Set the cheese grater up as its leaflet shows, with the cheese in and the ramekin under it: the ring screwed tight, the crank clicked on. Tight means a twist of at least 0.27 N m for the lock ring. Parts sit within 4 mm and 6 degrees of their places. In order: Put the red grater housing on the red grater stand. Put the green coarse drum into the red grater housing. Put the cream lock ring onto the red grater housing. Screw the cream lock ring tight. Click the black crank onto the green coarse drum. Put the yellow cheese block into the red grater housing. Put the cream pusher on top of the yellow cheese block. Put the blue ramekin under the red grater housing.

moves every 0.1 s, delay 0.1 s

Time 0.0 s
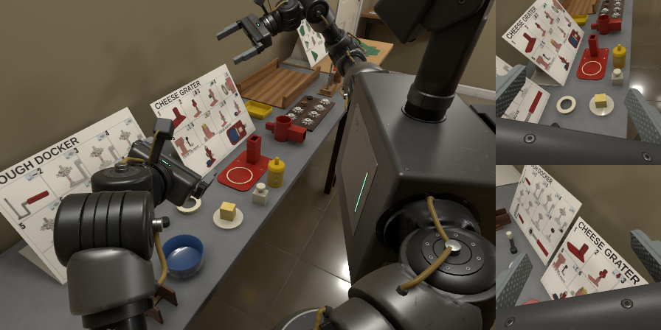C538 R482577494414538467454467583110e586592529 L471590374518537591585541467110e477599262

hold
L497501494499497500500
L492504485497492499500
L486507474495487499500
L482510466494483499500
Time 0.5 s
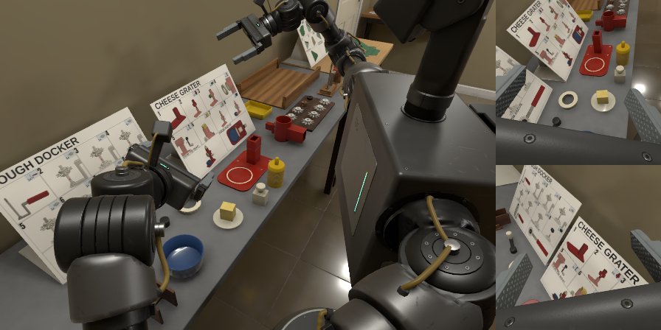C538 R482577494414538467454468583110e586592529 L469591371512539591588539472110e478599260

L480511461493481499500
L479511460493480499500
L478511460493479499500
L479511460492479498500
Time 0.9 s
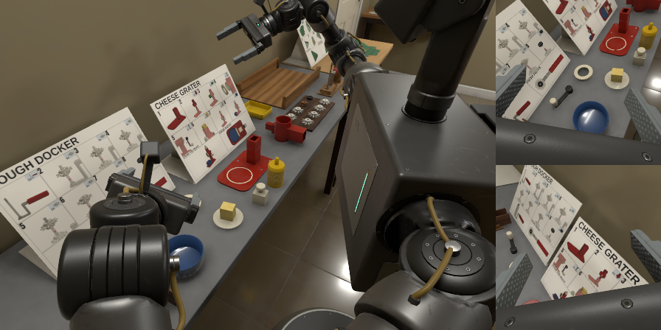C538 R482577494414538467454467583110e586592529 L462595357491546588593536491110e485597249

L479511459492479498500
L479511458492479498500
L479512458492480499500
L479511458493480499500
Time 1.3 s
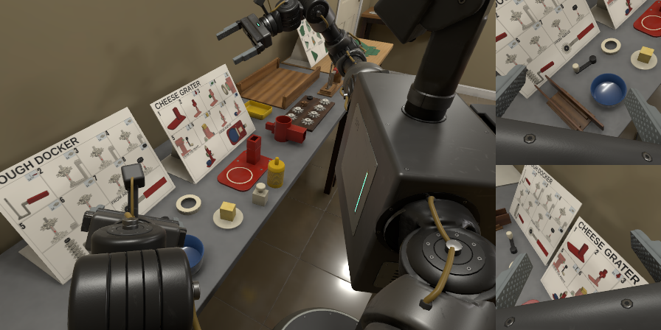C538 R482577494414538467454467583110e586592529 L454600341469555578593534513110e493593239

L479511458493480499500e515486485
L480511458492479498500e515480485
L481511458492479498500e515476485
L481511458492480499500e513479488
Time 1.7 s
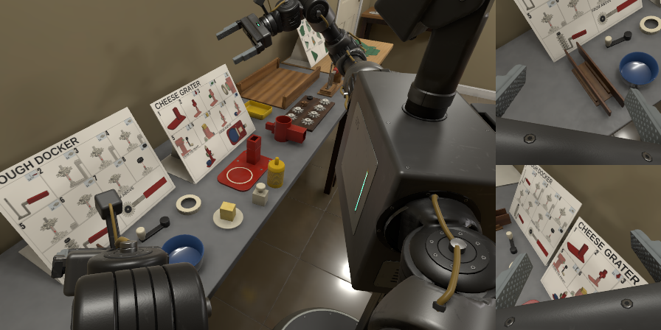C538 R482577494414538467454467583110e586592528 L446604325452563561588534534110e499588233

L483509462493482499500e510483492
L486506469495485499500e508484494
L492506479496490499500e505489496
L496503490
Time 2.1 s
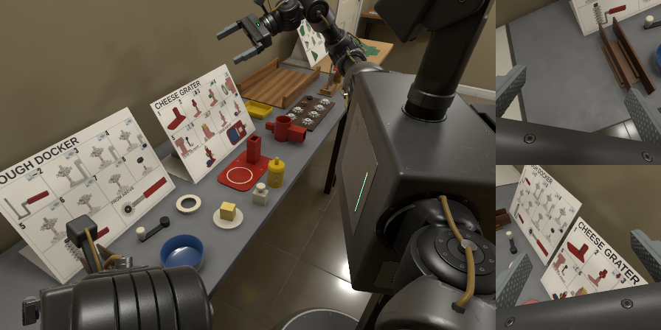C538 R482577494414538467454467583110e586592529 L440607312441568544579536550110e503581229

hold
hold
hold
hold
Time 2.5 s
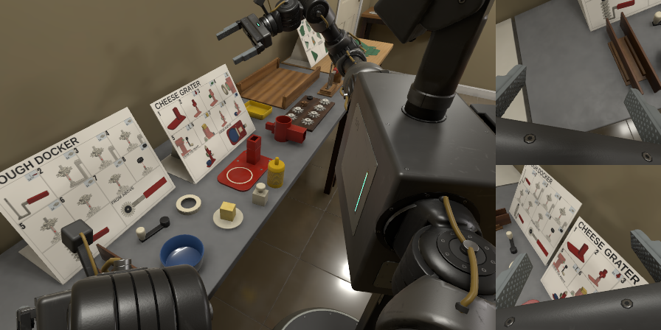C538 R482577494414538467454467583110e586592529 L440608311440568542578537551110e504580229

R500500500499500499500
R499503500496501498500
R498506500493503497500
R496510501489505495500e495506500
R495513501485506492500e492508500
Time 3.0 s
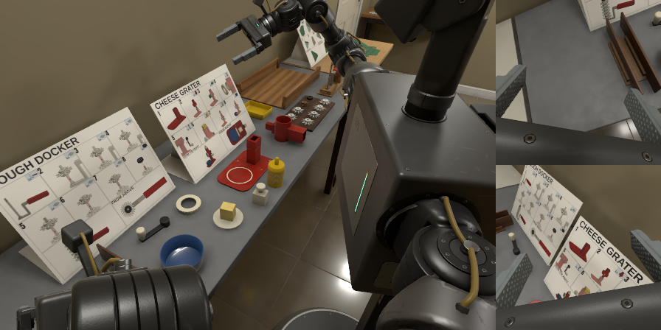C538 R482578494414539467454472585110e586592529 L440608310440568542578537551110e503580229

R493515500481508490500e490509500
R491518498478509489500e489507500
R490520496476510487500e489508500
R489522494474510485500e486508500
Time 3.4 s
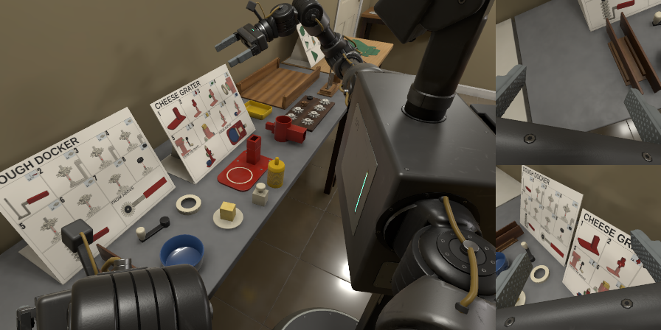C538 R479583494416541466461497592110e582595529 L440608311440568542578537551110e503580229

R488523492474511484500e482510499
R486523490473512483500e480509499
R486523488474512482500e479507499
R486523486474512482500e479505499
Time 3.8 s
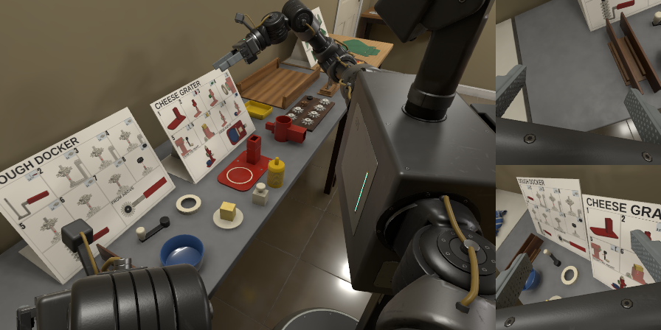C538 R475592491420546462478536591110e576598528 L440607311440568542578537551110e503579229

R486521485476512482500e478503499
R486520484477512482500
R487518485480512482500e478497499
R488516486482512483500e480494499
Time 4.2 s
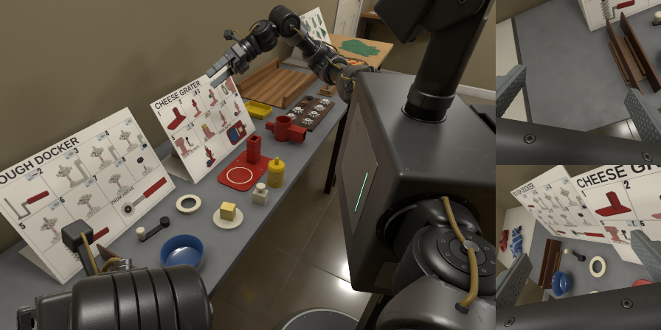C538 R469600485426553458504565576110e568600528 L440608311440568542578537551110e503580229

R490514487485511484500e480496498
R492512488487510486500e482496498
R493510490490509488500e484496498
R495508492492508490500e488494499
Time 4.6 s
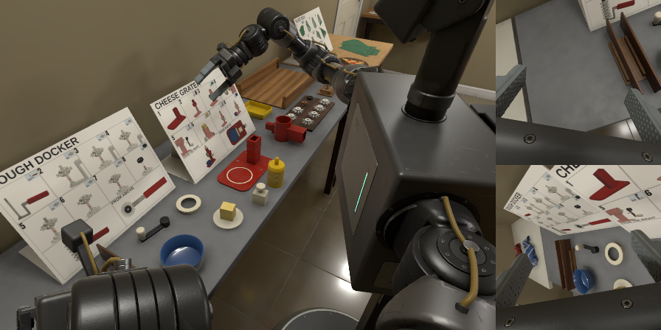C538 R465606480432559457529576558110e560598527 L440608311440568542578537551110e503580229

R496505494494506493500e490495499
R498503496496504495500e496495500
Re498498500
hold
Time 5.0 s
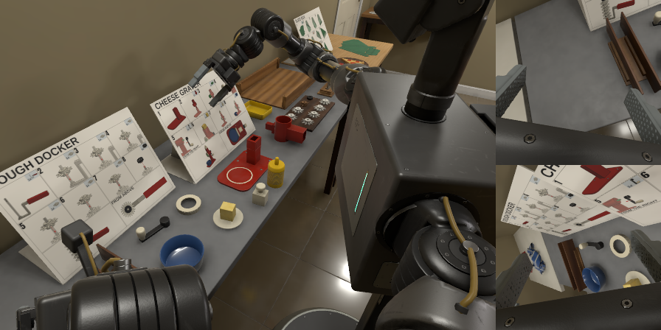C538 R464608478434563458542577549110e557596526 L440608310440568542578537551110e503580229

hold
R500500500
hold
B499500499
B492500492
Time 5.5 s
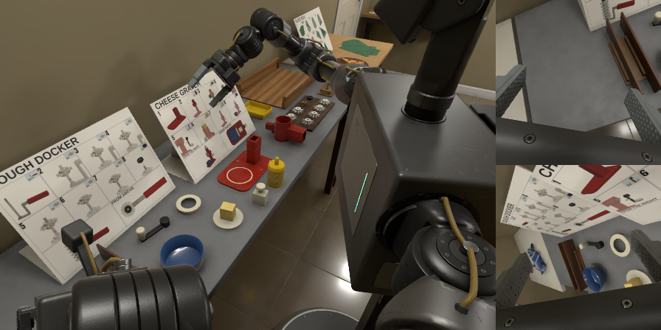C538 R464609478435563458543577548110e556596527 L440608311440568542578537551110e503580229

B479500480
B463501465
R508497502 L506496501 B451502453
B443503444
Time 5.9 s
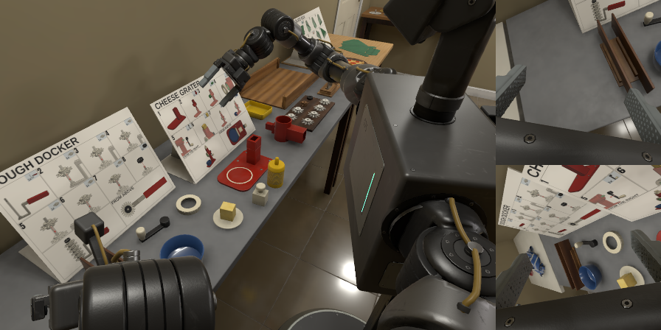C538 R475609482433563461545576546110e572596527 L443609317443569545581536547110e504580232

L503498501 B439503441
B440503444
B447502451
B456502459
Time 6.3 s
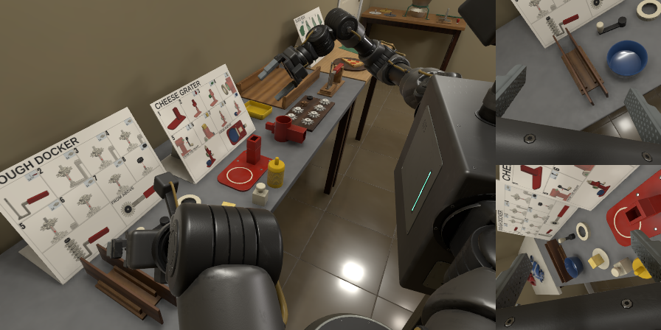C538 R522608494427563473552577538110e622596522 L463607336450568554587537533110e507580243

B470501472
L498501500 B486500487
R494502501 L495502500 B497500494
R492502500 B501500488
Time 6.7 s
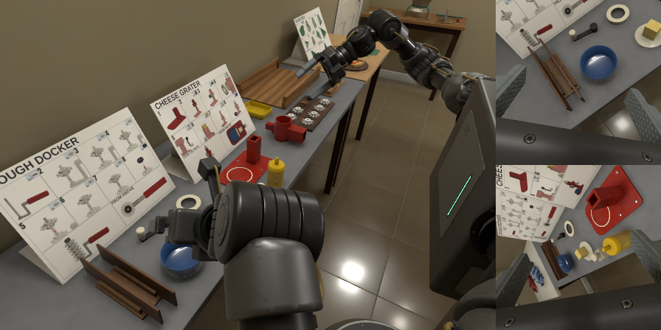C538 R547608497425562479554577534110e649596516 L474607344455568558589537526110e509580248

L497502500 B501500476
R503499501 B500500465
L505497502 B500500456
B500500447
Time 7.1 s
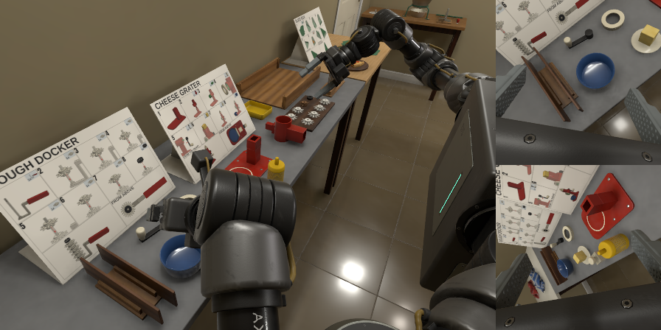C538 R553609501424563484557576530110e657596514 L472608353459568560591536520110e503580255

B500500438
R499501500 B500500431
B500500426
L502499500 B500500422
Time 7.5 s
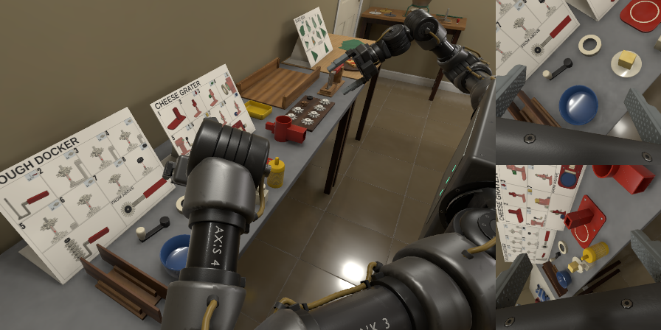C538 R579609512422563497561576520110e684596507 L474608380470568566593536505110e488580278

L502499501 B500500418
B500500416
B500500414
R500500500 B500500416
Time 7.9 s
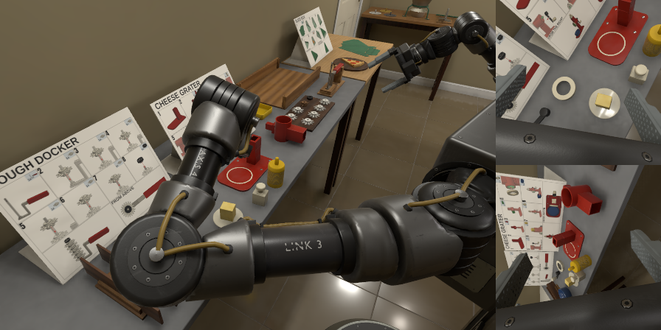C538 R612608519423563512564577508110e718596490 L482607411484568571592537486110e474580313

B500500419
B500500423
B500500425
B500500432
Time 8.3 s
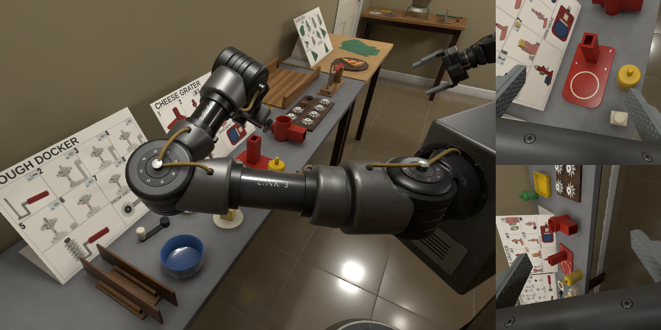C538 R656609518429563532564577490110e747596465 L502608448503568573585537462110e468580350

R499500500 B500500439
L499499499 B500500448
R498499500 B500500457
B500500466
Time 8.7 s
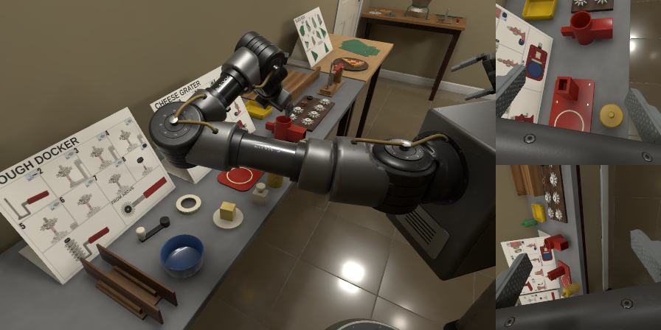C538 R684609510436563544561577479110e765596442 L521608469516568571577537448110e470580379

L499500499 B500500477
R498500500 L498501499 B500500487
R498500500 L498501498
R498500500
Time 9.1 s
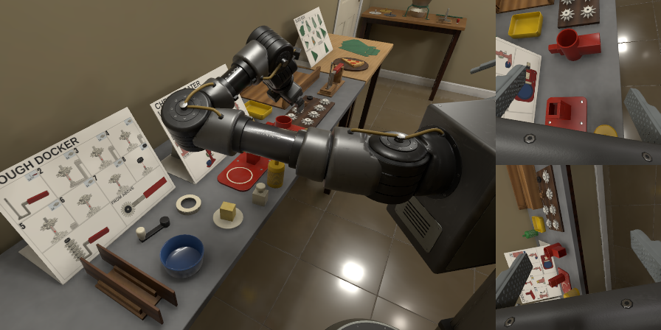C538 R695608506439563549559577475110e771596433 L529607476521568570573537442110e472580391

hold
hold
hold
L502509510499496498476e502499506
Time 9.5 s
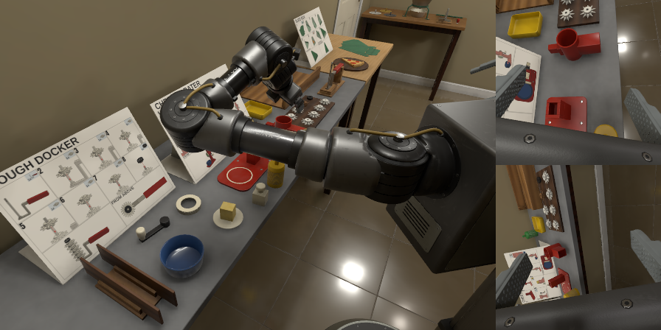C538 R695609506440563549559577475110e771596433 L529608476521568570573537442110e472580390

L503519520499492496500e505503514
L505530533498487493500e510509526
L507536539498484492500e513516533
L508539543498483491500
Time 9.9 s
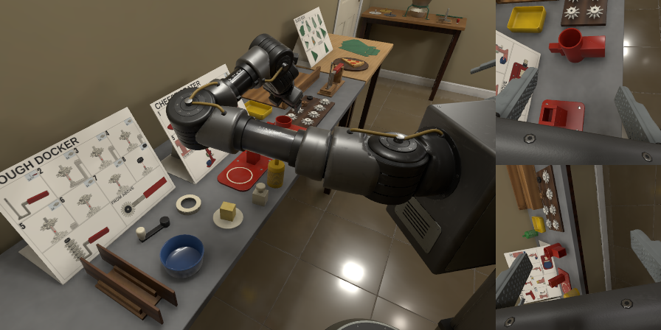C538 R695608506440563549559577475110e770596433 L530615484517569571581531450086e473581395

L508539543498482491500
L507540543498482491500
L507540542498482491500
L507541543498482490500
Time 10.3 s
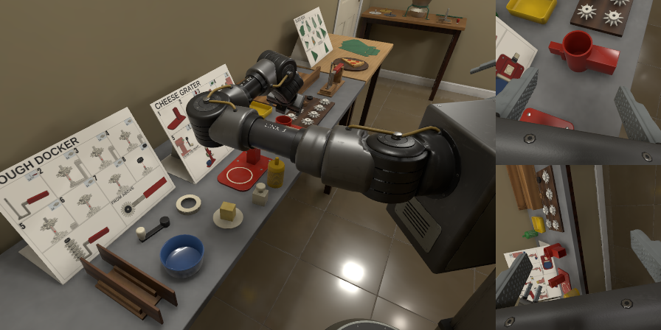C538 R695609506440563549559576475110e770596433 L532630500509569572593519469086e480589409

L508540543498482490500
L508540542498482491500
L507538540498483492500
L506532533498486493500
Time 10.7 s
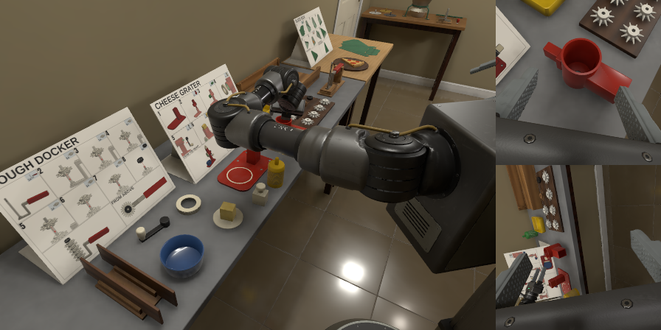C538 R695609506440563549559576475110e770596433 L535645517502571570599507491086e490598421

L504524525499489494500
L502513514
L501505505
L500500500500499500500
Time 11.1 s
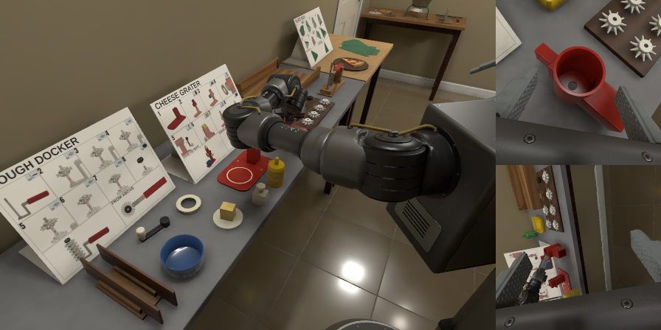C538 R695609506440563549559576475110e770596433 L536653525498572569600500503086e498604428

hold
hold
hold
L500508508
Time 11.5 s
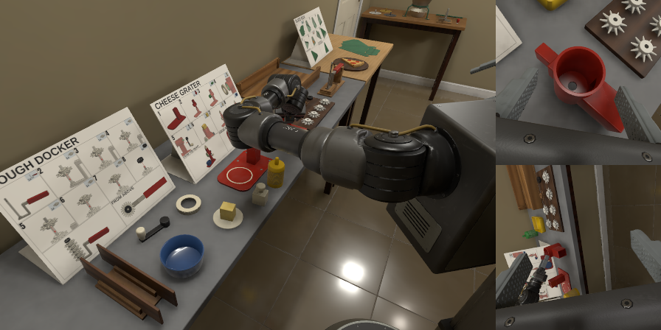C538 R695609506440563549559577475110e770596433 L536653525497572569600500504086e499604428

L500516516
L500521521
L501519520501501500500
L500512513
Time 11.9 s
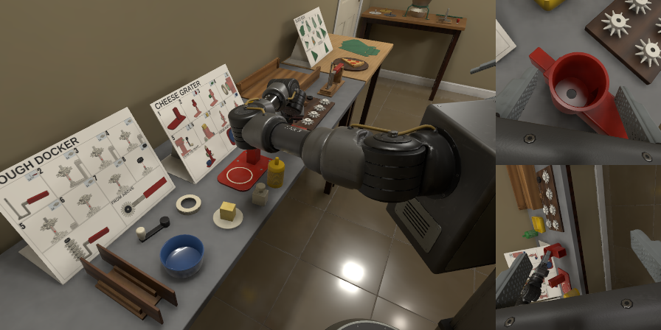C538 R695609506440563549559576475110e770596433 L536659531497572569600500504086e502606431

hold
hold
hold
hold
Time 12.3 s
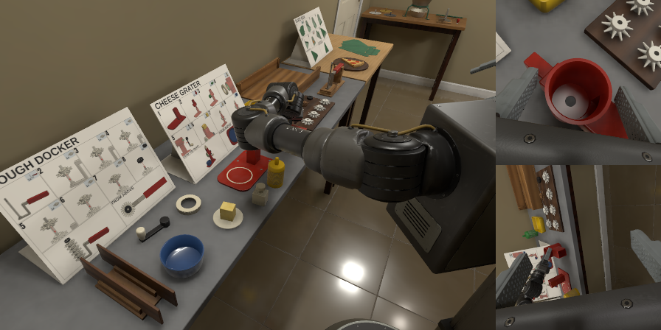C538 R695608506440563549559577475110e770596433 L536661533498572570600500503086e504607432

hold
L501500500
L501500500
hold
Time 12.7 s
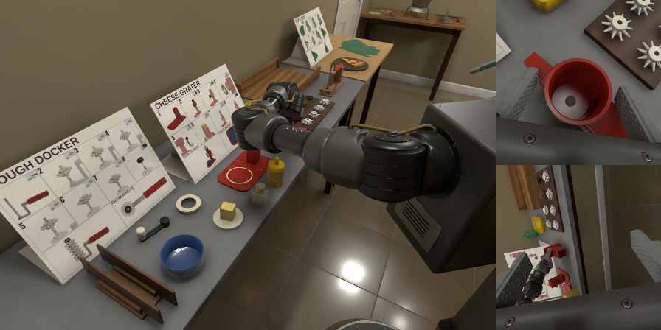C538 R695609506440563549559577475110e770596433 L536661533498572570600500503086e504607432

hold
L501500500500500500460
L500500500500500500460
L500500500500500500460
L500500500500500500460
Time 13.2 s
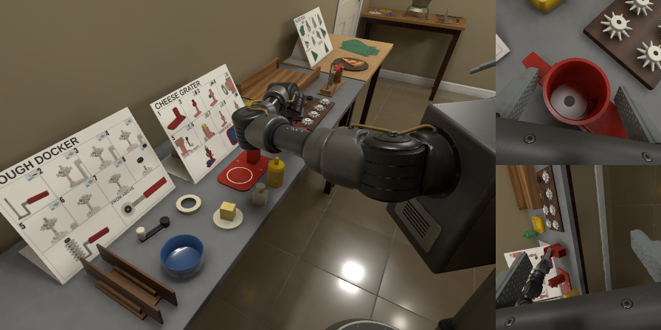C538 R695609506440563549559577475110e770596433 L537661533498572570600500503079e504607432

L500500500500500500460
L500500500500500500490
L500500500500500500490
L500500500500500500490
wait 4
L501485500
L502471499
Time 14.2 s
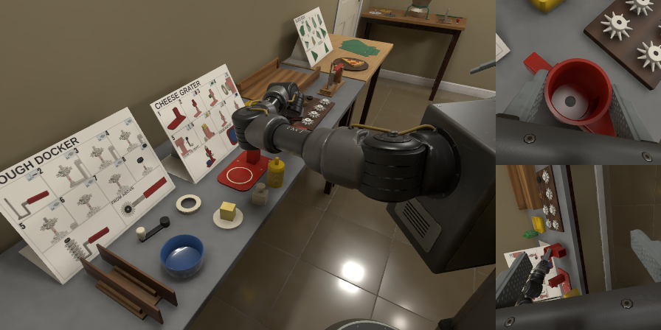C538 R695609506440563549559577475110e770596433 L537661533498572570600500503065e504607432

L509456495499500496500
L519453488498500493500
L531453480496501488500
L540457475495501485500
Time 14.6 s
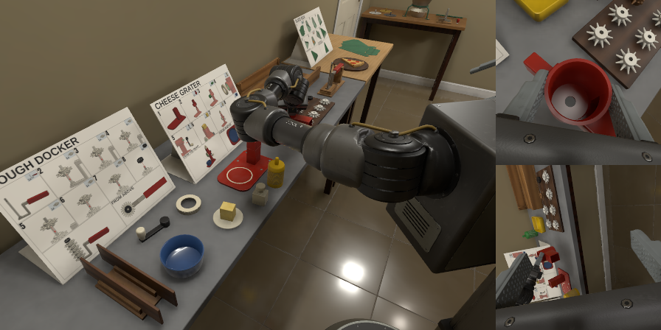C538 R695609506440563549559577475110e770596433 L541647531502573568600494503065e503601433

L545460472495501483500
L547461471495501482500
L547460470495501482500e500478503
L547460470494502481500e497469501
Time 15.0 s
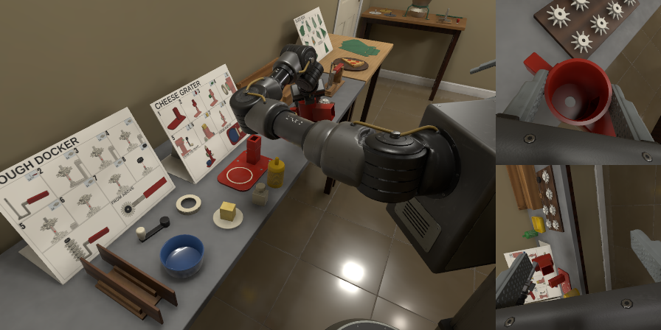C538 R695609506440563549559577475110e770596433 L558632521519575563596473503065e503596434

L546460470494502482500e498468501
L546460470494502482500e499470501
L547460470494501482500e503479502
L545461471494501482500e504486503
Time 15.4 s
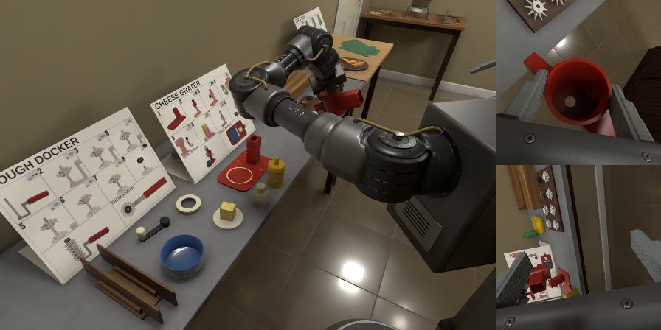C538 R695609506440563549559576475110e771596433 L575618510537573557588452504065e503585435

L539466475495501485500e504490503
L530474481497501488500
L517484489498501493500
L507492495
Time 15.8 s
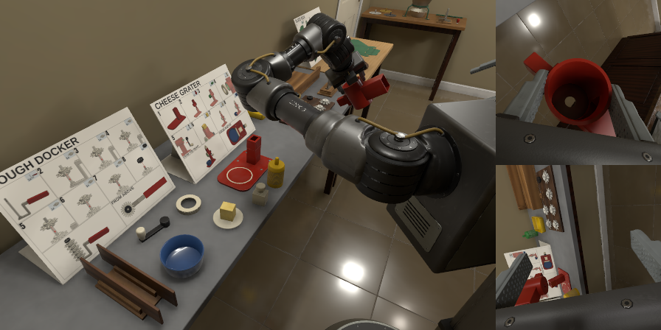C538 R695609506440563549559577475110e770596433 L589607501550568553578437506065e504580436

L501497499
hold
hold
L500499499500500499500
hold
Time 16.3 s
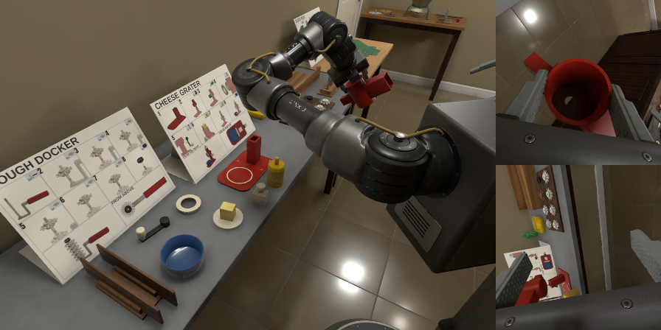C538 R695609506440563549559576475110e770596433 L589606501552568553577437506065e505580436

B506500502
B516500505
B528500510
B538501515
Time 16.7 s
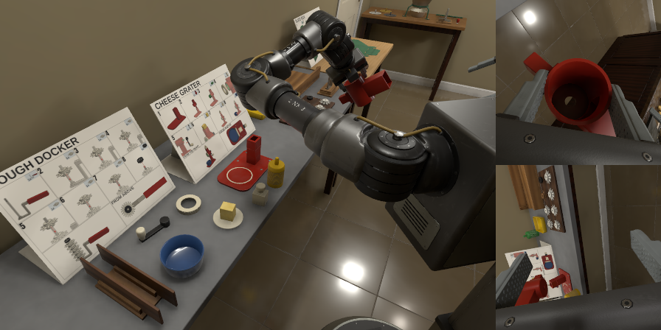C538 R693608509439563549559577476110e770596436 L588605503551567553577436507065e504580438

B548501519
B557501521
R498500501 B563501522
B567502526
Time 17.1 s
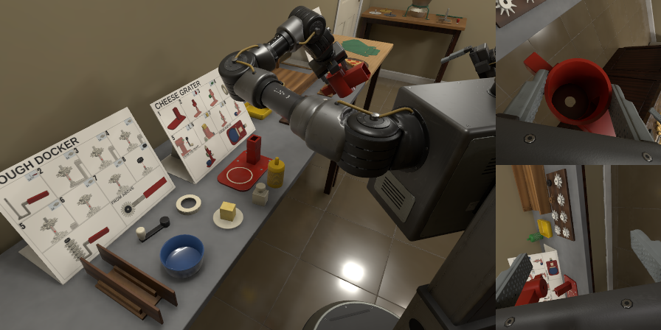C538 R680608534437563545561577479110e761596461 L575605522548567556576436511065e496580450

B570502527
B570502525
B569501524
B563501523
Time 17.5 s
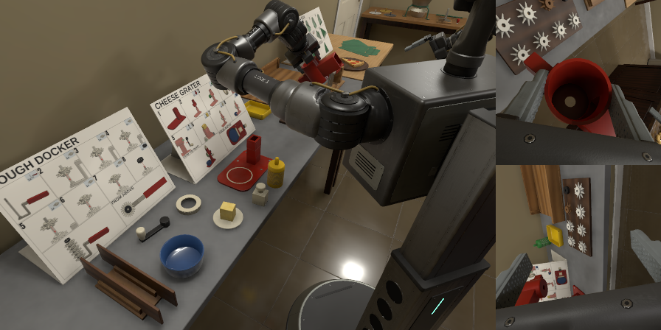C538 R659609566433563540562576483110e746596499 L555606546544568559575436517065e482580468

B559501523
B551501521
B541501516
R501498497 B531501511
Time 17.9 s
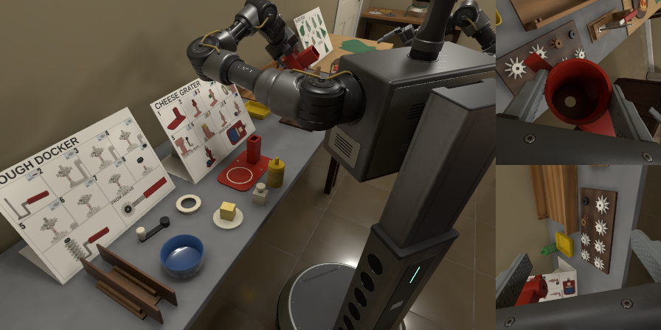C538 R641609590431563536563576487110e731596530 L539606564540568562574436522065e470580482

B519500506
B508500502
B501500506
B499500515
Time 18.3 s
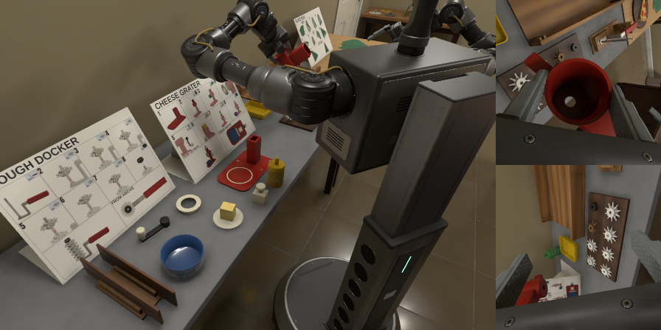C538 R636609597431563534563576488110e726596541 L534606569539568562574436523065e465580487

B500500526
L496500500 B500500535
B500500545
R498500500 B500500553
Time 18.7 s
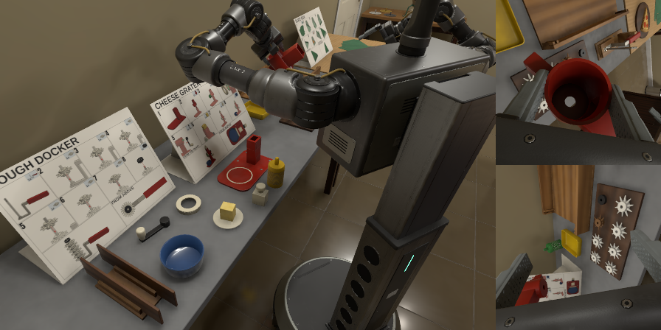C538 R623609598428563529564577493110e719596548 L524606563534568565572436528065e462580478

B500500560
L500498498 B500500566
R499499499 L499499499 B500500574
B500500579
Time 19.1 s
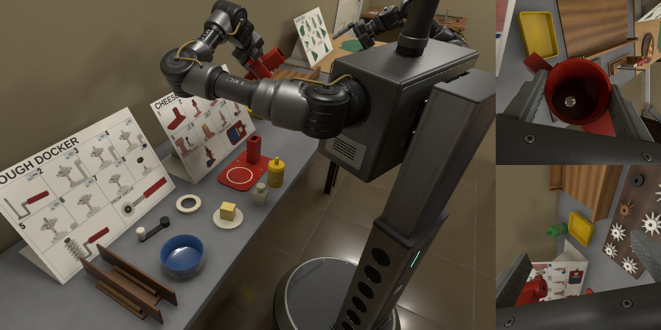C538 R594609599424563516564577505110e698596566 L503605546522568570566436541065e457580454

B500500581
L500499498 B500500583
B500500586
B500500585
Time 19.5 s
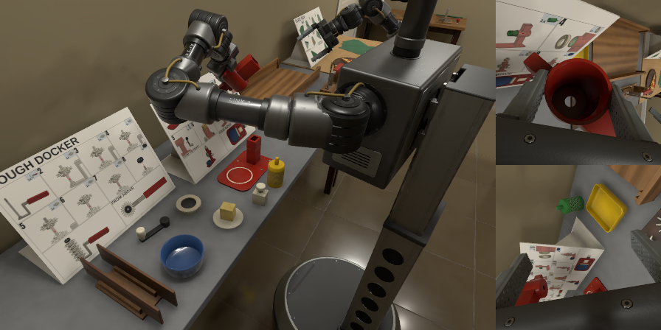C538 R560609593422563500562576518110e665596585 L481606523507568573556436553065e457580419

B500500585
B500500583
R500500499 B500500578
B500500574
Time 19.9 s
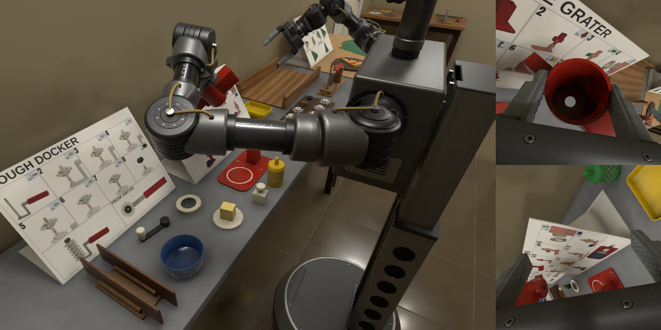C538 R519609576425563479555576534110e627596595 L462606487487568573539436566065e465580384

B500500567
B500500561
R502500501 B500500553
L501499501 B500500544
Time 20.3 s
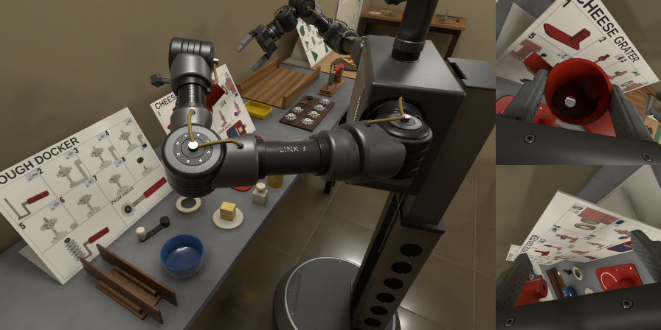C538 R494609557431563465548576543110e595596596 L455606459474567569526436572065e478580358

R502499501 B500500534
B500500525
L501498501 B500500515
R502500502 L501498502
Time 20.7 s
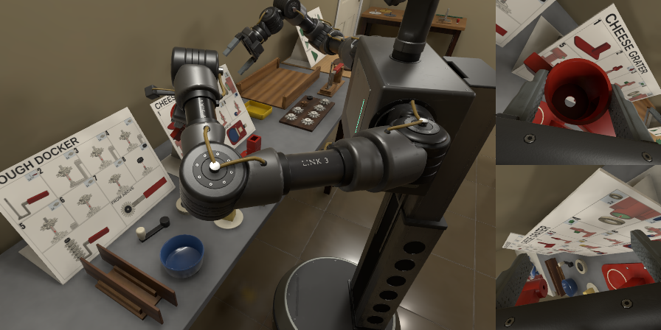C538 R484609547434563459543576548110e578596594 L454606445468567566520436574065e487580345

hold
hold
hold
hold
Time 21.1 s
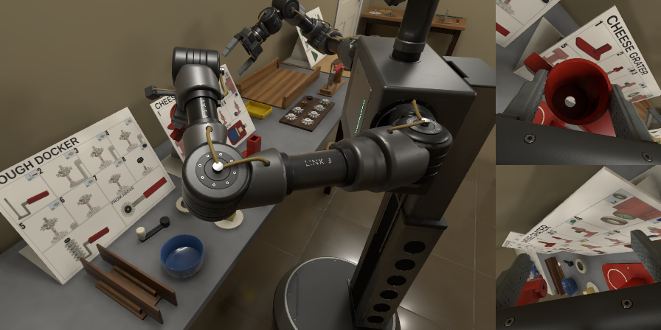C538 R484609547434563459543577548110e577596594 L454606445467568566519436575065e488580344

hold
R502504505503497502462e510497502 L509502506503499496500
R504510511507493505500e520494504 L519506514507498493500
R506518520510489508500 L531511523510496489500
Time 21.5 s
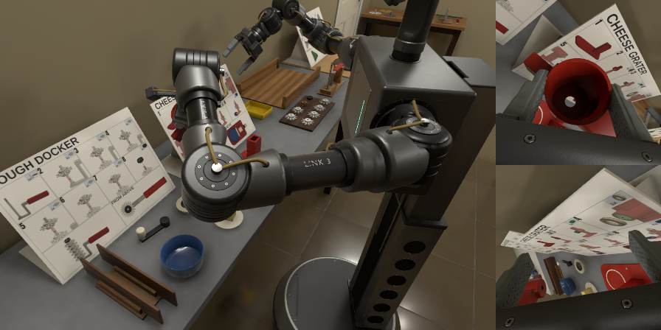C538 R484609547434563459541576550099e578596594 L455606446469567567517434573065e487580344

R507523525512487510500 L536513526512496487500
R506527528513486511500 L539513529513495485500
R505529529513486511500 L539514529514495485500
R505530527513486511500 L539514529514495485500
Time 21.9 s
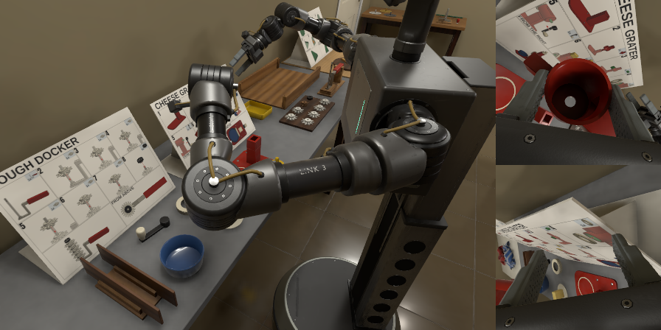C538 R486618557433561457521571567072e590593596 L468611457475561575500422563065e487589347

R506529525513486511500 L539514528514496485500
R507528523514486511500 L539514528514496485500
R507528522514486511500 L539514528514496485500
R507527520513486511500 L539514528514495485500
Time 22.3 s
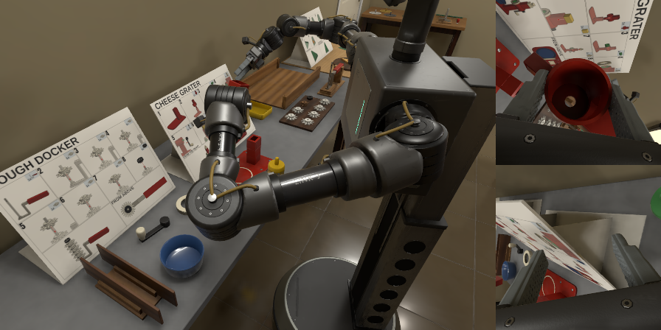C538 R488630566433559455498560580072e597589597 L483617468480550584481414547065e487602352

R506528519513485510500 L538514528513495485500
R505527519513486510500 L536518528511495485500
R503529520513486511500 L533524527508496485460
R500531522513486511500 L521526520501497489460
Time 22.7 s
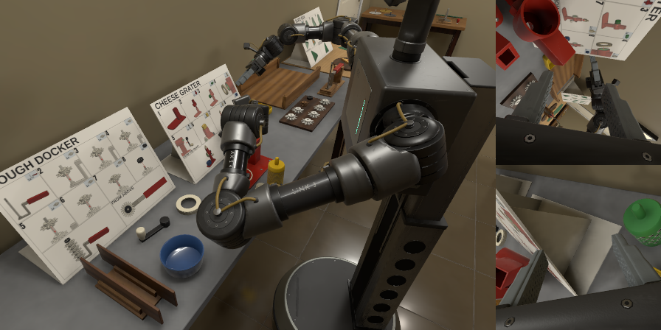C538 R490640574434558452475544586072e599589597 L497623479483540590462413531055e490618360

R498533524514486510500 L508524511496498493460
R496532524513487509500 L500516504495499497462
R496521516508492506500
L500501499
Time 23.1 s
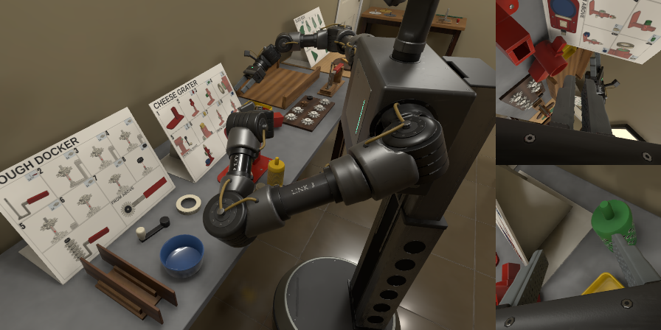C538 R489652583435557450455525586072e595596596 L500631483485544589453418532002e493625366

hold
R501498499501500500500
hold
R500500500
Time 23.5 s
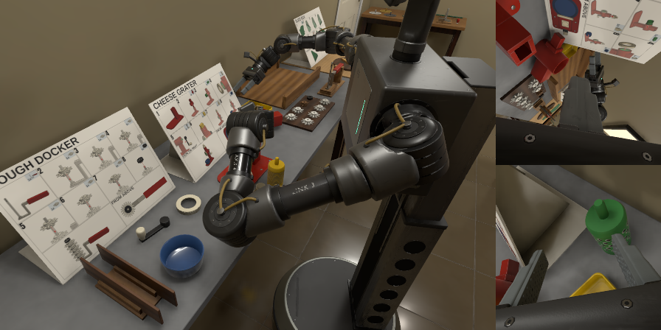C538 R489653583435557450454523586072e593598596 L500631483485544589453418533000e493625366

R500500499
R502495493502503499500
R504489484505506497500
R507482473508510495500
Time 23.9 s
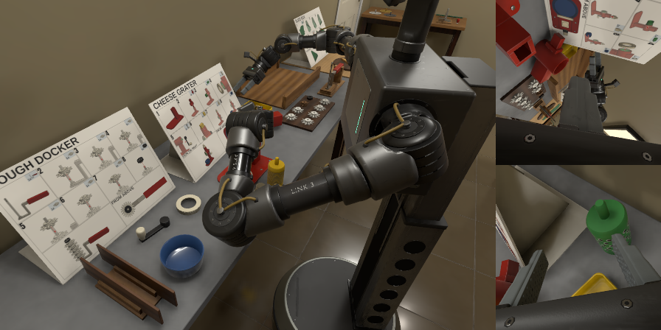C538 R489652582434558452455522587072e594597596 L500631483485544589453418533000e493625366

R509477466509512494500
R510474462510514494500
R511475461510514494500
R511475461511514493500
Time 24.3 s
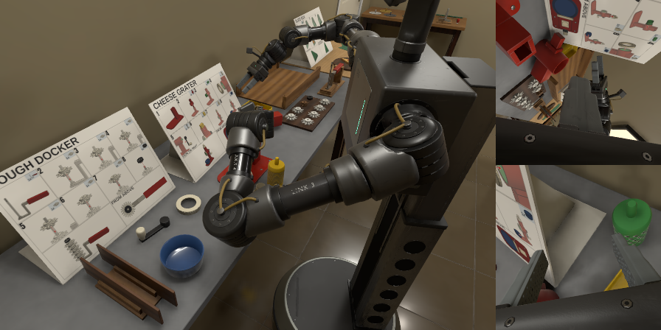C538 R493644570433568470472513595072e600586597 L500631483485544589453418533000e493625366

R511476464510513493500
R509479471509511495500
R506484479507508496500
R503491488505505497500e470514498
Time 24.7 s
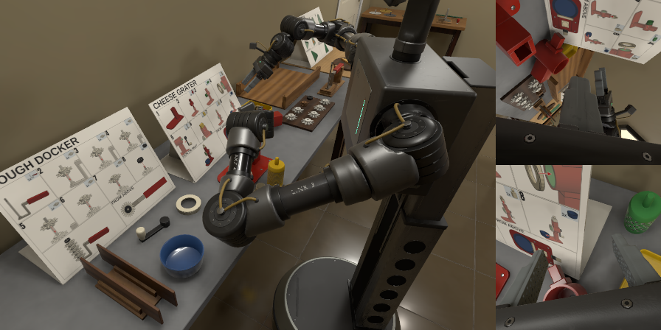C538 R497635557435575490488503599072e594592597 L500631483485544589453418533000e493625366

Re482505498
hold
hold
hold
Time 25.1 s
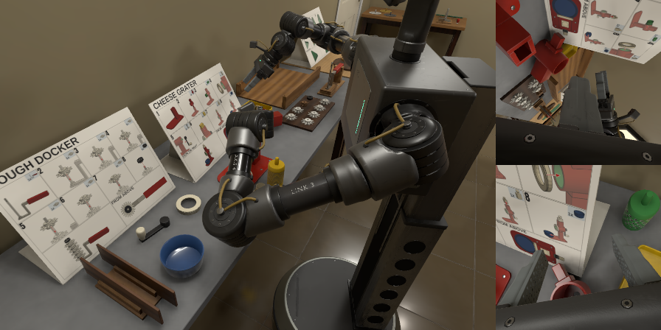C538 R497634555436577495491500600072e586596596 L500631483485544589453418533000e493625366

B500500497
B500500487
B500500471
R502499501 B500500455
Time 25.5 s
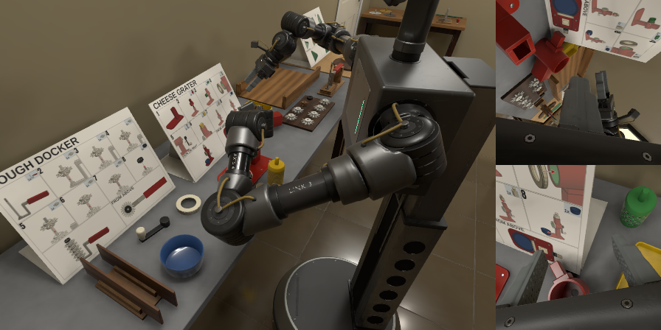C538 R500634557436577496493500600072e588596596 L501631485487544589454418534000e492625367

L502500503 B500500442
R502500502 B500500433
R501500501 B500500428
B500500426
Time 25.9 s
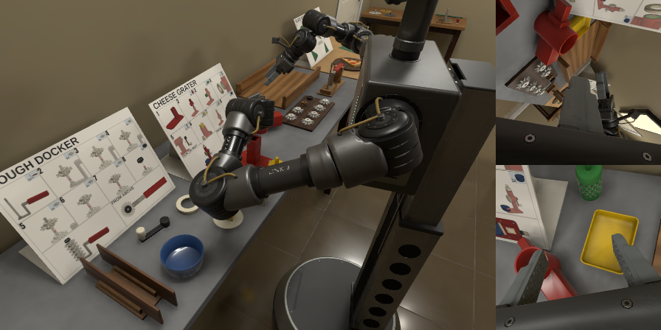C538 R522634573436577507510500599072e613595596 L511631502502544590460418541000e483625386

B500500429
B500500435
B500500445
B500500459
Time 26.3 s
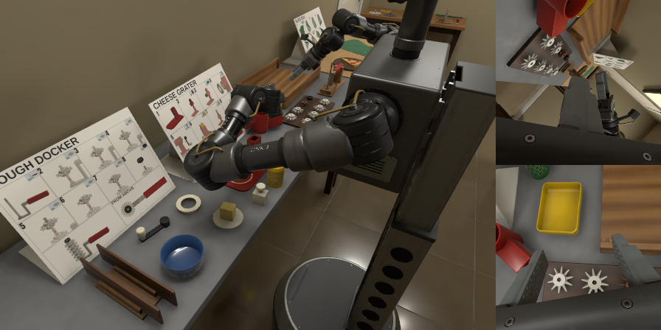C538 R551634587439577519530500596072e646595591 L526631519520544588469418548000e475625412

B500500475
R498500498
R497500498 L498500498
hold
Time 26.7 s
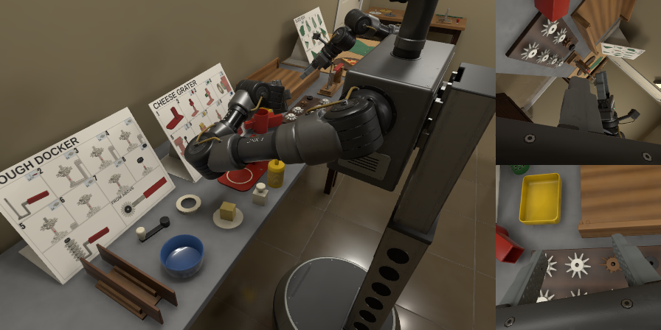C538 R561634590440577523535500594072e659595587 L532631524525544586472418550000e474625422

hold
hold
L499502502499502505540
L497505503499504509540
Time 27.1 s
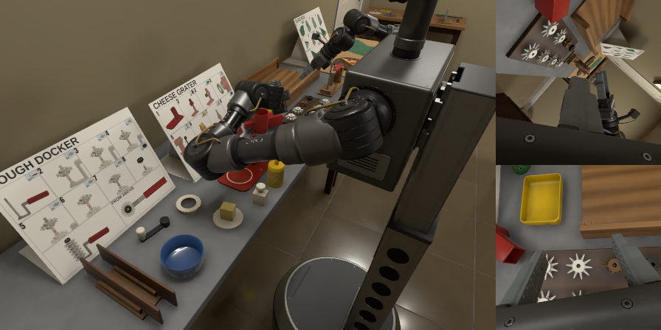C538 R560634590440577523535500594072e658596587 L531631523525544586472418550000e474625422

L496508505498507514540
L495510506497508517540
L495510508497509519540
L495510508497509520540
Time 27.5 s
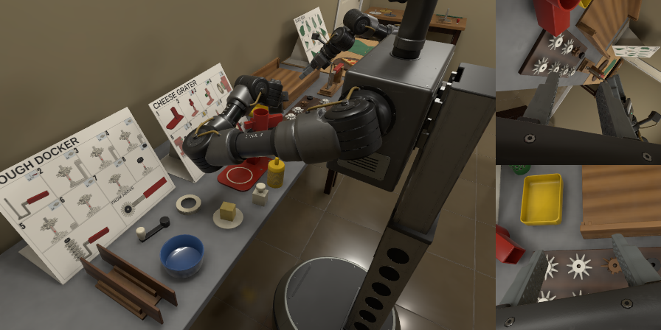C538 R560634589440577523535500594072e658596587 L530633525524550583489416553042e473621425

L494510507497509519530
L494510507497508519500
L494510507497508519500
L493510507497508520500
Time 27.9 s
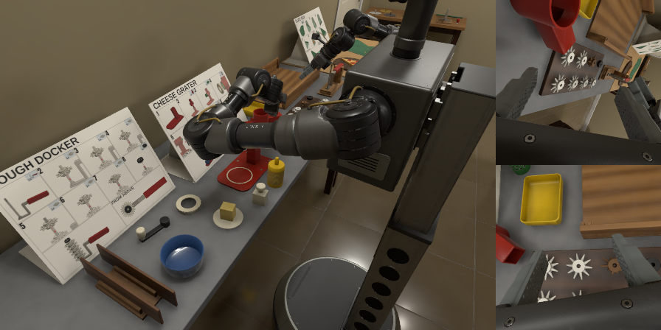C538 R560634589440577523535500594072e658596587 L528638528519560578520420557086e473614430

L493509507497509520500
L493510507497509519500
L494510507497509519500
L493510507497508519500
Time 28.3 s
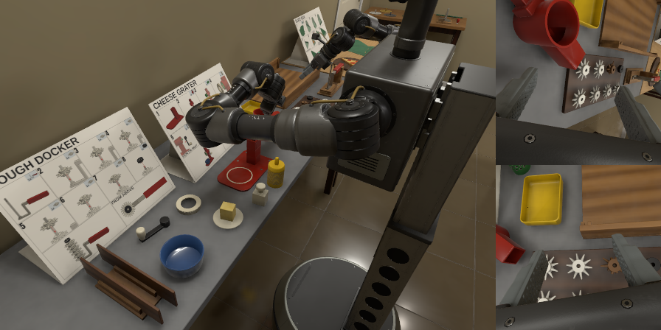C538 R560634589440577523535500594072e658596587 L525642531512567574546431556086e474608436

L493509507497508519500
L493509507497509519500
L494509507497509519500
L493509508498509520500
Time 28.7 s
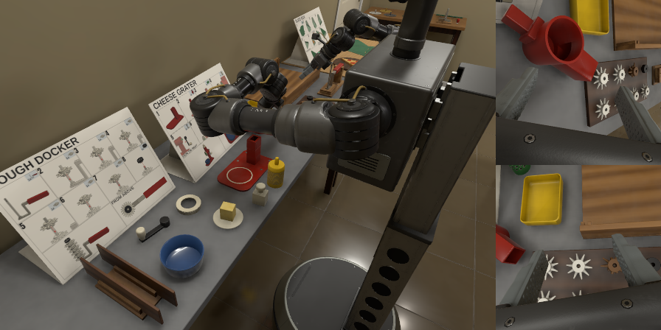C538 R560634589440577523535500594072e658596587 L522645534503572570567447552086e476603442

L493509508498508520500
L493509508497508519500
L493509507497508519500
L493509507497509519500
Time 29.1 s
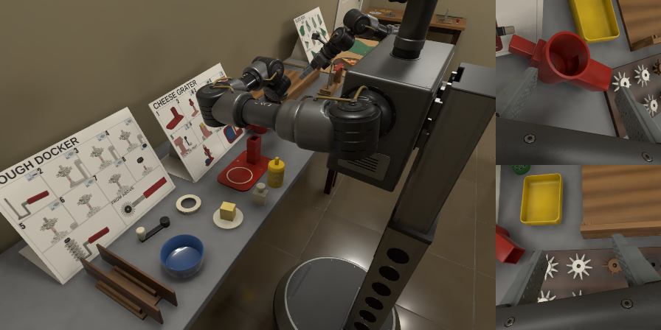C538 R560634589440577523535500594072e658596587 L520649537492573567584468545086e479599448

L493508507497509519500
L493507508497508518500
L494507506498507516500
L496505505499505512500
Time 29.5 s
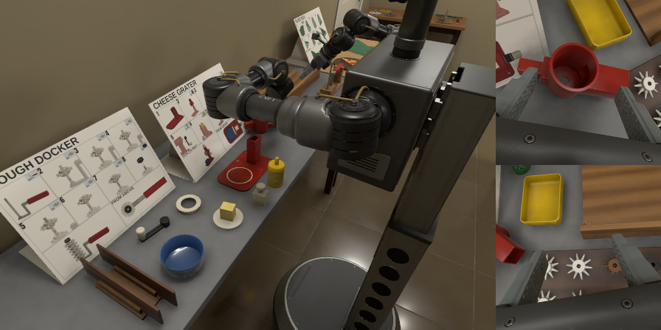C538 R560634589440577523535500594072e658596587 L517652540481573566593492536086e483596453

L498502503499503507500
L499501501
hold
hold
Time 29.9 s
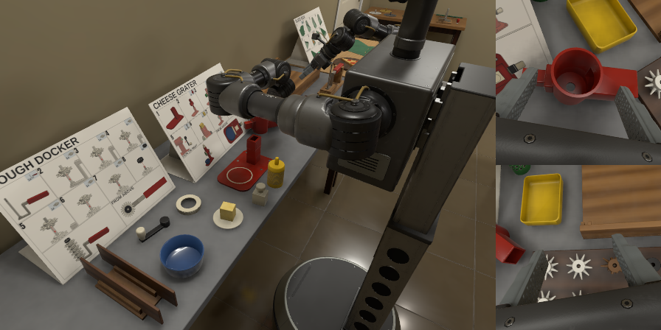C538 R560634589440577523535500594072e658596587 L516653541478572566595500532086e485595455

hold
hold
hold
L500499499
L500499498
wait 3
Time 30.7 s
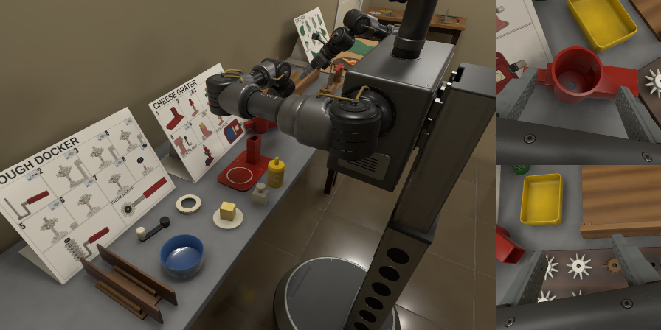C538 R560634589440577523535500594072e658596587 L516653540478572566595500532086e484595455

L497509508
L494517515
L493522520
L493520519
L496513512
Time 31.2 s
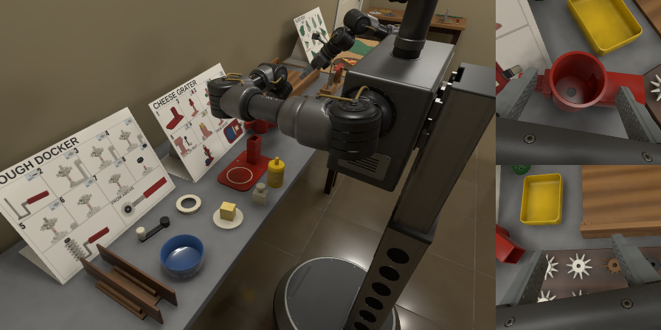C538 R560634589440577523535500594072e658596587 L514658545477572565595500532086e485598455

hold
hold
hold
hold
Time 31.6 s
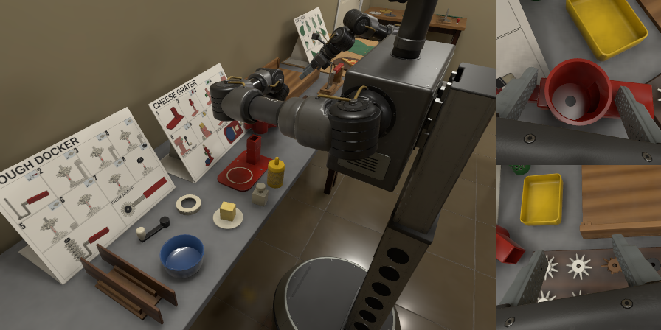C538 R560634589440577523535500594072e658596587 L513661548478572566595500532086e486600456

L500500500501500500460
L500500500501500500460
L500500500500500500460
L500500500500500500460
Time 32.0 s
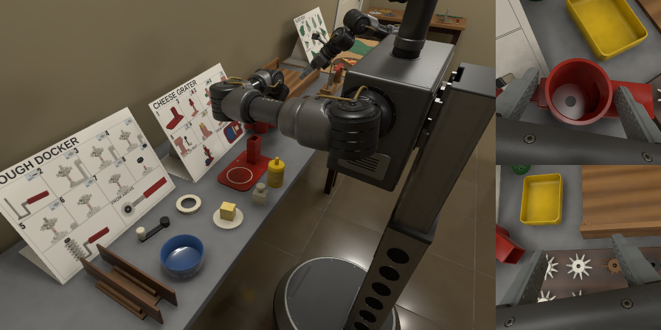C538 R560634590440577523535500594072e658596587 L513661548478571566595500532077e486601456

L501500500500500500460
L500500500500500500490
L500500500500500500490
L500500499500500500490
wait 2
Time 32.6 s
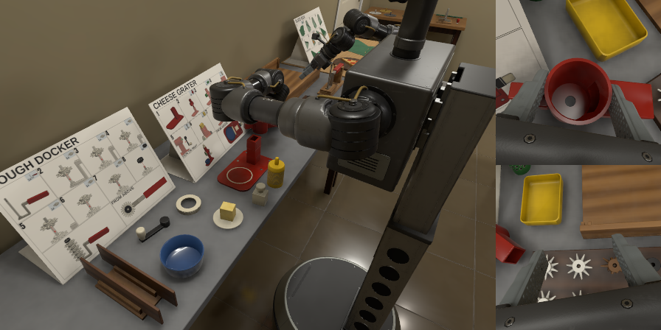C538 R560634590440577523535500594072e658596587 L513661548477572566595500532065e486601456

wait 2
R487506498501500501500e487506503 L500487500
R472512496501501503500e474511506 L500474499
R456518494501501504500e462516509 L496460496501499497500
R449522493502501505500e456520507 L490457490501497493500
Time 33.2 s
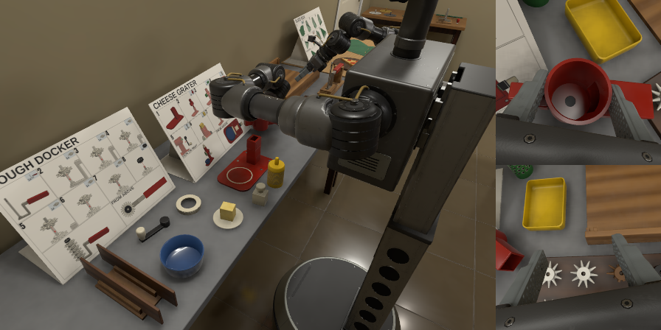C538 R554637589439575524536500593072e654598589 L513656548478572566595500532065e486598456

R444523492503501505500e451527505 L484459484502495487500
R443524491503502505500e450533501 L480465479503493484500
R442524491502502505500 L477470477503492482500
R443525491502502506500 L476472477503492482500
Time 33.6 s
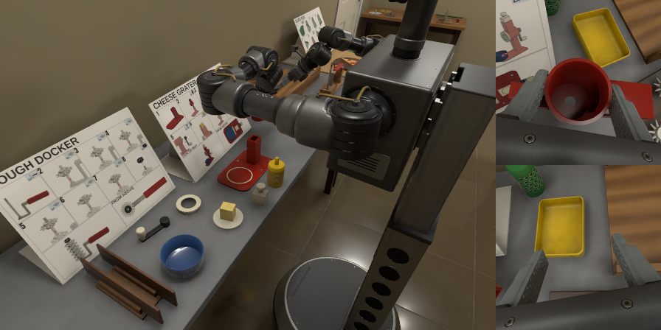C538 R533645586435571527537500593072e636607590 L508642542485573567591484538065e479591450

R443524492503502506500 L476473477503492481500
R444524492503502506500 L477472478503492481500
R444524492503502506500 L478472477503492481500
R444525492502502506500 L477471477503492481500
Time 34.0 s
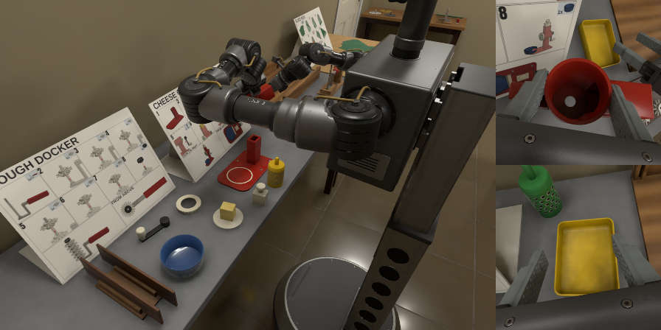C538 R511655583430565530539500592072e619620586 L499632533496573568580461546065e470590437

R444525492502502506500 L477472477503492482500
R446523492502502505500 L478473479503493483500
R455519493503501505500 L482477482502494485500
R466514495502501504500 L487482486502496488500
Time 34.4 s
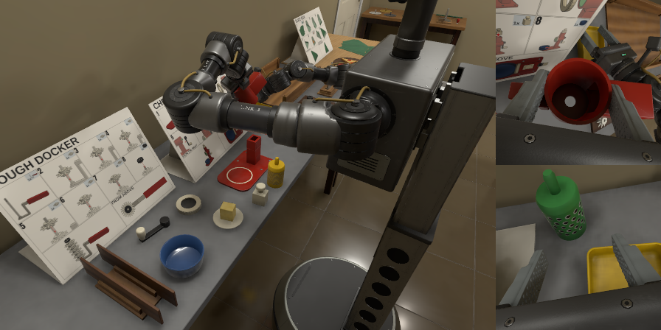C538 R490664579427560533541500591072e605631578 L491622525506570571564443551065e464589423

R481508498 L492489492
L498495497501499498500
hold
R501500500
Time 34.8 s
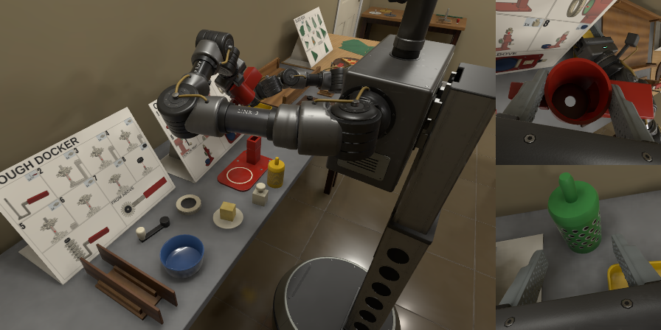C538 R483667578426558534542500591072e599634575 L488618522509569572558437552065e462589418

hold
R495503502
R488509506 L500499499500500499500
R480515511501500501500 L500499500
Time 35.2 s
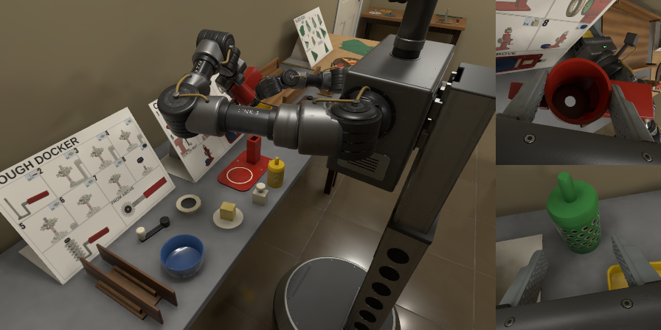C538 R483668579426558534542500591072e599634575 L488618522509569572558438552065e462589418

R477519513
R476519514
R478516512500500501500
R484511509
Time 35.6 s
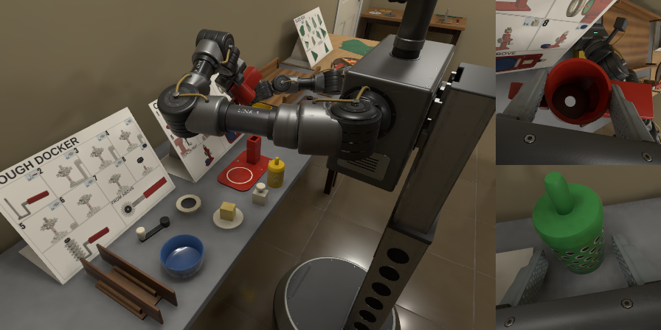C538 R474675584425557535542500591072e592635572 L488618522509569572558437553065e462589418

R492506505
hold
hold
hold
hold
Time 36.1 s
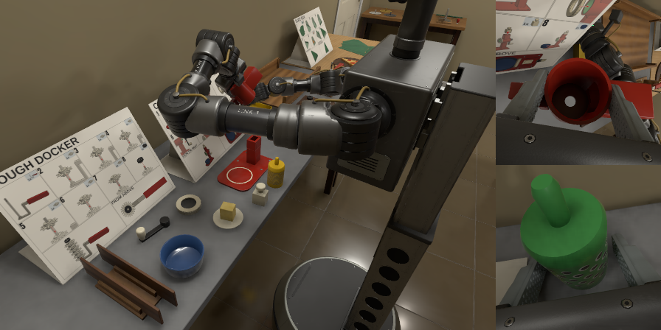C538 R471677585425557534542500591072e588635570 L488618522509569572558437553065e462589418

R500500500500500500460
R500500500500500500460
R500500500500500500460
R500499500500500500460
R500499500500500500490
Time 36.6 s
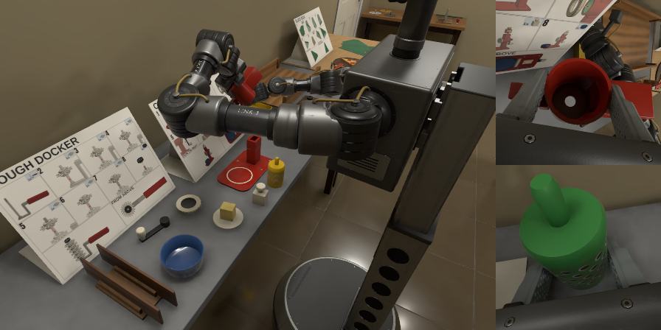C538 R471677585425557534542500591055e588635570 L488618522509569572558437553065e462589418

R500499500500500500490
R500499499500500500490
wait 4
R501487500
R502473499499500500500
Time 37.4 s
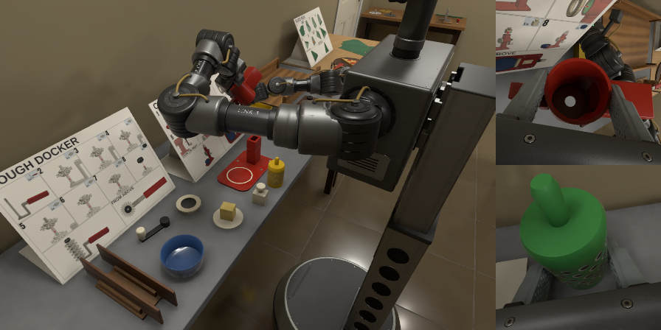C538 R471677585425557534542500591055e588635570 L488618522509569572558437553065e462589418

R508462495495501500500
R516462489491501499500
R525468484486501498500
R530476481482501497500
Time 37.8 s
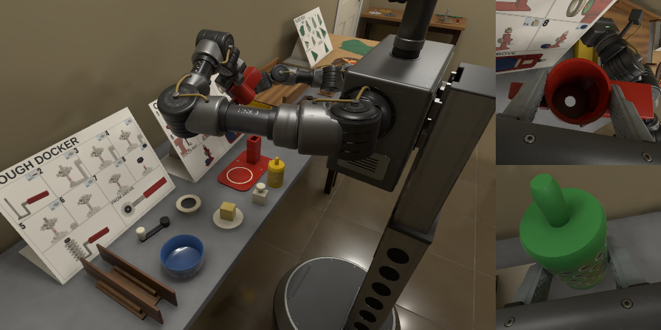C538 R474664583426559531543507590055e590632573 L488618522509569572558437553065e462589418

R533482479480502496500
R534485478479502496500
R534484478479502496500
R534484478479502496500e511486512
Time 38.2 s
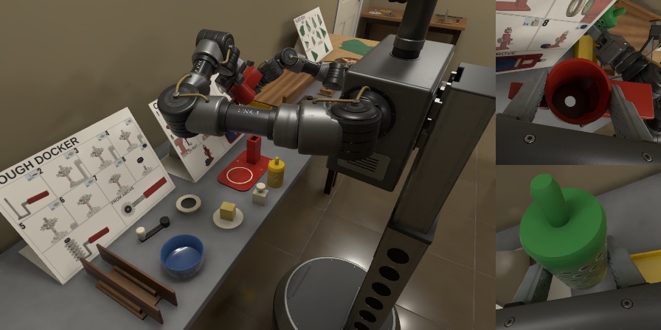C538 R486657576429568517545527585055e594630576 L488618522509569572558437553065e462589418

R534484478480502496500e515478517
R532485479480501496500e520473520
R527487482483501497500e520474518
R521490486487501498500e517479514
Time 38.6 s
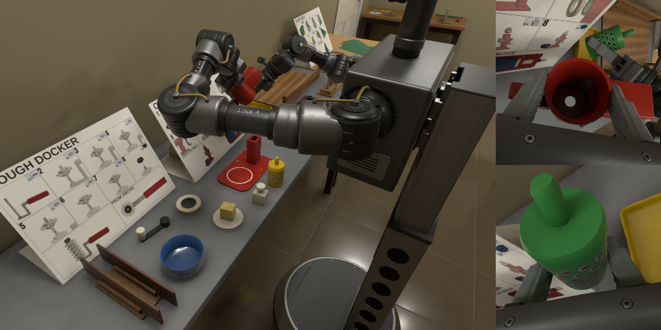C538 R499651568432573500549545574055e599623581 L488618522509569572558437553065e462589418

R513495491492500498500
R505498496496500499500
hold
hold
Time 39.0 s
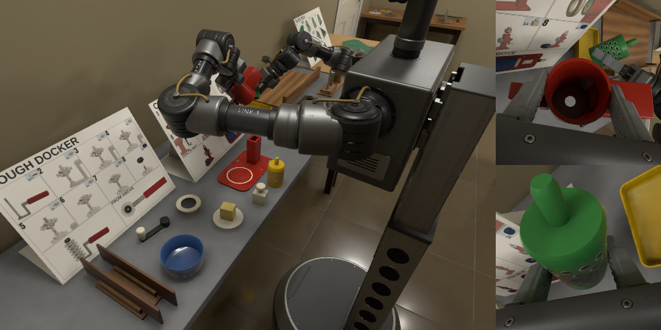C538 R503649565433574494550551570055e604618585 L488618522509569572558437553065e462589418

R501499499
R501499499
B500500497
B500500489
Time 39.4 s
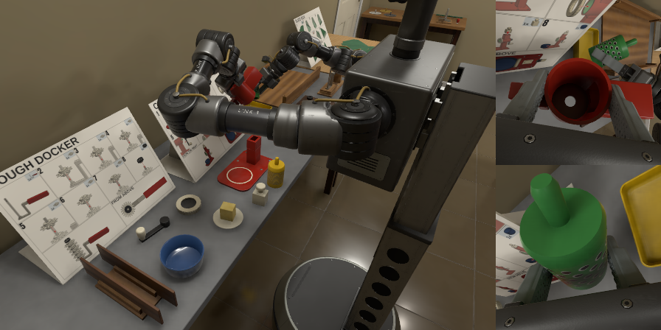C538 R503649565433574494551551569055e604618585 L488618522509569572558437553065e462589418

B500500476
R502500501 B500500463
L503499502 B500500451
R503499502 B500500442
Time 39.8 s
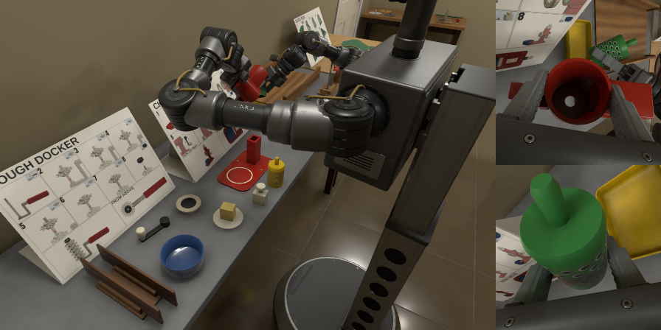C538 R513649572433574499556551565055e613618585 L495618531515569571561437548065e462589426

R502499501 B500500434
B500500427
B500500422
B500500419
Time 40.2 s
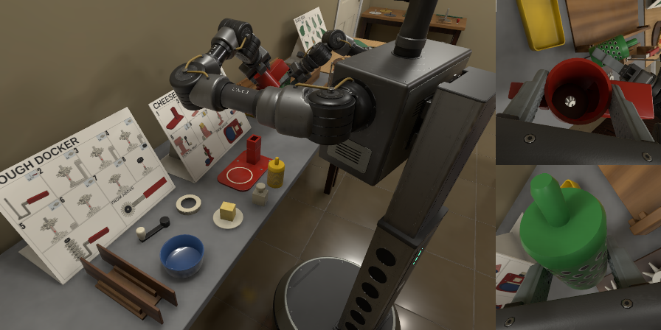C538 R542649588434574512567551553055e640618580 L516618550528569567570437535065e463589453

R502499500 L502499500 B500500419
B500500420
B500500423
B500500430
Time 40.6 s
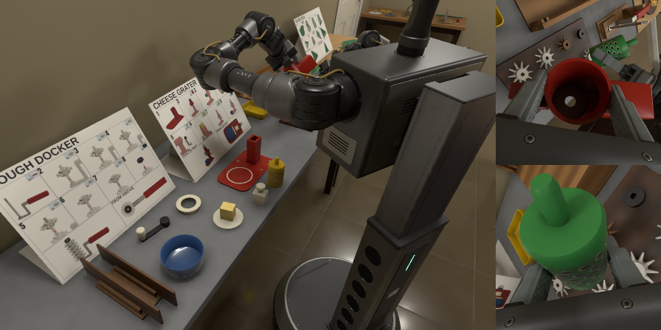C538 R579649598439574527578551536055e673618568 L546618568543569558576437518065e471589486

B500500436
R499499499 B500500445
L498498499 B500500455
R498499499 B500500468
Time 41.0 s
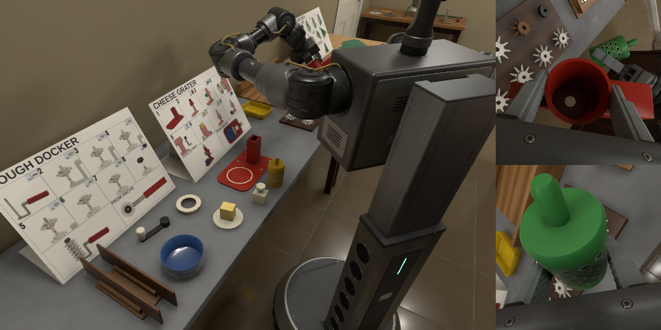C538 R608649600444574537583551522055e697618553 L570618576552569550578437505065e483589509

L497498499 B500500481
R497500499 L497499498 B499500493
B491500500
B479500501
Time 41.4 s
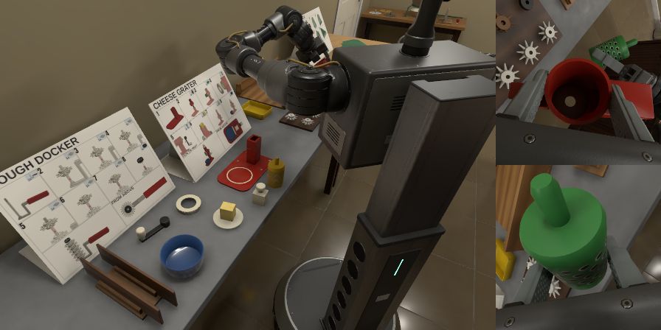C538 R616649599446574540584551518055e704618547 L576618577555569547578437501065e487589517

R500497497 B466500501
L502495494 B454500500
B444500500
B438500500
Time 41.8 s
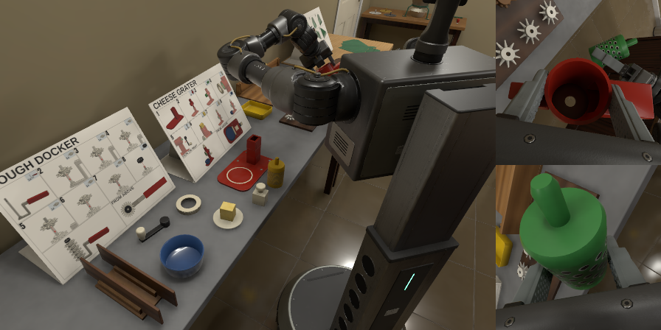C538 R619649585446574540584551518055e707618535 L579619563555569547578437501065e490589504

B435500501
R500500500 B434500500
B436500500
B442500500
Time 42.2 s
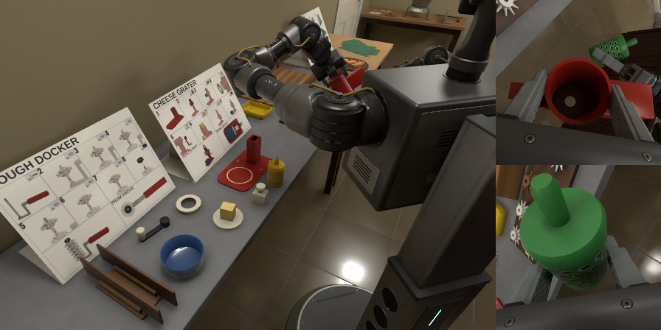C538 R626649558446574540584551518055e713618509 L586618536555569547578437501065e497589479

B451500500
B461500500
B474500500
B487500501
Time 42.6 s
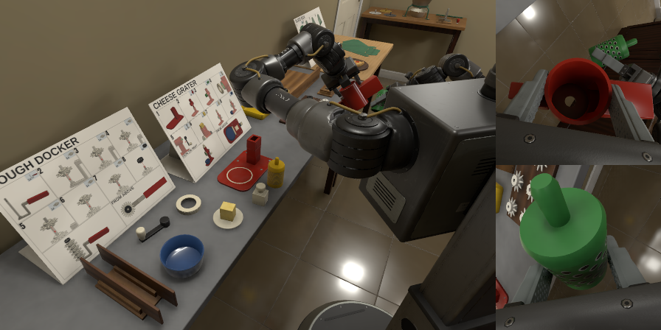C538 R631648539446574540584551518055e719618489 L591618517555569548578437501065e502589458

B497500507
B501500520
L498500501 B501500538
R497499499 B500500553
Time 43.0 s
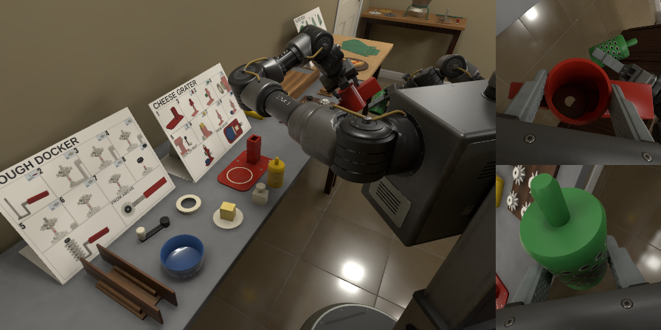C538 R626649539445574538583551521055e717618488 L587618515553569549578438504065e501589453

L496498496 B500500564
R497498498 B500500570
L499499499 B500500572
B500500567
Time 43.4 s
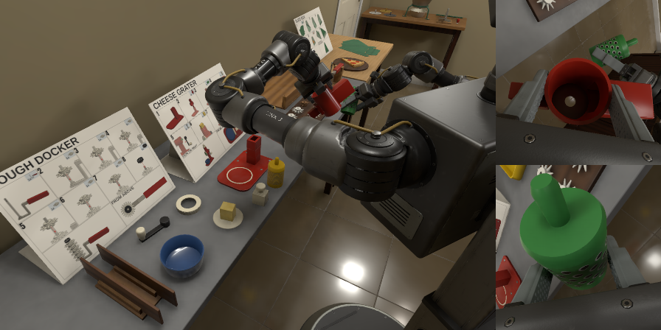C538 R594649536439574527578551536055e696618503 L560618506543569559576437518065e489589431

B500500559
B500500547
B500500531
R502499500 L502499500 B500500513
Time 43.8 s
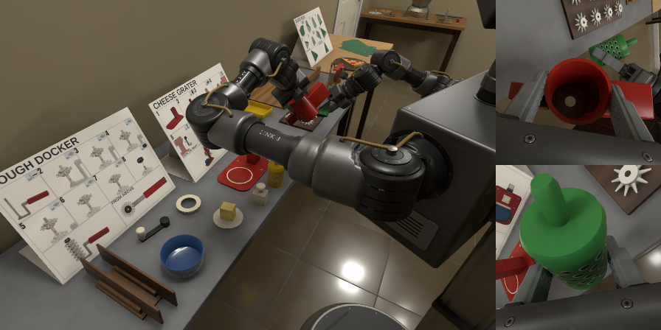C538 R569649530435574517571551548055e672618514 L540618495533569565572437530065e481589407

R504500501 L504499502
hold
hold
hold
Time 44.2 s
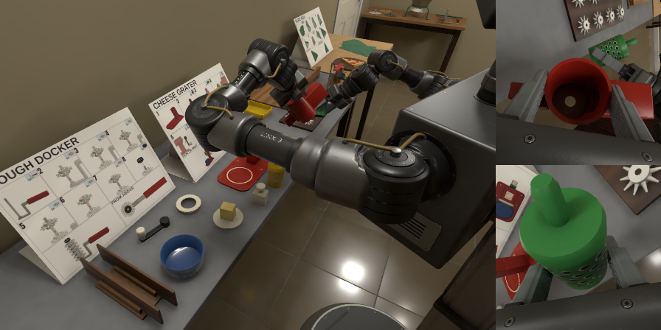C538 R568649530435574516571551549055e669618515 L540618495532569565572437531065e481589404

L498499498
hold
hold
hold
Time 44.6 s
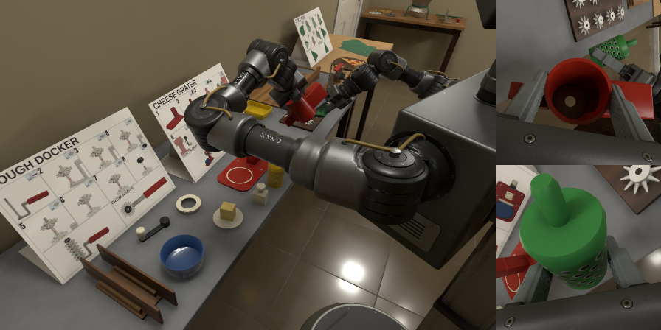C538 R568649530435574516571551549055e669618515 L539618494533569565572437530065e481589404

L495500498503497497500
L489500496507493495500
L482501494511489492500
L479501493513487491500
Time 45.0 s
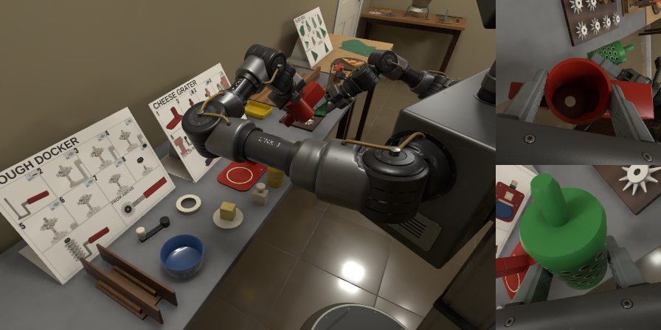C538 R568649530435574516571551549055e669618515 L537619494531564570568433531065e479592402

L477502493513486490500
L477502494513486490500
L477502494514486490500
L477502493514486490500
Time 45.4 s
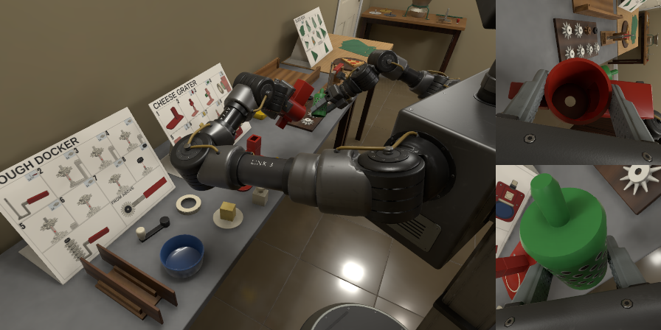C538 R568649530435574516571551549055e669618515 L528619492524547585553421529065e474605389

L476501492514486490500
L476501492514486490500
L476501492514486490500
L477502492514486490500
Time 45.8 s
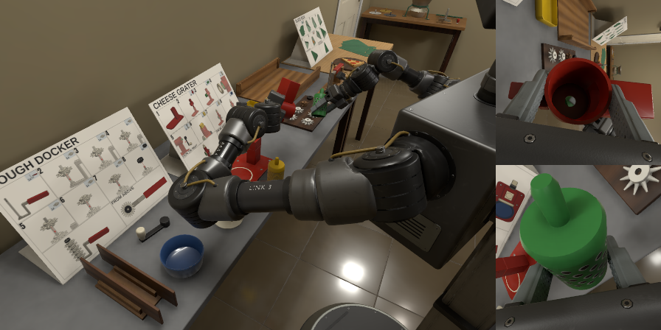C538 R568649530435574516571551549055e669618515 L519620489512529595538410522065e474620376

L476501492514486490500
L476501491514486490500
L476501491514486490500
L475502491514485490500
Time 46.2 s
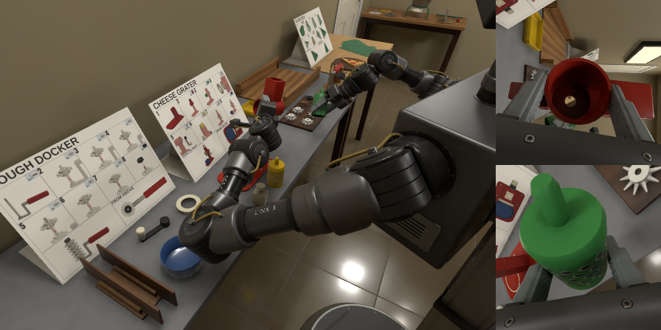C538 R568649530435574516571551549055e669618515 L510621486497511599523403511065e480636365

L475505492513485490500
L476510493511486490500
L483518496504490491500
L490521500497495494500e507507499
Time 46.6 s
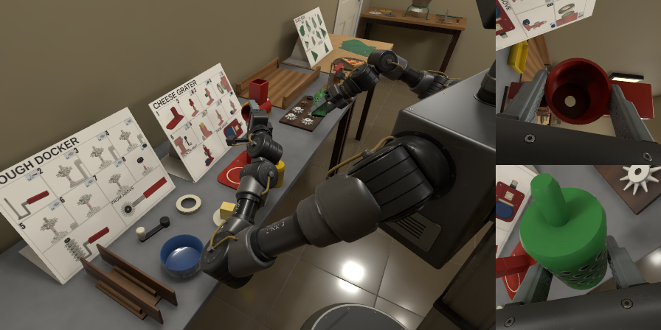C538 R568649530435574516571551549055e669618515 L501624482479498598509400500065e491650359

L498515503e499498501
L500506502498500499500
L501500501500500499500
hold
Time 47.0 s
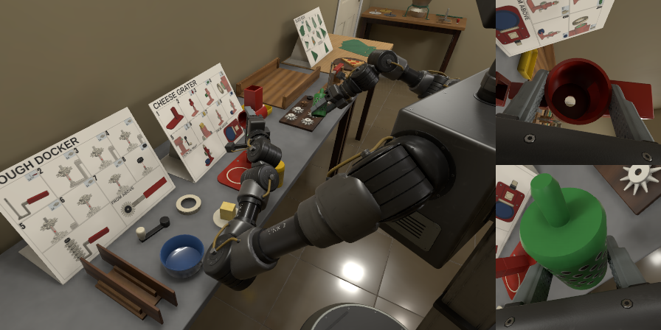C538 R568649530435574516571551549055e669618515 L499630483476503597505400505065e492652359

hold
L502505501
L504510502
L504512502501500500500
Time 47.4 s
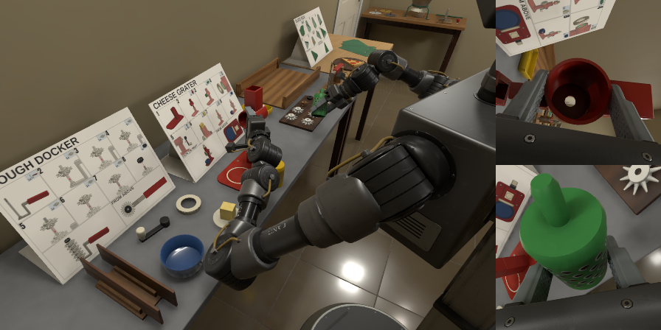C538 R568649530435574516571551549055e669618515 L499631483476504597505400505065e493652359

L502507501
L499504502
L499503503
L499503502502500501500
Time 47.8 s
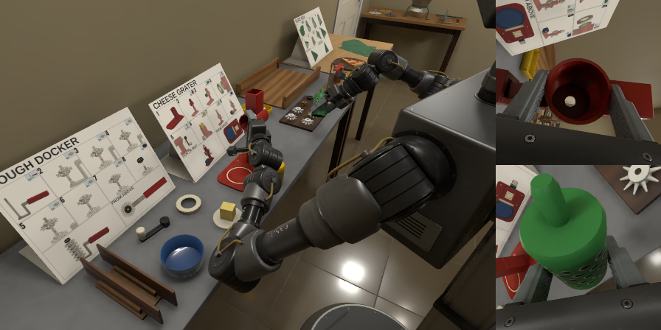C538 R568649530435574516571551549055e669618515 L500633484476502597505400503065e495654359

L500505500504500502500
L502507497505500503500
L503508495505500503500
L502508496
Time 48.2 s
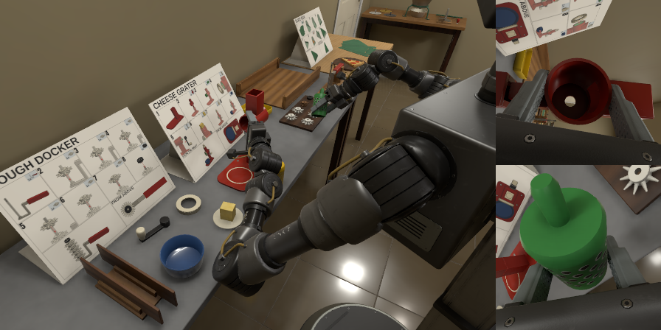C538 R568649530435574516571551549055e669618515 L500633484476494597507400496065e497656358

hold
hold
L501506499497501501500
hold
hold
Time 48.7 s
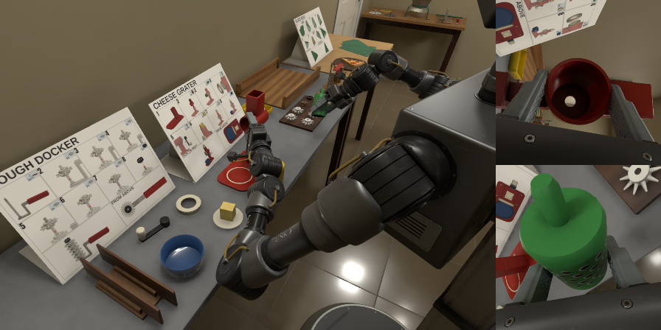C538 R568649530435574516571551549055e669618515 L500634483476491597508401492065e499658357

hold
L501500500494500500500
L500494501491500499500
L500488502491500498500
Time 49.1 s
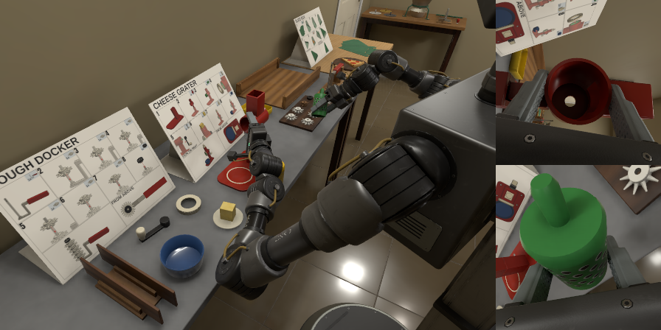C538 R568649530435574516571551549055e669618515 L501633483476493597508400495065e499658357

L498484502493500497500
L499487501
L500492500
hold
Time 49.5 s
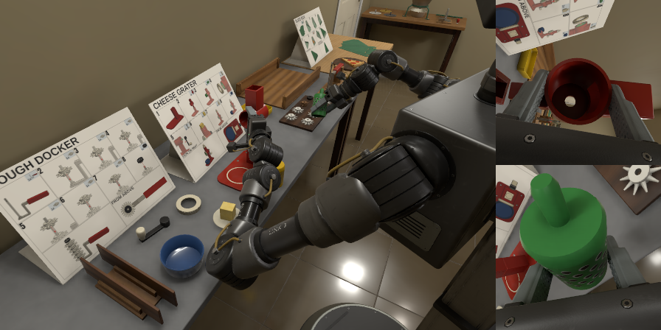C538 R568649530435574516571551549055e669618515 L500629484476503597505400505065e494653360

hold
hold
L499505500
L499510501501501500500
L500512501
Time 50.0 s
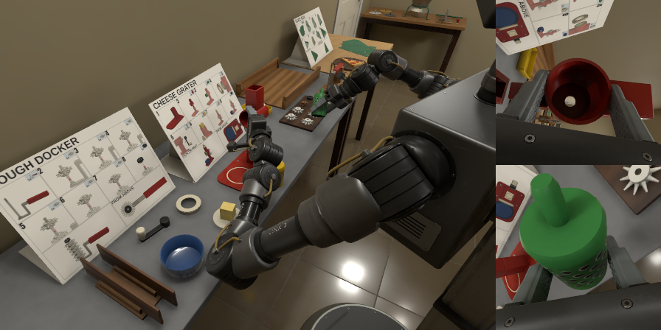C538 R568649530435574516571551549055e669618515 L500630484476503597505400504065e494653360

L500508500
L499504501
L498502503
L499503503501500501500
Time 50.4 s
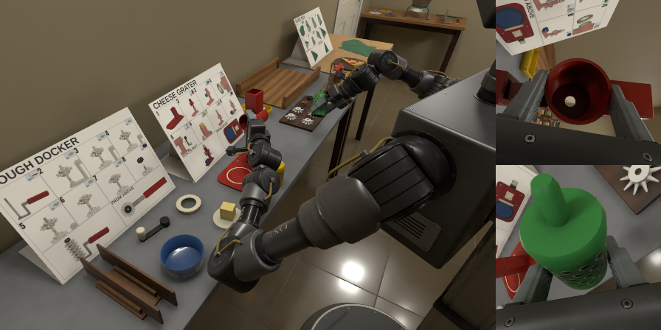C538 R568649530435574516571551549055e669618515 L500633484477502597505400503065e495654359

L500504500503500502500
L502506496505500503500
L503508494506499503500
hold
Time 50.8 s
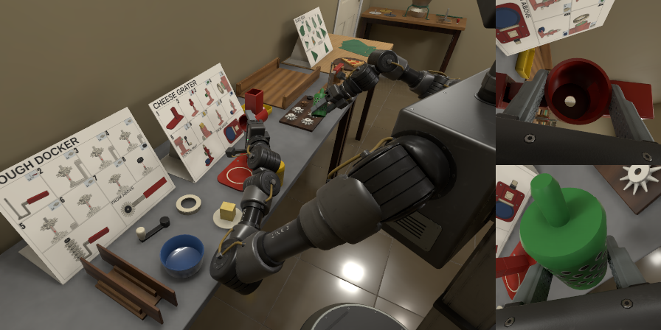C538 R568649530435574516571551549055e669618515 L500633484477496597507400498065e496656358

L501507498
hold
hold
L501507499497501500500
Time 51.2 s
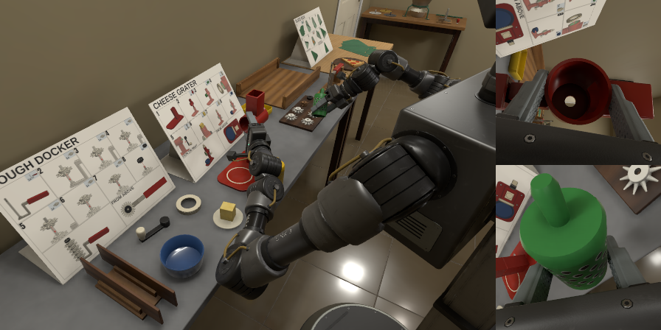C538 R568649530435574516571551549055e669618515 L500634483476491597509401493065e499658357

hold
hold
L501500501494500499500
L500494501492500498500
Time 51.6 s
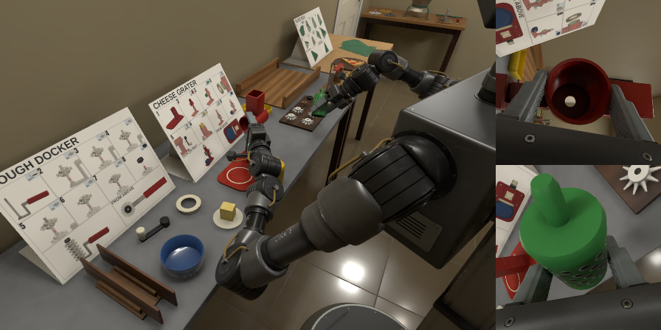C538 R568649530435574516571551549055e669618515 L500634483477491597509401492065e499658357

L500488502491500497500
L499484502494500497500
L500486501
hold
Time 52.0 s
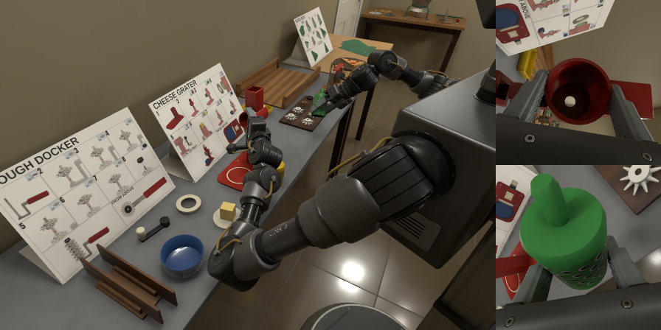C538 R568649530435574516571551549055e669618515 L500630484476502597505400504065e494654359

hold
hold
hold
L500505500500501500500
L500511500
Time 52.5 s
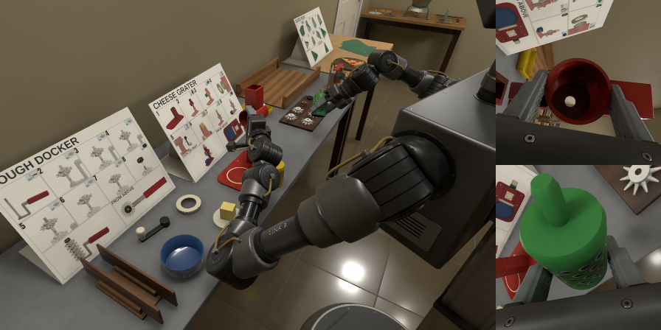C538 R568649530435574516571551549055e669618515 L500629484476503597505400504065e493653360

L500512499
L500508499
L499504501
L499502504
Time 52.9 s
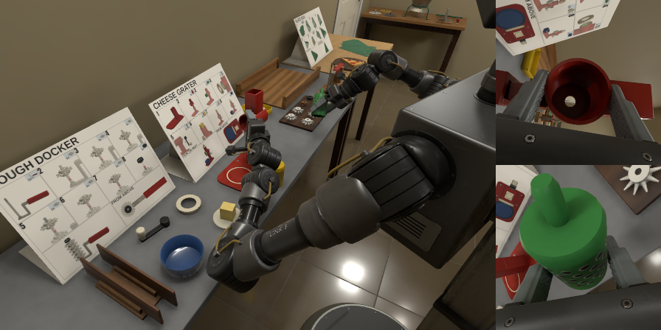C538 R568649530435574516571551549055e669618515 L500633484477503597505400504065e494654358

L500502503502500500500
L501503500505500501500e504504498
L502505498507500502500
L503506497507500503500
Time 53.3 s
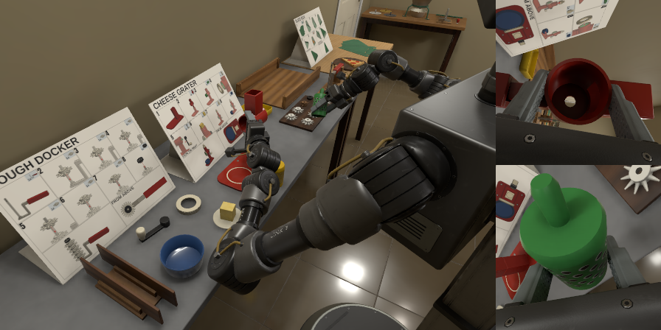C538 R568649530435574516571551549055e669618515 L499634483477499597506400501065e495654358

L503506498
L502506500502500501500
hold
hold
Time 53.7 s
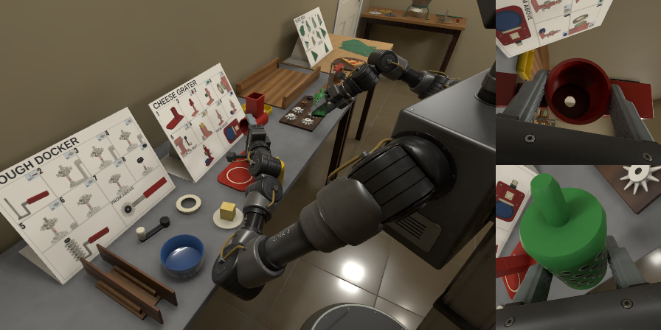C538 R568649530435574516571551549055e669618515 L500635482477495597509400497065e497656356

hold
L501505501
L501511501502500500500
L501517501
L501517501
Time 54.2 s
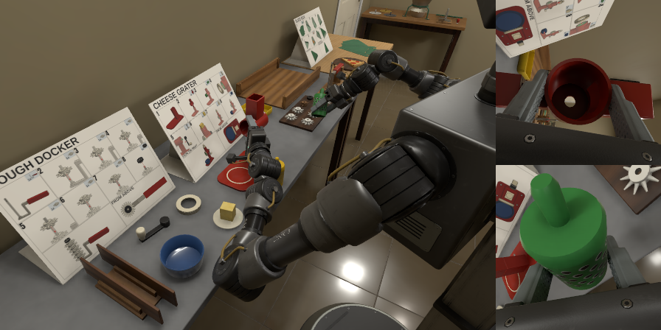C538 R568649530435574516571551549055e669618515 L500637482477494597509400496065e498657355

L501512501
hold
hold
hold
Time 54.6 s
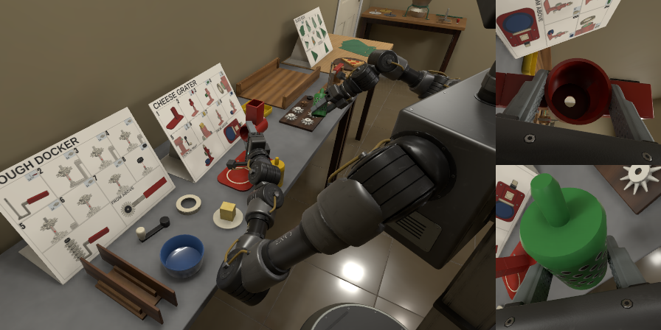C538 R568649530435574516571551549055e669618515 L500642482477493597509401495065e500659354

L501502502500501500516
hold
hold
hold
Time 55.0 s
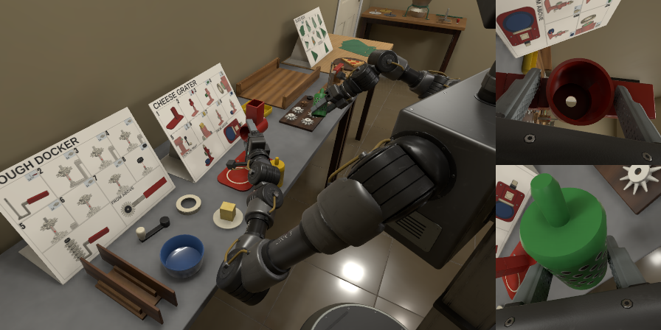C538 R568649530435574516571551549055e669618515 L500642482477492597509401494081e500659354

hold
hold
L503501486499500500513
R499499498 L506502471
R490496489498500502500e497494503 L504505459496501501500
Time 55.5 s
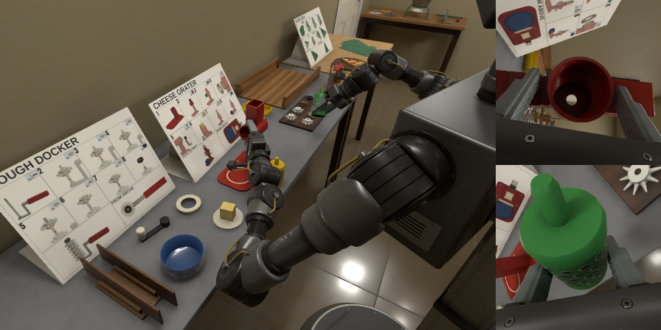C538 R568649530435574516571551549055e669618515 L501643480477493597509400495081e500659353

R480493478497500504500e491496503 L500507457492502501500
R469495467494500507500e485504500 L490509466486504502500
R463502459492500510500 L484512478482506502500
R461511455491500512500 L479512486480507502500
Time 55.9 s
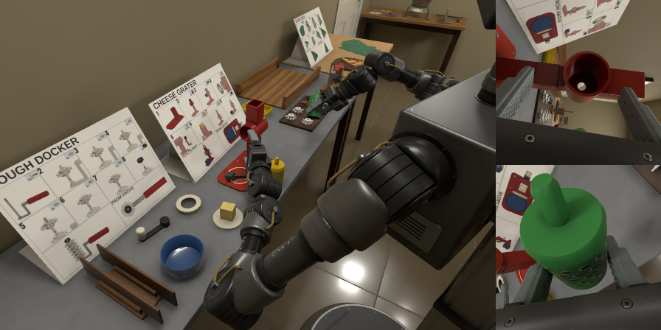C538 R560647521431571512567558546055e666617516 L500645465481505598510401507094e495654339

R464518455491501512500 L478513487479506502500
R467521455491502513500 L478512486478506502500
R468521454492503513500 L478512485478506502500
R467517453492504512500 L478513484478507502500
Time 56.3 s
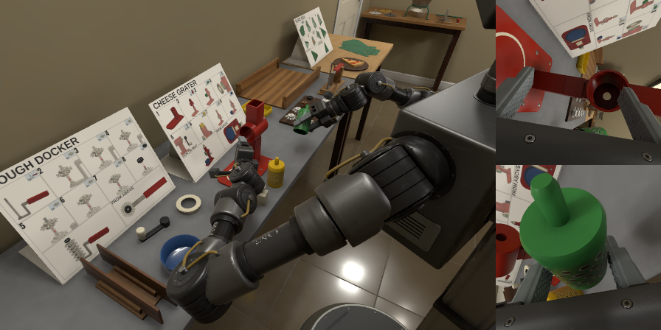C538 R546654504421561506558573537055e660630510 L492650461488531594514406532094e480636334

R466509453492505511500 L478513484478507502500
R465497455492506509500 L478512484478506503500
R464485457493506508500 L478512483478506503500
R464474461493506506500 L478512483478506502500
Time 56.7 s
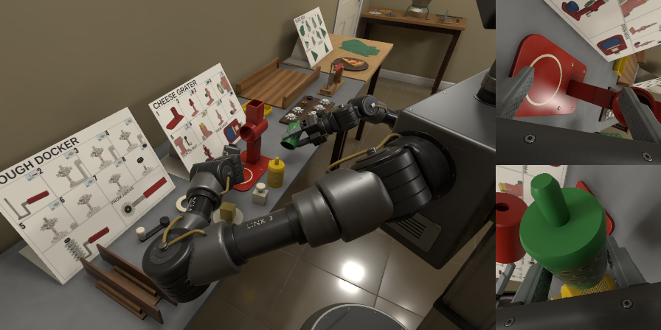C538 R533656487414550505550583525055e653645499 L484655455494555583520419555094e471621335

R464468464493506505500 L478512483478507502500
R463465467492506504500 L478512483478507502500
R462465468491505504500 L478512483478506502500
R460467468490504504500 L478511482479506502500
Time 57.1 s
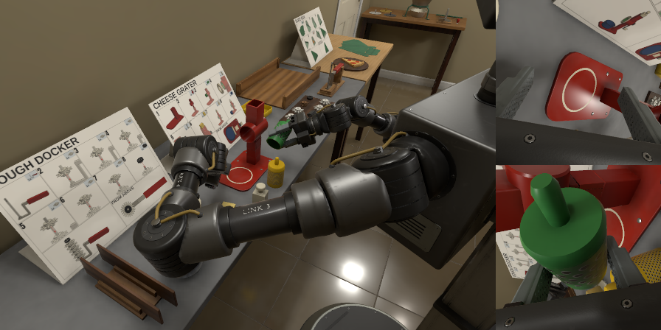C538 R521646474411546507546588514055e635646493 L477659449498574568527435571094e467612341

R458470468489504505500 L479510482479506502500
R455478467487503507500 L479510482478507502500e495477529
R453487467486502509500 L479510483478507502500e495470532
R451500469485500510500 L478509483478506503500e496466532
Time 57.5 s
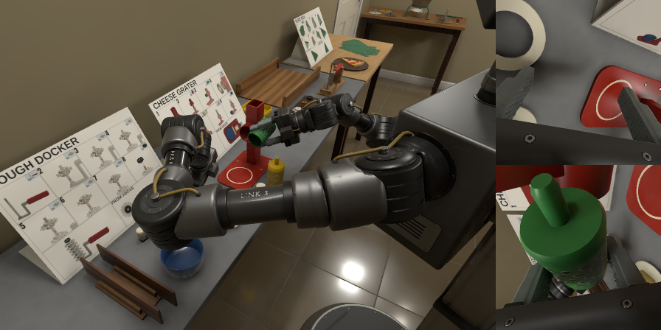C538 R503635460409540505540592496055e617644486 L467663441502591542535460585094e465605350

R451510473486498511500 L478509482479506503500e498467534
R456521484491494510500 L478508482479506503500e501470536
R464525497496492509500 L478507482479506503500e504472538
R484520512500493506500 L481506485482505502500e506478534
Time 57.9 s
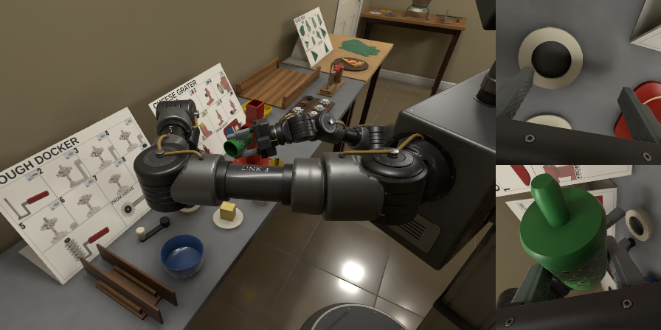C538 R485639451404529495529594483055e609647475 L459667434501599516543485589094e464593362

R502511520 L486504489486504502500e506484527
R510503517 L493502493e503490515
L498500497497501501500
hold
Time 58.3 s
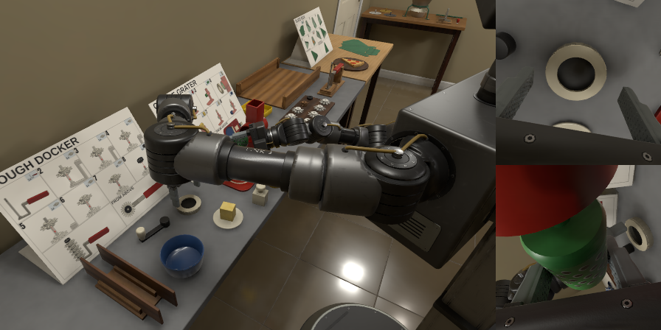C538 R484643457404525491526595484055e611647476 L454668430500600500547500588094e465586373

R500502499
hold
hold
R501499501
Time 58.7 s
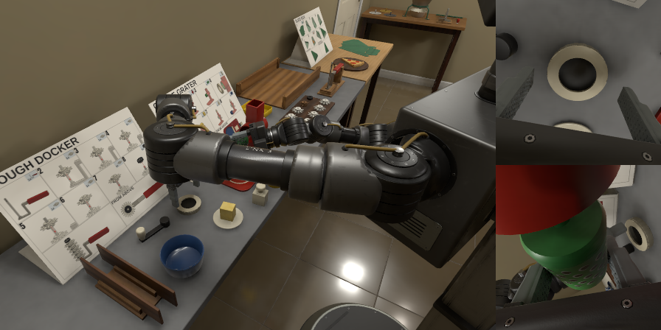C538 R484643457404525491527595485055e611646476 L454669430500600500547500588094e466586373

R501499501
R501499501 L500500500
L500500501
hold
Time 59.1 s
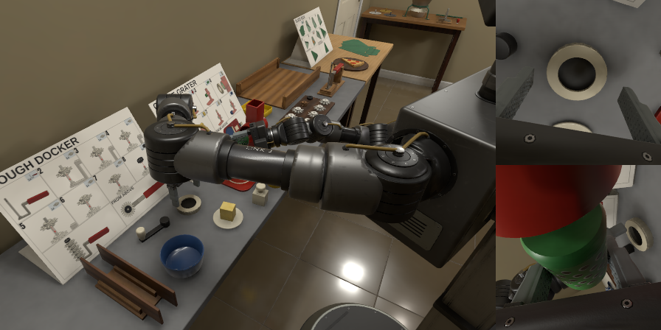C538 R485643457404525491527595485055e611646477 L454668430500600500547500588094e466586373

hold
hold
R506500509
R511500517500501501500
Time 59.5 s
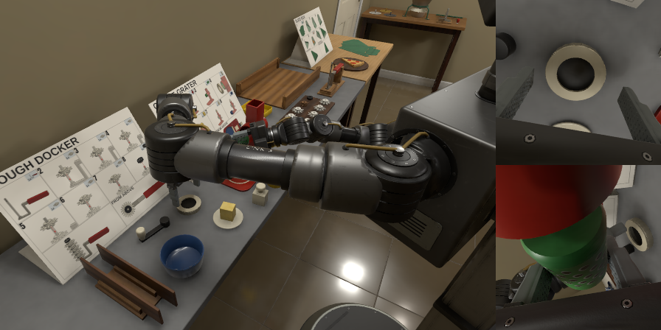C538 R485643457404525491527595485055e611646477 L454668430500600500547500588094e466586373

R513500522
R512500519
R510500516
R510500515
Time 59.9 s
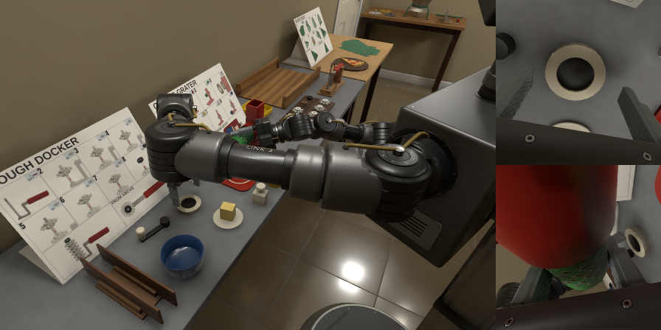C538 R489643465403524492526595484055e616646480 L454668430500600500547500588094e466586373

R510500516
R510500517
R507500511
hold
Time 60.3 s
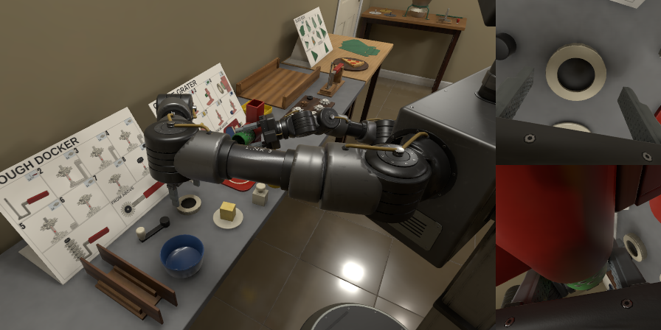C538 R493643470403525492526595484055e620646484 L454668430500600500547500588094e466586373

R501499500
hold
hold
hold
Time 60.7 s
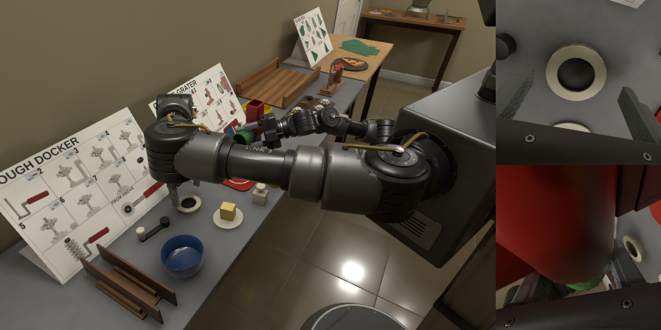C538 R493643471403525491526595484055e621646485 L454668430500600500547500588094e466586373

hold
R500500499
hold
hold
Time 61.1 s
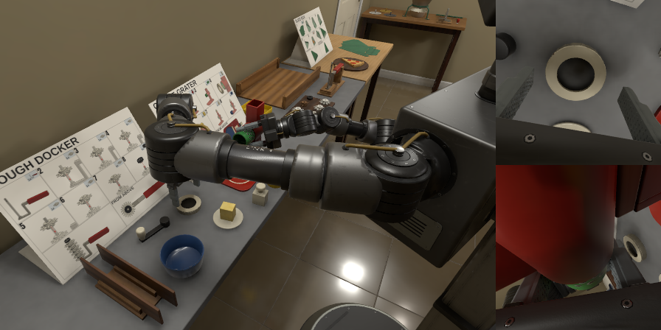C538 R493643471403525491526595484055e620646485 L454668430500600500547500588094e466586373

hold
R500499500499500500517
hold
hold
hold
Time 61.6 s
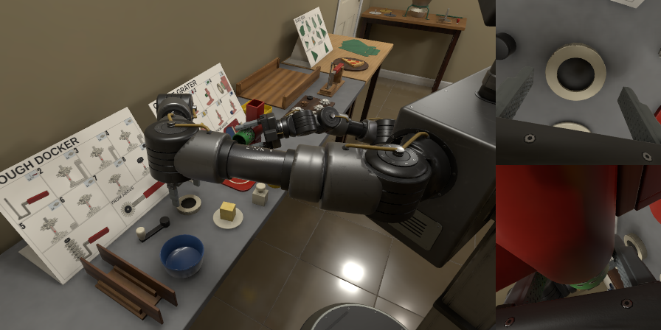C538 R493643471403525491526595484071e620646485 L454668430500600500547500588094e466586373

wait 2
R499501498502505499500
R497501497503510498500
R494501494504515497500
R492500494505518497500
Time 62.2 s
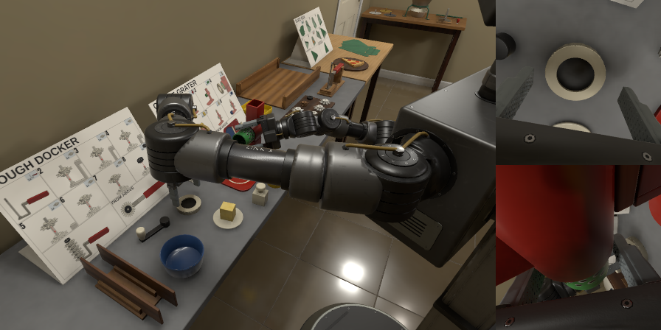C538 R493643471403525495526595484072e620647483 L454668430500600500547500588094e466586373

R491500492505519497500
R492501492505520497500
R493501493505521496500
R494501493506521496500
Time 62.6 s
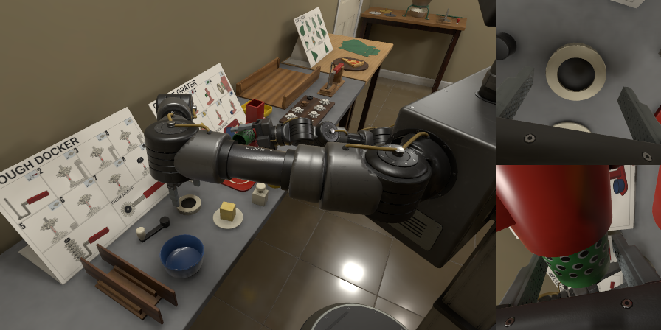C538 R489643468407529521526595484072e613649475 L454668430500600500547500588094e466586373

R494498494505519496500
R493494497505516497500
R493486505503511498500
R495481513
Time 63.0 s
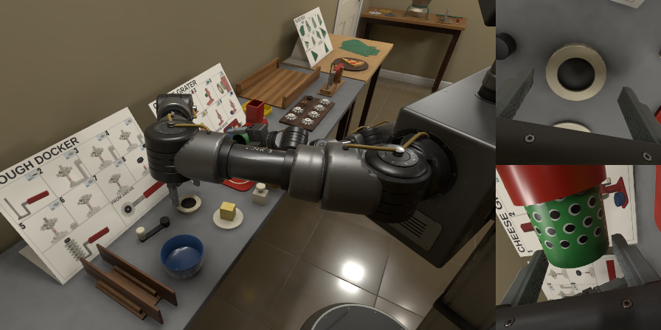C538 R487643465416531544527595484072e601642469 L454668430500600500547500588094e466586373

R503484521
R510492524
R515498525
R514500523
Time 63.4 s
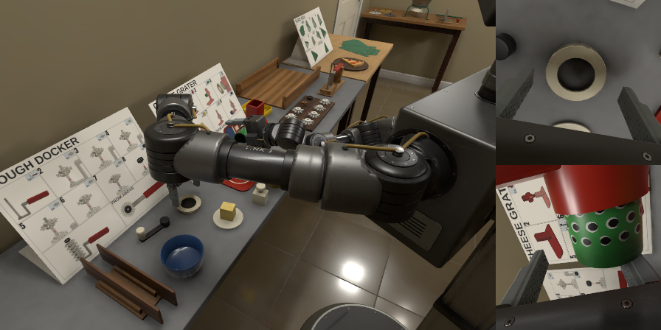C538 R487638472418531548527595484072e600639471 L454668430500600500547500588094e466586373

R511500517
R507500512
hold
hold
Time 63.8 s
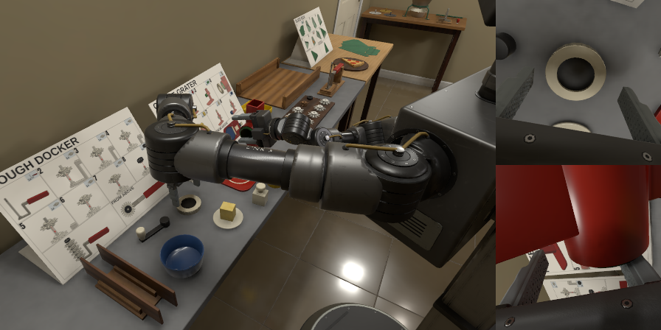C538 R491638479418531548527595484072e605642475 L454668430500600500547500588094e466586373

hold
L502511498e500501499
L503522496e499504501
L503529496e500505502
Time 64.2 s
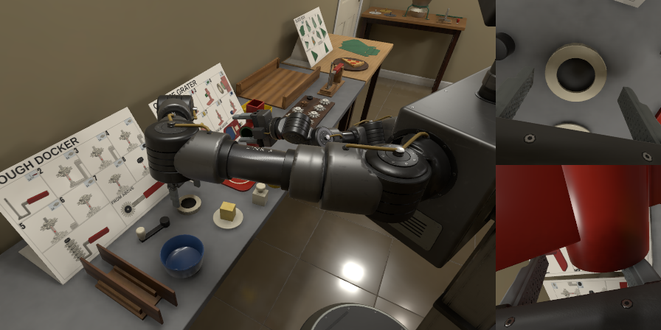C538 R491638479418531548526595484072e605642476 L455671430500600500547500588094e466586373

R500499501 L501527498500500500500e501505504
L501518499
hold
R501500500
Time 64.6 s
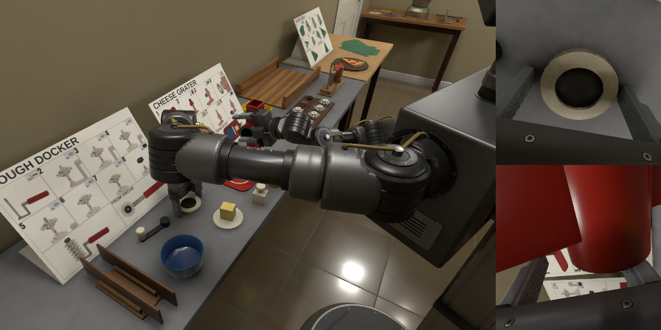C538 R491637480418531548527595484072e605642476 L455680429500600500547500588094e466588374

L500499500
hold
L500500501500500500460
L500500500500500500460
L500500500500500500460
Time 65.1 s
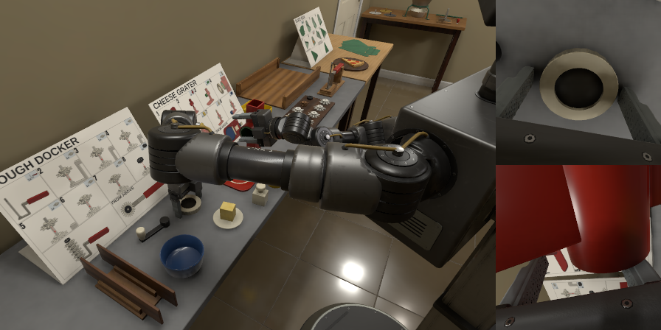C538 R491638480418531548526595484071e606642476 L455680429500600500547500588089e466588374

L500499500500500500460
L500499500500500500490
L501499500500500500490
L501500500500500500490
hold
L500500500
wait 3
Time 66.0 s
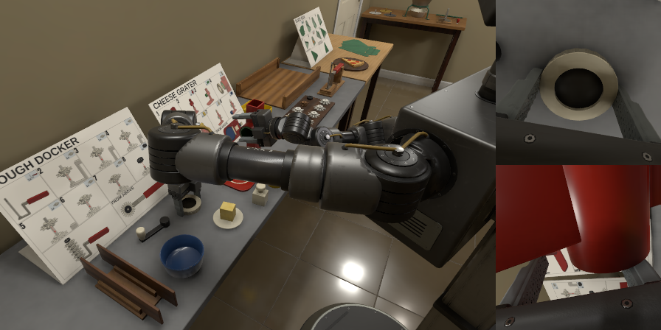C538 R491638480418531548526595484072e606642476 L455679429500600500547500588077e466588374

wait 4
L500499499
hold
hold
L500500500
hold
R501499493 L500493500
R501496480 L500479500e498483499
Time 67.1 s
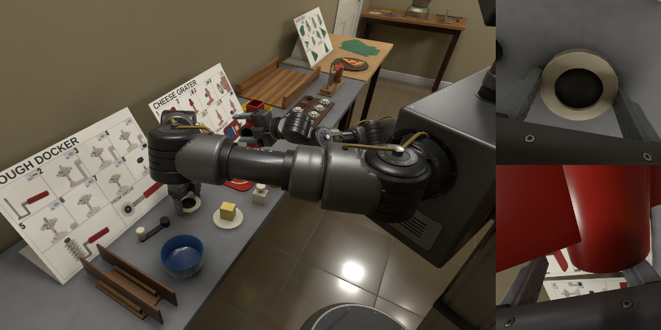C538 R491638480418531548526595484071e606642476 L455679429500600500547500588077e466588374

R506492466 L503467503503501499500
R513488459 L508463507508503498500
R517481462502498502500 L513470511514504496500
R514469469505495504500 L515479515518505495500
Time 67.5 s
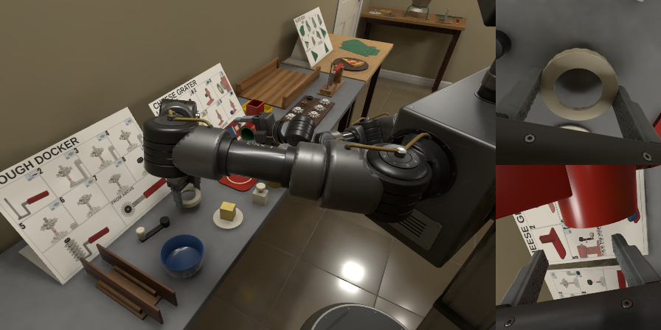C538 R494635470418531548526595484072e602638476 L456670430501600504548496588077e465582371

R507459480509491507500 L516487517519505494500
R497452488511488508500 L516491518520506494500
R493451492512486508500 L517491517520506494500
R493452491512484507500 L517490517521506495500
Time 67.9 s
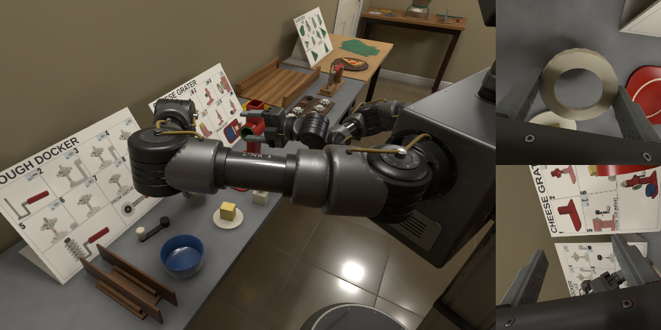C538 R497621460412520542520598495072e599628482 L462663436508596527553473580077e463582359

R498457489512483505500 L517489516521506495500
R502462487511482503500 L517490516521506494500
R506468486511481501500 L518490516520506494500
R510473486511480498500 L518489516520506494500
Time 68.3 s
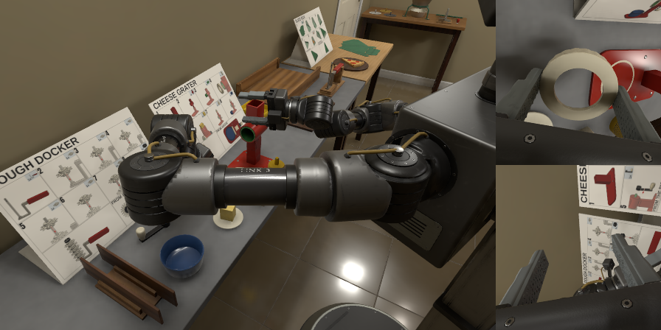C538 R495606457404509528513598512072e604630486 L467660442515587547556453568077e462587347

R515478489510481495500e510484519 L518489516521506494500
R522484494510483491500e507464529 L517488515521506494500
R528490502510486487500e506445536 L517488515521506494500
R534496511510490483500 L517488515521506494500
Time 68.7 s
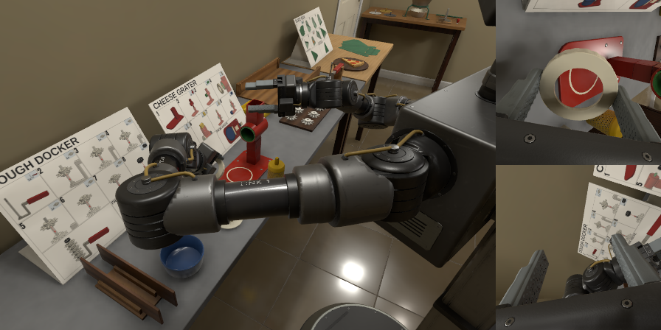C538 R500596452401511503512595529072e608625493 L474655448527568568557431546077e463592340

R539501519509495480500 L518488514521506494500
R542504526508499479500 L517488514521506495500
R545504530507502479500e522417528 L517488513520505495500
R547503535507505479500e531406526 L517487513520506494500e503517504
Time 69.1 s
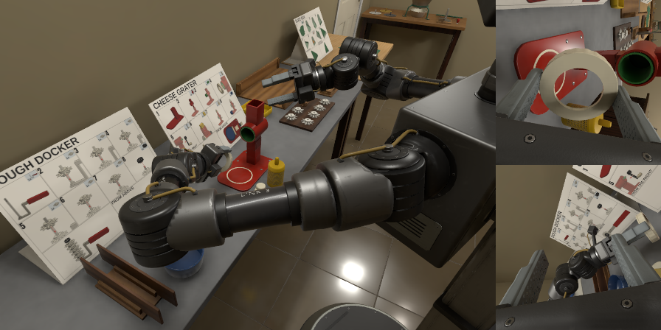C538 R514595458405533497528586542072e611602505 L481651454537546581554419521077e464599337

R550500540507509479500e538401519 L517487513520506494500
R551497542506512481500e541406509 L517487512521506494500
R551495543505514483500e543412500 L519488515520505495500
R550493544505516485500e543419492 L521488519519505495500
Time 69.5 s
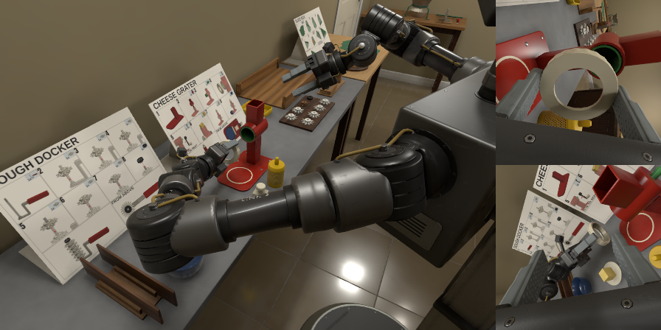C538 R532596471417554510552572546072e624568513 L487646459546521586549413495077e466606339

R545492541505515487500e538433488 L522491524515504496500
R537494534504512490500e530449486 L521495527
R524496522502508493500e519468490 L515498523497500489500
R512498511 L507500513483499472500
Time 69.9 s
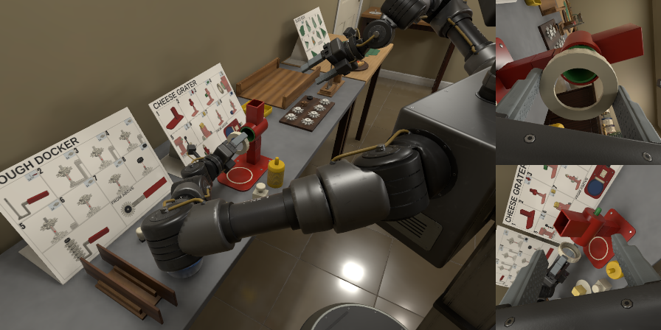C538 R548593486430565528570560538072e639542510 L495642467551501586544413475077e468615347

L501501503473499457500
R500500499 L499500499469500450500
L500500499469500449500
L501500500469500449500
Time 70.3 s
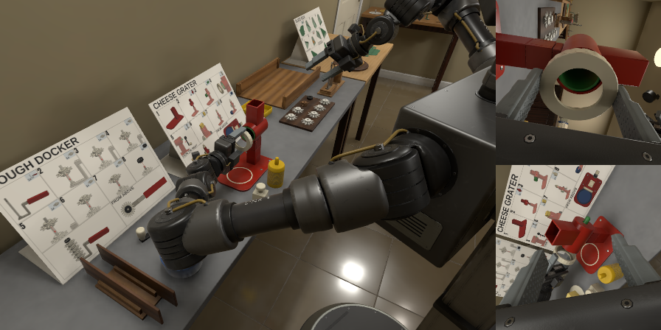C538 R551593489433567530574557536072e641539509 L496642470551501586499400502077e469618349

L501500500468499449500
L501500500468499448500
L500499500469499449500e503507498
L500500500469500448500
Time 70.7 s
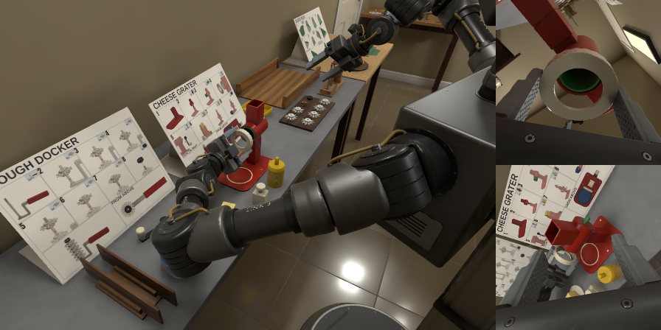C538 R551593489433568530574557536072e641539509 L497642471551501586439430537077e471622348

L499499500469500449500
L500500500468500448500
L500500500468500448500
L501500500469499449500
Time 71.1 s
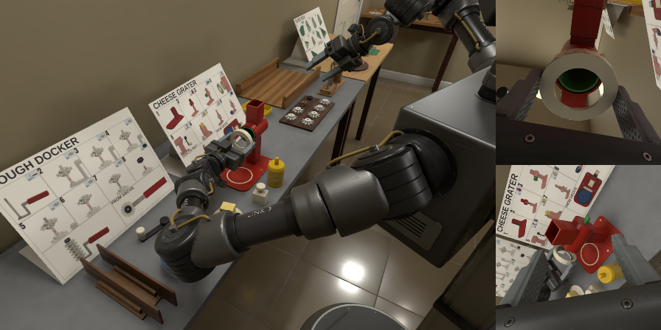C538 R551593489433568530574557536072e641539509 L496642471551501586414502551077e473625347

L500500500469499449500e505509499
L500499500469499449500
L500499500475500458500
L501500500486500477500
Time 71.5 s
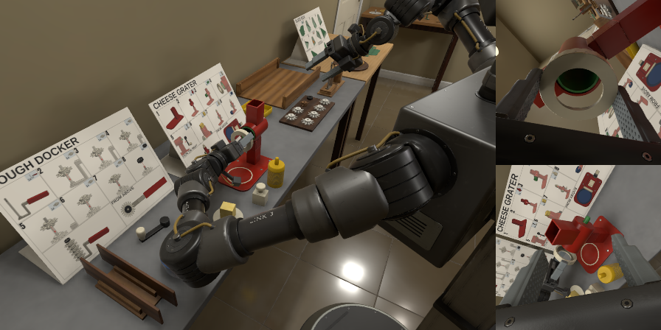C538 R551593489433568530574557536072e641539509 L496642471551501586440572535077e475629347

hold
L500500500499500499500
hold
hold
L502497503498500501500
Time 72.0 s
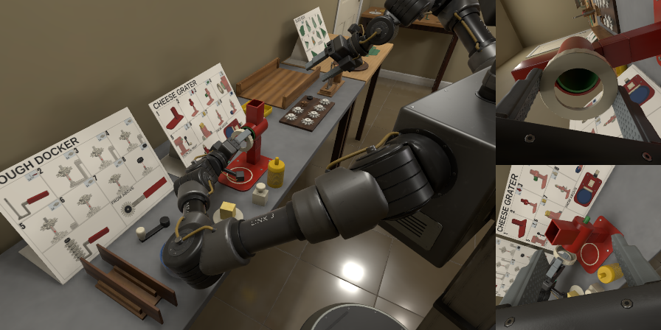C538 R551593489433568530574557536072e641539509 L496642471551501586456587525077e476631347

L503496506495500503500
L505494509493500504500
L505496510493500504500
L506496511495500503500
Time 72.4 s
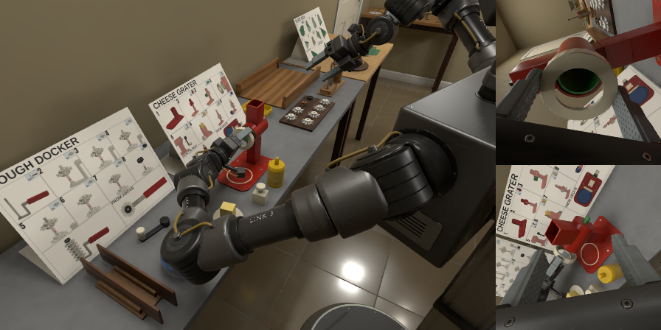C538 R551593489433568530574557536072e641539509 L497641472551507586454587520077e474628349

L506498510
L505500508
L504501506
L503503504
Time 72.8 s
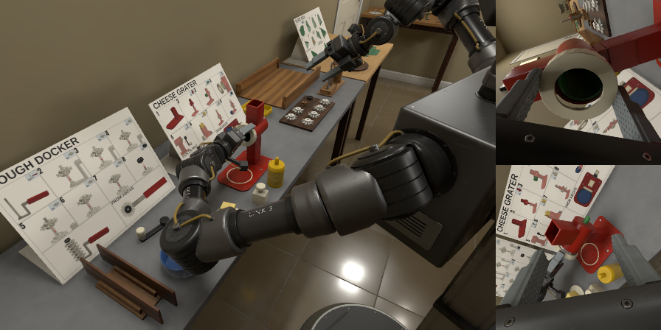C538 R551593489433568530574557536072e641539509 L499641476550512586452586516077e474627353

L502506502
L501506501503499499500
L501503502505499497500
L502501503507500496500
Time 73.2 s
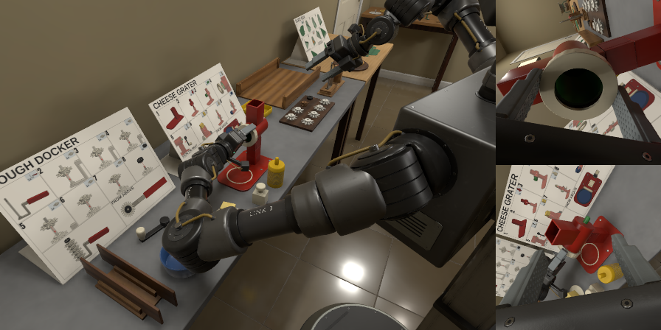C538 R551593489433567530574557536072e641539509 L500642477550511586452586517077e474628354

L502499504507500495500
L502499504
hold
hold
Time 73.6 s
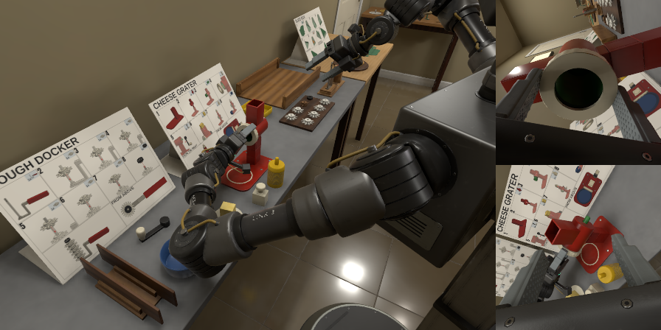C538 R551593489433568530574557536072e641539509 L501642479550500586457587525077e477633355

hold
L501500501512500520500
L501500501524500539500e494490501
L501500501532500553500
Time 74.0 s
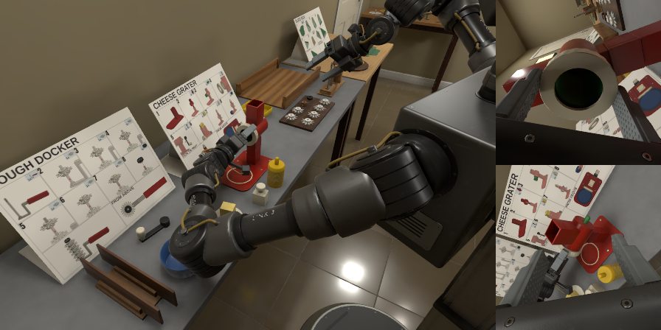C538 R551593489433568530574557536072e641539509 L501642479550500586445578531077e477633355

L501500501533500555500
L501500501533500555500
L501500501533500555500
L501500501533500555500
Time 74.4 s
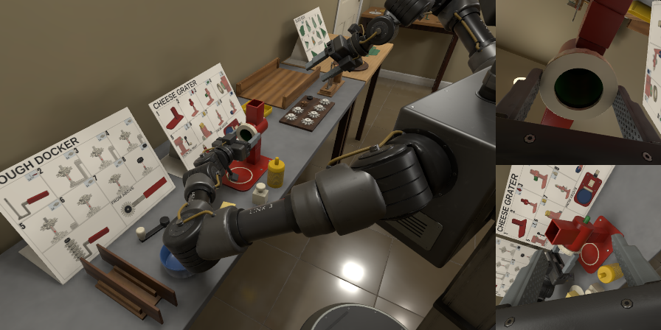C538 R551593489433567530574557536072e641539509 L501642479550500587414506550077e474628355

L501500501533500555500e493487504
L501500501533500555500
L501500502533500555500
L501500502533500555500
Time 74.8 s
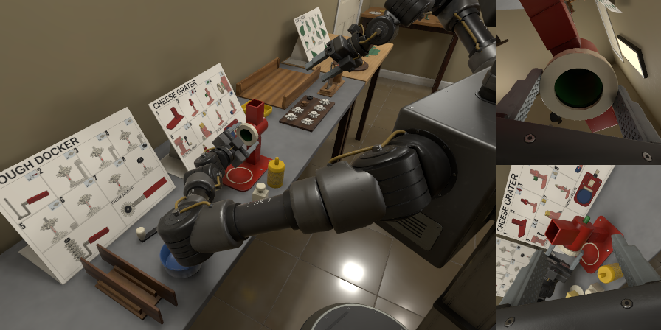C538 R551593489433568530574557536072e641539509 L501642479550500586438430536077e472624356

L501500502533500555500
L500500502533500555500
L500500502533500555500e496488506
L500500502533500554500
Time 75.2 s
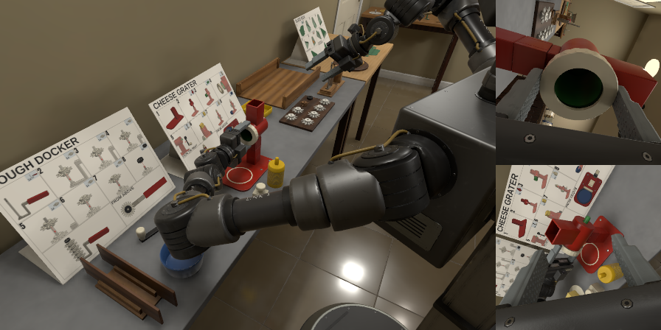C538 R551593489433567530574557536072e641539509 L501642479551500586503400498077e470620357

L500500502534500555500
L500499502534500555500
L500499502533500555500
L500499502533499555500e496487507
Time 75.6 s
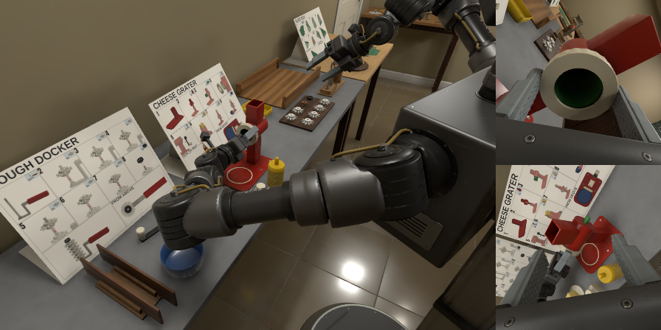C538 R551593489433567530574557536072e641539509 L501642479551500586566435461077e469616359

L500499501533500555500
L500499501534500555500
L501499501533500555500
L501499501533500554500
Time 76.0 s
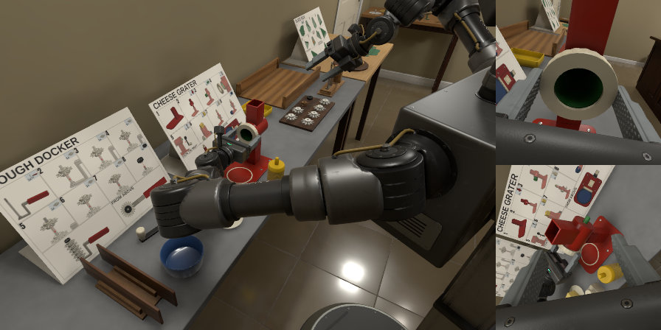C538 R551593489433568530574557536072e641539509 L501642479550500586586503450077e468611361

L501498501531500552500
L501499501521500535500
L501499501510500516500
hold
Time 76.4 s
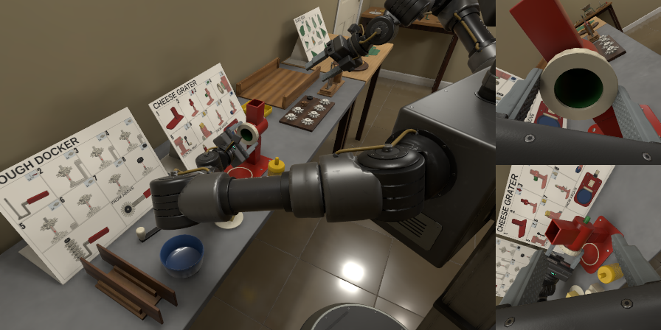C538 R551593489433568530574557536072e641539509 L501642479550501587560571465077e467608363

hold
hold
L501499500501500500514
L501499500501500500513
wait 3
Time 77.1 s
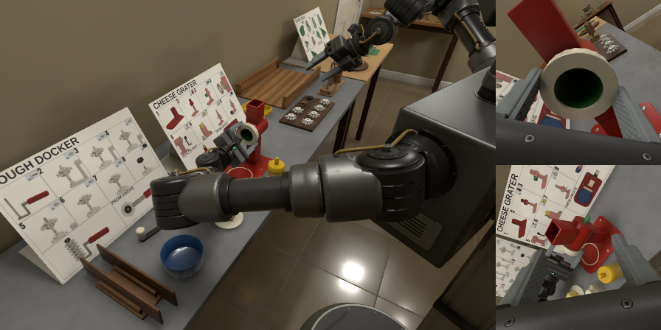C538 R551593489433568530574557536072e641539509 L501642479550500587559573466077e467608363

hold
hold
hold
L499500500493500489500
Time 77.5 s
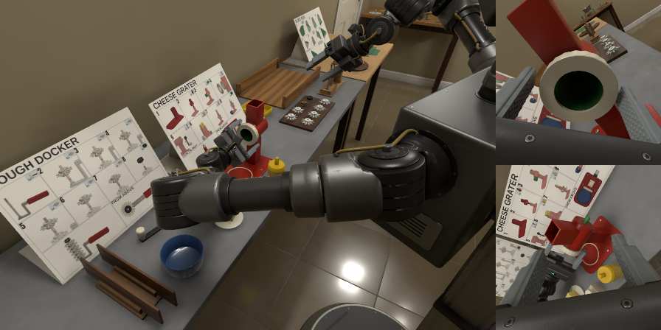C538 R551593489433567530574557536072e641539509 L501642479550500587560573466090e467609363

L500500499482500470500e500502498
L500500499472500454500
L500500499468500446500
L500500500467500445500
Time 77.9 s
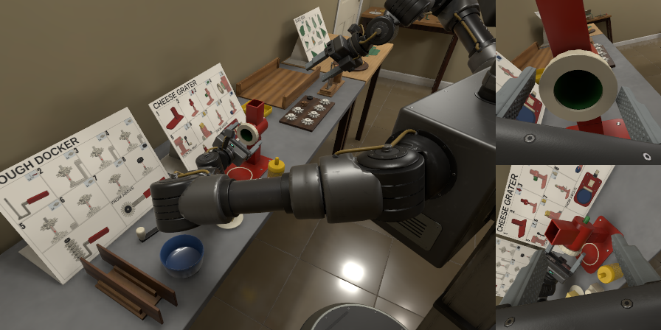C538 R551593489433568530574557536072e641539509 L501642479550500587582533453090e467609363

L500501500467500445500
L500500500467500445500
L500499500468500445500
L500499500467500445500e503509495
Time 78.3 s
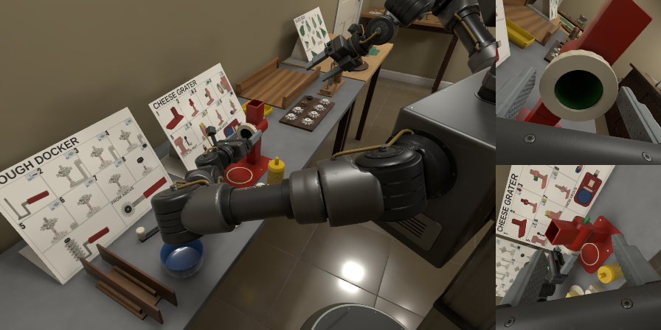C538 R551593489433568530574557536072e641539509 L501642479550500586576452456090e468614360

L500500500467500446500
L500500500467500446500
L500500500467500445500
L500500499467500445500e504510496
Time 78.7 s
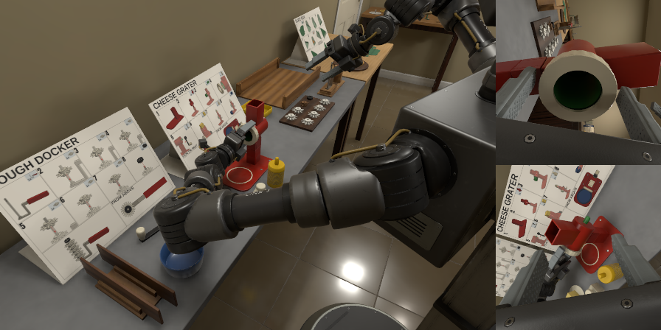C538 R551593489433567530574557536072e641539509 L501642479550500586530406483090e470618358

L500500500467500445500
L500500500467500445500
L501500500467500445500
L500500500467500445500e504510497
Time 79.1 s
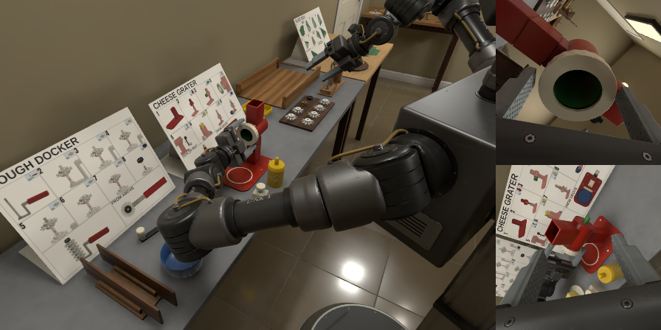C538 R551593489433568530574557536072e641539509 L501642479550500586452417528090e471622357

L500500500468500446500
L500499500467500446500
L500500500467500445500
L500499500467500445500
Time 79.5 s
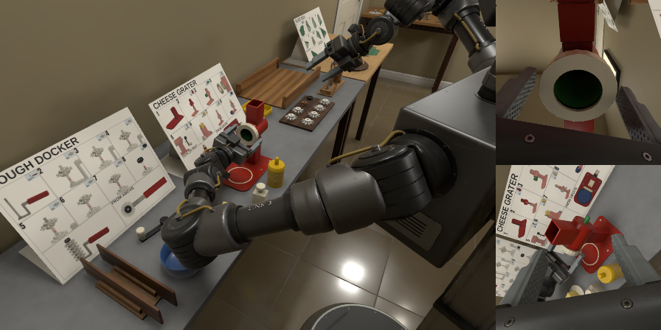C538 R551593489433568530574557536072e641539509 L501642479550500586415485550090e473626356

L500501500467500445500e506510499
L500499500467500446500
L501500500467500445500
L501500500474500456500
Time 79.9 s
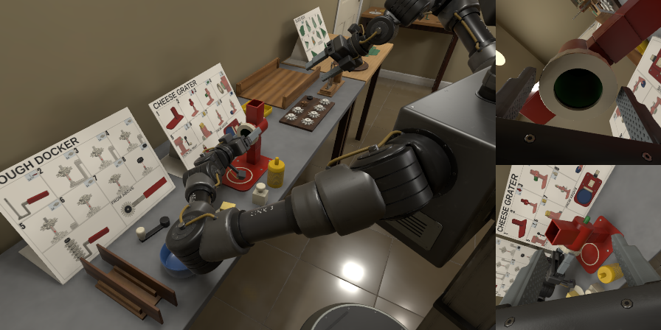C538 R551593489433567530574557536072e641539509 L501642479550500586433564539090e476630355

L501500500486500475500
hold
hold
hold
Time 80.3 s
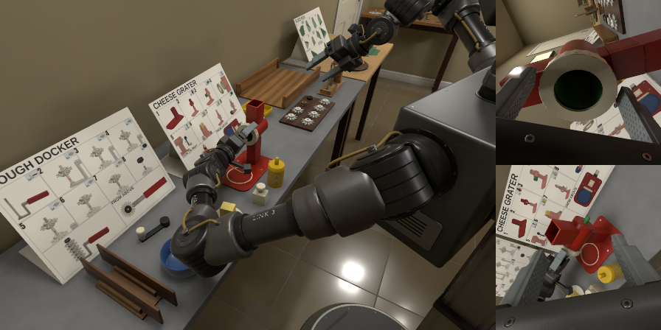C538 R551593489433568530574557536072e641539509 L501642479550500587457587525090e478633355

L500499500500500500496
hold
L500500500500500500496
L500500500500500501496
hold
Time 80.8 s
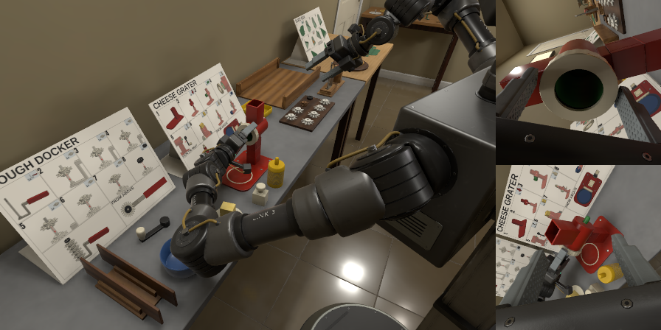C538 R551593489433568530574557536072e641539509 L501642479550500587457587525086e477633355

L500499500500500500496
L500500499500500500496
L500500499500500500496
L500500500500500500496
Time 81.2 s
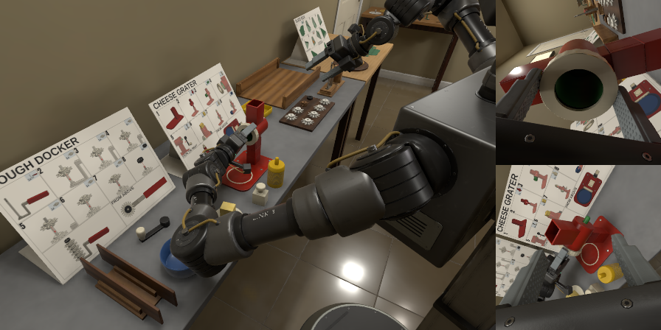C538 R551593489433568530574557536072e641539509 L501642479550500587457587525077e477633355

L500500500500500500496
hold
L500500500500500500496
L500500500506500510500
L500500500517500528500
L501500501526500544505
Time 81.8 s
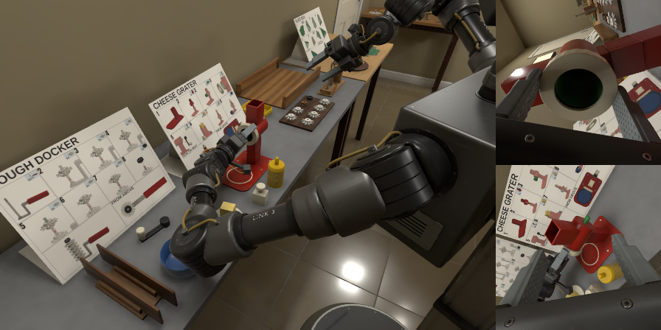C538 R551593489433567530574557536072e641539509 L501642479550500587451582529077e477633355

L501500501530500551500e492487501
L501500501531500552500
L500500500531500552500
L500500501531500552500
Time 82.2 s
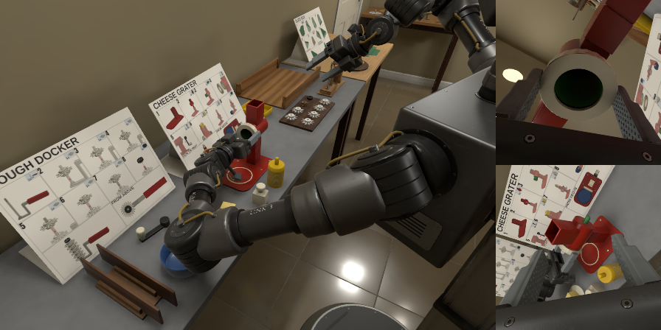C538 R551593489433568530574557536072e641539509 L501642479550500587415521549076e475629355

L500500501531500552500
L500500501531500552500e494487503
L500500501531500551500
L500500501531500552500
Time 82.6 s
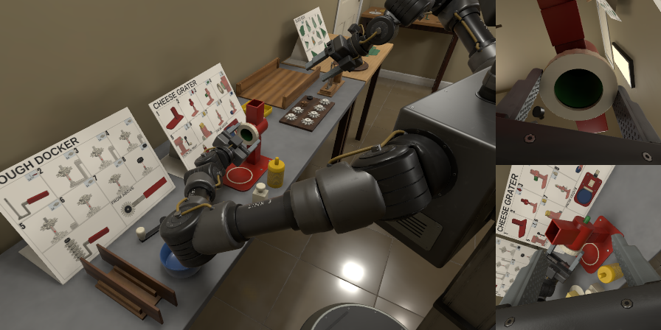C538 R551593489433567530574557536072e641539509 L501642479550500586428445542076e473625356

L500500501531500552500
L500500501531499552500
L500500501531499552500
L500500501531500552500e495488505
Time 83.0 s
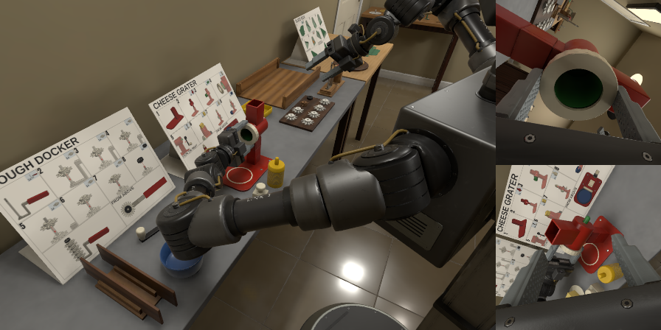C538 R551593489433567530574557536072e641539509 L501642479550500586482402510076e471621357

L500500501531500552500
L500499501531500552500
L500499501531500551500
L500499501532500552500
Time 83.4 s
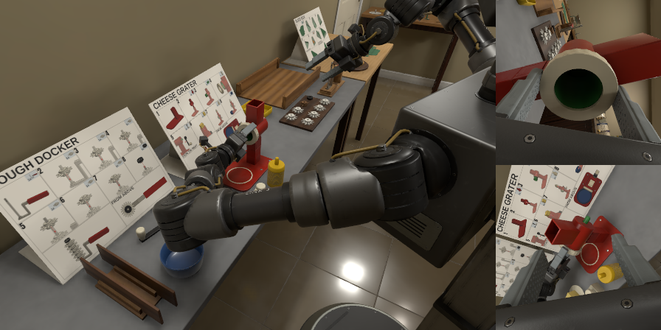C538 R551593489433568530574557536072e641539509 L501642480550501586548416473076e469617359

L500499501532500552500e497489507
L501499501532500552500
L501499501531500552500
L501500500529500549500
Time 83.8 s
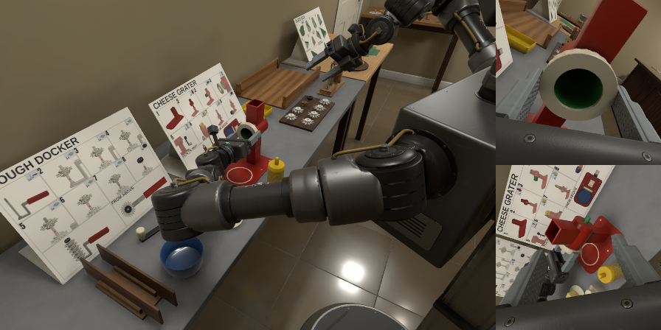C538 R551593489433567530574557536072e641539509 L501642480550500586585480451076e468613361

L500500500526500542500
L500501501522500536500
L499501501519500531500
L499501501514500524500e499493505
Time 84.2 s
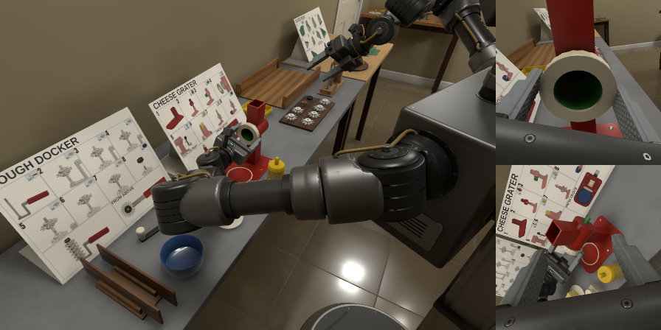C538 R551593489433567530574557536072e641539509 L502642480551500586579540454077e468611362

L498501502508499514505
hold
hold
L499500501
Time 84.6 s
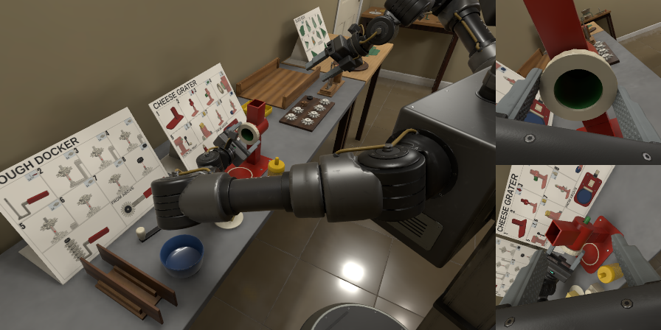C538 R551593489433567530574557536072e641539509 L502642480551500586572556458077e467609364

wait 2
L499500501503499506500
L499500501506499510500
L499500501506500509500
L499500501503500505500
hold
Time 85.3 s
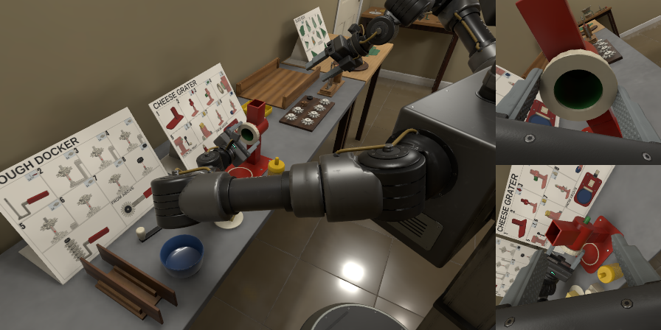C538 R551593489433567530574557536072e641539509 L502642480551500586567564461076e467608364

L499500501500499501505
hold
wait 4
L499500501503500505500
L499500501506500509500
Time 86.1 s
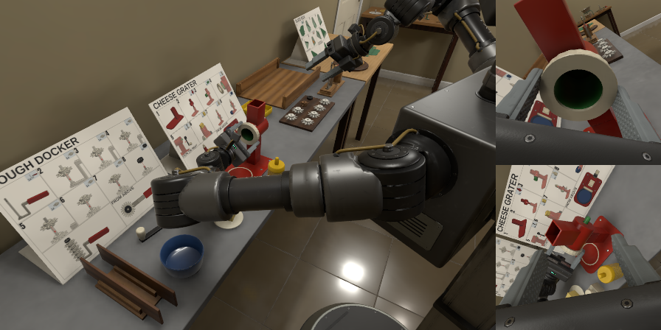C538 R551593489433567530574557536072e641539509 L502642480551500586566565461076e467608364

L499500501506500509500
hold
L499500501502499504505
L499500501501499503500
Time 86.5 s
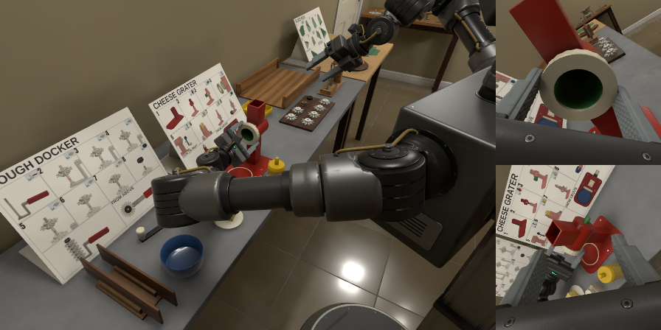C538 R551593489433568530574557536072e641539509 L502642480551499586561570464077e467608364

hold
hold
hold
L499500501501500502516
hold
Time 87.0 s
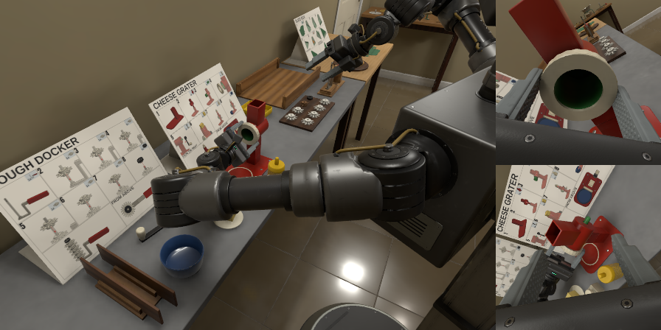C538 R551593489433567530574557536072e641539509 L502642480550500586561571465077e467608364

hold
hold
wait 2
L500500500
L499500498
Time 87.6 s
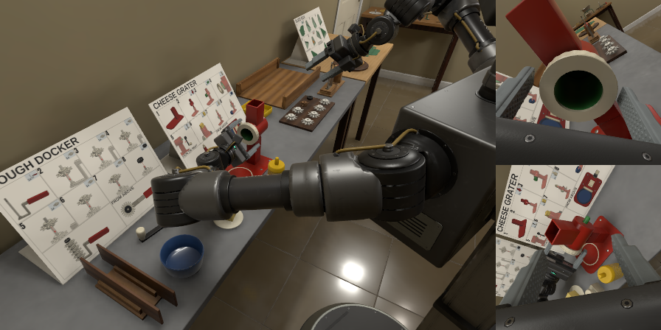C538 R551593489433568530574557536072e641539509 L502642480550500586560572465093e467608364

L493499489
L486497479498499501500
L482489476494496502500
L483479481489493504500
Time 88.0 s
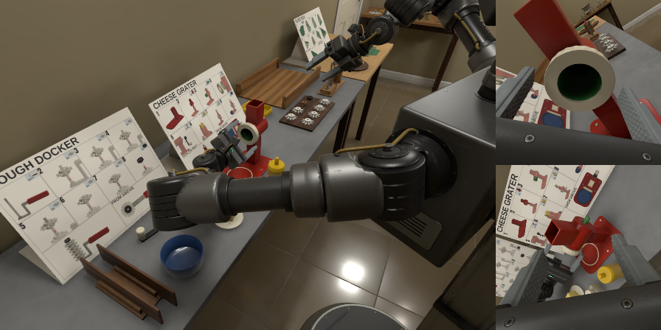C538 R551593489433568530574557536072e641539509 L498641475550502587559572464093e466607361

L486471489486491506500
L490470495484490507500
L492470499483490507500e495453489
L491470499483490507500
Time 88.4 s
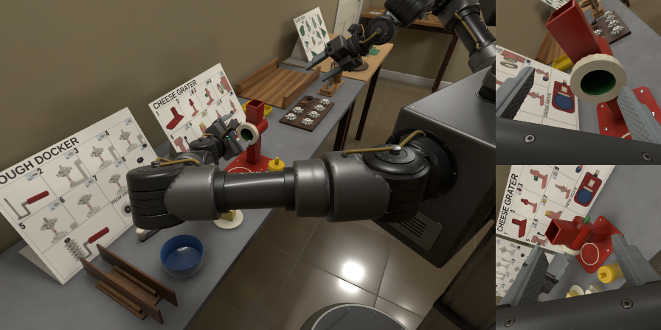C538 R551593489433567530574557536072e641539509 L494633471540518590559570460093e463593351

L490469498483490507500
L490470497483490507500
L490468498483490507500
L491469498483490507500
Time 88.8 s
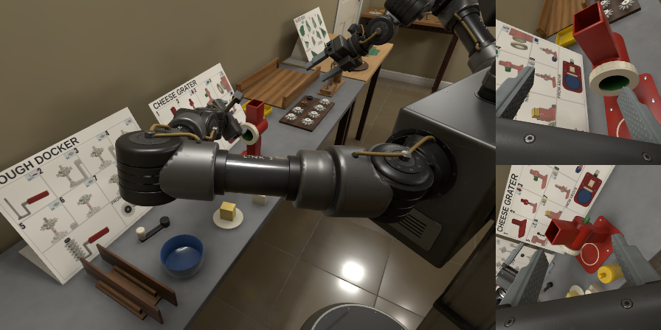C538 R551593489433568530574557536072e641539509 L490620470524543587559565452093e463576349

L491469498483490507500
L491471497484490506500
L492475497486491505500e512457516
L494481497489493504500
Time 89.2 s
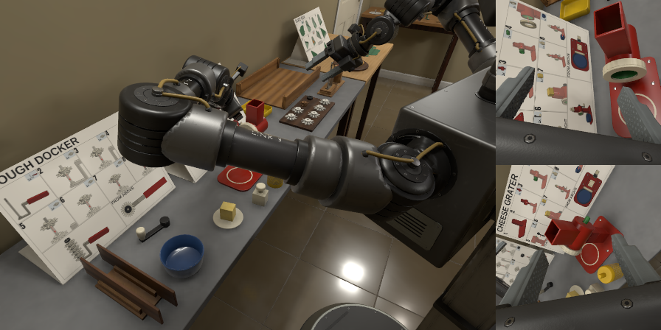C538 R551593489433568530574557536072e641539509 L486609469509561578561559447093e465560353

L497489499493496503500
hold
hold
hold
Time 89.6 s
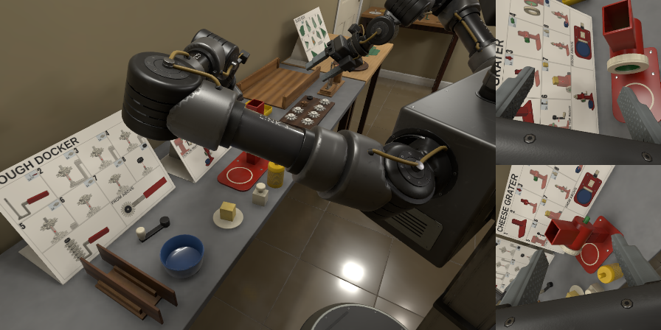C538 R551593489433567530574557536072e641539509 L485605469503568573562556445093e468551357

hold
B503500498
B512500491
B525500480
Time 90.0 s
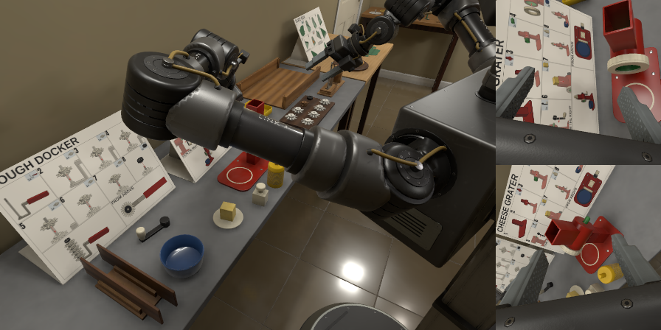C538 R551592490433567531574557536072e641539509 L485605469503568574562556445093e468551358

B538499470
R498503507 L498504507 B550498461
B558498455
R501501504500501500500 B564497452
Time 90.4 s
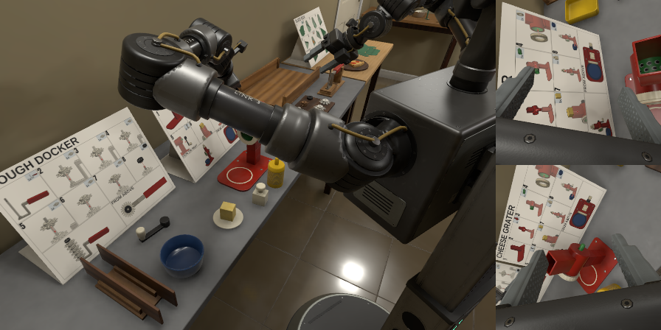C538 R553593509436567537577557529072e644539519 L485605495510568573556556440093e459551381

B565497450
B566497450
B560497455
B555498459
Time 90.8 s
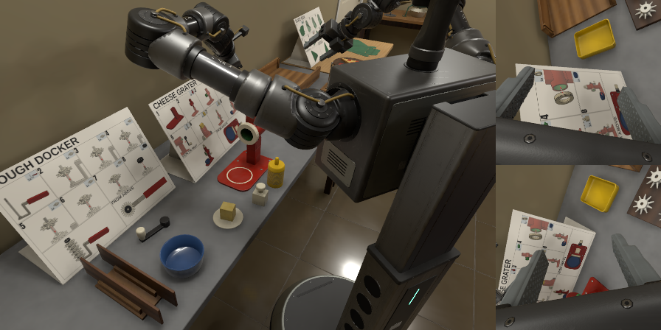C538 R558593541442567546580557517072e649538536 L489605536520568571547556432093e447551427

B545498466
B533499475
L501497495501500500500 B520499484
R500498495 L500497494 B507500497
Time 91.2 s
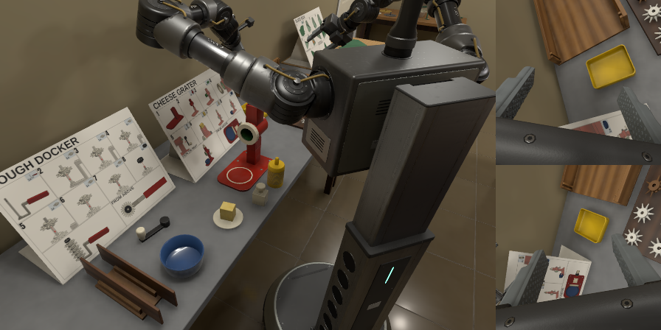C538 R564593561447568551582557509072e655538548 L495606563527568568541556428093e443551461

B500500506
R499498495 B499500513
B500500521
R499501502 L499501502 B500500529
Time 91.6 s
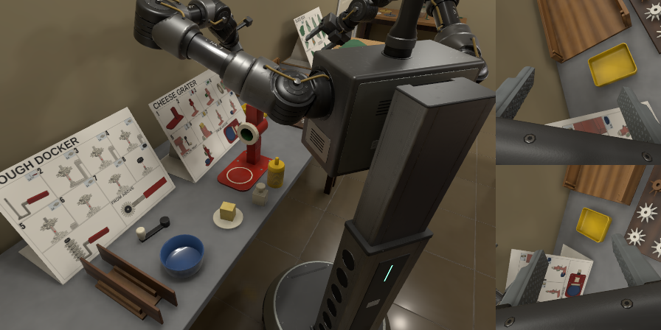C538 R561592559446567550581557512072e653538550 L492604560525567569542557429093e442551460

B500500537
R498500500500499500500 L499500499 B500500545
L499499497 B500500552
L499499497 B500500559
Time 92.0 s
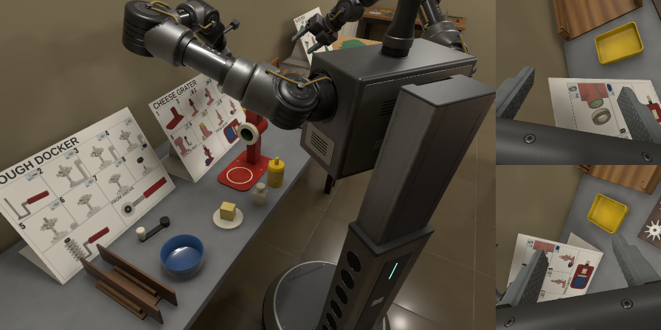C538 R546593556440567543579557521072e641538556 L477605549518568571550556434093e440551445

B500500564
R500500500 L499500500 B500500569
B500500573
B500500578
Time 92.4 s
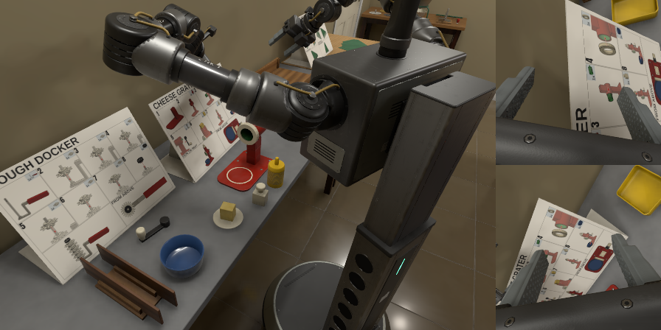C538 R523593545433567531574557536072e617539563 L457605525504568574561556445093e439551417

B500500582
L500499499500499500500 B500500585
R500500499 L500500499 B500500587
B500500587
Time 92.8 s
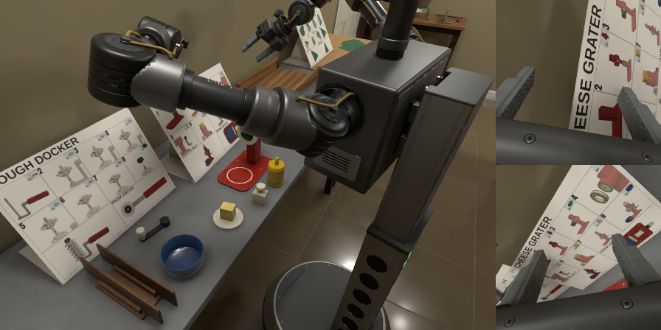C538 R498593525428567515564557552072e585539565 L438605490486568572573556461093e446551382

B500500589
B500500588
B500500587
B500500585
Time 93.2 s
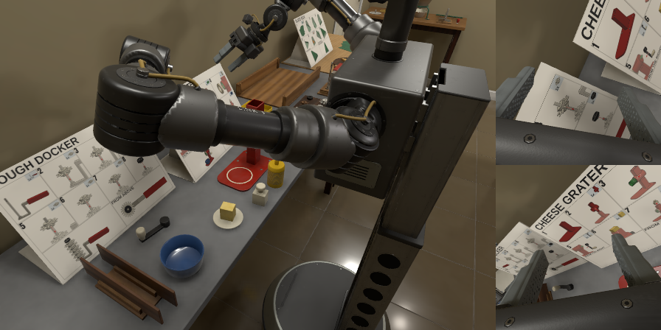C538 R477593499426567496549557566072e551539559 L428605450468568566580556481093e462551347

B500500583
B500500579
L501499501 B500500575
B500500570
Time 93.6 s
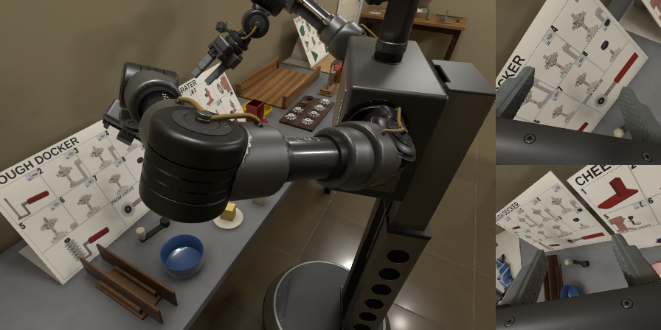C538 R464593470429567479532557576072e522539546 L427605411454568557583556500093e485551319

B500500564
B500500558
B500500552
L500500502 B500500546
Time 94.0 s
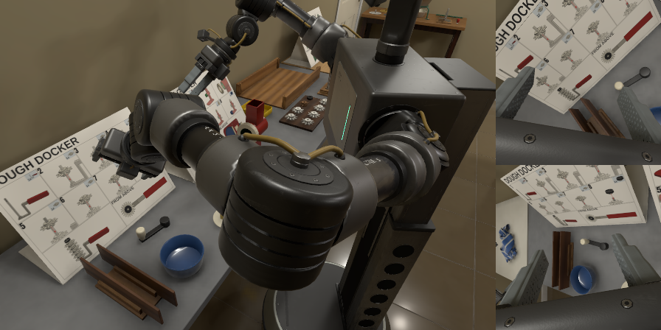C538 R458593446434567467517557580072e501539531 L433605382444568548581556515093e508551301

R500500501 B500500538
R500500502 B500500531
B500500523
L500500502500501500500 B500500514
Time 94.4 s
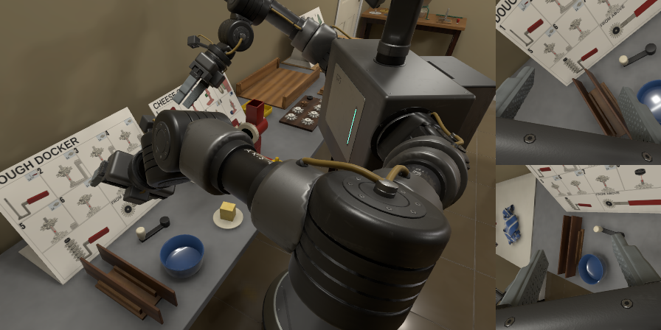C538 R457593433438567460509557582072e490539520 L439605365439568542579556524093e523551293

R500500502 B500500506
hold
L499499501
hold
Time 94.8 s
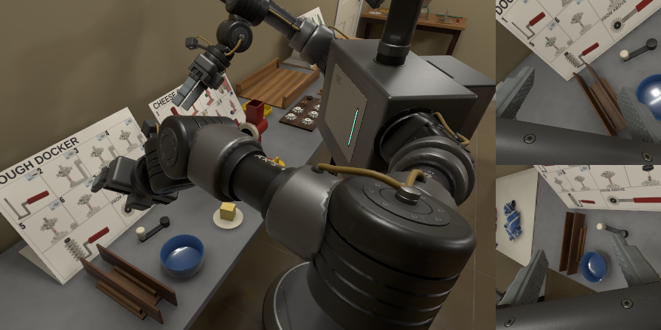C538 R457593431439567459507557582072e488539518 L440605363439568541579556524093e527551291

hold
hold
R499510498502496502475e499502500
R497522496505492503500e497506499
R495535495507488505500e491518499
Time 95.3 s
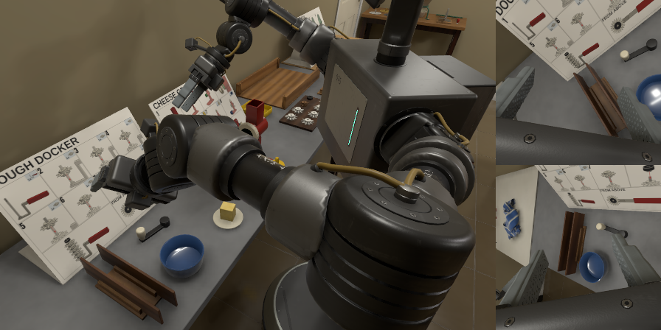C538 R457595430439567458504556583072e487539518 L440605363439568541579556524093e526551291

R494542493509486506500e486528499
R494545492510484506500
R494546492510484507500e483545500
R494546492510484507500e484549502
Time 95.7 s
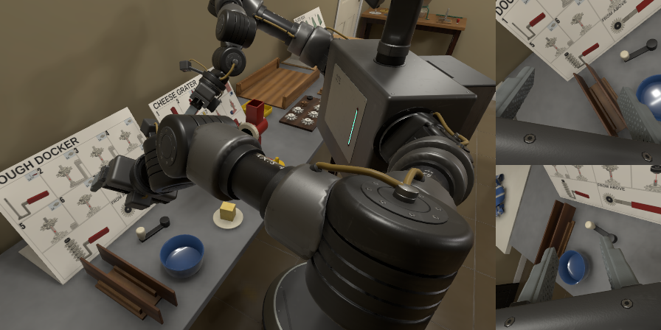C538 R455610427442568455485545588047e483548517 L440605363439568541579556524093e526551291

R494547493509484507500e487550502
R494546492510484507500e491544503
R494547493510484507500e493543502
R495546492510483507500e495540502
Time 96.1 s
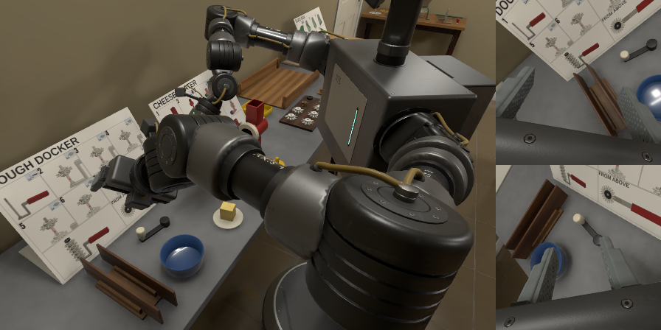C538 R452628424446569452463531587047e478566517 L440605363439568541579556524093e526551291

R495547492510483506500
R494546492510483507500
R494546493509484507500
R494546493509484507500
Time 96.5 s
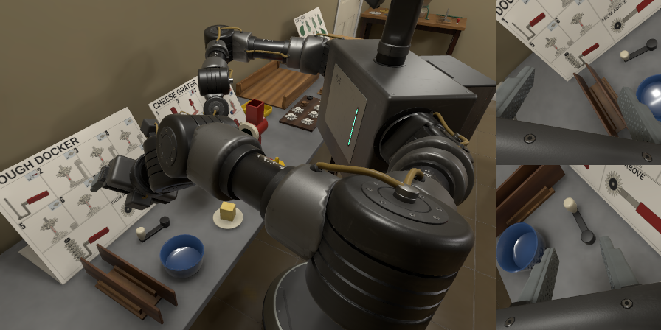C538 R450646421450571450442516580047e476580517 L440605363439568541579556524093e526551291

R495545493509484506500
R496537494508487505500
R497528495506490504500
R498515497503494503500
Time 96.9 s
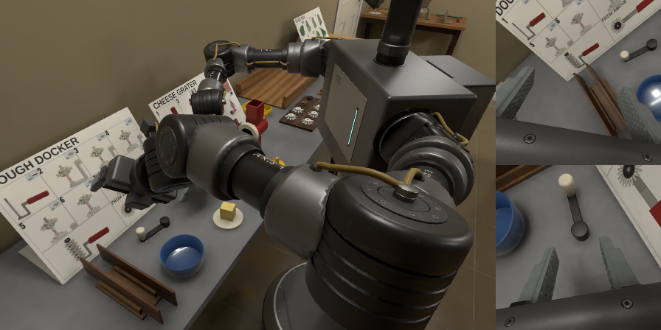C538 R448662419454573449428503569047e477593516 L440605363439568541579556524093e526551291

hold
hold
hold
R496506496
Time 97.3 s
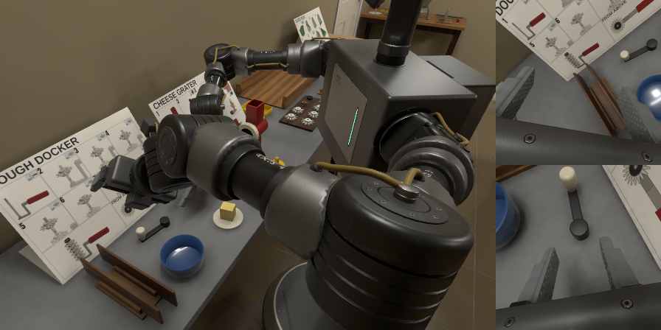C538 R448664418455573449425500566047e477595515 L440605363439568541579556524093e526551291

R492513492
R489519488e498510486
R488519487500499500500
R487519487
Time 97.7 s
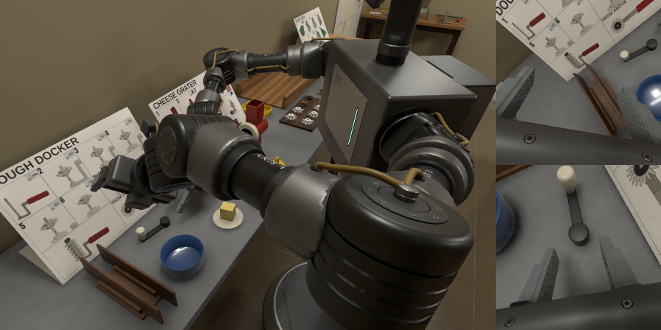C538 R445669415455573449425500566047e477598513 L440605363439568541579556524093e526551291

R488519487
R489517488
R491515490
R494509494
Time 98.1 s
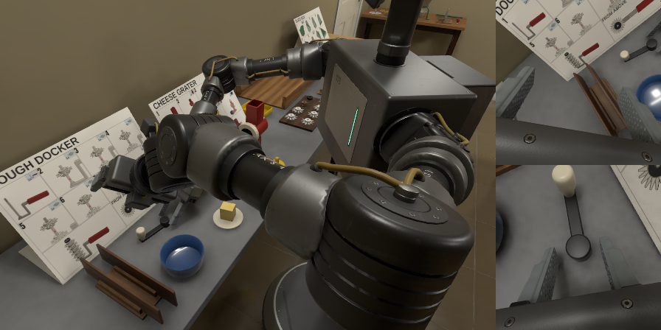C538 R440676410455573448424500565047e476602507 L440605363439568541579556524093e526551291

hold
hold
hold
R500499500500499501460
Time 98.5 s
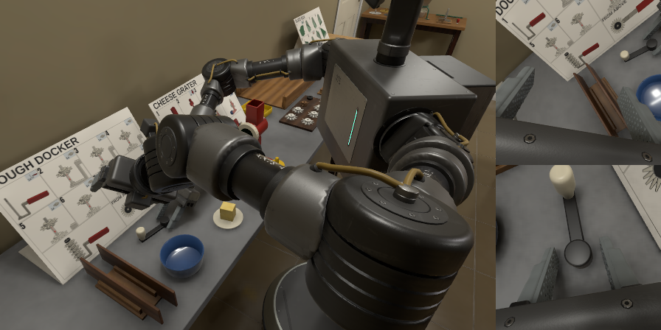C538 R439678409455573448424500566047e476604505 L440605363439568541579556524093e526551291

R500500500500499500460
R500500500500500500460
R500500500500500500469
hold
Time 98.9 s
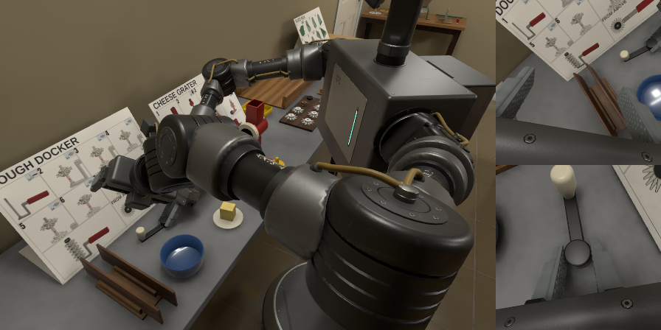C538 R439678409455573448424500565027e476604505 L440605363439568541579556524093e526551291

R500500500500500500500
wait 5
R500500499
hold
hold
hold
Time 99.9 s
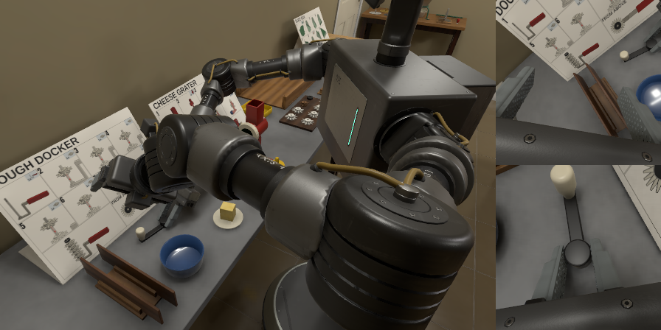C538 R439678409455573448424500565027e476604505 L440605363439568541579556524093e526551291

R500486501
R501472502
R501457505498502498500
R502452509496505496500
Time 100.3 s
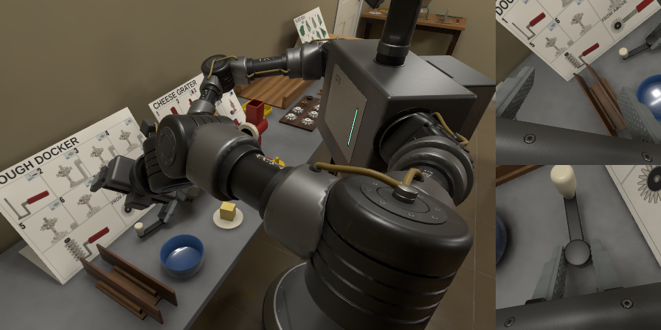C538 R439671409455573448424500565027e476601505 L440605363439568541579556524093e526551291

R502447517493508493500
R504447523491510491500e503466529
R505446527490512489500e506467531
R505446528489513488500e507468533
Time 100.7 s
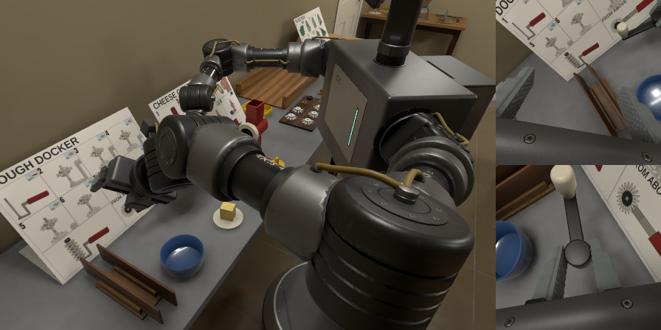C538 R440652416456572446432513572027e476590513 L440605363439568541579556524093e526551291

R505446528489513488500
R504446528489513488500
R504446528489513488500
R504446529489513488500
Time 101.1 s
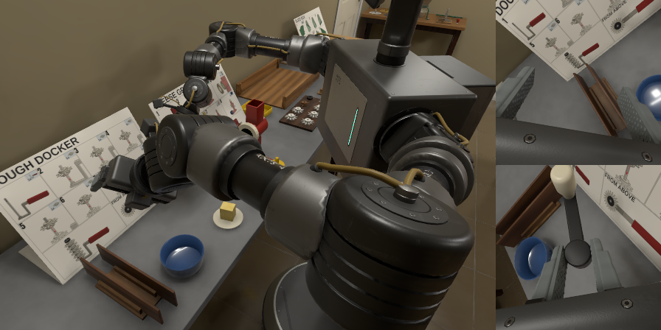C538 R442632426458571443449533579027e479579526 L440605363439568541579556524093e526551291

R505446529489513488500
R505447528489512488500
R504455523491510490500
R502466517493508492500e513481516
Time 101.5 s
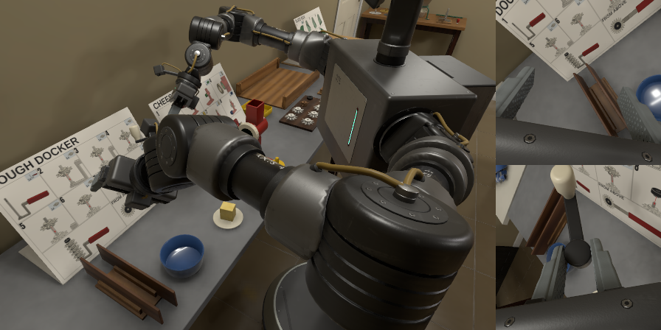C538 R443614436459569441466549580027e485569537 L440605363439568541579556524093e526551291

R501481509e508487509
R500492504e503494502
hold
hold
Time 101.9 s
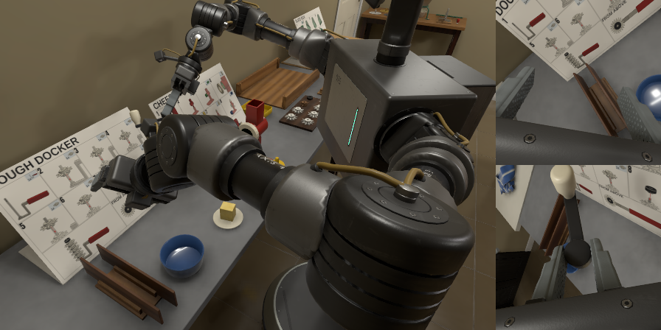C538 R444605440459569440476556579027e489564541 L440605363439568541579556524093e526551291

hold
B497500498
B486500491
R502499500 B472500480
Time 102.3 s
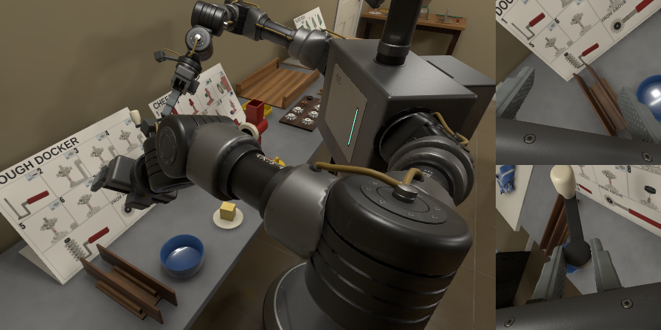C538 R444606441459569440476556580027e489565541 L440605364439568542579556524093e527551291

R505497502 L504497502 B458501470
R508495503499501501500 B448502462
B439502457
B437503456
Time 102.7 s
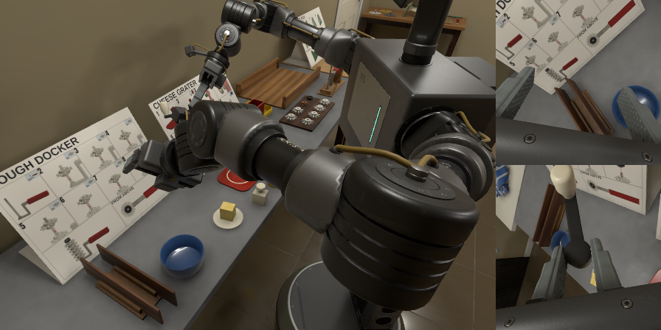C538 R464605455454568444484556581027e514565550 L453605379443568547581556517093e531551297

L500501499 B438502457
B445502462
B454501470
B468501477
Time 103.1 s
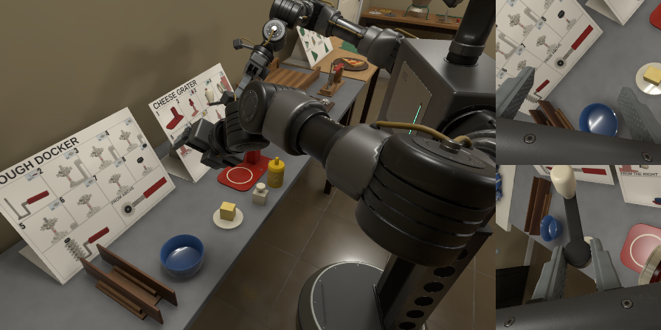C538 R490605469448568449492556582027e554565559 L471605395448568552582557508093e541551307

L496502499 B482500488
R495503499 L495503498
hold
hold
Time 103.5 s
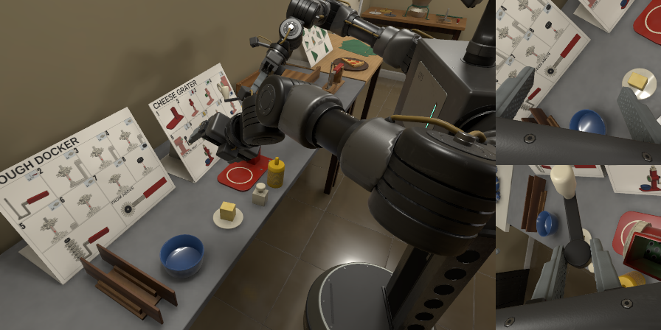C538 R501605474446568451496556583027e568565561 L479605400450568555582557505093e545551309

hold
hold
hold
hold
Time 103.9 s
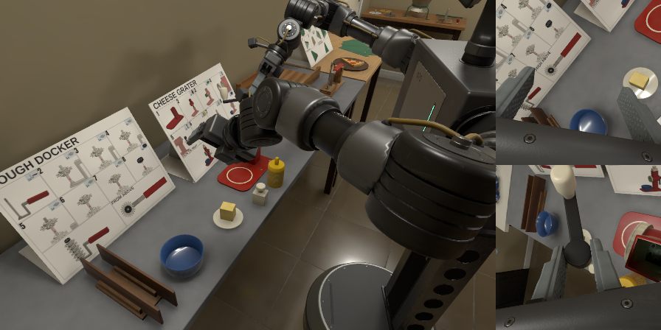C538 R501605474446568451496556583027e568565561 L479605400451568555582556505093e545551309

hold
hold
hold
hold
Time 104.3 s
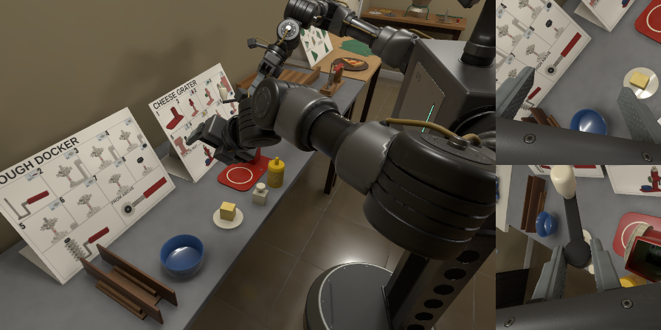C538 R500606474446568451496556583027e568565561 L478605400451568555583556505093e545551309

R501500504497503497500 L503513504500502496467
R501501509495507494500 L504529507500505491500
R502502516492510491500 L505546510501508486500
R502503522491512489500 L506553513501510484500
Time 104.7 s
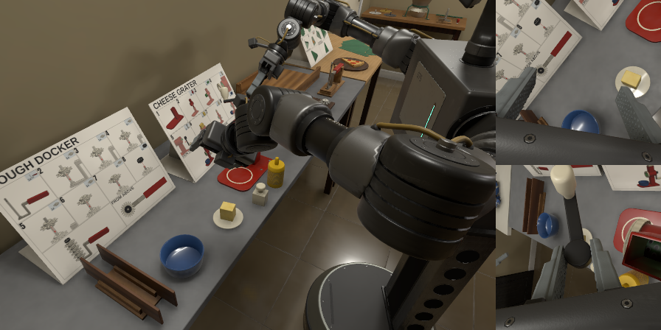C538 R501606476447569451503559580027e569565562 L479612402458571557586550501082e543553310

R503503528490514488500 L508557513501511483500
R504502531490515488500 L509557514501511482500e479525522
R506503533490515488500 L509558513501511481500e478525527
R506504532490514488500 L508557514501511482500e478529529
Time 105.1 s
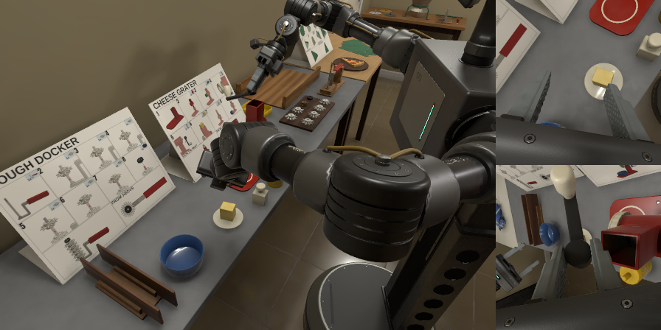C538 R502607486448571452527567569027e574567567 L482633407483577562595529489060e536562316

R506506529490514488500 L508556513501510483500e479532532
R506507526490514488500 L508554512501510483500
R507509522490514488500 L507545510501508485500
R507510519490514488500 L505534508501506489500
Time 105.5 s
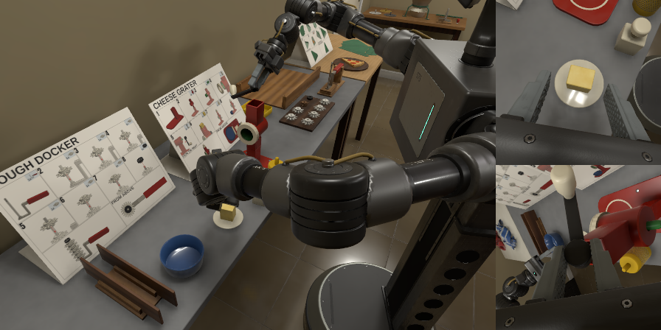C538 R504609497451573452549569553027e581569572 L485654412510576564597507476060e527574328

R509511515489514488500 L503519505501504494500
R509512512489514488500
R510514509489513488500 L501500499500500500500
R510516507489513488500
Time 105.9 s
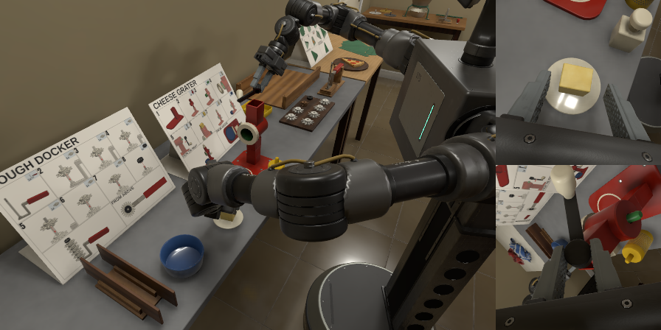C538 R507613503454573450568565533027e585573576 L486661413519575564596500472060e524580336

R511518505489512487500 L500500499
R511519505488513487500
R511520505488513487500
R512521505489513487500
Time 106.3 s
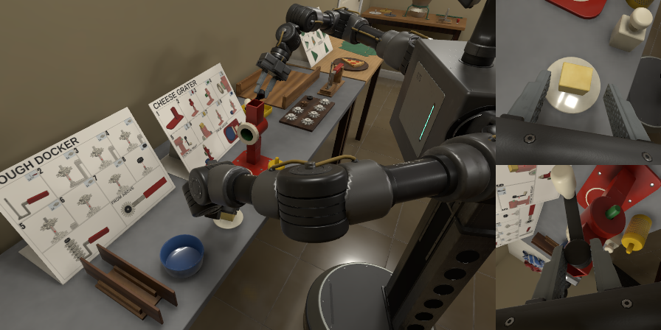C538 R511620505458573447582556511027e589577578 L486661413518575564596500472060e524580335

R512521506489513488500
R512522507489513488500e515510508
R512523510489513488500
R511523511489513487500
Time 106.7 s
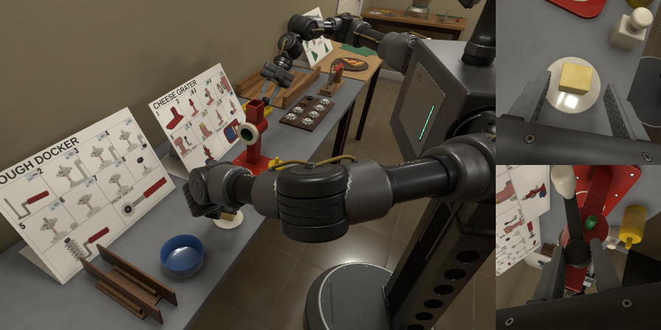C538 R515629508460572443590541489027e594582581 L486661413518575564596500472060e524580335

R511522512489513487500
R510521512489513487500
R510520512490513488500
R509519510490513488500
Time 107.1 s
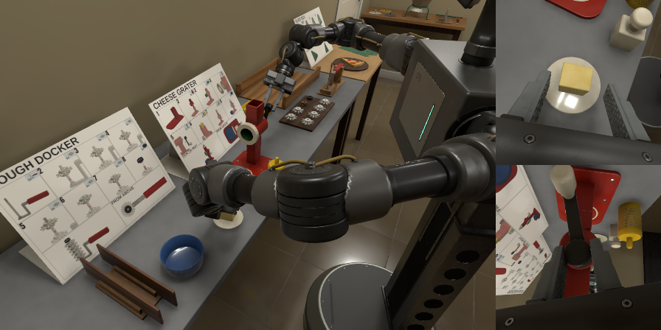C538 R519637512462571440592523469027e600586583 L486661413518575564596500472060e524580335

R507517506489513488500
R503514500489513488500
R496509490493509491500
R491505481496505495500 L500500500
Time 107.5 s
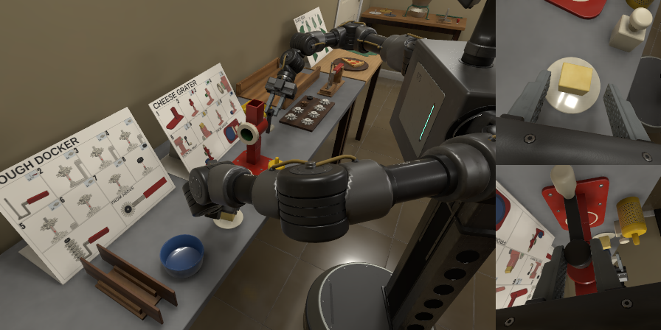C538 R521643514463568437587503452027e604590584 L486661413518575564596500472060e524580335

R491501483
hold
hold
hold
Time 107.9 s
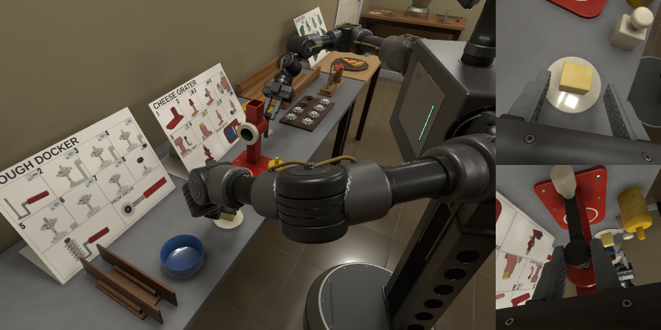C538 R518644509463568437586499449027e599592583 L486661413518575564596500472060e524580335

hold
hold
hold
L499501499
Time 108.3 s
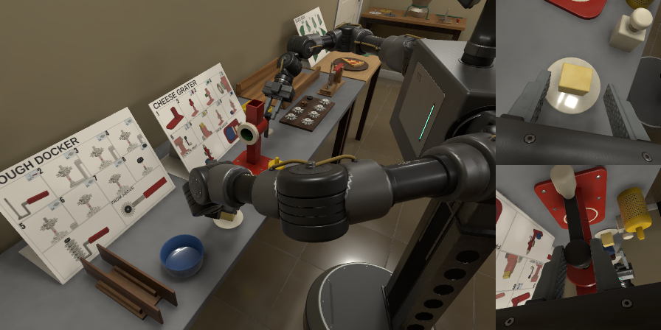C538 R519644509463568436586500449027e599592583 L486661413518575564596500472060e524580335

hold
L500500500
hold
hold
R495500492
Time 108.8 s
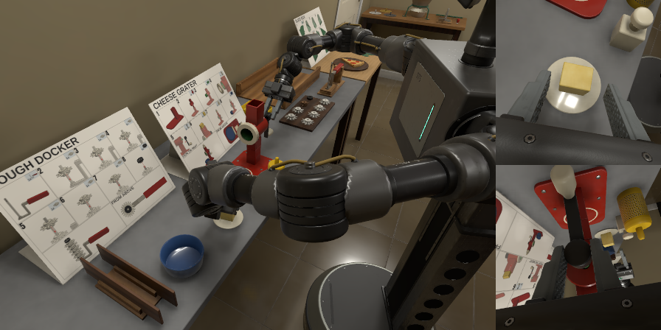C538 R519644509463568436586500450027e599592583 L486661413518575564596500472060e524580336

R491500486
R489500483
R490499486
R493499489
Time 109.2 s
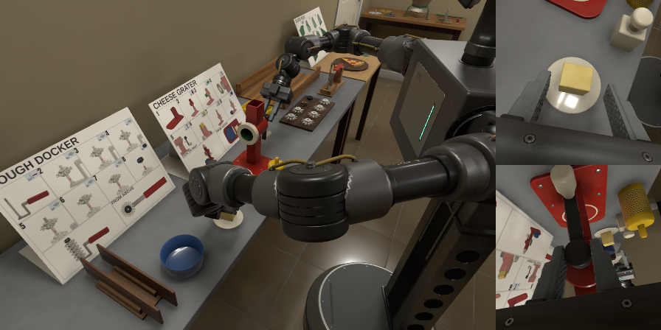C538 R517644506463568436586500450027e595593581 L486661413518575564596500472060e524580336

R495499492
hold
R499500498
hold
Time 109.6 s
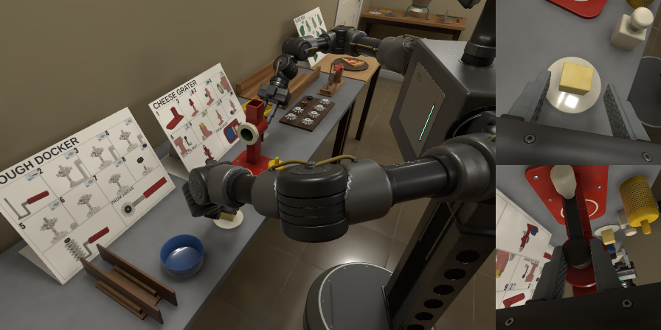C538 R514644502463568437586500450027e592593579 L486661413518575564596500472060e524580336

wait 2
R498500496
R496500493
R495500491
R495500491e491496496
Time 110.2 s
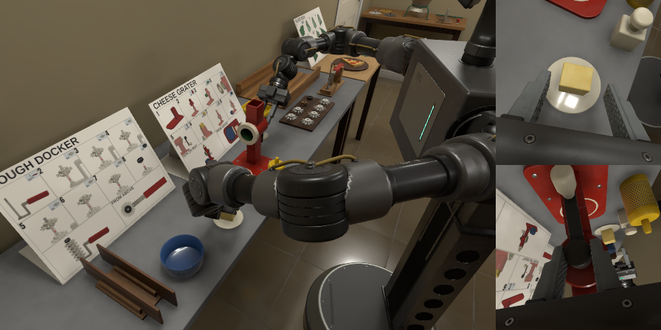C538 R513644500463568436586500450027e591593579 L486661413518575564596500472060e524580336

Re494498497
R497500496
hold
hold
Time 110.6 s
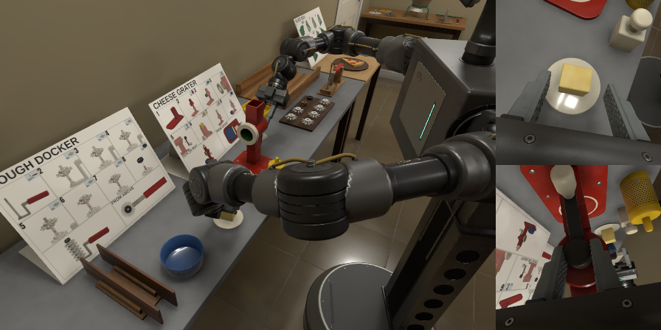C538 R512644499463568437586499450027e589593578 L486661414518575564596500472060e524580336

hold
R499501498
R500501500
R501500501
R502500503
hold
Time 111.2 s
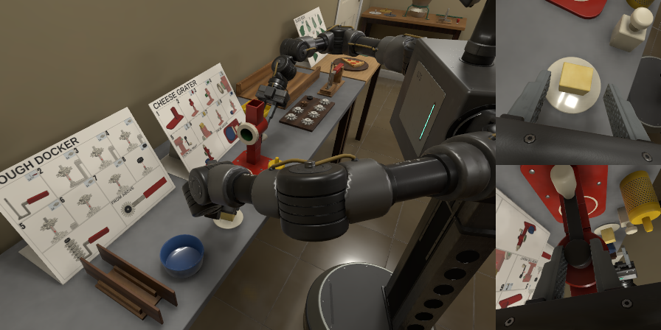C538 R512644499463568437586499450027e589593578 L486661413518575564596500472060e524580336

hold
hold
hold
hold
hold
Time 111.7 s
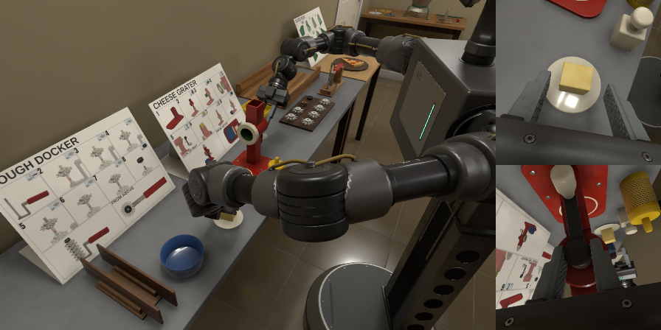C538 R513644500463568436586500450027e590593579 L486661413518575564596500472060e524580336

hold
R501500502
hold
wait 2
R503500506
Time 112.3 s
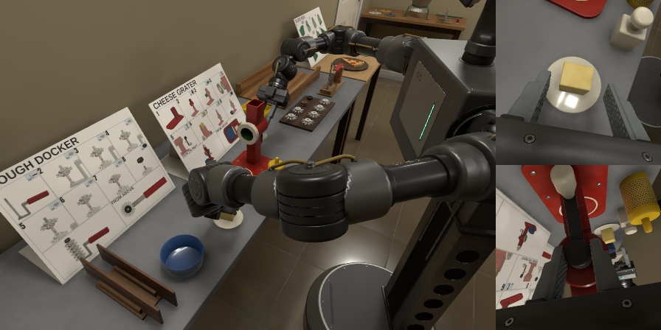C538 R513644500463568436586500450027e591593579 L486661413518575564596500472060e524580336

R507500512
R510500516
R509500514
R505500508
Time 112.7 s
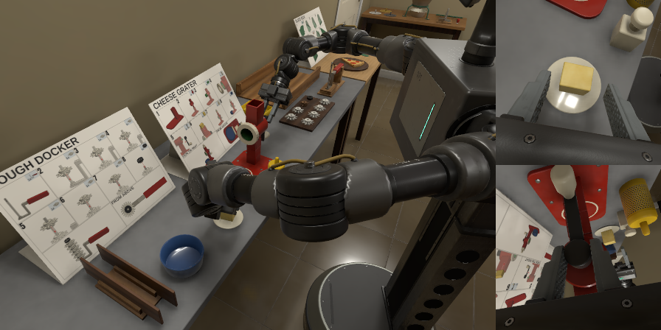C538 R515644504463568437586500449027e594592580 L486661413518575564596500472060e524580336

hold
hold
R500499500
hold
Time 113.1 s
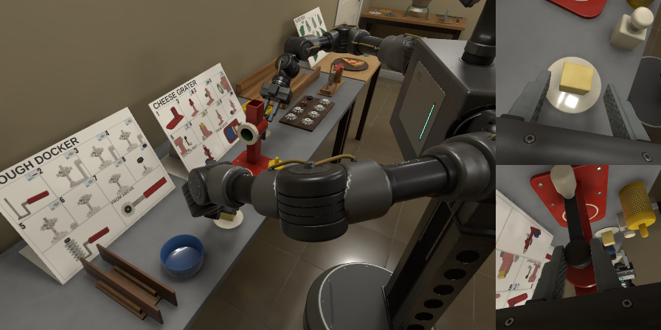C538 R516644505463568437586500450027e596592581 L486661413518575564596500472060e524580336

hold
R498500496
R496500492
R494500490
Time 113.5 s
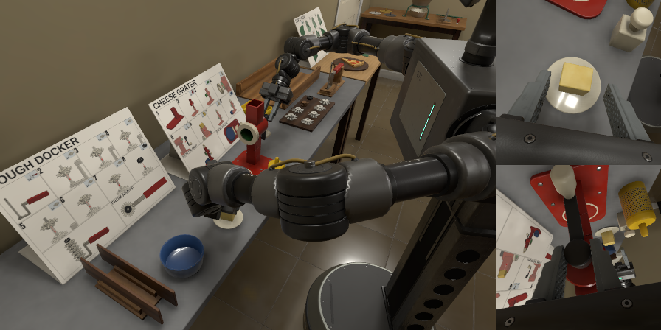C538 R516644505463568436586500450027e595592581 L486661413518575564596500472060e524580336

R494500491
R496499494
hold
hold
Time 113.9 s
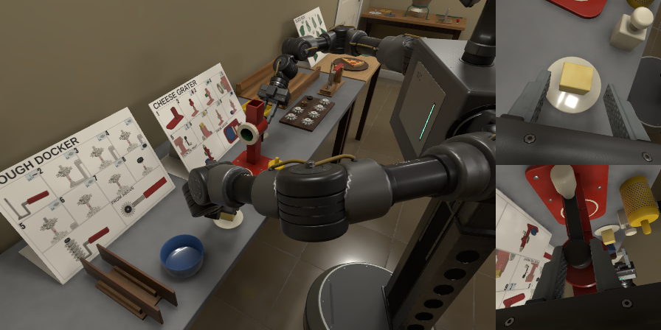C538 R514644502463568437586500449027e592593580 L486661413518575564596500472060e524580336

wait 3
R500500499
hold
R500500499
hold
hold
R499500497
R497500495
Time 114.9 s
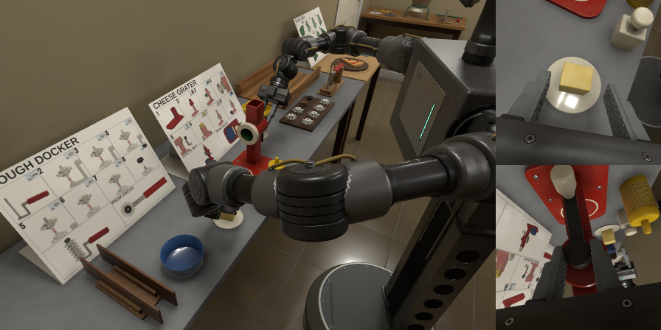C538 R514644502463568436586500450027e592593579 L486661413518575564596500472060e524580336

R496499493
R496499493
R496499493
R496500493
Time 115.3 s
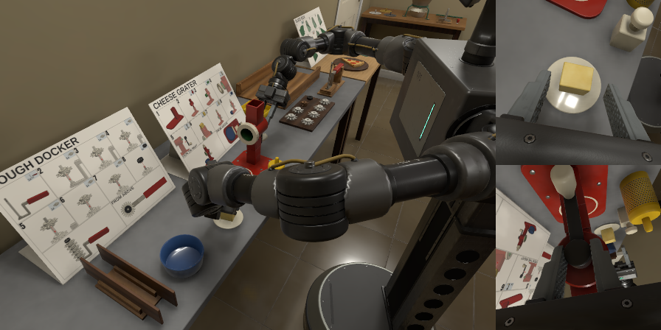C538 R513644499463568437586499450027e590593578 L486661413518575564596500472060e524580336

hold
hold
hold
R498500497
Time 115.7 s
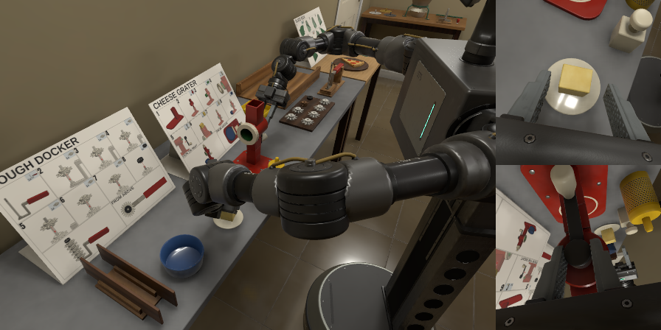C538 R512644499464568437586499450027e589593578 L486661414518575564596500472060e524580336

R499500499 L499501498
R500500501
R502500503 L500500499
hold
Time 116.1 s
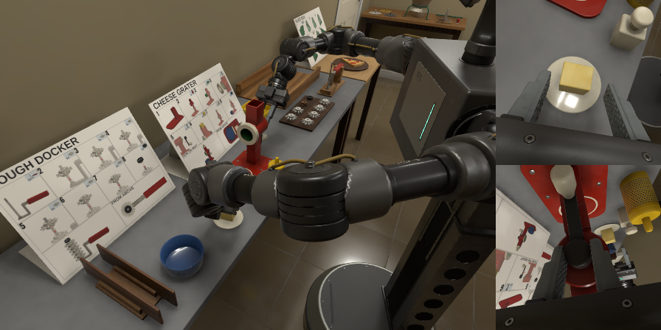C538 R512644499464568437586499450027e589593578 L486661413518575564596500472060e524580336

hold
hold
hold
hold
L500500500
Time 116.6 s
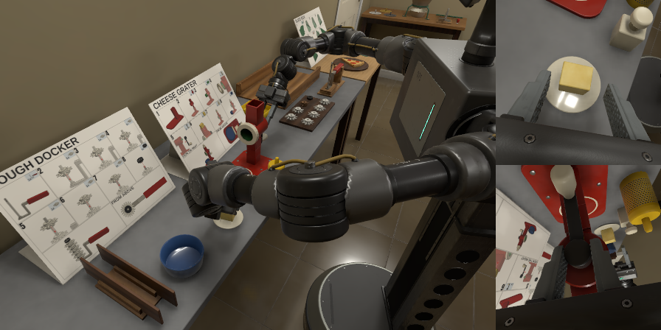C538 R513644500463568436586500450027e590593578 L486661413518575564596500472060e524580335

hold
R501500501
hold
hold
R500500501500500500516
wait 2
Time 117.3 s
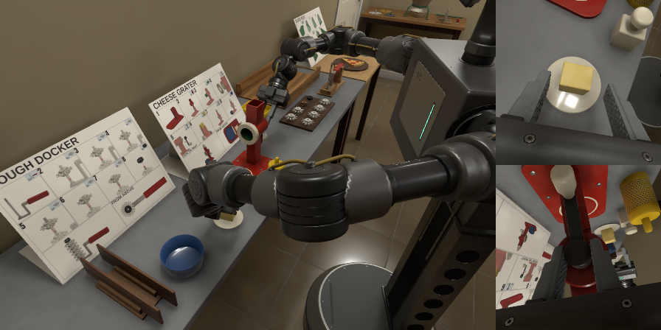C538 R513644500463568436586500450027e590593579 L486661413518575564596500472060e524580336

hold
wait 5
R500499499
hold
hold
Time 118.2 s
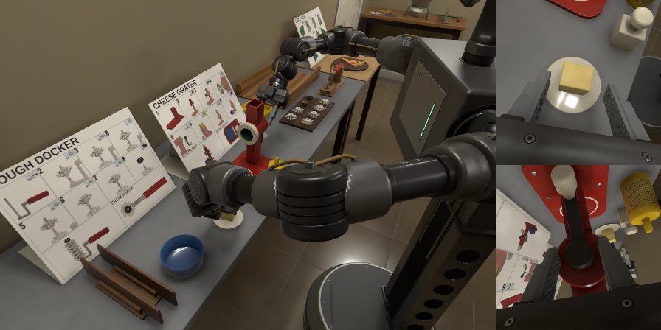C538 R513644500463568436586500450043e590593579 L486661413518575564596500472060e524580336

hold
R500500500500500500460
R500500500500500500460
R500500500500500500460
R500500500500500500471
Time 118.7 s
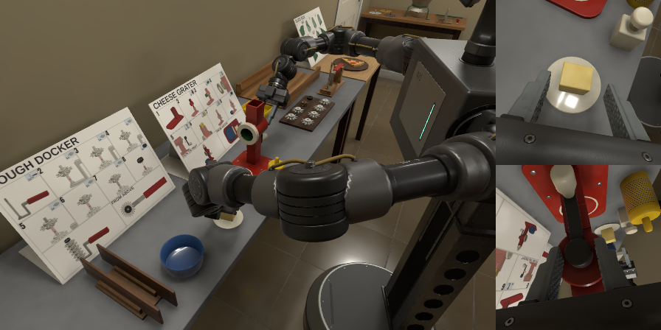C538 R513644500463568436586500450029e590593578 L486661413518575564596500472060e524580336

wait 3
R501500500
R501500501
hold
R501500501
hold
R501500501
hold
hold
R501500501501500500516
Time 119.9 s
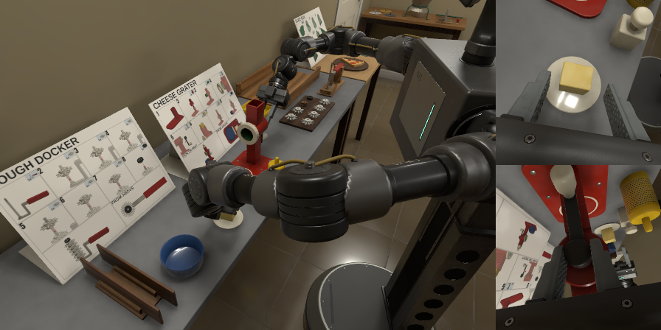C538 R513644500463568436586500449027e591593579 L486661413518575564596500472060e524580336

hold
hold
hold
hold
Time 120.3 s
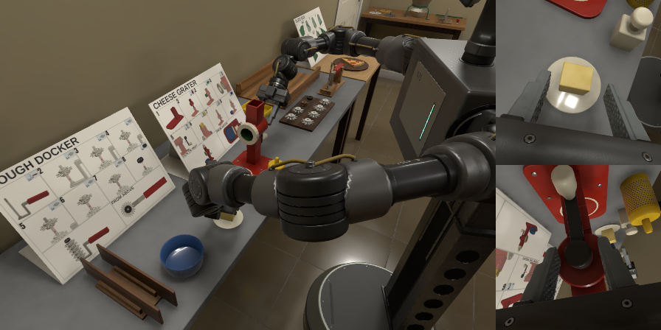C538 R513644500463568437586500449043e591593579 L486661413518575564596500472060e524580336

hold
L502508507
L504516514
L505521518
L504519516
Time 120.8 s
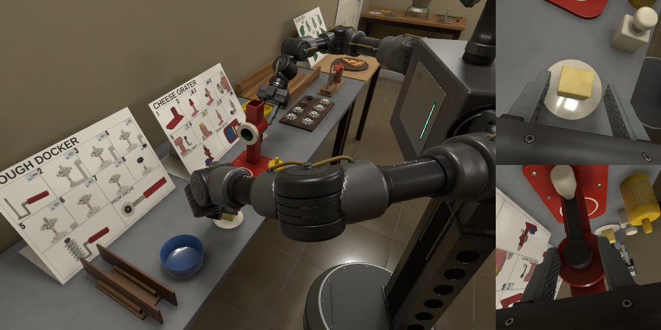C538 R513644500463568437586500449043e591593579 L487664416518575564596500472060e524582337

L503512510
L502505505500501500500
hold
hold
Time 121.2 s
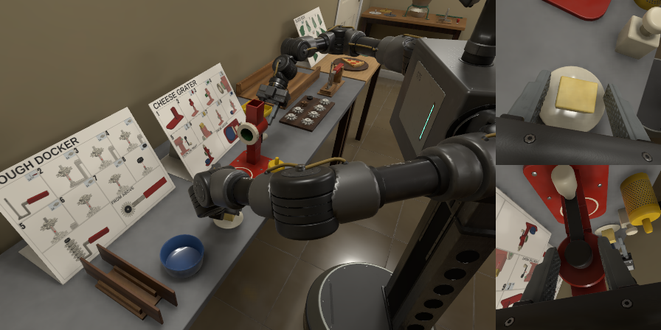C538 R513644500463568437586500449043e591593579 L487669420519575564596500472060e523586341

hold
L500500499500500500496
hold
L500500499500500500496
L500500500500500500496
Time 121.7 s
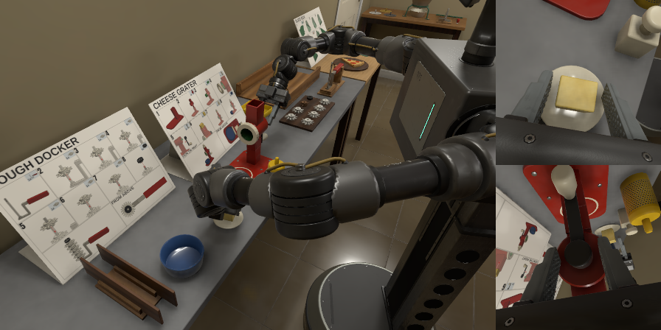C538 R513644500463568437586500449043e591593579 L487669420519575563596500471056e523586341

hold
L500500500500500500496
L500500500500500500496
L500500500500500500496
L501499500500500500496
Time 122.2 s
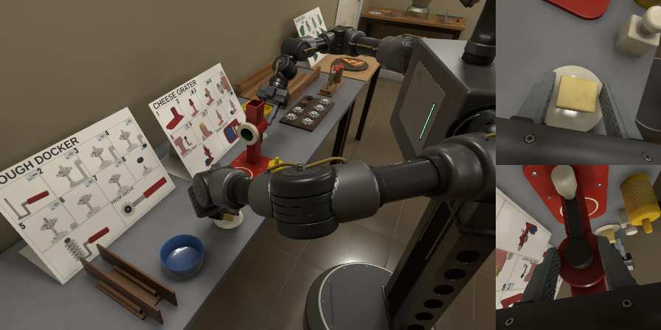C538 R513644500463568437586500449043e591593579 L487669420519575563596500471049e522586341

L501499500500500500496
L500499500500500500496
L500500500500500500496
L500500500500500500496
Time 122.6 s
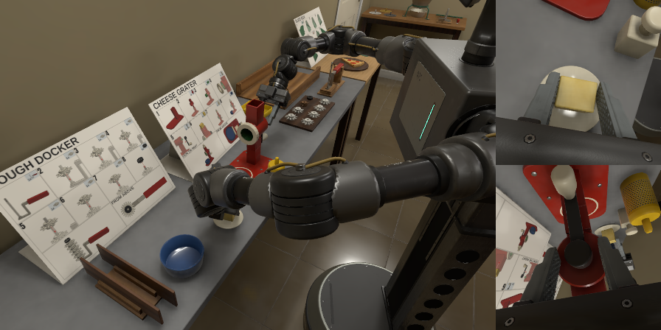C538 R513644500463568437586500449043e591593579 L487669420519575563596500471041e523585341

L500500500500500500496
hold
L500500500500500500496
hold
L500500500500500500505
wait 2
R505491509 L500486500
R510481518501499500500e517484509 L501470501500499500500
R513474524504497502500 L503456507500495501500
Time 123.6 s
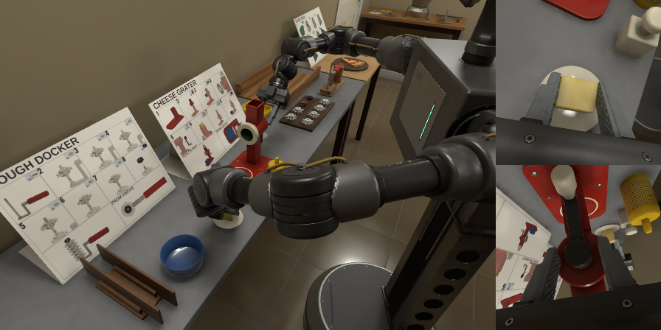C538 R513643501463568437586500450043e591593579 L487668420519575563596500471039e523585341

R513476523509495504500 L507453514500490500500
R508482518514493506500 L511455524500484500500
R502489513517492507500 L513461531500481500500
R498493510518492507500 L515465537501479500500
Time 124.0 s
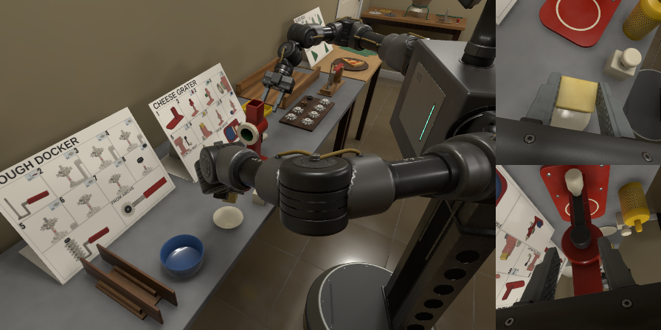C538 R518634510463572442589509455043e597585582 L489651424511575565598500483039e524576335

R499494509518492507500 L516466540501478500500
R499493509519492507500 L518467541501477500500
R500492510518492507500 L518467541500478500500e496477524
R499492509518492508500 L517467540500478500500
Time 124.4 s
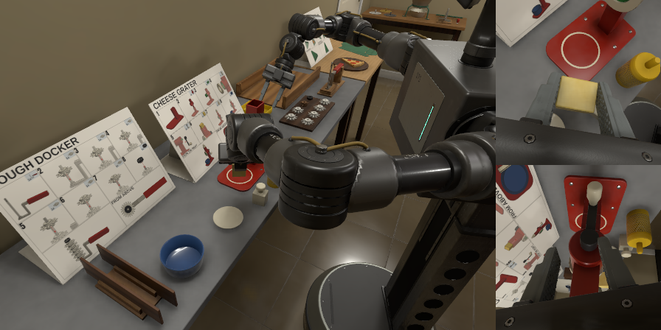C538 R517632513461581456591527468043e593580581 L495638439492575566599500511039e524572337

R499493510518492508500 L517467540500478500500
R498493510518491507500 L517467539500478500500
R498492509518492507500 L518467538500478500500
R498491509518492507500 L518465538500477500500
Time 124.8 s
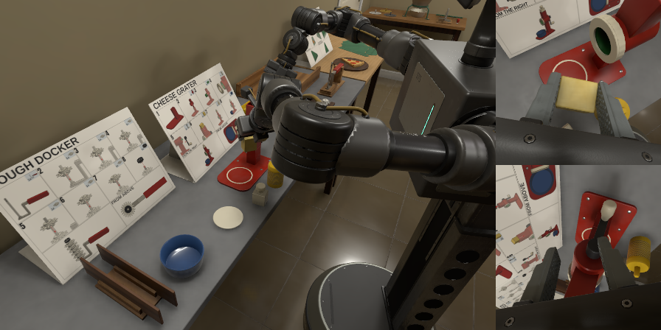C538 R517629517456585470590541486043e590576579 L501626454474575561592500539039e523561351

R499491509518492508500e494481494 L519466538500477500500
R499491509518492508500e496478495 L518466538500477500500
R499491509518492508500e496477494 L518468538500478500500
R498491509519492507500e496478495 L516469537500478500500
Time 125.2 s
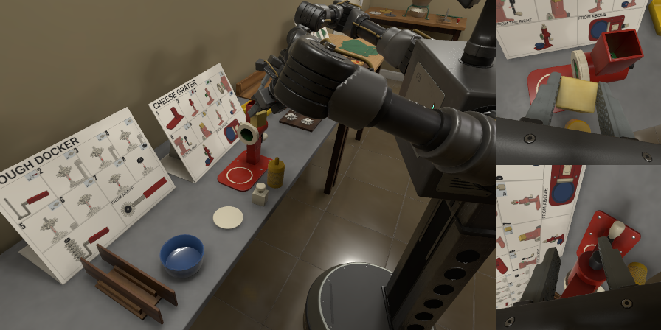C538 R516626520450585485586551507043e588570577 L508613468458575551577500564039e526547374

R498491509518492507500e497476493 L513472535500478500500
R498491508518492507500e497477493 L508478529500481500500
R498490508518492508500e498478493 L505485522501485500500
R498490508518492508500e498479493 L501492511
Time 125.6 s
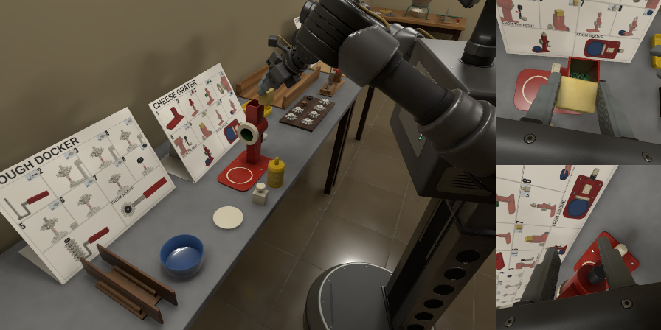C538 R515622524443582499578555528043e587561575 L512603482446575538557500582039e538536398

R497490507517492507500e498480492
R498492506515493506500e499481492 L499499499500499500500
R498493504512495504500e499482493
R500496503507497503500e500488495
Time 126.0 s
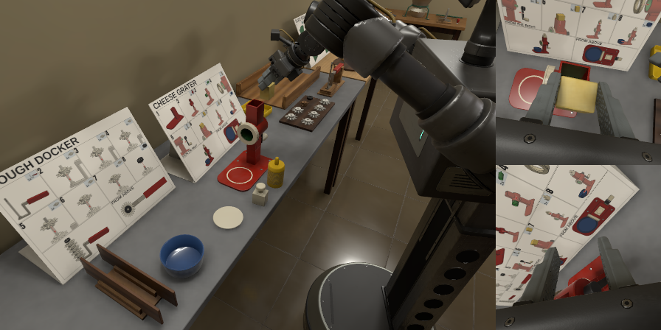C538 R514619527434575510569554548043e587554572 L513601485443575534550499586039e541535404

Re500495498 L501500500
hold
hold
hold
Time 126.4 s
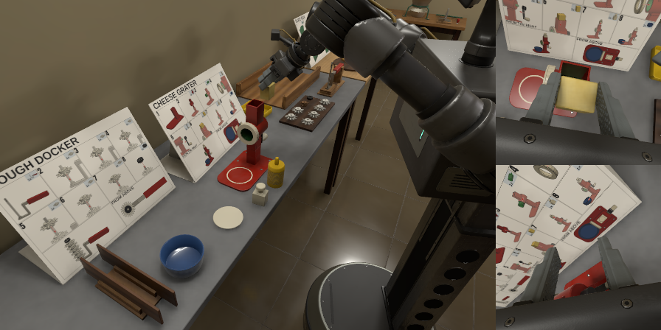C538 R514618528432572513566553553043e587551571 L513601485443575534550500587039e541535404

L490503505
L481508511
L476513514500500501500
L479516513
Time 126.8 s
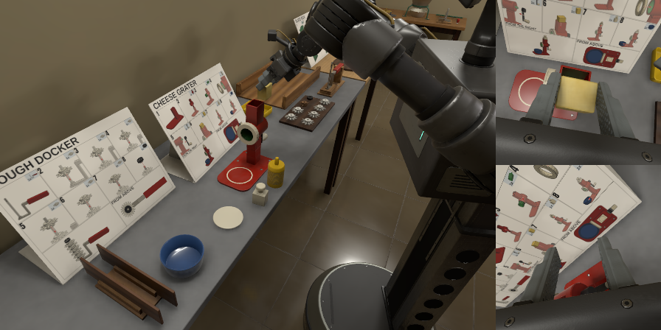C538 R514618527432572513566553553043e586551571 L510602486443575533550500587039e541536405

L486517508
L495516503
L500515499
L501516499
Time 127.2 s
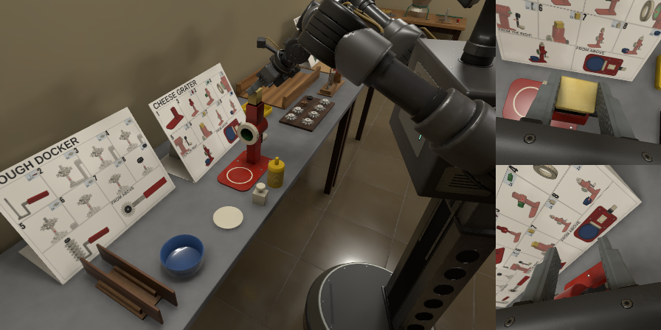C538 R514618528432572513566553553043e586551571 L503608490442575533550500587039e539542408

L501522499
R498501501 L499526500498501498505
L498514501
hold
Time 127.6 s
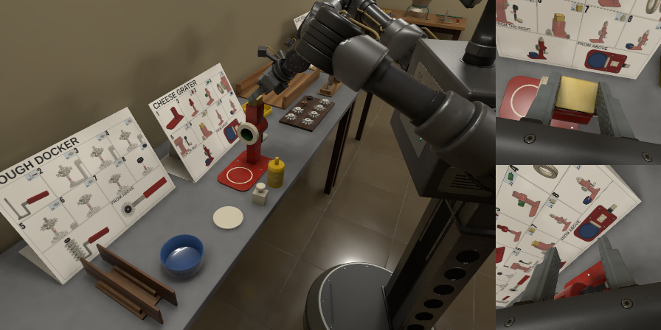C538 R514618528432572513566553553043e587551571 L504615490442574533550500586039e538546409

hold
hold
hold
hold
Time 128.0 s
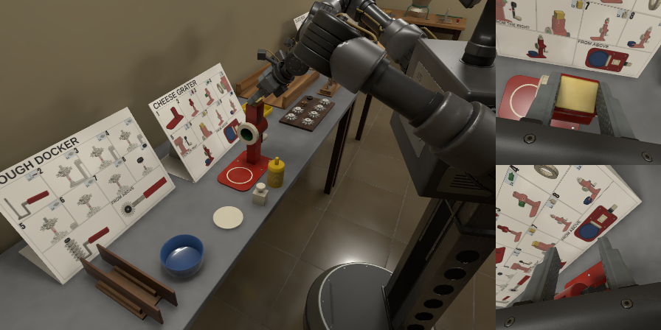C538 R514618527432572513566553553043e586551571 L504616489442574534551500586039e537547409

hold
L500499500
hold
hold
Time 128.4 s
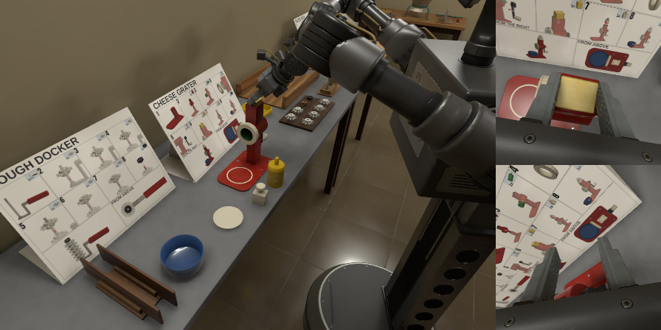C538 R514618528432572513566553553043e587551571 L504616490442574534551500586039e537547409

L500500500500500500514
L500500500500500500512
hold
hold
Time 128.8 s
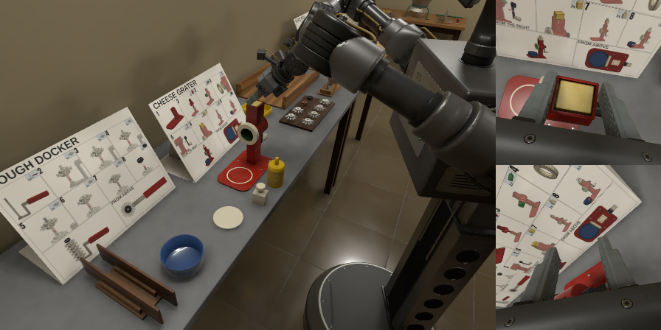C538 R514618528432572513566553553043e587551571 L504616490442574534551500586053e537546409

hold
hold
R499498487501496498505 L506490493500499500500
R499496472502491496500 L511483484500498500500
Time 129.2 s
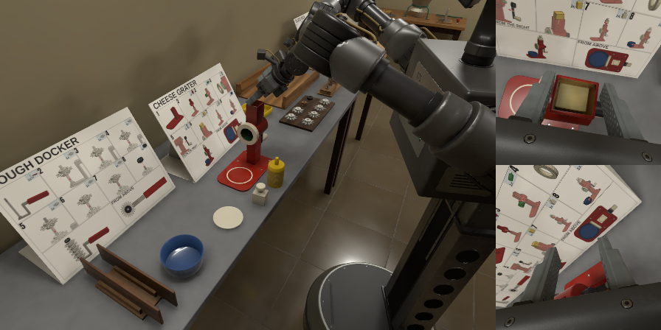C538 R514618528432572513566553553043e586551571 L504616490442574534551500586051e537546409

R500493454504486494500 L507487467501495500500e497483479
R502492443505484493500e473471465 L497502453501491500500e491491472
R503493436506484493500e471464455 L486515445502489500500e489494470
R504498436506484493500e470468451 L482522444502488500500e490496472
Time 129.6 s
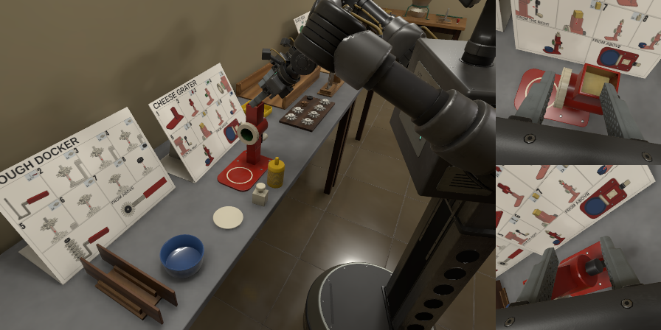C538 R515615510436577505559545567048e579545563 L506613477440574530544499590051e536541402

R506505437506484494500e467479451 L480525444502488500500e489500471
R506511440506484496500e466489450 L482524446501488500500
R506520441507483497500e463499448 L482525445501488500500
R504527443508483498500e463506446 L481525444501487500500
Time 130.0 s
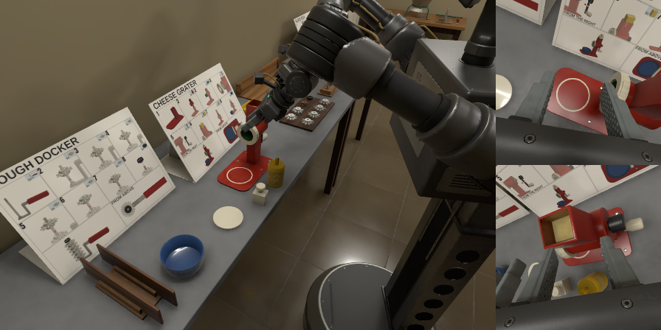C538 R517618487441581499546535581048e567535544 L499622456435573522529497596051e532542391

R502533446509483500500e463514446 L481525444502487500500
R501537450509483501500e465520446 L481525444501488500500
R501539452509482503500e468525447 L482524445501488500500
R500541454509482503500 L482524445501488501500
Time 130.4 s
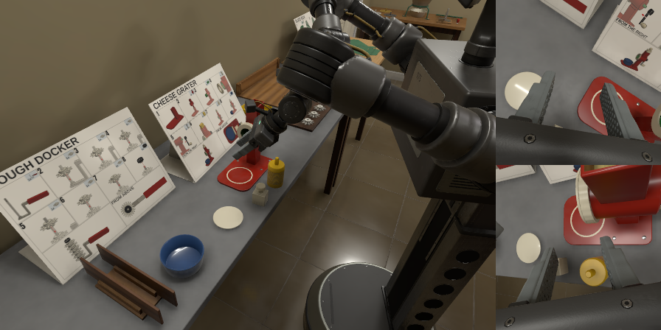C538 R518630467442581496527524593048e554539523 L492632435432573513514495599051e527547379

R499541453509482505500 L482525445502487501500
R498540453510482505500 L482525445502488500500
R497538453511483506500 L482525445502488500500
R497536456511484506500 L482525444501488500500e496518464
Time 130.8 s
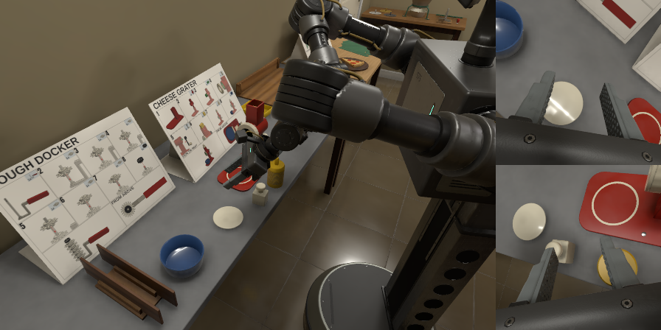C538 R517646449439579492503513599048e544552502 L485641414431572504498492600051e524554366

R498531466509487506500 L482524445501488501500e498519463
R499524476507490504500 L482524445501488501500e499525460
R499514488504494503500 L483524445502488500500e502525456
L483524445502488500500
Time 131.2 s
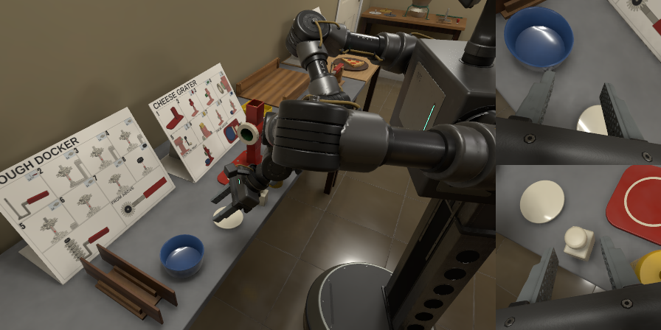C538 R517657437435575490486501599048e541563485 L479651393430572494482491598051e523562351

L483524445502488500500
R500500501500500500500 L483524447501488501500
L486520455501490501500
R500500500 L490515466501492500500
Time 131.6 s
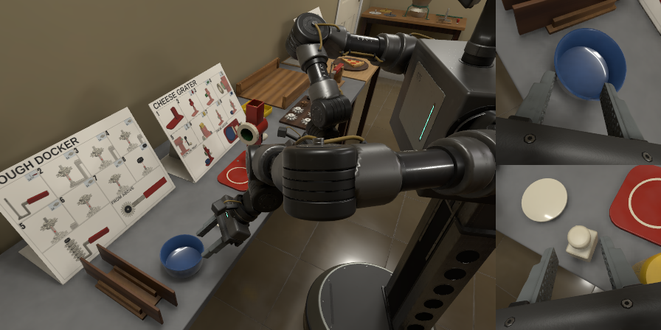C538 R517658436434575490485500599048e541564484 L472660373432572485467488594051e525570336

L494507481
hold
L500500500
L501500501
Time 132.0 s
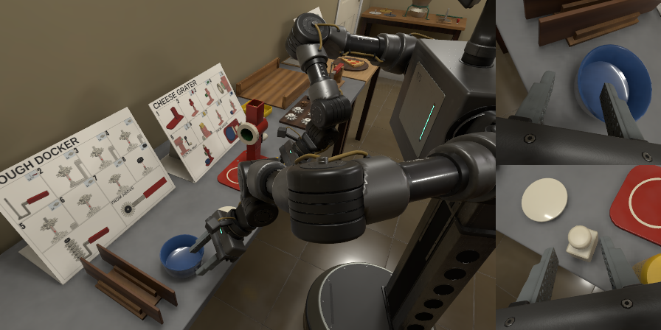C538 R517658436435575490485500599048e541565484 L470663366433572482462488592051e527574330

hold
hold
hold
hold
L501499501
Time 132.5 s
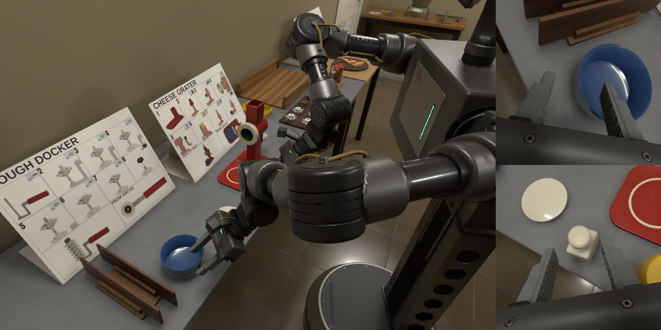C538 R517658436435575490485500599048e541565484 L470663366433572482462488592051e527574330

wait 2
L500500500
hold
R496504500
R488512500500501500500
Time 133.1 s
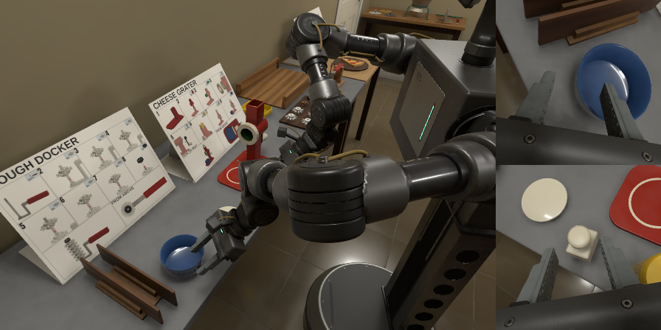C538 R517658436435575490485500599048e541565484 L470663366433572482462488592051e527574330

R482519499
R480522498500502500500
R484517499
hold
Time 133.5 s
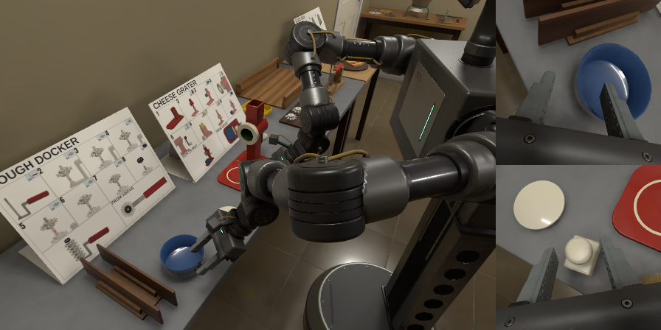C538 R511663436434575491487500599048e540570485 L470663366433572482462488592051e527574330

hold
hold
hold
hold
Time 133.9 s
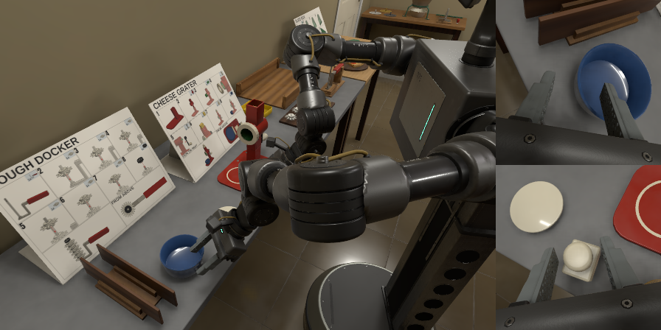C538 R509666436434575492487500599048e539573486 L470663366433572482462488592051e527574330

R499500500500500500460
R500500500500500500460
R500500500500500500460
hold
R500500500500500500466
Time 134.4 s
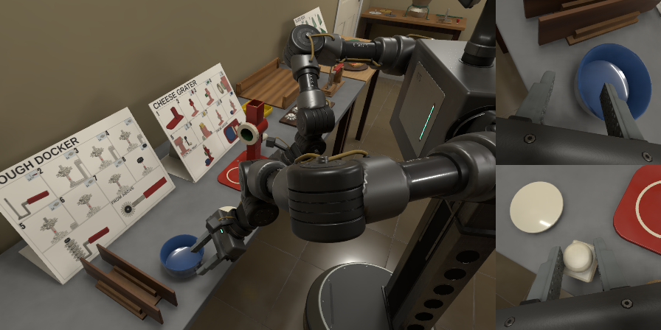C538 R509666436434575492487500599029e539573486 L470663366433572482462488592051e527574330

hold
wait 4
R500485500e502485499
R501470500500499500500e504471502
R501455503500496500500
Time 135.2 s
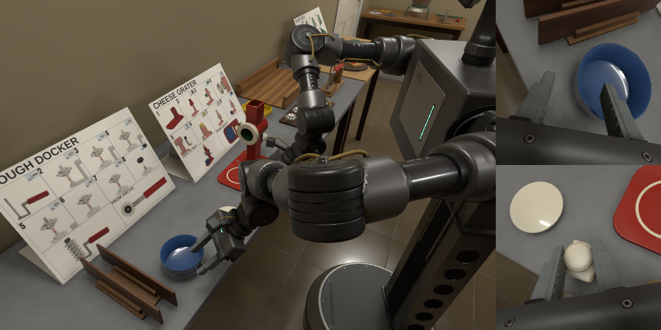C538 R509665436434575492487500599028e539571486 L470663366433572482462488592051e527574330

R501451508500491499500
R500453517499486500500
R499459526499481500500
R498464534500479500500
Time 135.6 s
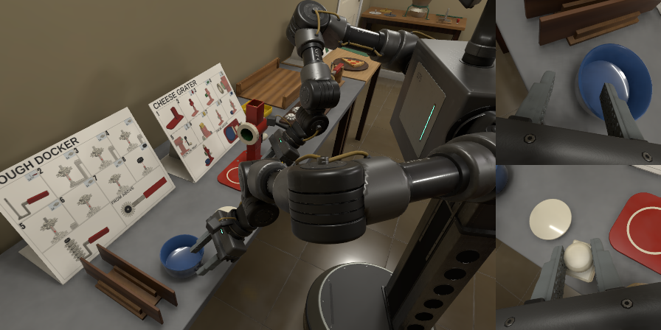C538 R509647438436575485477500597028e542557496 L470663366433572482462487592051e527574330

R498466536500478501500
R500462535499477501500
R502459532499477501500e538492578
R502452529498477500500e542488567
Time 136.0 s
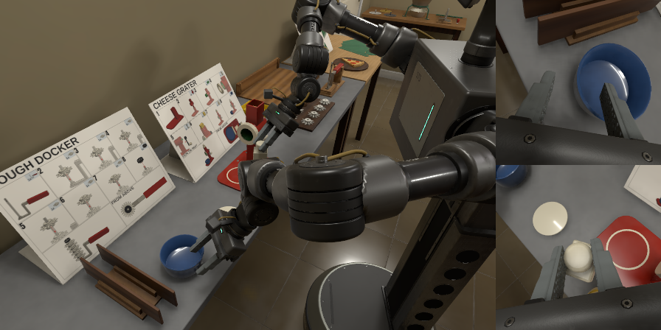C538 R508634451442575468452500588028e550553528 L470663366433572482462488592051e527574330

R504450526498478500500e541487554
R504448525498478500500e540488546
R504450525499478500500
R503453527499478499500
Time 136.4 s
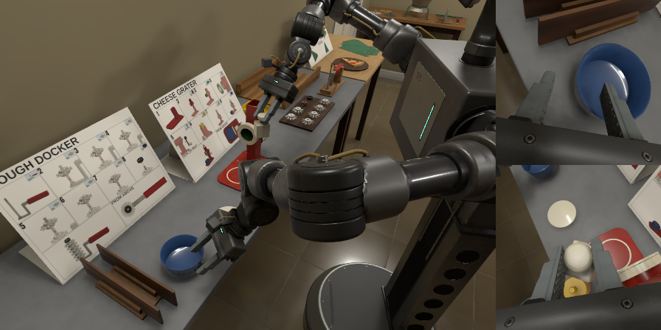C538 R510616461453574451429501570028e565548550 L470662366433572482462488592051e527573330

R501459530499478499500
R499468535500478500500
R497478540501478500500
R495488545502478501500
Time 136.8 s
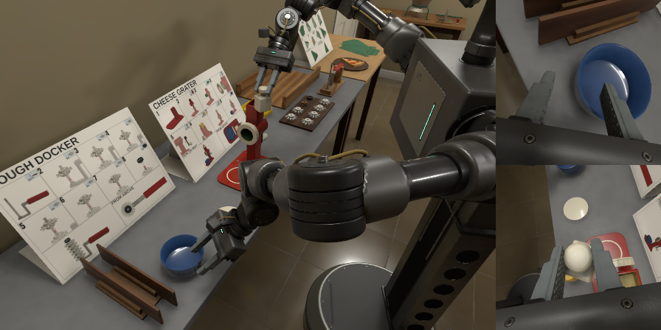C538 R510600472469574440412502547028e575545560 L470663366433572482462488592051e527574330

R494496547503478501500
R494501544503478501500e500492495
R494502538502479500500e494488488
R496499526501482500500
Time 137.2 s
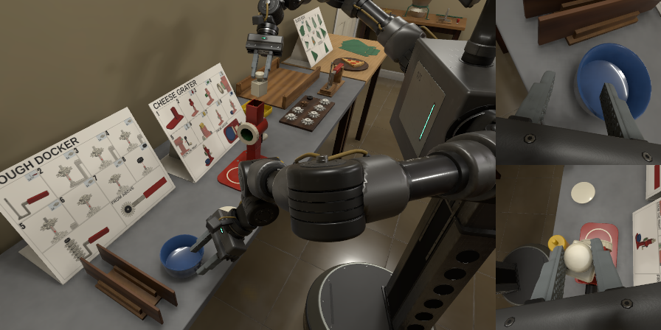C538 R508597489487575435402499520028e578544562 L470663366433572482462488592051e527574330

R497495515500487500500
R499495506500492500500
hold
hold
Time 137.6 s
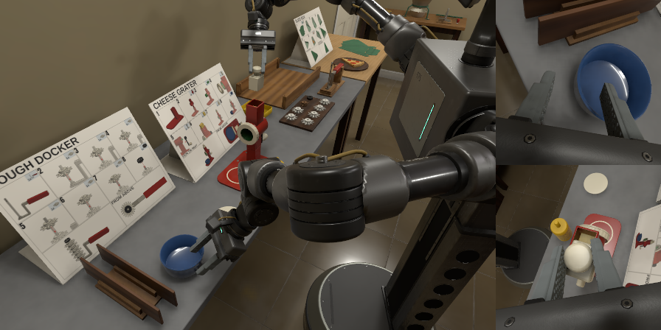C538 R507596497498575434400499502028e576541558 L470663366433572482462488592051e527574330

hold
hold
R500504490502500501500
R500508479504500501500
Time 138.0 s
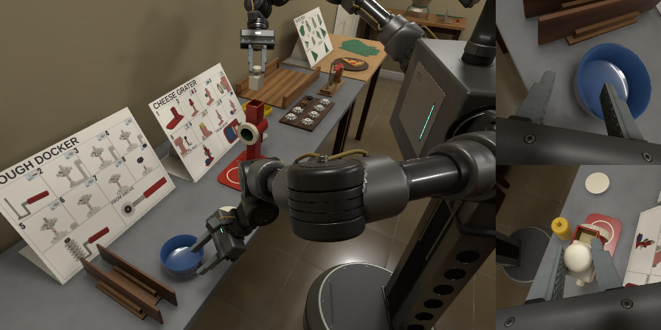C538 R507596497499575434400499500028e575540557 L470663366433572482462488592051e527574330

R500512471506500502500
R499513470506501502500
R499514479
R500514490
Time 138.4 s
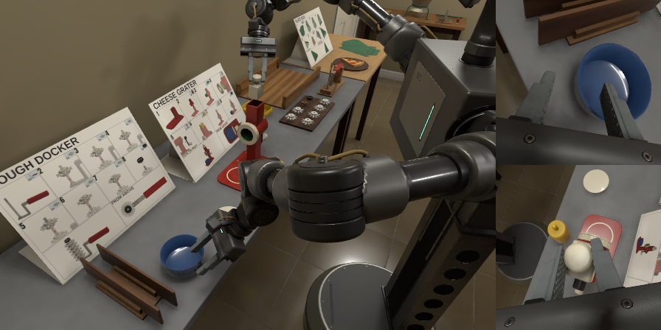C538 R507600487497580440400497500028e572540554 L470663366433572482462488592051e527574330

R500512498
R500508500
R501505498
R502503496
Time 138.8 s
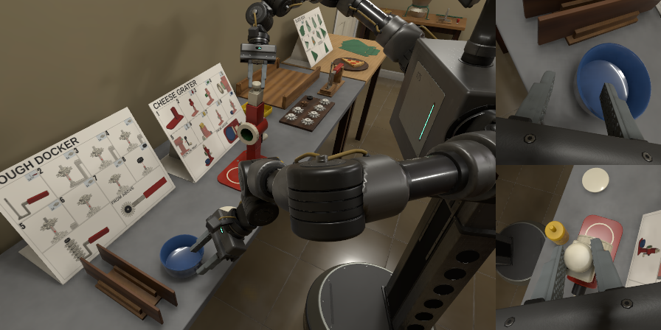C538 R507604485497580439400497501028e571542554 L470662366433572482462488592051e527574330

R502503496499500499500
R500504500497500499500
R499505504495500498500
R499507506495500498500
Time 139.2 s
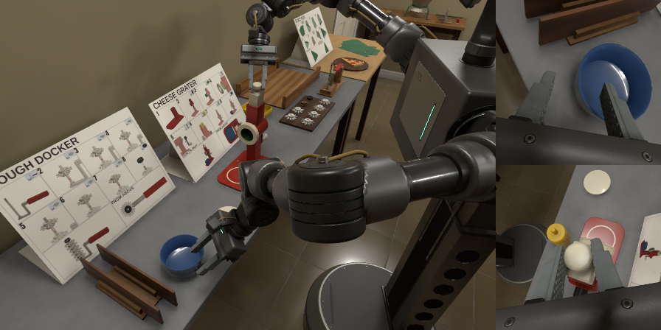C538 R507604484498578438400498501028e570543554 L470663366433572482462488592051e527574330

R499507504496500499500
hold
hold
hold
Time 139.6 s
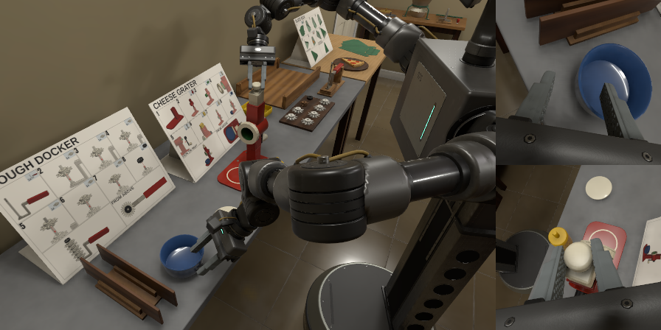C538 R507605485499575434400499501028e571546556 L471663366433572482462487592051e527574330

hold
R500499502503500501500
R501493502505500501500
R500488501506499502500
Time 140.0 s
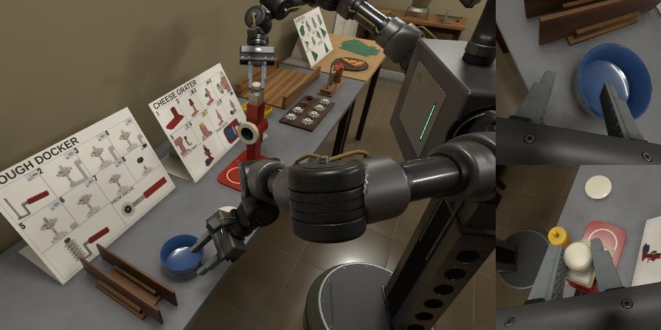C538 R506605485498576435400499501028e571546556 L470663366433572482462488592051e527574330

R500485500505500502500
R501489499
R501495499502500500500
hold
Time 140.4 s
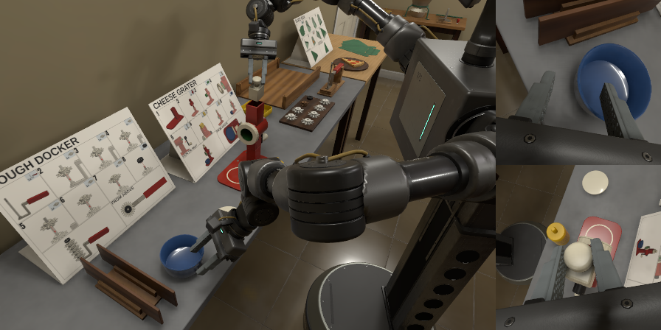C538 R507600485497580440400497501028e572540553 L470662366433572482462488592051e527574330

hold
R500500501
hold
hold
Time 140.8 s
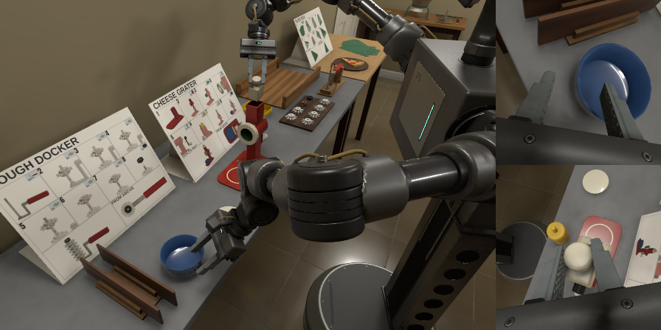C538 R506600485497580440400497500028e571540553 L470663366433572482462488592051e527574330

hold
hold
R500503500499500501500
R500506500499499501500
R500508500
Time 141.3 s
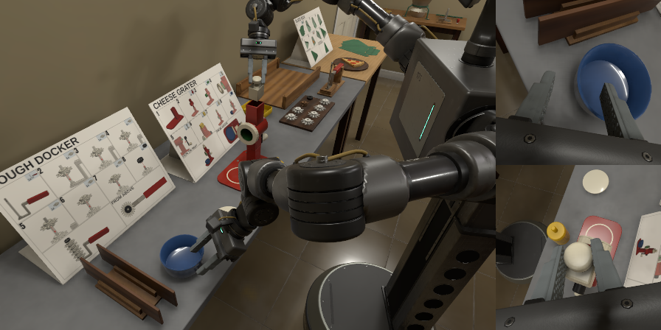C538 R507600485497580440400497500028e571540553 L470663366433572482462488592051e527574330

R499508500
R500508500
R500507499
R501504498
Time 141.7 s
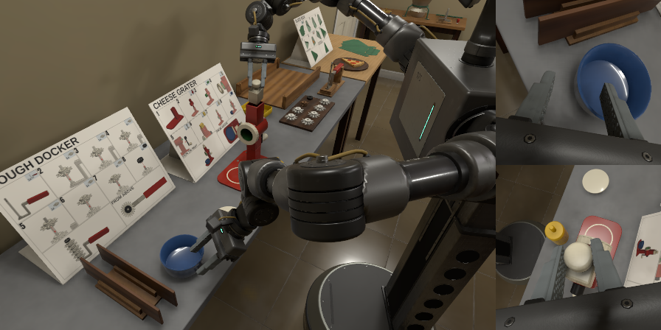C538 R506604485497580439400496499028e571542554 L470663366433572482462488592051e527574330

R502503496
R502503497498500499500
R500504500496500498500
R499505503495500498500
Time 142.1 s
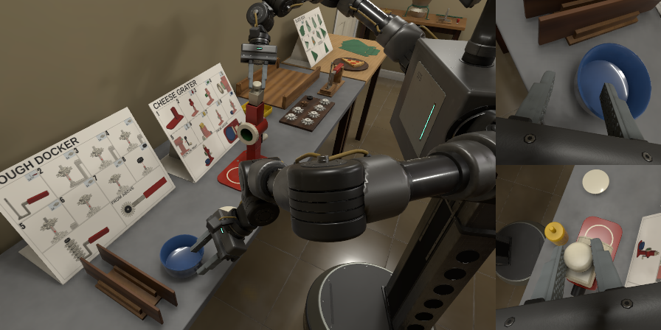C538 R507604484497579439400495500028e571543554 L471662366433572482462488592051e527574330

R498505504495500498500
hold
hold
R500505502500500500500
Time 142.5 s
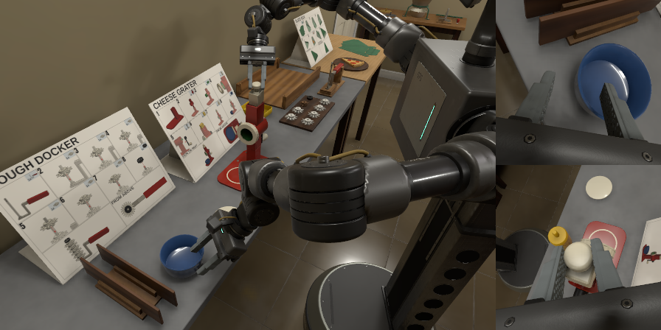C538 R507605485499575434400498500028e570546556 L471662366433572482462488592051e527574330

hold
hold
R500499501502500501500
R500493500504500502500
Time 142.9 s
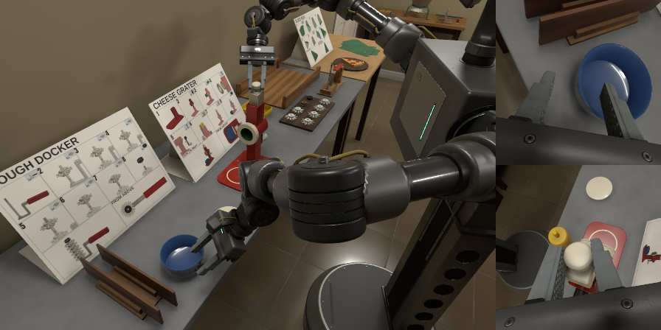C538 R506605485499575434400499500028e571546556 L471663366433572482462488592051e527574330

R500487499506500502500
R500485499505500502500
R501489499504500501500
hold
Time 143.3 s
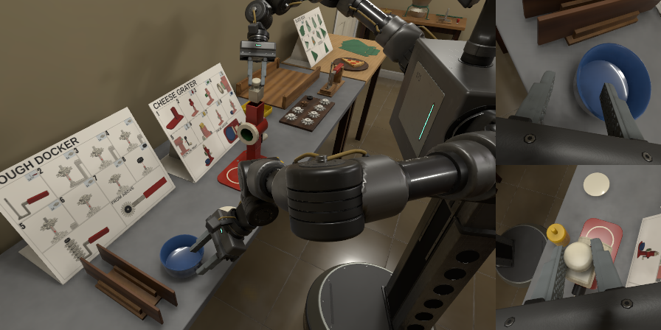C538 R506601486497579438400496500028e571542554 L470663366433572482462488592051e527574330

hold
hold
hold
hold
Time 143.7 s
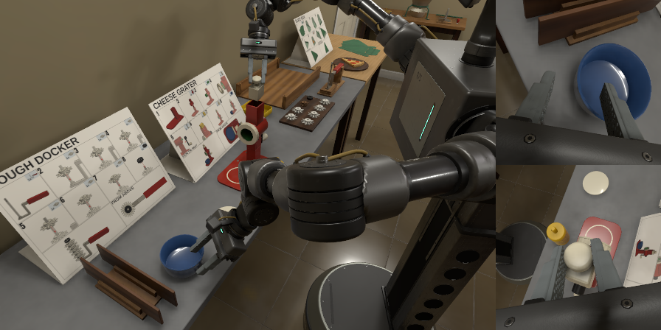C538 R506600485497580439400496500028e571540553 L470663366433572482462488592051e527574330

R500506499
R499511499500499501500
R499513500
R499509500
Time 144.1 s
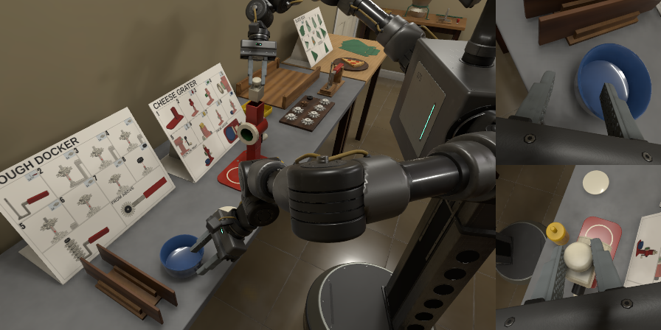C538 R506602485497580439400496499028e571541553 L470662366433572482462488592051e527574330

R501505498
R502502496
R502503497498500499500
R500504499496500498500
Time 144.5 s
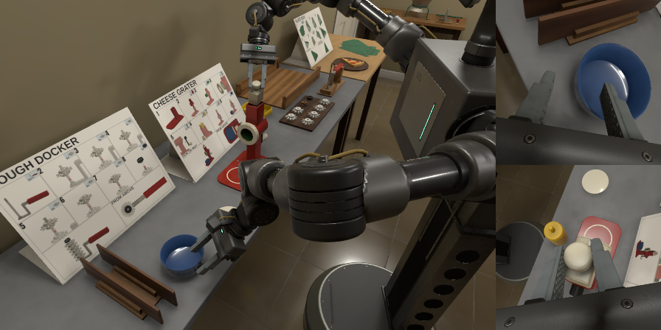C538 R506604485497579439400495499028e571543554 L470662366433572482462488592051e527574330

R499505503495500498500
R498504504495500498500
R499504504
hold
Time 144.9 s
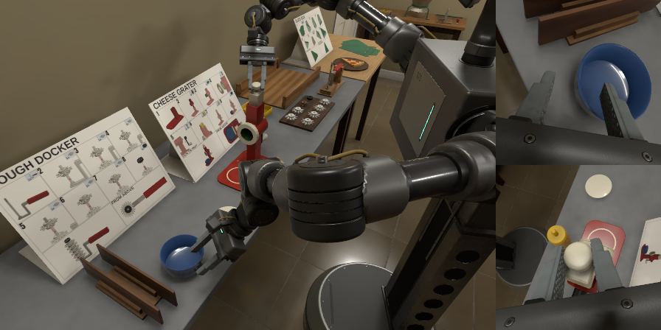C538 R506605485499576435400498499028e570545555 L470663366433572482462488592051e527574330

hold
R499499501502500501500
R499492501504500502500
R500487500505500503500
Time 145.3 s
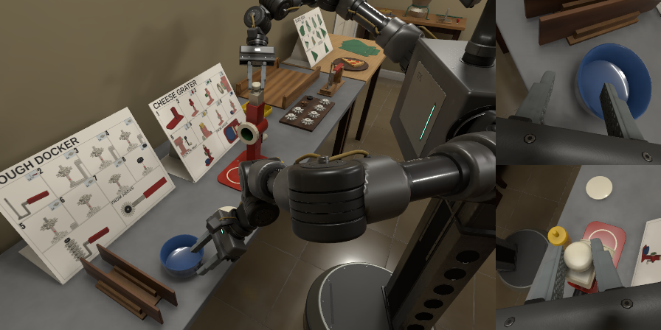C538 R506605485499576434400498499028e570546556 L470663366433572482462488592051e527574330

R501484499505500502500
R502489498
hold
hold
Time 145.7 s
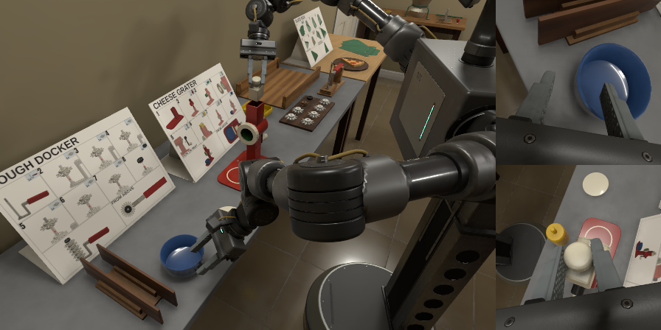C538 R506600485497579439400495499028e571541553 L470662366433572482462488592051e527574330

hold
R500500501
hold
R500500500
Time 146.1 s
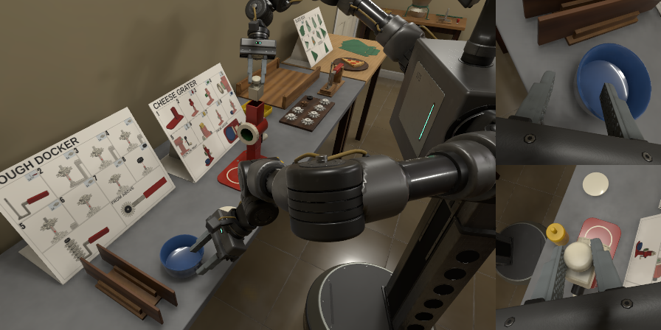C538 R506600485497579439400496499028e571541553 L470663366433572482462488592051e527574330

R500501500497500501500
R499503500492500501500
R499505502488500501500
R499506502485499501500
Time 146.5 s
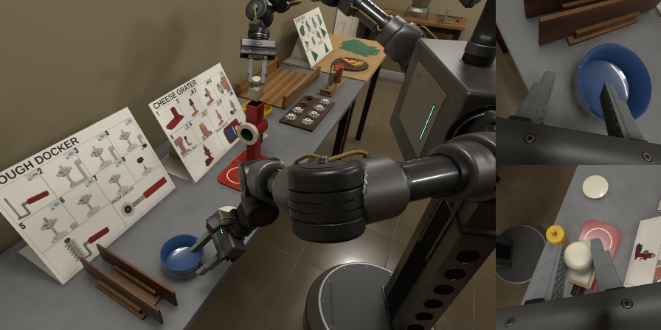C538 R506600485497577436400495499028e572543555 L470663366433572482462488592051e527574330

R500505502487499501500
R500503501489500501500
hold
hold
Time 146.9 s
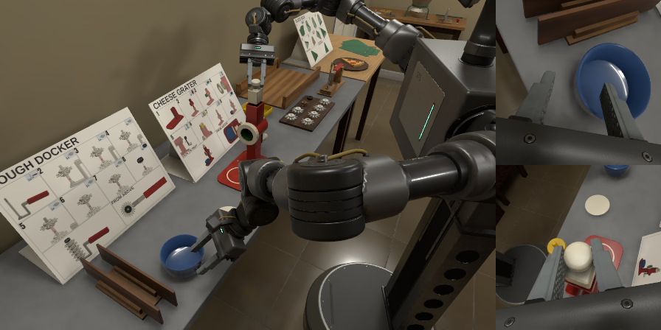C538 R506602486497566425400494499028e573552562 L470663366433572482462488592051e527574330

hold
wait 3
R500500500
hold
hold
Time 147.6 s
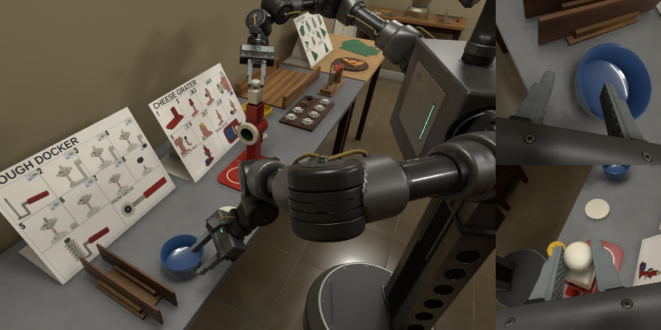C538 R506603486496564423400494500028e573553562 L470663366433572482462488592051e527574330

R500501499499500500500
R501502499
R501503500
R500503500
R500504500
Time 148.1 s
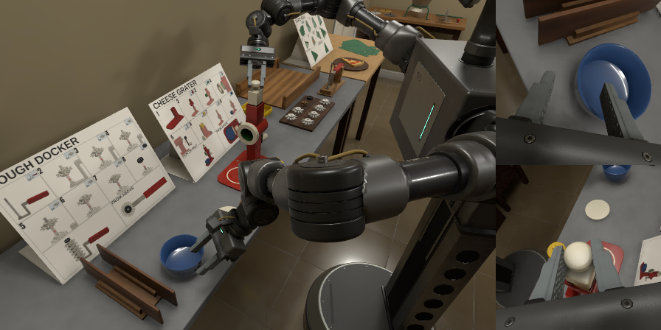C538 R506603486496563422400494500028e573554563 L470663366433572482462488592051e527574330

R500506499
R501506500500500499500
hold
R500505500
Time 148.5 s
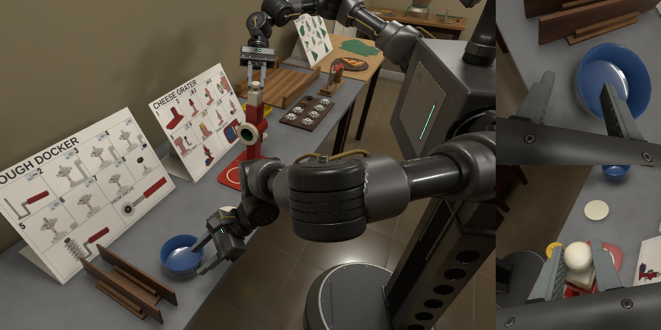C538 R506604486495562422400493500028e573555563 L471662366433572482462488592051e527574330

hold
hold
R501502499
R501499499
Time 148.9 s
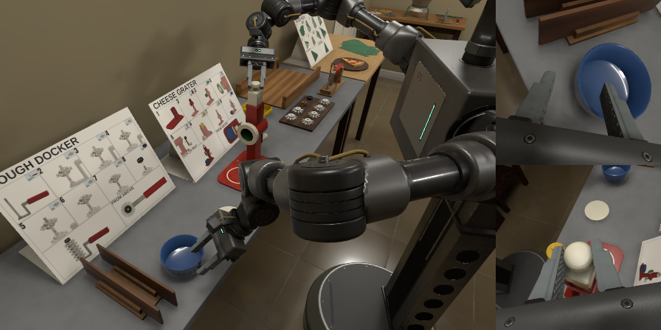C538 R506604486496562422400493500028e573555563 L471663366433572482462488592051e527574330

R501499499
R501500499
hold
hold
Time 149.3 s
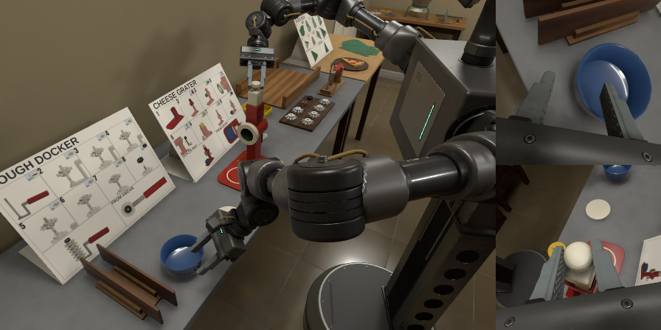C538 R506604485496563422400494500028e573554563 L470663366433572482462488592051e527574330

hold
R500501501
R500503501
R500505500
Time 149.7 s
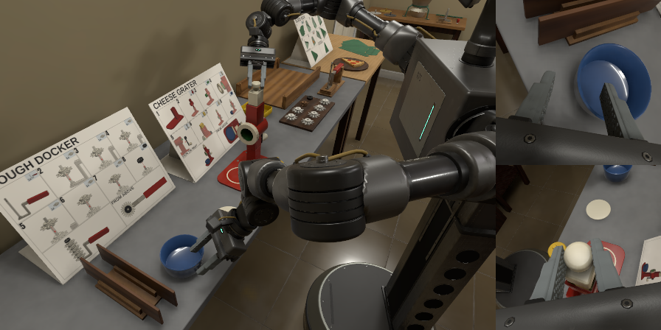C538 R506604485496563422400494500028e573555563 L470663366433572482462488592051e527574330

hold
hold
hold
R500503501499500499500
R499501502497500498500
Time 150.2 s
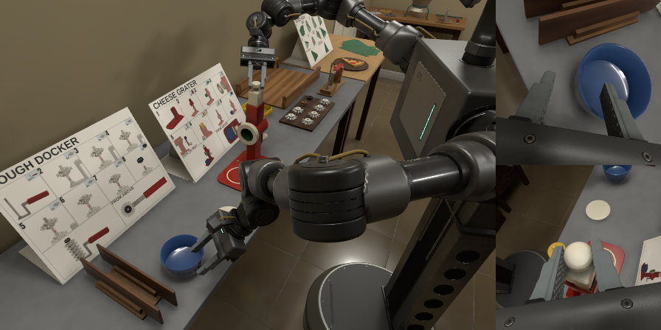C538 R506604485496562422400494500028e573555563 L471662366433572482462488592051e527574330

R499501503497500498500
R499501503
hold
R500501501
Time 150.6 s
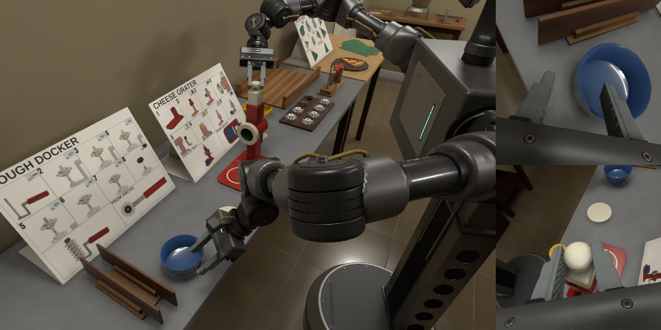C538 R506604487497560420400496500028e574557564 L470663366433572482462488592051e527574330

R500502499501500500500
R501503499502500501500
R501503499
hold
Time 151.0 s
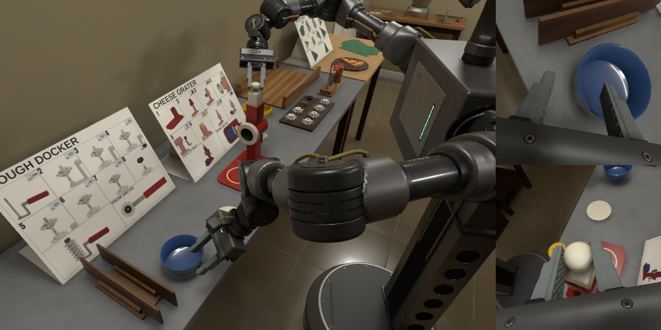C538 R506605486497561421400495500028e573556564 L470663366433572482462488592051e527574330

hold
R500500500
hold
R500502499501500500500
R501506499502500500500
R501509499
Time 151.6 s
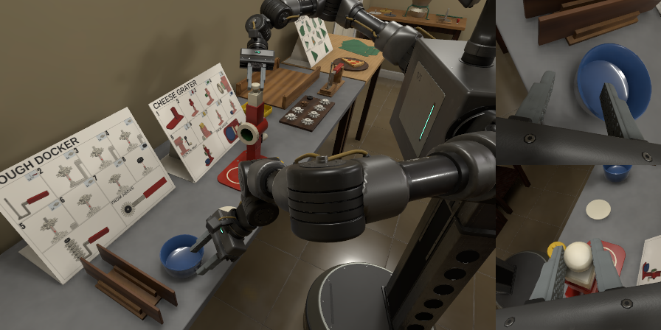C538 R506606486497562421400495500028e573556563 L470663366433572482462488592051e527574330

R501512499
R501510499
hold
R500502500
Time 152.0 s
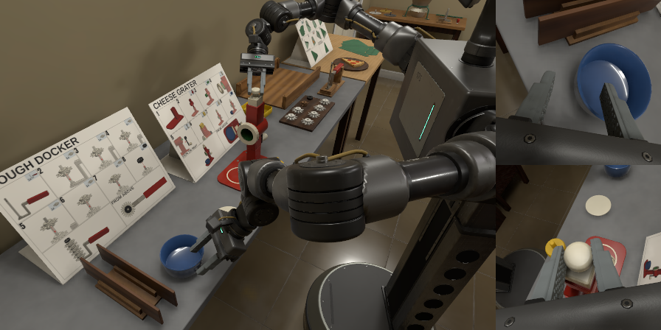C538 R506609486496563422400494500028e573557563 L470663366433572482462488592051e527574330

hold
hold
R501502500500500500516
hold
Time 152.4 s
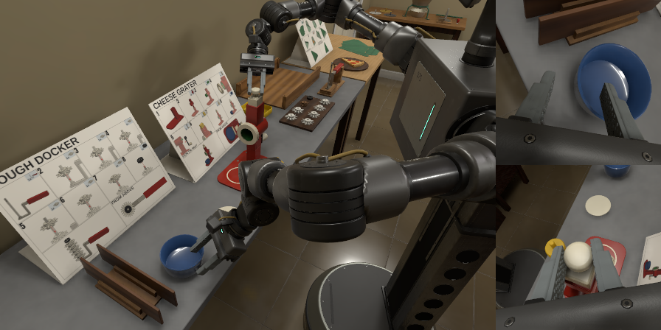C538 R506609486496563422400494500028e573558563 L470663366433572482462488592051e527574330

hold
hold
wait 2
L495506499500500501479
L490512498
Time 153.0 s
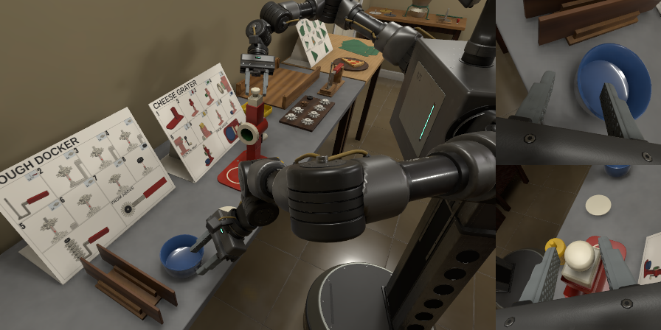C538 R506610486496563422400494500044e573558564 L470663366433572482462488592051e527574330

L486517497500499500500
L485517496e500519497
L486516497e500523494
L488514497
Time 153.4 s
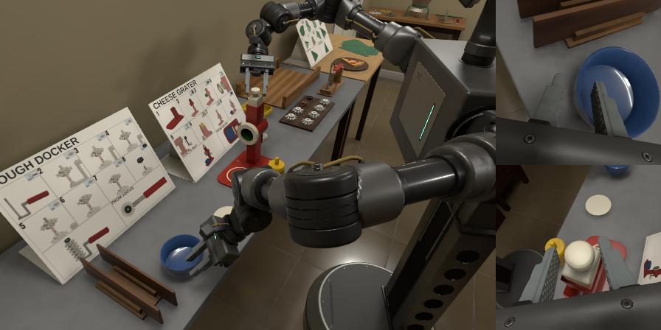C538 R506610486496563422400494500044e573558564 L466668365433572481461488591030e526578330

L493508498
L497503499
hold
R500500500
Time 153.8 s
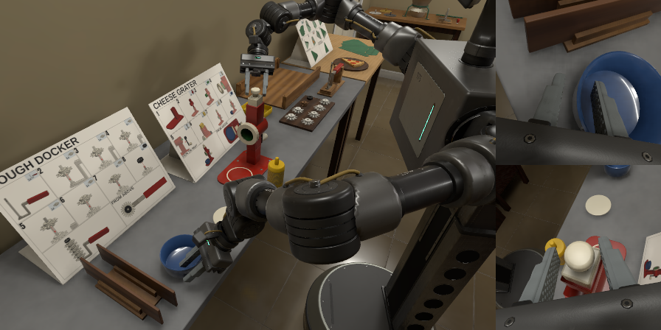C538 R506610486496563422400494500044e573558564 L463672364433572481461488591030e527583329

hold
L500500500500500500470
hold
hold
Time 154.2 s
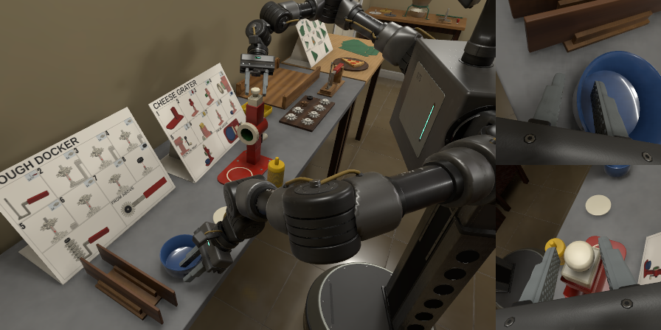C538 R506610486496563422400494500044e573558563 L463672364433572481461488591030e527583329

hold
hold
hold
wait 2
R501491511 L500485500
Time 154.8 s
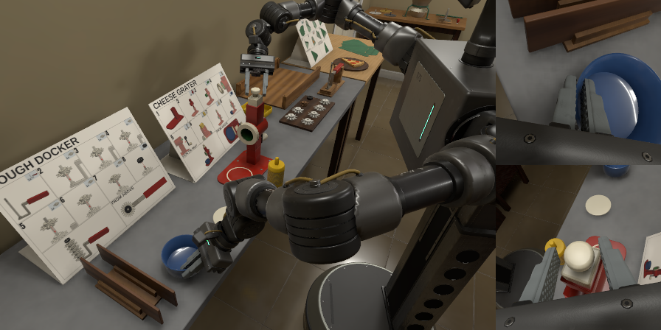C538 R506610486496563422400494500044e573558563 L463672364433572481461488591007e527583329

R502482522 L501471504500501501500
R503472532 L504463519500506501500
R505467536 L509469537500511500500
R506462540 L511480554500517500500
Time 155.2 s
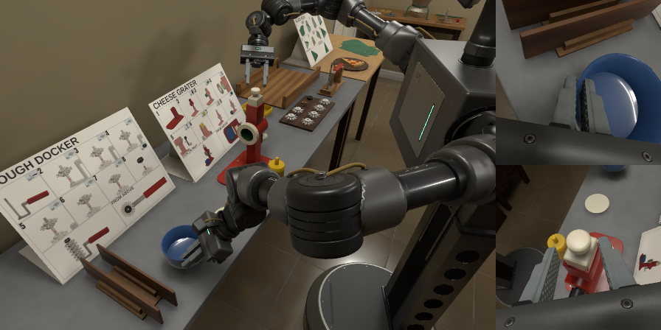C538 R507603494496563422400494500044e576555565 L463662368432572484466488593007e527579328

R506462540 L512491562500519500500e494494520
R505467534 L513499566500521500500e492498524
R504474525 L513500567501522500500e491498525
R503485514 L514499567501522500500
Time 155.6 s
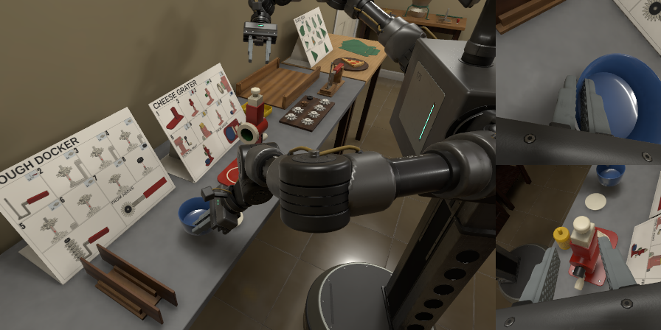C538 R508590508496562422400494500044e582547566 L468659391430572501490488599007e524576336

L515498567501522500500
L516499568500522500500
L515499567500522500500e494502529
L515499566501522500500e494502529
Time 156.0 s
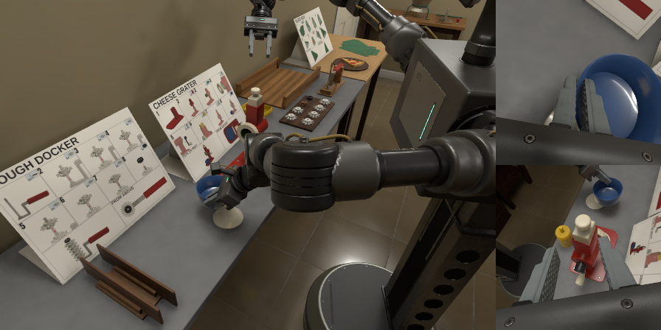C538 R509587510496563422400494500044e583544566 L473659417434572521518489598007e521576346

L516499566501522500500e495503530
L517502564501520500500e495507533
L518507559501516500500e497509535
R500500500 L517513547501510500500
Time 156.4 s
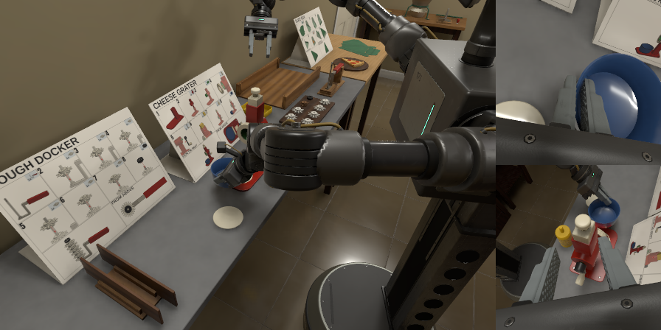C538 R509587510496563422400494500044e583544566 L478659441442572538543489589007e520577358

L514516533501505500500
L509512516
hold
hold
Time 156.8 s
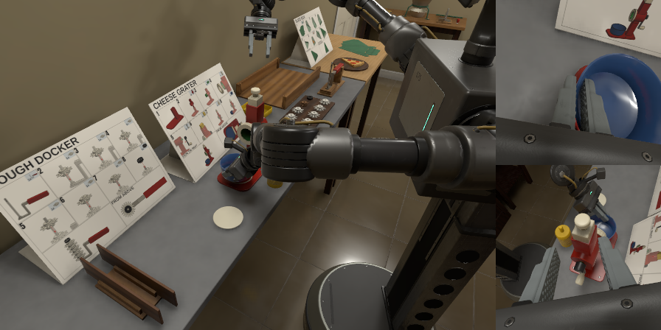C538 R509587511496562422400494500044e583544566 L483665453444572542549488586007e519582368

hold
hold
L503503506501499500500
L507507510501498499500
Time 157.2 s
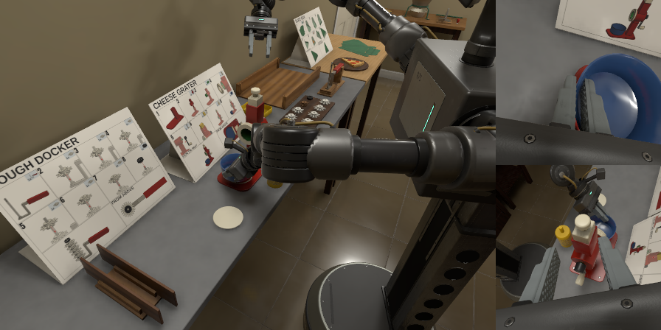C538 R509587510496563422400494500044e583544566 L483664453444572542549488586007e519582368

L509510512
L507509510501499499500
L504509506
L502507502
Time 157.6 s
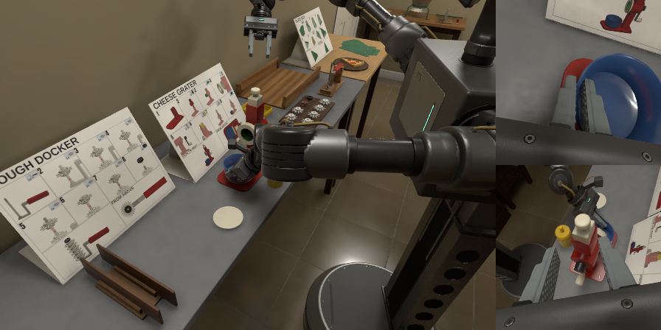C538 R509587510496562422400494500044e583544566 L485668457444572542548487587007e519585372

L500504499
hold
hold
hold
L500501500500500500520
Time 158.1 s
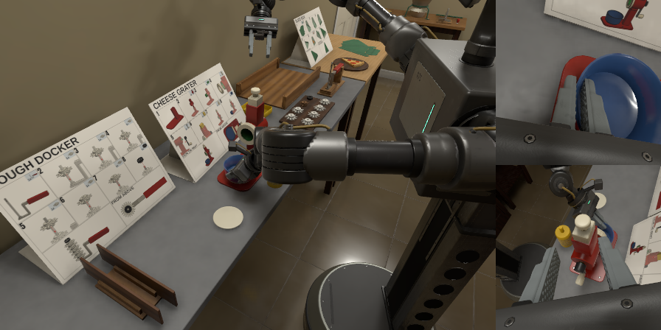C538 R509587510496563422400494500044e583544566 L485670457444572542547486587007e519587373

hold
hold
hold
hold
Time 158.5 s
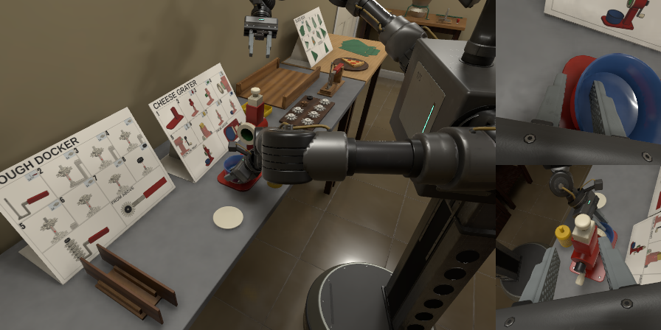C538 R509587510496563422400494500044e583544566 L485670457444572542547486587027e519587373

hold
L506491495
L513483490
L519473485
L523470483e499474487
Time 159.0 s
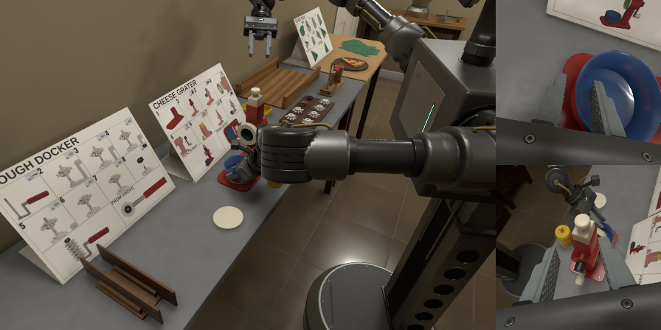C538 R509587510496562422400494500044e583544566 L488666455444572542548486587027e519585371

L525466480e500469487
L528465480
L528464479
L527466480
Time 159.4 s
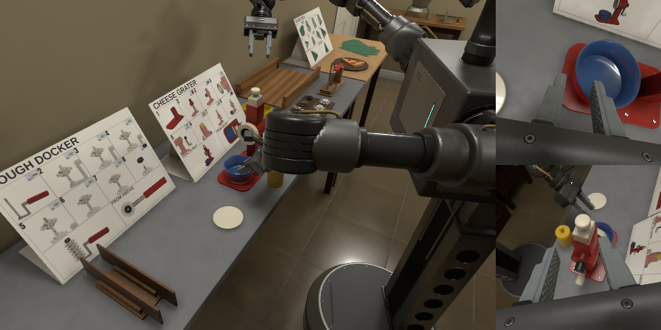C538 R509587510496562422400494500044e583544566 L498653448444571542548486587027e519574365

L522471482
L517478487
L509488492
hold
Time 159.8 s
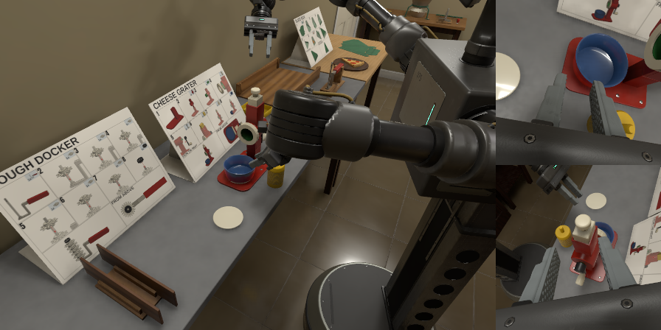C538 R509587510496563422400494500044e583544566 L506643442444571542548486587027e521564362

hold
L500500500
hold
R501497504500500500540 L504496498500500500540
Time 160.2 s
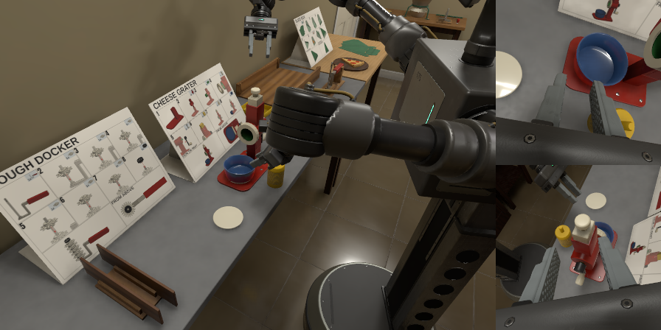C538 R509587510496563422400494500044e583544566 L506643441444572542547486587027e521562362

R501491511500500500540 L508490494500500500540
R501487516500500500540 L512485491500500500540
R502485517501500500540 L513484491500500500540
R502489513501500500540 L510487492500500500540
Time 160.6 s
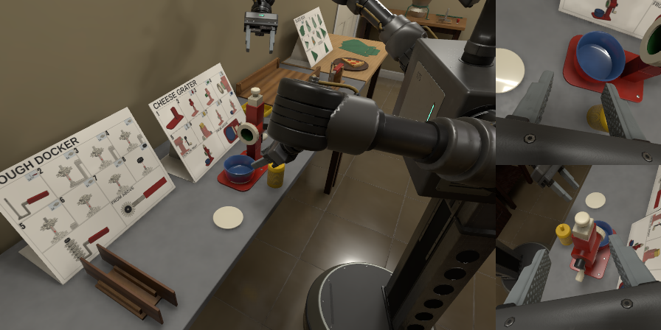C538 R509584515496562422400495500072e584542565 L509639439444572542547486587061e522559362

R500493507500500500530 L505493496500499500540
L501498498500499500527
hold
R500501500
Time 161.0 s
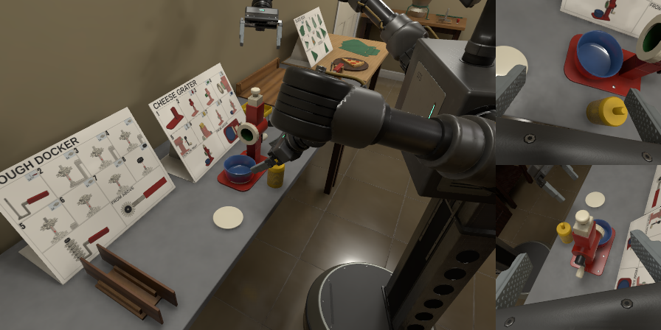C538 R509581517496563422400494500110e584540564 L511636438444572542547486587110e523555362

hold
hold
hold
hold
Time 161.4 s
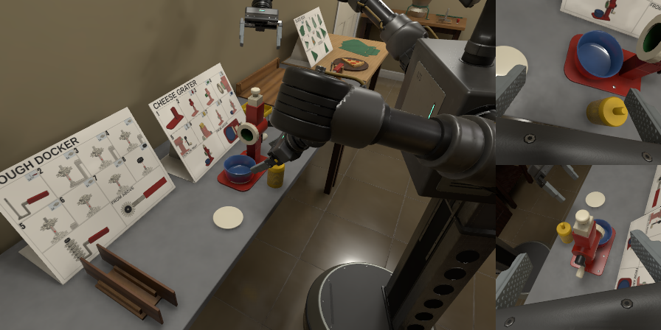C538 R509581517496563422400494500110e584540564 L511636438444572542547486587110e523555362

hold
hold
hold
hold
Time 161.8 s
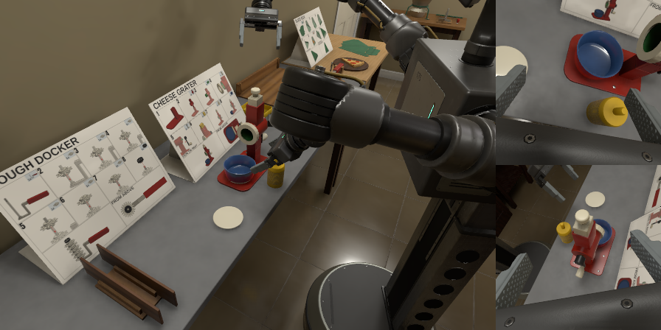C538 R509582517496563422400495500110e584540564 L511637438444572542547486587110e523555362

hold
hold
hold
hold
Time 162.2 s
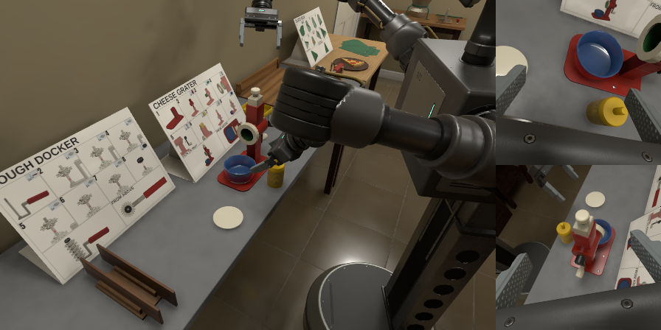C538 R509582517496563422400494500110e584540564 L511637438444572542547486587110e523555362

hold
hold
hold
hold
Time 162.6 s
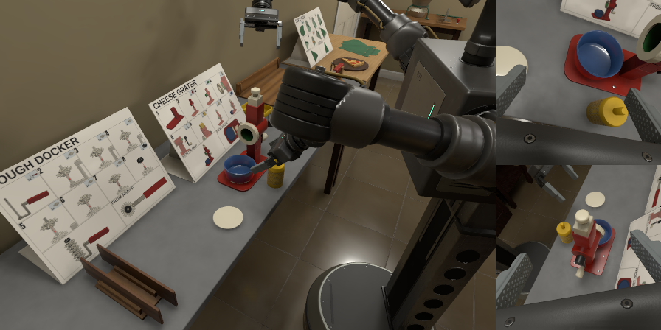C538 R509582517496563422400494500110e584540564 L511637438444572542547486587110e523555362

done
